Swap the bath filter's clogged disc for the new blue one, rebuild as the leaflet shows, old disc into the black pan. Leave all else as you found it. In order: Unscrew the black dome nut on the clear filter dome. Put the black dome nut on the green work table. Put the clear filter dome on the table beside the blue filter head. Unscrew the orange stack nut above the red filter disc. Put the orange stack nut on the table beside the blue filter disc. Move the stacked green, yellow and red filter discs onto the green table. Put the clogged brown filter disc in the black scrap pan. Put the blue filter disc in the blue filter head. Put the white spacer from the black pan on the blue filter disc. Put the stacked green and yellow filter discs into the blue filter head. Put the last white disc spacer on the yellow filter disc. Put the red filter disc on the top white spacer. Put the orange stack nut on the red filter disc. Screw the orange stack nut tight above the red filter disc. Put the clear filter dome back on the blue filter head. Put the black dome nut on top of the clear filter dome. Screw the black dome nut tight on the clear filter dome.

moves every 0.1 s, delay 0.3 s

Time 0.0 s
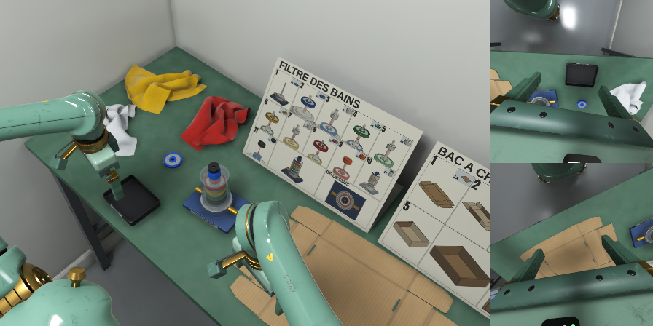C551 R503720351500600500440500580110e525671283 L418724419500600500440500580110e353660387

hold
R499498499 L499498499
R499494499e497493499 L499494499e501492497
R499489499e495487497 L499489499e501484496
R499485499e493482497 L499485499e501480497
R499481499e492479497 L499482499e501477497
R499478499e491477496 L499478499e501475496
R499474499501500499500e490475496 L500473499501500499500e501473495
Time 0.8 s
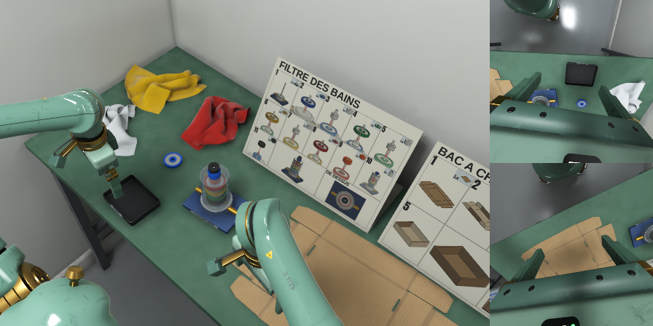C551 R503717351500600500441500580110e524668282 L418721419500600500440500580110e354657386

R500473499e490475497 L500473499e500474496
R500476499e491477498 L499477499e500476498
R500479500e492479498 L499480500e501477500
R500478500e491477498 L500478500e501476499
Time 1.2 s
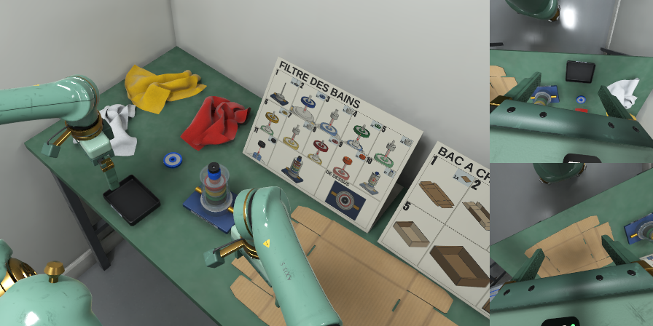C551 R503708351500600500441500580110e520658281 L418712419501600500440500580110e354646384

R499477500e491477498 L500476500e501476499
R499479499e492479499 L500478499e501478500
R500479499e493479499 L500479500e500478500
R500478500e492478499 L500478500e501477499
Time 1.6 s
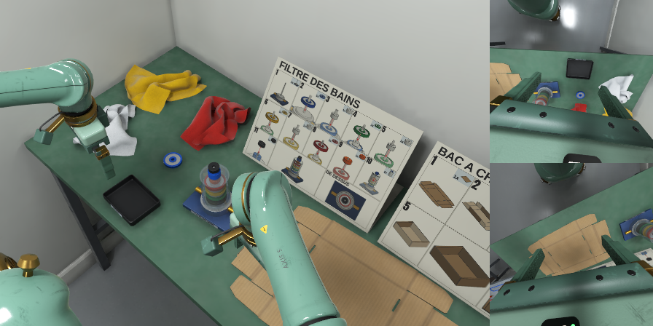C551 R503698351501600500441500580110e516648280 L418702419501600501440500580110e355636384

R500478500e493479499 L500478500e501478499
R500480499e493480499 L499480499500500500500e500479500
R500479499e493479499 L499479499e500479500
R500479500e493479500 L500479500e501478500
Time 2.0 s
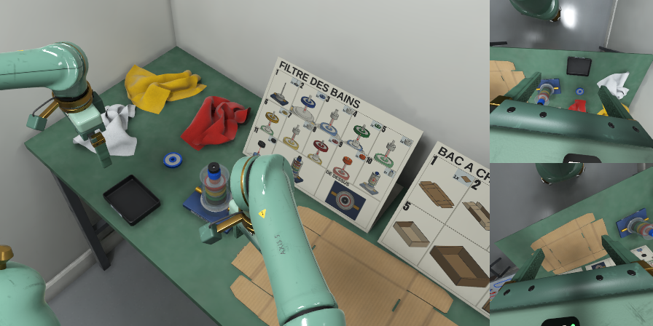C551 R503689351501600500441500580110e513639279 L418693419501600501440500580110e355626383

R500479500e494480500 L500478500e501478500
R500480500e494480500 L500480500e501479500
R500479500500500500500e494480500 L500480499e501479500
R500479500e494479500 L500479499e501479500
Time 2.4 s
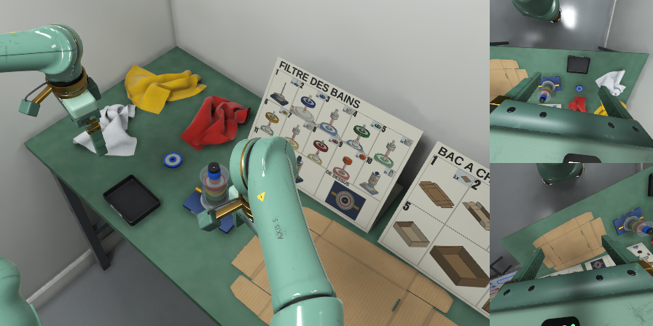C551 R503680351501600500441500580110e510630279 L418684419501600500440500580110e355617383

R500479499e495479500 L500478500e501478500
R500479499e495479500 L500478500500500500500e501478500
R500478500e495479500 L500478500e501478500
R500478500500500500500e494479500 L500478500e501478500
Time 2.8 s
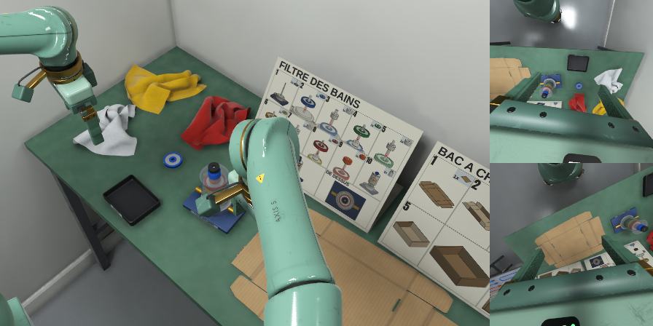C551 R503671351501600500441500580110e508621279 L418675419501600500440500580110e356608383

R500479500e495480500 L500479500e501479500
R500479500e495480500 L500479499e501479500
R500481499e496481500 L500481499e501480500
R500484499e497482500 L500483500e501481501
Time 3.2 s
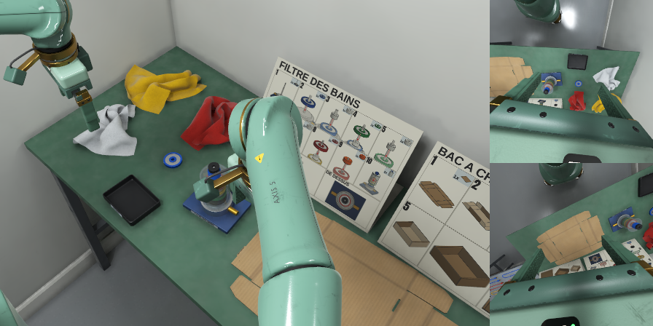C551 R503662351500600500441500580110e506612279 L418666419500600500440500580110e356598383

R500488500e499485500 L500487500e501484503
R501492500e499490501 L500492500e500490502
R501496500 Le500496501
R500499500500500501500
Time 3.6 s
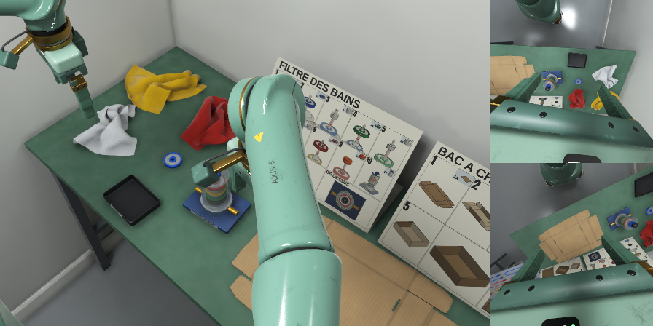C551 R503654351500600500441500580110e504604279 L418658419500600500440500580110e356590383

hold
L500499499
hold
hold
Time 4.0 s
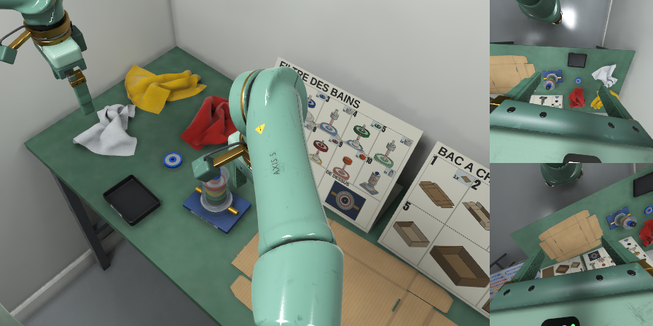C551 R503652351500600500441500580110e504602279 L418656419501600500440500580110e356587383

L499499500500501500500
R500499499 L496500501499503500500
L493502503499507500500
L489504504499511499500e490508502
L486506505499514498500e486510502
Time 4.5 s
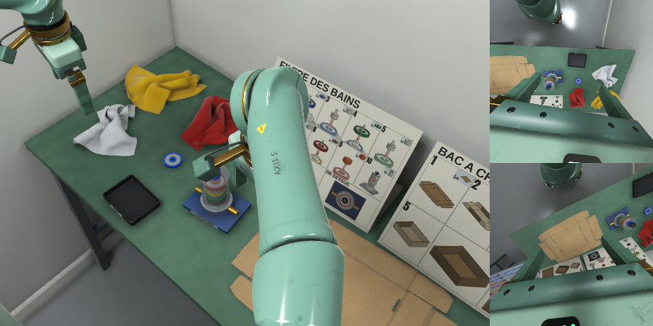C551 R503652351500600500441500580110e504602279 L418656419501600500441500581110e356587383

L484508506499518498500e483514504
L482511506499522498500e481519505
L481515505499526498500e480522505
L481518505499529498500e480526506
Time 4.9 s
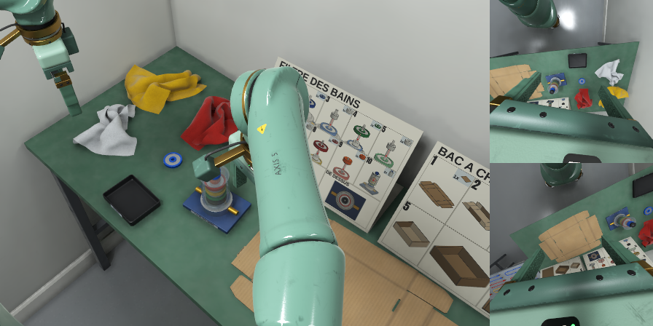C551 R503652351500600500441500580110e504602279 L413658421502600498456503590110e352591384

L483521503498533497500e481530508
L486525501498537496500e482534509
L490529500499540495500e485537509
L494532499499544494500e489540510
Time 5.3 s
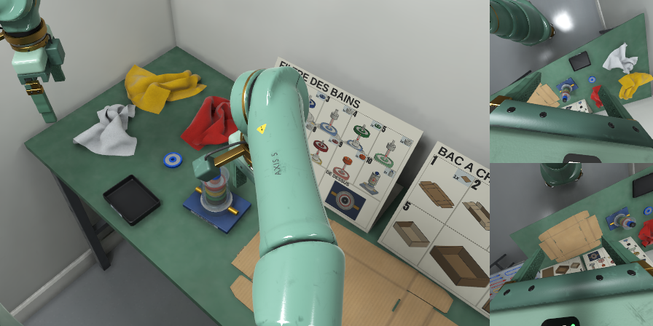C551 R503652351500600500441500580110e504602279 L405665424505600495495506600110e343600387

L499534498499546494500e494542511
L506536497500548493500e499544512
L512538497501549492500e505546513
L517539496502550492500e510545513
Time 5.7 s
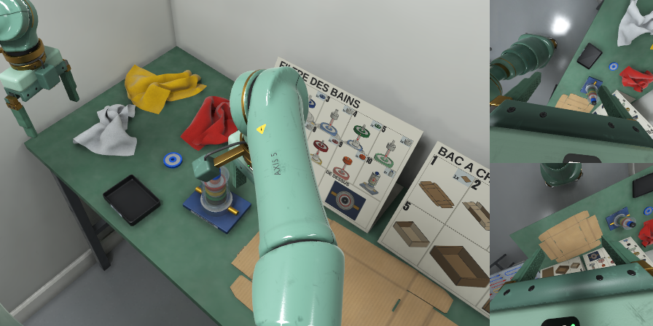C551 R503652351500600500441500580110e504602279 L401678424508599488555506584110e337616391

L522540495503551492500e516545513
L528539493503551492500e521542512
L533535492504551492500e526539511
L537531490505551493500e531533511
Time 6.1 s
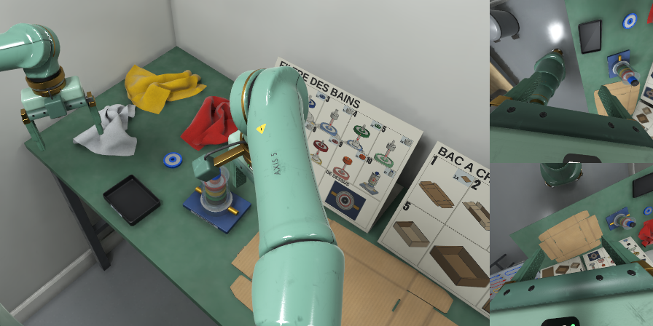C551 R503652351500600500441500580110e504602279 L409697422508598483599495516110e340641398

L538529489505550494500e532529509
L540524488505550494500e535524508
L540519488506547495500e535520506
L539515488507545495500e535516505
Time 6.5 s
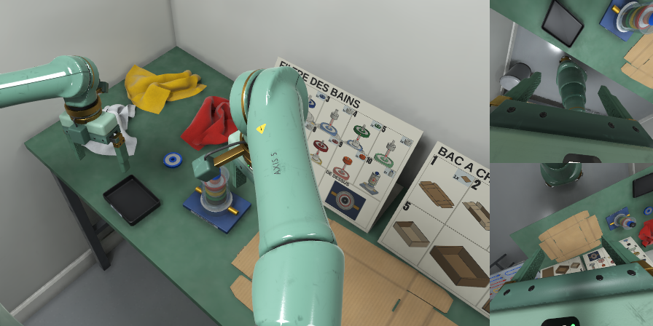C551 R503652351500600500441500580110e504602279 L422710419505598482586487451110e349653401

L536512488507542496500e533513504
L533508489506538497500e531509503
L530505490506534498500e527507501
L526503491506529499500e524505500
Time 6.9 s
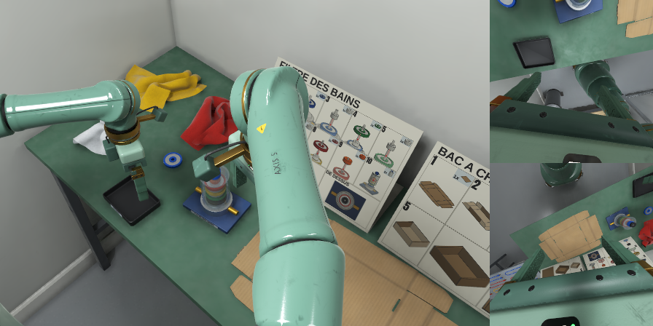C551 R503652351500600500441500580110e504602279 L438718413501599488534488407110e365662404

L522502492505524499500e521502500
L518500494504519499500e517501500
L512499496503514500500e512501500
L507500497502508500500e507501500
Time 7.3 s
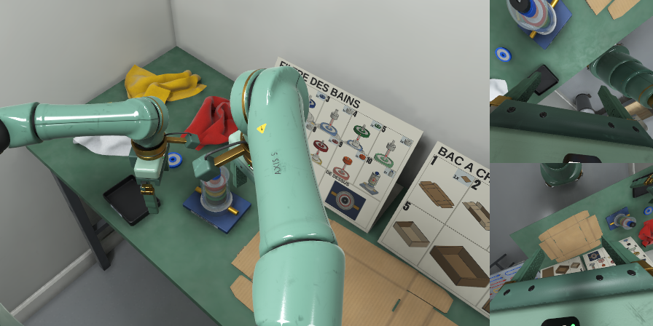C551 R503652351500600500441500580110e504602279 L451721409500600497486497401110e377665404

hold
L500499499500501500500
hold
hold
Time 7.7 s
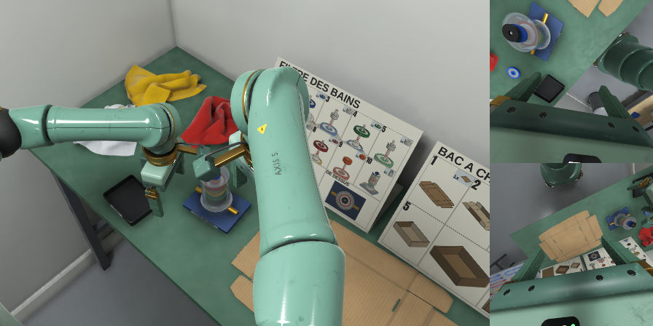C551 R503652351500600500441500580110e504602279 L456721408500600500469500405110e383666404

hold
B502500500
B505501500
B509502500
B513503500
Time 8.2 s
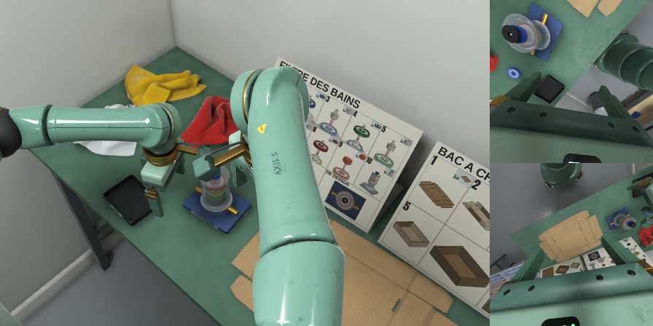C551 R503652351500600500441500580110e504602279 L455721408500600500468500405110e383666404

B516504500
B519505500
B522505500
B525505500
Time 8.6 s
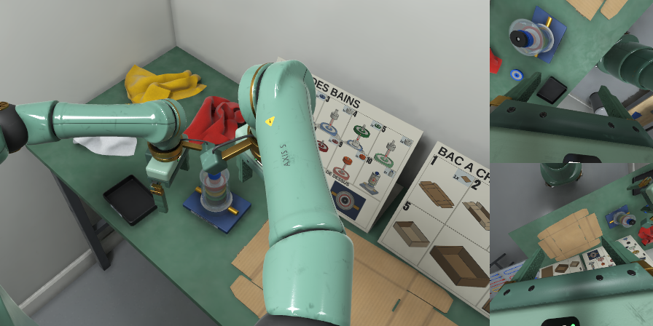C551 R506652354500600500441500580110e506602282 L458721411500600500468500405110e386666407

L501500500 B526505500
B526506500
B526506500
B525506500
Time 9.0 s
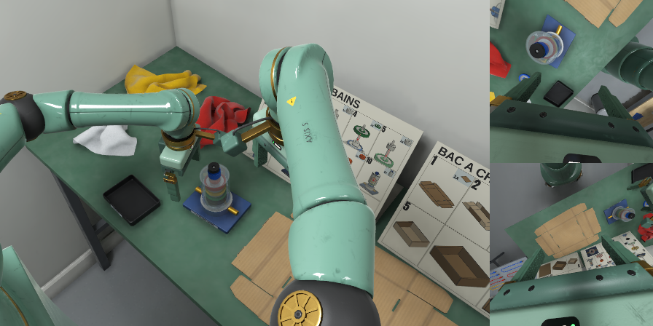C551 R513652362500600500441500580110e512602289 L465721419500600500468500405110e392666414

B524505500
B521504500
B518504500
B515504500
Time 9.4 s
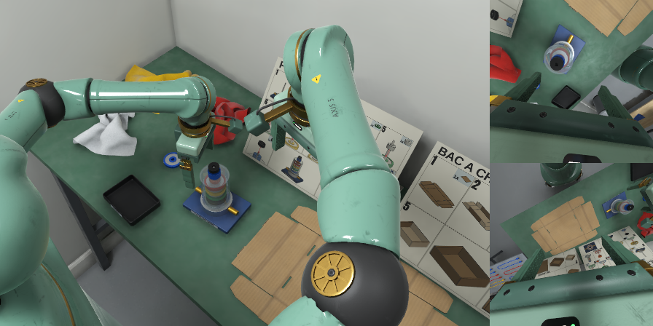C551 R520652371500600500441500580110e520602297 L472721427500600500468500405110e399666423

B512503500
B507501500
hold
hold
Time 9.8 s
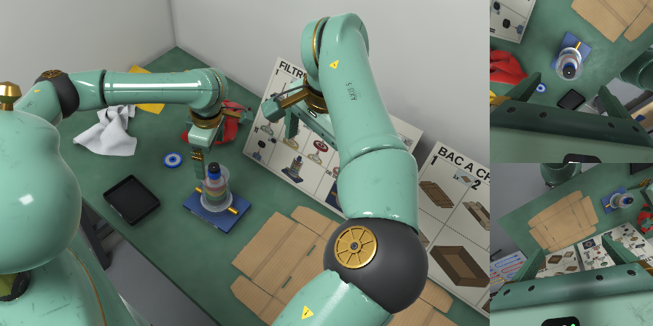C551 R525652376500600500441500580110e525602303 L477721433499600500468500405110e404666429

hold
hold
hold
hold
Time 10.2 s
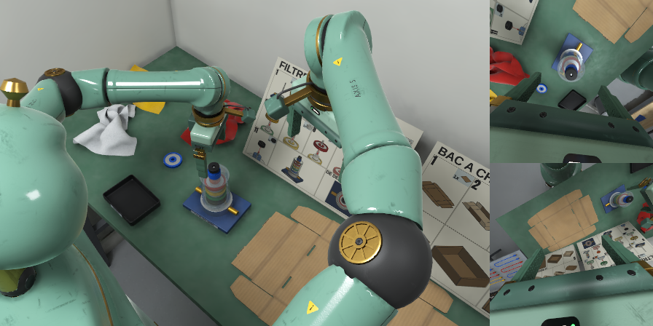C551 R526652377500600500441500580110e526602305 L478721433499600500468500405110e406666430

hold
hold
hold
hold
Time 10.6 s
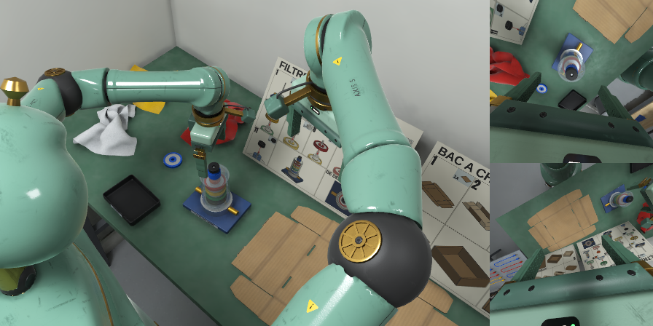C551 R526652377500600500441500580110e526602305 L478721434499600500468500405110e406666430

hold
L500509499500497500460
L501518499500495500460
L502522499500495500460
L501522500500496500471
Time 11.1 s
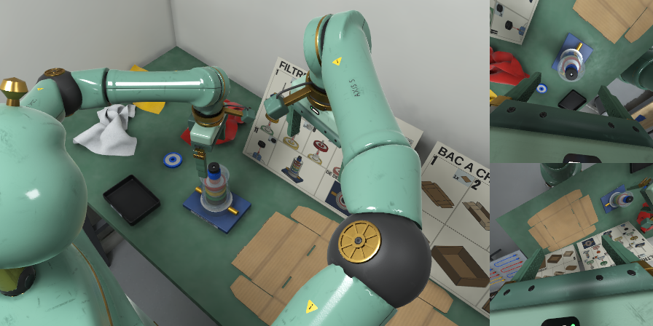C551 R526652377500600500441500580110e526602305 L478721434499600500468500405110e406666430

L500518500
L499512499
L499505499
hold
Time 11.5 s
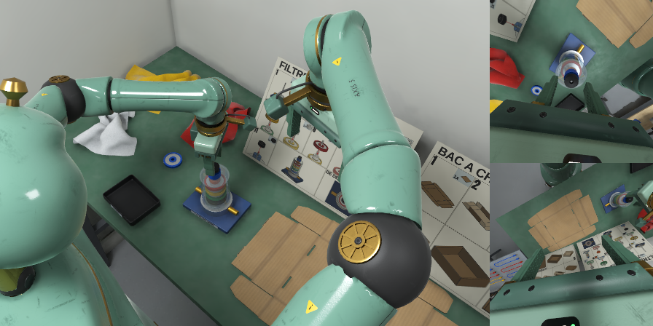C551 R526652377500600500441500580110e526602305 L479729433499600500475500403045e407670428

hold
L500500500501500500473
hold
hold
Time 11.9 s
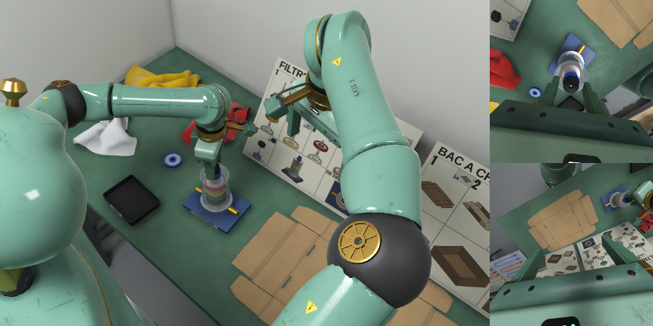C551 R526652377500600500441500580110e526602305 L478733433499600500475500403045e407671428

hold
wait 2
L500499499500476499500
L500499500500451499500
L500499500500441499500
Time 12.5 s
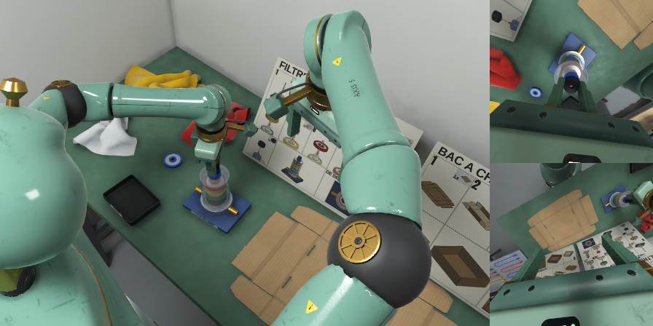C551 R526652377500600500441500580110e526602305 L478733433499600500475500403027e407671428

L500499499500440500500
L500499499500441500500
L500498499500441500500
L500499499500441500500
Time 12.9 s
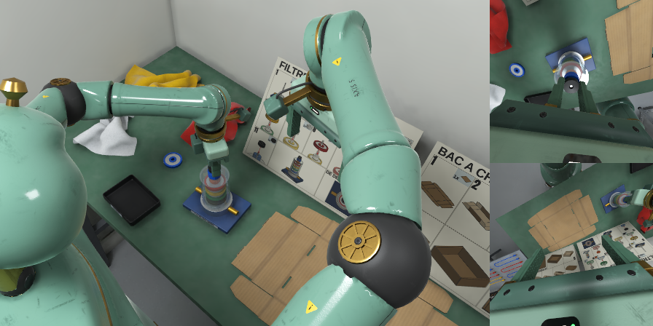C551 R526652377500600500441500580110e526602305 L478733433500600500541500409027e406670428

L500499499500440500500
L501499499500440500500
L501499499500441500500
L501499499500441500500
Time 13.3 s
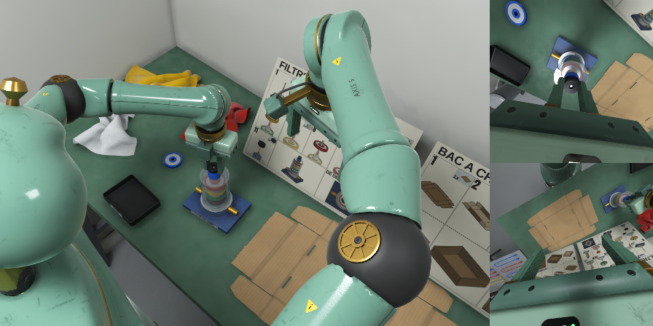C551 R526652377500600500441500580110e526602305 L478733434500600500596500473027e407669429

L501499500500441500500
L501499500500440500500
L501499499500441500500
L501499499500441500500
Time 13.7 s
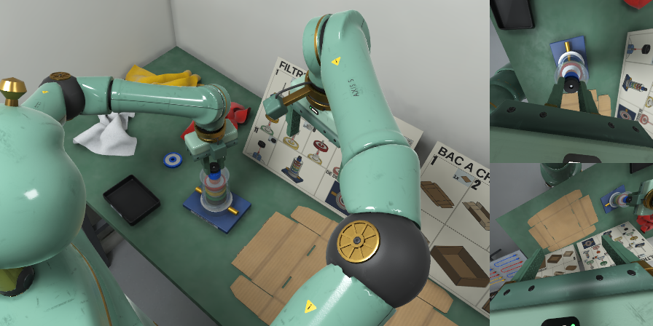C551 R525652377500600500441500580110e526602305 L478733434500600500582500557027e407668429

L501499499500441500500
L501499500500440499500
L501499500500441499500
L501499500500441500500
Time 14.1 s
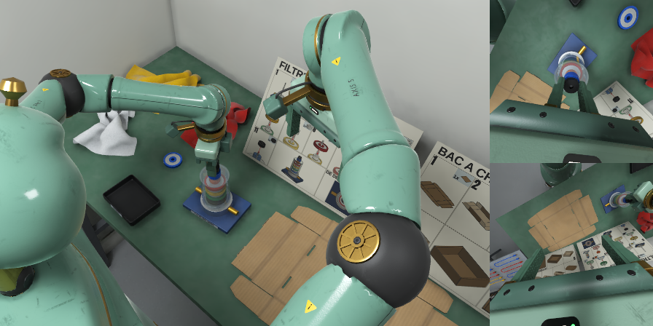C551 R525652377500600500441500580110e526602305 L478733433500600500509500600027e407666430

L501499500500441500500
L502499500500441500500
L501499500500441500500
L501499500500440500500
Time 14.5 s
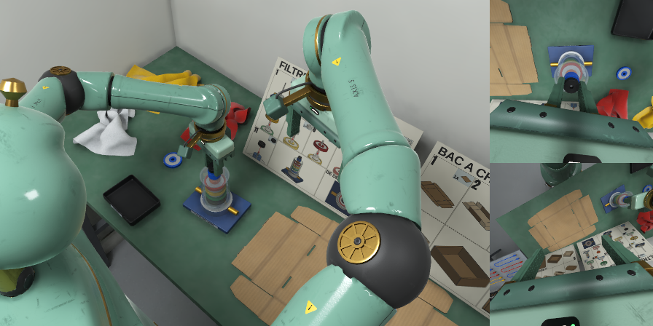C551 R526652377500600500441500580110e526602304 L478733433500600500429500571027e407665430

L501499500500440500500
L501499500500440500500
L501499500500445500500
L500499500500465500500
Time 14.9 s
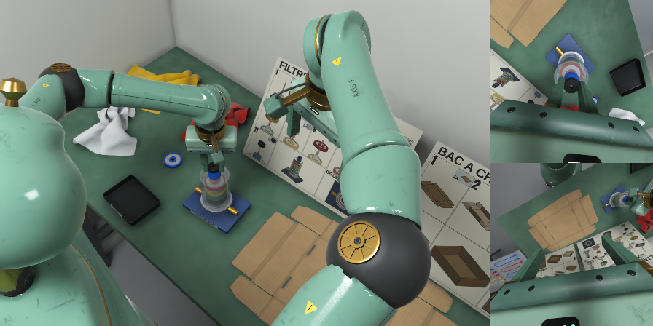C551 R526652377500600500441500580110e526602305 L478733433500600500400500491027e407663431

L500499500500487500500
hold
hold
L500499500500524500514
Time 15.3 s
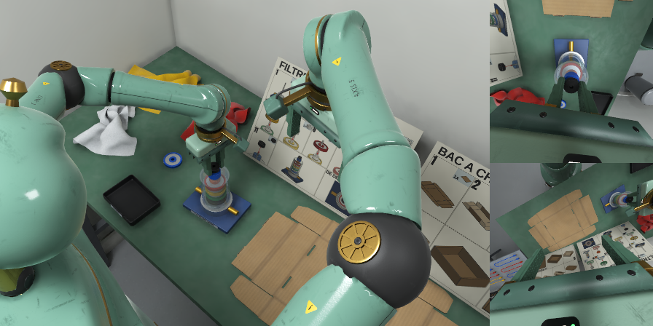C551 R526652377500600500441500580110e526602305 L478733433500600500425500434027e408662431

L501499500500548500511
L501499500500558500500
L499500499500559500500
L499500499500559500500
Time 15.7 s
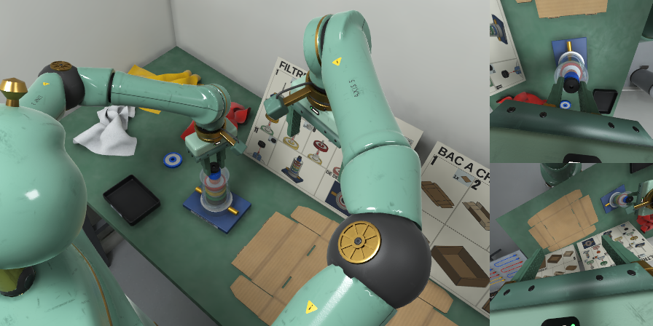C551 R526652377500600500441500580110e526602304 L478732433500600500412500452039e408662431

L499499500500559500500
L500499500500558500500
L500500499500558500500
L500500499500559500500
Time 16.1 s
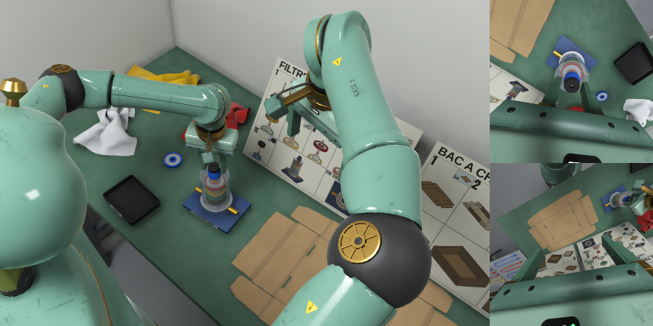C551 R526652377500600500441500580110e526602304 L478732433500600500407500536038e407664431

L499499500500559499500
L499499500500559500500
L499499500501558500500
L500500499501559500500
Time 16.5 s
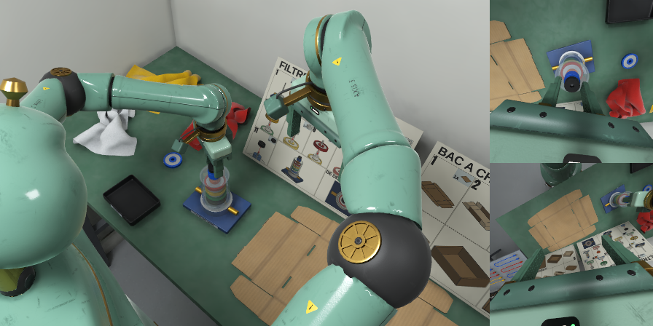C551 R526652377500600500441500580110e526602305 L479732433500600499467501594038e407665430

L500500499500559500500
L500500499500558500500
L499500500500558500500
L500499500500559500500
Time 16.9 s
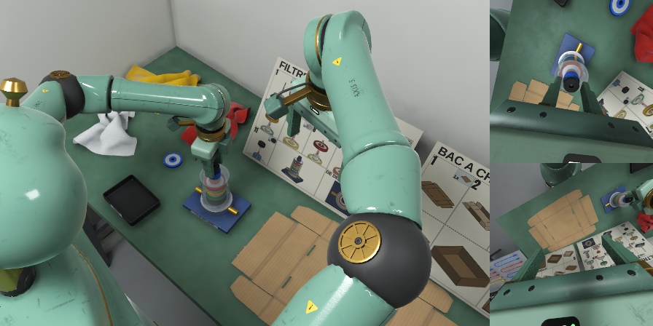C551 R526652377500600500441500580110e526602305 L478732433500600500550500586038e407667429

L500499499500559500500
L500499499500558499500
L500499499500558499500
L500500500501559500500
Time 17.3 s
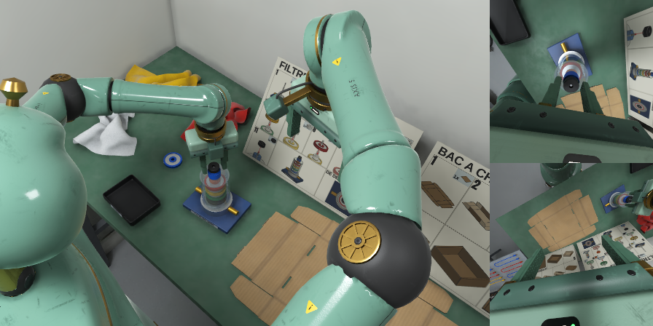C551 R526652377500600500441500580110e526602305 L478732433500600499598501518038e407668429

L500500500501559500500
L500500500500558500500
L500499500500558500500
L499499500500559500500
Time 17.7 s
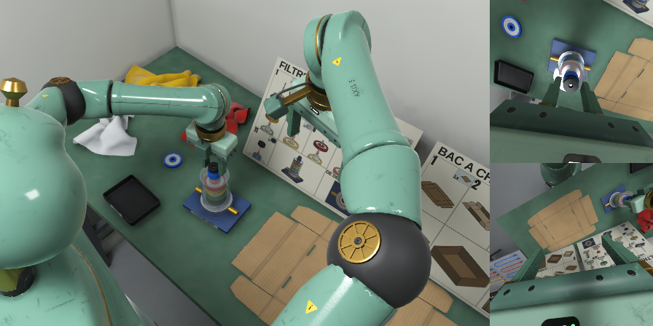C551 R526652377500600500441500580110e526602305 L479732433500600500577500437038e407670428

L499500499500551500484
L500500500500511500500
L500499500500467500500
L500499499500445499500
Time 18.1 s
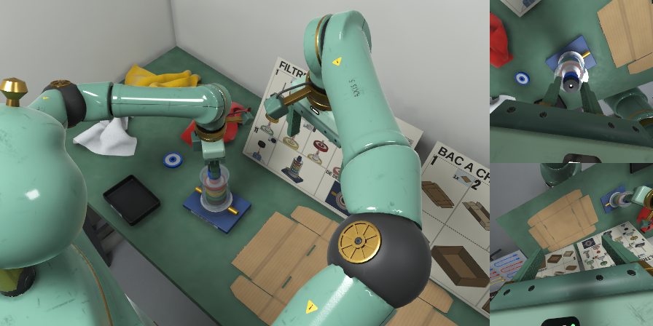C551 R526652377500600500441500580110e526602305 L478732433500600500503500400038e407671428

L500499499500441499500
L500499499500441500500
L500499499499441500500
L500499499499441500500
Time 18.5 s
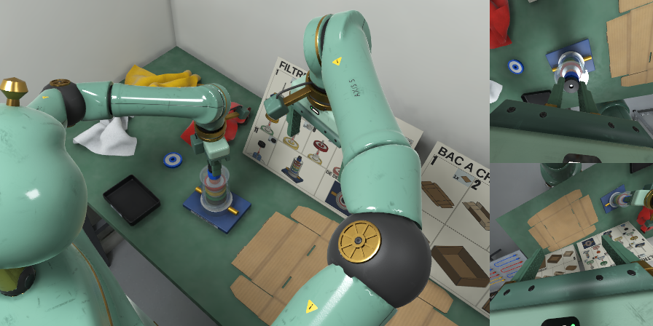C551 R526652377500600500441500580110e526602305 L478732434500600500547500412026e406671428

L500499499499441500500
L500499499500442500500
L500499499500442500500
L500499499500441500500
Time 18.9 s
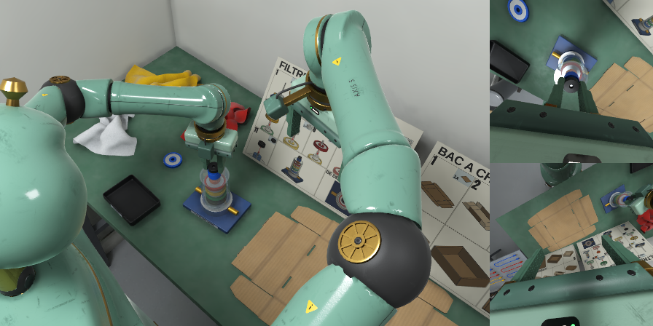C551 R526652377500600500441500580110e526602305 L478732434500600500598500478026e406669429

L501499499500441500500
L501499500500441500500
L501499500499441500500
L501499500500441500500
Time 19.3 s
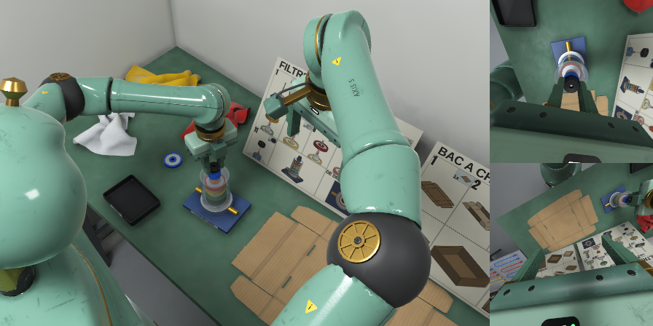C551 R526652377500600500441500580110e526602305 L478732434500600500580500560026e406668429

L501499500500442500500
L501499500500442499500
L501499500500441499500
L501499500500441499500
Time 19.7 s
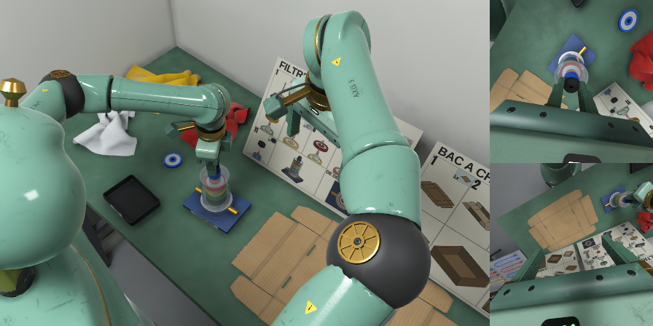C551 R525652377500600500441500580110e526602304 L478732433500600500506500600026e407666430

L502499500500442500500
L502499500500442500500
L502499500500441499500
L501499501500441499500
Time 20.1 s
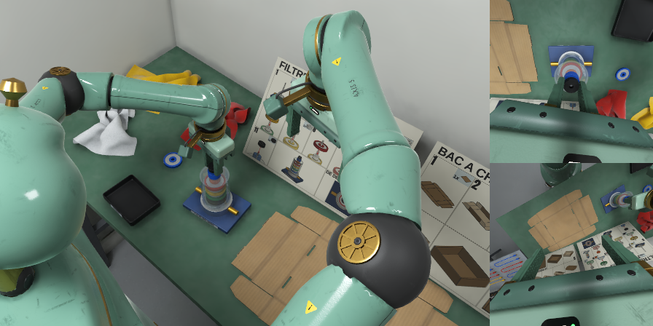C551 R526652377500600500441500580110e526602304 L478732433500600500428500569026e407665430

L501499501500441500500e501493502
L501500501500441500500
L501500501500446500500
L501500501501466500500
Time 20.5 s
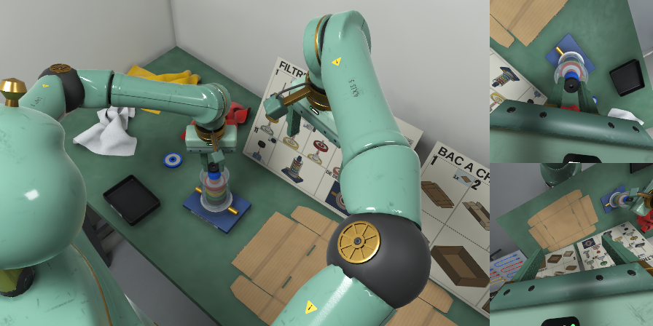C551 R526652377500600500441500580110e526602305 L478732433500600500400500490026e407664431

L501500500501487500500
hold
hold
L500500500500500500500
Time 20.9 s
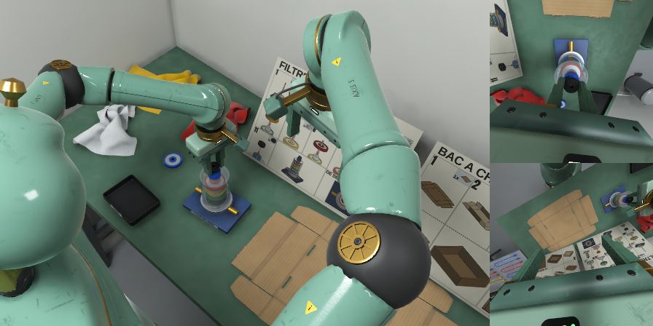C551 R526652377500600500441500580110e526602304 L478732433500600500425500434026e408661431

hold
hold
hold
L500500500500500500500
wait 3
L500500500500504500515
L500499500500525500512
L500499500500546500500
L500499499500557499500
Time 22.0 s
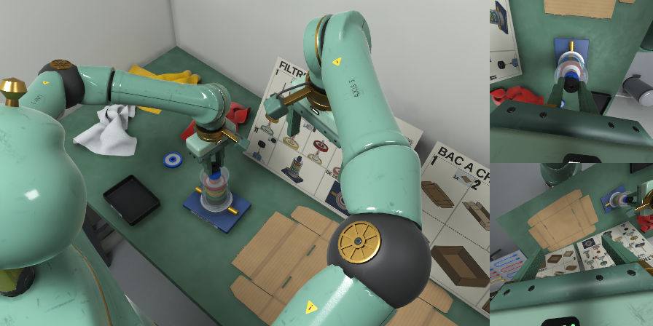C551 R526652377500600500441500580110e526602304 L478732433500600500426500433026e408661431

L500499499500559499500
L499500500500559500500
L500500500501558500500
L500500500501558500500
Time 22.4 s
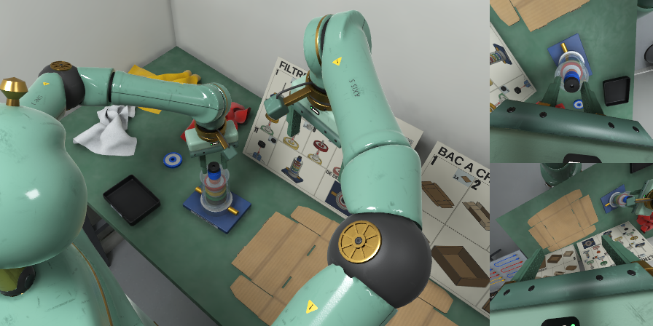C551 R526652377500600500441500580110e526602304 L479732433500600500402500483038e407662431

L500499499500559500500
L500499500500559500500
L500500500500559500500
L500500500500558500500
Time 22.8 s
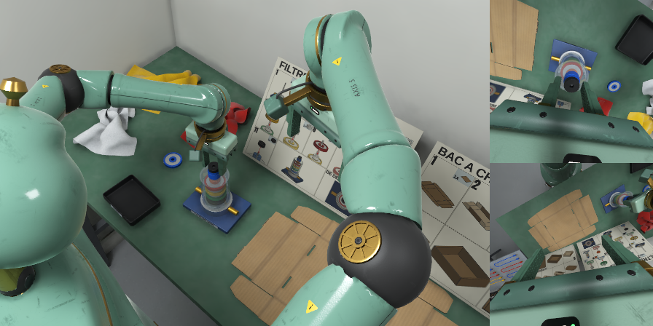C551 R526652377500600500441500580110e526602304 L478732433501600500423500563038e407664430

L500500499500558500500
L500499500501558500500
L499499500501559500500
L500499499500559500500
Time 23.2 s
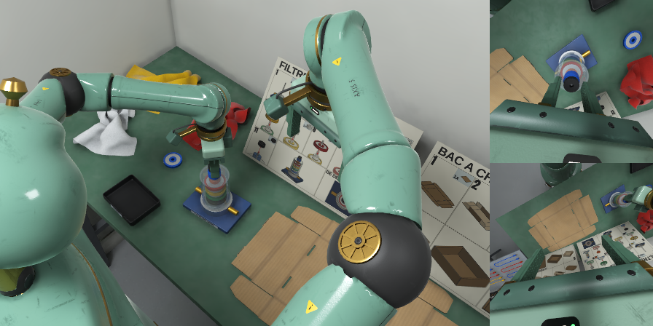C551 R526652377500600500441500580110e526602304 L478732433500600499498501600038e407666430

L500500499500559500500
L500500500500558500500
L500499500500558499500
L499499499500559499500
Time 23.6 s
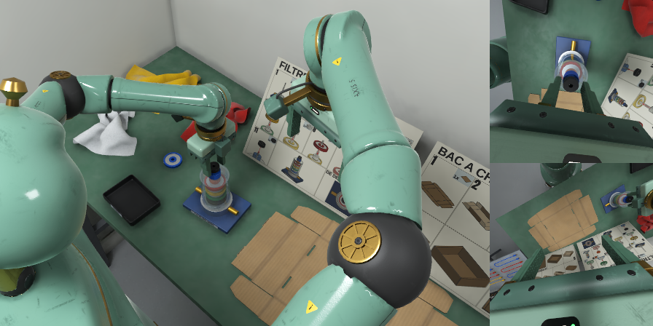C551 R526652377500600500441500580110e526602304 L479732433500600499575500566038e407667429

L499499499501559500500
L500500499501558500500
L500500499500558500500
L500500500500558500500
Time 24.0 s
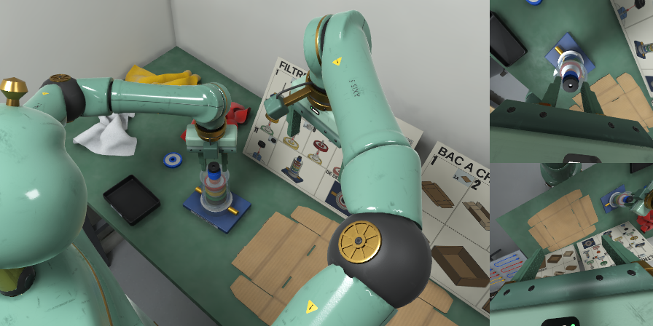C551 R526652377500600500441500580110e526602304 L479732433500600499599500486038e406669429

L499500500500559500500
L499499500500559500500
L500499500500551499483
L500500500500510499500
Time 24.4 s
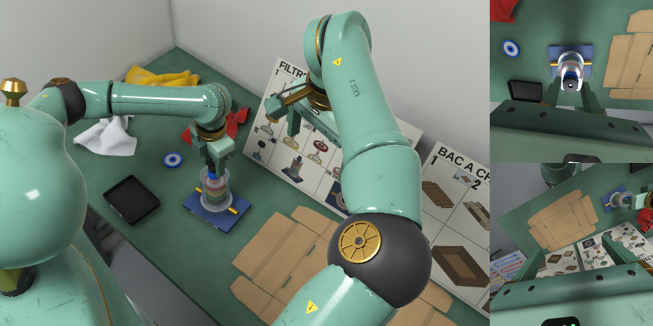C551 R526652377500600500441500580110e526602304 L479732433500600500554500416038e407670428

L500500500500467500500
L500500500500445500500
L500500500500441500500
L500500500500441500500
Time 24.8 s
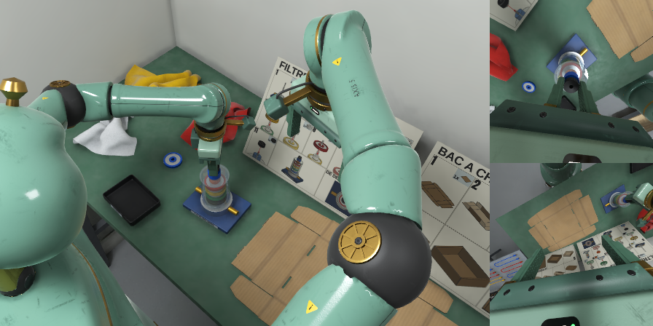C551 R526652377500600500441500580110e526602304 L479732433500600500498500400027e406671428

L500500499500441500500
L500500499500442500500
L500500499499442500500
L500500499499441500500
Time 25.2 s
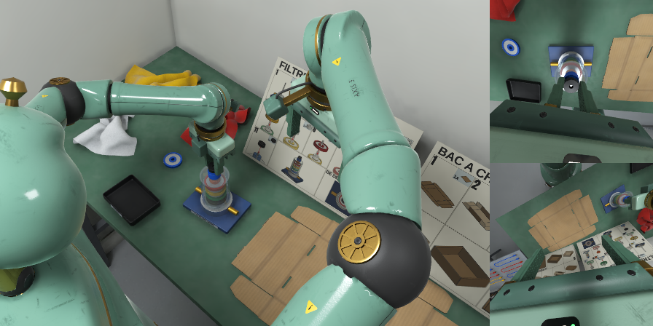C551 R526652377500600500441500580110e526602305 L478732434500600500573500431027e406670428

L500499499500441500500
L501499499500441500500
L501499499499442500500
L501499499499442500500
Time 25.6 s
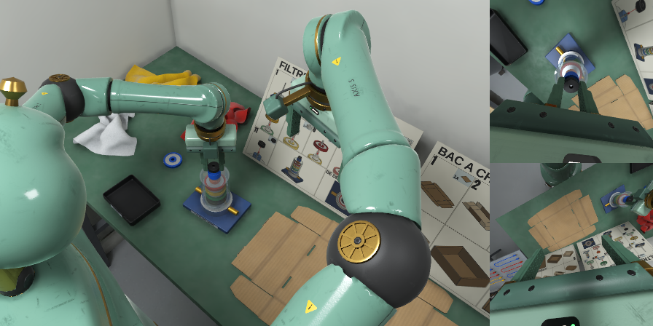C551 R526652377500600500441500580110e526602305 L478732434500600500599500510027e406668429

L501499499500442500500
L501499499500441500500
L501499500499441499500
L501499500500441499500
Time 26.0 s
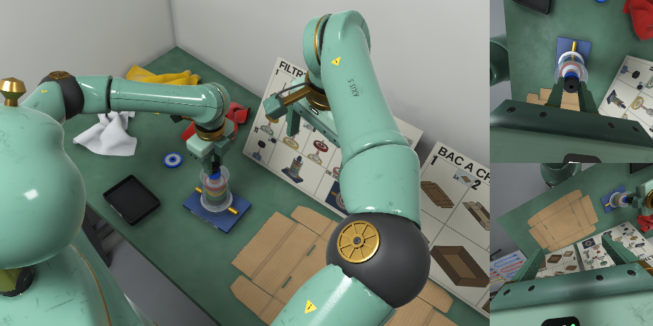C551 R525652377500600500441500580110e526602305 L478732434500600500557500582027e407667429

L502499500500441500500
L502499500500441500500
L502499500500441500500
L501499500500441499500
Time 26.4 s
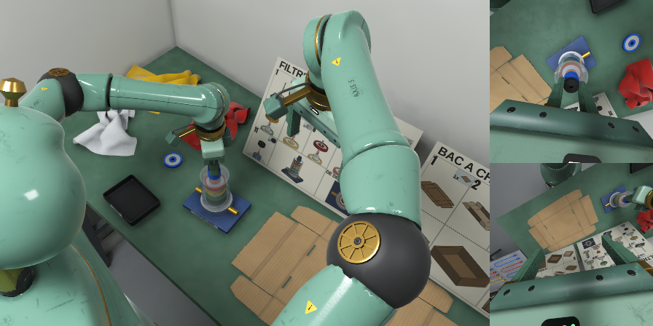C551 R526652377500600500441500580110e526602304 L478732433500600500474500597027e407665430

L501499501500442499500
L501499501500442500500
L501499501500441500500
L501499501500441500500
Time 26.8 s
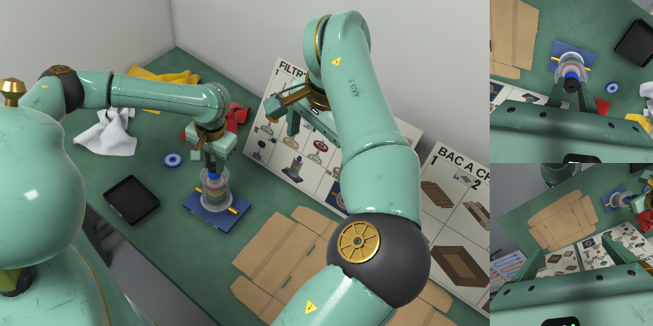C551 R526652377500600500441500580110e526602305 L478732433500600500410500543027e407664430

L501499501500445500500
L500499501501465500500
L500499501501487500500
hold
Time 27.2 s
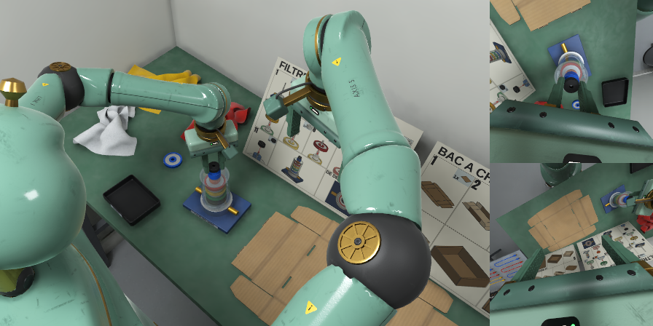C551 R526652377500600500441500580110e526602304 L478732433500600500409500459027e407662431

L500499501500500500500
hold
hold
L500499501500525500515
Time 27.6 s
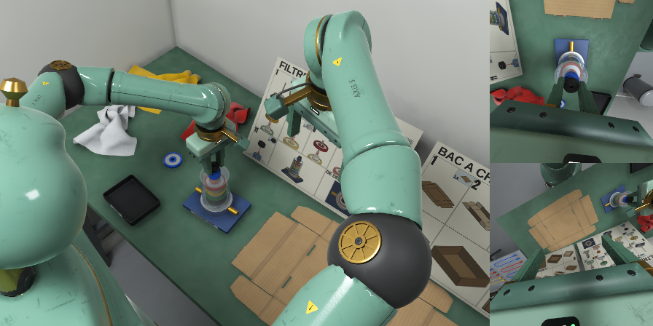C551 R526652377500600500441500580110e526602304 L478732433500600500426500433027e407662431

L500499500500550500511
L500499500501560500500
L500500499500561500500
L500500500500561500500
L500500500500560500500
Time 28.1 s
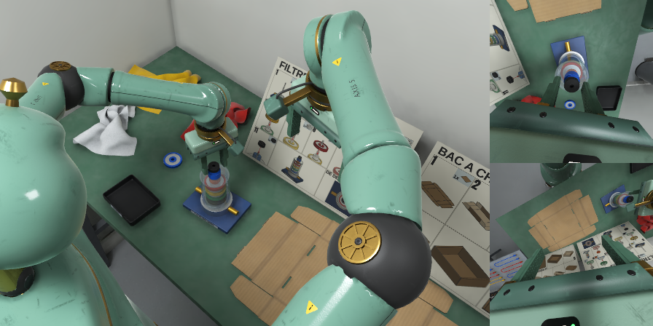C551 R526652377500600500441500580110e526602304 L479731433500600500407500462042e407662431

L500500500500560500500
L499499500500560500500
L500499500500561500500
L500499499501561500500
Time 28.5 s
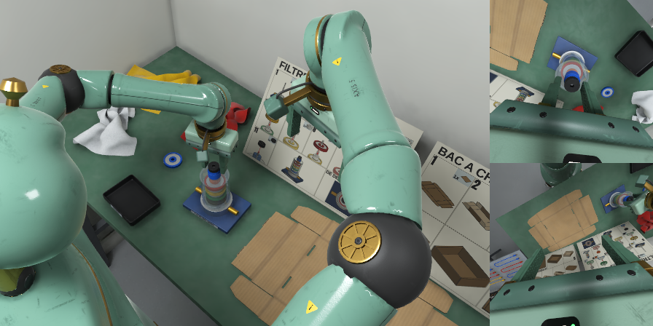C551 R526652377500600500441500580110e526602305 L479732433500600500413500549038e407664430

L500499499501560500500
L499500500500560500500
L499500500500560500500
L499500500500560500500
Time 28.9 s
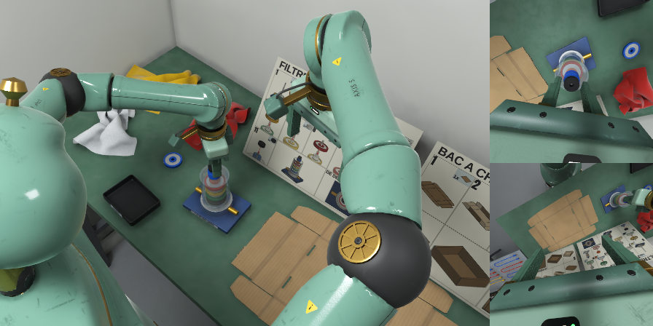C551 R526652377500600500441500580110e526602304 L479732433500600500483500599038e407666430

L500499499500560500500
L500499499500561500500
L500500499500560500500
L499500499500560499500
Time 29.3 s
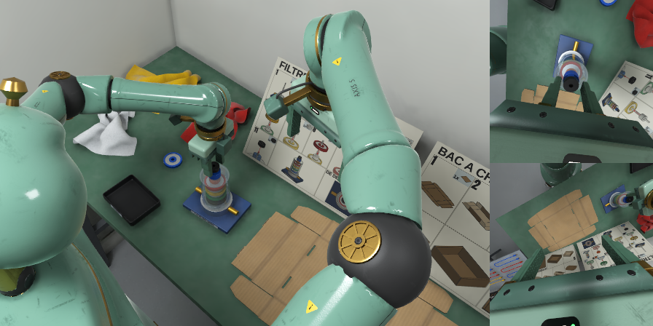C551 R526652377500600500441500580110e526602304 L478732434500600500566500575038e407667429

L500500500500560499500
L500500500501560500500
L500500500501560500500
L500500500500561500500
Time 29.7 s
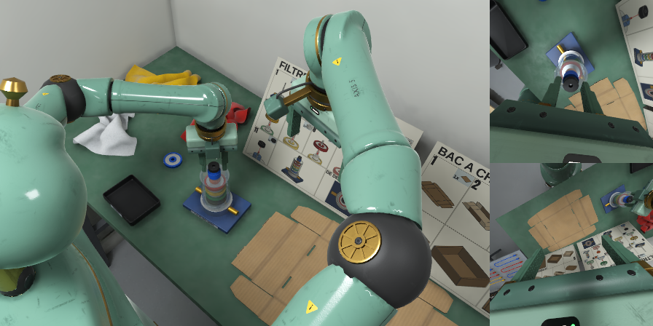C551 R526652377500600500441500580110e526602304 L478732433500600499600500496038e406669429

L500499500500560500500
L499499499500552500483
L499499499500511500500
L499499500500466500500
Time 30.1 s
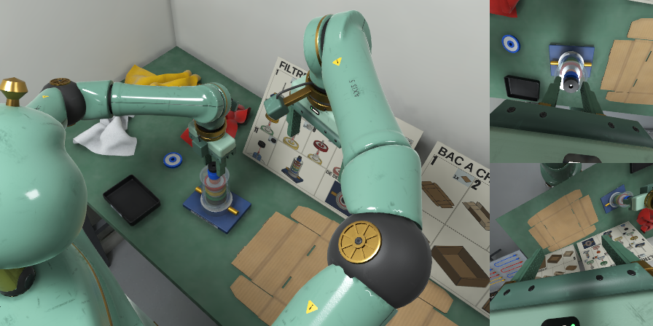C551 R526652377500600500441500580110e526602304 L479732434500600500560500420038e407671428

L500499500500444500500
L500499499500440500500
L500499499500439500500
L500500499500439500500
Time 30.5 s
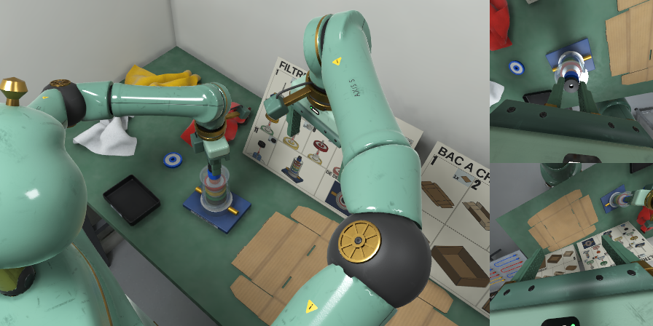C551 R526652377500600500441500580110e526602304 L478732434500600500544500410027e406671428

L500500499500440500500
L500500499500440500500
L501499499500440500500
L501499499500439500500
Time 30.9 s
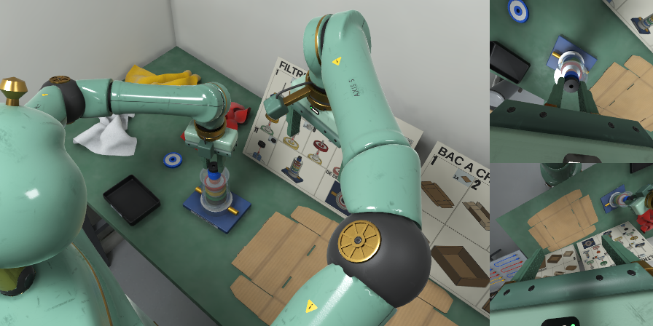C551 R526652377500600500441500580110e526602305 L478732434500600500597500477027e406669429

L501499499500439500500
L501499499500440500500
L501499499500439500500
L501499500500439499500
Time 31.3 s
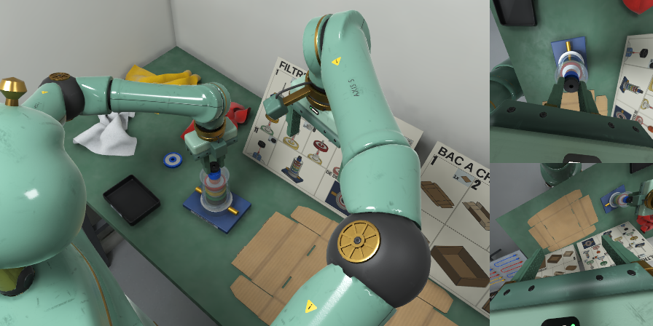C551 R525652377500600500441500580110e526602305 L478732434500600500579500561027e407668429

L501499500500439499500
L501499500500440500500
L501499500500440500500
L501499500500439499500
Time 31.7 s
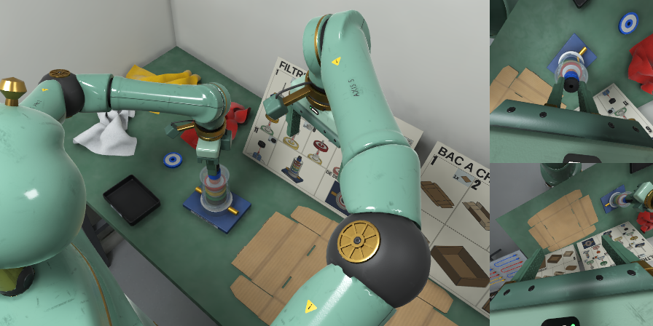C551 R526652377500600500441500580110e526602305 L478732433500600500502500600027e407666430

L501499500500440499500
L501499500500440500500
L501499500500440500500
L501499500500439500500
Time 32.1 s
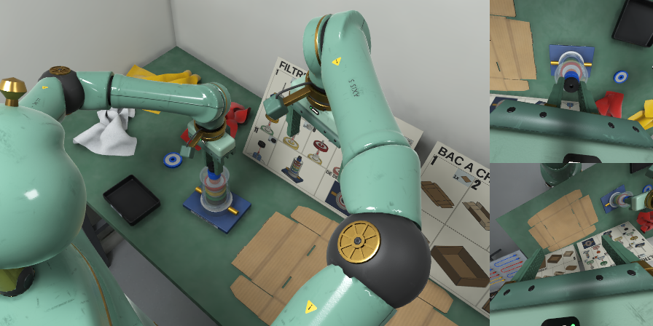C551 R526652377500600500441500580110e526602304 L478732433500600500424500564027e407664430

L501499500500439500500
L500499500500444500500
L500499500500465500500
L500499500500486500500
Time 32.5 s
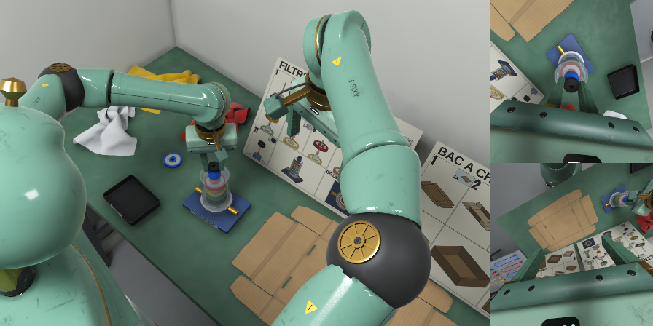C551 R526652377500600500441500580110e526602304 L478731433500600500402500481027e407663431

hold
hold
hold
hold
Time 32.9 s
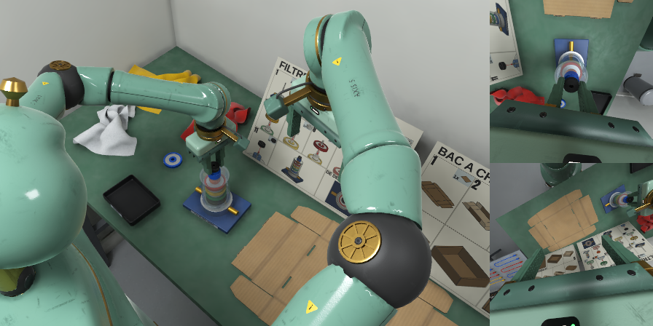C551 R526652377500600500441500580110e526602304 L478731433500600500426500433027e407662431

L500499500500525500515
L500499500500550500511e500499500
L500500500500560500500
L500499500500560500500
L499499499500560500500
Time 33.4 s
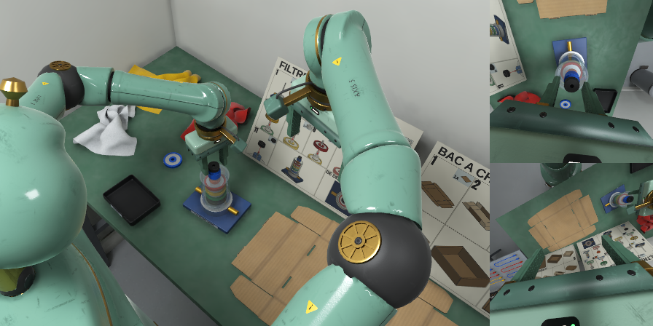C551 R526652377500600500441500580110e526602304 L478731433500600500412500453039e407662431

L500500499500561500500
L500500499500561499500
L500500499500560499500
L499500500501560500500
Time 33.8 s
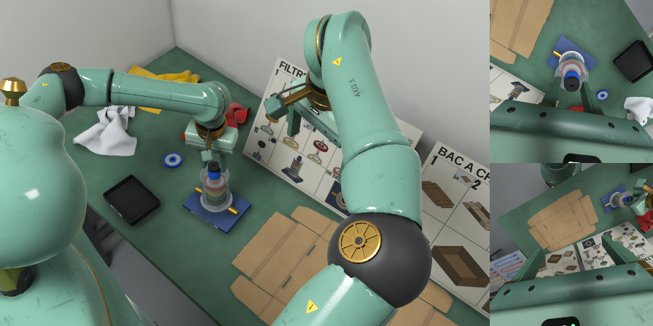C551 R526652377500600500441500580110e526602305 L478731433500600500408500539038e407663431

L500500500501560500500
L500500500500560500500
L500500500500560500500
L500499500501561500500
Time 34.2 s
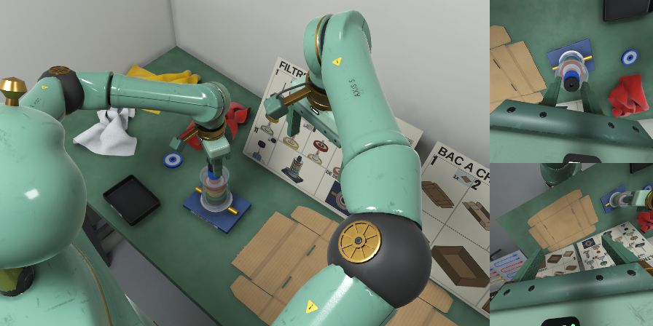C551 R526652377500600500441500580110e526602304 L478731433501600500472500596038e407665430

L499499500501561500500
L499499500500560500500
L499500499500560500500
L500500499500560500500
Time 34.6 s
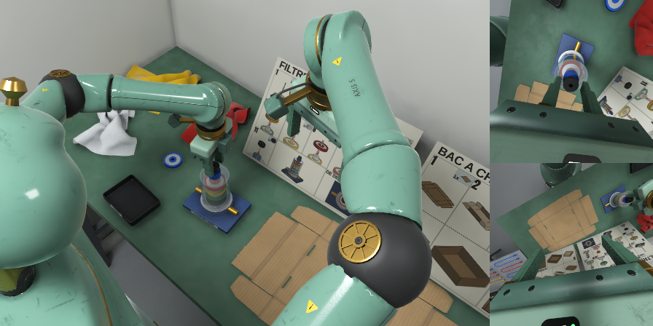C551 R526652377500600500441500580110e526602304 L479731434500600500557500582038e407666430

L500500500500561500500
L500500500500560500500
L500499500500560499500
L500499499500560499500
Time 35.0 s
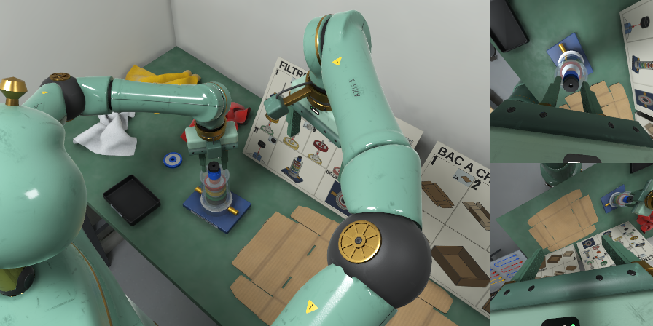C551 R526652377500600500441500580110e526602304 L478731434500600499600500508038e407668429

L500500499501561499500
L500500499501560500500
L500499500500552500484
L499499500500511500500
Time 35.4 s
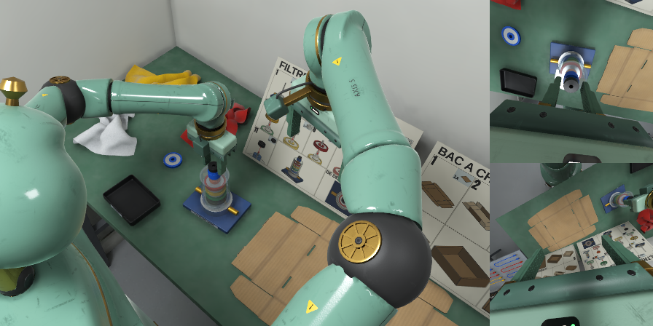C551 R526652377500600500441500580110e526602304 L479731434500600499568500427038e406669428

L499500500500466500500
L499500500500444500500
L499500500500440500495
L499500499500439500500
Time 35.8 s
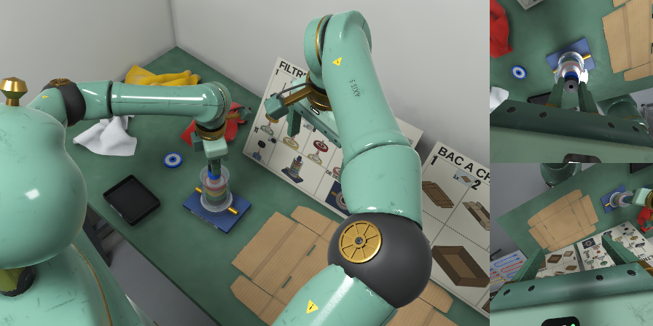C551 R526652377500600500441500580110e526602304 L479731434500600500534500406027e406671428

L500500499500439500500
L500500499499439500500
L500500499499440500500
L501500498500440500500
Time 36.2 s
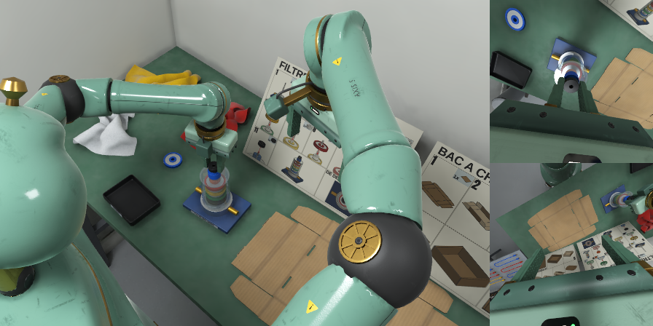C551 R526652377500600500441500580110e526602304 L478731434500600500594500467027e406669429

L501500498500439500500
L501500498499439500500
L501500499499440499500
L501500499500440500500
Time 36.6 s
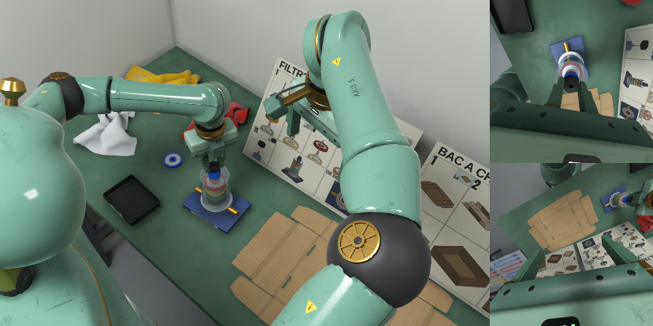C551 R525652377500600500441500580110e526602305 L478731434500600500585500552027e406667429

L501500500500439500500
L502500500500439499500
L502500500500440499500
L501500500500440499500
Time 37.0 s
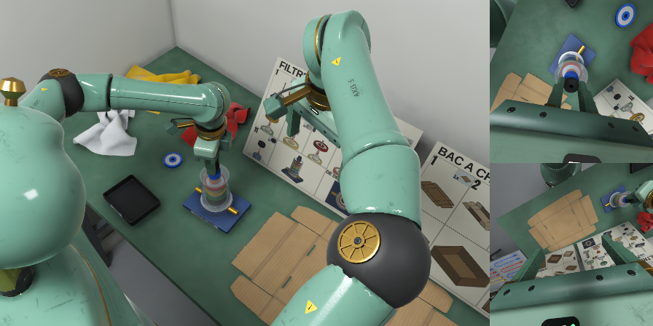C551 R525652377500600500441500580110e526602304 L478731433500600500513500599027e407666430

L501500500500440499500
L501500501500439500500
L501500501500439500500
L501501501500440499500
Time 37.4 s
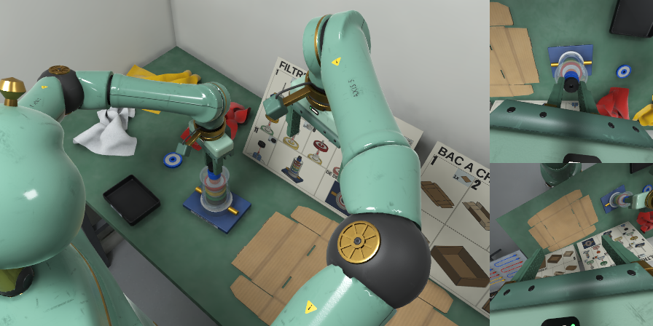C551 R526652377500600500441500580110e526602304 L478731433500600500432500573027e407664430

L500500501500440499500
L500500501500440500500
L500498500500444500500
L500497500501464500500
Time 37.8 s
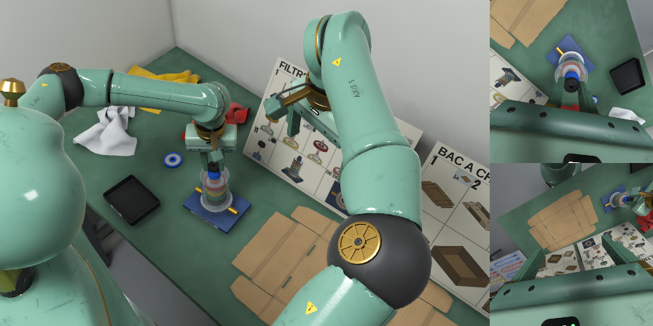C551 R526652377500600500441500580110e526602304 L478731433500600500400500492026e407663431

L500496500
L500497500500498500500
hold
hold
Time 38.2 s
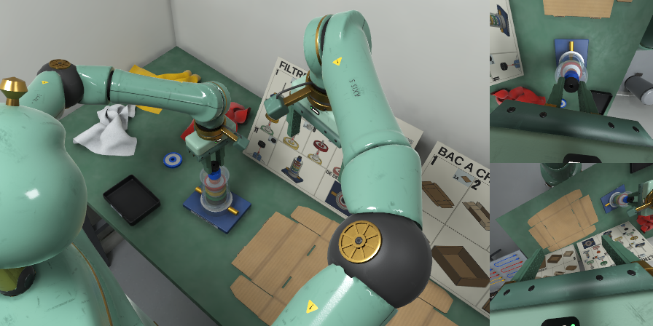C551 R526652377500600500441500580110e526602304 L478731433500600500425500434026e407661431

L500497499500505500500
L501494499500511500500
L501491499500515500500
L500489496500517500500
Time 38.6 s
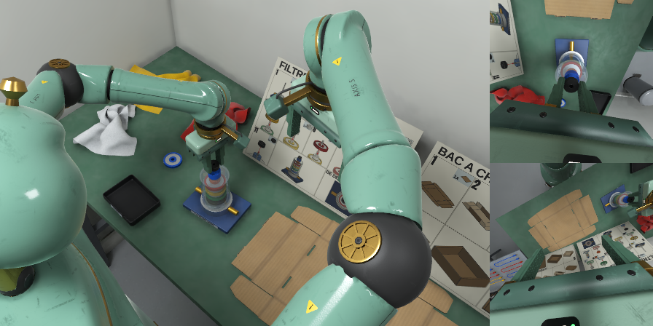C551 R526652377500600500441500580110e526602305 L478730433500600500425500434026e407661431

L498485486500520500500
L496485473500524500500
L495501461500533500500
L494523454500541501500
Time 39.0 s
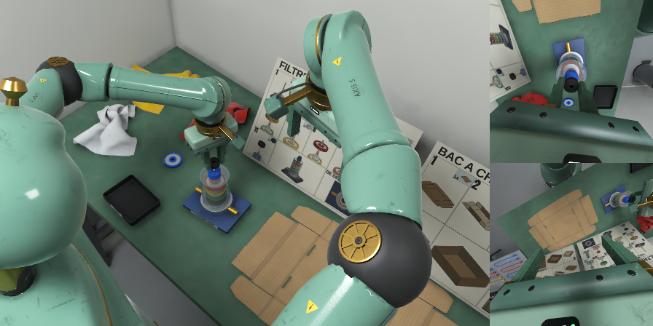C551 R526652377500600500441500580110e526602305 L479726432500600500412500453026e407660432

L495537454500545501500
L497541457500545500500
L496542459499544499500
L494542459499544500500
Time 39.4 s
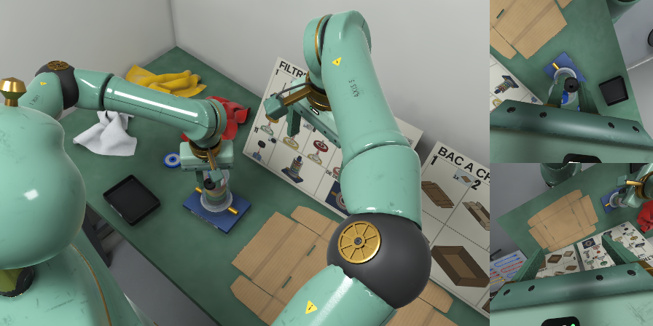C551 R526652377500600500441500580110e526602305 L476730415500600500400500503026e406662431

L495541459500544500500
L496542461500542499500
L496541468500533499500
L497538477500523499500e508519487
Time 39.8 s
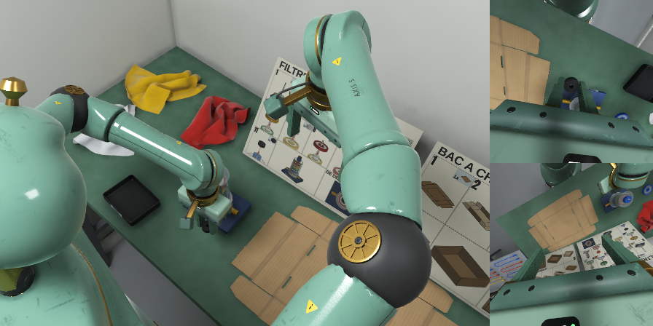C551 R526652377500600500441500580110e526602305 L474748398500600500423500564026e409674426

L498532488500513500500
L499525496
L500517499
L499511500
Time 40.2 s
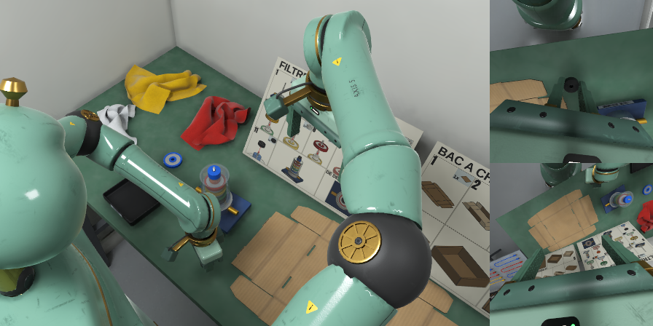C551 R526652377500600500441500580110e526602305 L473765386500600499457500590026e413684420

L499505500
hold
hold
L500500500500500499515
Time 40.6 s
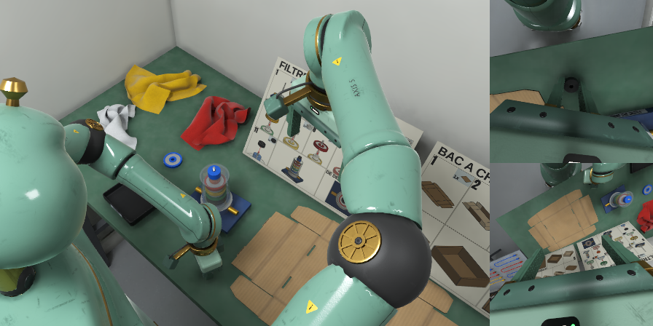C551 R526652377500600500441500580110e526602305 L473772386500600499459500591027e415687417

hold
hold
hold
L500492500
L500478500
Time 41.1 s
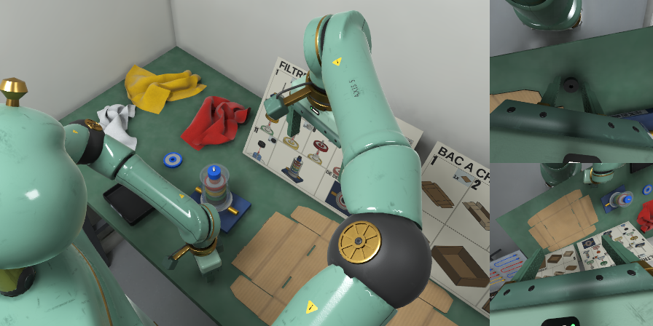C551 R526652377500600500441500580110e526602304 L473772386501600500459501591041e414688417

L500464505500505500500
L501454514500514501500
L502449522500521501500
L503448526500525500500
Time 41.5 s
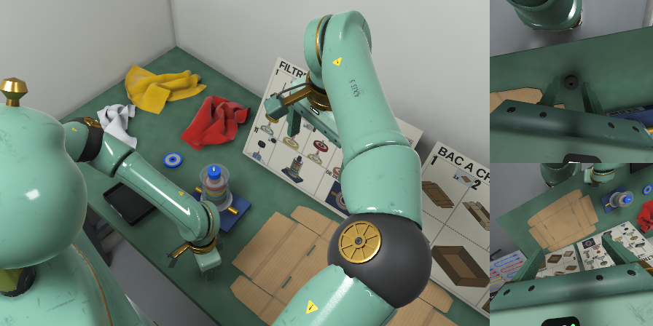C551 R526652377500600500441500580110e526602304 L473768386501600500459501591041e414686418

L503451530500526500507
L504454536500527501500
L504460543500527501500
L505467549500527500500
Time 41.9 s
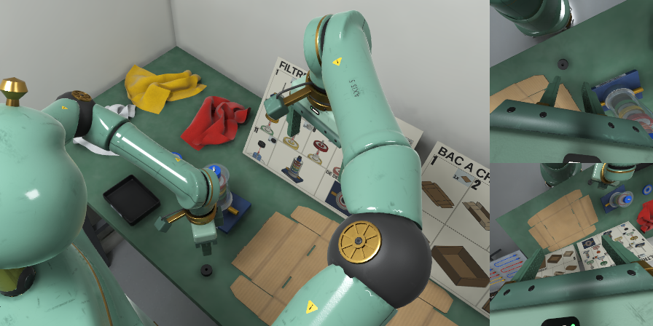C551 R526652377500600500441500580110e526602305 L474748394501600500485501599041e411674426

L506475552501527500500
L506482554501526500500
L505489548500522500500
L504494536500517500500
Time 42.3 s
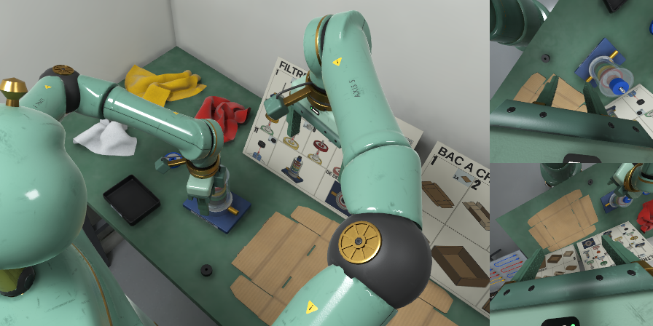C551 R526652377500600500441500580110e526602304 L476731411501600499524501597048e407663431

L503498522501511500500
hold
hold
hold
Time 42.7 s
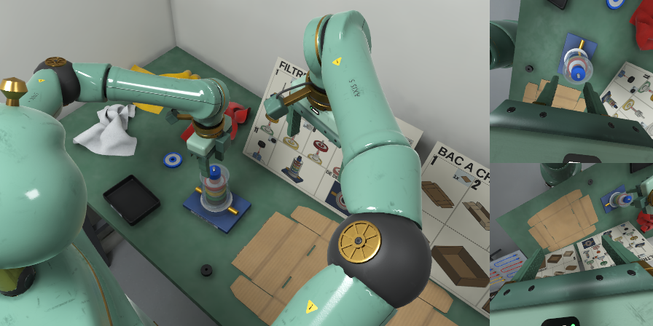C551 R526652377500600500441500580110e526602304 L478725431500600498554501584048e406660432

L499500500
L500501500500500500503
L500510500
L500519500500500500495
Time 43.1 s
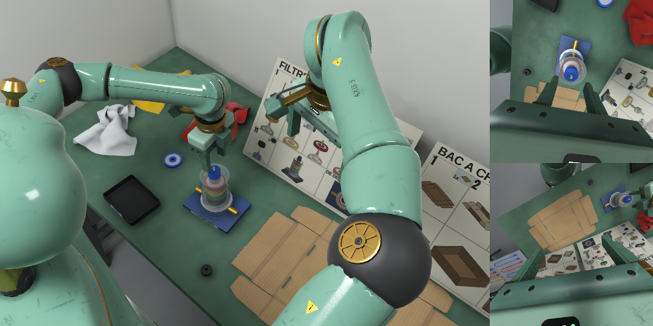C551 R526652377500600500441500580110e526602304 L479725433501600499557500582048e407660432

L500523500
L500521500
L500516499
L499510499
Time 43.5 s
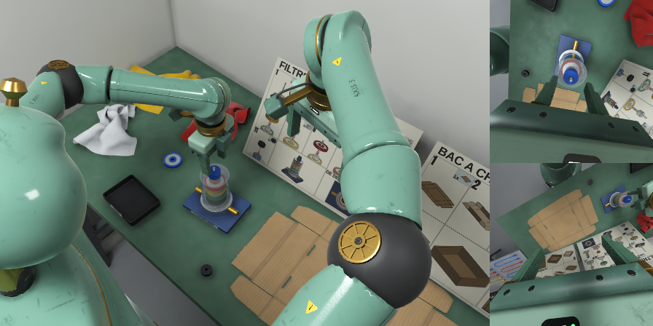C551 R526652377500600500441500580110e526602305 L479730434500600499557500582047e407662431

L499504499501500500500
hold
L500500499
hold
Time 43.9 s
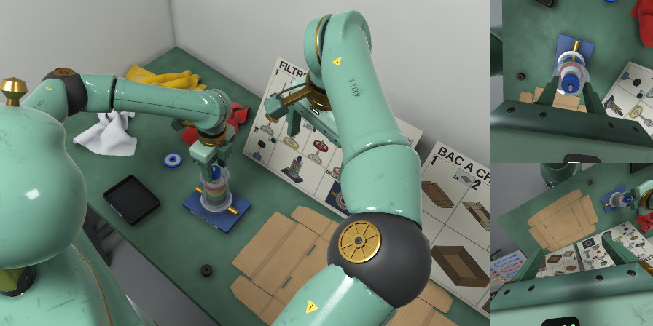C551 R526652377500600500441500580110e526602305 L479737434500600499557500582047e408666430

L500500500500500500479
hold
L500499500
hold
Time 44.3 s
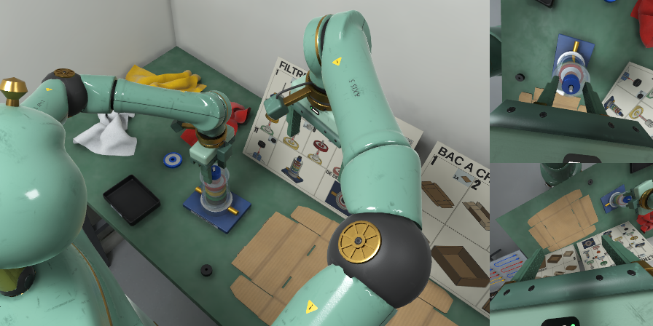C551 R526652377500600500441500580110e526602304 L479737433500600500557500582047e408666430

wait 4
L500498500
hold
hold
hold
L500483500
L500467500
L500455501
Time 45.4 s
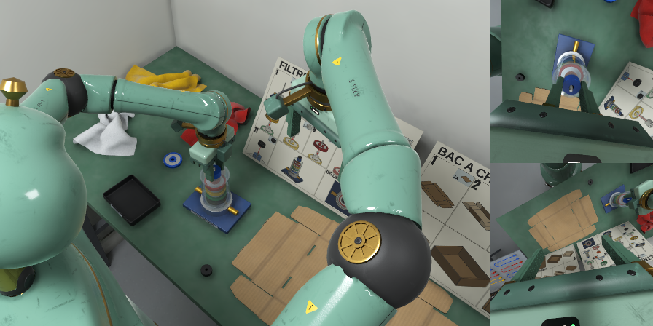C551 R526652377500600500441500580110e526602304 L479737433500600500557500582030e408666430

L501450500
L501447500
L500447499
L499449496500503500500
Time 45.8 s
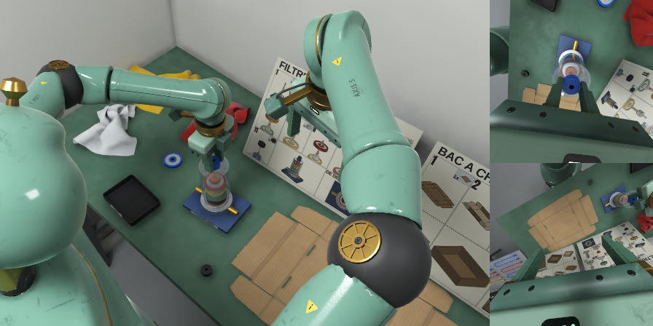C551 R526652377500600500441500580110e526602304 L479726434500600500557500582030e407661431

L497454491500508500500
L490470477499520501500
L483489466500532501500
L483508465500538500500
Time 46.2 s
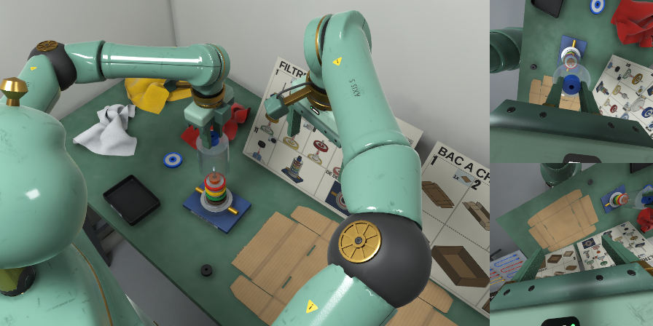C551 R526652377500600500441500580110e526602305 L479704433501600500559499581030e406651434

L487521469499540500500
L490534477499540501500
L493541483500540500500
L494544484500540500500
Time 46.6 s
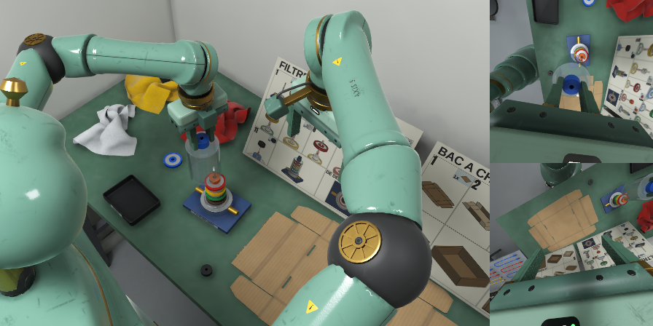C551 R526652377500600500441500580110e526602305 L473698422501600500586499551030e402649434

L494545484500540500500
L493545484500539500500
L494544485500537499500
L495543488500530499500
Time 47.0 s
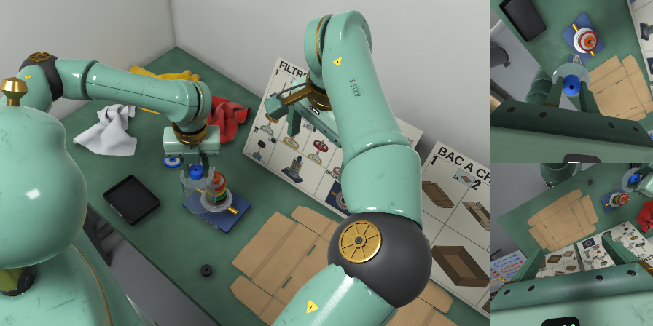C551 R526652377500600500441500580110e526602304 L470715414500600500600500495030e400659432

L495540492500521500500
L497533495500511500500
L498524498
L499516499
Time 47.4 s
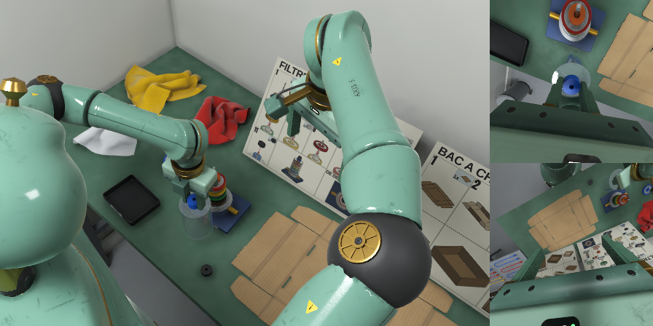C551 R526652377500600500441500580110e526602304 L468734408500600500584500445030e399670428

L500510500
L500504500
L500501500
hold
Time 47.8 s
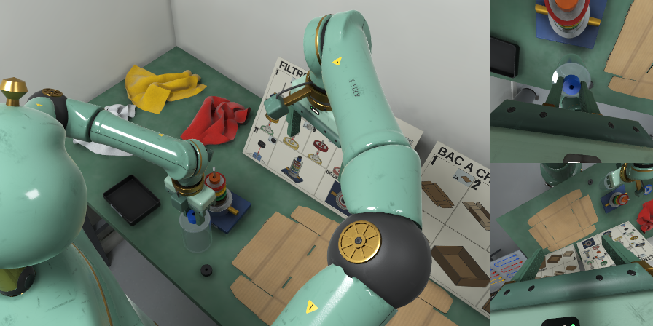C551 R526652377500600500441500580110e526602304 L467746407500600500578500437030e398675426

hold
L499499499500501500517
hold
hold
L500500500
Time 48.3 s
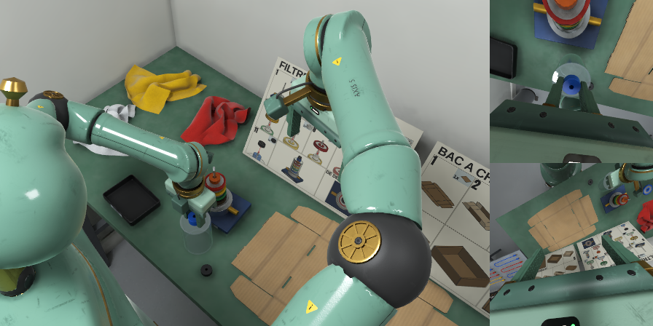C551 R526652377500600500441500580110e526602304 L467747407500600500578500437030e399676425

L500498500
L500487500
L501474502500503500500
L504464509500515500500
L507461518500528500496
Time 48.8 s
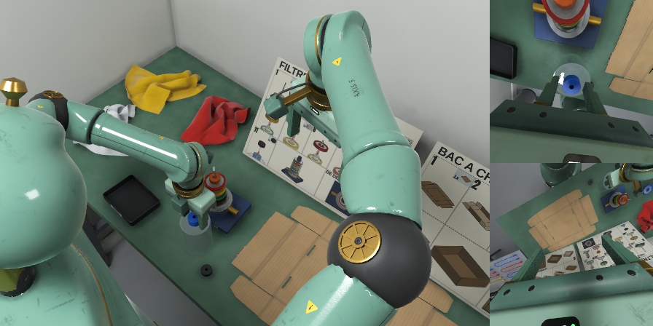C551 R526652377500600500441500580110e526602304 L467747406500600500577500436047e399676425

L512466529500537500500
L516474538500542500500
L517483542500544500500
L516490542500541500500
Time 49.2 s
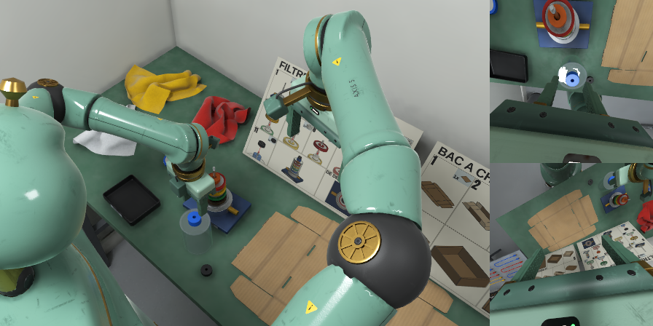C551 R526652377500600500441500580110e526602305 L468733410500600500562500422043e399670428

L513496535501533500500
L510499524501523500500
L505500512501512500500
hold
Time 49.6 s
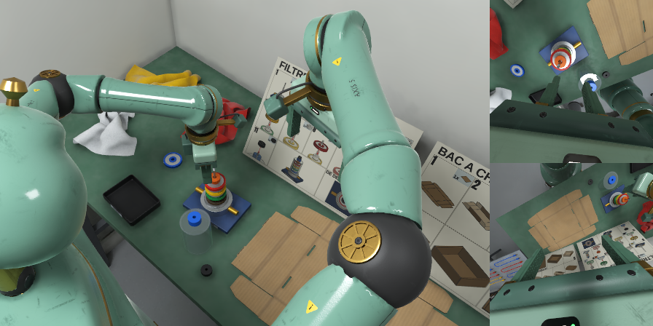C551 R526652377500600500441500580110e526602304 L475725427500600499506499400043e403667430

hold
hold
hold
L500500500
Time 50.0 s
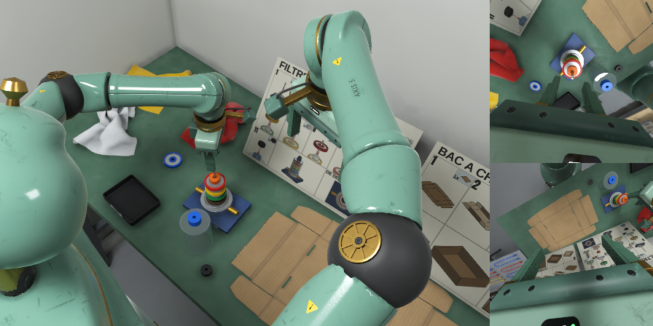C551 R526652377500600500441500580110e526602304 L478725434500600500484500401043e406667429

L500507500500500500503
L500520499
L499530498
L500534498500500499495
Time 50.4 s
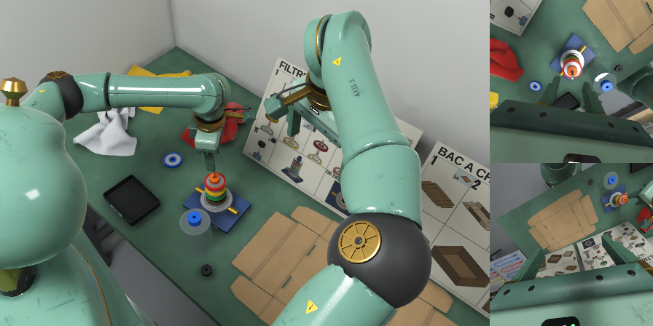C551 R526652377500600500441500580110e526602304 L478726434500600500484500401043e406667429

L501530498
L500521499
L500512500
hold
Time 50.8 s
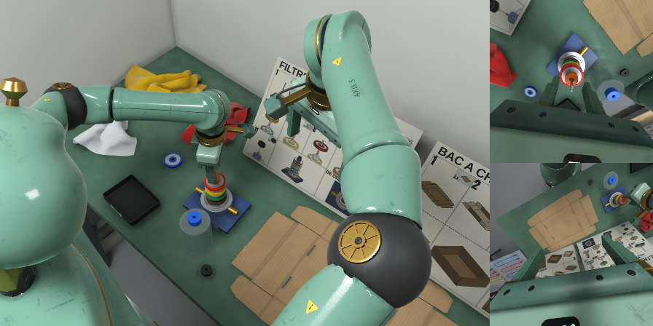C551 R526652377500600500441500580110e526602304 L478738434500600500484500401041e407672427

hold
L500499499
L500499499500500500476
hold
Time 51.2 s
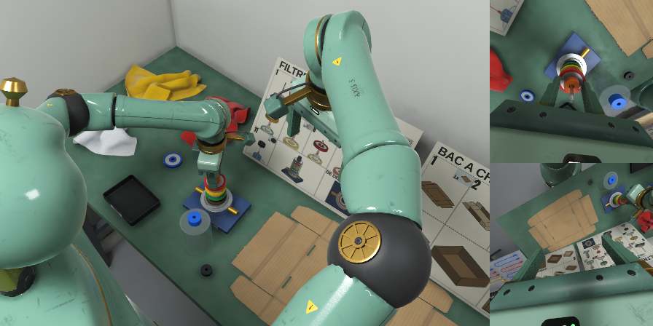C551 R526652377500600500441500580110e526602304 L478743434500600500484500401041e407675426

hold
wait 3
L500499500500476500500
L500499500500451500500
L500499500500441500500
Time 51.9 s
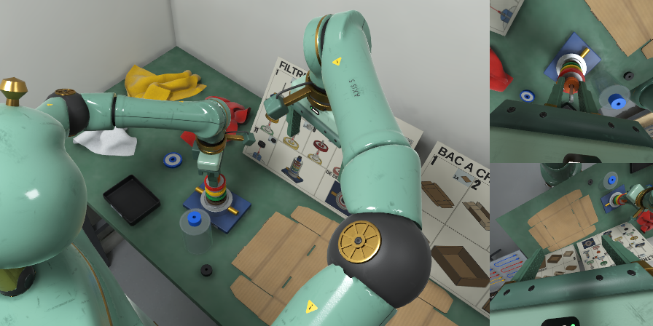C551 R526652377500600500441500580110e526602304 L478743433500600500484500401027e407675426

L500499500500441500500
L500499500500441500500
L500499500499441500500
L500499500499441500500
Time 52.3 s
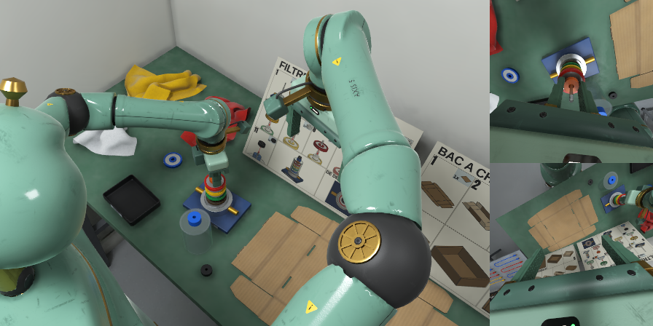C551 R526652377500600500441500580110e526602305 L478743433500600500539500408027e407675426

L500499500500441500500
L500499499500441500500
L500499499500441500500
L500500499500441500500
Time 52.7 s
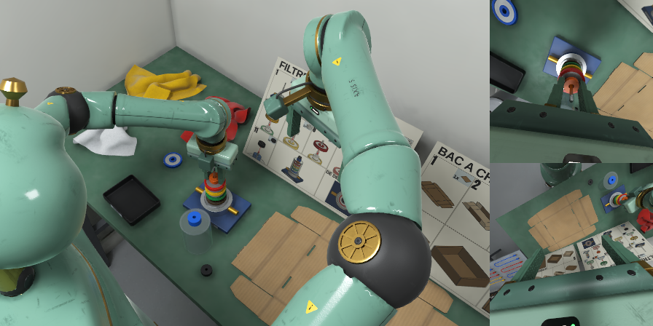C551 R526652377500600500441500580110e526602305 L478743434500600500595500470027e407674426

L500500499500441500500
L500500499500441500500
L500500499500441500500
L500499499500441500500
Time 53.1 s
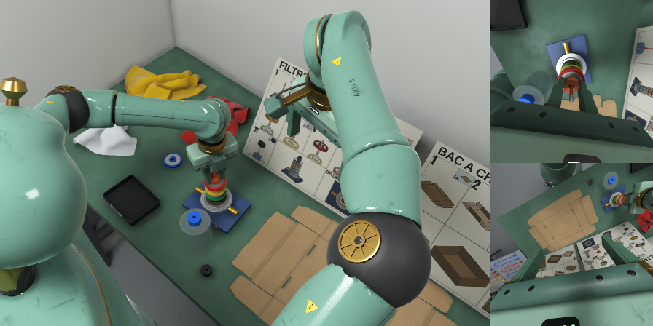C551 R526652377500600500441500580110e526602305 L478743434500600500584500554027e407674426

L500499499500441500500
L500499499500441500500
L500499499500441500500
L500499500500441500500
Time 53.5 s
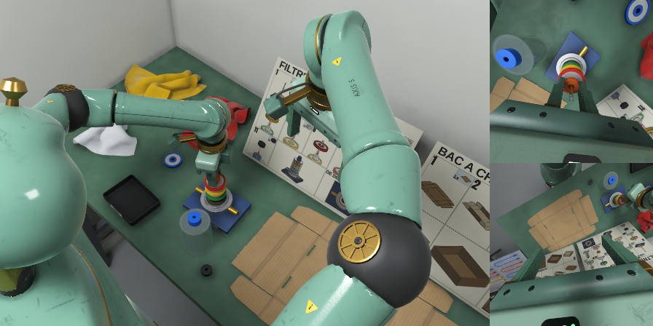C551 R526652377500600500441500580110e526602304 L478743433500600500513500599027e407673427

L500499500500441500500
L500499500500441500500
L500499500500440500500
L500499500500441500500
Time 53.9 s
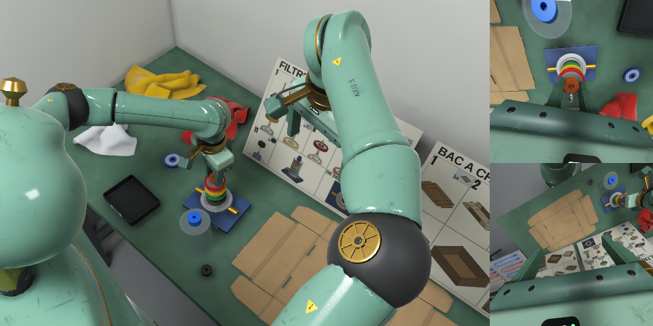C551 R526652377500600500441500580110e526602304 L478743433500600500433500574027e408673427

L500499500500441500500
L500499500500441500500
L500499499500445500500
L500499499500465500500
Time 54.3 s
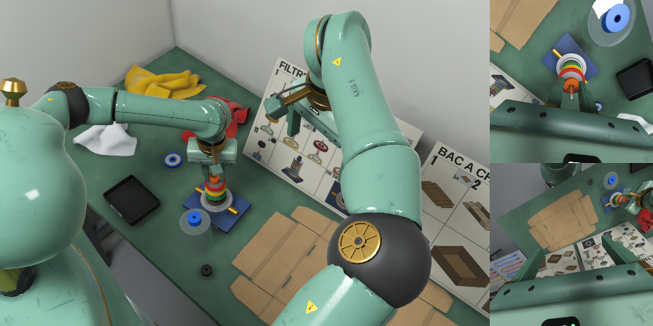C551 R526652377500600500441500580110e526602304 L478743433500600500400500496027e408672427

hold
L500499499500498500500
hold
L500499499500504500515
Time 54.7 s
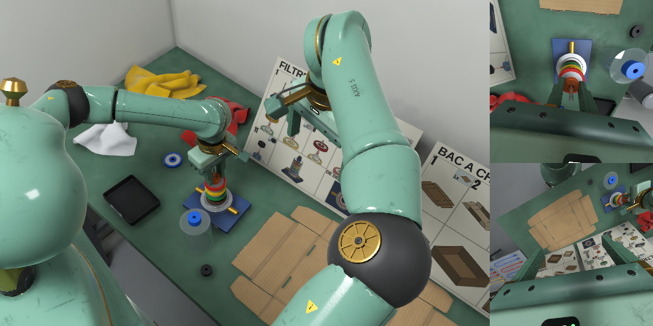C551 R526652377500600500441500580110e526602304 L478743433500600500428500430027e408671428

L500499499500524500511
L500500500500546500500
L500500500500557500500
L499500500500558500500
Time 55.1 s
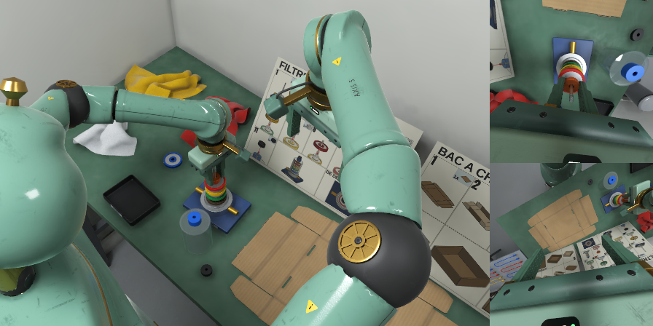C551 R526652377500600500441500580110e526602305 L478743433500600500428500431032e408671428

L499500500500559500500
L499500500500559500500
L500499499500559500500
L500499499500558500500
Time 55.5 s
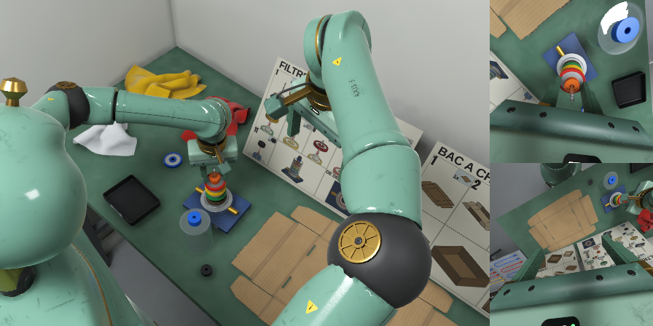C551 R526652377500600500441500580110e526602304 L478743433500600500400500498038e408672427

L500500500500558500500
L500500500500558500500
L500500500500559500500
L500499500500559500500
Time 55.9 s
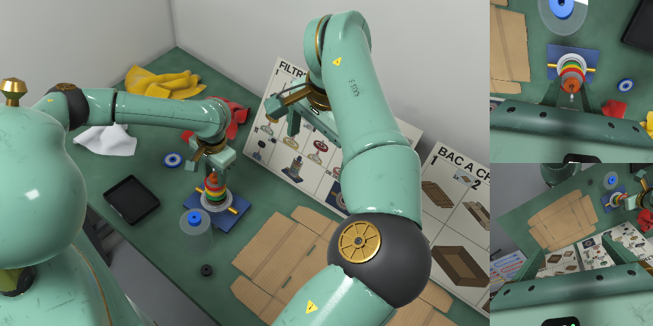C551 R526652377500600500441500580110e526602304 L478743433500600500434500575038e408673427

L500499500501558500500
L500500500501558500500
L499500500500559500500
L499500500500559500500
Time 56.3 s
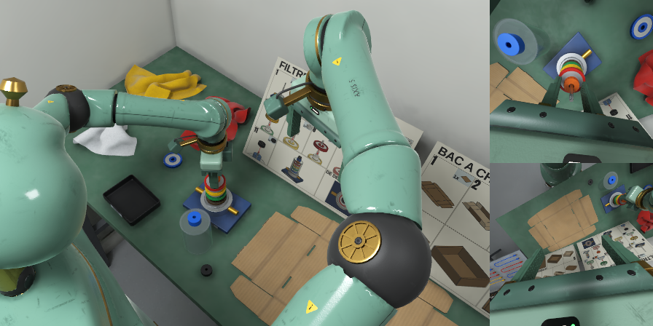C551 R526652377500600500441500580110e526602304 L478743433500600499515501599038e408674427

L500499500500558500500
L500499499500558500500
L500499499500558500500
L499499499500559499500
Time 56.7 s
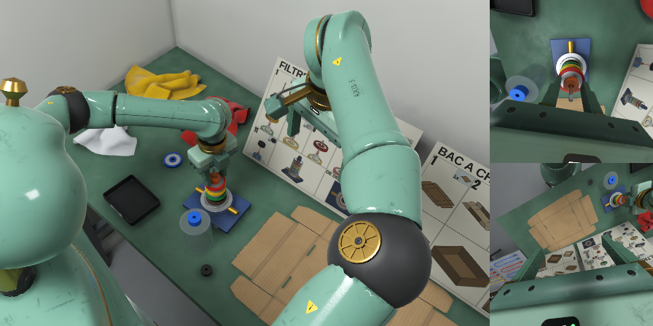C551 R526652377500600500441500580110e526602304 L478743434500600500585500553038e408674426

L500500500500559499500
L500500500500558500500
L500500499500558500500
L500499499500559500500
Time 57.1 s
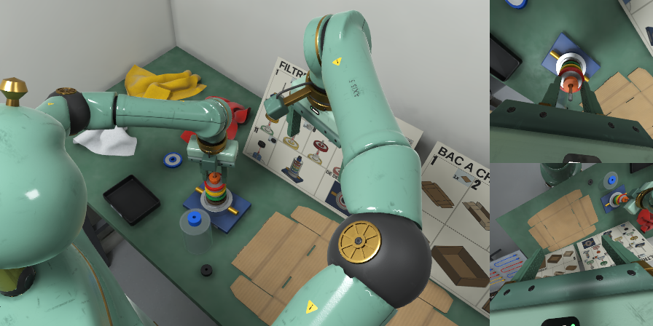C551 R526652377500600500441500580110e526602304 L479743433500600500595500470038e407675426

L499499500500559500500e499498501
L499500500500551500484
L500500500500510499500
L500499500500467499500
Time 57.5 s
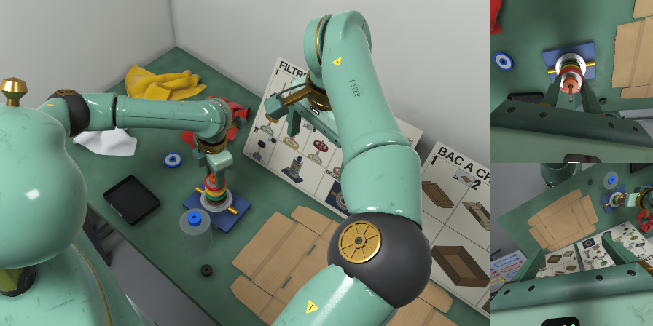C551 R526652377500600500441500580110e526602304 L479743433500600500539500408038e408676426

L500499500500445500500
L500499499500441500500
L500499499500442500500
L500499499500441500500
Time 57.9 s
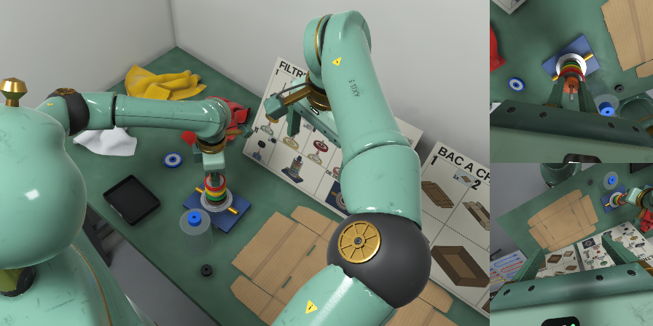C551 R526652377500600500441500580110e526602305 L478743433500600500521500402026e407675426

L500499499500441500500
L500499499500442500500
L500499499500442500500
L500499499500441500500
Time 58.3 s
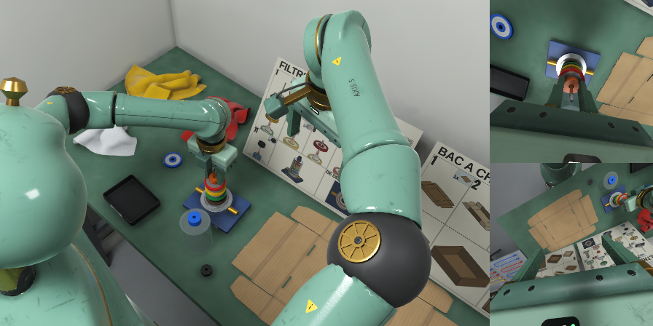C551 R526652377500600500441500580110e526602305 L478743434500600500588500453026e407674426

L500499499500441500500
L500499499500442500500
L501499499500441500500
L501499499500441500500
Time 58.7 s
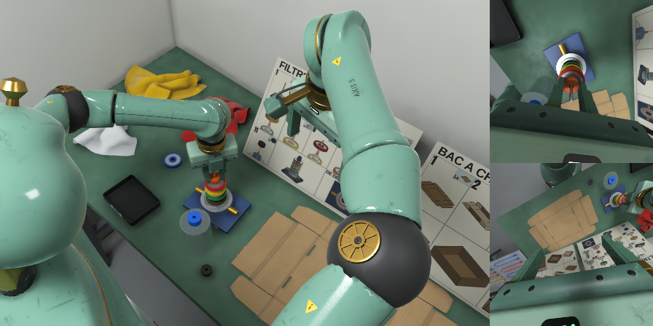C551 R526652377500600500441500580110e526602305 L478743434500600500593500537026e407674427

L501499499500441500500
L501499499500441500500
L501499499500442500500
L501499500500442500500
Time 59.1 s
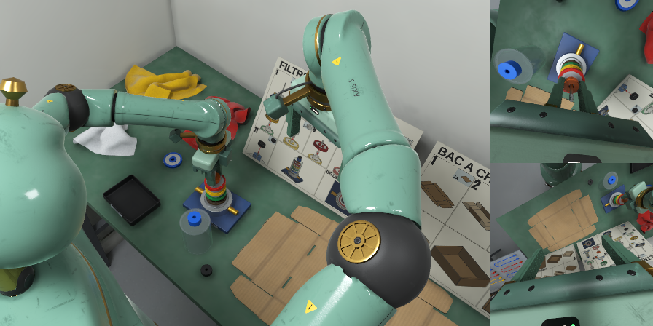C551 R526652377500600500441500580110e526602305 L478743434500600500532500595026e408673427

L501500500500441499500
L501500500500441499500
L501500500500442500500
L501499500500441500500
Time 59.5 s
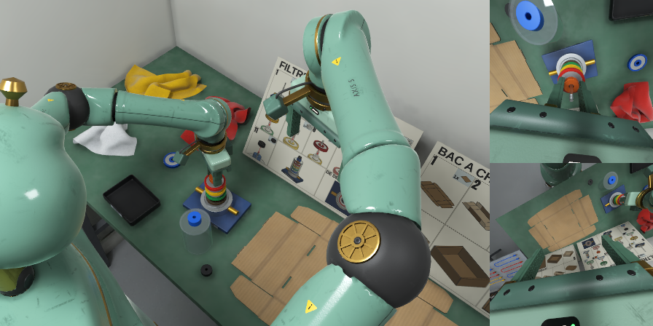C551 R526652377500600500441500580110e526602305 L478742433500600500450500586026e408672427

L501499500500441500500
L500499500500441500500
L500499500500441500500
L500499500500446500500
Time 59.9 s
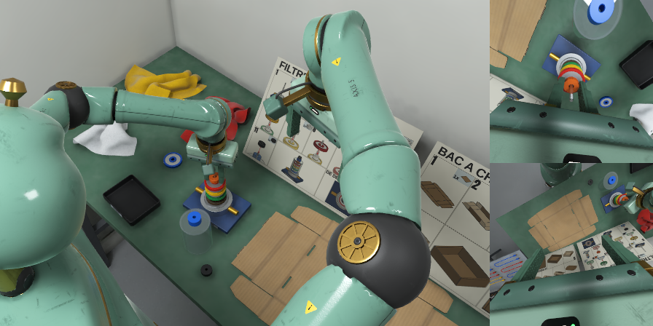C551 R526652377500600500441500580110e526602304 L478742433500600500401500517026e408672427

L500499500500465500500
hold
hold
hold
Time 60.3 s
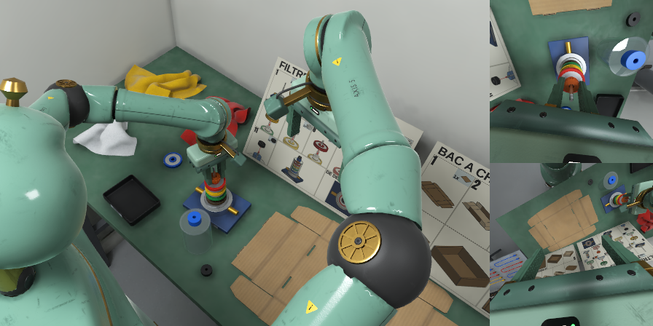C551 R526652377500600500441500580110e526602304 L478742433500600500422500438026e408671428

L500499500500524500515
L500499500500548500512
L500499499500558500500
L500499499500559500500
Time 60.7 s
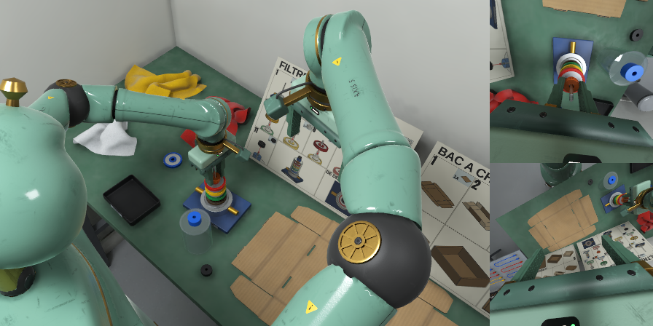C551 R526652377500600500441500580110e526602304 L478742433500600500429500429026e408671428

L500499499500559500500
L500500500500559500500
L499500500500559500500
L499500499500558500500
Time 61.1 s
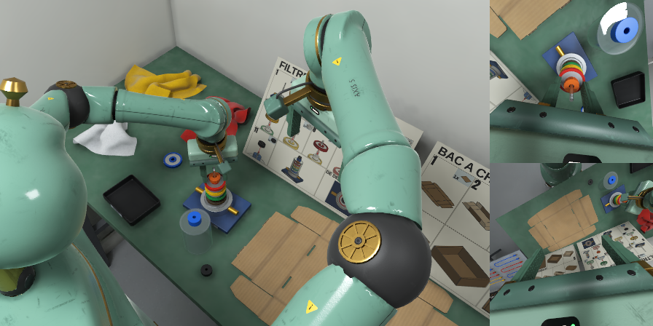C551 R526652377500600500441500580110e526602305 L478742433500600500400500498038e408672427

L500500499500558500500
L501499499500558500500
L500499500500559500500
L500499500500559500500
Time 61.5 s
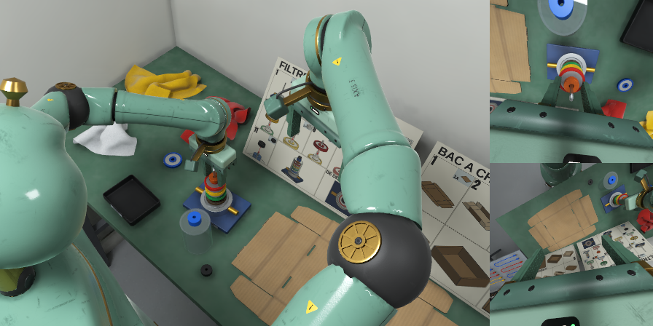C551 R526652377500600500441500580110e526602305 L478742433500600500434500575038e408672427

L500500499500558500500
L500500499500558500500
L499500500500559500500
L499500500500559500500
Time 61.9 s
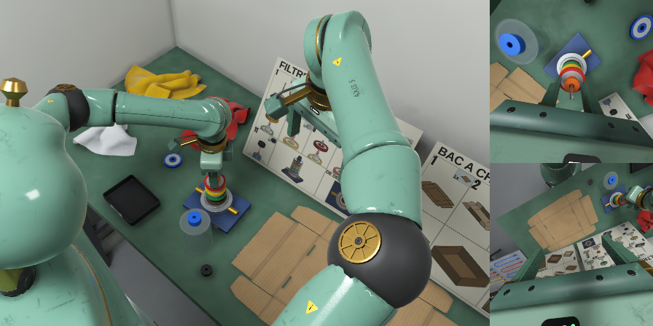C551 R526652377500600500441500580110e526602305 L478742433500600500514500599038e408673427

L499500500500558499500
L500500500500558499500
L500499500501559500500
L500499500501559500500
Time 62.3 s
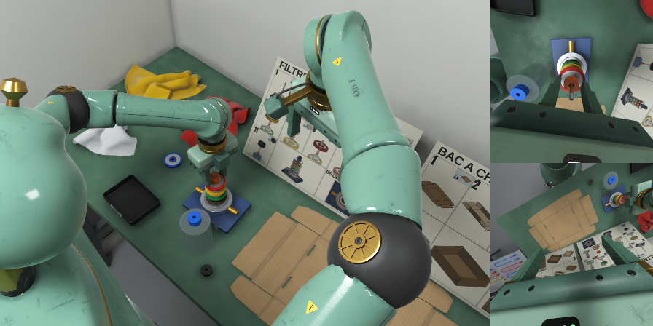C551 R526652377500600500441500580110e526602305 L478742433500600499585501553038e408674426

L500499500500559500500
L500499500500558500500
L499500499500558500500
L499500499500558500500
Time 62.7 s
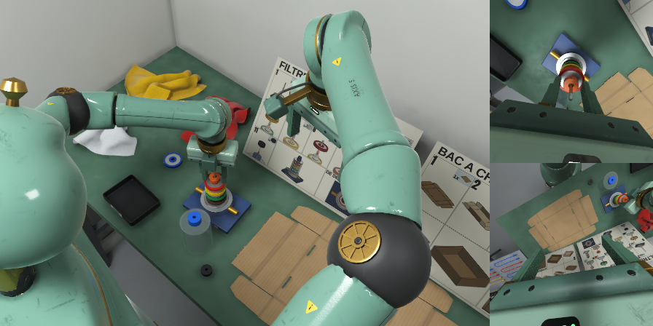C551 R526652377500600500441500580110e526602305 L479742433500600500595500470038e408675426

L499499500500559500500
L500499500500551500483
L500500500500511500500
L500500500500467499500
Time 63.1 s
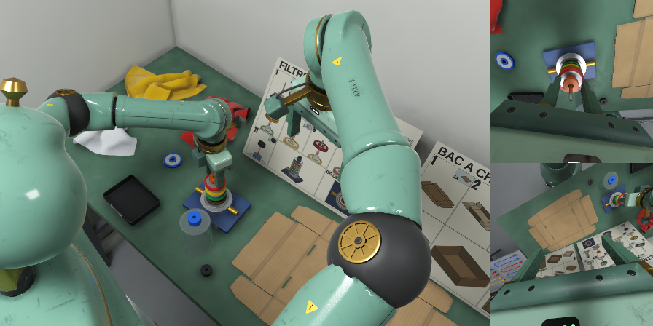C551 R526652377500600500441500580110e526602305 L478742433499600500540500408038e407675426

L500500500500445499500
L499500500500441500500e500495502
L500500500499441500500
L500500499499441500500
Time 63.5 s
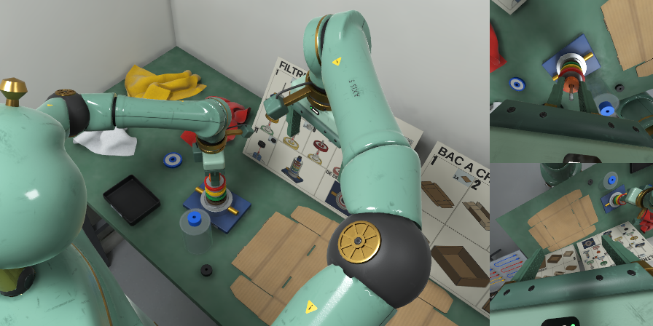C551 R526652377500600500441500580110e526602305 L478742433500600500521500402027e407675426

L500500499500441500500
L500500499500441500500
L500500499500441500500
L500500499500442500500
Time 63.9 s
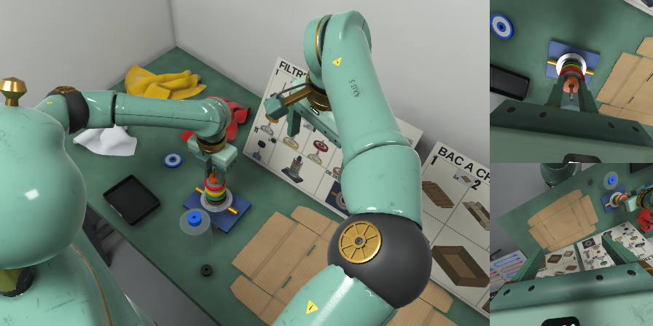C551 R526652377500600500441500580110e526602304 L478742434500600500588500453027e407674426

L500500499500442500500
L500500499500441500500
L500500499500441500500
L500500499500441500500
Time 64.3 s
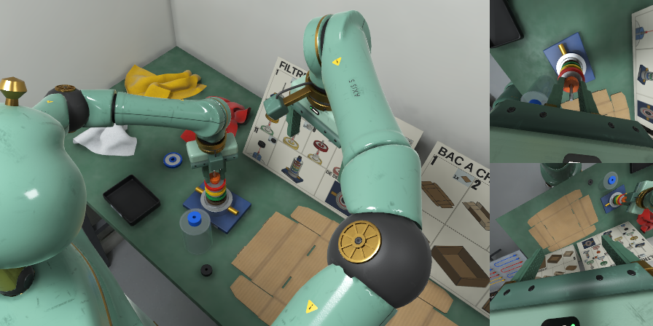C551 R526652377500600500441500580110e526602305 L478742434500600500593500537027e407673427

L500500499500442500500
L501500499500441500500
L501499499500441500500
L501499499500442500500
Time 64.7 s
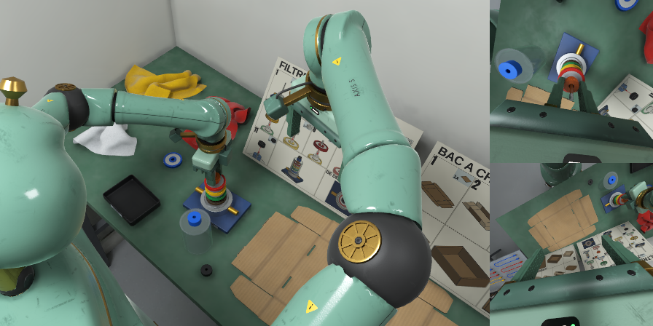C551 R526652377500600500441500580110e526602304 L478742433500600500532500595027e408673427

L501499499500441500500
L501500499500441500500
L501499500500441500500
L500499500500441500500
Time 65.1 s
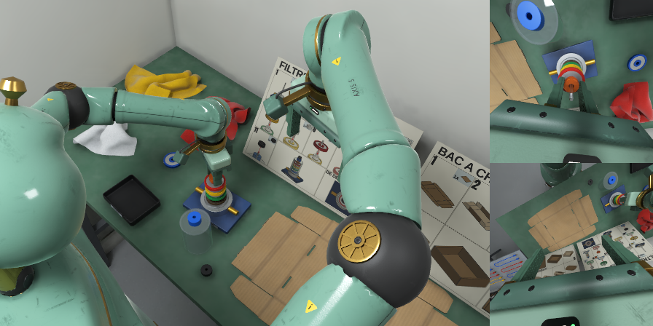C551 R526652377500600500441500580110e526602305 L478742433500600500449500586027e408672427

L500499500500441500500
L500499500500442500500
L501499500500442500500
L501499500500445500500
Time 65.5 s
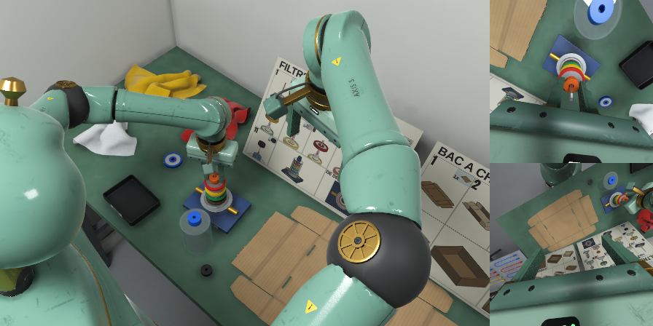C551 R526652377500600500441500580110e526602304 L478742433500600500401500517027e408671427

L500499500500465500500
L500500500500487500500
hold
hold
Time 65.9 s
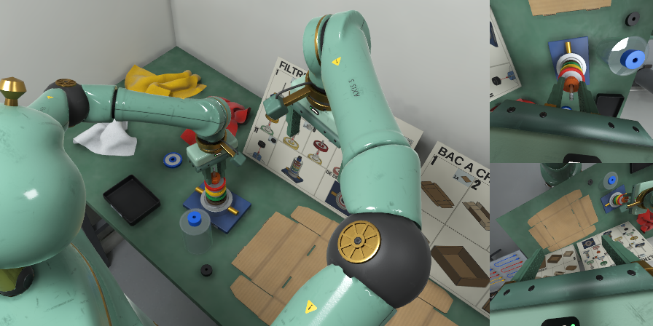C551 R525652377500600500441500580110e526602304 L478742433500600500422500438027e408671428

L500500500500525500515
L500500500500549500511
L500500500500559500500
L500500500500561500500
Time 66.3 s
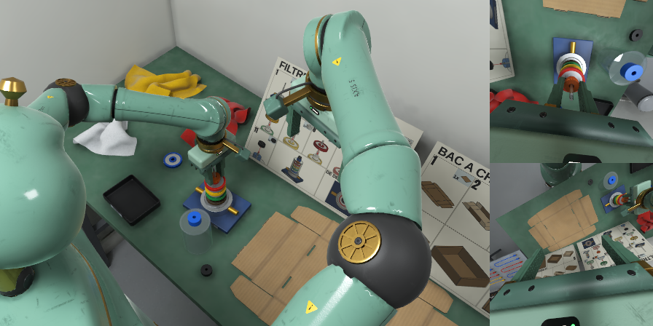C551 R526652377500600500441500580110e526602304 L478742433500600500429500429027e408670428

L500500499500561500500
L500499499500560500500
L500499499500560500500
L500499500500561500500
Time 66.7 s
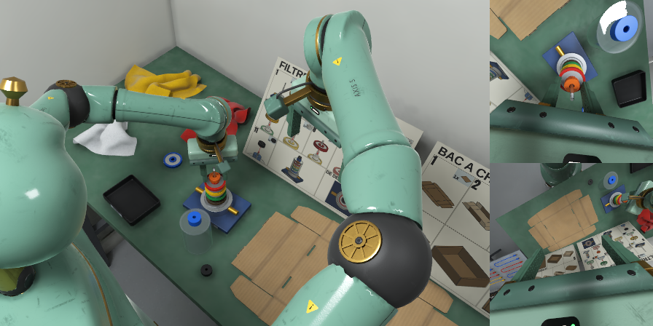C551 R526652377500600500441500580110e526602304 L478742434500600500400500501038e408671427

L500500500500560500500
L499500500500560500500
L499500499500560500500
L500499500500560499500
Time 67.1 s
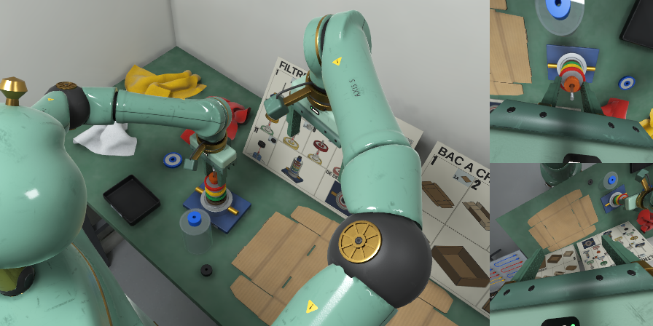C551 R526652377500600500441500580110e526602304 L479742433500600500438500578038e408672427

L500499500500560499500
L500499500500561500500
L500499500501560500500
L499500500501560500500
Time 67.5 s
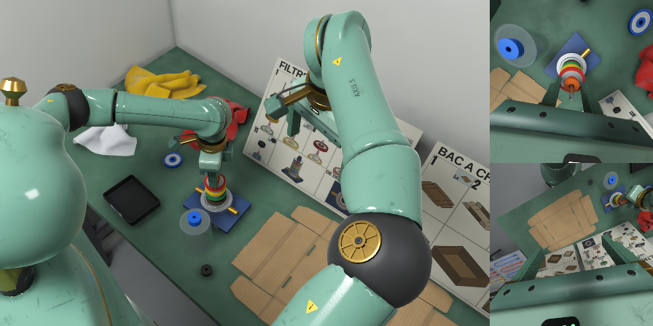C551 R526652377500600500441500580110e526602304 L478742433500600499521501598038e408673427

L499500500500560500500
L500499499500561500500
L500499499500560500500
L500500499500560500500
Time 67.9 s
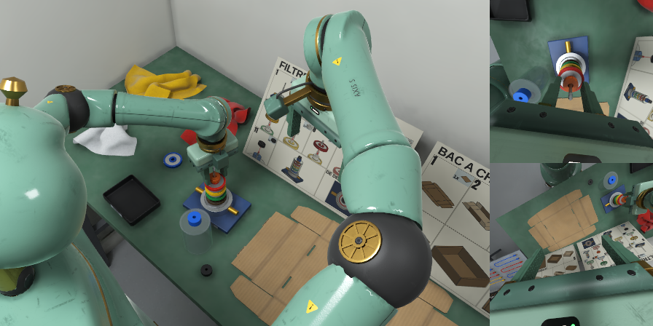C551 R526652377500600500441500580110e526602304 L478742434500600500589500545038e407674426

L500500500500560500500
L500500500500560499500
L500499500500560499500
L500499499500553500483
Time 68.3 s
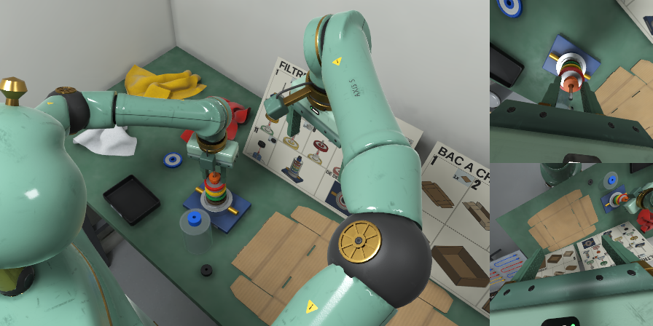C551 R526652377500600500441500580110e526602304 L479742433499600500591500459038e408674426

L500500499500511500500
L499500499500466500500
L499500499500444500500
L500500499500439500500
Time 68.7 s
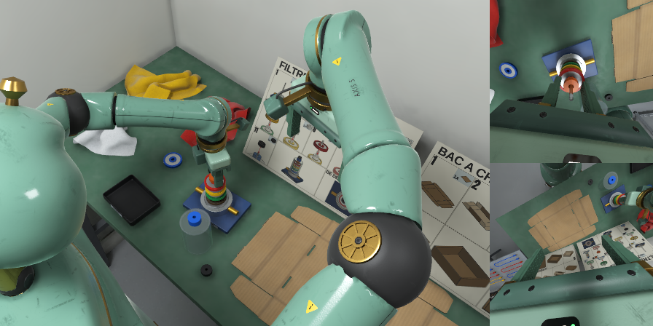C551 R526652377500600500441500580110e526602304 L479742433500600500529500404029e408675426

L500500499500438500500
L500500499500439500500
L500500499500439500500
L500500499500440500500
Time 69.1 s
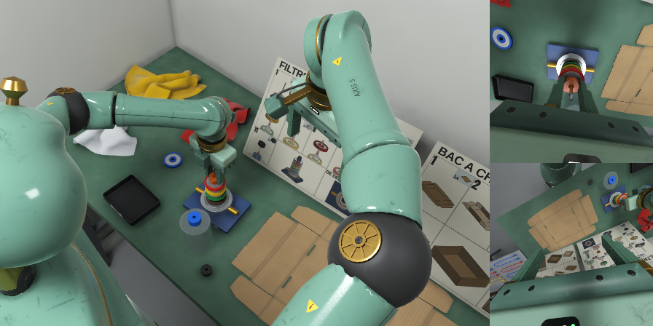C551 R526652377500600500441500580110e526602305 L478742434500600500581500442027e407675426

L500500498500440500500
L501500498500439500500
L501500499500439500500
L501500499500440499500
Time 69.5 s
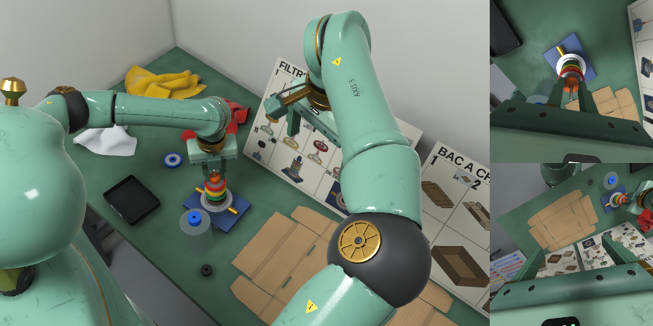C551 R526652377500600500441500580110e526602305 L478742434500600500596500526027e407674426

L501500499500440499500e501495503
L501500499500439500500
L502500499500439500500
L502500500500440499500
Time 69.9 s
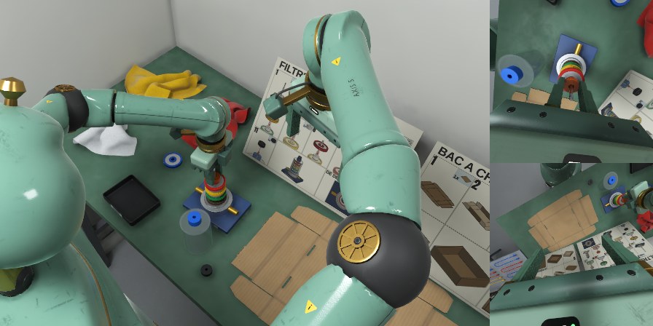C551 R525652377500600500441500580110e526602305 L478742434500600500540500592027e407673427

L502500500500440499500
L501500501500439499500
L501500501500439499500
L501500501500440500500
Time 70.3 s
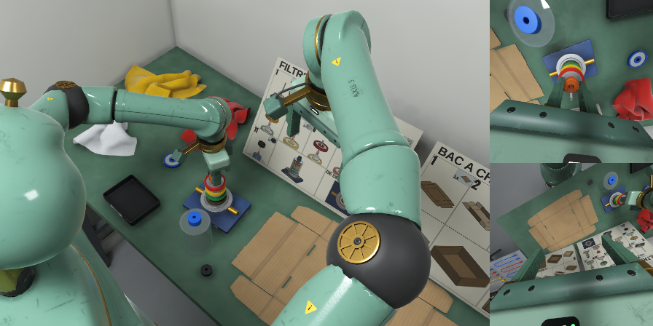C551 R525652377500600500441500580110e526602305 L478742433500600500454500589027e408672427

L501500501500440500500
L501500501501439500500
L500500501501439500500
L500500501500443500500
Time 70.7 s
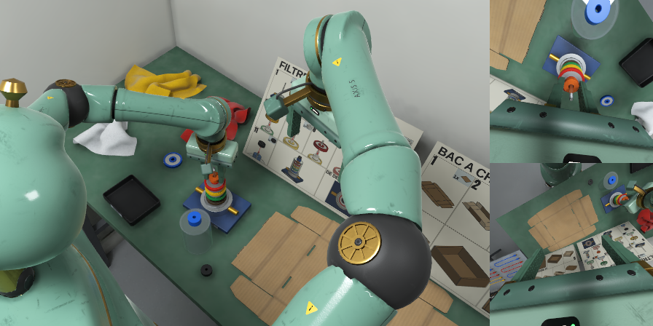C551 R526652377500600500441500580110e526602304 L478742433500600500402500520027e408671428

L500500500500464500500
L500500500501487500500
hold
L500500500500500500500
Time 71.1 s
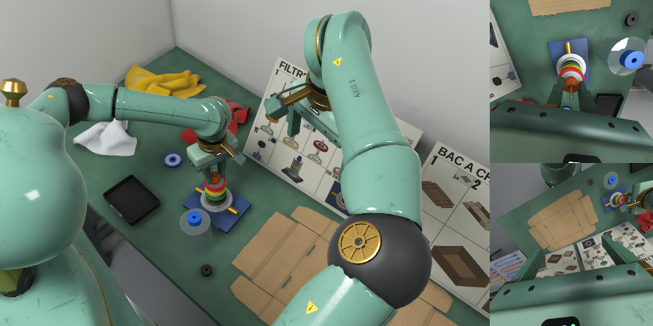C551 R526652377500600500441500580110e526602304 L478742433500600500422500438027e408670428

hold
L500500500500504500514
L499500500500525500511
L499500500500547500500
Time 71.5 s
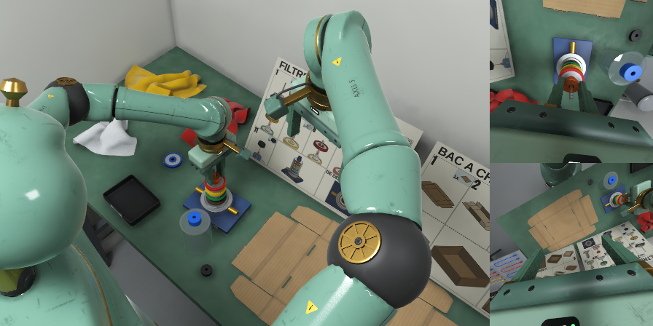C551 R526652377500600500441500580110e526602305 L479742433500600500429500429027e408670428

L500499500500558500500
L501499499500560500500
L500500499500560500500
L500500499500560500500
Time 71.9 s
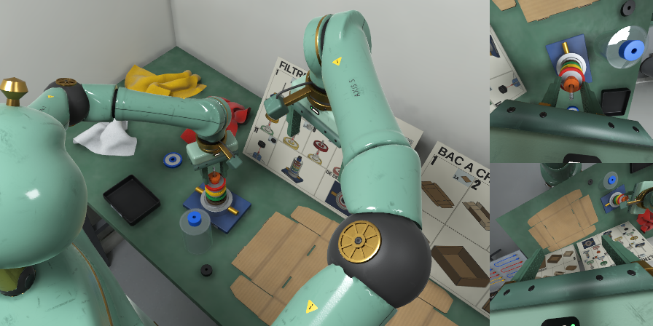C551 R526652377500600500441500580110e526602305 L478742433500600500405500468038e408670428

L500499500500560500500
L500499500500561500500
L499499499500560500500
L499500499500560500500
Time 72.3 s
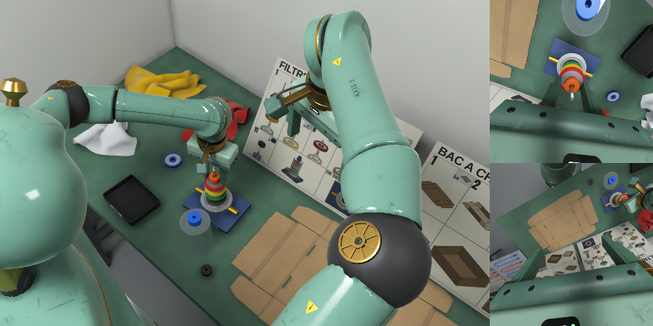C551 R526652377500600500441500580110e526602305 L478742433500600500415500553038e408671428

L500500500500560500500
L500499500500560500500
L500499499500561500500
L499500499500561500500
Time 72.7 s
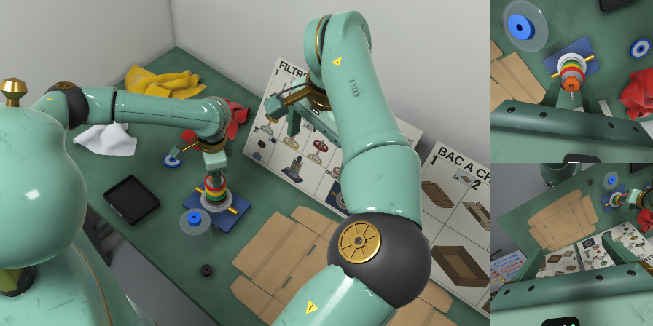C551 R526652377500600500441500580110e526602305 L478742433500600500488500599038e408672427

L500500500500560500500
L500500500500560500500
L500500500500560500500
L499500500500560500500
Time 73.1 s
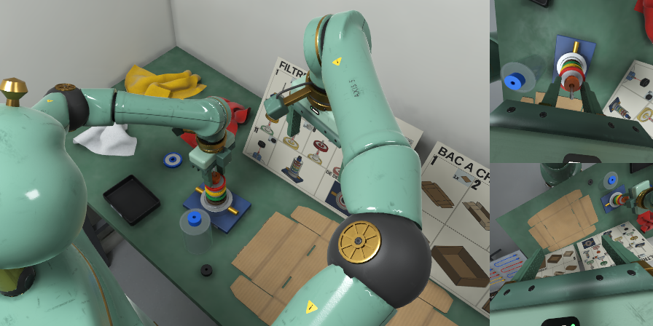C551 R526652377500600500441500580110e526602305 L478742433500600499570500571038e407673427

L499499500500560499500
L500499500500560499500
L500499500501560500500
L500500499501560500500
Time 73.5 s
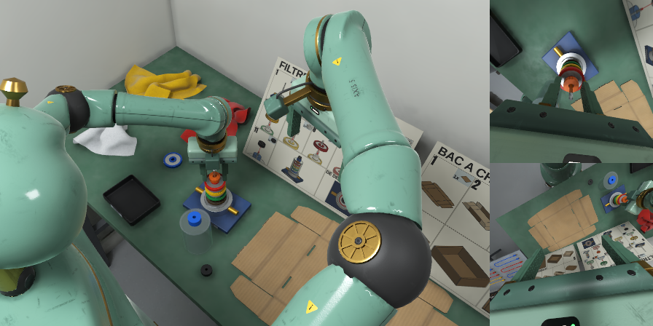C551 R526652377500600500441500580110e526602305 L478742433499600499600501491038e408674426

L500500500500560500500
L499500500500552500484
L499499500500511500500
L499499500500467500500
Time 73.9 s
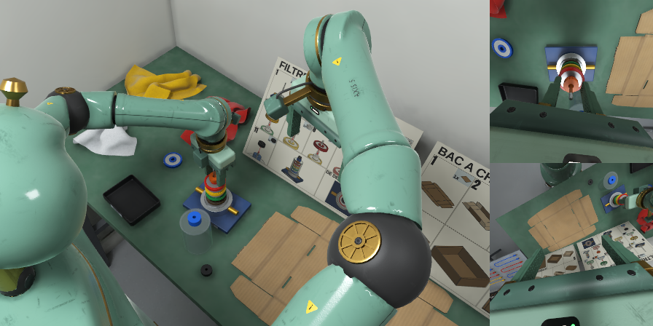C551 R526652377500600500441500580110e526602305 L478742433500600500556500417038e407675426

L500499499500444500500
L500499499500440500500
L500499499500439500495
L500499499500439500500
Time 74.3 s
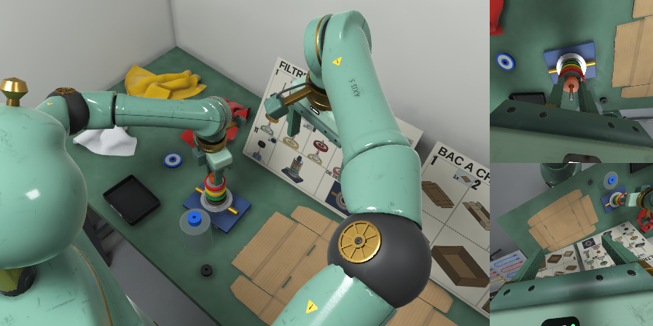C551 R526652377500600500441500580110e526602305 L478742434500600500557500418027e407675426

L500499499500439500500
L500499500500440500500
L500499500500440500500
L500499500500439500500
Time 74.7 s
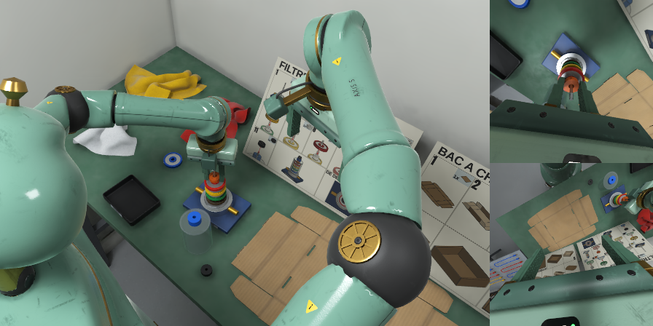C551 R526652377500600500441500580110e526602305 L478742434500600500600500494027e407674426

L500499500500439500500
L500499500500440500500
L500499500500440500500
L500499500500440500500
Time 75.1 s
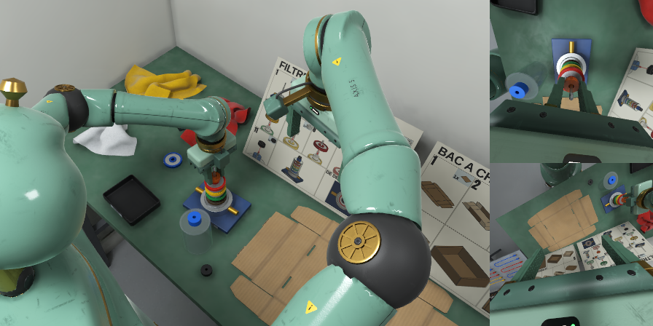C551 R526652377500600500441500580110e526602305 L478742434500600500567500574027e407673427

L500499500500440500500
L500499500500439500500
L501499500500439500500
L501499500500440500500
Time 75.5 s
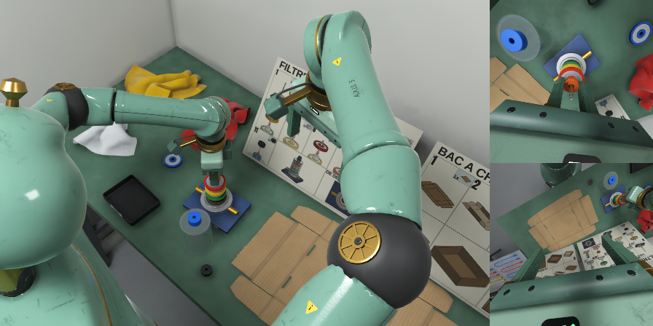C551 R526652377500600500441500580110e526602304 L478742433500600500486500599027e407673427

L501499500500440500500
L500499500500439500500
L500499500500439499500
L500499500500440500500
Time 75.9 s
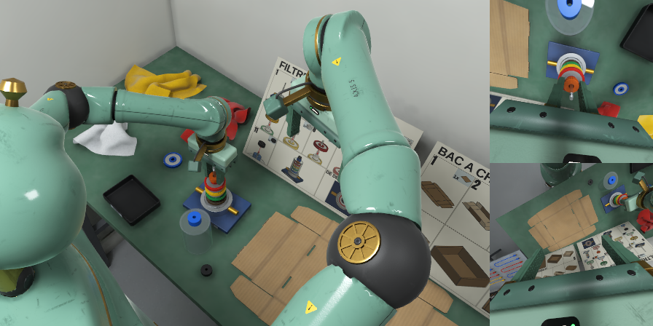C551 R526652377500600500441500580110e526602305 L478742433500600500414500551027e408672427

L500498500500440500500
L500498500500443500500
L500497499501464500500
L500496499500487500500
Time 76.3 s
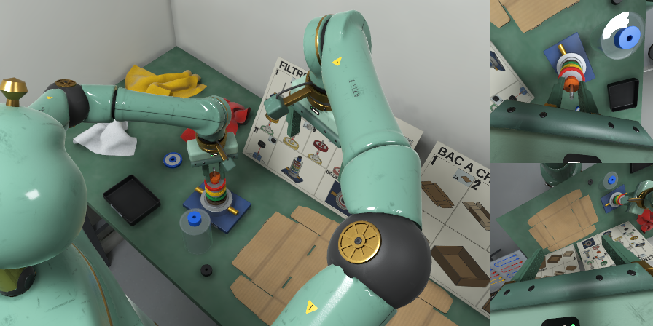C551 R526652377500600500441500580110e526602305 L478741433500600500406500465027e408671428

L499497499500498500500
hold
hold
L500500500
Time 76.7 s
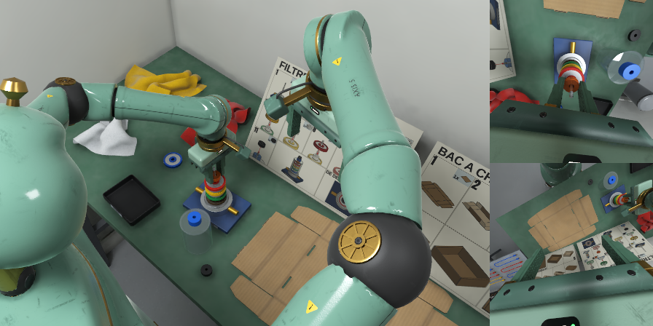C551 R526652377500600500441500580110e526602305 L479740433500600500429500429027e408670428

L500498500500501500500
L500487500500506500500
L501476500500512500500
L500469500500515500500
L497468501500515500500
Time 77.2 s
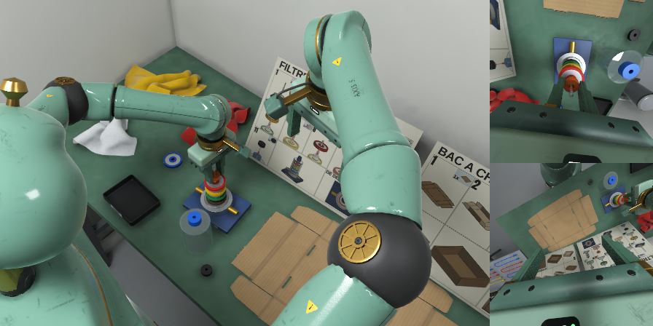C551 R526652377500600500441500580110e526602305 L478740433500600500428500430027e408670428

L486471506500507500500
L474481512500498500500
L466507516499491500500
L465533517499487501500
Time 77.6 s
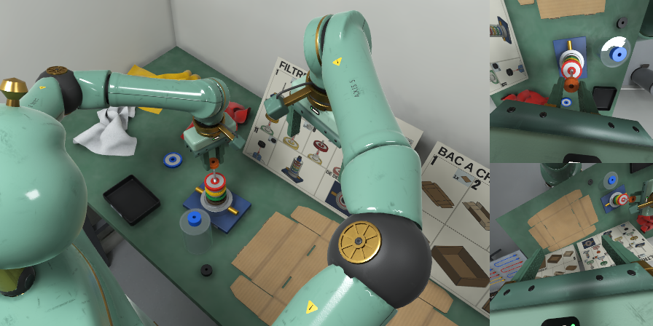C551 R526652377500600500441500580110e526602305 L478727434501600501416501446027e406665430

L468548517500486501500
L471551516501487500500
L472552515501488499500
L473552514501488499500
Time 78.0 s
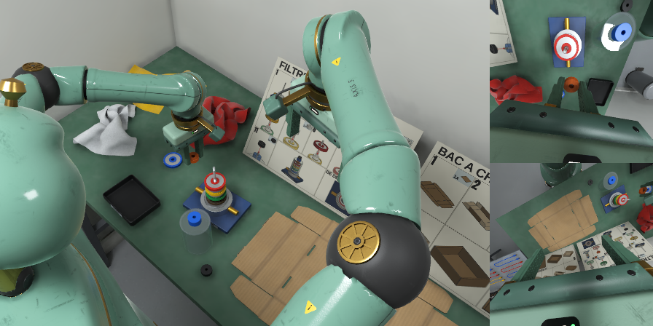C551 R525652377500600500441500580110e526602304 L464733441500600500424499435027e395663431

L477550511500490500500
L483545507500492500500
L491537503
L497529500
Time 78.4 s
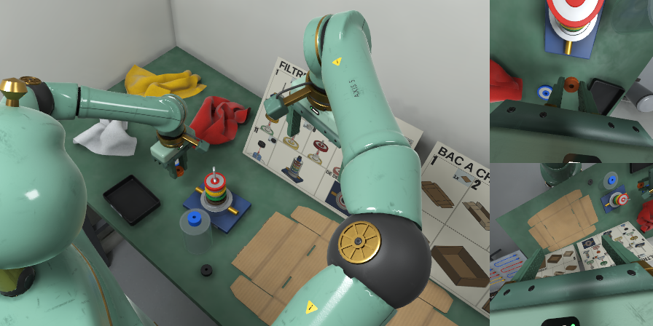C551 R526652377500600500441500580110e526602304 L452755447500600500437500422027e390669428

L499520499e508508497
L500512499
hold
L500501499
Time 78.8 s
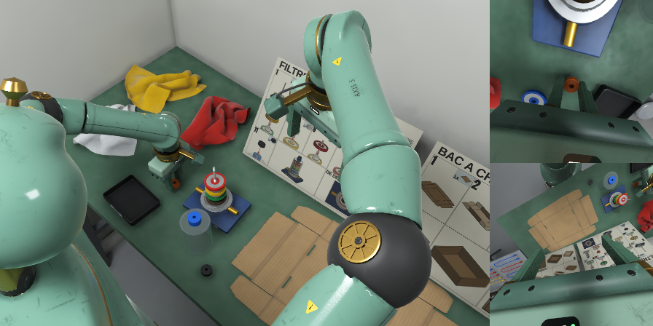C551 R526652377500600500441500580110e526602304 L449770449500600499441499419027e393676425

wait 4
L500501499
hold
hold
L500500500
hold
hold
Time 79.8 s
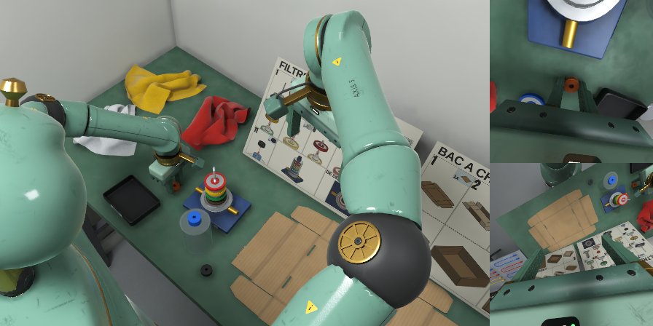C551 R526652377500600500441500580110e526602305 L449772449500600500441500419027e394677424

hold
L500500499500500500514
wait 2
L500499500
L500494500
L501481498500500499500
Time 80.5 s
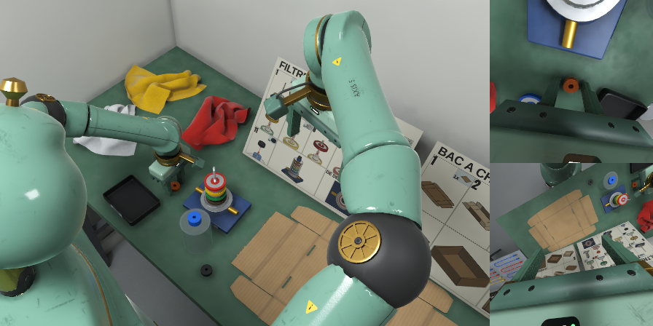C551 R526652377500600500441500580110e526602304 L449772449500600500441500419041e394677424

L508468494497498495500
L522459487491496486500
L535455482485493477534
L541454481482492472500
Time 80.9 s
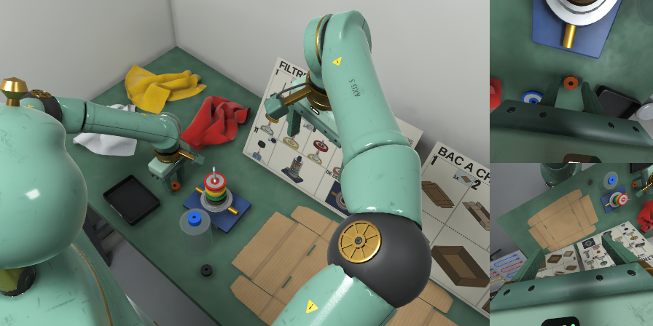C551 R526652377500600500441500580110e526602305 L450767448501600499442500419041e392675425

L540457483483493473500
L532465486488494478500
L522476490492496484500
L511488495496498492500
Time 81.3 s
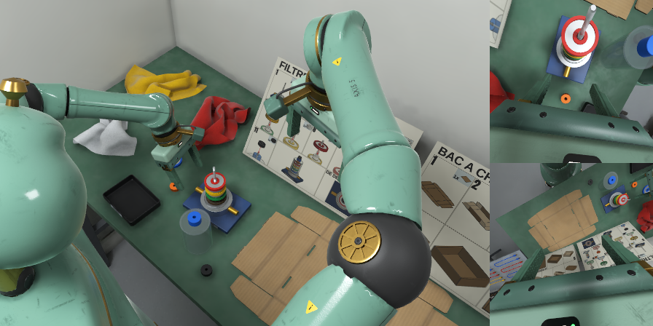C551 R526652377500600500441500580110e526602304 L464749441534592481450500413075e385669427

hold
hold
hold
L506511495499500500494
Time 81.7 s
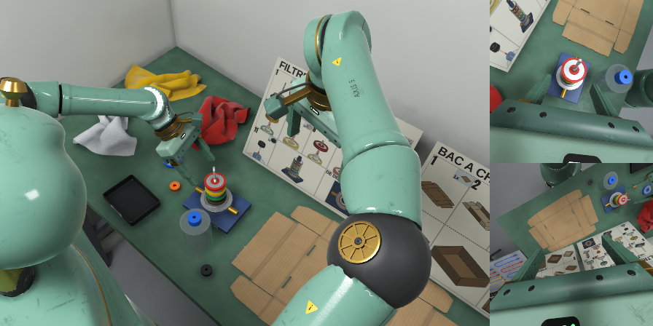C551 R526652377500600500441500580110e526602304 L472741437551582474454500411075e382668426

L513522491
L517528490500500500500
L517527491
L513521493
L507513495
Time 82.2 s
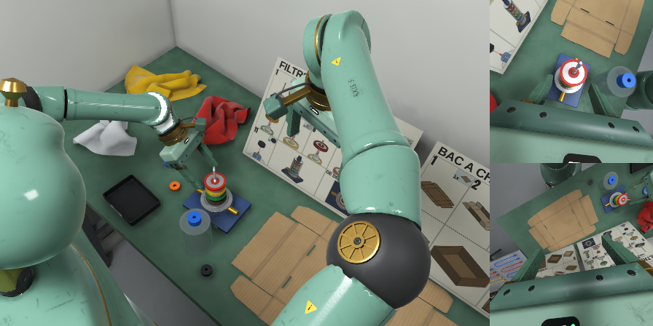C551 R526652377500600500441500580110e526602304 L474745436551582473454499411069e385671425

L503506498
hold
hold
L500499500500500500479
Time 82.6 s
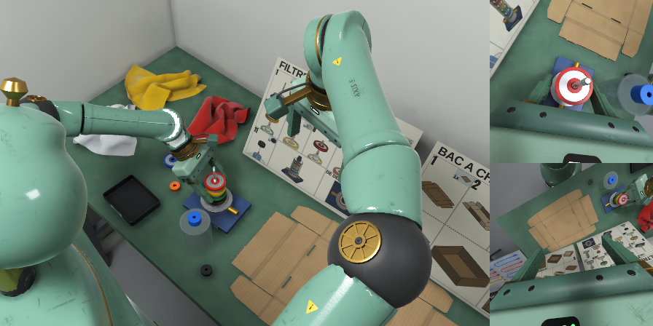C551 R526652377500600500441500580110e526602305 L480754433551582473454500411069e391678424

hold
hold
hold
hold
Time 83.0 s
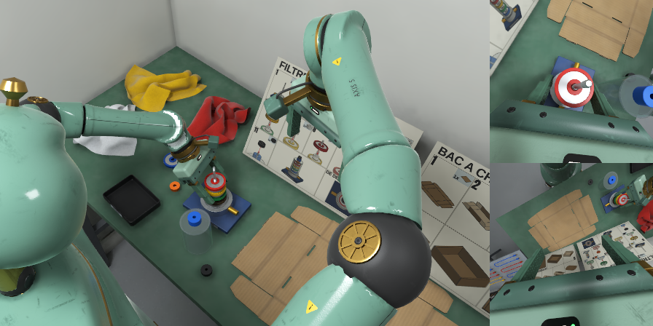C551 R526652377500600500441500580110e526602305 L480755433551582474454500411054e392678423

hold
L500488499
L500475499
L500467499
L500465499
L500464499
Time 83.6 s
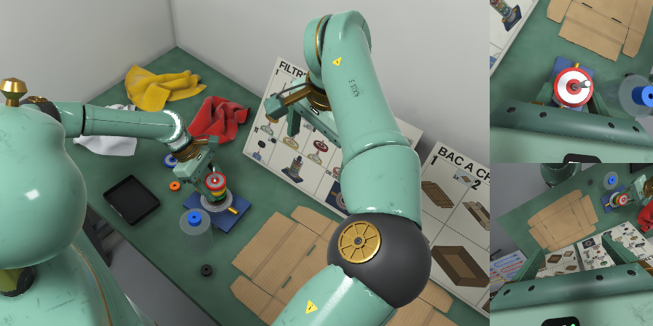C551 R526652377500600500441500580110e526602304 L480753432551582474454500411053e391677424

L500463499
L500464500
L498466499
L490470494500503500500
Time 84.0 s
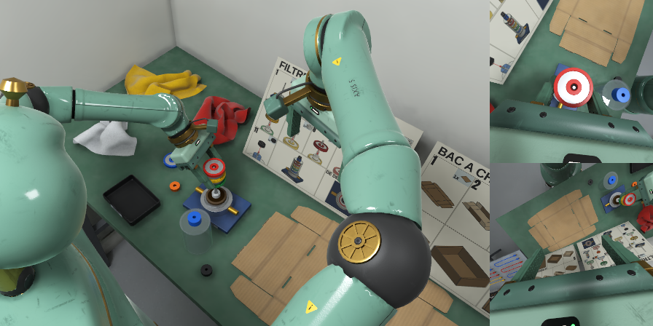C551 R526652377500600500441500580110e526602305 L480739432551582474454500411053e387670427

L481477489500505500500
L471493483500508500500
L466509480499510500500
L468524482499511500500
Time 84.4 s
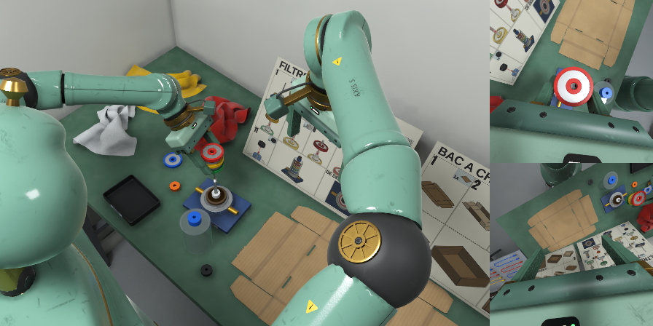C551 R526652377500600500441500580110e526602305 L479725432550582473453500412053e383663428

L473534485499511500500
L476539487500511500500
L477540488500510500500
L477539488500510500500
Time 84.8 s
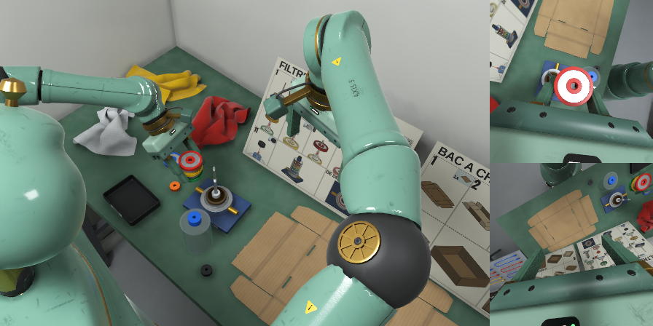C551 R525652377500600500441500580110e526602304 L466727424547582467442500419053e374658426

L477539488500510500500
L478539488501510500500
L480538488501509500500
L485536490500507501500
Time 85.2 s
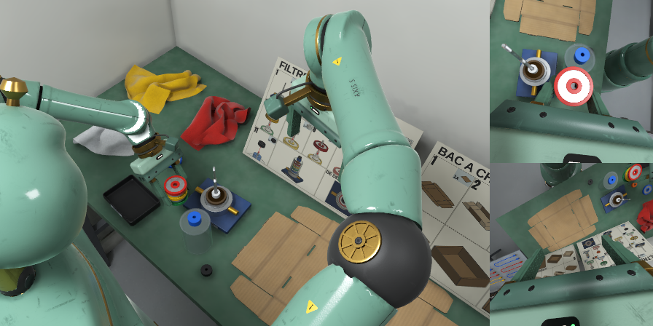C551 R526652377500600500441500580110e526602304 L456744419541582459430500429053e373663424

L491534494500505501500
L495528497
L498521499
L499515501
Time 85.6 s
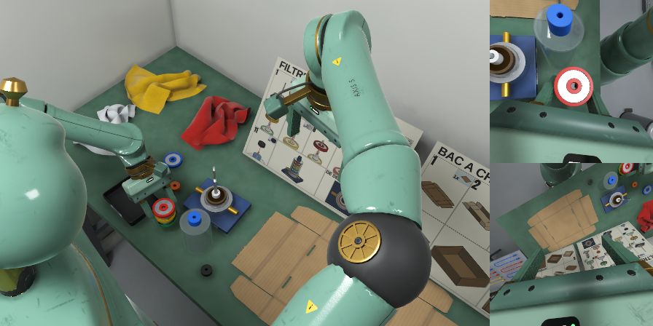C551 R526652377500600500441500580110e526602304 L448761415535582455421500438053e374671422

L500510501
L500504500
L500501500
hold
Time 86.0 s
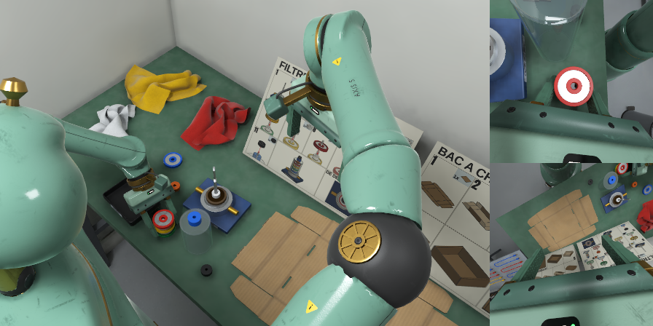C551 R526652377500600500441500580110e526602304 L447771414534582454420500440053e377678420

hold
L500500500500500500500
hold
hold
hold
L500499500
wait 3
L500500499500500500516
hold
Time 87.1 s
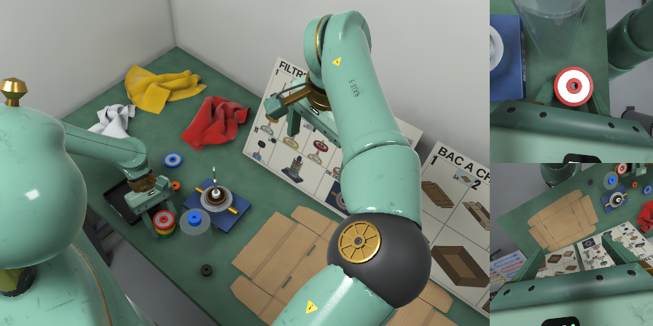C551 R526652377500600500441500580110e526602304 L447772415534582454420499440053e378678419

hold
hold
L498496502
L493486508
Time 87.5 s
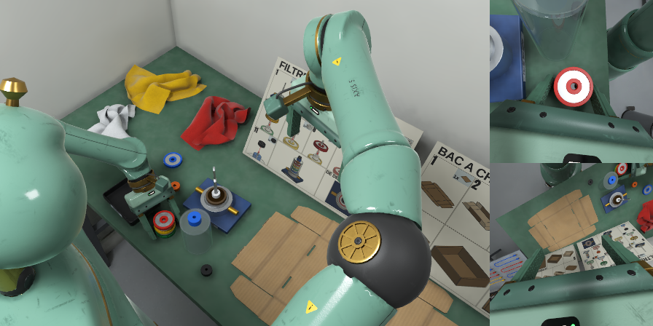C551 R526652377500600500441500580110e526602305 L447772414534582454420499440069e378678419

L490474515
L493465520500497499500
L502461521500494499506
L522462522500487500500
L540467524500482500500
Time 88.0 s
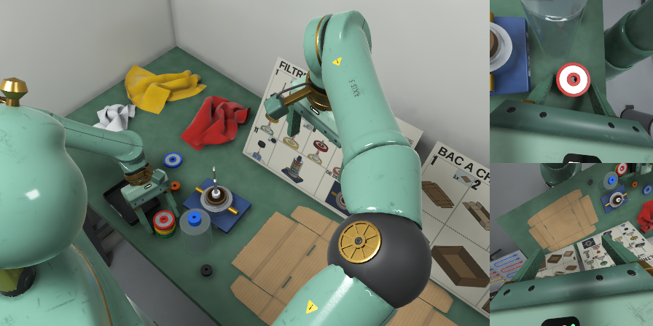C551 R526652377500600500441500580110e526602305 L444766418534582454420500440069e375674421

L550476525500479500500
L550484525500479500500
L541490521500484500500
L530494516500489499500
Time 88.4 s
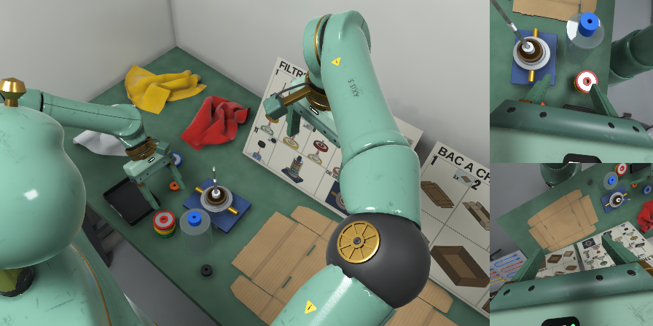C551 R526652377500600500441500580110e526602305 L452751427542582461432500427075e374667424

L515498508500494499500
L505499502
hold
hold
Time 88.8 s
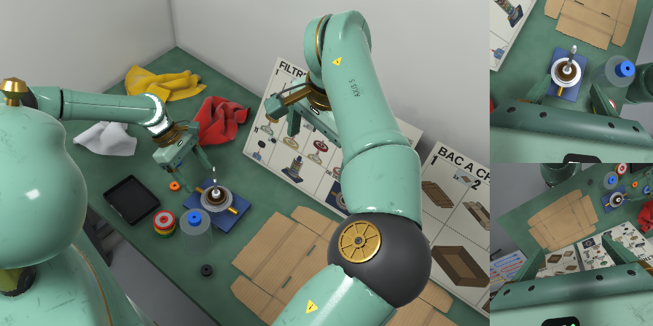C551 R526652377500600500441500580110e526602305 L470746436550582471451499413075e383670425

L506512496501500500494
L513524493
L517529491
L517527491
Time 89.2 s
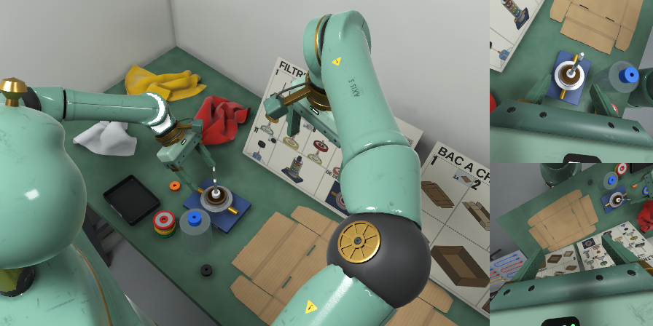C551 R526652377500600500441500580110e526602305 L472746437551582472453500412075e383670425

L513520492
L508513495
L504506498
L501502499
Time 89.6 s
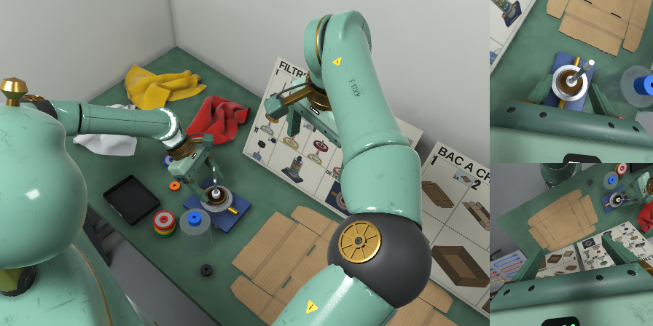C551 R526652377500600500441500580110e526602304 L478757434551582473452500412069e391678423

hold
hold
hold
L500499499500500501479
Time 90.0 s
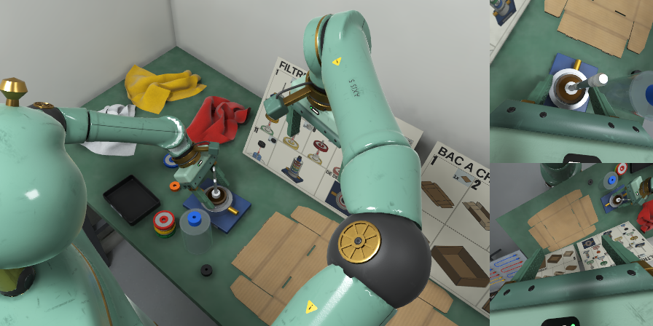C551 R526652377500600500441500580110e526602305 L480760432551582473453500412069e394681422

hold
L500500500500500500500
hold
hold
hold
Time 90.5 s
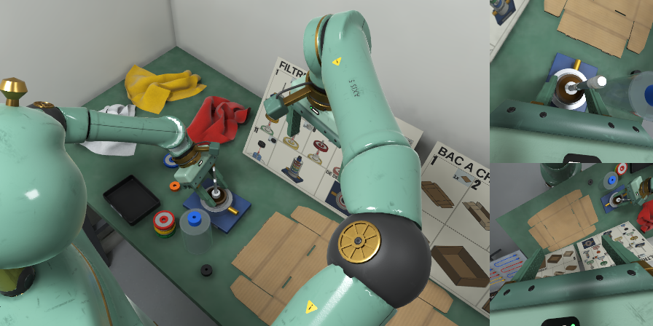C551 R526652377500600500441500580110e526602305 L480760432550582473453500412052e394681422

hold
Le498509494
Le496517488
Le497519486
Le499519486
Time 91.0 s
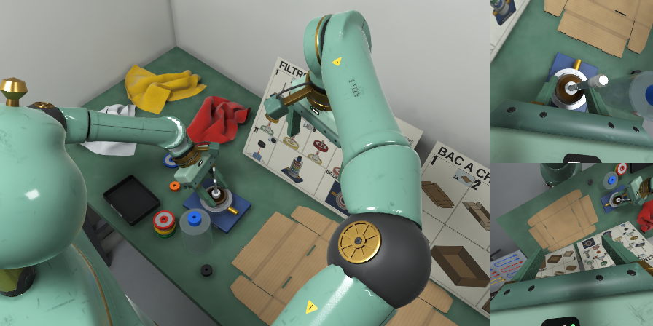C551 R526652377500600500441500580110e526602304 L480760432550582473453500412052e394681422

Le500519484
Le502520483
Le504520482
Le505520482
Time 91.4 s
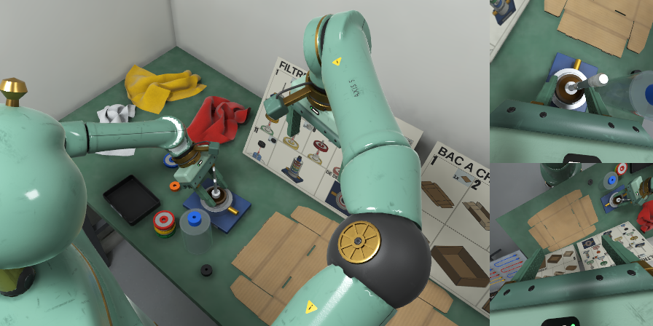C551 R526652377500600500441500580110e526602304 L480760432550582473453500412052e393688417

Le507518482
hold
hold
hold
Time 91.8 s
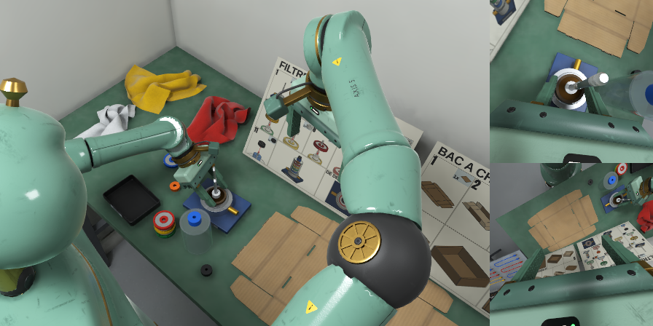C551 R526652377500600500441500580110e526602304 L480760432550582473453500412052e394696409

L500485500
L500471500
L500461499e489490509
L500458499
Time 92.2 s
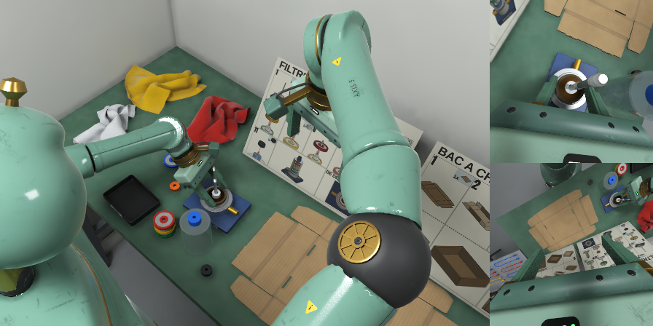C551 R526652377500600500441500580110e526602305 L480760432550582473453500412052e395699407

L500456499
L500457498
L500458498
L498461499
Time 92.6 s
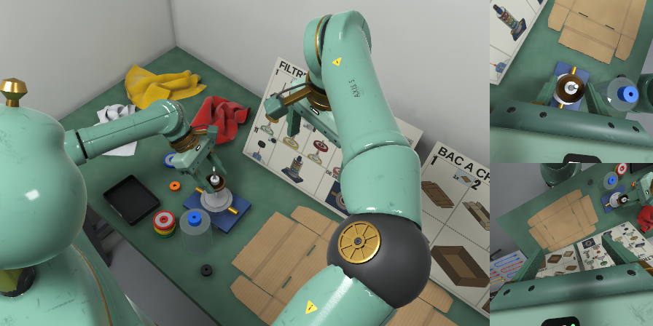C551 R526652377500600500441500580110e526602305 L480743432550582474453501412052e390695410

L490467500499498500500
L480475501499496500500e476485503
L467488502500494500500
L458499503500492500500
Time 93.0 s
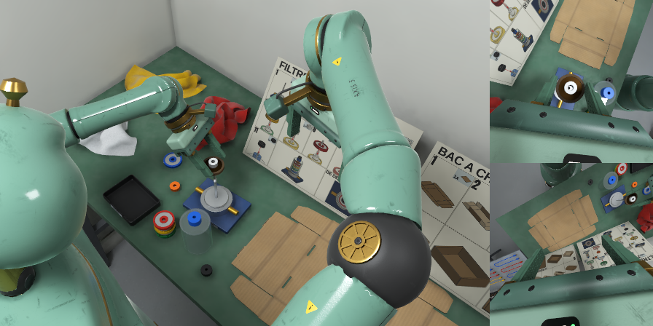C551 R526652377500600500441500580110e526602305 L479726432550582474453500412052e386687416

L455507502500491499500e454484486
L455510501500491500500e457487481
L456513501500491500500e462491477
L456515502499491500500e467498472
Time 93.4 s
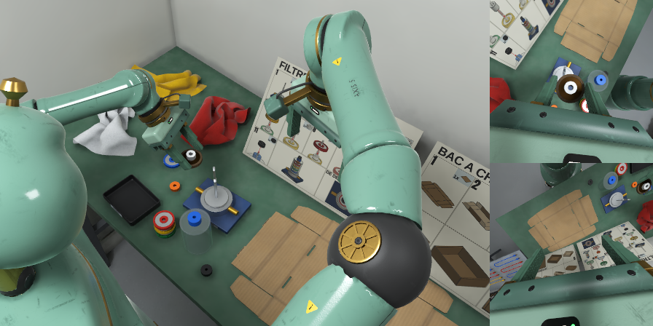C551 R526652377500600500441500580110e526602305 L465722433553582479463500407052e372680416

L457520502500490500500e472506467
L459524502500490501500e477511465
L462528502500490501500
L464530503500490501500
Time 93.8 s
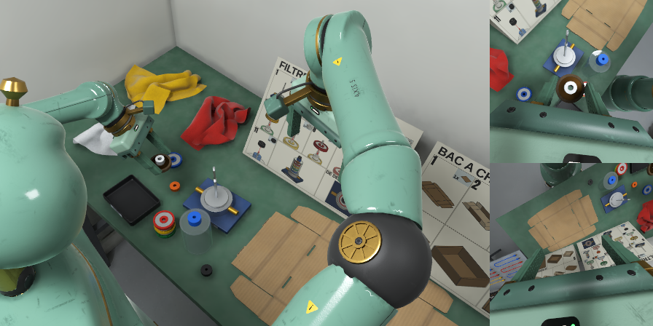C551 R526652377499600500441500580110e526602304 L446728434556581486476500403052e355676406

L466532503500490501500
L466533502500490500500
L468534502500490500500
L470534502500490500500
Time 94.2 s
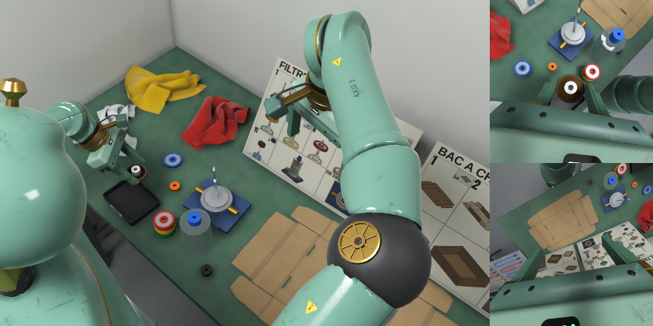C551 R526652377500600500441500580110e526602304 L430740436557582494490500400052e347681392

L476528502500492500500
L483521501500494501500e503510486
L491511501
hold
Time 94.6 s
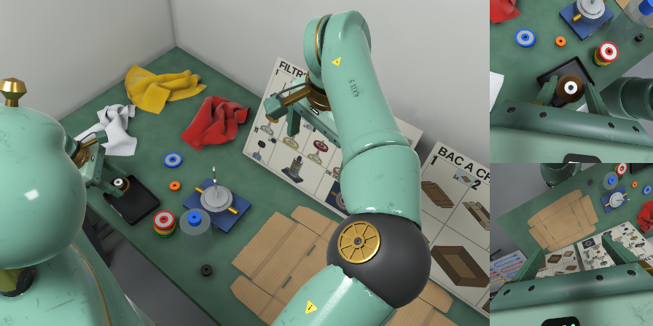C551 R526652377500600500441500580110e526602304 L417754437558581502504500400052e345686381

hold
hold
L510506501
L519512502
L522518503501500500500
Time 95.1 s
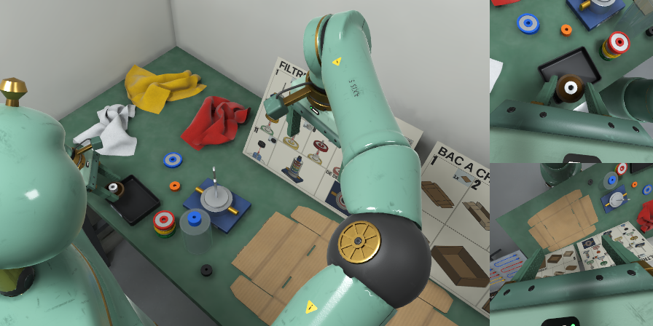C551 R526652377500600500441500580110e526602304 L414758437557582504508500400052e346689377

L519520502
L512518501
L504514500
L500511499
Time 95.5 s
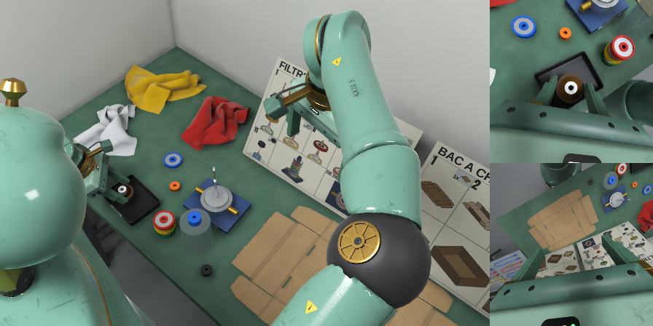C551 R526652377500600500441500580110e526602304 L420763438557582504508500400052e351693380

L500508499
hold
L500501500
hold
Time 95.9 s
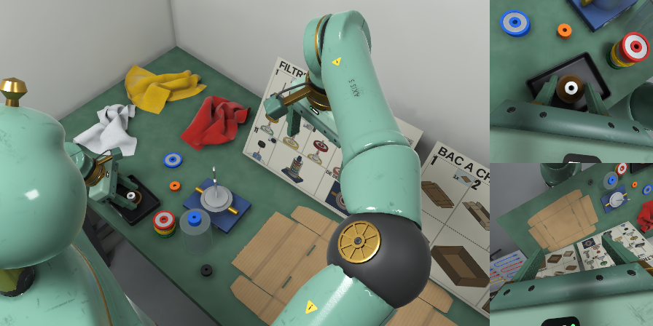C551 R526652377500600500441500580110e526602305 L423770438557582505508500400052e355697380

hold
L500500500
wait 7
L500500500500500500514
L500500500500500500508
hold
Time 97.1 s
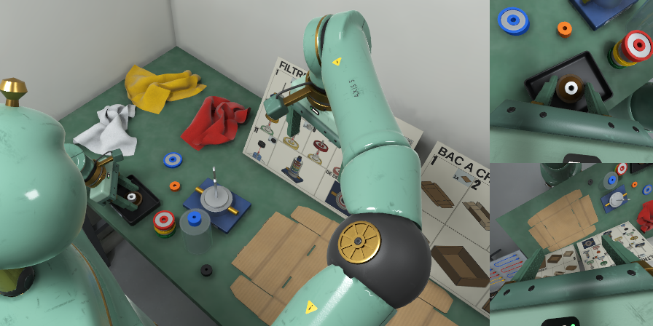C551 R526652377500600500441500580110e526602305 L424771438557582505508500400052e356697380

hold
L499496499
L497483499
L497471502500499500500
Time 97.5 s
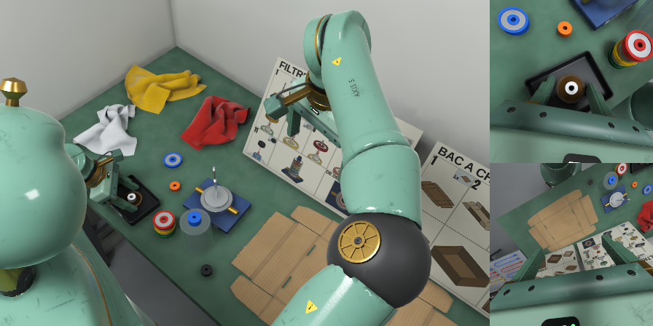C551 R526652377500600500441500580110e526602305 L424771438557582505508500400060e356697380

L502468513500498500500
L511474525500497500515
L522488539500495500500
L529502549500494500500e536511534
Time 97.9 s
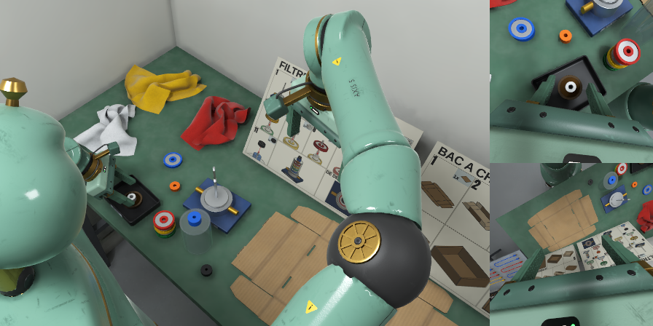C551 R526652377500600500441500580110e526602305 L423763439557582505509500400060e352694380

L531508553500493500500
L530509550500493500500
L523507541501494500500
L516506528501496500500
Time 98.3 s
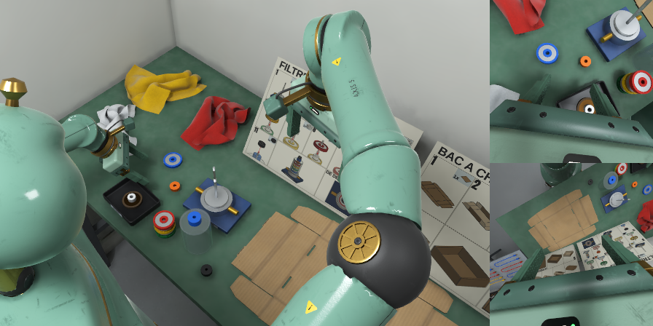C551 R526652377500600500441500580110e526602304 L433759457556582509516500401075e359694392

L508503513
hold
hold
L499500500
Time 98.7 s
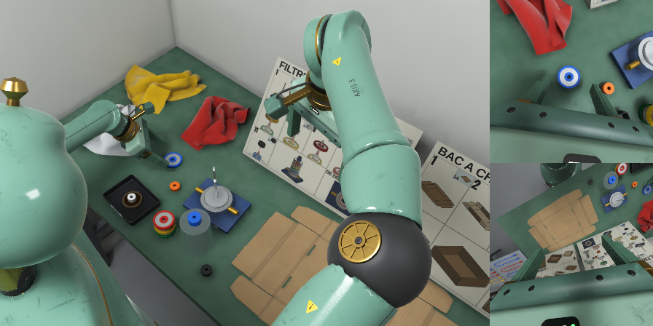C551 R526652377500600500441500580110e526602305 L442762472556582513523500403075e377697403

hold
hold
L506508501500499500494
L511515503
L513518503500500500500
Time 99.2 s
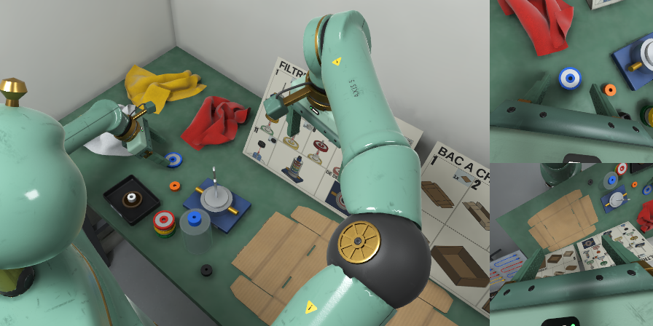C551 R526652377500600500441500580110e526602304 L442763472556582514523500403075e378697404

L511516503
L508512502
L504507501
L502504500
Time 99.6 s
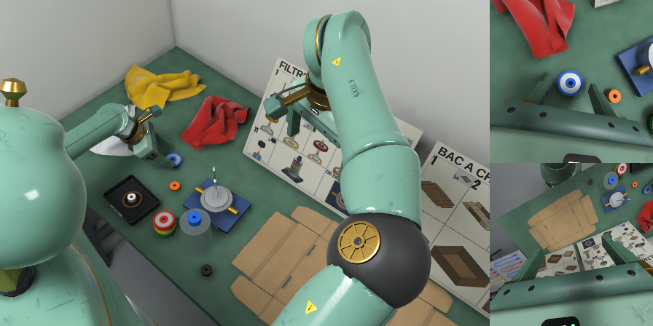C551 R526652377500600500441500580110e526602304 L445768473556582514524500403069e384698405

hold
hold
L499499499500500500479
hold
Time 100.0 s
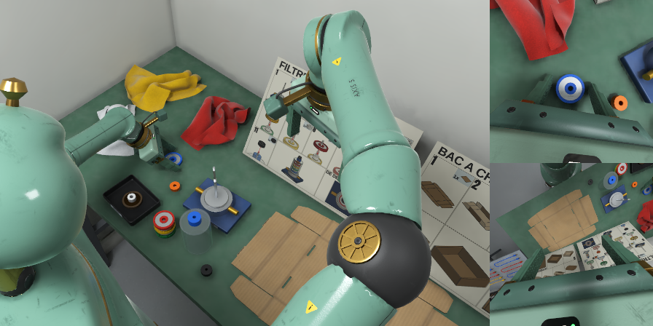C551 R526652377500600500441500580110e526602305 L448772474556582514524500403069e389699405

hold
hold
hold
hold
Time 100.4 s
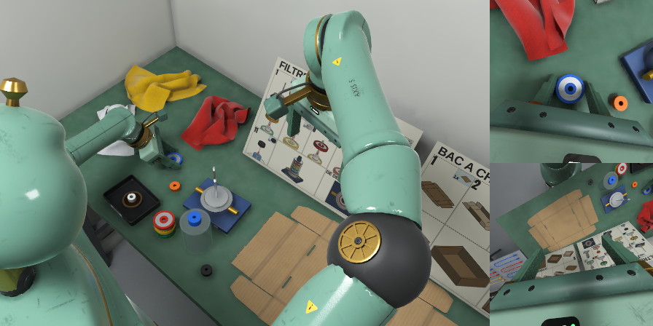C551 R526652377500600500441500580110e526602305 L448772474556582514524500403052e389699405

L501483499500502500500
L503465495500505500500
L511455484500515500500
L521452473500526500500
L527451466499532500500
L529452463499535500500
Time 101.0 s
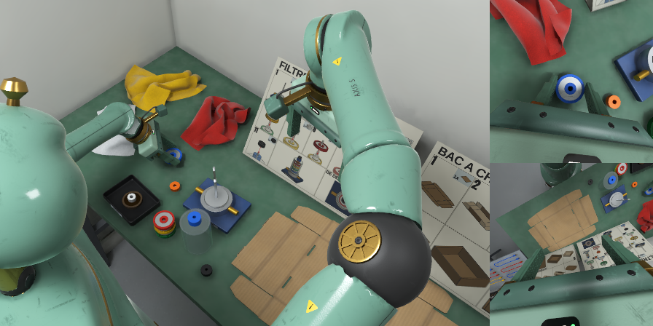C551 R526652377500600500441500580110e526602305 L448765473556582512521501402052e385698406

L529453462499536500500
L528453462499536499500
L527453462499536500500
L527456461499536500500e531486518
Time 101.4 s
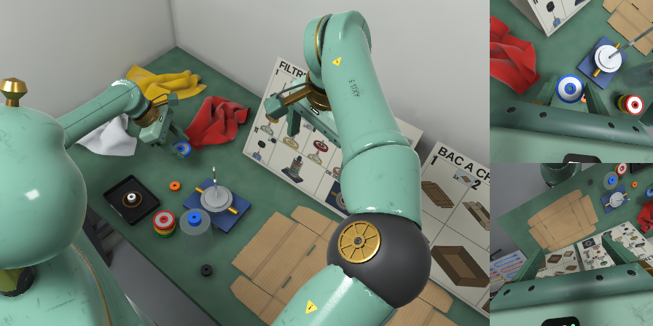C551 R526652377500600500441500580110e526602305 L458745460555582489479501402052e382692411

L529468458499536500500e538492513
L530484458499534500500e542496508
L522501470499524500500e534502502
L513512485499513500500
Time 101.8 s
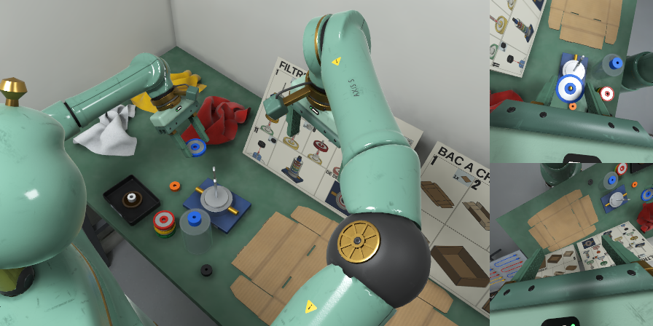C551 R526652377500600500441500580110e526602305 L470726444542583463433501426052e391685419

L504511494500505500500
hold
hold
L500500499
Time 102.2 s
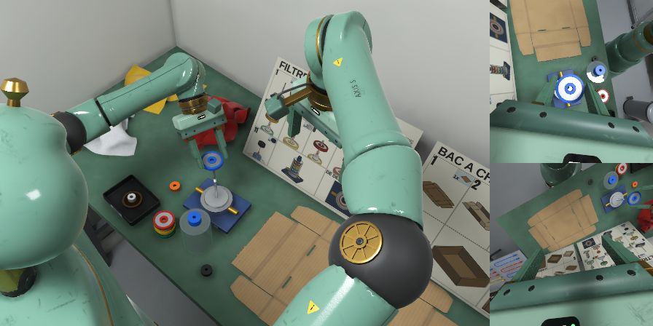C551 R526652377500600500441500580110e526602305 L479725431526582449411500454052e404686420

hold
L500503500
L500507500
L501513500
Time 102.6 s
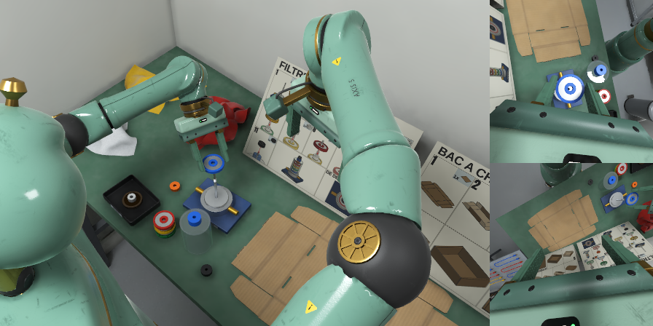C551 R526652377500600500441500580110e526602305 L479726431526582449411500455052e405686419

L501518500
L500524500
L499530499
L499533500
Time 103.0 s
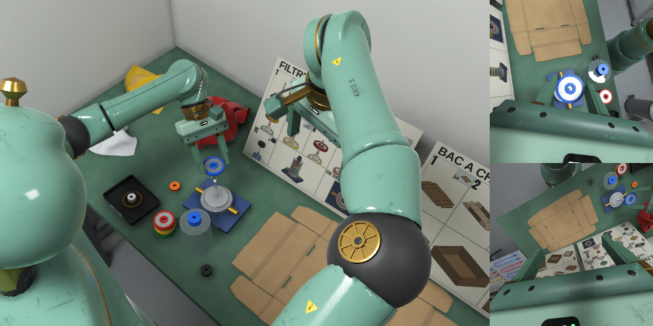C551 R526652377500600500441500580110e526602304 L479730431526582449411500455052e406687418

L501534500
L501534500
L501532500
L501527499
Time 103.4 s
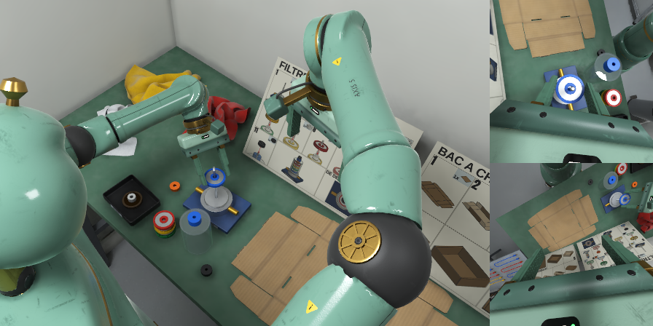C551 R526652377500600500441500580110e526602304 L479742431526582449411500455052e408691415

L501521499
L501515499
L501510499
L501505499
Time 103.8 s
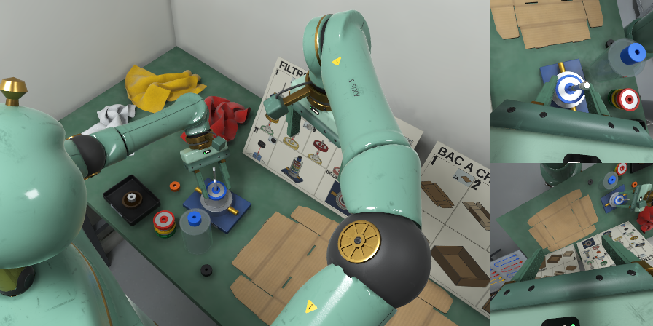C551 R526652377500600500441500580110e526602305 L479755431526582449411500455052e414694412

hold
hold
hold
L500500500
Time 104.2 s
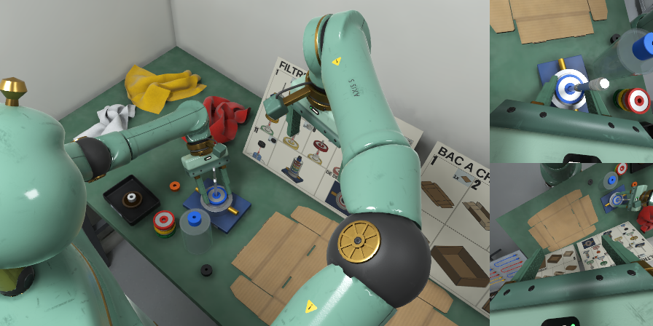C551 R526652377500600500441500580110e526602305 L480760431526582449411500455052e416694411

hold
hold
hold
L500500500500500500517
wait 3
L498494502
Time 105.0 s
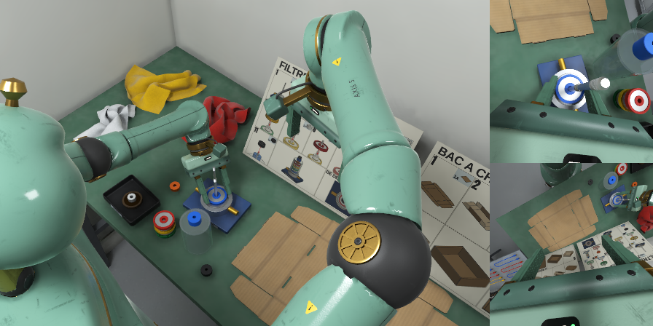C551 R526652377500600500441500580110e526602304 L479760431525582449411500455057e416694411

L495483509
L490473517
L487467521500499499500
L480466519500495499500
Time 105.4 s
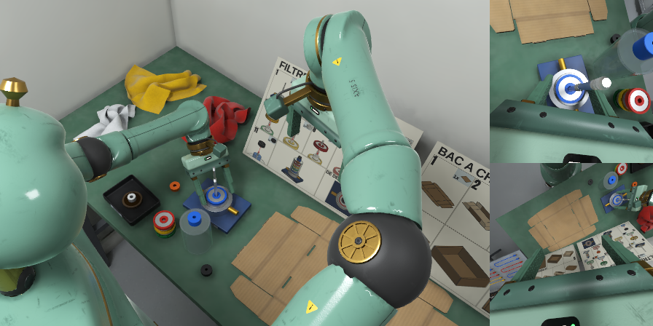C551 R526652377500600500441500580110e526602304 L479760432525582449411500455069e416694411

L469467511500487500500
L457472502499480500500
L449479496499474500500
L446489494499471500474e419490479
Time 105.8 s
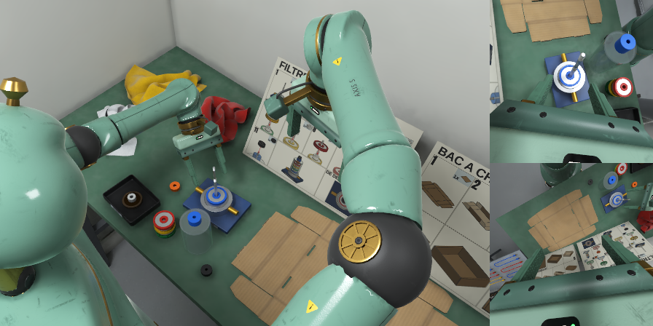C551 R526652377499600500441500580110e526602305 L474747439528582450412501452069e408690416

L447502494499469499500e429493469
L448515496499468499500e439498460
L448524496499469500500e451504453
L449530496499470500500e463510448
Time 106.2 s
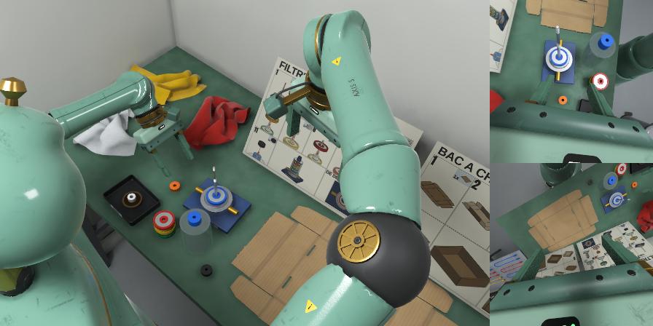C551 R525652377500600500441500580110e526602305 L454738439543582463434501425048e376687412

L452534497500470500500e474513446
L456534497500473501500e483513450
L466528497500479501500
L477521497500486500500
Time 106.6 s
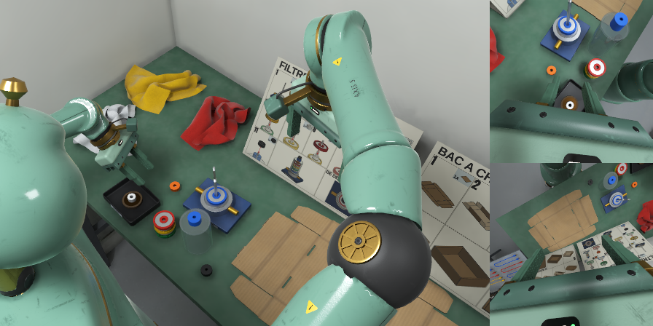C551 R526652377499600500441500580110e526602304 L433747438556582485474500403043e354688394

L489511498
L496504499500498501500
hold
hold
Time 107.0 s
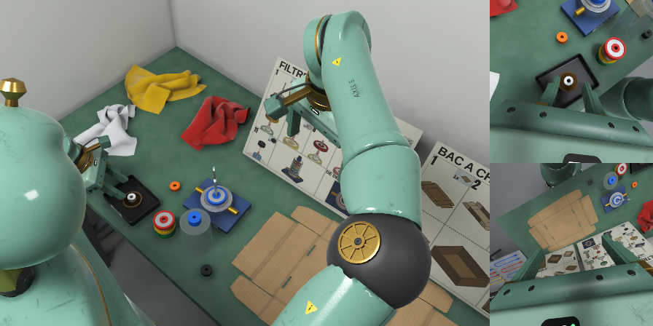C551 R526652377500600500441500580110e526602304 L418758437558582503505500400043e349693377

L506507501500500500494
L512514502
L514517503
L513515502
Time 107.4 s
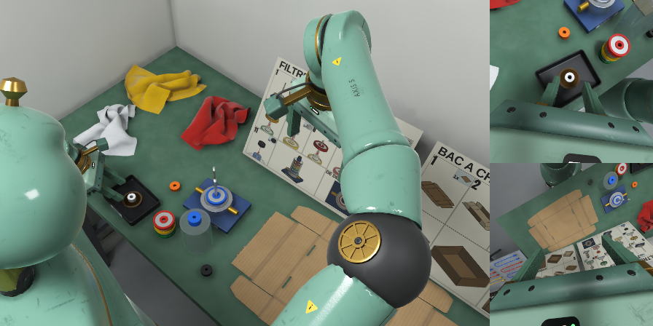C551 R526652377500600500441500580110e526602304 L417759437557582504507500400043e349693376

L509512501
L505507500
L502504500
L501501500
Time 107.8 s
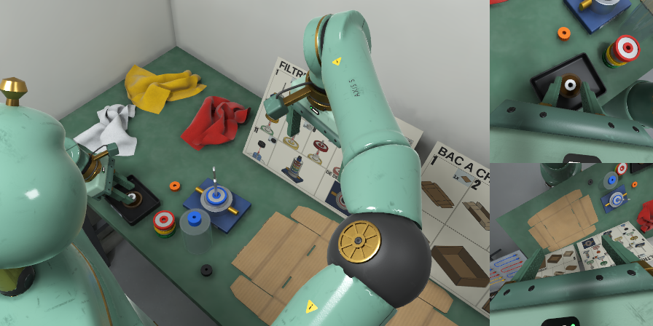C551 R526652377500600500441500580110e526602304 L422766438557582503507500400037e355697378

hold
L500499500500500500480
hold
hold
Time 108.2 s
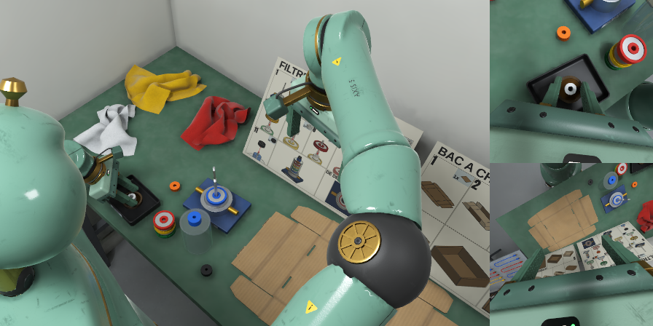C551 R526652377500600500441500580110e526602304 L424768438557582504507500400037e356698379

hold
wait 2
L501483500501501500500
L503466500501503500500
L509453499500509500500e486480516
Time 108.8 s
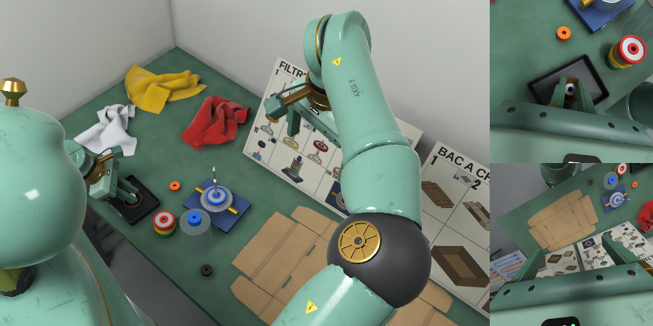C551 R526652377500600500441500580110e526602304 L424768439557582504507500400021e356698379

L517447498499515500500e490477527
L522444497499519500500e494473535
L525444495499521500500e499470540
L530445493499523499500e506470544
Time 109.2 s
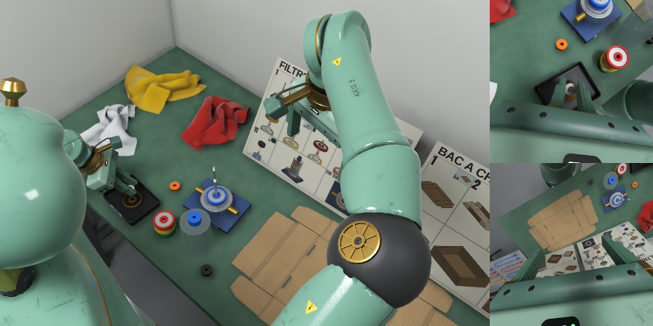C551 R526652377500600500441500580110e526602305 L426756439557582501501501400021e352693382

L535449492499524499500e515470547
L540461492499524500500e525475547
L544472494500523500500e534476546
L544484496500520499500e540489537
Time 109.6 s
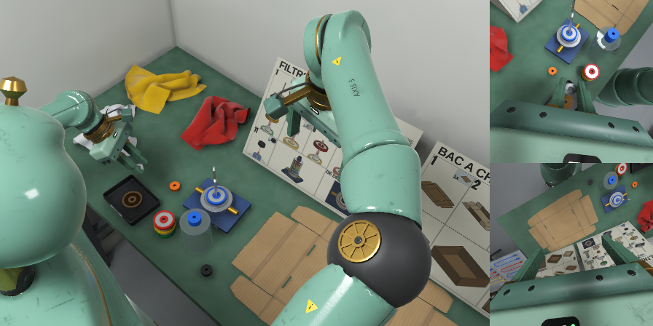C551 R526652377500600500441500580110e526602305 L436733437555582485472500404021e351681398

L544494497500518499500e547508525
L547501496500517499500e555523515
L551503496500518499500e564524511
L550504496501518500500e565518508
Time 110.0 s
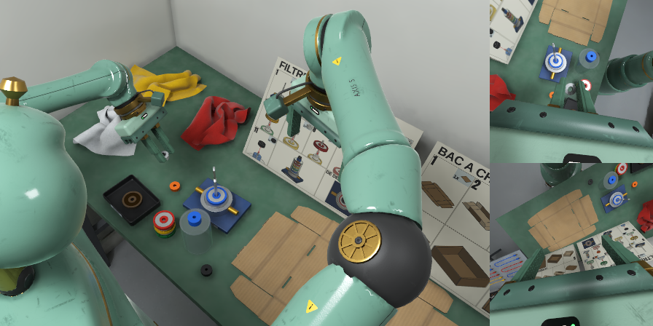C551 R526652377500600500441500580110e526602304 L454721434546582467443500418021e365672416

L536510497501512500500
L519514498501506500500
L506510499
hold
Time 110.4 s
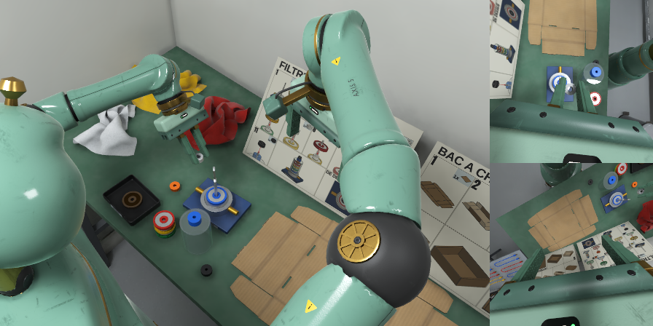C551 R526652377500600500441500580110e526602305 L474722432537582455423500436021e391681421

hold
hold
L501504500
L502508500
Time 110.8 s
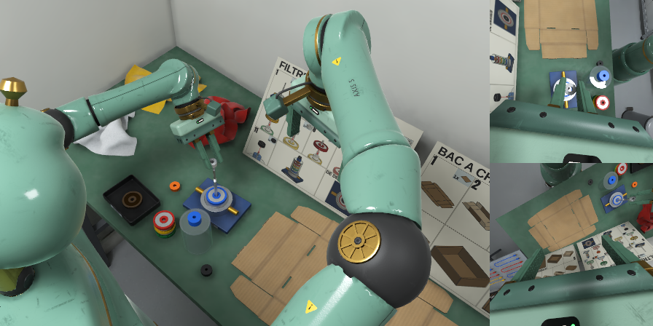C551 R525652377500600500441500580110e526602305 L479726431534582454420500440021e398684421

L502511499
L501514500
L500522500
L500529500
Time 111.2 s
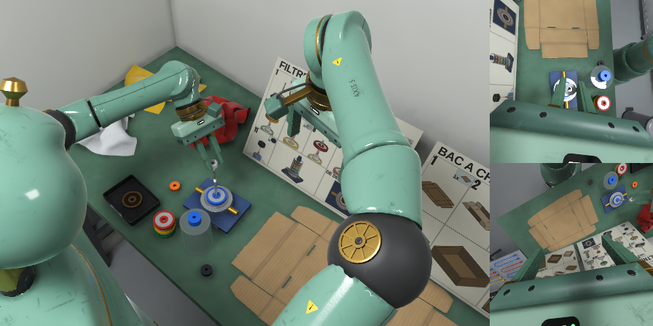C551 R526652377500600500441500580110e526602304 L480728431534582454420500440021e398684420

L500533500
L500533500
L500533501
L502533501
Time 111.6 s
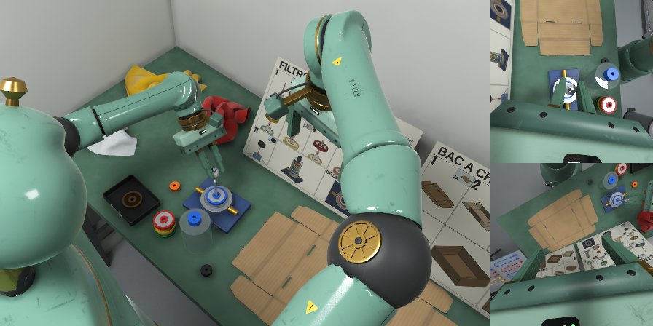C551 R526652377500600500441500580110e526602304 L480737432534582454420500440021e400688418

L502526501
L501520501
L501514500
L501510500
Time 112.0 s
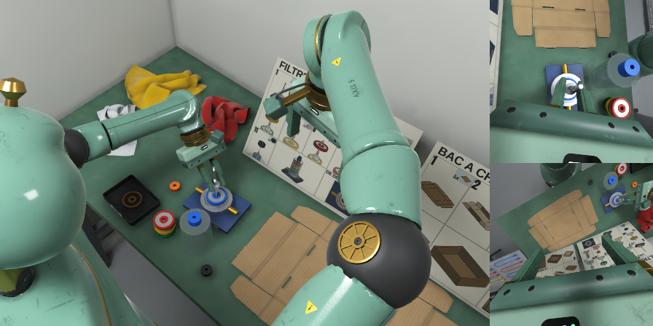C551 R526652377500600500441500580110e526602304 L480751432534582453420499440021e405692414

L501505500
hold
hold
hold
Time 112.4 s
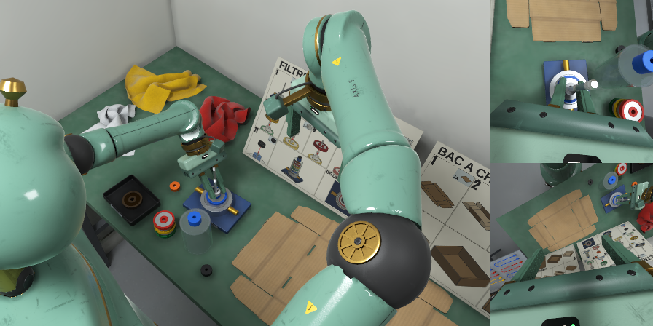C551 R526652377500600500441500580110e526602304 L480758432534582454420500440020e407694412

L500500500
hold
hold
hold
L500500500500500500517
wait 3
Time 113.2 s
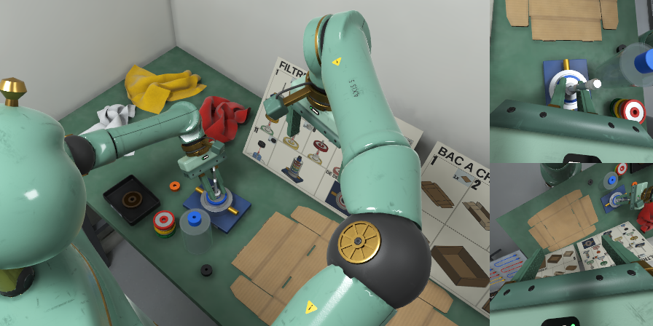C551 R526652377500600500441500580110e526602304 L480758431534582454420500440020e407694412

L498495502
L493482508
L488470515
L483465517500499500500
L477472511500495500500
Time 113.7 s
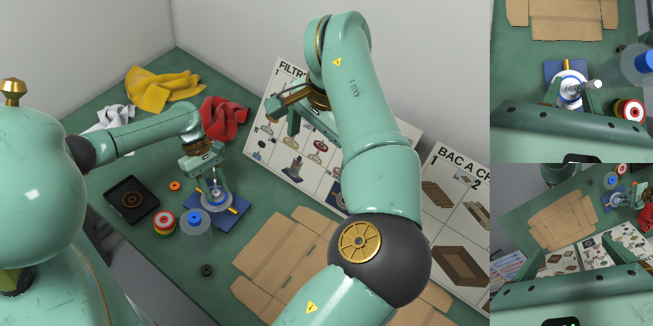C551 R526652377500600500441500580110e526602304 L480758432534582454420500440037e407694412

L465492494500486500500
L457510479499479500538
L453518471499477499500e428498474
L454521469499476499500e434495469
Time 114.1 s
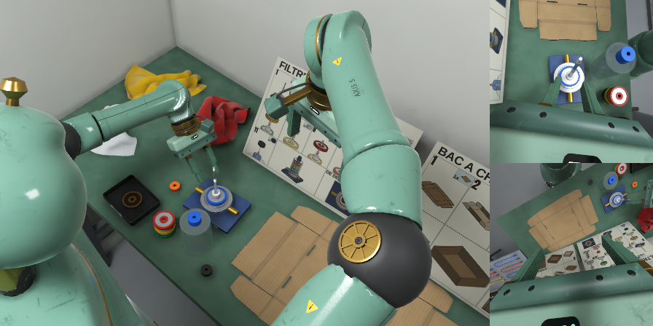C551 R526652377499600500441500580110e526602305 L473745438536582456422500438037e398689417

L456524470500476500500e442493465
L460523473500479500500e453494465
L468517477499483500500
L478511484499489500500
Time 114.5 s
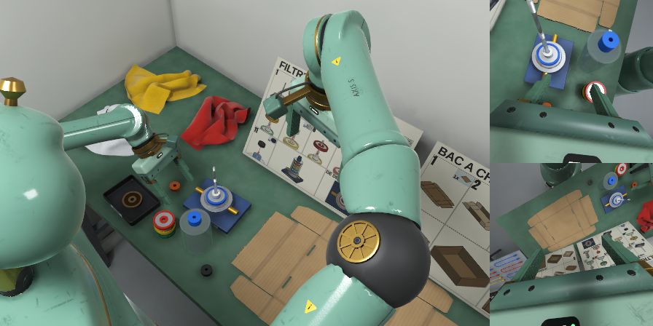C551 R525652377500600500441500580110e526602304 L454752428548582469446500416075e368687408

L489505493500495500500
L497502498
hold
hold
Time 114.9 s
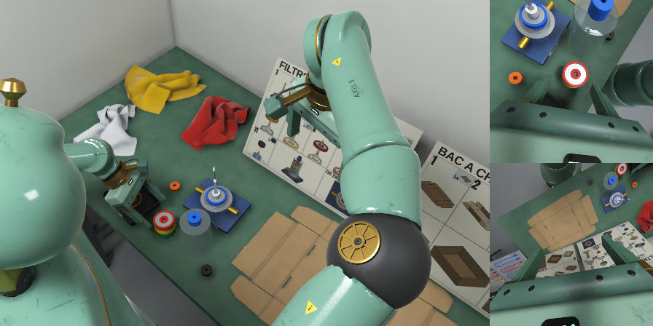C551 R526652377500600500441500580110e526602304 L440759419554582482469500405075e353685396

L507510497500500500494
L514520496
L516524495
L514522495
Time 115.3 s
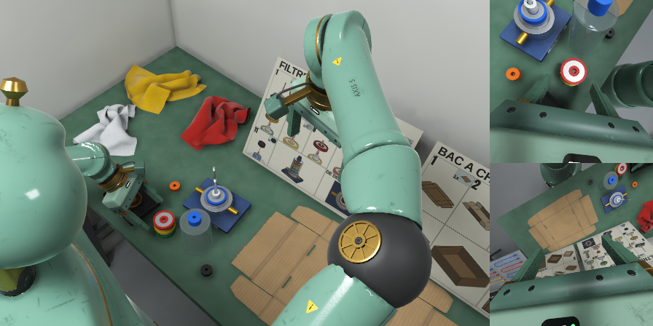C551 R526652377500600500441500580110e526602305 L439759418555582483470500405075e352685395

L511517496
L508510497
L504505498
hold
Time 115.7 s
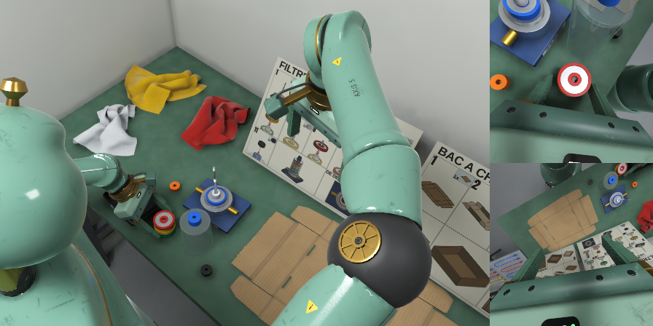C551 R526652377500600500441500580110e526602305 L445769416555582483470500405069e359693393

L500500500
L500499500500500500479
hold
hold
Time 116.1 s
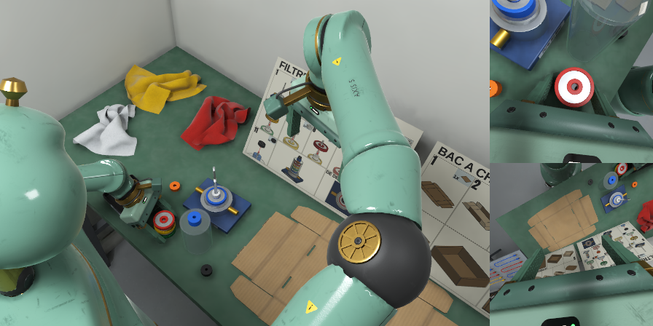C551 R526652377500600500441500580110e526602305 L448772416555582483470500405069e361695392

hold
hold
L500500500500500500496
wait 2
L500484500
L502468500500502500500e490485509
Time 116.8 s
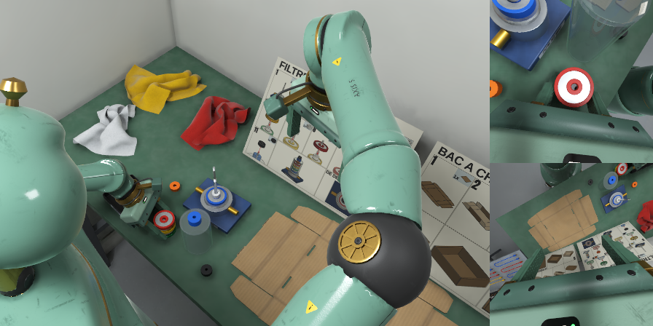C551 R526652377500600500441500580110e526602304 L448772416555582483470500405052e361695392

L506457502500506500500e492480517
L509453503500509500500e497478524
L510453505500512500500
L511453506499514500500
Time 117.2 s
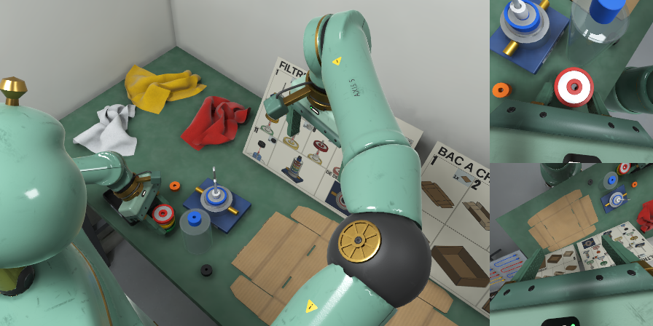C551 R526652377500600500441500580110e526602305 L448763416554582482468500405052e359692394

L514453507499515500500
L518454507499515499500
L523457510500515499500
L527461513500515500500e534499522
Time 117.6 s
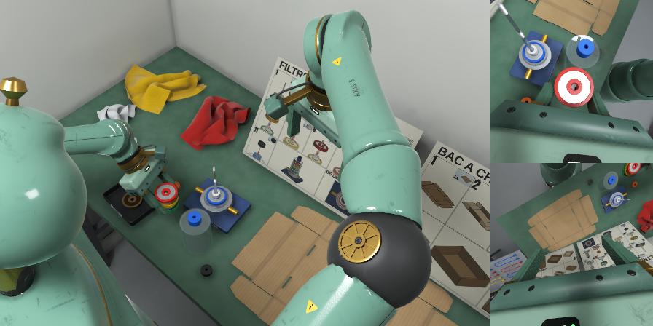C551 R526652377500600500441500580110e526602305 L453744418550582473452500412052e359682405

L532468516500514500500e543507519
L535477518499514500500
L537487520500514499500
L535497519501512499500
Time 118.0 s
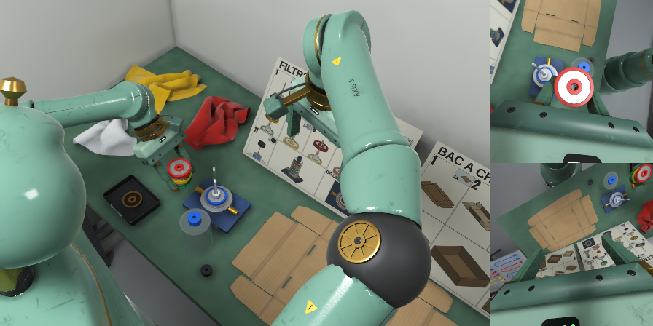C551 R526652377500600500441500580110e526602304 L463727423543582463434500425052e370677416

L525508513501508500500
L513514506501504500500
L504511502
hold
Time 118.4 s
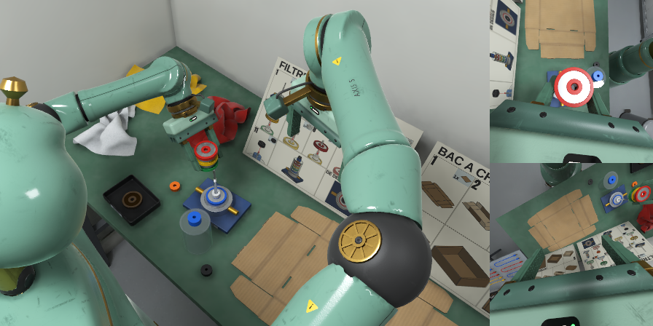C551 R526652377500600500441500580110e526602305 L478723431535582454421500439052e392681422

hold
hold
L500503499
L499507500
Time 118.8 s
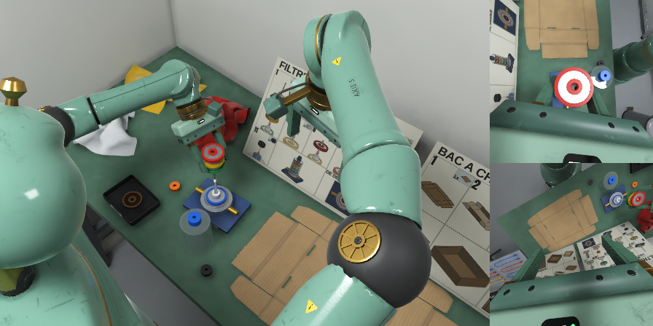C551 R526652377500600500441500580110e526602304 L480727432534582454420500440052e398683421

L499511500
L500513500
L501515499
L500517499
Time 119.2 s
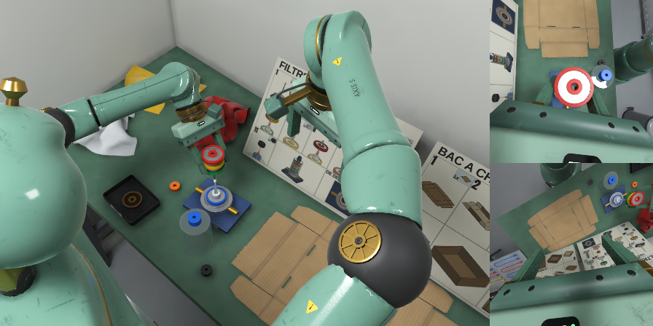C551 R526652377500600500441500580110e526602304 L479729432534582454420500440052e398683421

L500517500e505510493
L501517500
L500519499
L500525498
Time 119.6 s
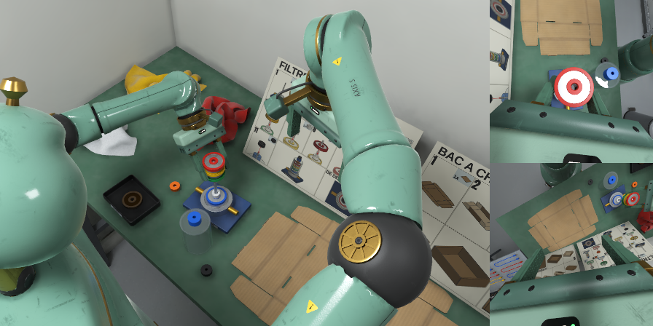C551 R526652377500600500441500580110e526602304 L480736432534582454420500440052e399686419

L501523500
L500523501
L500521501
L500518500
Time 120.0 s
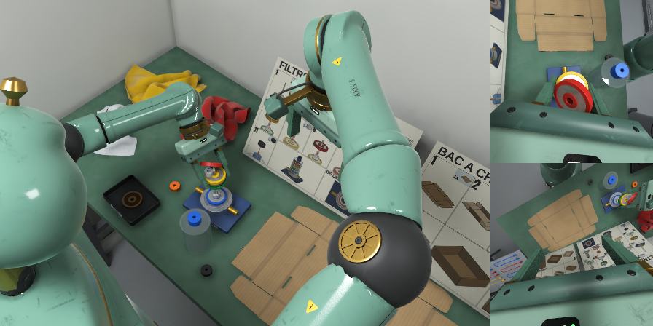C551 R526652377500600500441500580110e526602304 L480744432534582454420499441052e402689416

L500515500
L501511499
L501505499
hold
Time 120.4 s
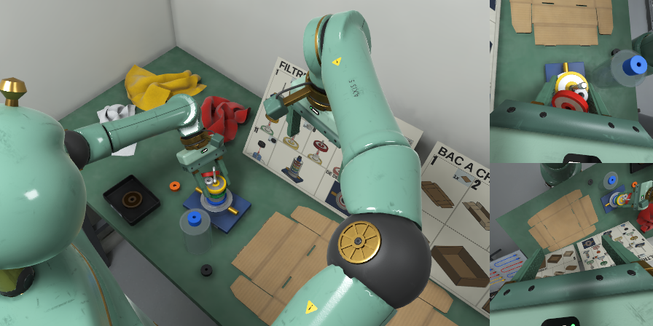C551 R526652377500600500441500580110e526602304 L480753432534582454420500440052e405692414

hold
hold
L500496500
L500490499
L500484499
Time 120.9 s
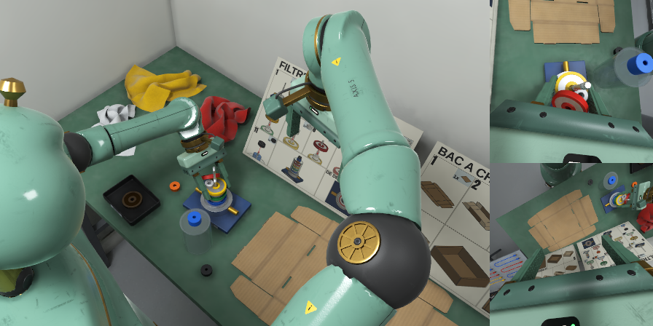C551 R525652377500600500441500580110e526602305 L480755432534582454420500440052e406693413

L500480499
L500476500
L500474500
L500473499
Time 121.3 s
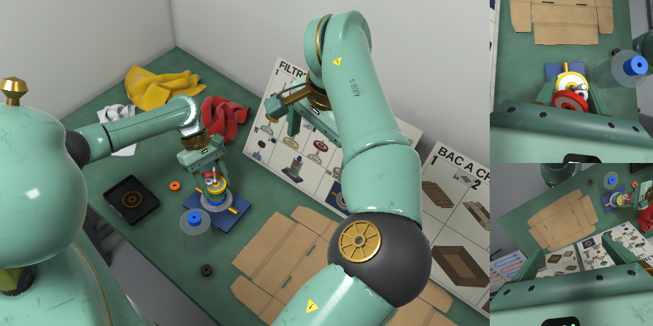C551 R526652377500600500441500580110e526602304 L480752431534582455420500440052e404692414

L501474499
L500474500
L499474500
L499474500
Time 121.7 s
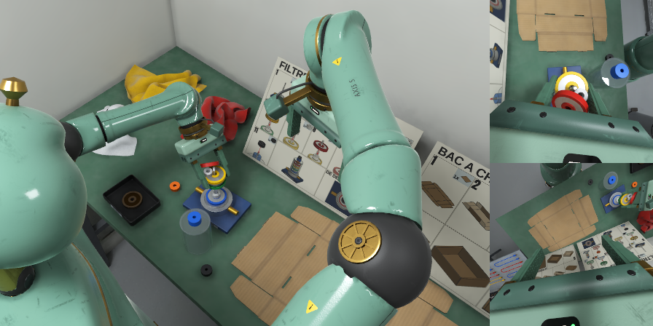C551 R526652377500600500441500580110e526602304 L480741431534582455420500440052e401688417

L499475500e496493505
L496476505499497500500e493493504
L492479510499493500500
L486487518500488500500
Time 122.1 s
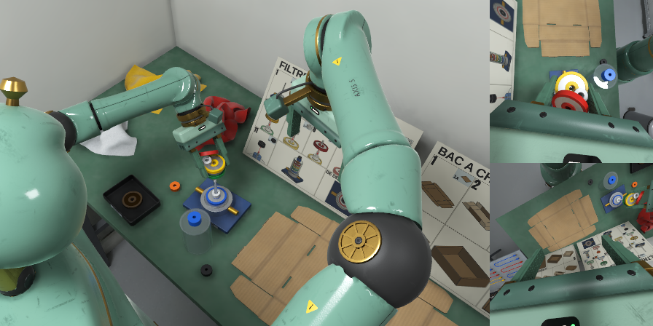C551 R526652377500600500441500580110e526602305 L480731432534582455420500440052e398684420

L481498524500484500500
L480507526500482500500
L482515526500482500500
L484521523500482500500
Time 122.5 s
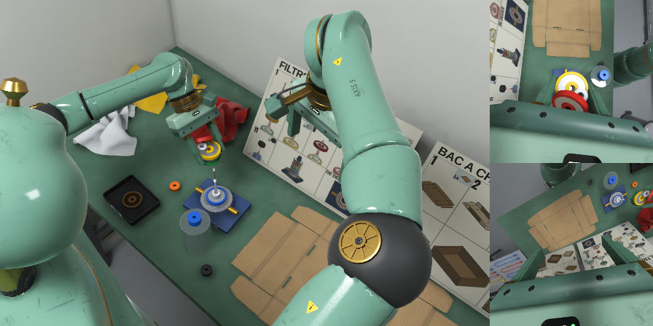C551 R526652377500600500441500580110e526602305 L477722436538582458426500432052e393681422

L486525520501482500500
L487526519501482500500
L487527519501482500500e492511489
L487528519500482500500
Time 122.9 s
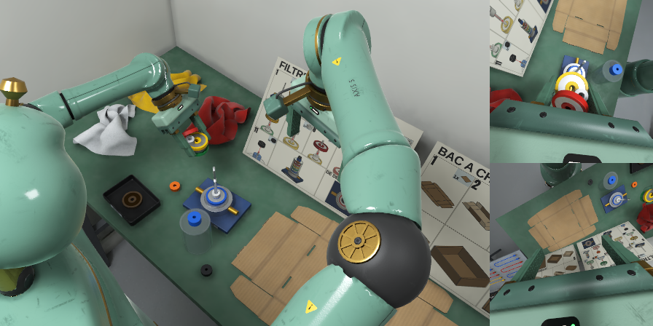C551 R526652377500600500441500580110e526602304 L469728447548582469446499416052e385680420

L487528519500483500500
L486528519501483500500
L486528519501482500500
L487527517501483500500
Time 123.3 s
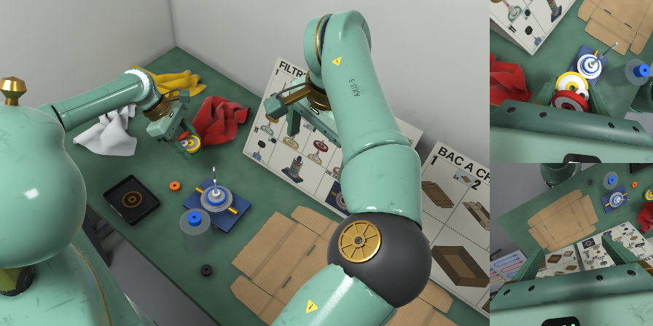C551 R526652377500600500441500580110e526602304 L464740455555582483470500405052e381684416

L487527516500484500500
L489526514500486500500
L490526511501489500500
L494525507501494501500
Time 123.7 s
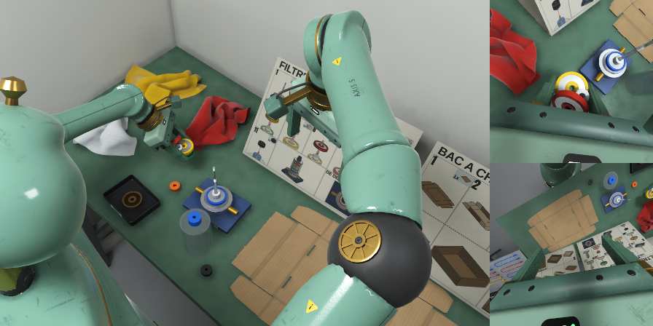C551 R526652377500600500441500580110e526602304 L458752464557582497495500400052e380688413

L497524503500497501500
L500520500
L500517499
L500513499
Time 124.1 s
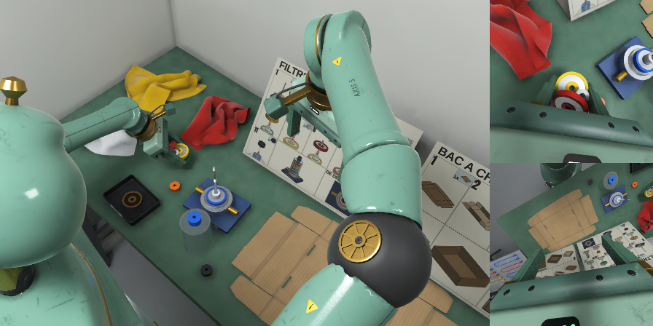C551 R526652377500600500441500580110e526602304 L454763469557582506510500401052e383692410

L500509499
L499504499
L500501500
hold
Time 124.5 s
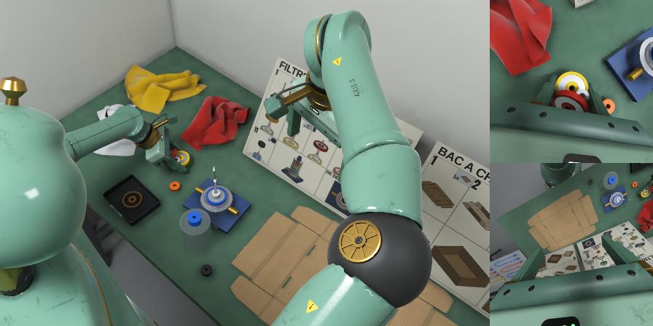C551 R526652377500600500441500580110e526602304 L454771469557582506511500401052e389695409

hold
L500501499500500500515
L500501499500500500514
hold
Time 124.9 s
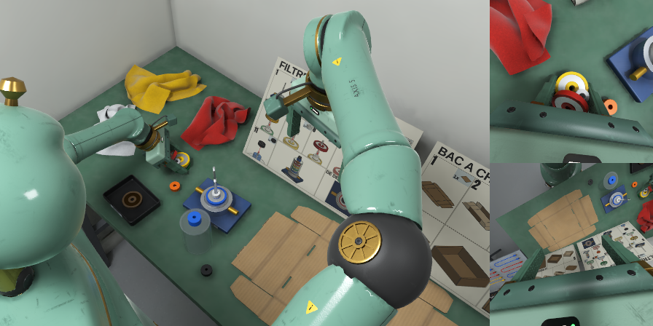C551 R526652377500600500441500580110e526602304 L454772469557582507512500401052e390696409

hold
hold
hold
hold
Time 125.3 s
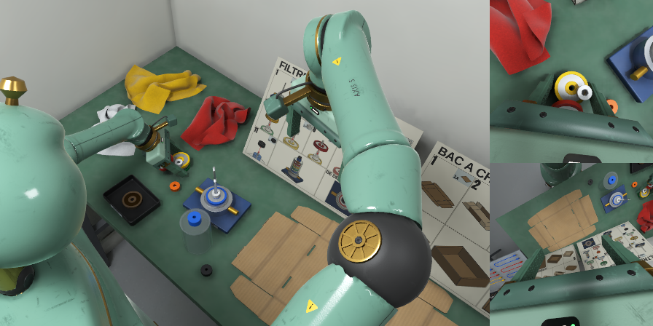C551 R526652377500600500441500580110e526602305 L454772469557582507512500401066e390696409

hold
L500499500500500500482
hold
hold
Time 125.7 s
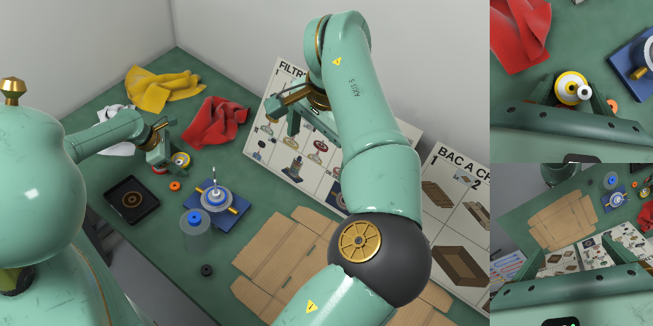C551 R526652377500600500441500580110e526602304 L454772469557582507512500401066e390696409

hold
hold
hold
L500484499500501500500
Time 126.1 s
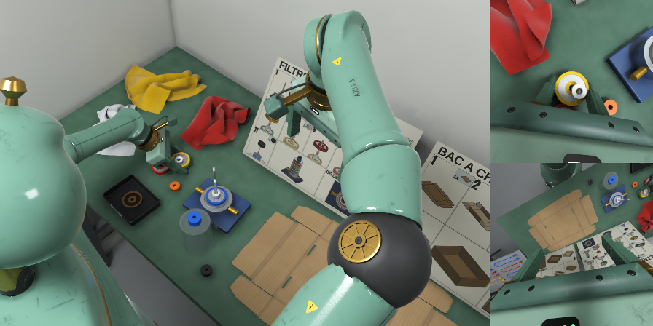C551 R526652377500600500441500580110e526602304 L454772469557582507512500401052e390696409

L502468497500504500500
L507460489500512500500
L513458481500519499500
L517458476499524499500
L519458474499527500500
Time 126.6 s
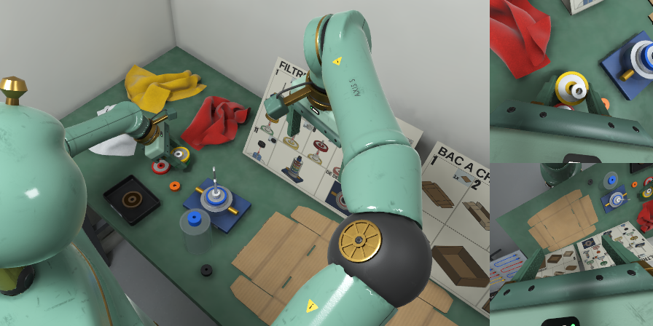C551 R526652377500600500441500580110e526602305 L455764468557582505507501400052e385694410

L519458473499529500500
L518457473499529500500
L517457474499528500500
L518458473500528500500
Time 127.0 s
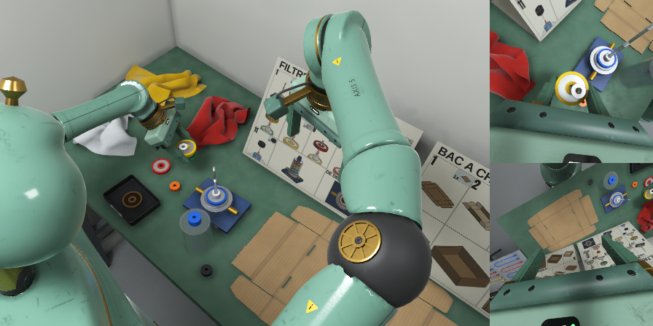C551 R526652377500600500441500580110e526602304 L462746458555582485473501404052e382687414

L519462472500529499500
L520468470499529500500
L522481467499527500500
L523494466500524500500e533505501
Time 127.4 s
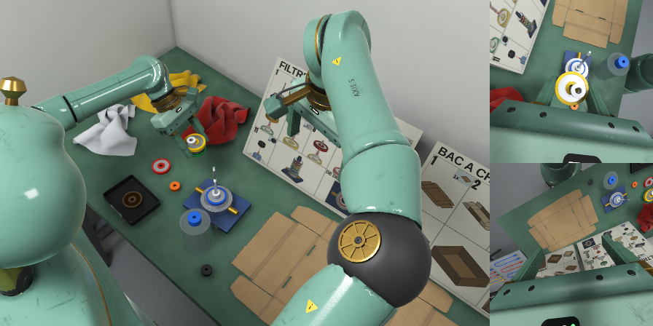C551 R526652377500600500441500580110e526602305 L469729447544582465437501422052e387682420

L517506475500517500500
L510513487499509500500
L503510495
hold
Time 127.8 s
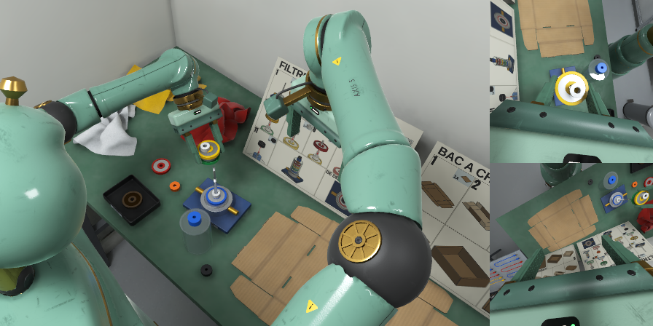C551 R526652377500600500441500580110e526602305 L478724434528582451413500451052e399680423

hold
hold
L487500493501497500500
L474500486500494500500
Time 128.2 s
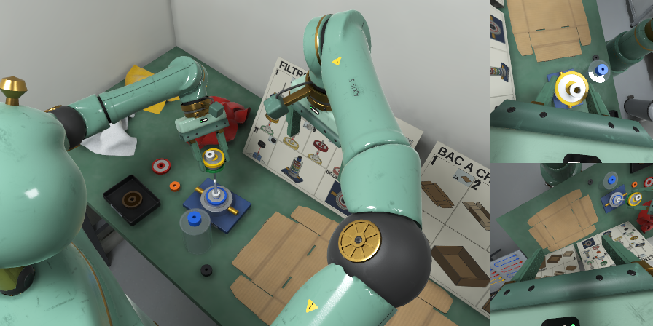C551 R526652377500600500441500580110e526602305 L479727432526582449411500455052e404682422

L466499482500491499500
L464498481499490499500e449495492
L464498481499490500500e448490490
L465500481499490500500e451485490
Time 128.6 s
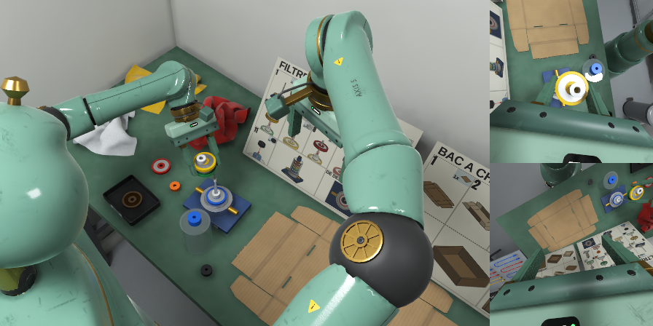C551 R526652377499600500441500580110e526602305 L473727428529582451414500449052e395683421

L471512484499489500500e460489487
L477525488499489500500e471499483
L484533492500489500500e481508482
L488537494500489501500e487514481
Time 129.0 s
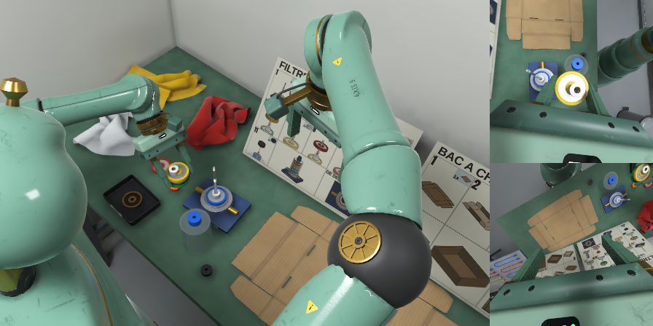C551 R526652377499600500441500580110e526602304 L458728421537582456423501437052e373678417

L491538495500490501500
L492538496500491500500
L493538497501491500500
L493538498501492500500
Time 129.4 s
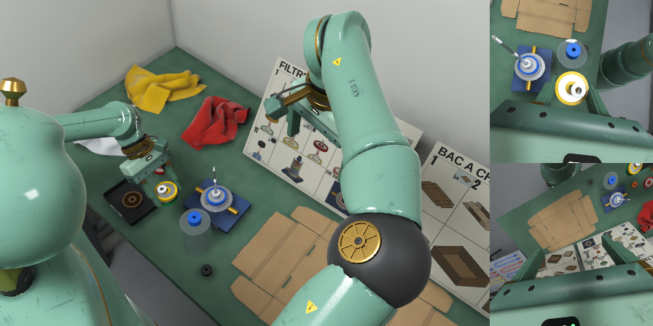C551 R526652377500600500441500580110e526602304 L451742418543582462434500425052e364681410

L495536498501494500500e504520481
L497533498500496500500e508520484
L499528499
L499522500
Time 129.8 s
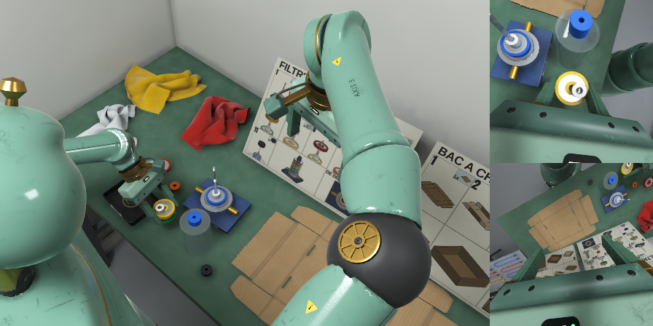C551 R526652377500600500441500580110e526602304 L448759417547582467443500418052e363688402

L500515500
L500510499
hold
hold
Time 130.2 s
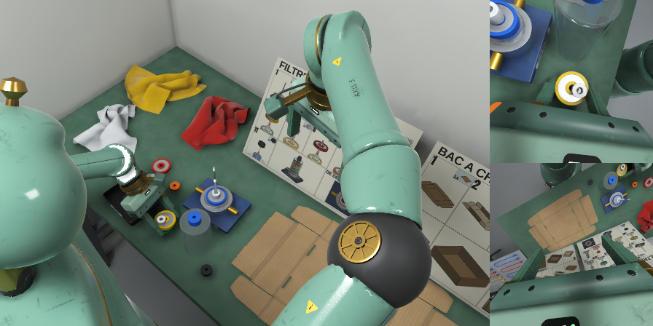C551 R526652377500600500441500580110e526602304 L448770416548582468445500416052e366696397

L500500500
hold
L500500500500500500524
hold
hold
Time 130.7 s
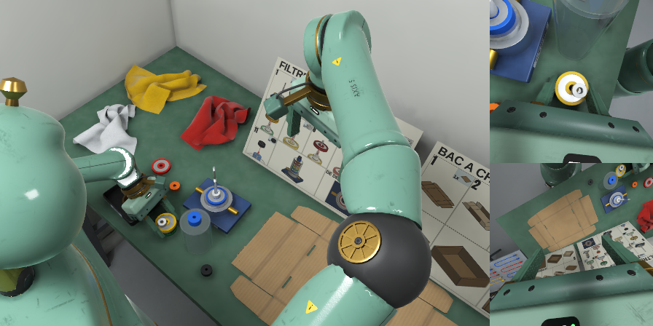C551 R526652377500600500441500580110e526602304 L448772416548582468445500416052e368697396

hold
L500498499
L499493498
L498488498
L497485498
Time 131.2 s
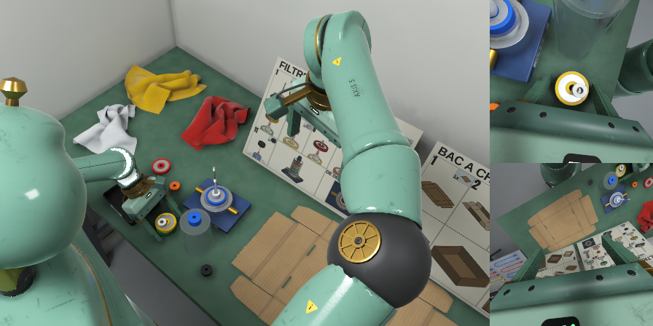C551 R526652377500600500441500580110e526602305 L448772416548582468445500416076e368697396

L497486497
L497488497
L497490496
hold
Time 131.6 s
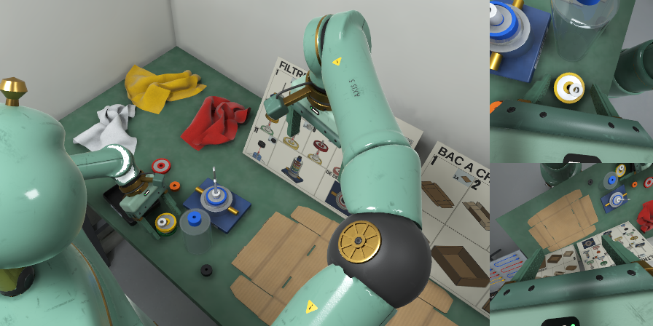C551 R526652377500600500441500580110e526602305 L447768416548582469445500416076e365694397

L499498499
hold
L500500499500500500460
L500500499500500500460
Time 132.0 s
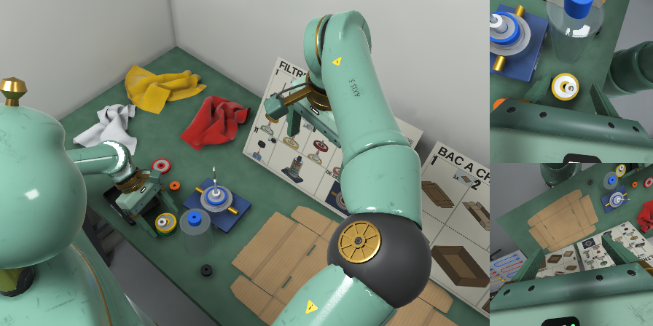C551 R526652377500600500441500580110e526602305 L446764415548582469445500416076e362692398

L500499499500500500460
L500499500500500500477
hold
hold
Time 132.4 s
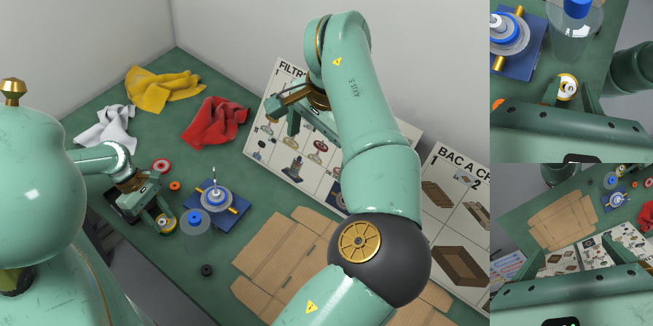C551 R526652377500600500441500580110e526602305 L446764414548582468445500416031e362692398

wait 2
L501486504500498500500
L502475512500495500500
L506481532500488500500e502494508
L511494551500481500500e513505507
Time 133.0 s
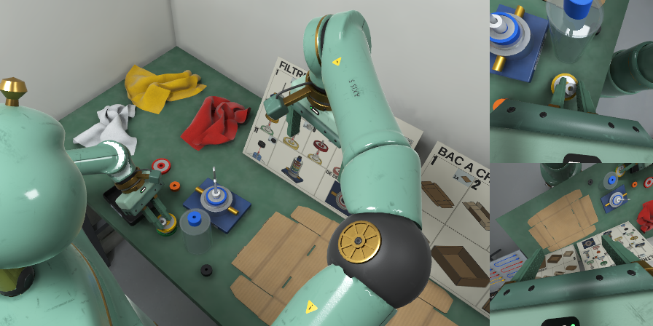C551 R526652377500600500441500580110e526602304 L446764414548582468445500416020e362692398

L513501561500477500500e521509508
L514504564501475500500e525510509
L514505564501475500500
L513507563501476500500
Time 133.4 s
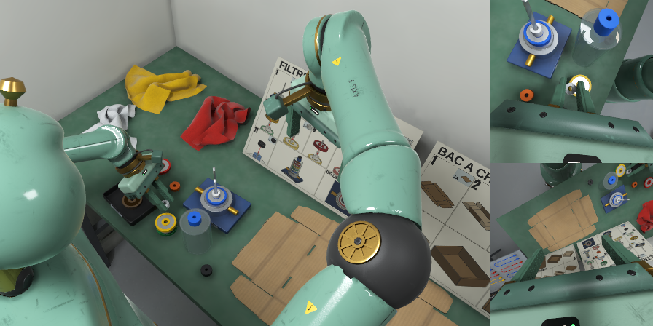C551 R526652377500600500441500580110e526602304 L449757427552582477460499408020e363689402

L511514555501479500500
L510521544501483500500
L506525525502490501500
L502524509
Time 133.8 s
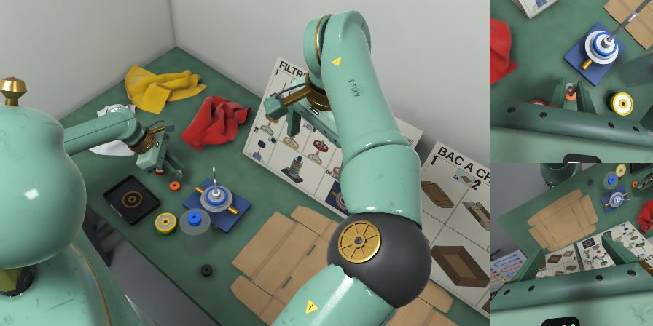C551 R526652377500600500441500580110e526602304 L455759454557582495494499400020e376693406

L500519500
L500513499500499500500
hold
L499504499
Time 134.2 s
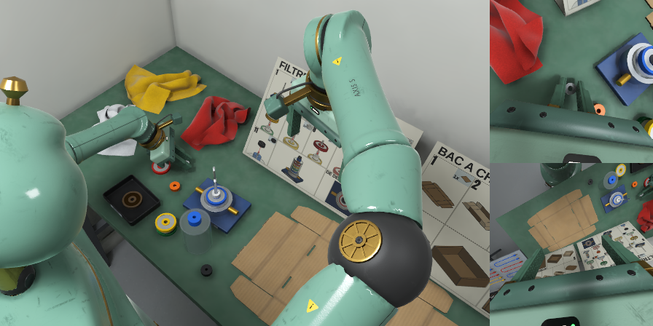C551 R526652377500600500441500580110e526602304 L458769466557582505509500400020e389697407

hold
hold
L500500500500500500500
hold
hold
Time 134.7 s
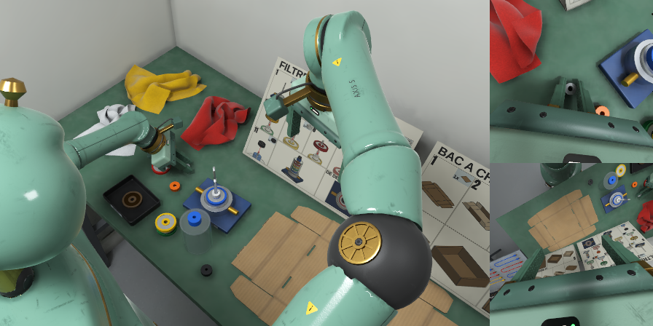C551 R526652377500600500441500580110e526602304 L458771466557582506510500401020e391698407

hold
hold
L500500500500500500517
hold
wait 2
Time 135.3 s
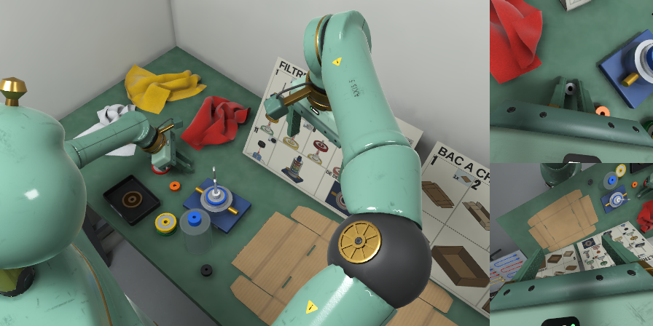C551 R526652377500600500441500580110e526602304 L458771466557582506510500401020e391698407

L497497499
L489486497
L480477492500502501500
L477475475500509500500
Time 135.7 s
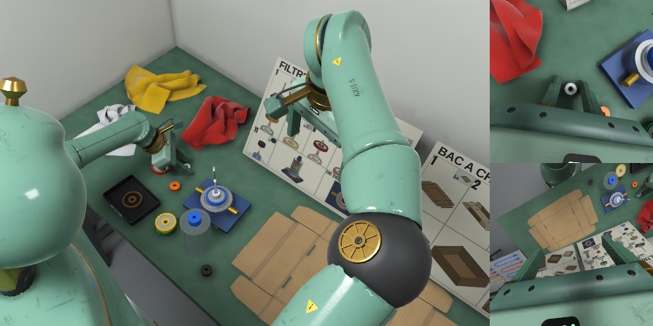C551 R526652377500600500441500580110e526602305 L458771466557582506510500401037e391698407

L478479457500516500538
L482487442499521500500
L486494436499523500500
L487497433499525499500
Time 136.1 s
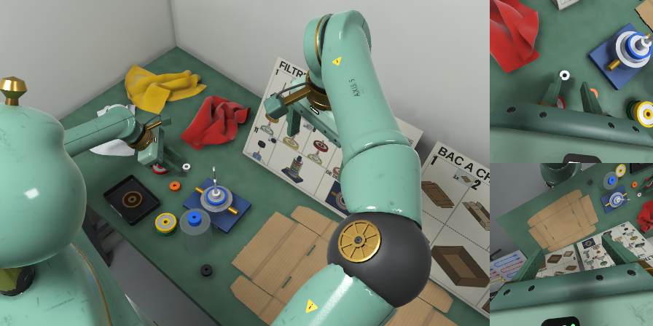C551 R526652377500600500441500580110e526602305 L450763459557582502502501400037e378694406

L487497436499524499500
L489498449499519500500e483494490
L493499464499514500500
L497499481499508500500
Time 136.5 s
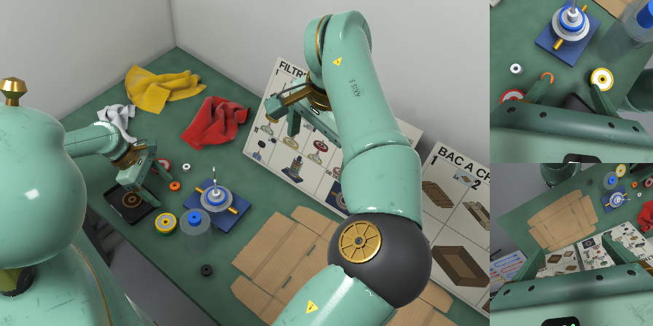C551 R526652377499600500441500580110e526602304 L444760433555582483470501405075e362689401

L499499493
hold
hold
L505510498500500500494
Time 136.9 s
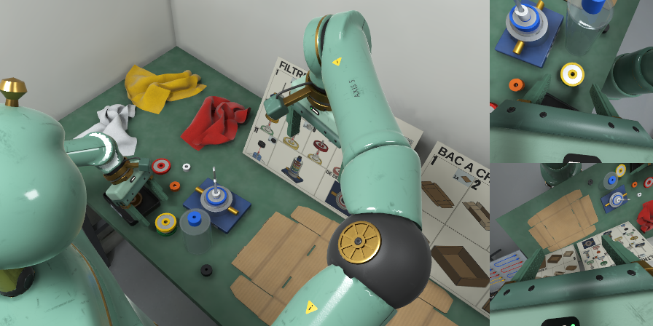C551 R526652377500600500441500580110e526602304 L441760421551582474454500411075e357687398

L511520495
L515524493
L515522493500500500504
L511517494
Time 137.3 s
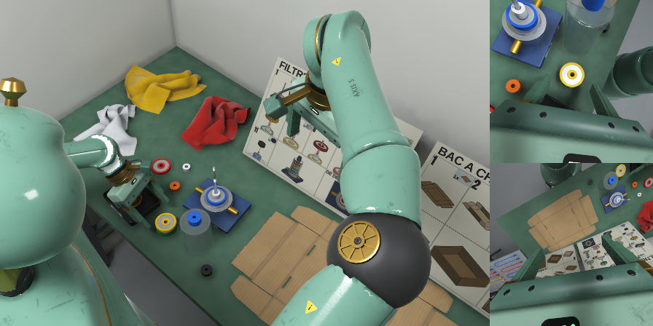C551 R525652377500600500441500580110e526602304 L442763420551582474454500411075e358688398

L507511496
L503505498
hold
hold
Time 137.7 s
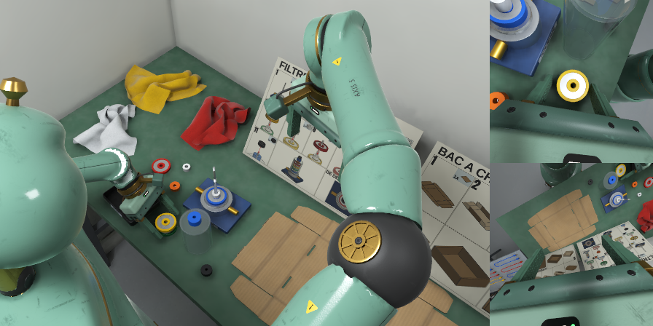C551 R526652377500600500441500580110e526602304 L448771417551582473454500411069e365695395

L500500500500500500479
hold
hold
hold
hold
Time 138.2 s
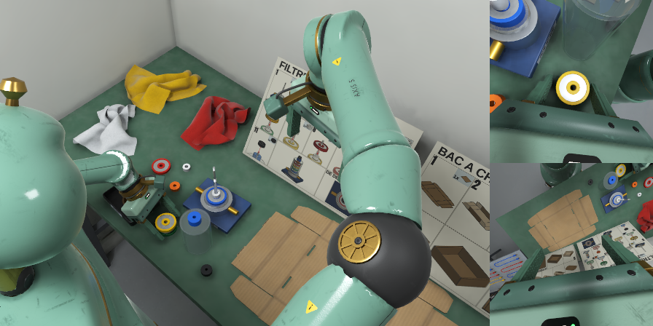C551 R526652377500600500441500580110e526602304 L448772417551582474454500411061e366696395

L499499499500500500495
hold
L500499500
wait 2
L501485499500501500500
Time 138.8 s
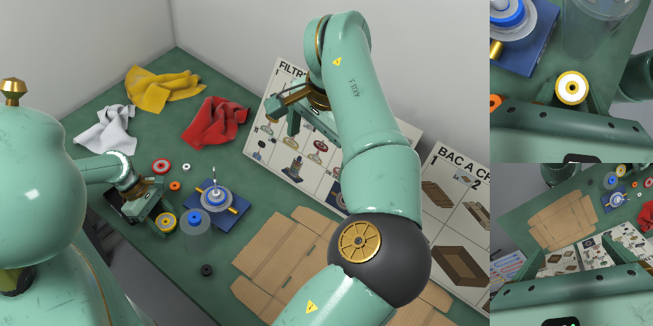C551 R526652377500600500441500580110e526602305 L448772417551582474454500411053e365696395

L502471499501502500500e490487507
L503463500500505500500e492484513
L506462502500509499500
L508463503500512500500
L509463504499513500500
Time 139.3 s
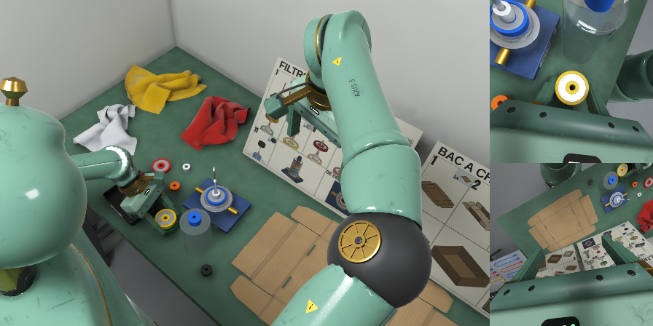C551 R526652377500600500441500580110e526602305 L448766417550582474453500412053e363694396

L509464504499514500500
L509465504500514500500
L510465505500514500500
L512466506499514500500e518491518
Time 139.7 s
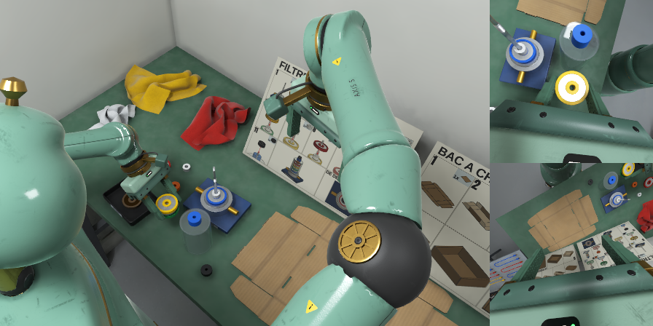C551 R526652377500600500441500580110e526602304 L451751418546582466440500420053e364686405

L515468507500514500500e523496516
L519471507500513500500
L522474509500513500500
L524478512500514500500
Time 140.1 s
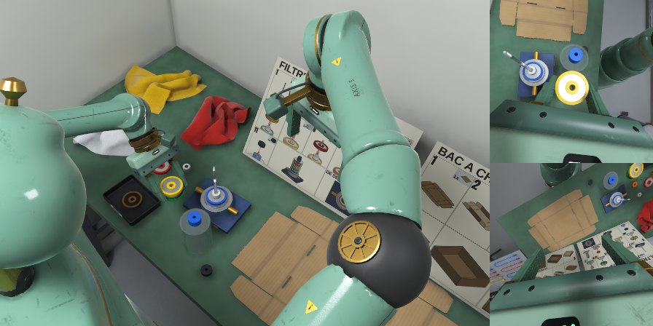C551 R526652377500600500441500580110e526602304 L456736420538582457425500434053e370680414

L526483513500514500500
L528488513500513499500
L528495513500512499500
L526502513501511500500
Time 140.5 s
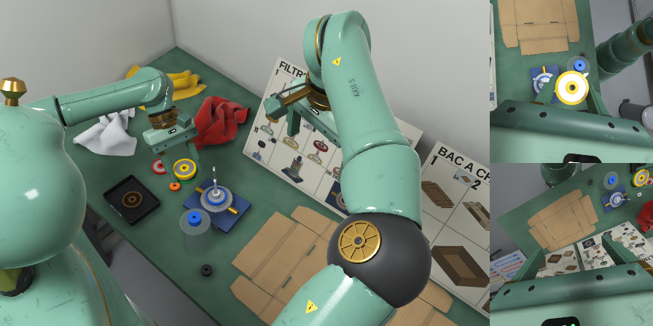C551 R526652377500600500441500580110e526602304 L465725424528582450413500451053e384680420

L519509509501508500500
L510514505501504500500
L503511502
hold
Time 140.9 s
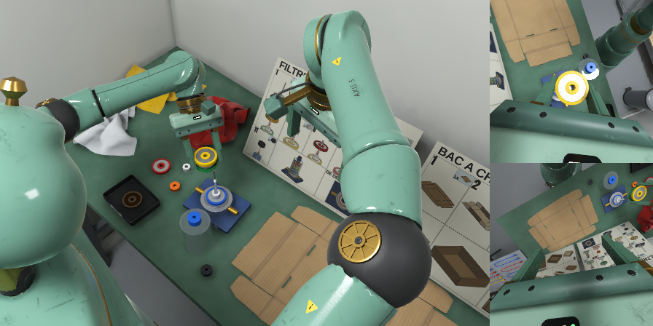C551 R526652377500600500441500580110e526602304 L476723430519582445405500468053e403679423

hold
hold
L500503500
L500507500
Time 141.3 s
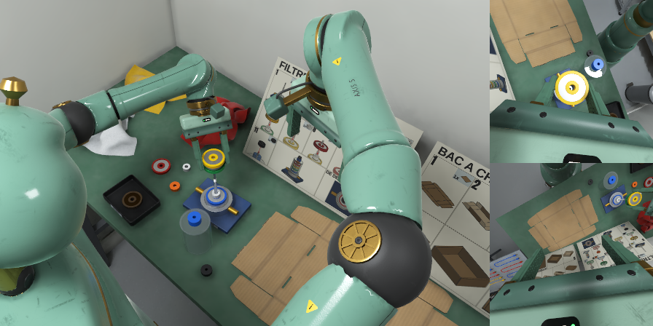C551 R526652377500600500441500580110e526602305 L479727431517582445404500471053e409680423

L500511500
L499513500e505508495
L499514500
L500515500
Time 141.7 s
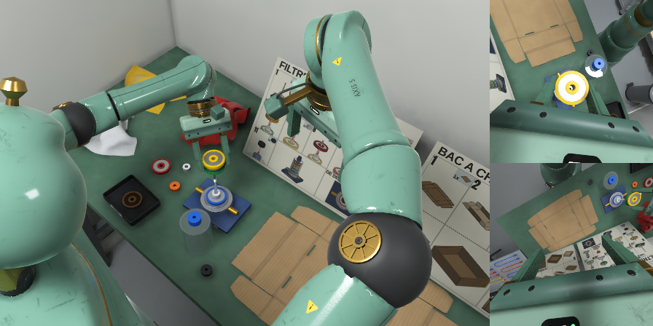C551 R526652377500600500441500580110e526602304 L479728431517582445404500471053e409681422

L500517500
L500519499
L500522500
L500523500
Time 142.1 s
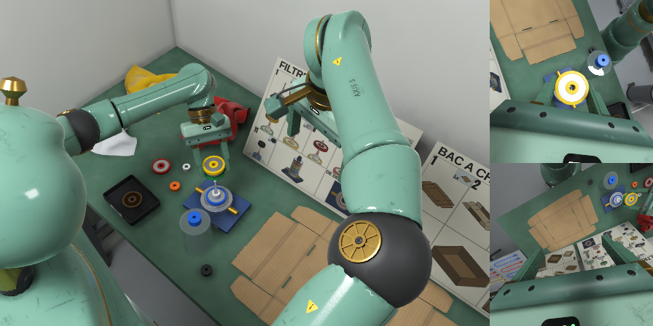C551 R526652377500600500441500580110e526602304 L479735431517582445404500471053e411684420

L500524500
L500524499
L500521500
L499517500
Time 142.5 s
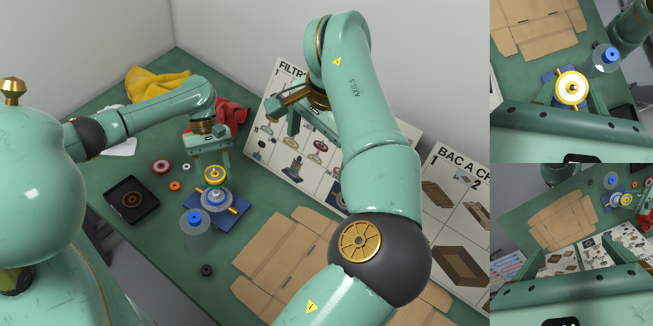C551 R526652377500600500441500580110e526602304 L479744431517582445404500471053e414687417

L499512500
L500509500
L500505500
hold
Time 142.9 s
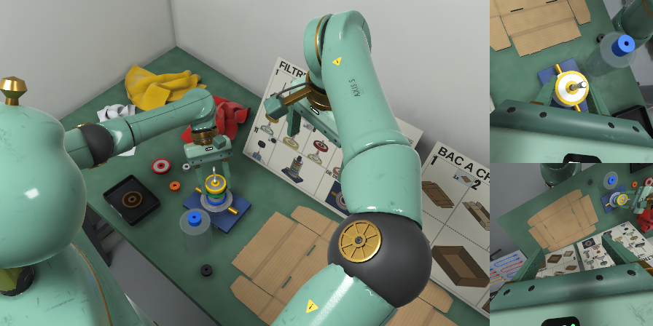C551 R526652377500600500441500580110e526602304 L479753431517582445404500471053e418689415

hold
L500500500
hold
hold
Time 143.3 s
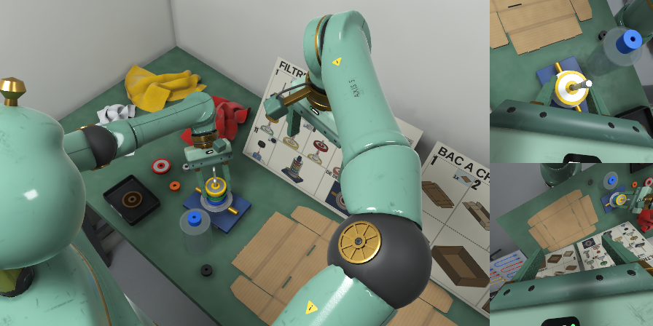C551 R526652377500600500441500580110e526602304 L479755431517582445404500471053e419689414

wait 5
L500499500500500500516
L500500500
hold
hold
hold
L498492505
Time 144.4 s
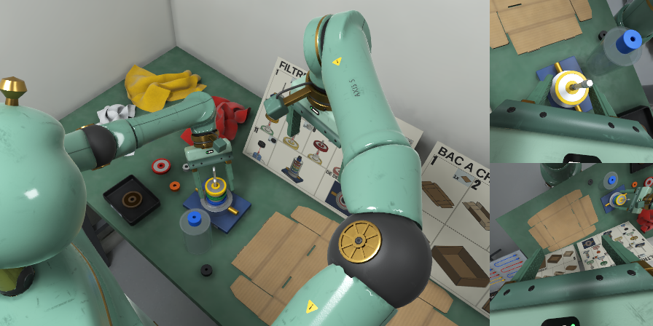C551 R526652377500600500441500580110e526602304 L479755431516582445404500471069e419689414

L496480513
L493470521
L490466525500498500500
L482474529500486500500
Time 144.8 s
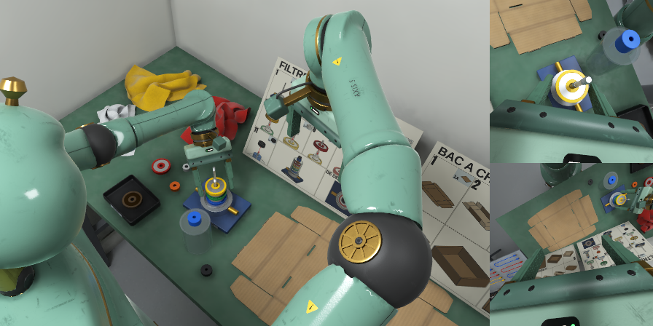C551 R526652377500600500441500580110e526602304 L479753433517582445404500471069e419689415

L471490532499470500474
L463508534499458500500
L463522534500452499500
L466532532500450499500
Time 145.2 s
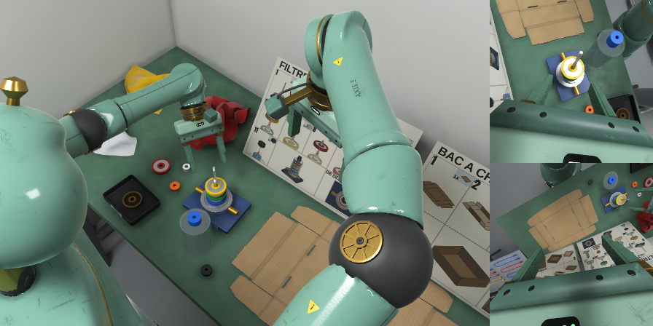C551 R526652377499600500441500580110e526602304 L473742444524582449409500458069e414683420

L469537530500451500500
L473536525501457500500
L480529518501467500500
L487519511501479500500
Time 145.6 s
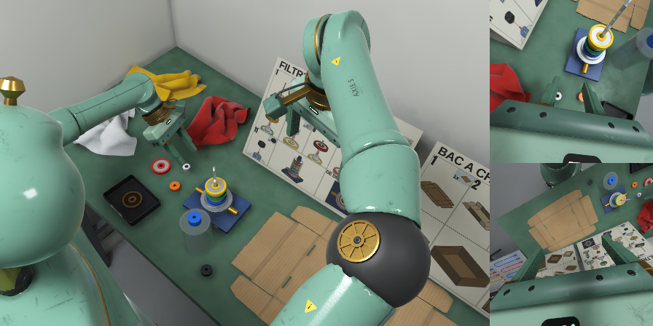C551 R525652377500600500441500580110e526602304 L458752459552582475457499410043e391686418

hold
hold
hold
hold
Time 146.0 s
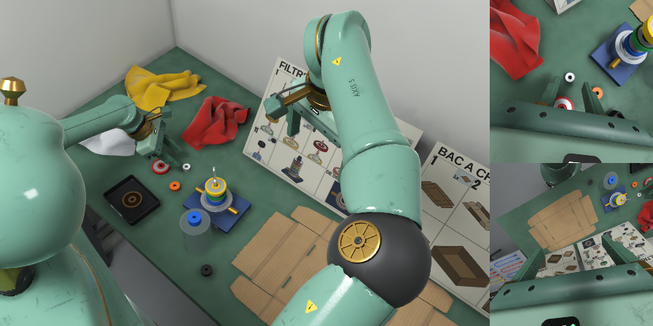C551 R526652377500600500441500580110e526602304 L451762466557582498497500400043e381690412

hold
L506508500500500500494
L512516500
L515518500
L513515501
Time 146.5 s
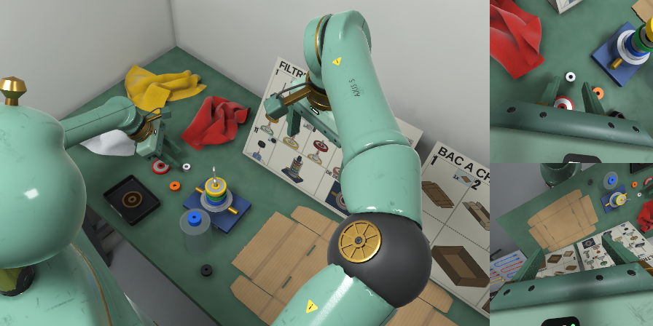C551 R526652377500600500441500580110e526602304 L451762466557582499497500400043e381690412

L510512500
L506507500
L503503500
hold
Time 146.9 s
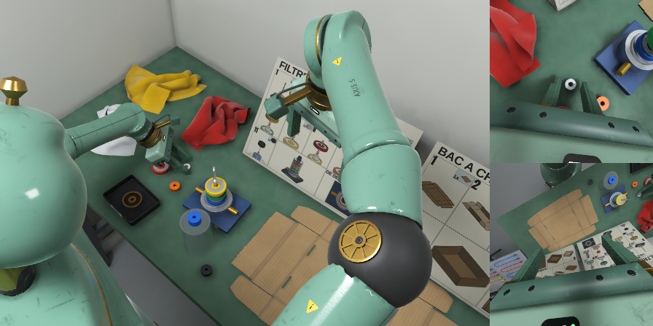C551 R526652377500600500441500580110e526602304 L457769466557582498497500400037e390694411

hold
L499500500500500500480
hold
hold
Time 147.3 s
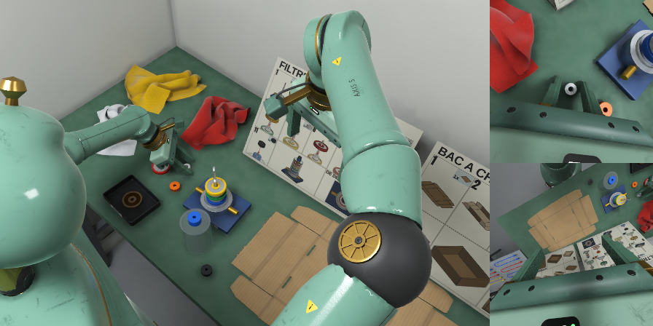C551 R526652377500600500441500580110e526602304 L459771466557582499497500400037e394694411

hold
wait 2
L500483499500501500500
L500464497500503500500
L503450492500511500500
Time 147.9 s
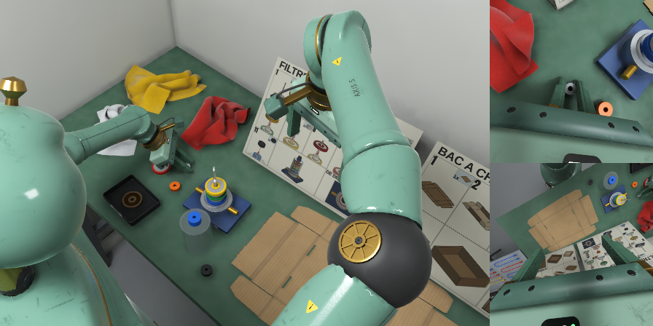C551 R526652377500600500441500580110e526602304 L458772466557582498497500400021e394694411

L506443487499519500500
L509440484499525500500
L510438482499528500500
L511438479499530500500
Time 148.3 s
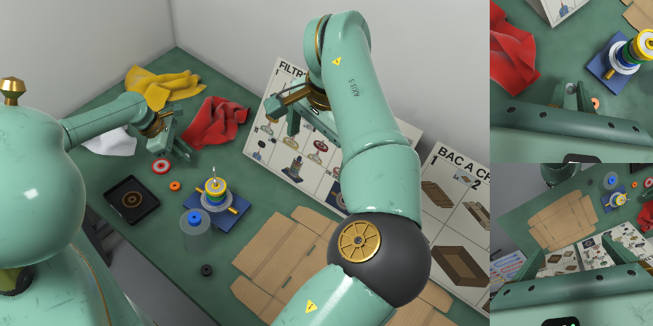C551 R525652377500600500441500580110e526602305 L459756464557582493487501401021e386690413

L513441475499531500500
L520456466499532500500
L527473457499532500500e530499507
L532489452499531500500e535508501
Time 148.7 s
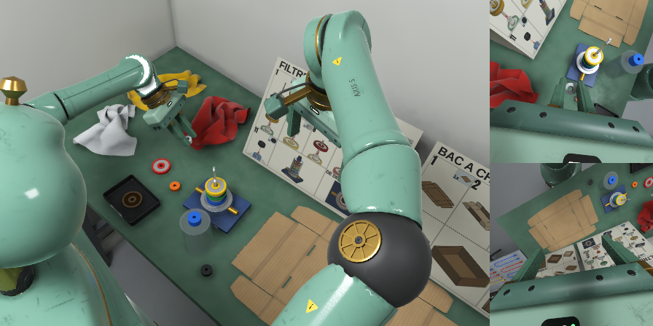C551 R526652377500600500441500580110e526602305 L463731456549582472450501414021e384680420

L531501453500527500500
L522512466500518500500
L512516482500509500500
L504512493
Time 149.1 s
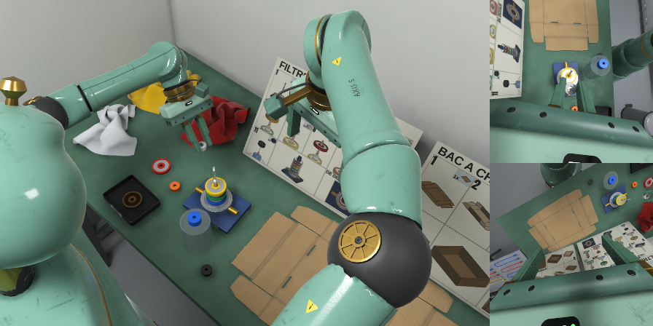C551 R526652377500600500441500580110e526602305 L475722438532582453417500444021e395678424

L501504498500501499500
hold
hold
L500503500
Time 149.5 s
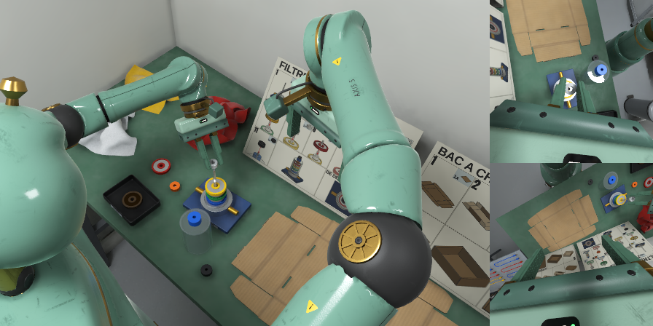C551 R526652377500600500441500580110e526602305 L479727431526582449411500455021e403682422

L500508500
L501514500
L501520499
L500526499
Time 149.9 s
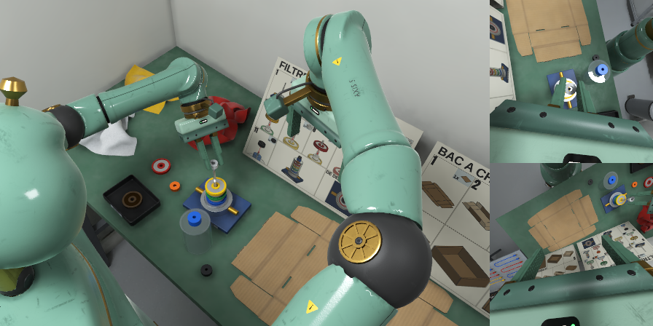C551 R526652377500600500441500580110e526602304 L479728431526582449411500455021e403682422

L500530499
L500529500
L500525500
L500518500
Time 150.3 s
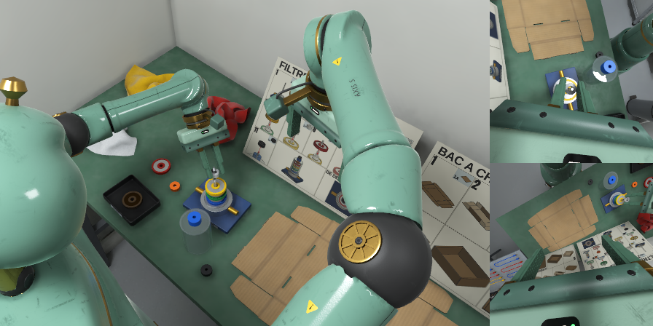C551 R526652377500600500441500580110e526602304 L480737431526582449411500455021e405685420

L500511500
L500505500
hold
L500501500500500501500
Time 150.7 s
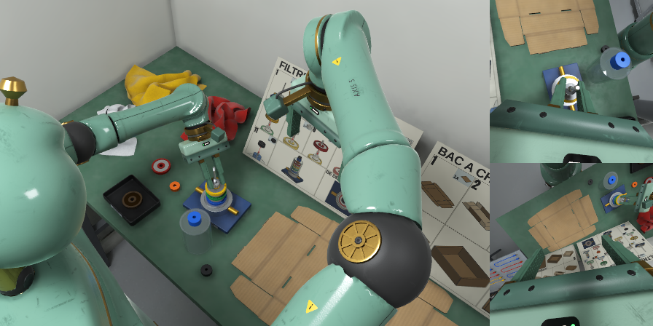C551 R526652377500600500441500580110e526602304 L480747431526582449411500455021e408689417

hold
hold
L500500500500500500500
hold
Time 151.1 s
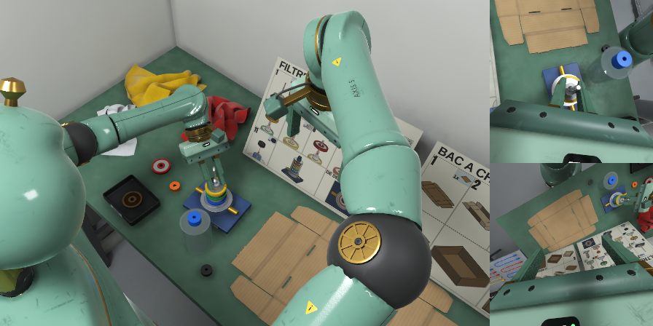C551 R526652377500600500441500580110e526602304 L480747431526582449411500455021e409689416

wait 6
L500500500500500500516
hold
hold
hold
hold
L498492504
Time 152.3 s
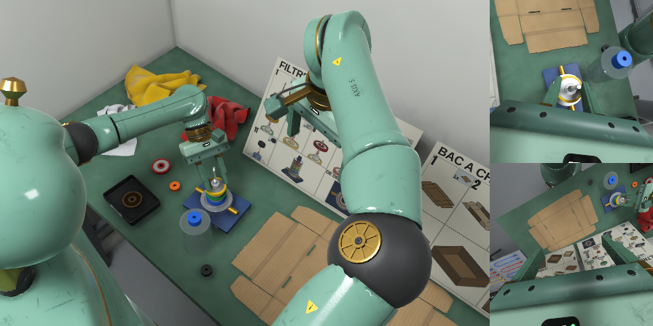C551 R526652377500600500441500580110e526602304 L480748431526582448411500455037e409689417

L494481511
L490472518501499500500
L486467523501498500500
L478479526500490500500
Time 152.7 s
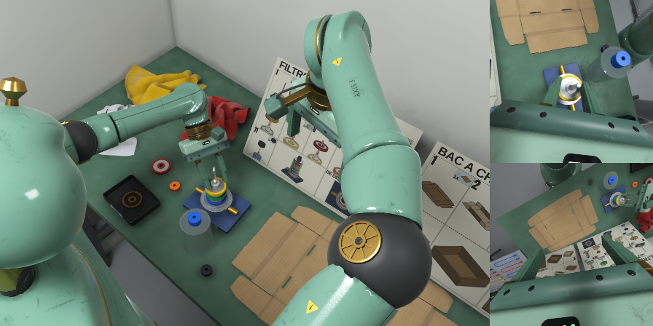C551 R526652377500600500441500580110e526602304 L479745433526582448411500455037e409688417

L467501527499477500539
L460520527499468500500
L457527528500464500500
L457531528500463500500
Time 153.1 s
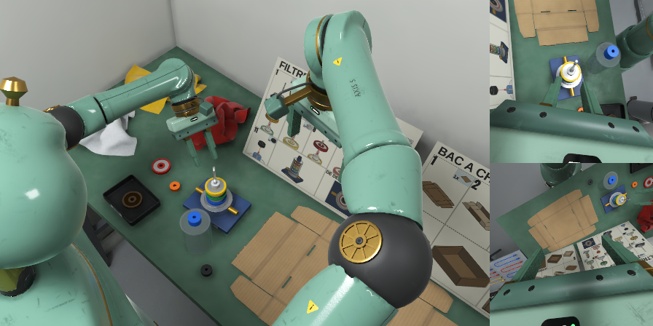C551 R526652377499600500441500580110e526602304 L472736443531582452416500446037e403682422

L456534528500462500500e460506481
L455535528501462500500e465507479
L454533527501463500500e470506480
L459527523501468500500
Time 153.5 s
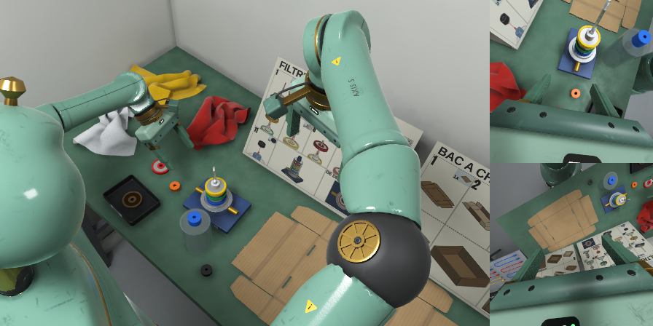C551 R526652377500600500441500580110e526602304 L454748455551582474455499411076e382683418

L469521517501476500500
L481513510501485500500
L492506503500493500500
hold
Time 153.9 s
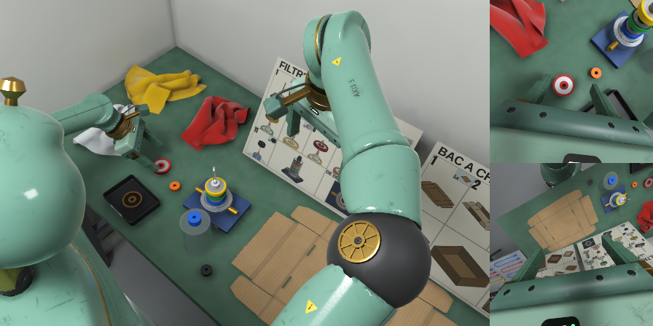C551 R525652377500600500441500580110e526602304 L436760466557582501502500400076e370686410

hold
L501501500500501501493
L506508501500504501500
L511515501500507500500
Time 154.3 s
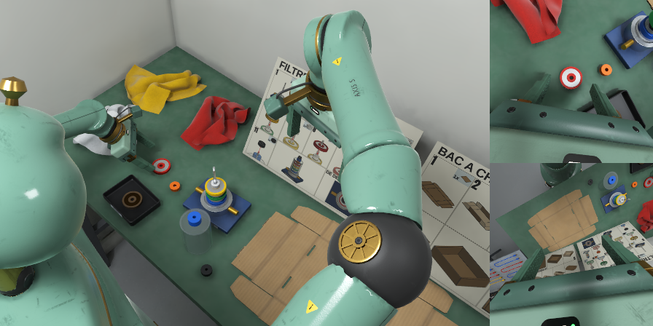C551 R526652377500600500441500580110e526602304 L433762468557582507512500401076e368686408

L513517500500508500500
L512516500500507500500
L509512499501504500500
L506508498
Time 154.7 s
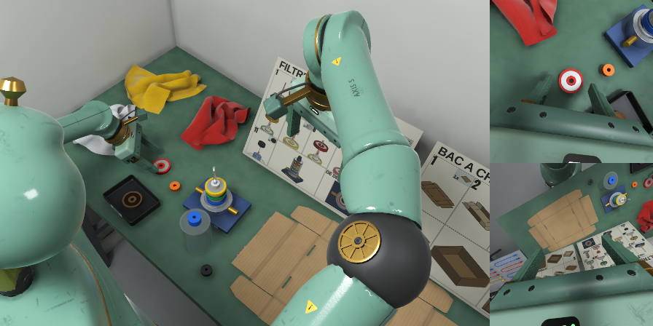C551 R526652377500600500441500580110e526602304 L436767468557582502505500400069e373689409

L503504499
hold
hold
L500499500500500500479
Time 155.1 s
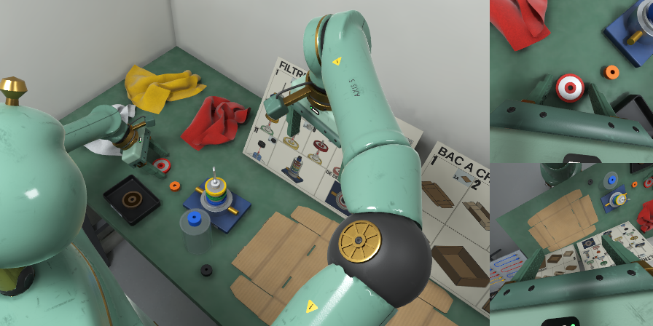C551 R526652377500600500441500580110e526602305 L440772467557582500500500400069e381693409

hold
hold
hold
hold
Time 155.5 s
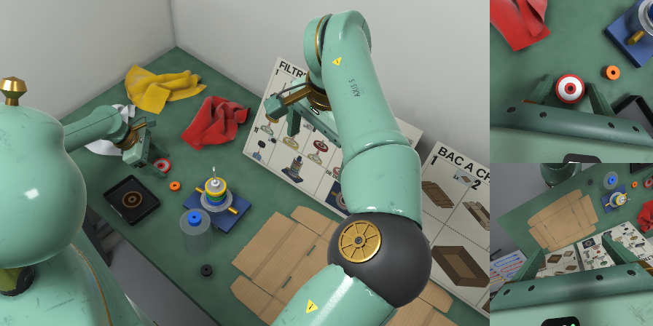C551 R526652377500600500441500580110e526602304 L440772468557582500500500400053e382693409

hold
L500485499500501500500
L501470497500503500500
L506458491500510500500
L513452486499517500500
L518449483499522500500
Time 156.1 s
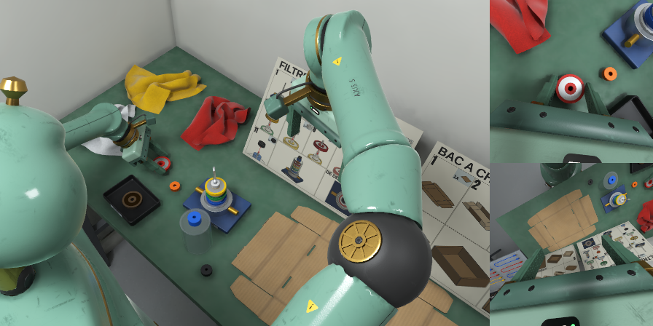C551 R526652377500600500441500580110e526602304 L440768468557582500499501400051e380692410

L521448482499524500500
L524451478499526500500
L528455473499526500500
L532460469499526499500
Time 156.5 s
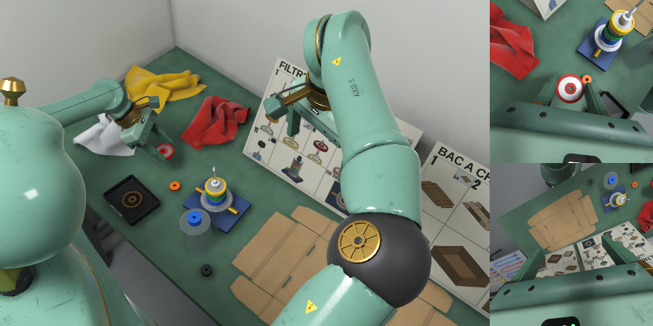C551 R526652377500600500441500580110e526602305 L446748462555582486474501403051e373683414

L536465466499526499500
L538471464499526500500
L539477464500526500500
L540487465500525500500
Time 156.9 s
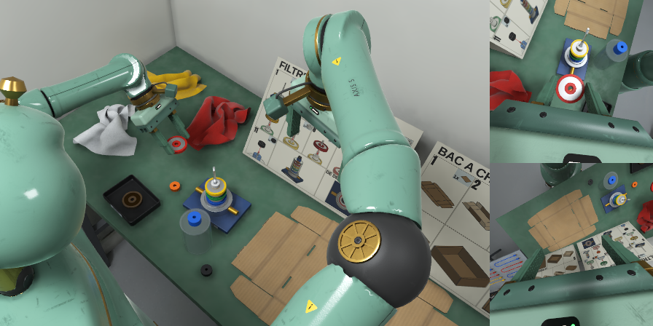C551 R526652377500600500441500580110e526602305 L458730450546582466441500419051e378677420

L538496468500522500500e546510501
L525507479500514500500
L512513490500507500500
L503510497
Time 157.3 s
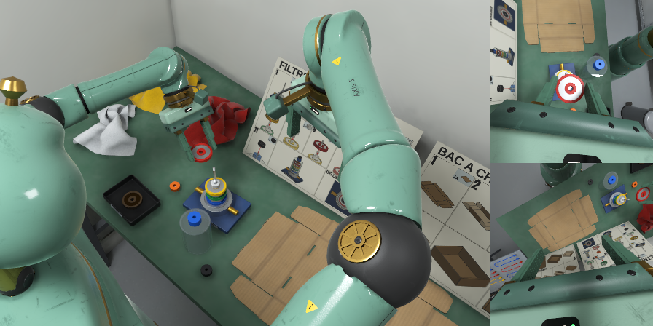C551 R526652377500600500441500580110e526602305 L474723435530582452416500446051e393678424

hold
L500500499500500499500
hold
hold
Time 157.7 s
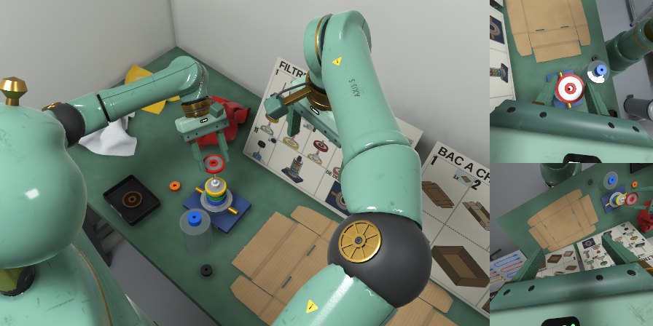C551 R526652377500600500441500580110e526602305 L479727431525582449411500455051e403681422

L499503501
L499508501
L500513500
L501517499
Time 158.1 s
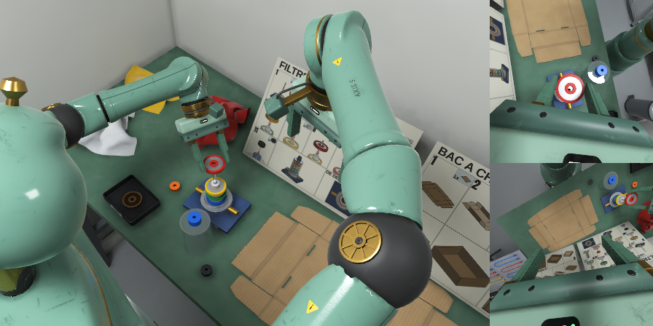C551 R526652377500600500441500580110e526602304 L480727431526582449411500455051e403682422

L501523500
L500527501
L499526500
L499520499
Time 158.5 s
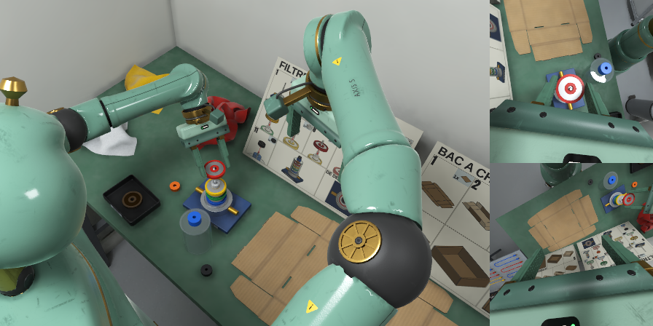C551 R526652377500600500441500580110e526602304 L480733431526582449411500455051e404683421

L499515499
L499510500
hold
L500502500
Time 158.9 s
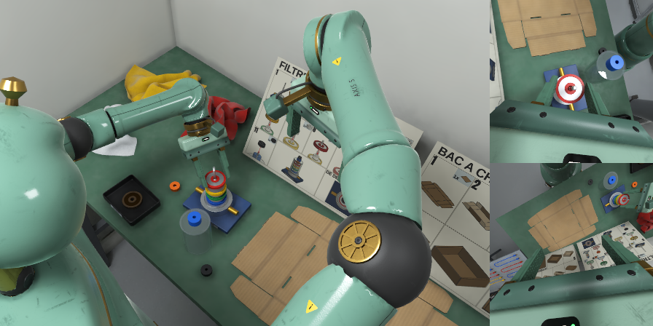C551 R526652377500600500441500580110e526602304 L479743431526582449411500455052e407687418

hold
hold
L500500500500500500500
hold
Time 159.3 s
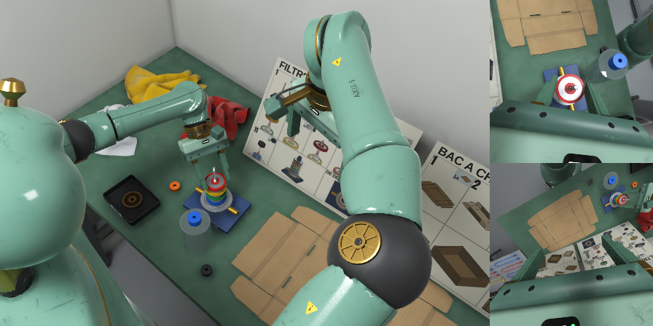C551 R526652377500600500441500580110e526602304 L479745431526582449411500455051e408688418

hold
hold
hold
hold
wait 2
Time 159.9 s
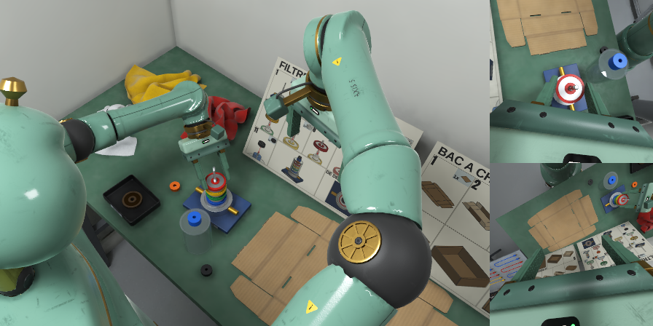C551 R526652377500600500441500580110e526602304 L479745431526582448411500455051e408688418

L500499500500500500518
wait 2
L497493504
L494483510501500501500
L491474516
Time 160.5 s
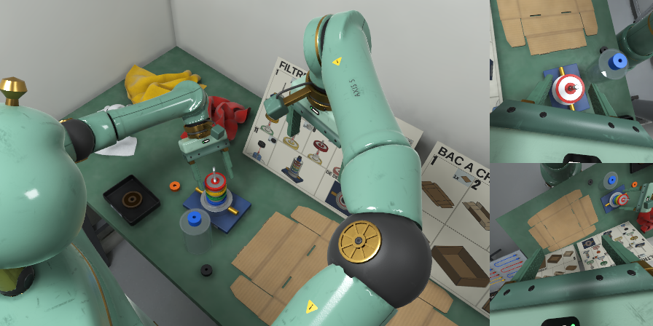C551 R526652377500600500441500580110e526602304 L480745431526582448411500455069e408688418

L490470519
L483483519505499502500
L473505518513498506474
L466527515518498510500
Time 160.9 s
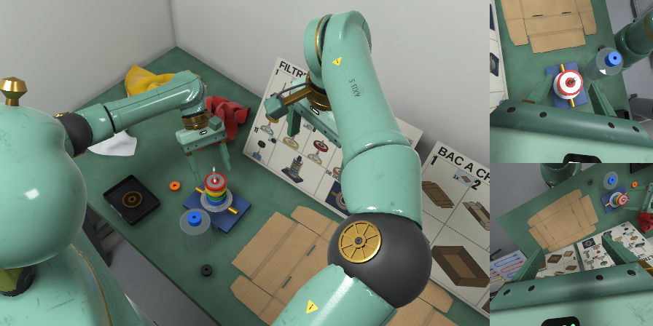C551 R526652377500600500441500580110e526602304 L477739435525582449411500455069e406684420

L464540512521498512500
L464544510521498512500
L465543509521497512500
L471536508518498510500e485510490
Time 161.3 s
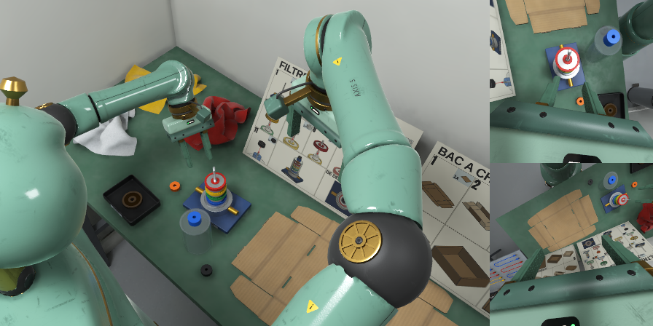C551 R526652377500600500441500580110e526602304 L467739443519591464412500453043e398682422

L477527507514498508500
L486515505509499505500
L494506502
hold
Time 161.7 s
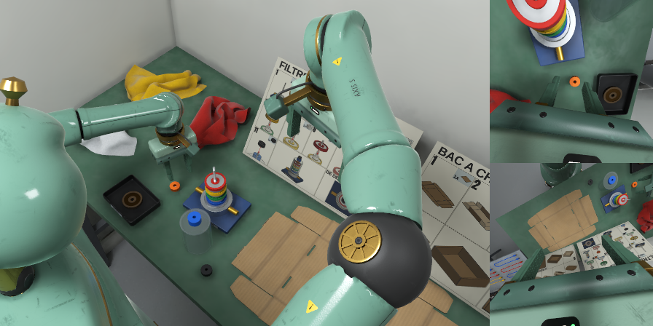C551 R526652377500600500441500580110e526602304 L453757448504600492413500450043e389685418

hold
L500501499500500500503
L500509499
L499518499500500500494
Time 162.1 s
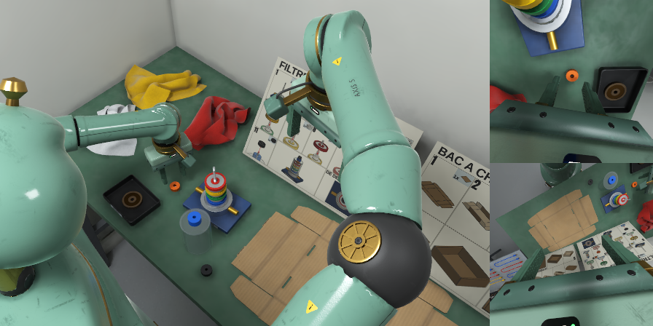C551 R526652377500600500441500580110e526602304 L449761449500600500414500450043e388686417

L499522499
L498520499
L499515499
L499510500
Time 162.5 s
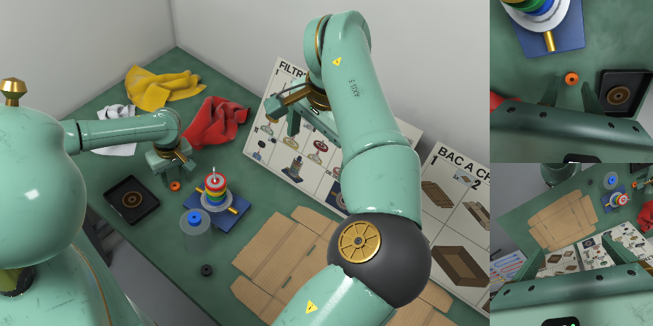C551 R526652377500600500441500580110e526602304 L449767449500600500414500449041e389688416

hold
hold
hold
L499500500500500500481
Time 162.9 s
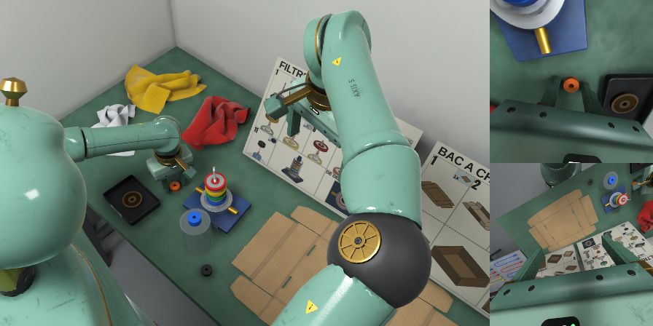C551 R526652377500600500441500580110e526602304 L449772449500600500414500450041e391691414

hold
hold
hold
hold
hold
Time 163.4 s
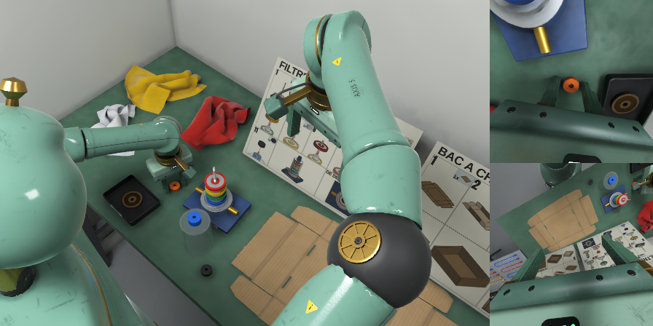C551 R526652377500600500441500580110e526602304 L449773449500600500414500450041e391691414

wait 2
L501485499
L502469498
L504456497
L507449495
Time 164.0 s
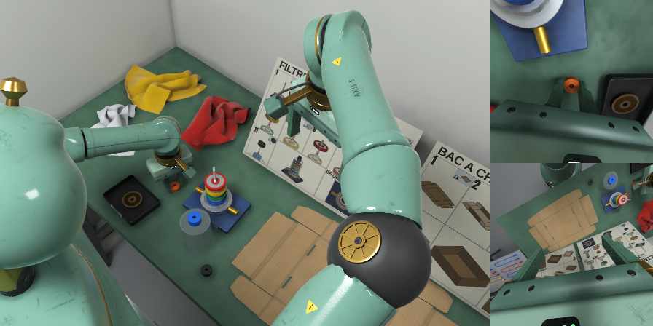C551 R526652377500600500441500580110e526602304 L449773449500600500414500450026e391691414

L510443495
L511441495
L511442494
L512443493
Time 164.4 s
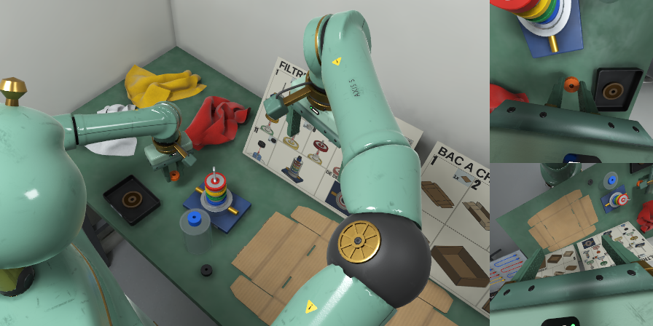C551 R526652377500600500441500580110e526602304 L451756448500600501414501450026e386684418

L514443492499499500500
L518448490
L526470486
L534495482
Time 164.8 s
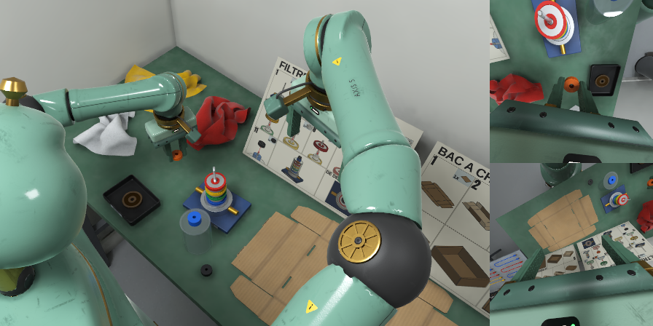C551 R526652377500600500441500580110e526602305 L455732445500600501414501450026e386675424

L541510480e539519495
L542515480
L529517485
L515517492
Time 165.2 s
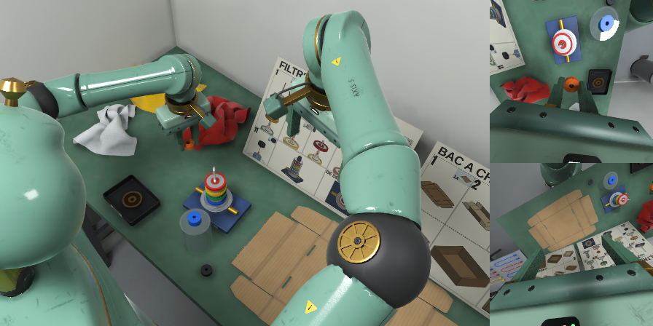C551 R526652377500600500441500580110e526602305 L466719439500600500414500449026e395672427

L505511497
L500504499
hold
hold
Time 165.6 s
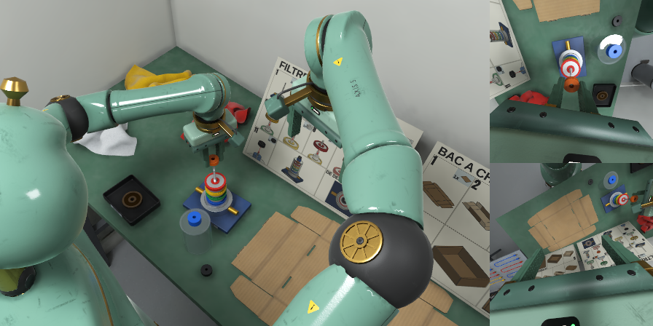C551 R526652377500600500441500580110e526602305 L479726433500600500414500449026e407679424

L499503500
L499507501
L499509501
L499509500501500500500
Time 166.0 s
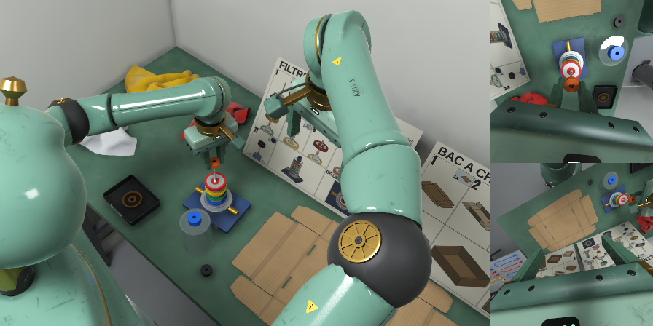C551 R526652377500600500441500580110e526602305 L479727433500600500414500449026e407679423

L499506499
hold
hold
hold
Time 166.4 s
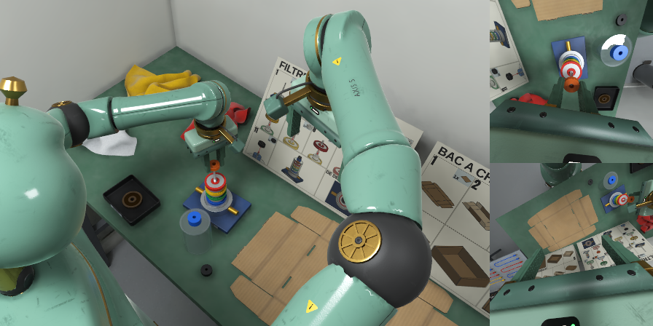C551 R526652377500600500441500580110e526602304 L478731433500600500414500449026e407681422

hold
L500510500
L500521500
L499523500
L499518500
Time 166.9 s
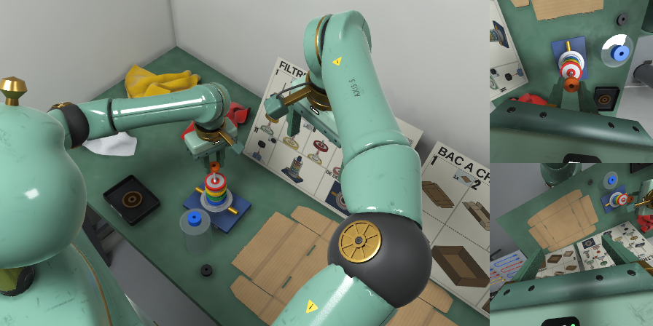C551 R526652377500600500441500580110e526602304 L478732433500600501414500449026e407681422

L500512500
L500509499
L500505499
hold
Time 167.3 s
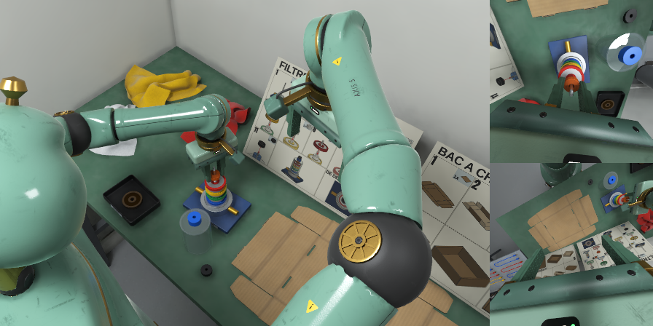C551 R526652377500600500441500580110e526602304 L478741434500600500414500449026e407685420

hold
L500502500500523500500
L500502500500547500500e501503498
L500502500500557500500
L500502499500557500500
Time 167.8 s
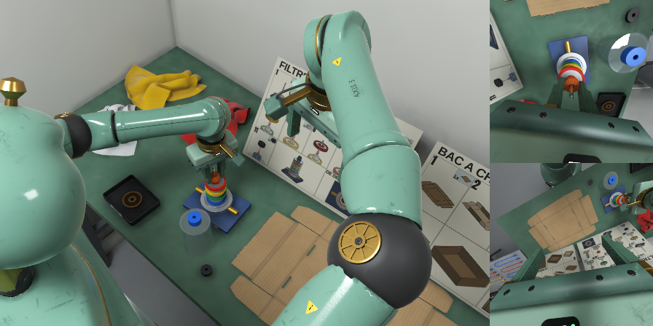C551 R526652377500600500441500580110e526602305 L478742434500600501414500449026e407685419

L500502499500557500500
L500501499500558501500
L499501499500558501500
L499501499500558500500e500503498
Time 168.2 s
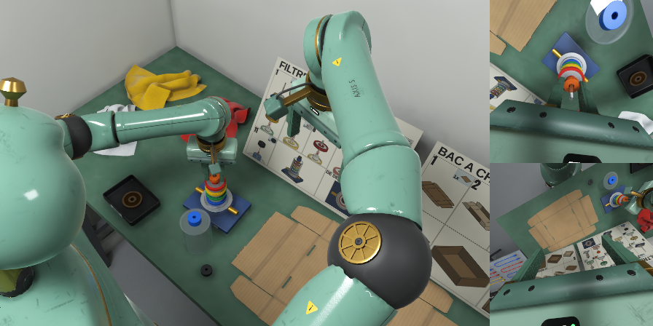C551 R526652377500600500441500580110e526602304 L478742434500600500402500521026e407686419

L499501500500558500500
L499501500500558501500
L499501500500558501500
L499501500500557500500
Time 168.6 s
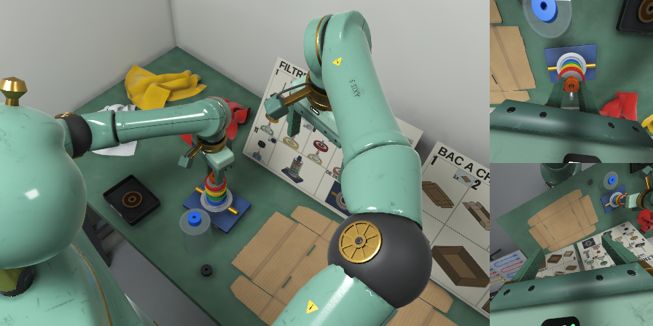C551 R526652377500600500441500580110e526602304 L478742434501600500450500587026e407686419

L499501500500558500500
L499501500500558500500
L499501501500557500500e500502498
L499501501500557500500
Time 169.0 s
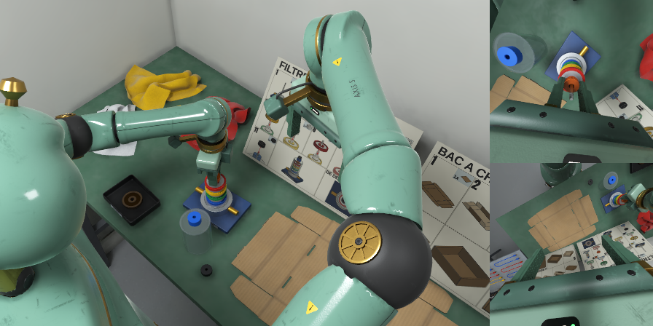C551 R526652377500600500441500580110e526602304 L478742433500600500532500595026e407686419

L500501501501557500500
L500501501501558500500
L500501501500558500500
L500501501500557500500
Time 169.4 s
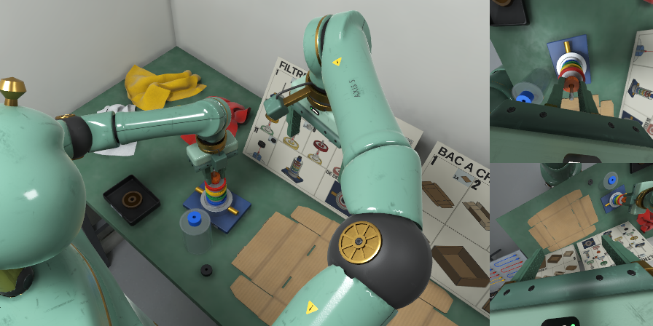C551 R526652377500600500441500580110e526602304 L478742433500600499592500539026e407686419

L500501500500557500500
L500501500500557500500e500503498
L500501500500558500500
L500501500500558500500
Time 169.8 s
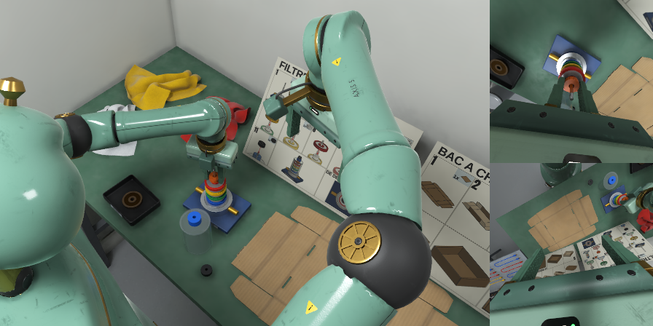C551 R526652377500600500441500580110e526602305 L478742433500600500590500457026e407685419

L501501500500558500500
L501501500500554500500
L501501499500534500500
hold
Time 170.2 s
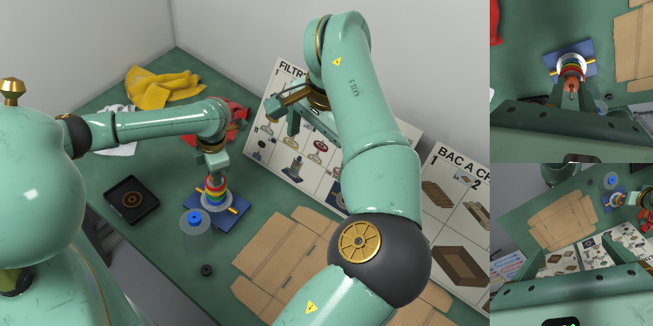C551 R526652377500600500441500580110e526602305 L478742433499600500527500404026e407686419

hold
hold
L500500500
hold
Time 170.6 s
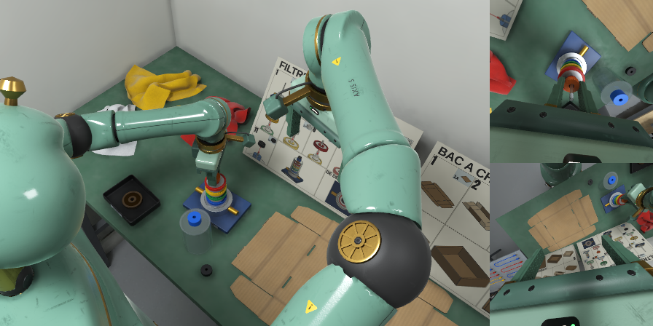C551 R526652377500600500441500580110e526602305 L478742433499600500477500403026e407685419

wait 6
L501500499500477500514
L501500499500453500512
L501499500500444500500
L500499500500443500500
L499500500500442500500
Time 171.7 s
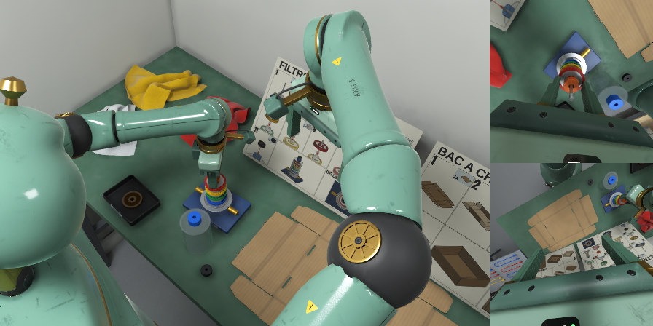C551 R526652377500600500441500580110e526602304 L478742433499600500499500400040e407685419

L499500500500443500500
L499500500501443500500e499502498
L499499499501443500500
L500499499500443500500
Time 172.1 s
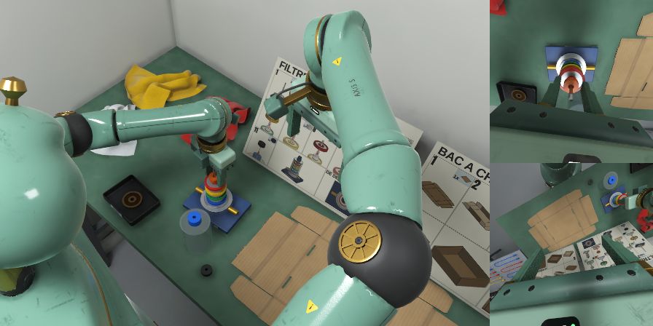C551 R526652377500600500441500580110e526602304 L478742434499600500574500433038e408685420

L500499500500443500500
L500500500500443500500
L500500500500443500500
L500499500500443500500
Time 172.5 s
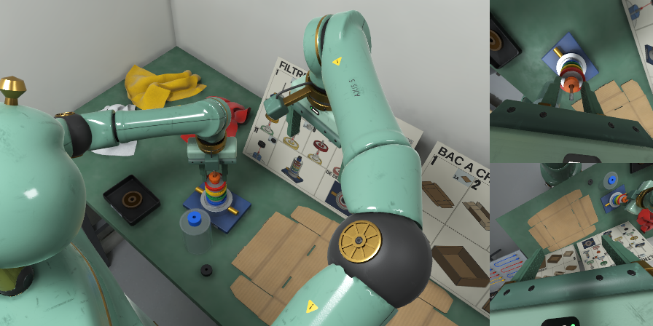C551 R526652377500600500441500580110e526602304 L478742434500600500599500511038e407685419

L500499499500442500500e500502499
L500500499500443500500
L499500499500443500500
L500499500500443500500
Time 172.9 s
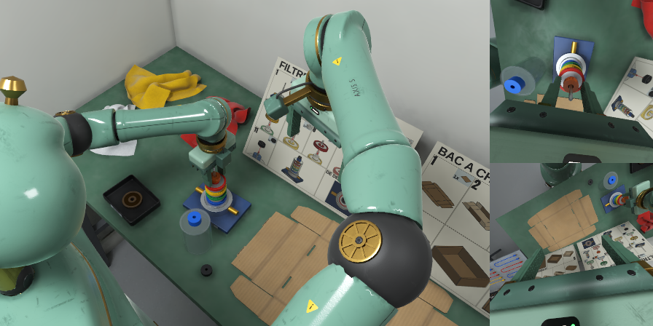C551 R526652377500600500441500580110e526602304 L478742434500600500558500581038e407685420

L500499500500443500500
L500500500500443500500
L499500500500443500500e500502498
L500499499500442500500
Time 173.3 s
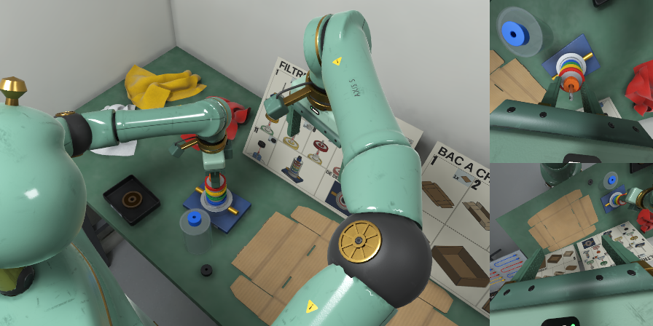C551 R526652377500600500441500580110e526602304 L478742434500600500478500597038e407685420

L500499499500442500500
L500499499500443500500
L499499499500443500500
L499499499500443500500
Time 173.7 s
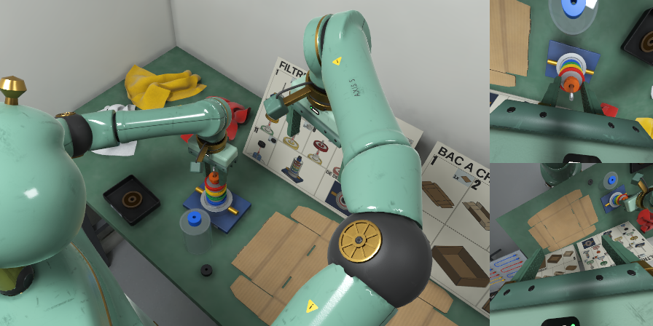C551 R526652377500600500441500580110e526602305 L478742433500600500412500548038e408685419

L500500500500451500483
L500500500500490500500e500503498
L500500500500532500500
L500499500500553499500
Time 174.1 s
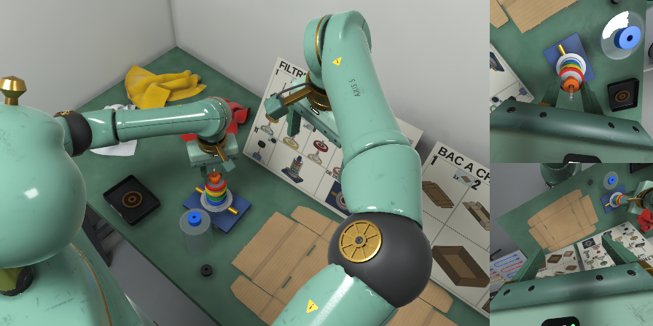C551 R526652377500600500441500580110e526602304 L478742433500600500405500467038e407685420

L500499500500557499500
L500499500500558500500
L500499500500558500500
L500500500500557500500
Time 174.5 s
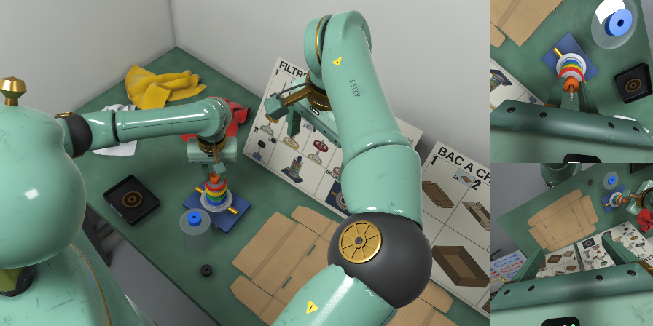C551 R526652377500600500441500580110e526602304 L478742433500600500401500510027e407685419

L500500500500557500500
L500500500500557500500
L500500500500557500500e500503498
L500499500500557500500
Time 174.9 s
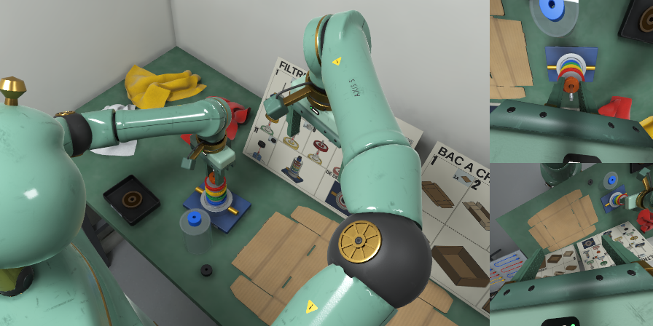C551 R526652377500600500441500580110e526602304 L478742433500600500442500581027e407685420

L500499500500557500500
L500499500500557500500
L500499500500558500500
L500499500500558500500
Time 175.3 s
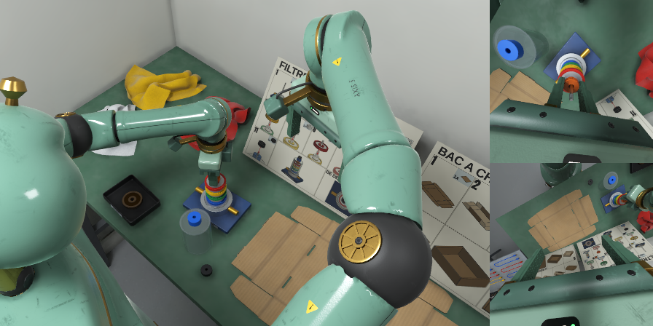C551 R526652377500600500441500580110e526602304 L478742433500600500522500598027e407685419

L500499500500557500500
L500500500500557500500
L500500500500557500500e501503498
L500500499500557500500
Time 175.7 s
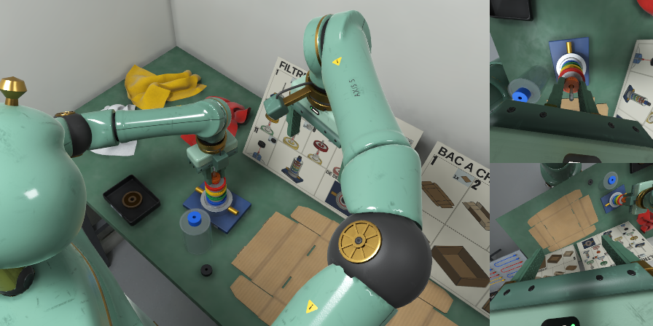C551 R526652377500600500441500580110e526602304 L478742434500600500588500548027e407685420

L500500499500558500500
L500500499500558501500
L500500499500557501500
L500500499500557500500
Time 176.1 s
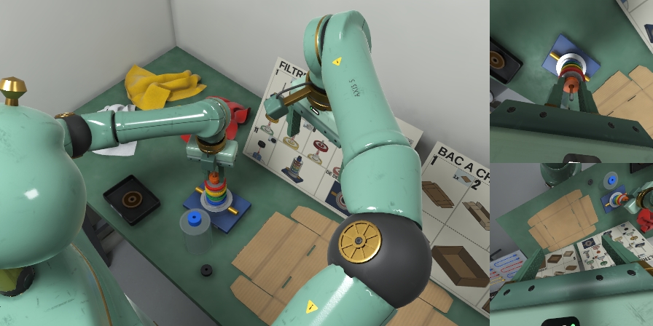C551 R526652377500600500441500580110e526602304 L478742434500600500594500466027e407685419

L500500500500557500500
L500500500500558500500
L500500500500553500500e501503498
L500500500500534500500
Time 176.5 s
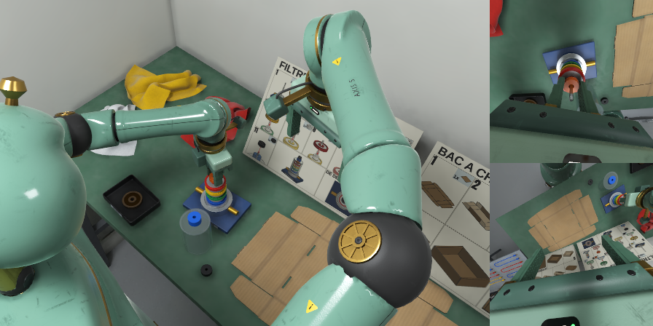C551 R526652377500600500441500580110e526602305 L478742433500600500538500407027e407685420

hold
L500500500500502500500
hold
L500500500500496500514
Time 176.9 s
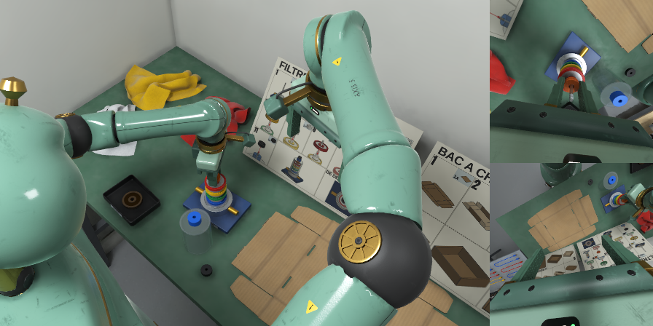C551 R526652377500600500441500580110e526602304 L478742433500600500477500403027e407686419

L500500500500475500511
L500500500500453500500
L500499499500442500500
L500499499500440500500
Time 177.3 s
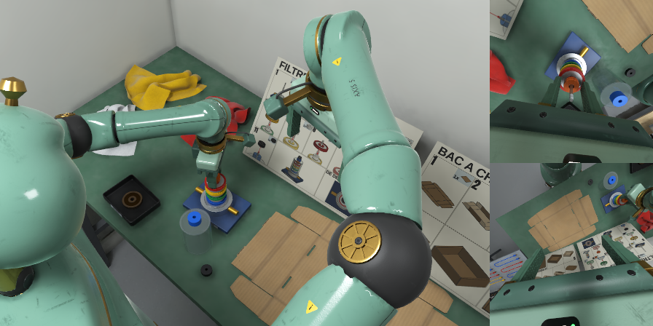C551 R526652377500600500441500580110e526602304 L478742433500600500483500401041e407686419

L500500499500440500500
L499500500500439500500
L499500500500440500500e500502498
L500499500500440500500
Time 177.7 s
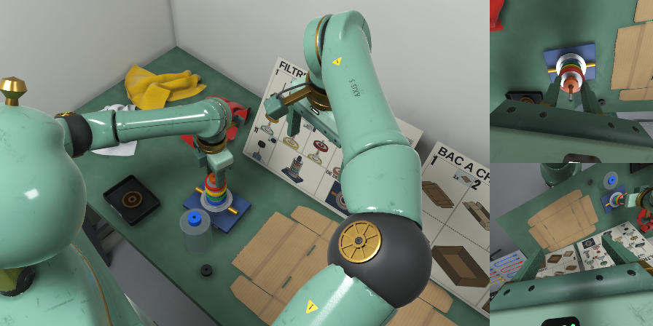C551 R526652377500600500441500580110e526602304 L479742433500600500562500422038e407685420

L500500499500440500500
L500499499500440500500
L499499500500440500500
L499499500500440500500
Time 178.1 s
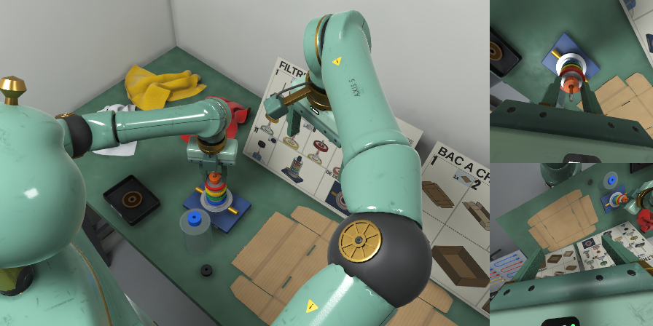C551 R526652377500600500441500580110e526602304 L478743434500600500600500499038e407685419

L500500500500439500500
L500499500500439500500e501503499
L500499500500440500500
L500500499500440500500
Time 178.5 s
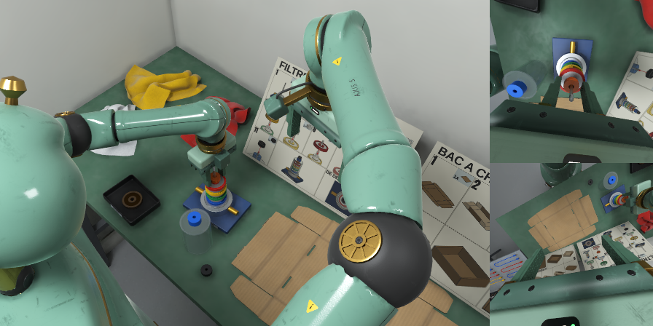C551 R526652377500600500441500580110e526602304 L478742433500600500564500577038e407685420

L500499499500439500500
L500499499500440500500
L500500500500440500500
L500500500500440500500
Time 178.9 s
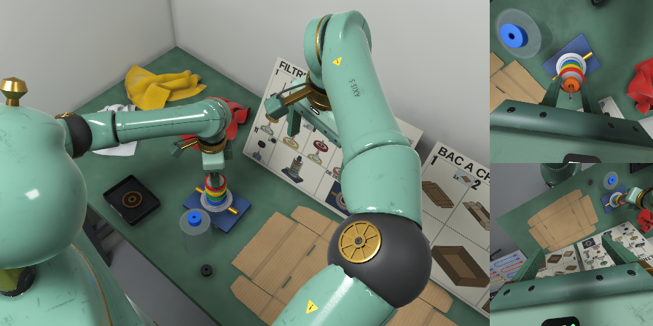C551 R526652377500600500441500580110e526602304 L478743434500600500480500598038e407686419

L500499499500440500500e500502498
L500499499500439500500
L500500499500440500500
L500500500500448499484
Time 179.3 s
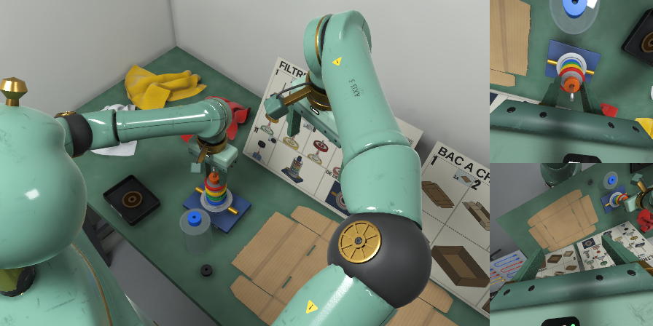C551 R526652377500600500441500580110e526602304 L478742434500600501412500547038e408685420

L499500500500489500500
L499499499500533500500
L500499500500556500500
L500499500500561500500
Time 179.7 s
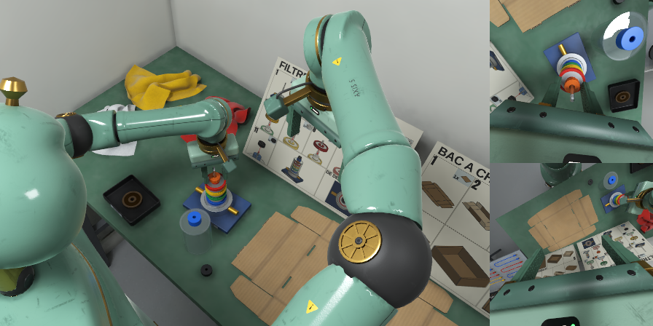C551 R526652377500600500441500580110e526602305 L478743433500600500404500473027e408685419

L500499500500561500500e500502498
L500499499500561500500
L501499499500560500500
L501499499500560500500
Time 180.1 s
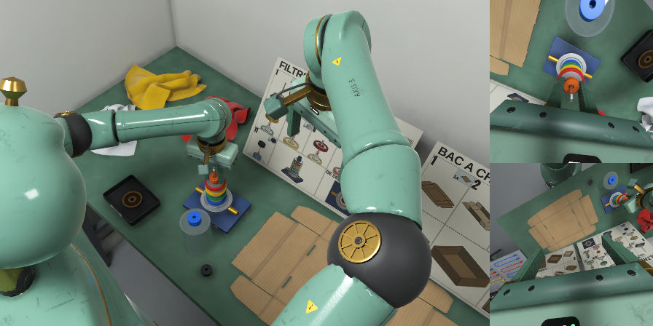C551 R526652377500600500441500580110e526602305 L478743433500600500413500549027e407685420

L500499499500561500500
L500499499500561500500
L500499499500560500500
L500499499500560500500e501503498
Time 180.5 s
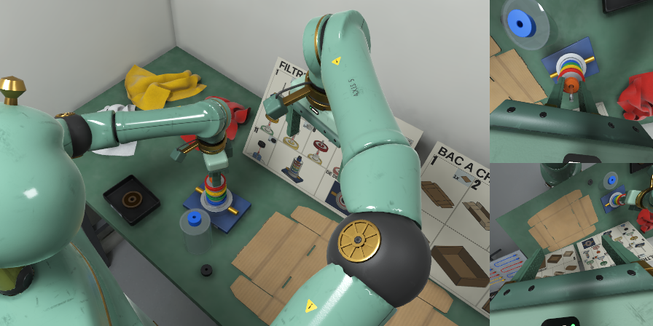C551 R526652377500600500441500580110e526602305 L478743433500600500483500599027e407685419

L500499499500560500500
L500499499500561500500
L500499499500561500500
L500499499500560501500
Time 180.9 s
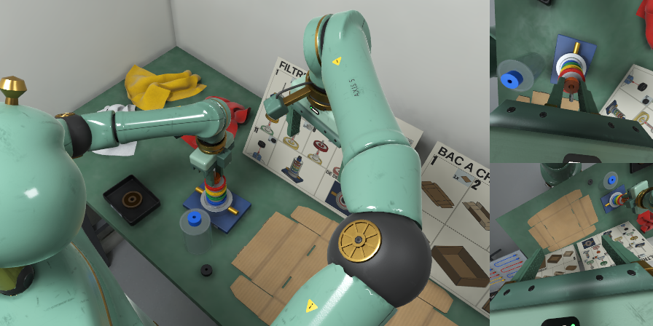C551 R526652377500600500441500580110e526602304 L478743434500600500566500575027e407685419

L500500499500560501500
L500500499500560500500
L500500499500560500500
L500500499500561500500e501502499
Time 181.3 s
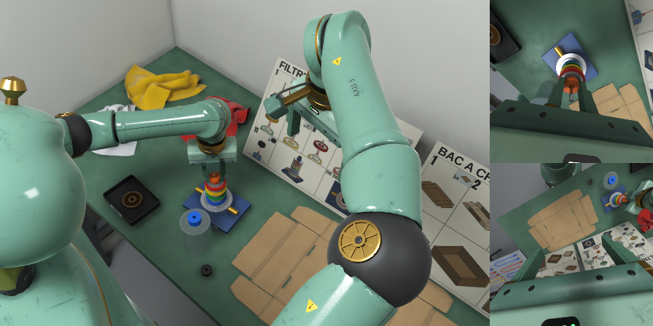C551 R526652377500600500441500580110e526602304 L478743434500600500600500496027e407685419

L500500499500561500500
L500500499500560500500
L500500499500560501500
L500500499500557501500
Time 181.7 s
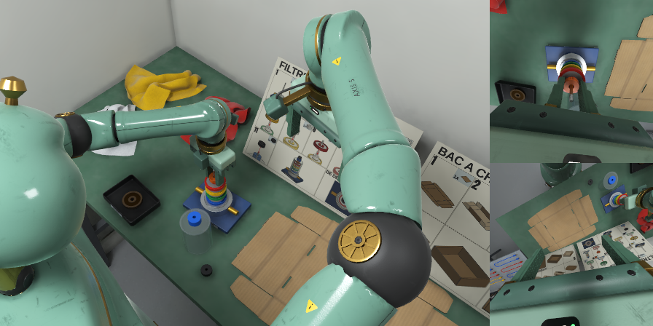C551 R526652377500600500441500580110e526602304 L478743433500600500560500420027e407685419

L500500499500536500500
L500499499500513500500
L500499499500502500500
hold
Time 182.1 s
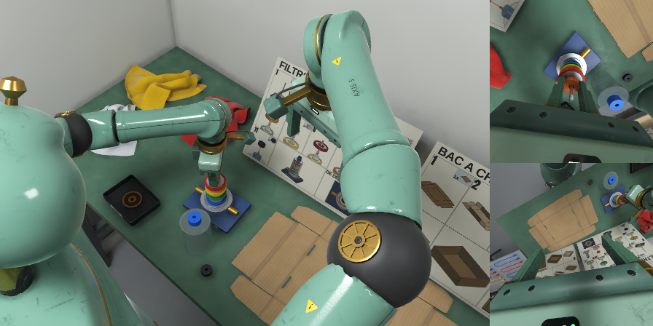C551 R526652377500600500441500580110e526602304 L478743433500600500481500402027e407685420

L500499499500496500514
L500499499500475500511
L500499500500453500500e501503498
L500500501500442500500
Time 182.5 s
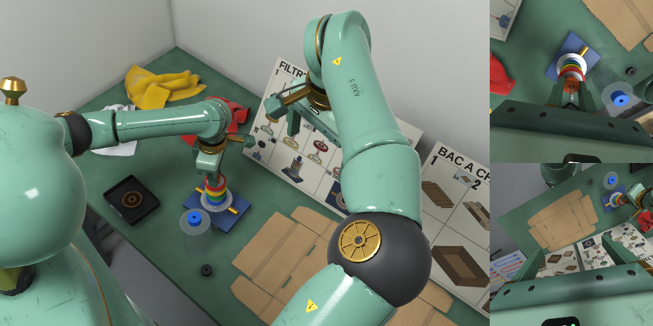C551 R526652377500600500441500580110e526602304 L478743433500600500477500403032e407685420

L499500500500440500500
L500499500500440500500
L500499500500439500500
L500500500501439500500
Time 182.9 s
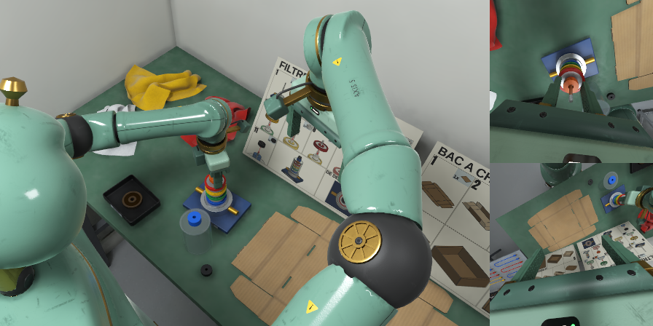C551 R526652377500600500441500580110e526602304 L479743433499600500543500410037e408686419

L499500500501439500500
L499499499500440500500e500502498
L500499499500440500500
L500500499500440500500
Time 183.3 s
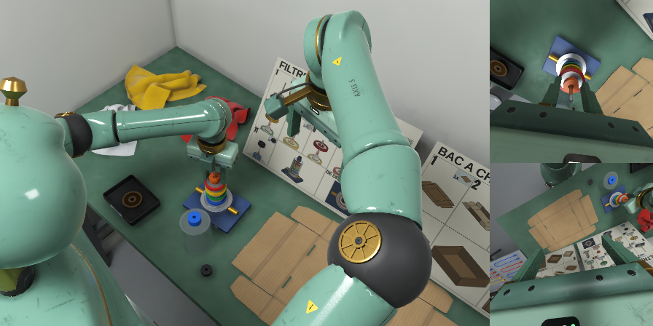C551 R526652377500600500441500580110e526602304 L479743434500600500597500477037e407685420

L500500500500439500500
L500499500500439500500
L500499499500440500500
L499499499500440500500
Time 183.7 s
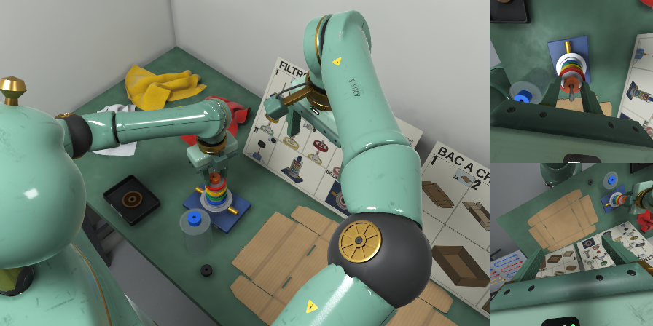C551 R526652377500600500441500580110e526602305 L478743433500600500579500561037e407686419

L499500500500440500500e500502499
L500500500500440500500
L500500499500440500500
L500499499500440500500
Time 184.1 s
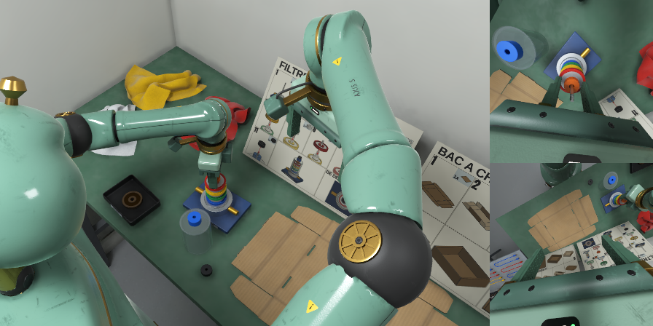C551 R526652377500600500441500580110e526602304 L478743433500600500502500600037e407685419

L500499500500440500500
L500500500500440500500
L500500500500439500500e500503498
L500500500500439500500
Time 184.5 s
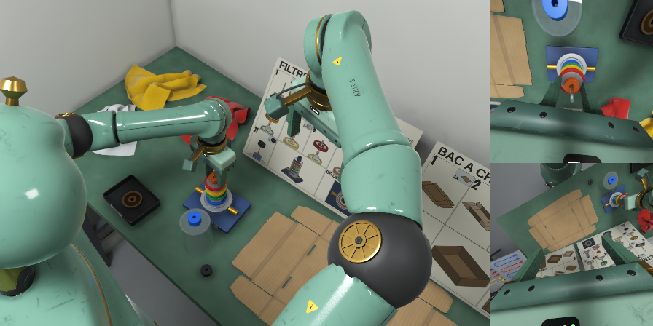C551 R526652377500600500441500580110e526602304 L478743433500600500424500565037e407685419

L500499499500448500484
L500499499500490499500
L500499499500534499500
L500499500500556500500
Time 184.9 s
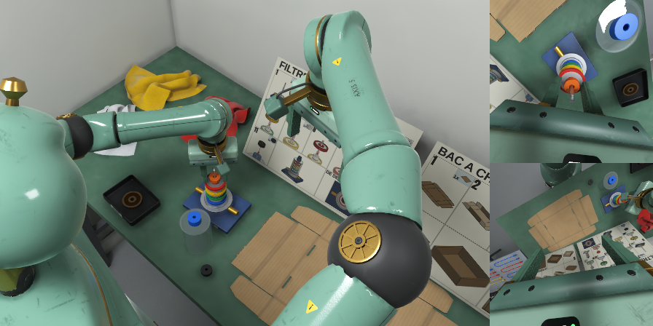C551 R526652377500600500441500580110e526602304 L478743433499600500402499482037e408686419

L500499500500560500500
L500499500500560500500
L500499500500561500500
L500499500500560500500e500502498
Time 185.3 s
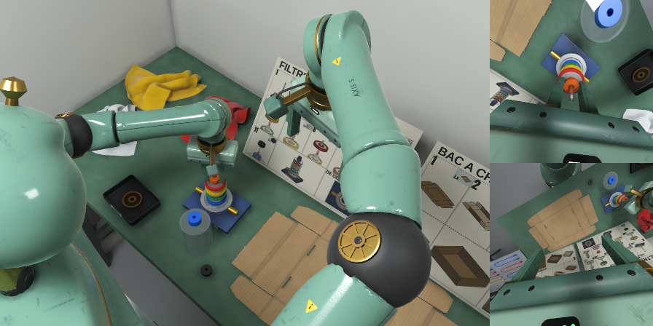C551 R526652377500600500441500580110e526602305 L478743433500600500404500529026e407685419

L500499500500560500500
L501499500500560500500
L501499500500561500500
L501499500500561500500
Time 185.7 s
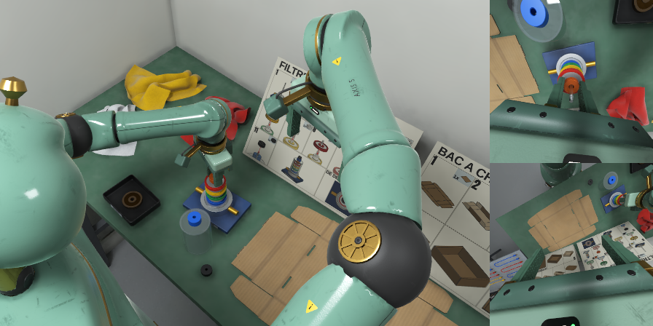C551 R526652377500600500441500580110e526602304 L478743433500600500462500592026e407686419

L501499500500560500500
L501499499500560500500
L501499499500561500500
L501499499500561500500e500502498
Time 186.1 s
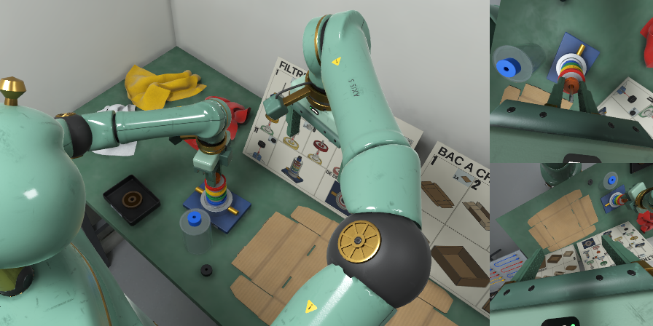C551 R526652377500600500441500580110e526602304 L478743434500600500548500588026e407685419

L500499499500560500500
L500499499500560500500
L500499499500560500500
L500499499500561500500
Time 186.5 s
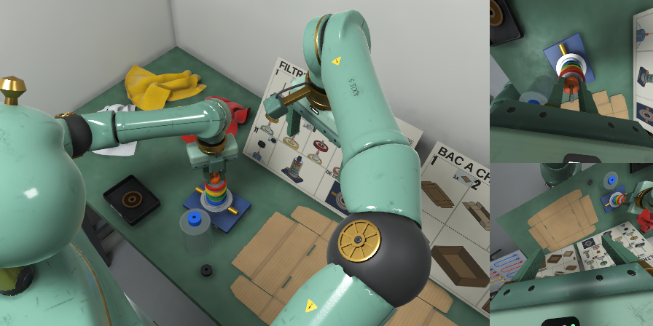C551 R526652377500600500441500580110e526602304 L478743434500600500598500518026e407685419

L500499499500561500500
L500499499500560501500e501502499
L500499499500560501500
L500499500500561500500
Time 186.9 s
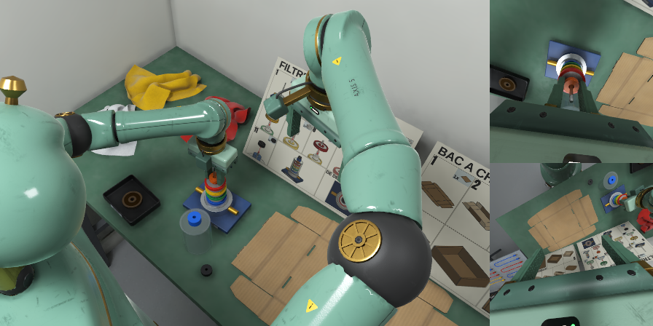C551 R526652377500600500441500580110e526602304 L478743434500600500576500435026e407685419

L500499500500556500500
L500499500500535500500
L500499500500514500500
hold
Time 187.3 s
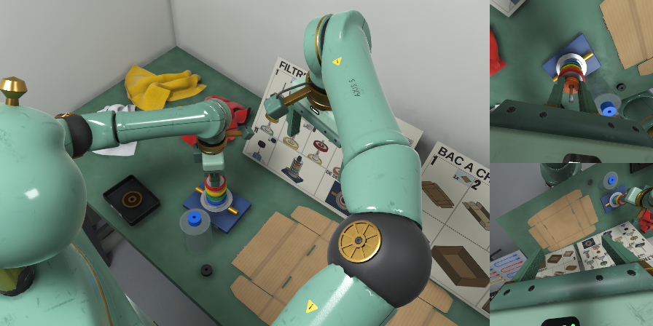C551 R526652377500600500441500580110e526602304 L478743433500600500498500400026e407685419

hold
L500499500500475500514
L500499499500450500512
L500499499500440500500
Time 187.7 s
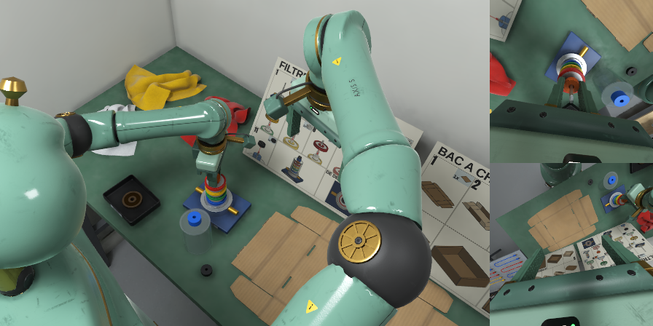C551 R526652377500600500441500580110e526602304 L478743433500600500476500403026e407685419

L500500499500440500500e500503498
L499500500500440500500
L499500500500439500500
L500499500500439500500
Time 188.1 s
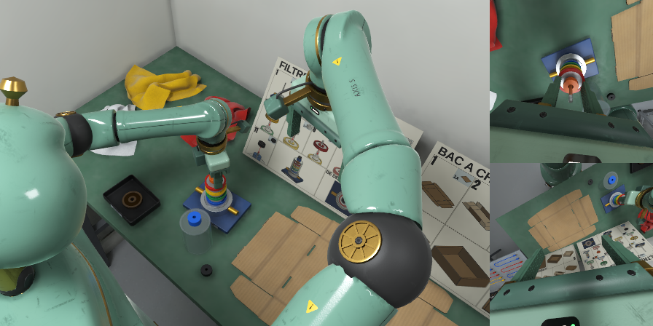C551 R526652377500600500441500580110e526602304 L479743433500600500543500410038e407685420

L500500499500440500500
L500500499500439500500
L500500500500439500500e501502498
L500499500500440500500
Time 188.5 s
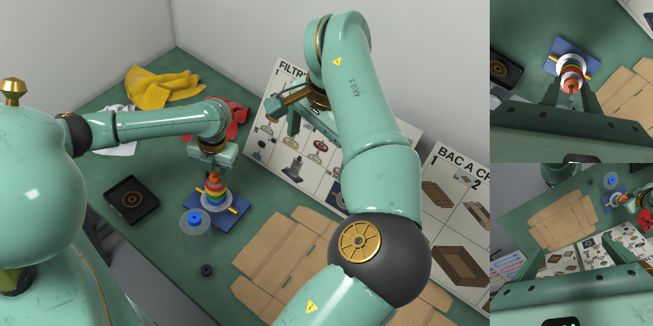C551 R526652377500600500441500580110e526602305 L478743434500600500597500476038e407685419

L499499499500440500500
L500499500500440500500
L500500500500440500500
L500500499500439500500
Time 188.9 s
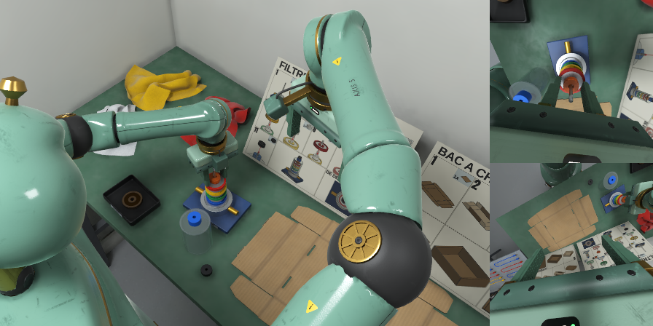C551 R526652377500600500441500580110e526602305 L478743433500600500579500561038e407686419

L500500499500439500500
L499499500500440500500e501502498
L499499500500440500500
L499500499500440500500
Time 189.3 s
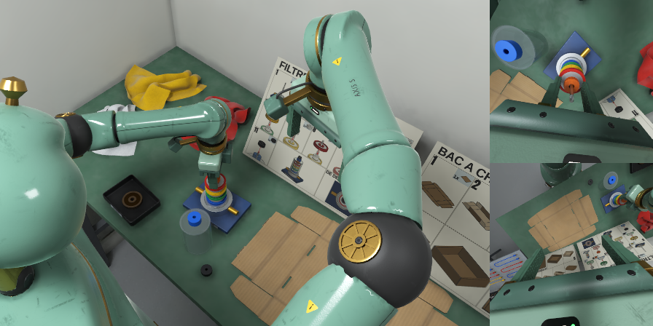C551 R526652377500600500441500580110e526602304 L478743433500600500502500600038e407685419

L500500499500440500500
L500499500500440500500
L500499500500440500500
L499499500500439500500
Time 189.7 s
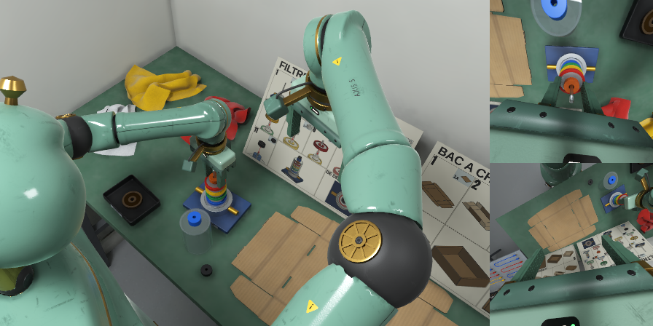C551 R526652377500600500441500580110e526602304 L478743433500600500424500565038e407686419

L500499499500447500483e499503498
L500500499500487499500
L500500499500529500500
L499500500500550500500
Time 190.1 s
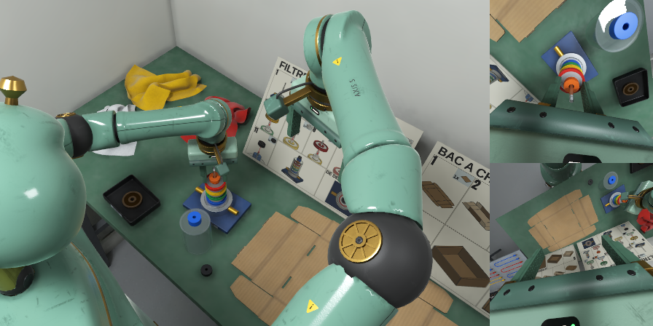C551 R526652377500600500441500580110e526602304 L478743433499600500402500483038e408685419

L499500500500554500500
L500500500500555500500
L500500500500555500500
L500500500500554500500
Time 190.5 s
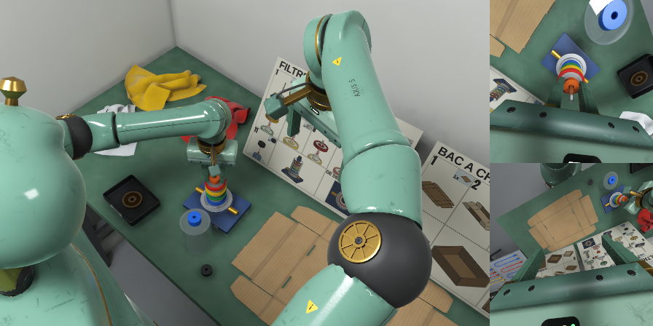C551 R526652377500600500441500580110e526602304 L478743433500600500402500522027e407686419

L500500500500554500500
L500500500500554500500e501502499
L500500500500555500500
L500500500500555500500
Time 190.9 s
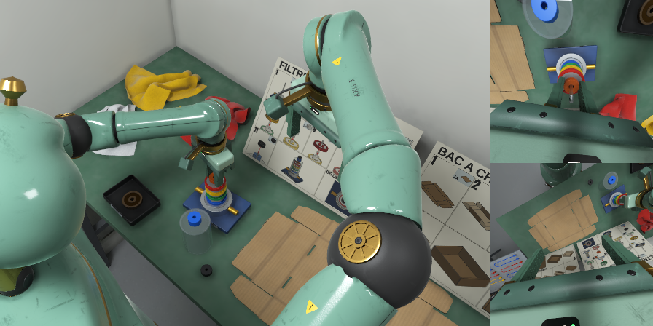C551 R526652377500600500441500580110e526602304 L478743433500600500448500585027e407685419

L500500500500554500500
L500500500500554500500
L500500500500555500500
L501500499500555500500
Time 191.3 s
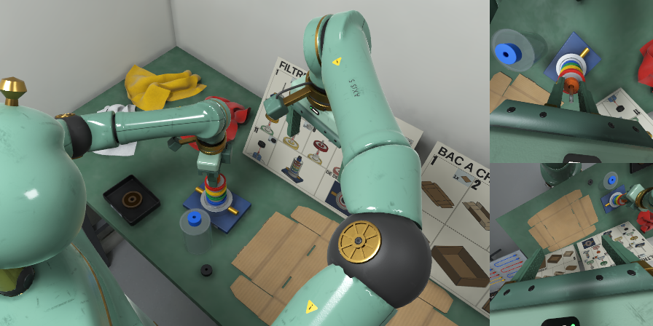C551 R526652377500600500441500580110e526602304 L478743434500600500526500597027e407686419

L501500499500554500500e502502498
L501500499500554500500
L500500499500553500500
L500499499500543500500
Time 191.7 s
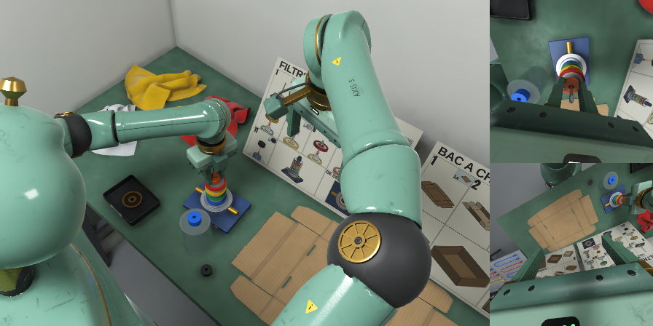C551 R526652377500600500441500580110e526602304 L478743434500600500587500549027e407685420

L500499499500532500500
L500499499500527501500
L500499499500526501500
L500499499500526500500
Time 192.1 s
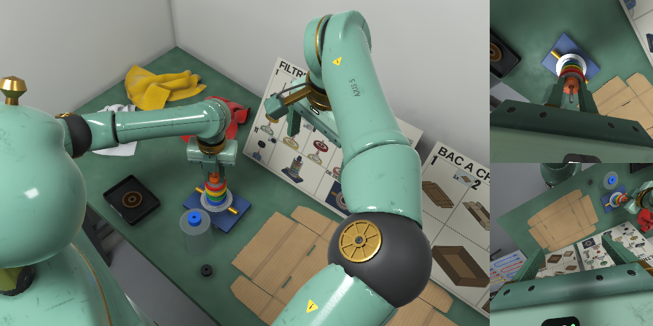C551 R526652377500600500441500580110e526602304 L478743434500600500598500482027e407685419

L500499499500526500500
L500499499500526500500
L500499500500525500500
L500499500500526500500
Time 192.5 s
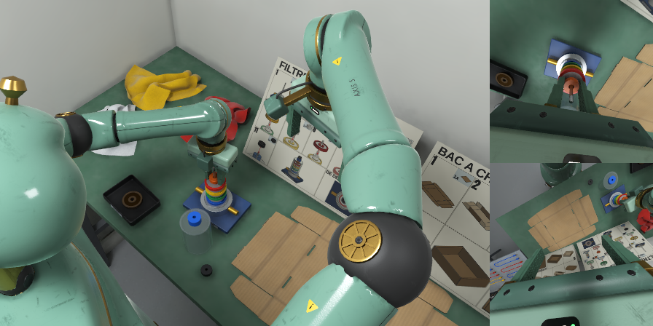C551 R526652377500600500441500580110e526602304 L478743434500600500584500446027e407685419

L500499499500526500500e500503498
L500499499500526500500
L500499500500526500500
L500499500500526500500
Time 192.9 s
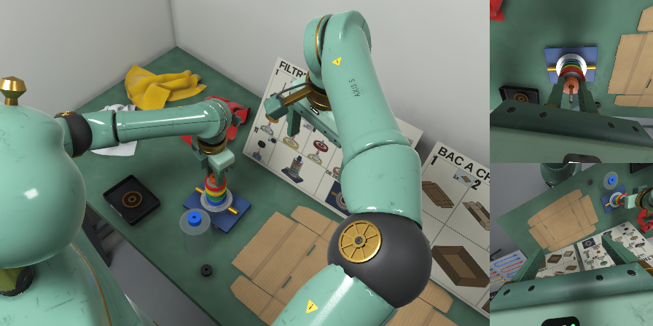C551 R526652377500600500441500580110e526602304 L478743434500600500558500419027e407685420

L500500500500525500500
L500500500500519500500
L500500500500498500500
hold
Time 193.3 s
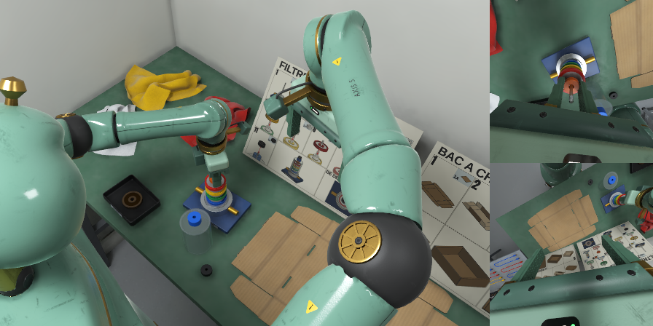C551 R526652377500600500441500580110e526602304 L478743433500600500524500403027e408686419

hold
hold
hold
L500500500500499500515
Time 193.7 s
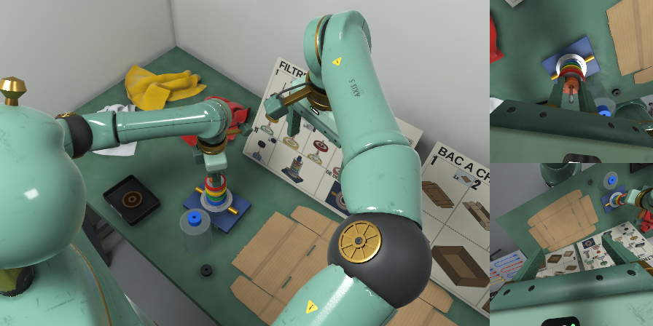C551 R526652377500600500441500580110e526602304 L479743433500600500521500402026e408685419

L500497500
L501484500
L501470500
L498460496500498500500
L494459489500495500508
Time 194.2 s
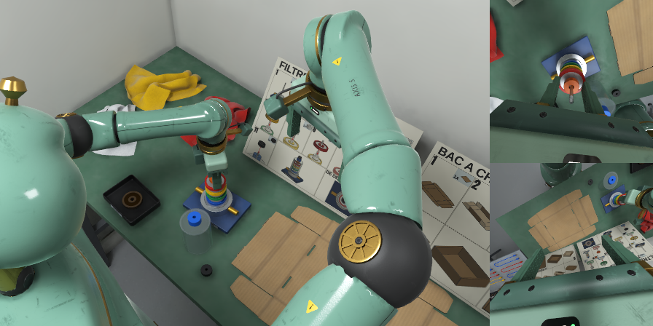C551 R526652377500600500441500580110e526602304 L479743434500600500522500402041e408685419

L487470470499486500500
L481487452499477500500
L479508447499471501500
L480523452499469501500
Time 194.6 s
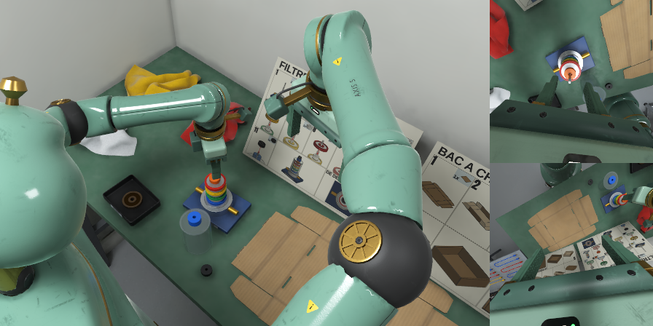C551 R526652377500600500441500580110e526602305 L478728432500600501525501403049e406679424

L486528465499475501500
L491526478499483500500
L496516489499491500500
hold
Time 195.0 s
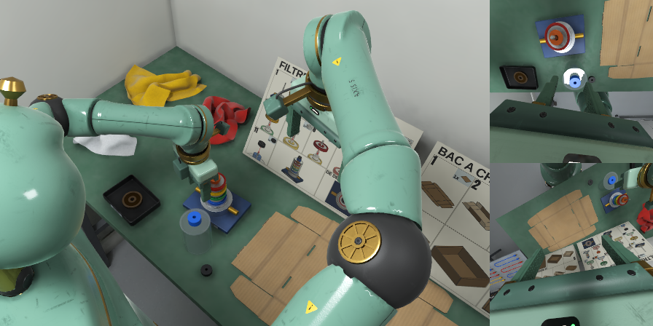C551 R526652377500600500441500580110e526602305 L470729412500600501560500420049e398678424

L499500499500500500500
hold
L500501500500500500503
L499508500
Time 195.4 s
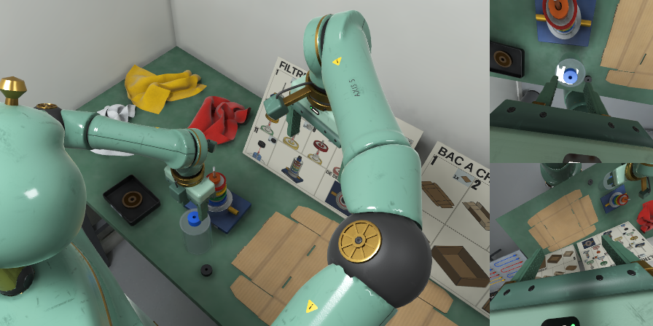C551 R526652377500600500441500580110e526602305 L467736406500600500572500431049e397681422

L499517499500501500495e498511492
L499520499
L498519500
L499514500
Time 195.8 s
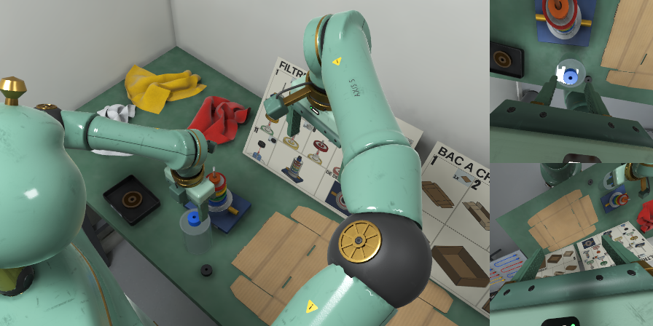C551 R526652377500600500441500580110e526602304 L467738407500600500572500431052e396682421

L500510500
L500505499
hold
hold
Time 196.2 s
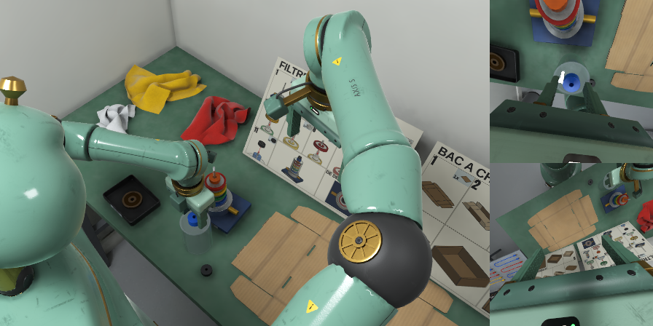C551 R526652377500600500441500580110e526602304 L467746406500600500571500430047e395686418

L499500500500500500479
hold
L500499500
hold
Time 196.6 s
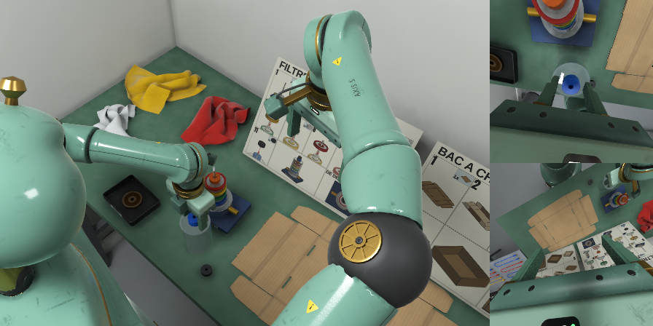C551 R526652377500600500441500580110e526602304 L467747406500600500571500430047e395687418

hold
L500499500500500500495
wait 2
L501485499501498500500
L504470499501495500500
L512459498500487500500
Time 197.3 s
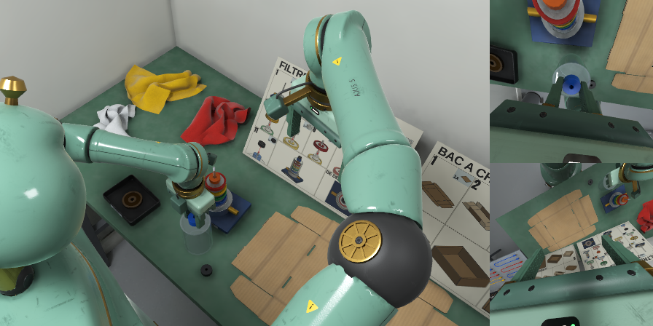C551 R526652377500600500441500580110e526602304 L467747406500600500571500430031e395687418

L520455496499477500500
L527454496500470500500
L529454496500466500500
L525453500499463500500
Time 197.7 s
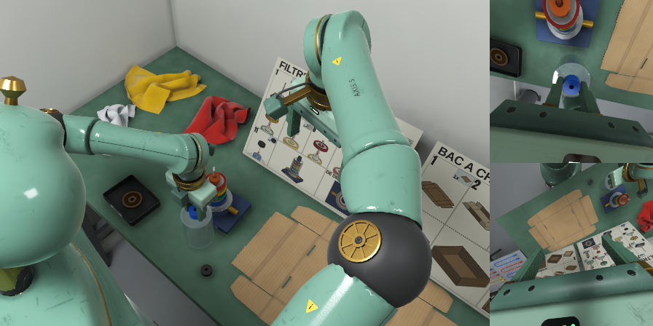C551 R526652377500600500441500580110e526602304 L469737406500600500578500437031e398683421

L517453505500462500500
L504458513500462500500
L492463521500461500500
L481469530499462500500
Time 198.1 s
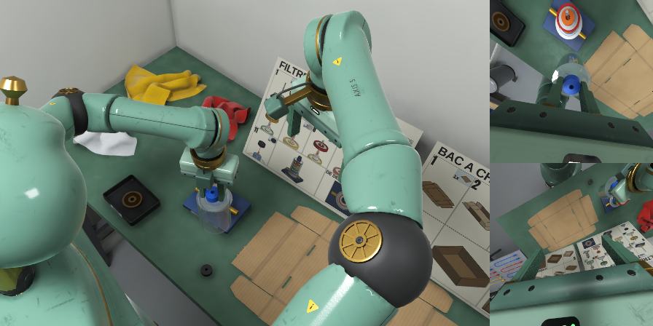C551 R526652377500600500441500580110e526602305 L480717405500600500598500481031e411673426

L477475537500463500500e471477508
L489484543500464500500e484486504
L505494545500465500500
L511509535500474500500
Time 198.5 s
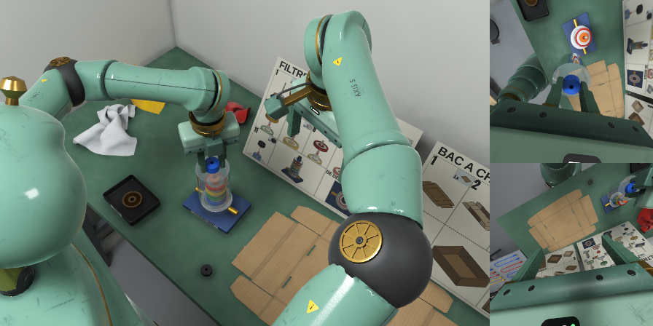C551 R526652377500600500441500580110e526602304 L478702414500600500593500537031e409658432

L510524522501484500500
L505535510501492500500
L502540503
L500543500
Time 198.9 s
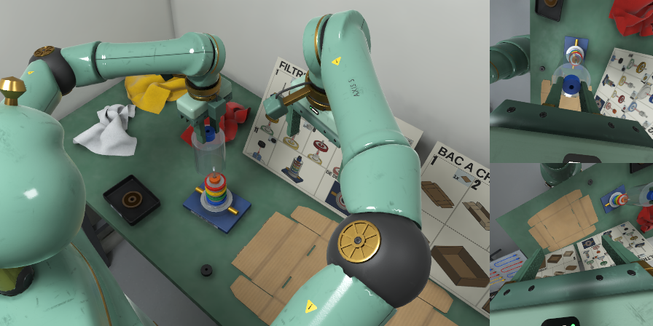C551 R526652377500600500441500580110e526602304 L478699431500600499565501576031e406655433

L500542498
L500534498
L500524498
L499512498
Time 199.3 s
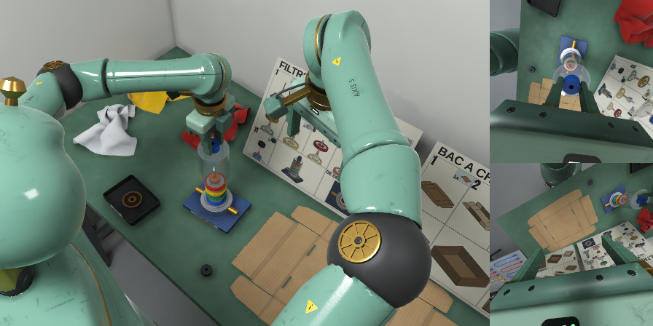C551 R526652377500600500441500580110e526602304 L479715434500600499559500580031e407663431

hold
hold
L500500499
hold
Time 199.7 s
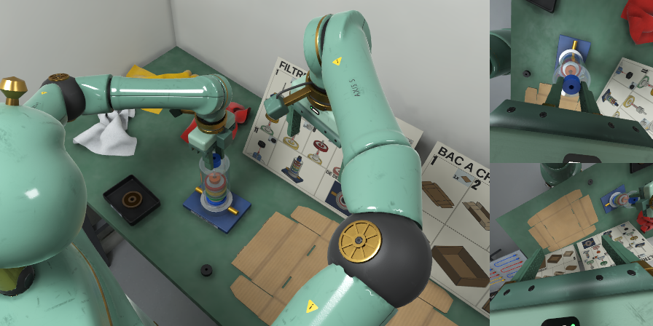C551 R526652377500600500441500580110e526602304 L479726434500600500560500580031e407668429

L500503499
L500507499
L500509498
L499508499
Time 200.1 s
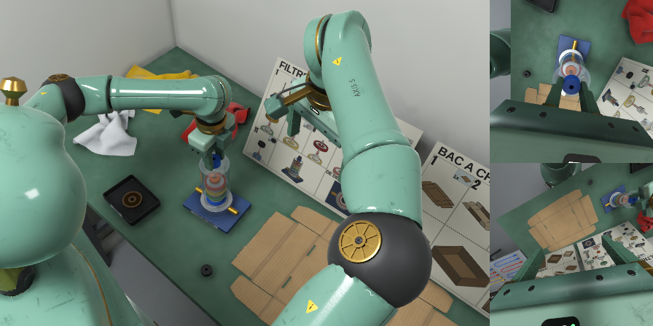C551 R526652377500600500441500580110e526602304 L479727434500600500560500580031e407668429

hold
L500502500
hold
hold
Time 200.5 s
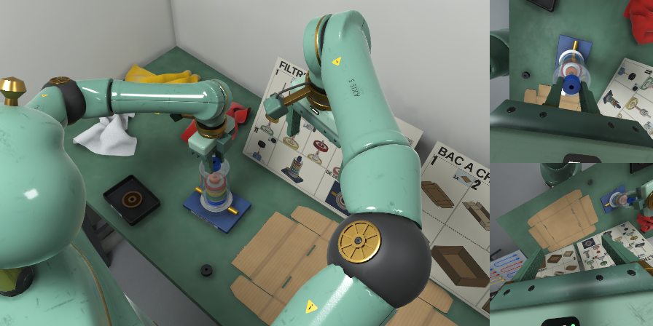C551 R525652377500600500441500580110e526602305 L479730433500600500560500580031e407670428

L500507499
L500514499
L500513499
L500509500
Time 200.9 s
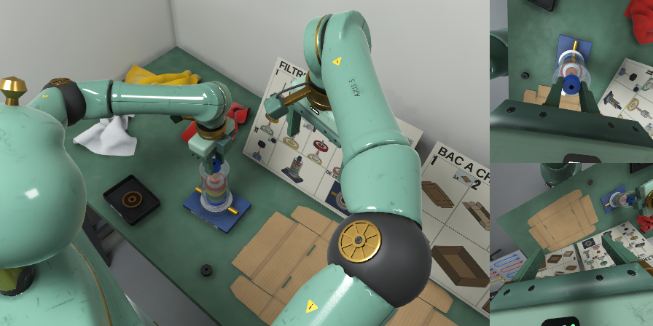C551 R526652377500600500441500580110e526602304 L479731433500600500560500580031e407670428

L500507500
L500506499
L500504499
hold
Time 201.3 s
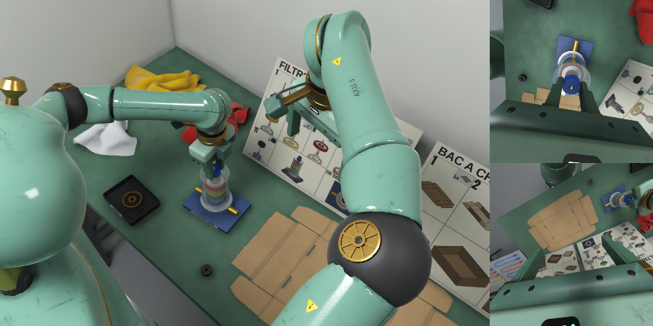C551 R526652377500600500441500580110e526602304 L479736433500600500560500580031e407673427

hold
L500499500
hold
hold
hold
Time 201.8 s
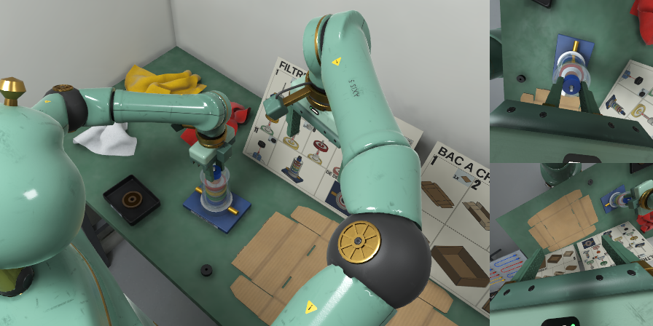C551 R526652377500600500441500580110e526602304 L479737433500600500560500580030e407673427

L500500500500500500517
hold
hold
hold
L500498499
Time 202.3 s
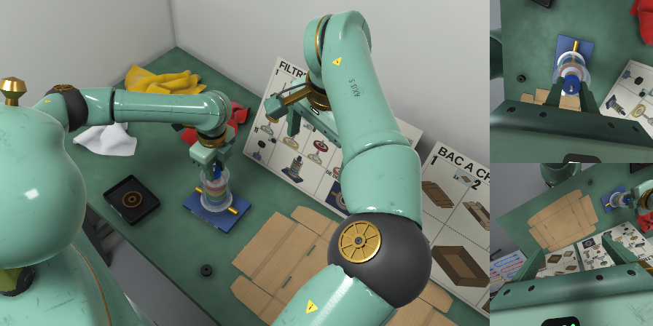C551 R526652377500600500441500580110e526602304 L479737433500600500560500580042e407673427

L500488499
L500476498
L498473487500495500500
L496477472500488500500
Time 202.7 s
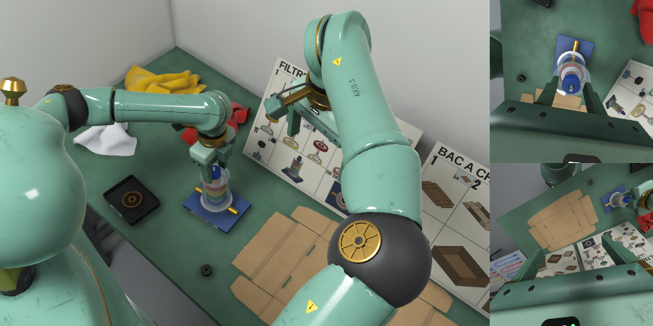C551 R526652377500600500441500580110e526602304 L479737433500600500560500580047e407673427

L494491458500480500500
L494506449500475500496
L494521446499473501500
L495530448499473501500
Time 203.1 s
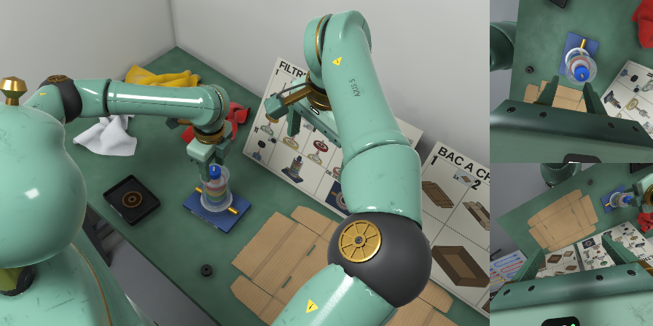C551 R526652377500600500441500580110e526602305 L478727426501600500550499586047e406669429

L495537454499473500500
L495542459500472500500
L495544464500473500500
L495545467499474499500
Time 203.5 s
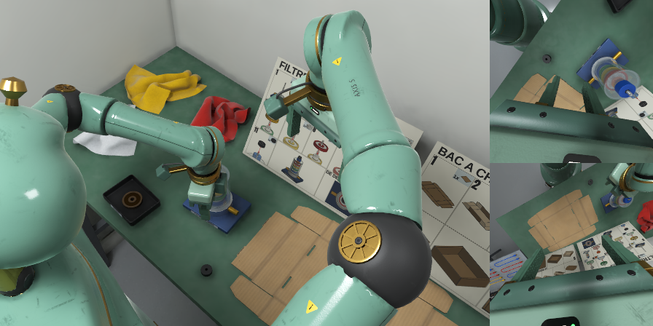C551 R526652377500600500441500580110e526602305 L475737404500600500513500599043e407673427

L496539474499478499500
L497529482500484500500
L498516491500491500500
L499506497
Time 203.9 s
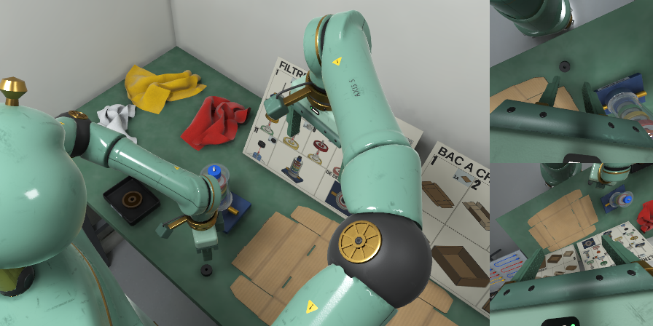C551 R526652377500600500441500580110e526602305 L473756389500600500474500597043e409685420

hold
hold
L500509500500501499503
L501518501
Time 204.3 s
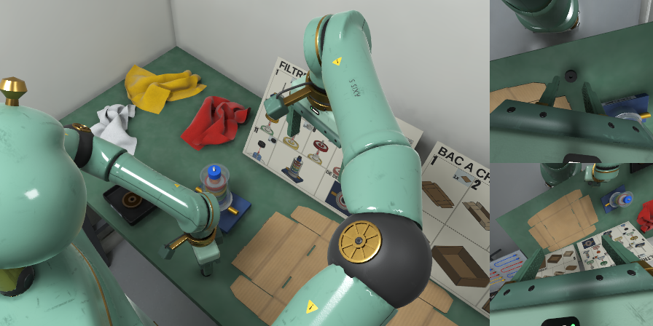C551 R526652377500600500441500580110e526602305 L473762386500600500463500593043e409690416

L500521501500500500494
L500519501
L500514500
L501509500
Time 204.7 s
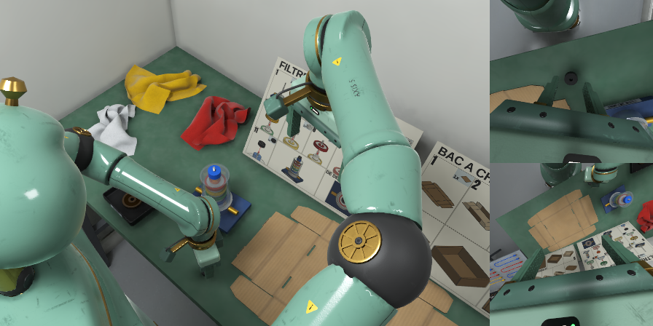C551 R526652377500600500441500580110e526602304 L473767386501600500464501593046e409691415

L500505500
hold
hold
L500499500501500500481
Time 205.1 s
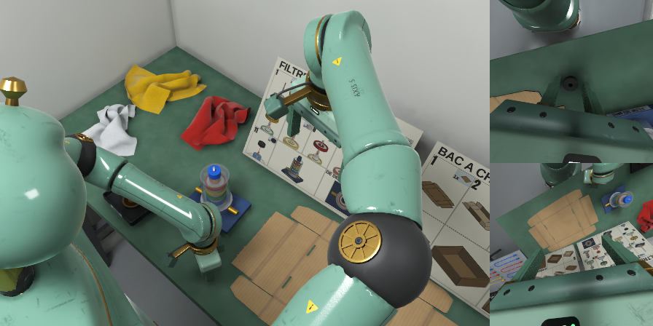C551 R526652377500600500441500580110e526602304 L473772386500600500464500593041e410694412

hold
L500499499500500500500
hold
hold
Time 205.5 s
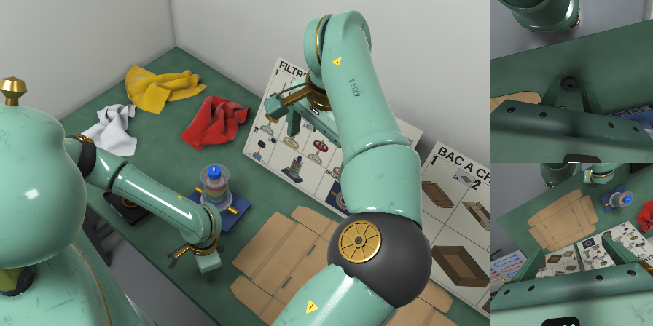C551 R526652377500600500441500580110e526602304 L473772386500600500464500593027e410694412

L499500500
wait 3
L500484502500498500500
L500466505500493500500
L501453512500480500500
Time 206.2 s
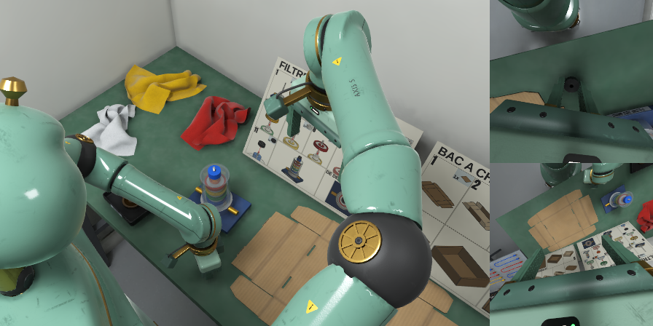C551 R526652377500600500441500580110e526602304 L473772386500600500464500593027e410694412

L502447519500467500500
L504444525500458501500
L505443529499453501500
L506448534499451500500
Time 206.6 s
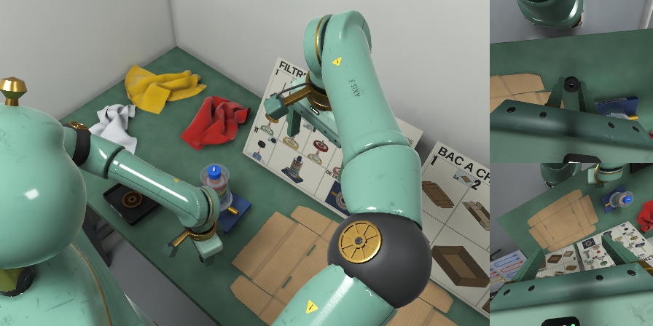C551 R526652377500600500441500580110e526602304 L473758390501600500446500584027e408689416

L506454540500451500500
L505461548500451501500
L504469553500452500500
L504478556500453500500
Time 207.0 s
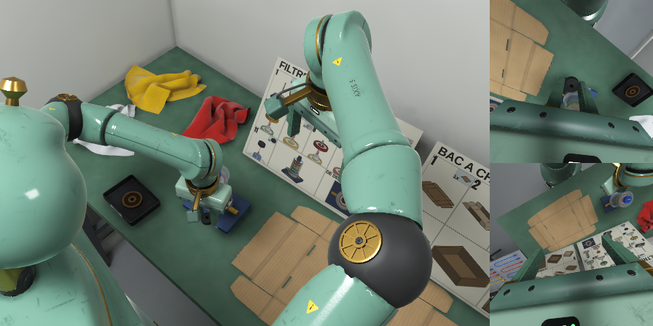C551 R526652377500600500441500580110e526602304 L475735403501600500405501531027e407678424

L504487553500457500500
L503502537501470500500
L501514519501485499500
L499513506501495500500
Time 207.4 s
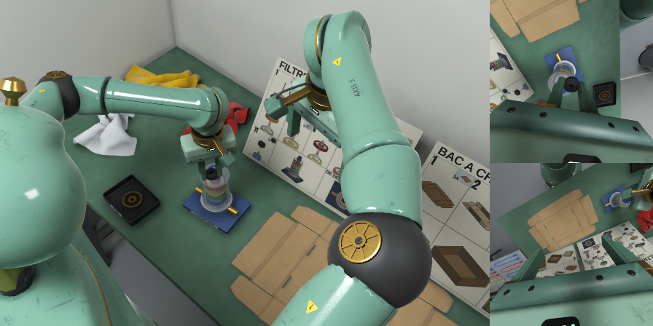C551 R526652377500600500441500580110e526602304 L478724426500600500408500462027e405667429

L499504501501499500500
hold
hold
L500503500
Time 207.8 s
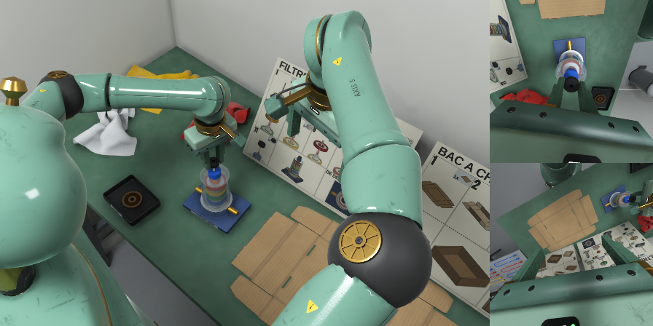C551 R526652377500600500441500580110e526602304 L478727433500600500418500443027e406667429

L500506500
L500507499
L500506499
L500506500
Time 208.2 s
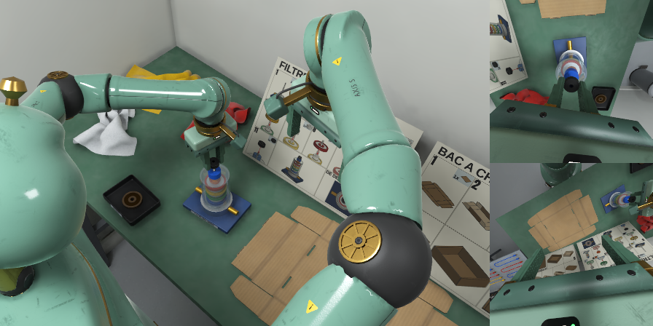C551 R526652377500600500441500580110e526602304 L478728434500600501418500443027e406667429

L500506501
L500504500
hold
hold
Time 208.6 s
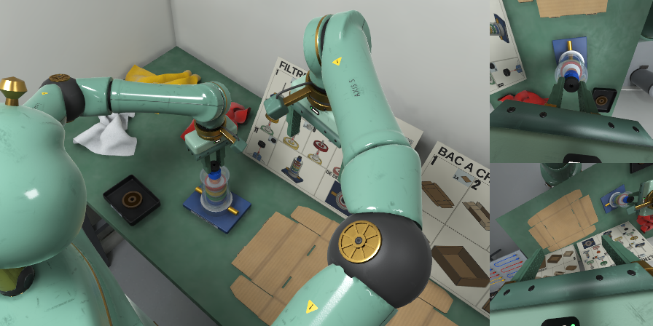C551 R526652377500600500441500580110e526602304 L478731434500600501418500443027e407668429

L500501500500524499500
L500501500500548499500
L500501500500559500500
L500501500500560500500e501508497
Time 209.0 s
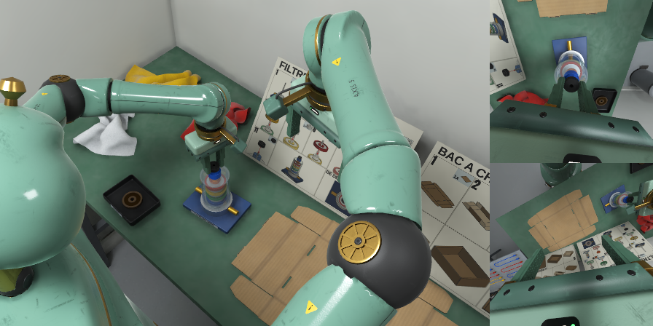C551 R526652377500600500441500580110e526602305 L478732434500600500416500446027e407669429

L500501499500560500500
L500501499500559500500
L500501499500560500500
L500501499500560500500
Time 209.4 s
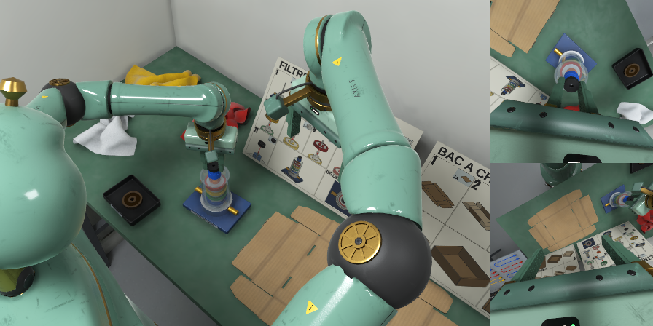C551 R526652377500600500441500580110e526602304 L478732434500600500404500527027e406670428

L499501500500560500500
L499501500500560500500
L499501500500560500500
L499501500500559500500
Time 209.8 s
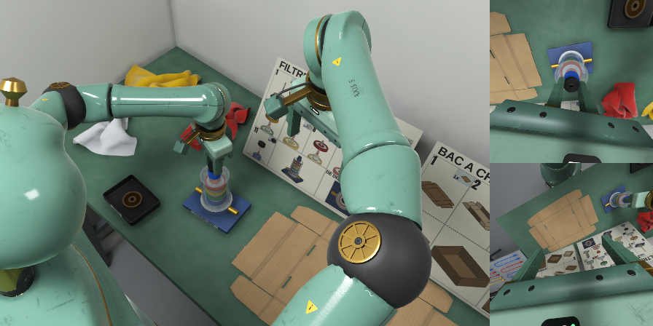C551 R526652377500600500441500580110e526602305 L478732434500600500458500591027e406672427

L499501500500560500500
L500501500500560500500
L500501500501559500500
L500501501501560500500
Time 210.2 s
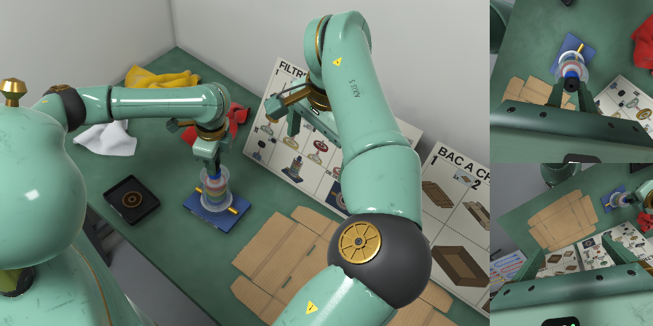C551 R526652377500600500441500580110e526602304 L478732433500600500543500590027e406673427

L500501501500560500500
L500501501500560500500e500507496
L500501501501559500500
L500501500501559500500
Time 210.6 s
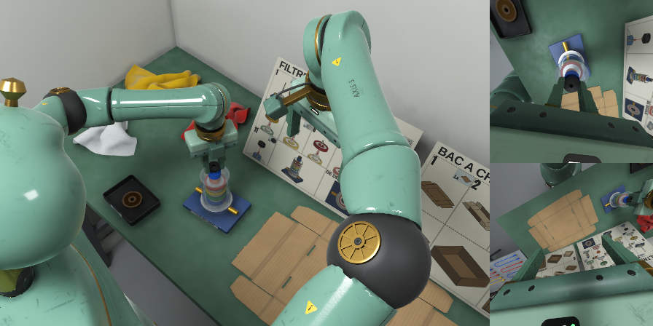C551 R526652377500600500441500580110e526602305 L478732433500600500597500525027e406675426

L501501500500560500500
L501501500500560500500
L501501500500560500500
L501501500500560500500
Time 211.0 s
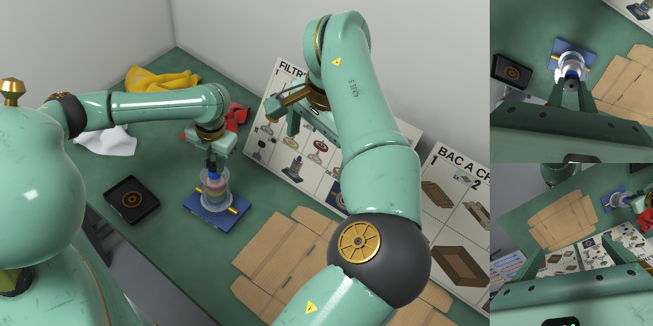C551 R526652377500600500441500580110e526602305 L478732433500600500582500443027e406677425

L501501500500560499500
L501501500500556499500
L502501499500536500500
hold
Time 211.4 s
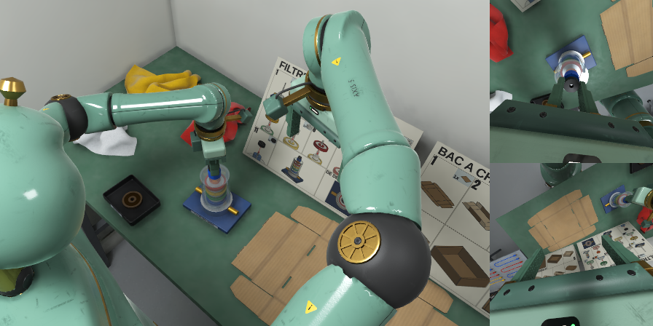C551 R525652377500600500441500580110e526602305 L478732433499600500509500400027e407678424

L502500499500503499500
hold
hold
L500500500500500500500
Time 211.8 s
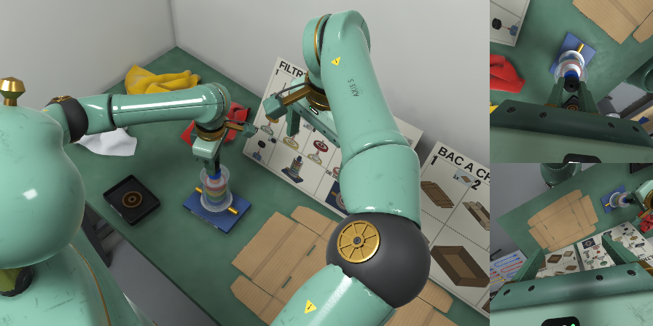C551 R525652377500600500441500580110e526602305 L478732433499600500467500406027e407678424

hold
hold
hold
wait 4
L500500500500496500515
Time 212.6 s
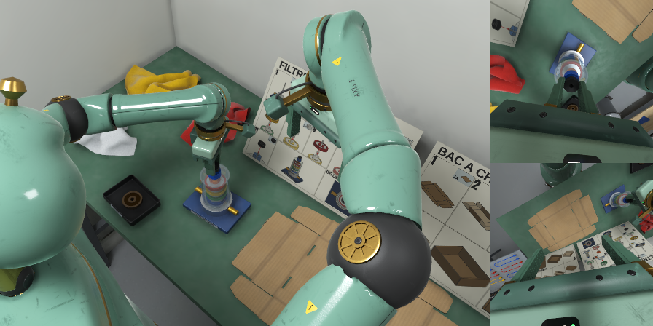C551 R526652377500600500441500580110e526602304 L478732433499600500467500406027e407678424

L501500500500475499511
L501501499500453499500
L501500499500442500500
L500500500500440500500
L500499500500440500500
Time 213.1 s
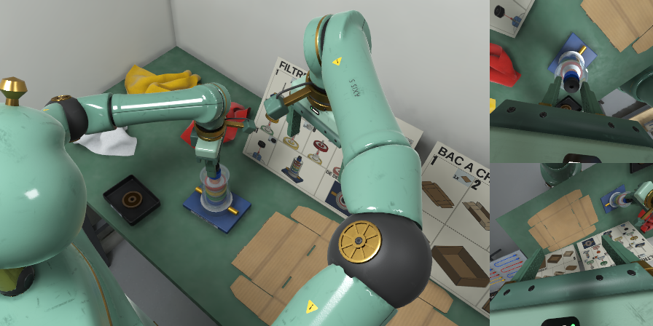C551 R526652377500600500441500580110e526602304 L478732434500600500491500400038e406678424

L500499499500440500500
L500499500500440500500
L500499500500440500500
L499500500500439500500
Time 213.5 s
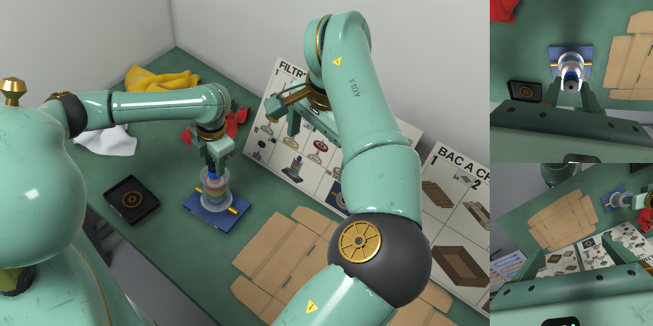C551 R526652377500600500441500580110e526602304 L479732434500600500571500430038e406676425

L499500500500440500500
L500499500500440500500e501499500
L501499499500440500500
L500499499499439500500
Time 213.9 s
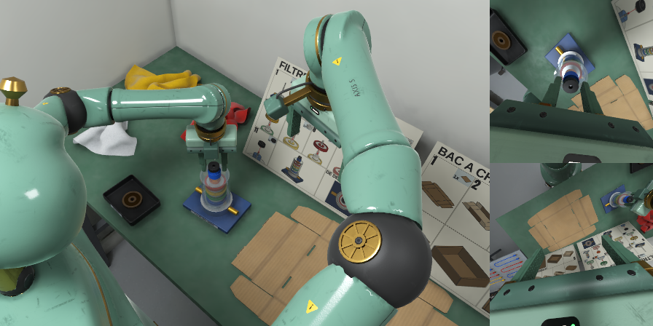C551 R526652377500600500441500580110e526602304 L478732434500600500599500511038e406675426

L500499499500439500500
L499499499500440500500
L500500499500441500500
L500499500499440500500
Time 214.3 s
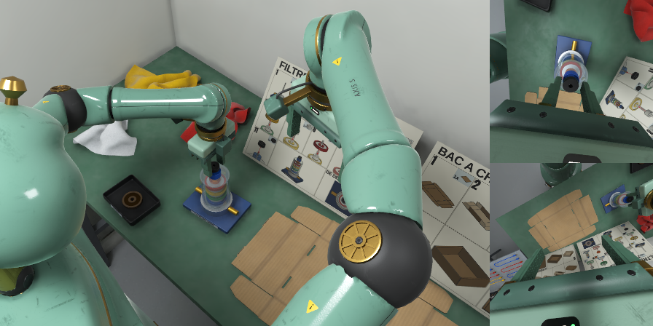C551 R526652377500600500441500580110e526602304 L479732434500600500554500584038e406674426

L500499499499439500500
L499499499500440500500
L499500500500440500500
L500499500500440500500
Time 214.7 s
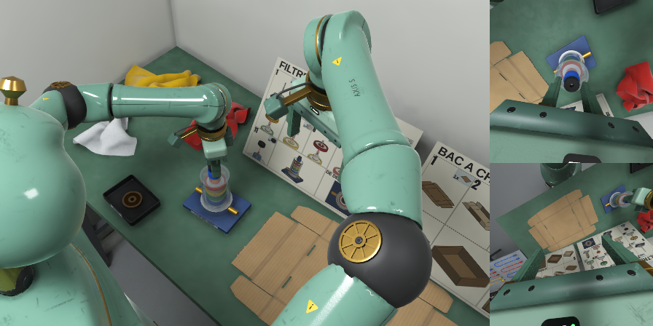C551 R526652377500600500441500580110e526602304 L479732434500600500469500595038e407672427

L500499500500440500500
L500499500500440500500
L499499499500448500484
L500499499500489500500
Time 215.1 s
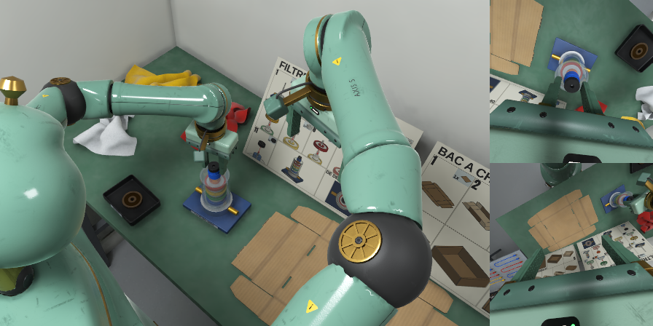C551 R526652377500600500441500580110e526602304 L479732433500600500406500535038e407670428

L500500499500534500500e499506498
L501500500500556499500
L501499500500561499500
L501499500500562500500
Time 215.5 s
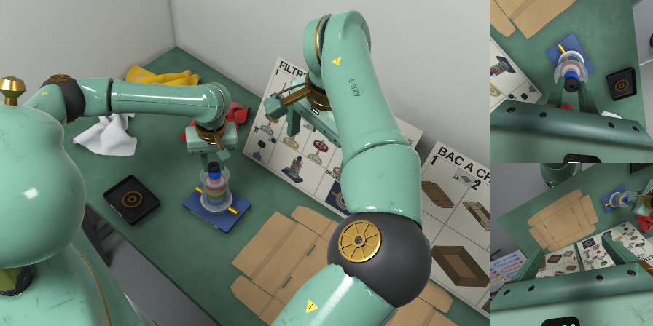C551 R525652377500600500441500580110e526602304 L478732433500600500400500495027e407669429

L501500499500561500500
L501500499500561500500
L501500499500561500500
L501500499500561500500
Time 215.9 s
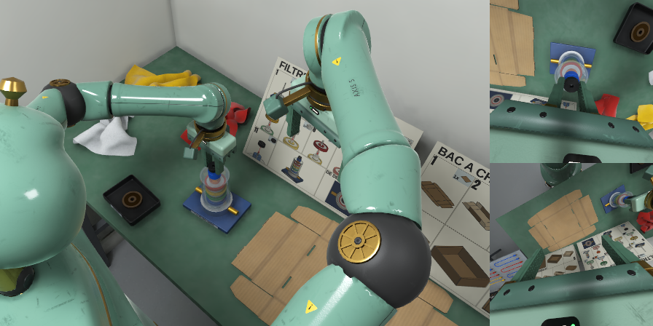C551 R526652377500600500441500580110e526602304 L478732433500600500433500574027e406671428

L501500499500561500500
L501500499500561500500
L500500499500561500500
L500500500500561500500
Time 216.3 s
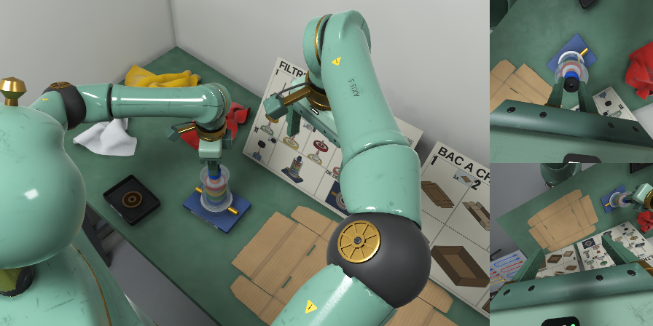C551 R526652377500600500441500580110e526602305 L478732433500600500515500599027e406672427

L500500500500561500500
L500500500500560500500e500506497
L500500500500560500500
L501500500500560500500
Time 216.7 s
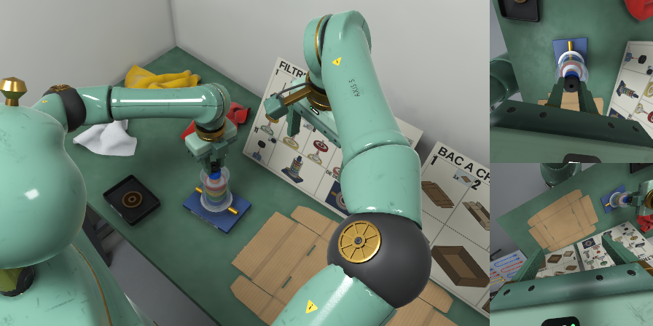C551 R526652377500600500441500580110e526602305 L478732433500600500587500550027e406673427

L501500500500561500500
L501500500500561500500
L501500500500561500500
L501500500500560500500
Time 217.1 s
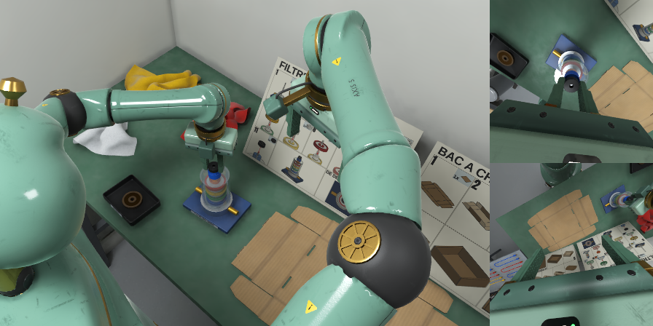C551 R525652377500600500441500580110e526602304 L478732433500600500593500464027e406675426

L501500499500560500500
L501500499500560500500e500507496
L501500499500557499500
L501500499500536499500
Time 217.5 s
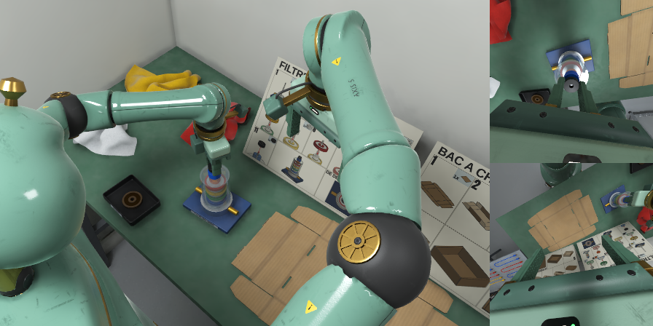C551 R525652377500600500441500580110e526602305 L478732433500600500531500405027e406677425

L501500499500513500500
hold
hold
L500500500500500500500
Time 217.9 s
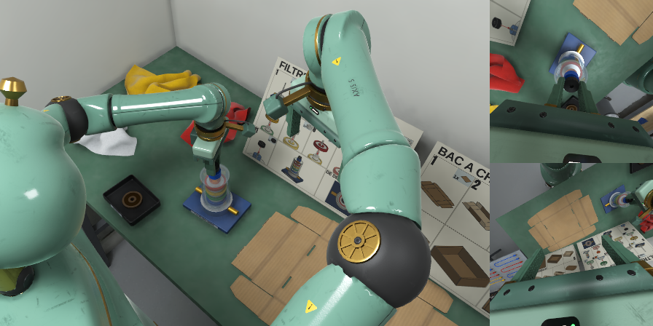C551 R526652377500600500441500580110e526602305 L478732433500600500467500405027e407679424

hold
hold
hold
L500500500500500500500
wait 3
L500500500500496500515
L501500500501475499511
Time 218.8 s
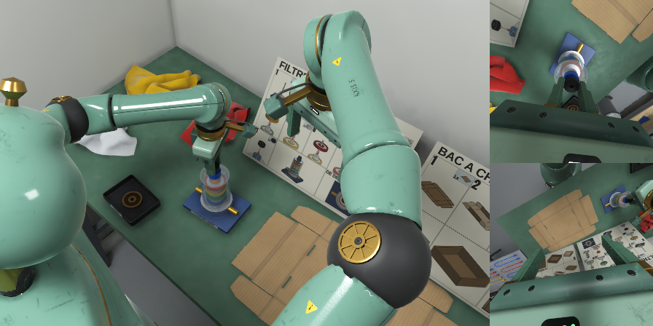C551 R526652377500600500441500580110e526602304 L478732433499600500466500406027e407678424

L501500500501453499500
L500499499500442500500
L500499499500439500500
L500499500500439500500
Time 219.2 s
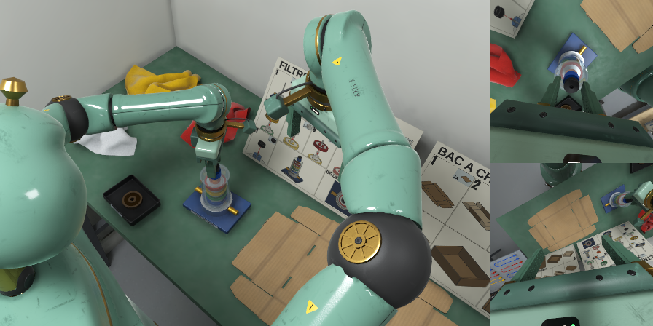C551 R526652377500600500441500580110e526602304 L479732434500600500490500400038e407678424

L500500500500440500500
L500500500500440500500
L500499499500440500500
L500499499500439500500
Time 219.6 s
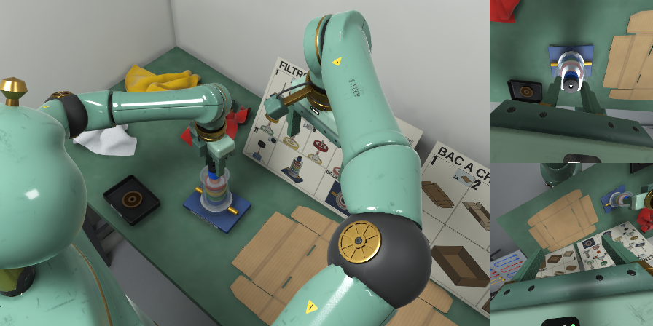C551 R526652377500600500441500580110e526602304 L479732434500600500571500429038e407676425

L500499499500440500500e499499500
L499500500500440500500
L500500500500439500500
L500500500500439500500
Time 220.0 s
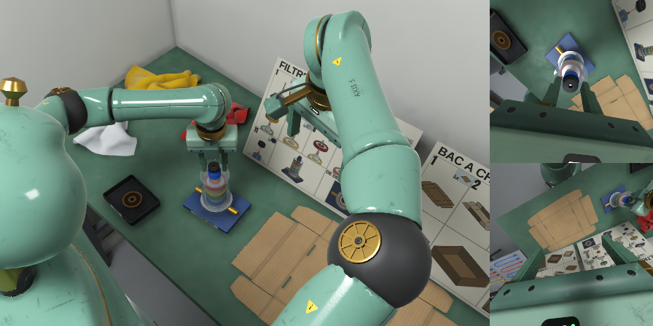C551 R526652377500600500441500580110e526602304 L479732434500600500599500511038e407675426

L500499499500440500500
L499500499500440500500
L500499499500440500500
L500499499500440500500
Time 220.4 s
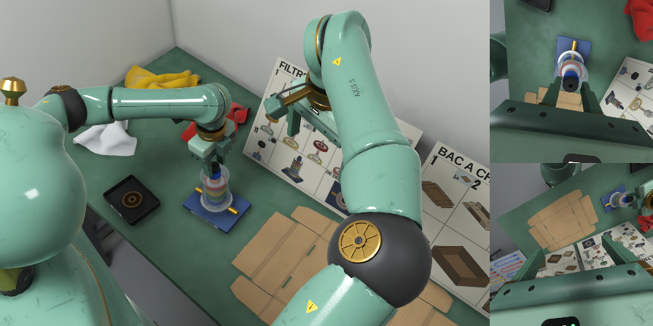C551 R526652377500600500441500580110e526602304 L479732434500600500554500584038e407674426

L499499500500440500500
L499500500500440500500
L500499500500439499500
L500499499500439499500
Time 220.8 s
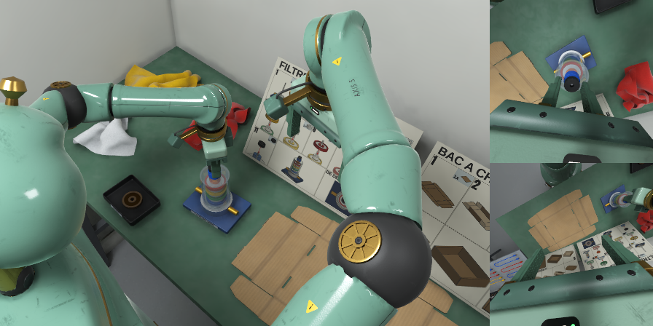C551 R526652377500600500441500580110e526602304 L479732433500600500469500595038e407672427

L500500499500440500500
L500500500499440500500
L500499500500448500484
L499499500500489500500e499503499
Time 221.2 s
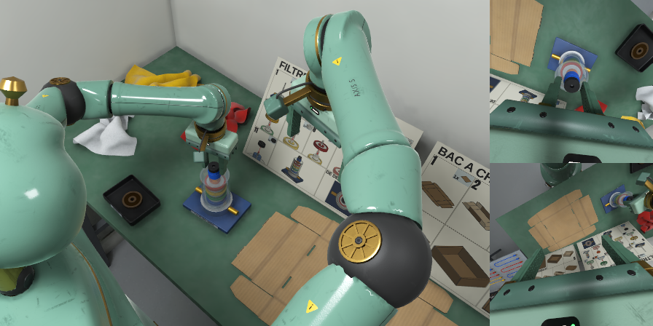C551 R526652377500600500441500580110e526602304 L478732433500600501406500535038e406670428

L500500499500534499500
L501500499500556499500
L500500499500561500500
L500500499500561500500
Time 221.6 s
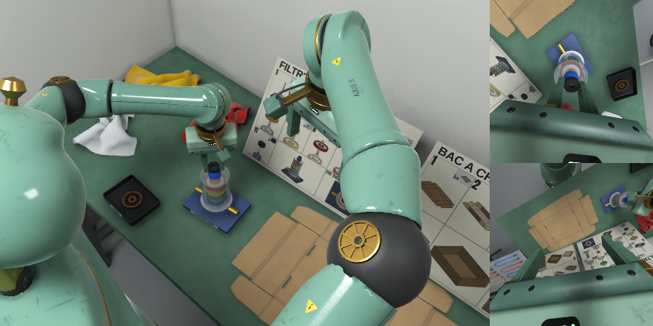C551 R526652377500600500441500580110e526602305 L478732434500600500400500495027e407669428

L500500499500560500500
L500500499500560500500
L500500499500560500500
L500500499500561500500
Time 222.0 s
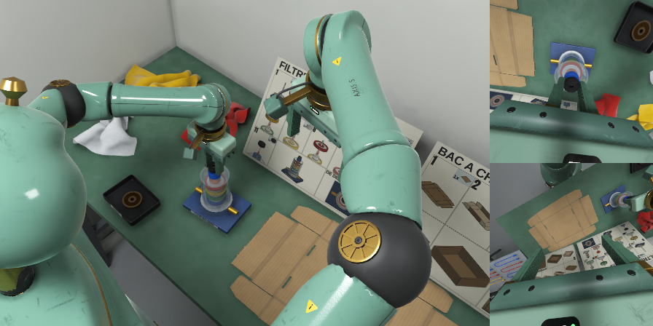C551 R526652377500600500441500580110e526602304 L478732434500600500433500575027e406671428

L500500499500561500500
L500500499500560500500
L499500500500560500500
L499500500500560500500
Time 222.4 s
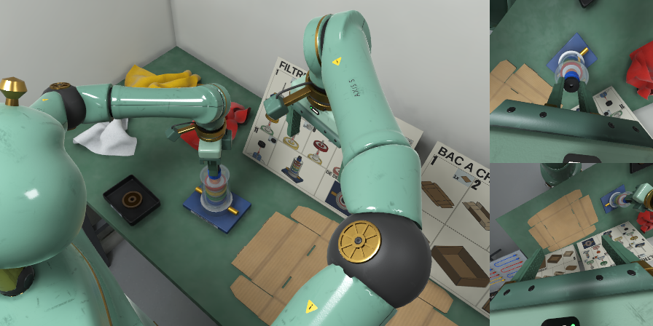C551 R526652377500600500441500580110e526602304 L478732433500600500516500599027e406672427

L500500500500560500500
L500500500501560500500
L500500500501561500500e500507497
L500500500500561500500
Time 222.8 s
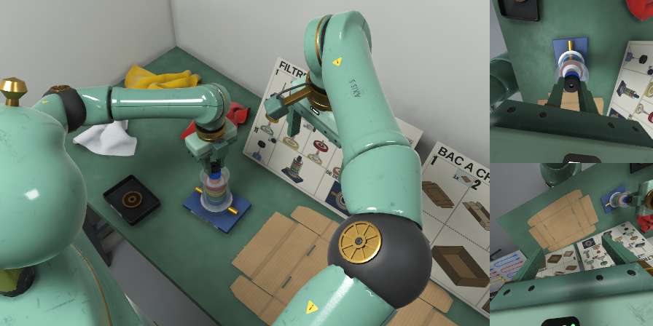C551 R526652377500600500441500580110e526602304 L478732433500600499586500550027e406674427

L500500500500561500500
L501500500500560500500
L501500500500560500500
L501500500500560500500
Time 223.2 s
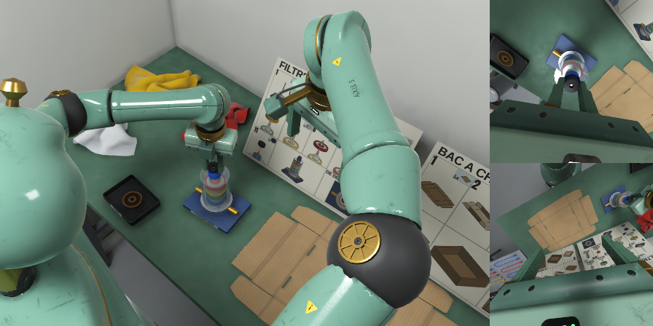C551 R526652377500600500441500580110e526602305 L478732433500600500593500464027e406676426

L501500500500560499500
L501500500500560499500
L501500500500556499500
L501500499500536500500
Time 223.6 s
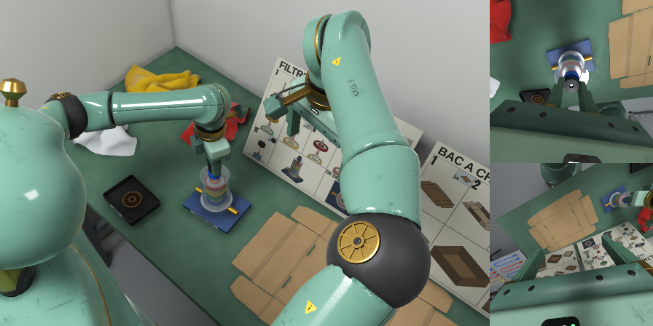C551 R526652377500600500441500580110e526602305 L478732433499600500531500405027e407677425

L501500499500514500500
hold
hold
L501500499500475499514
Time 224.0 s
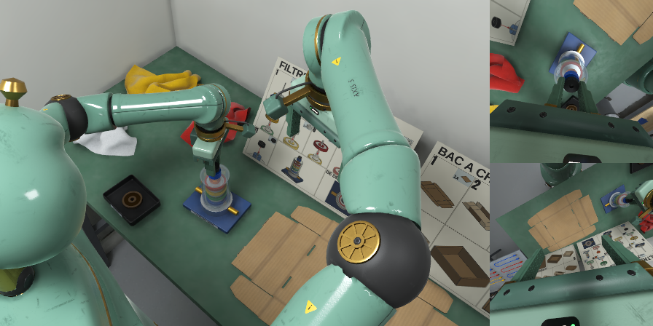C551 R526652377500600500441500580110e526602305 L478732433499600500467500406027e406678424

L501500499500450499511
L500500500500439500500e500499500
L500499500500439500500
L500500500500440500500
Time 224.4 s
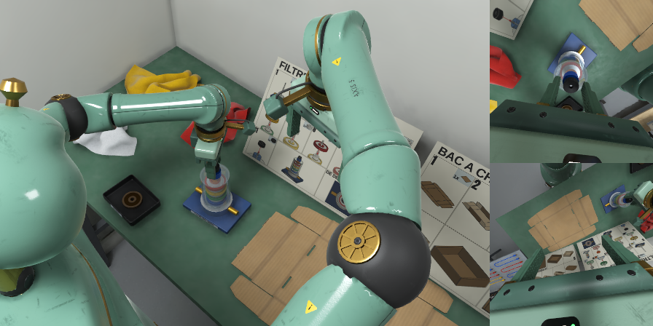C551 R526652377500600500441500580110e526602305 L478732433500600500489500401041e406678424

L500500500500439500500
L499500499500440500500
L500499500500440500500
L500499500500440500500
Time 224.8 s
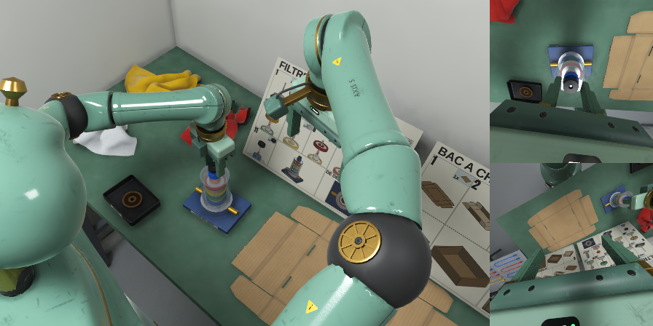C551 R526652377500600500441500580110e526602304 L479733434500600500571500429038e407677425

L499499500500439500500
L499499499500439500500
L500499499500440500500
L500499499500440500500
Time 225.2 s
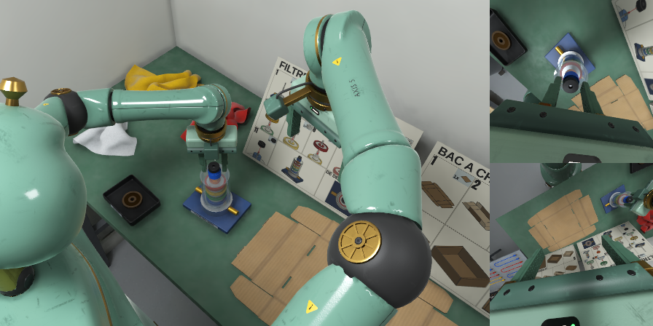C551 R526652377500600500441500580110e526602304 L479733434500600500599500511038e407675426

L500500500500440500500e500500500
L500499500500440500500
L500500499499440500500
L500499499500440500500
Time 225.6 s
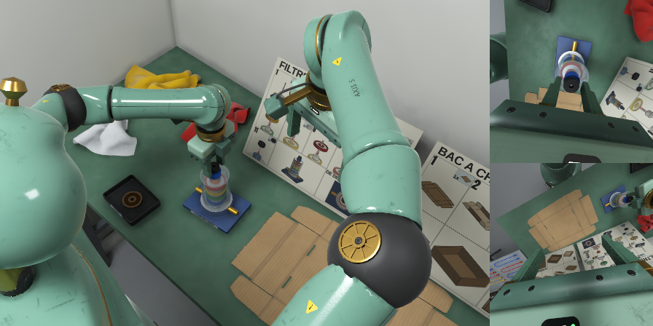C551 R526652377500600500441500580110e526602304 L478732433500600500554500584038e406673427

L500499499500439500500
L500499500500440500500
L499500500500440500500
L500499500500440499500
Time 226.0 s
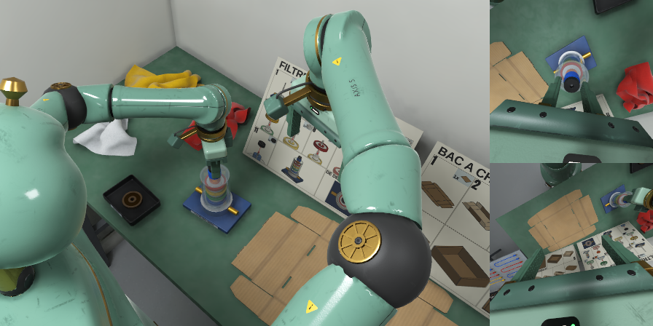C551 R526652377500600500441500580110e526602304 L479732433500600500469500595038e407672427

L500499500500440499500
L500499500500440500500
L500500500500448500484
L500500499500489500500
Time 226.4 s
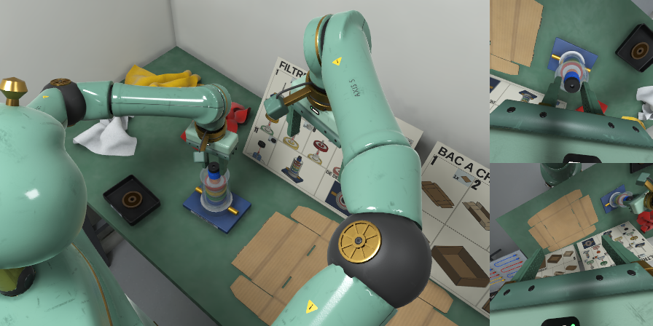C551 R526652377500600500441500580110e526602304 L479732433501600500406500535038e407671428

L500500499500534500500
L501500499500557500500
L501500499500560500500
L501500499500560500500
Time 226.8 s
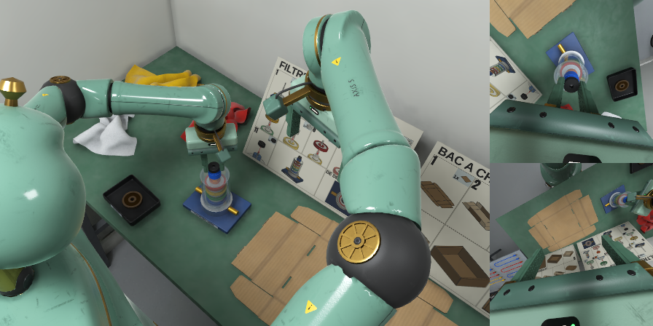C551 R525652377500600500441500580110e526602305 L478732434500600500400500495027e407669428

L501500499500561500500e500507497
L500499499500561500500
L500499499500561500500
L500499499500560500500
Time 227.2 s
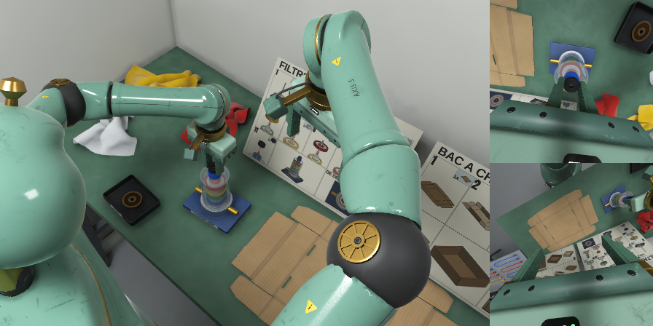C551 R526652377500600500441500580110e526602305 L478732434500600500433500574027e407671428

L500499499500560500500
L500499499500560500500
L500499500500561500500
L500499500500560500500
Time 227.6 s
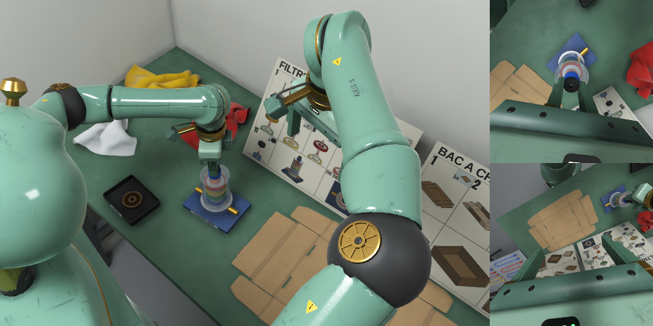C551 R526652377500600500441500580110e526602304 L478732433500600500515500599027e406673427

L500499500500560500500
L500499500500561500500
L500499500501560500500
L500499500501560500500
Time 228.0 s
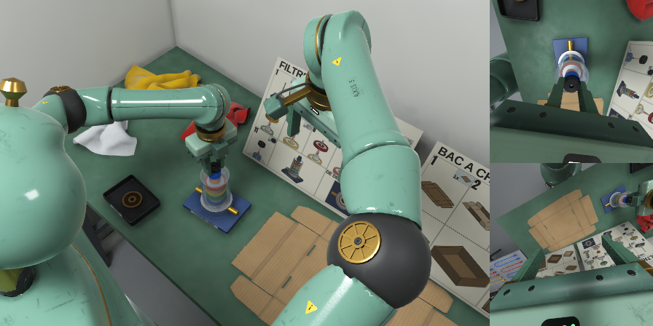C551 R526652377500600500441500580110e526602304 L478732433500600499587500550027e406674426

L501499500500561500500e501506496
L501499500500561500500
L501499500500560500500
L501499500500560499500
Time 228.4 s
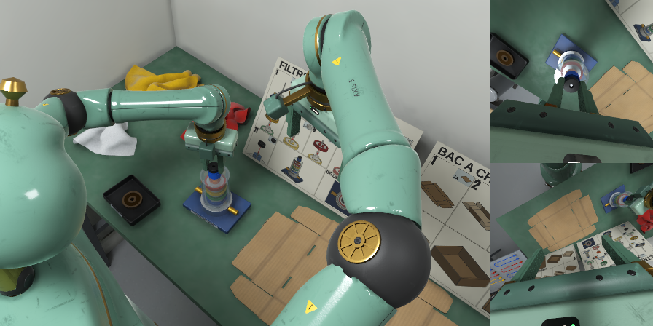C551 R526652377500600500441500580110e526602304 L478733433500600500593500464027e406675426

L501499500500561499500
L501500500500561499500
L501500500500556499500
L501500500500536500500
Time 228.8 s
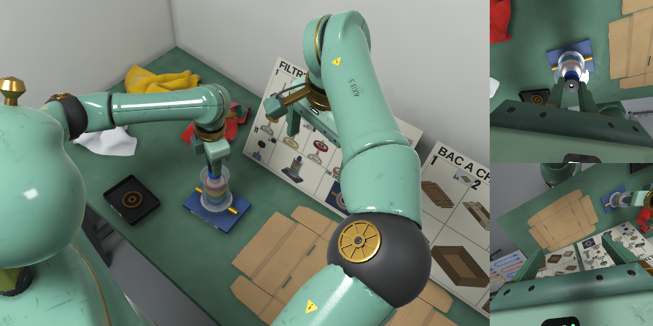C551 R526652377500600500441500580110e526602305 L478733433499600500531500405027e407677425

hold
hold
hold
L500500500500500500500
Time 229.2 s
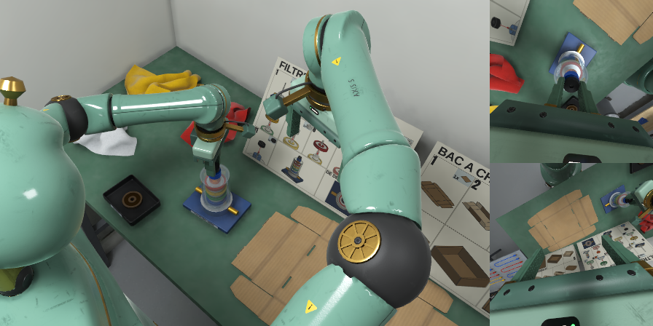C551 R525652377500600500441500580110e526602305 L478733433499600500467500406027e407678424

hold
hold
hold
L500500500500500500500
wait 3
L501500499500474500515
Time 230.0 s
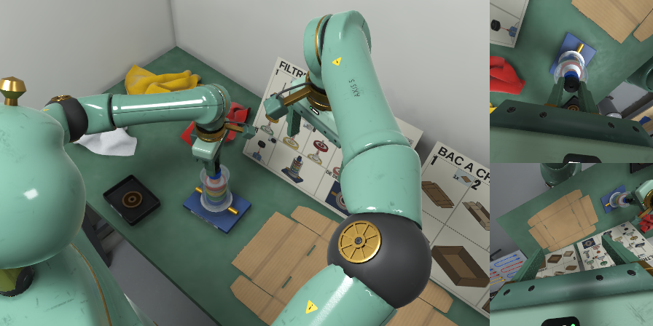C551 R526652377500600500441500580110e526602304 L478733433500600500466500406027e407678424

L501500499500449499511
L501500499500439499500
L500499499500439500500
L500499499500440500500
L499500499500440500500
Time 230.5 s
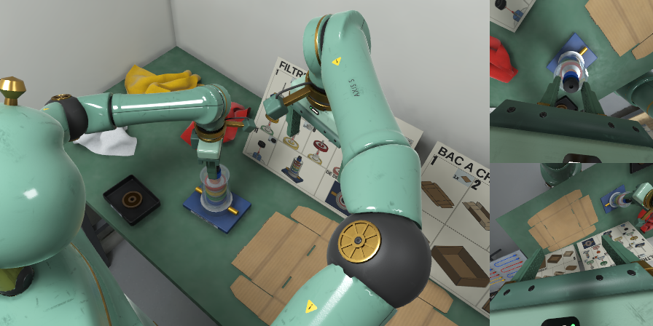C551 R526652377500600500441500580110e526602304 L478733433500600500500500400042e406677424

L499500500500440500500
L500499500500439500500
L500499500500439500500
L500500499500440500500
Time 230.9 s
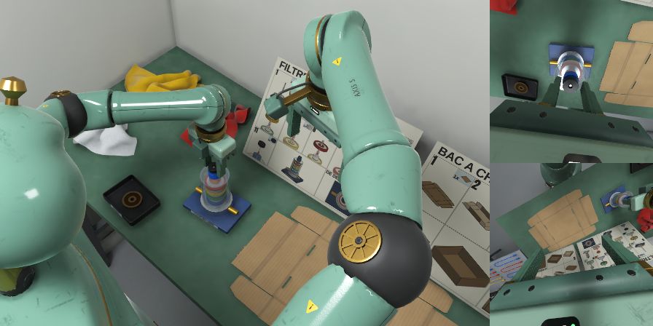C551 R526652377500600500441500580110e526602304 L479733433500600500578500438038e406676425

L500500499500440500500
L500499500499440500500
L500499500499440500500e501500500
L500499500500439500500
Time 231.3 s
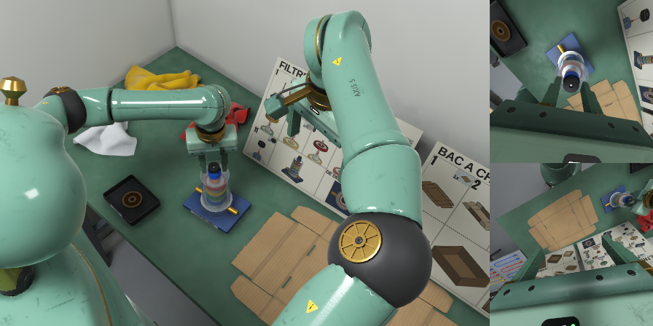C551 R526652377500600500441500580110e526602304 L479733433500600500598500522038e406674426

L500500499500439500500
L500500500500440500500
L499500500500440500500
L499499500500440500500
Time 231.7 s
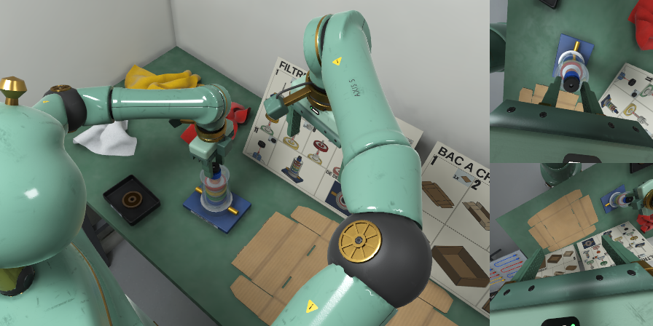C551 R526652377500600500441500580110e526602304 L479733433500600500544500590038e406673427

L500499499500440500500
L500499500499440500500
L500499500500440500500
L499500500500439500500
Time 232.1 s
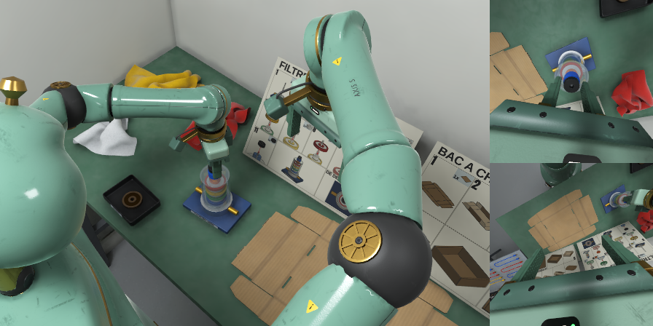C551 R526652377500600500441500580110e526602304 L478733433500600500459500591038e406672427

L499500500500439499500
L499500500500447499484
L500499499500487500500
L500499499500529500500
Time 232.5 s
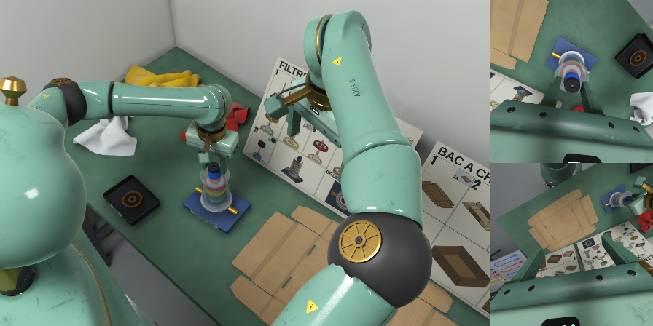C551 R526652377500600500441500580110e526602304 L479733433500600500403500525038e407670428

L500500499500550500500
L500500499500554500500
L500500499500554500500
L501499499500554500500
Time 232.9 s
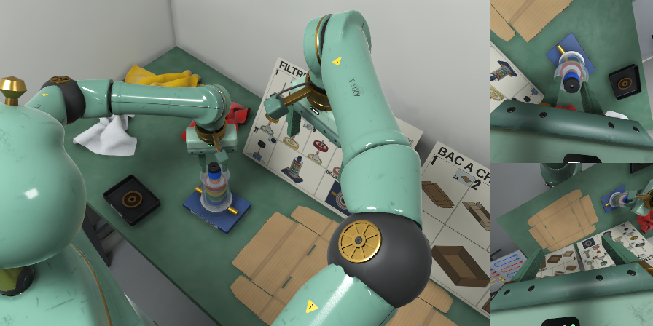C551 R526652377500600500441500580110e526602304 L478733433500600500400500503038e407669428

L500500499500554500500
L500500499500554500494e500507497
L500500499500555500500
L500500499500554500500
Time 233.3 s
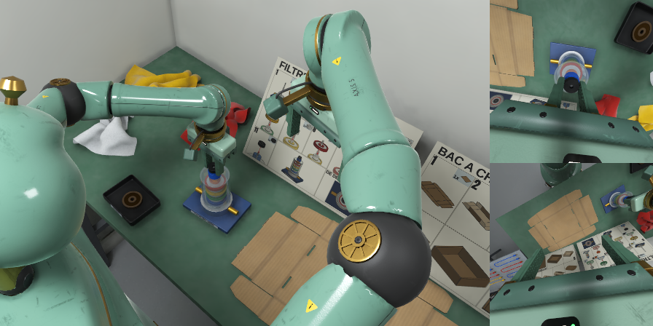C551 R526652377500600500441500580110e526602305 L478733433500600500432500573027e406671428

L501500499500554500500
L501500499500554500500
L501499500500554500500
L501499500500554500500
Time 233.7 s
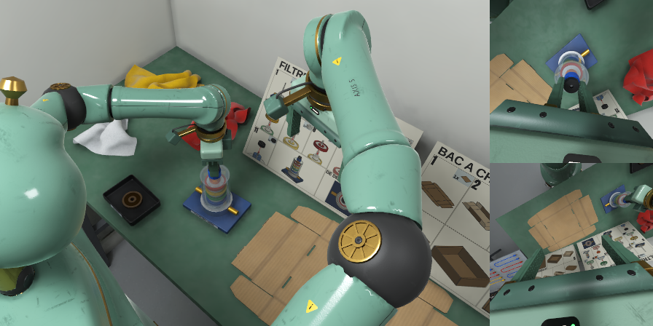C551 R526652377500600500441500580110e526602304 L478733433500600500505500600027e406673427

L501499500500554500500
L501499499500554500500
L501499499500554500500
L501499499500552500500
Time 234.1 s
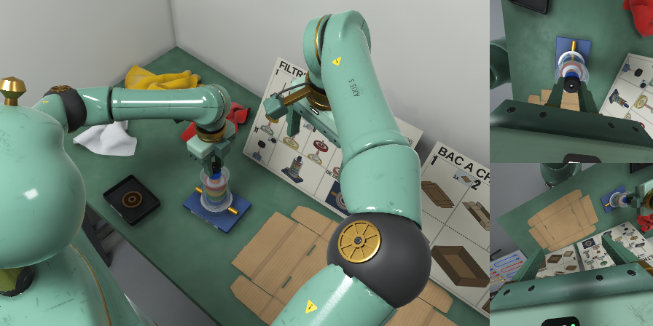C551 R526652377500600500441500580110e526602304 L478733433500600500575500566027e406674426

L501500499500542500500
L501500499500530500500
L501500499500525500500
L501500499500524500500
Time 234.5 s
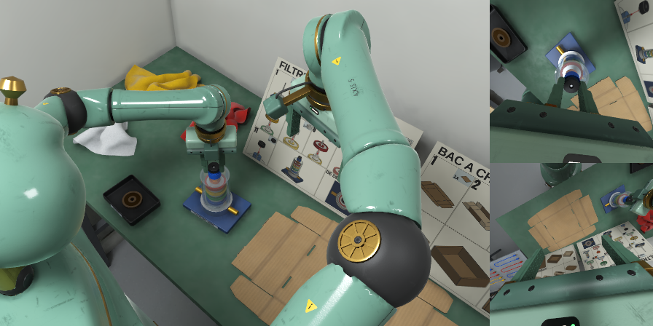C551 R526652377500600500441500580110e526602304 L478733433500600500600500494027e406675426

L501500499500524500500
L501500499500523500500
L501499499500523500500
L501499499500523500500
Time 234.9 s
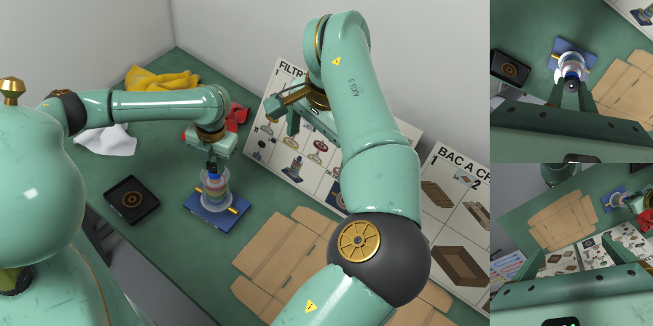C551 R525652377500600500441500580110e526602305 L478733433500600500589500454027e406675426

L501499499500524500500
L501499500500524500500
L501499500500523500500
L501499499500523499500
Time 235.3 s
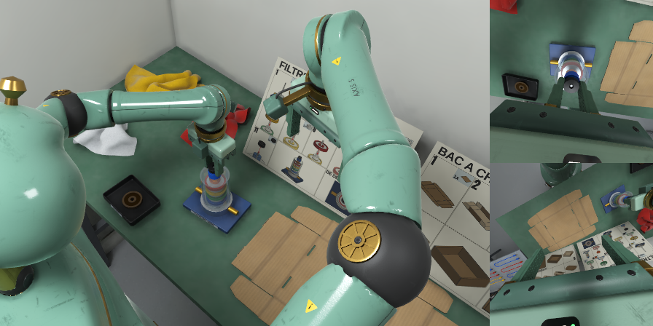C551 R526652377500600500441500580110e526602304 L478733433500600500568500427027e406676425

L501499500500524499500
L501499500500523500500
L501499500500517500500
L501499499500511499500
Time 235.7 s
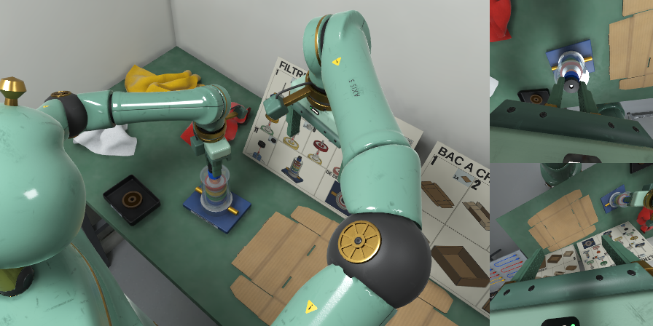C551 R526652377500600500441500580110e526602304 L478733433500600500539500408027e406676425

L501499499500509499500
L500500500500500500500
hold
hold
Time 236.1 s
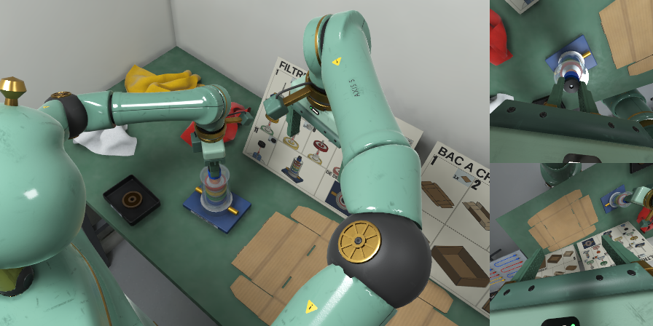C551 R526652377500600500441500580110e526602304 L478733433500600500515500401027e406677425

hold
hold
L500499499500499500515
L500497499500499500514
L500485499
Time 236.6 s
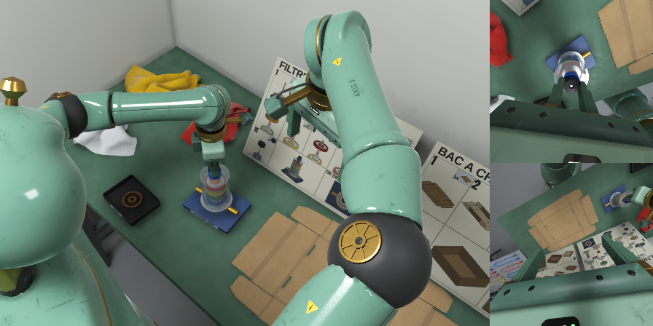C551 R526652377500600500441500580110e526602304 L478733433500600500514500401027e406676425

L497473497500499500540
L485472484500495500540
L472479470500491500540
L464484463500489500536
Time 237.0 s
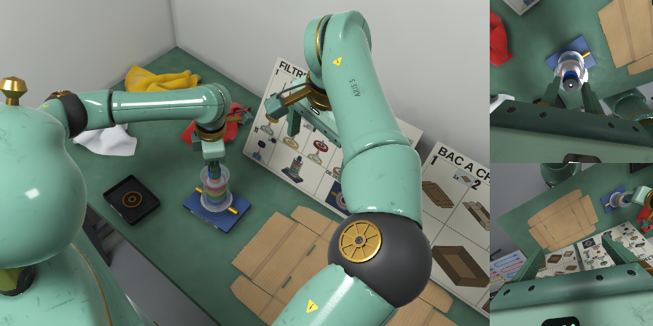C551 R526652377500600500441500580110e526602304 L478731433500600500515500401041e406675426

L464487463500489501500
L471491469499491501500
L480494477499493501500
L489497487
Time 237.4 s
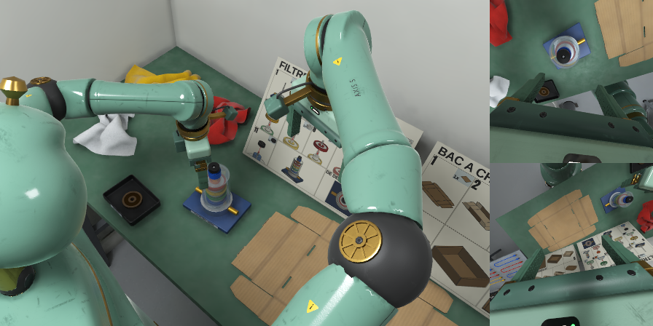C551 R526652377499600500441500580110e526602305 L469721423501600501525501403110e396669428

hold
hold
hold
hold
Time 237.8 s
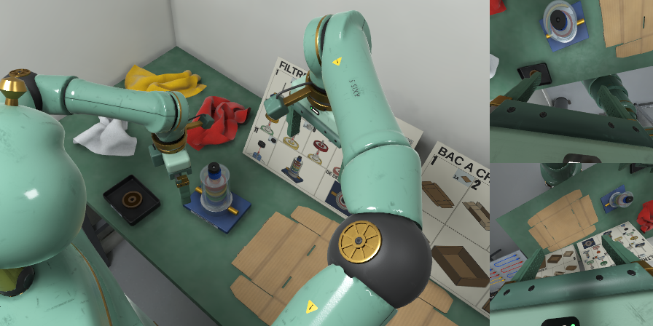C551 R526652377500600500441500580110e526602304 L460718414500600501535501406110e389665429

hold
hold
hold
hold
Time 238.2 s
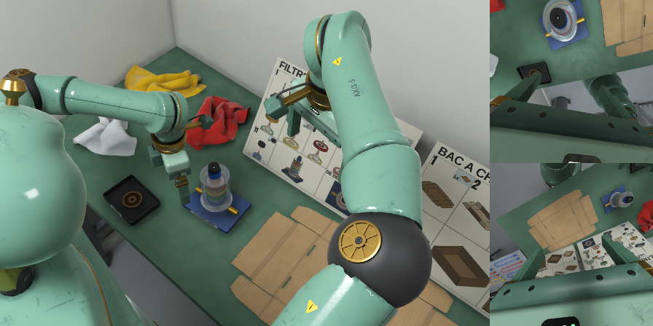C551 R526652377500600500441500580110e526602304 L459718413499600500535501406110e389665429

hold
hold
hold
hold
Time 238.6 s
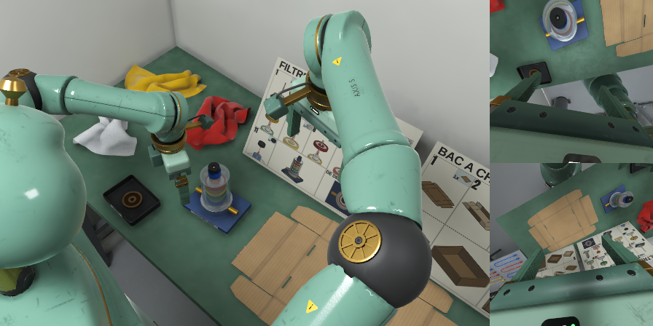C551 R526652377500600500441500580110e526602304 L459718413499600500535501406110e389665429

hold
hold
hold
hold
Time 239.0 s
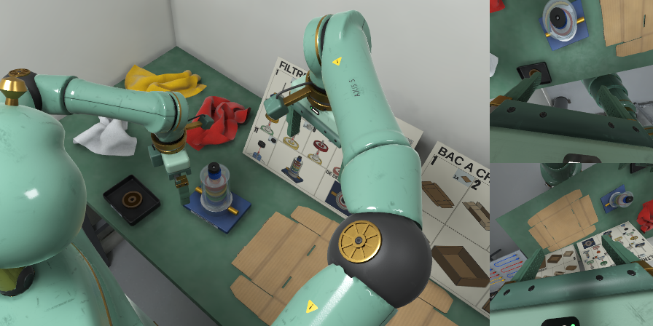C551 R526652377500600500441500580110e526602304 L459718413499600500535501406110e389665429

done
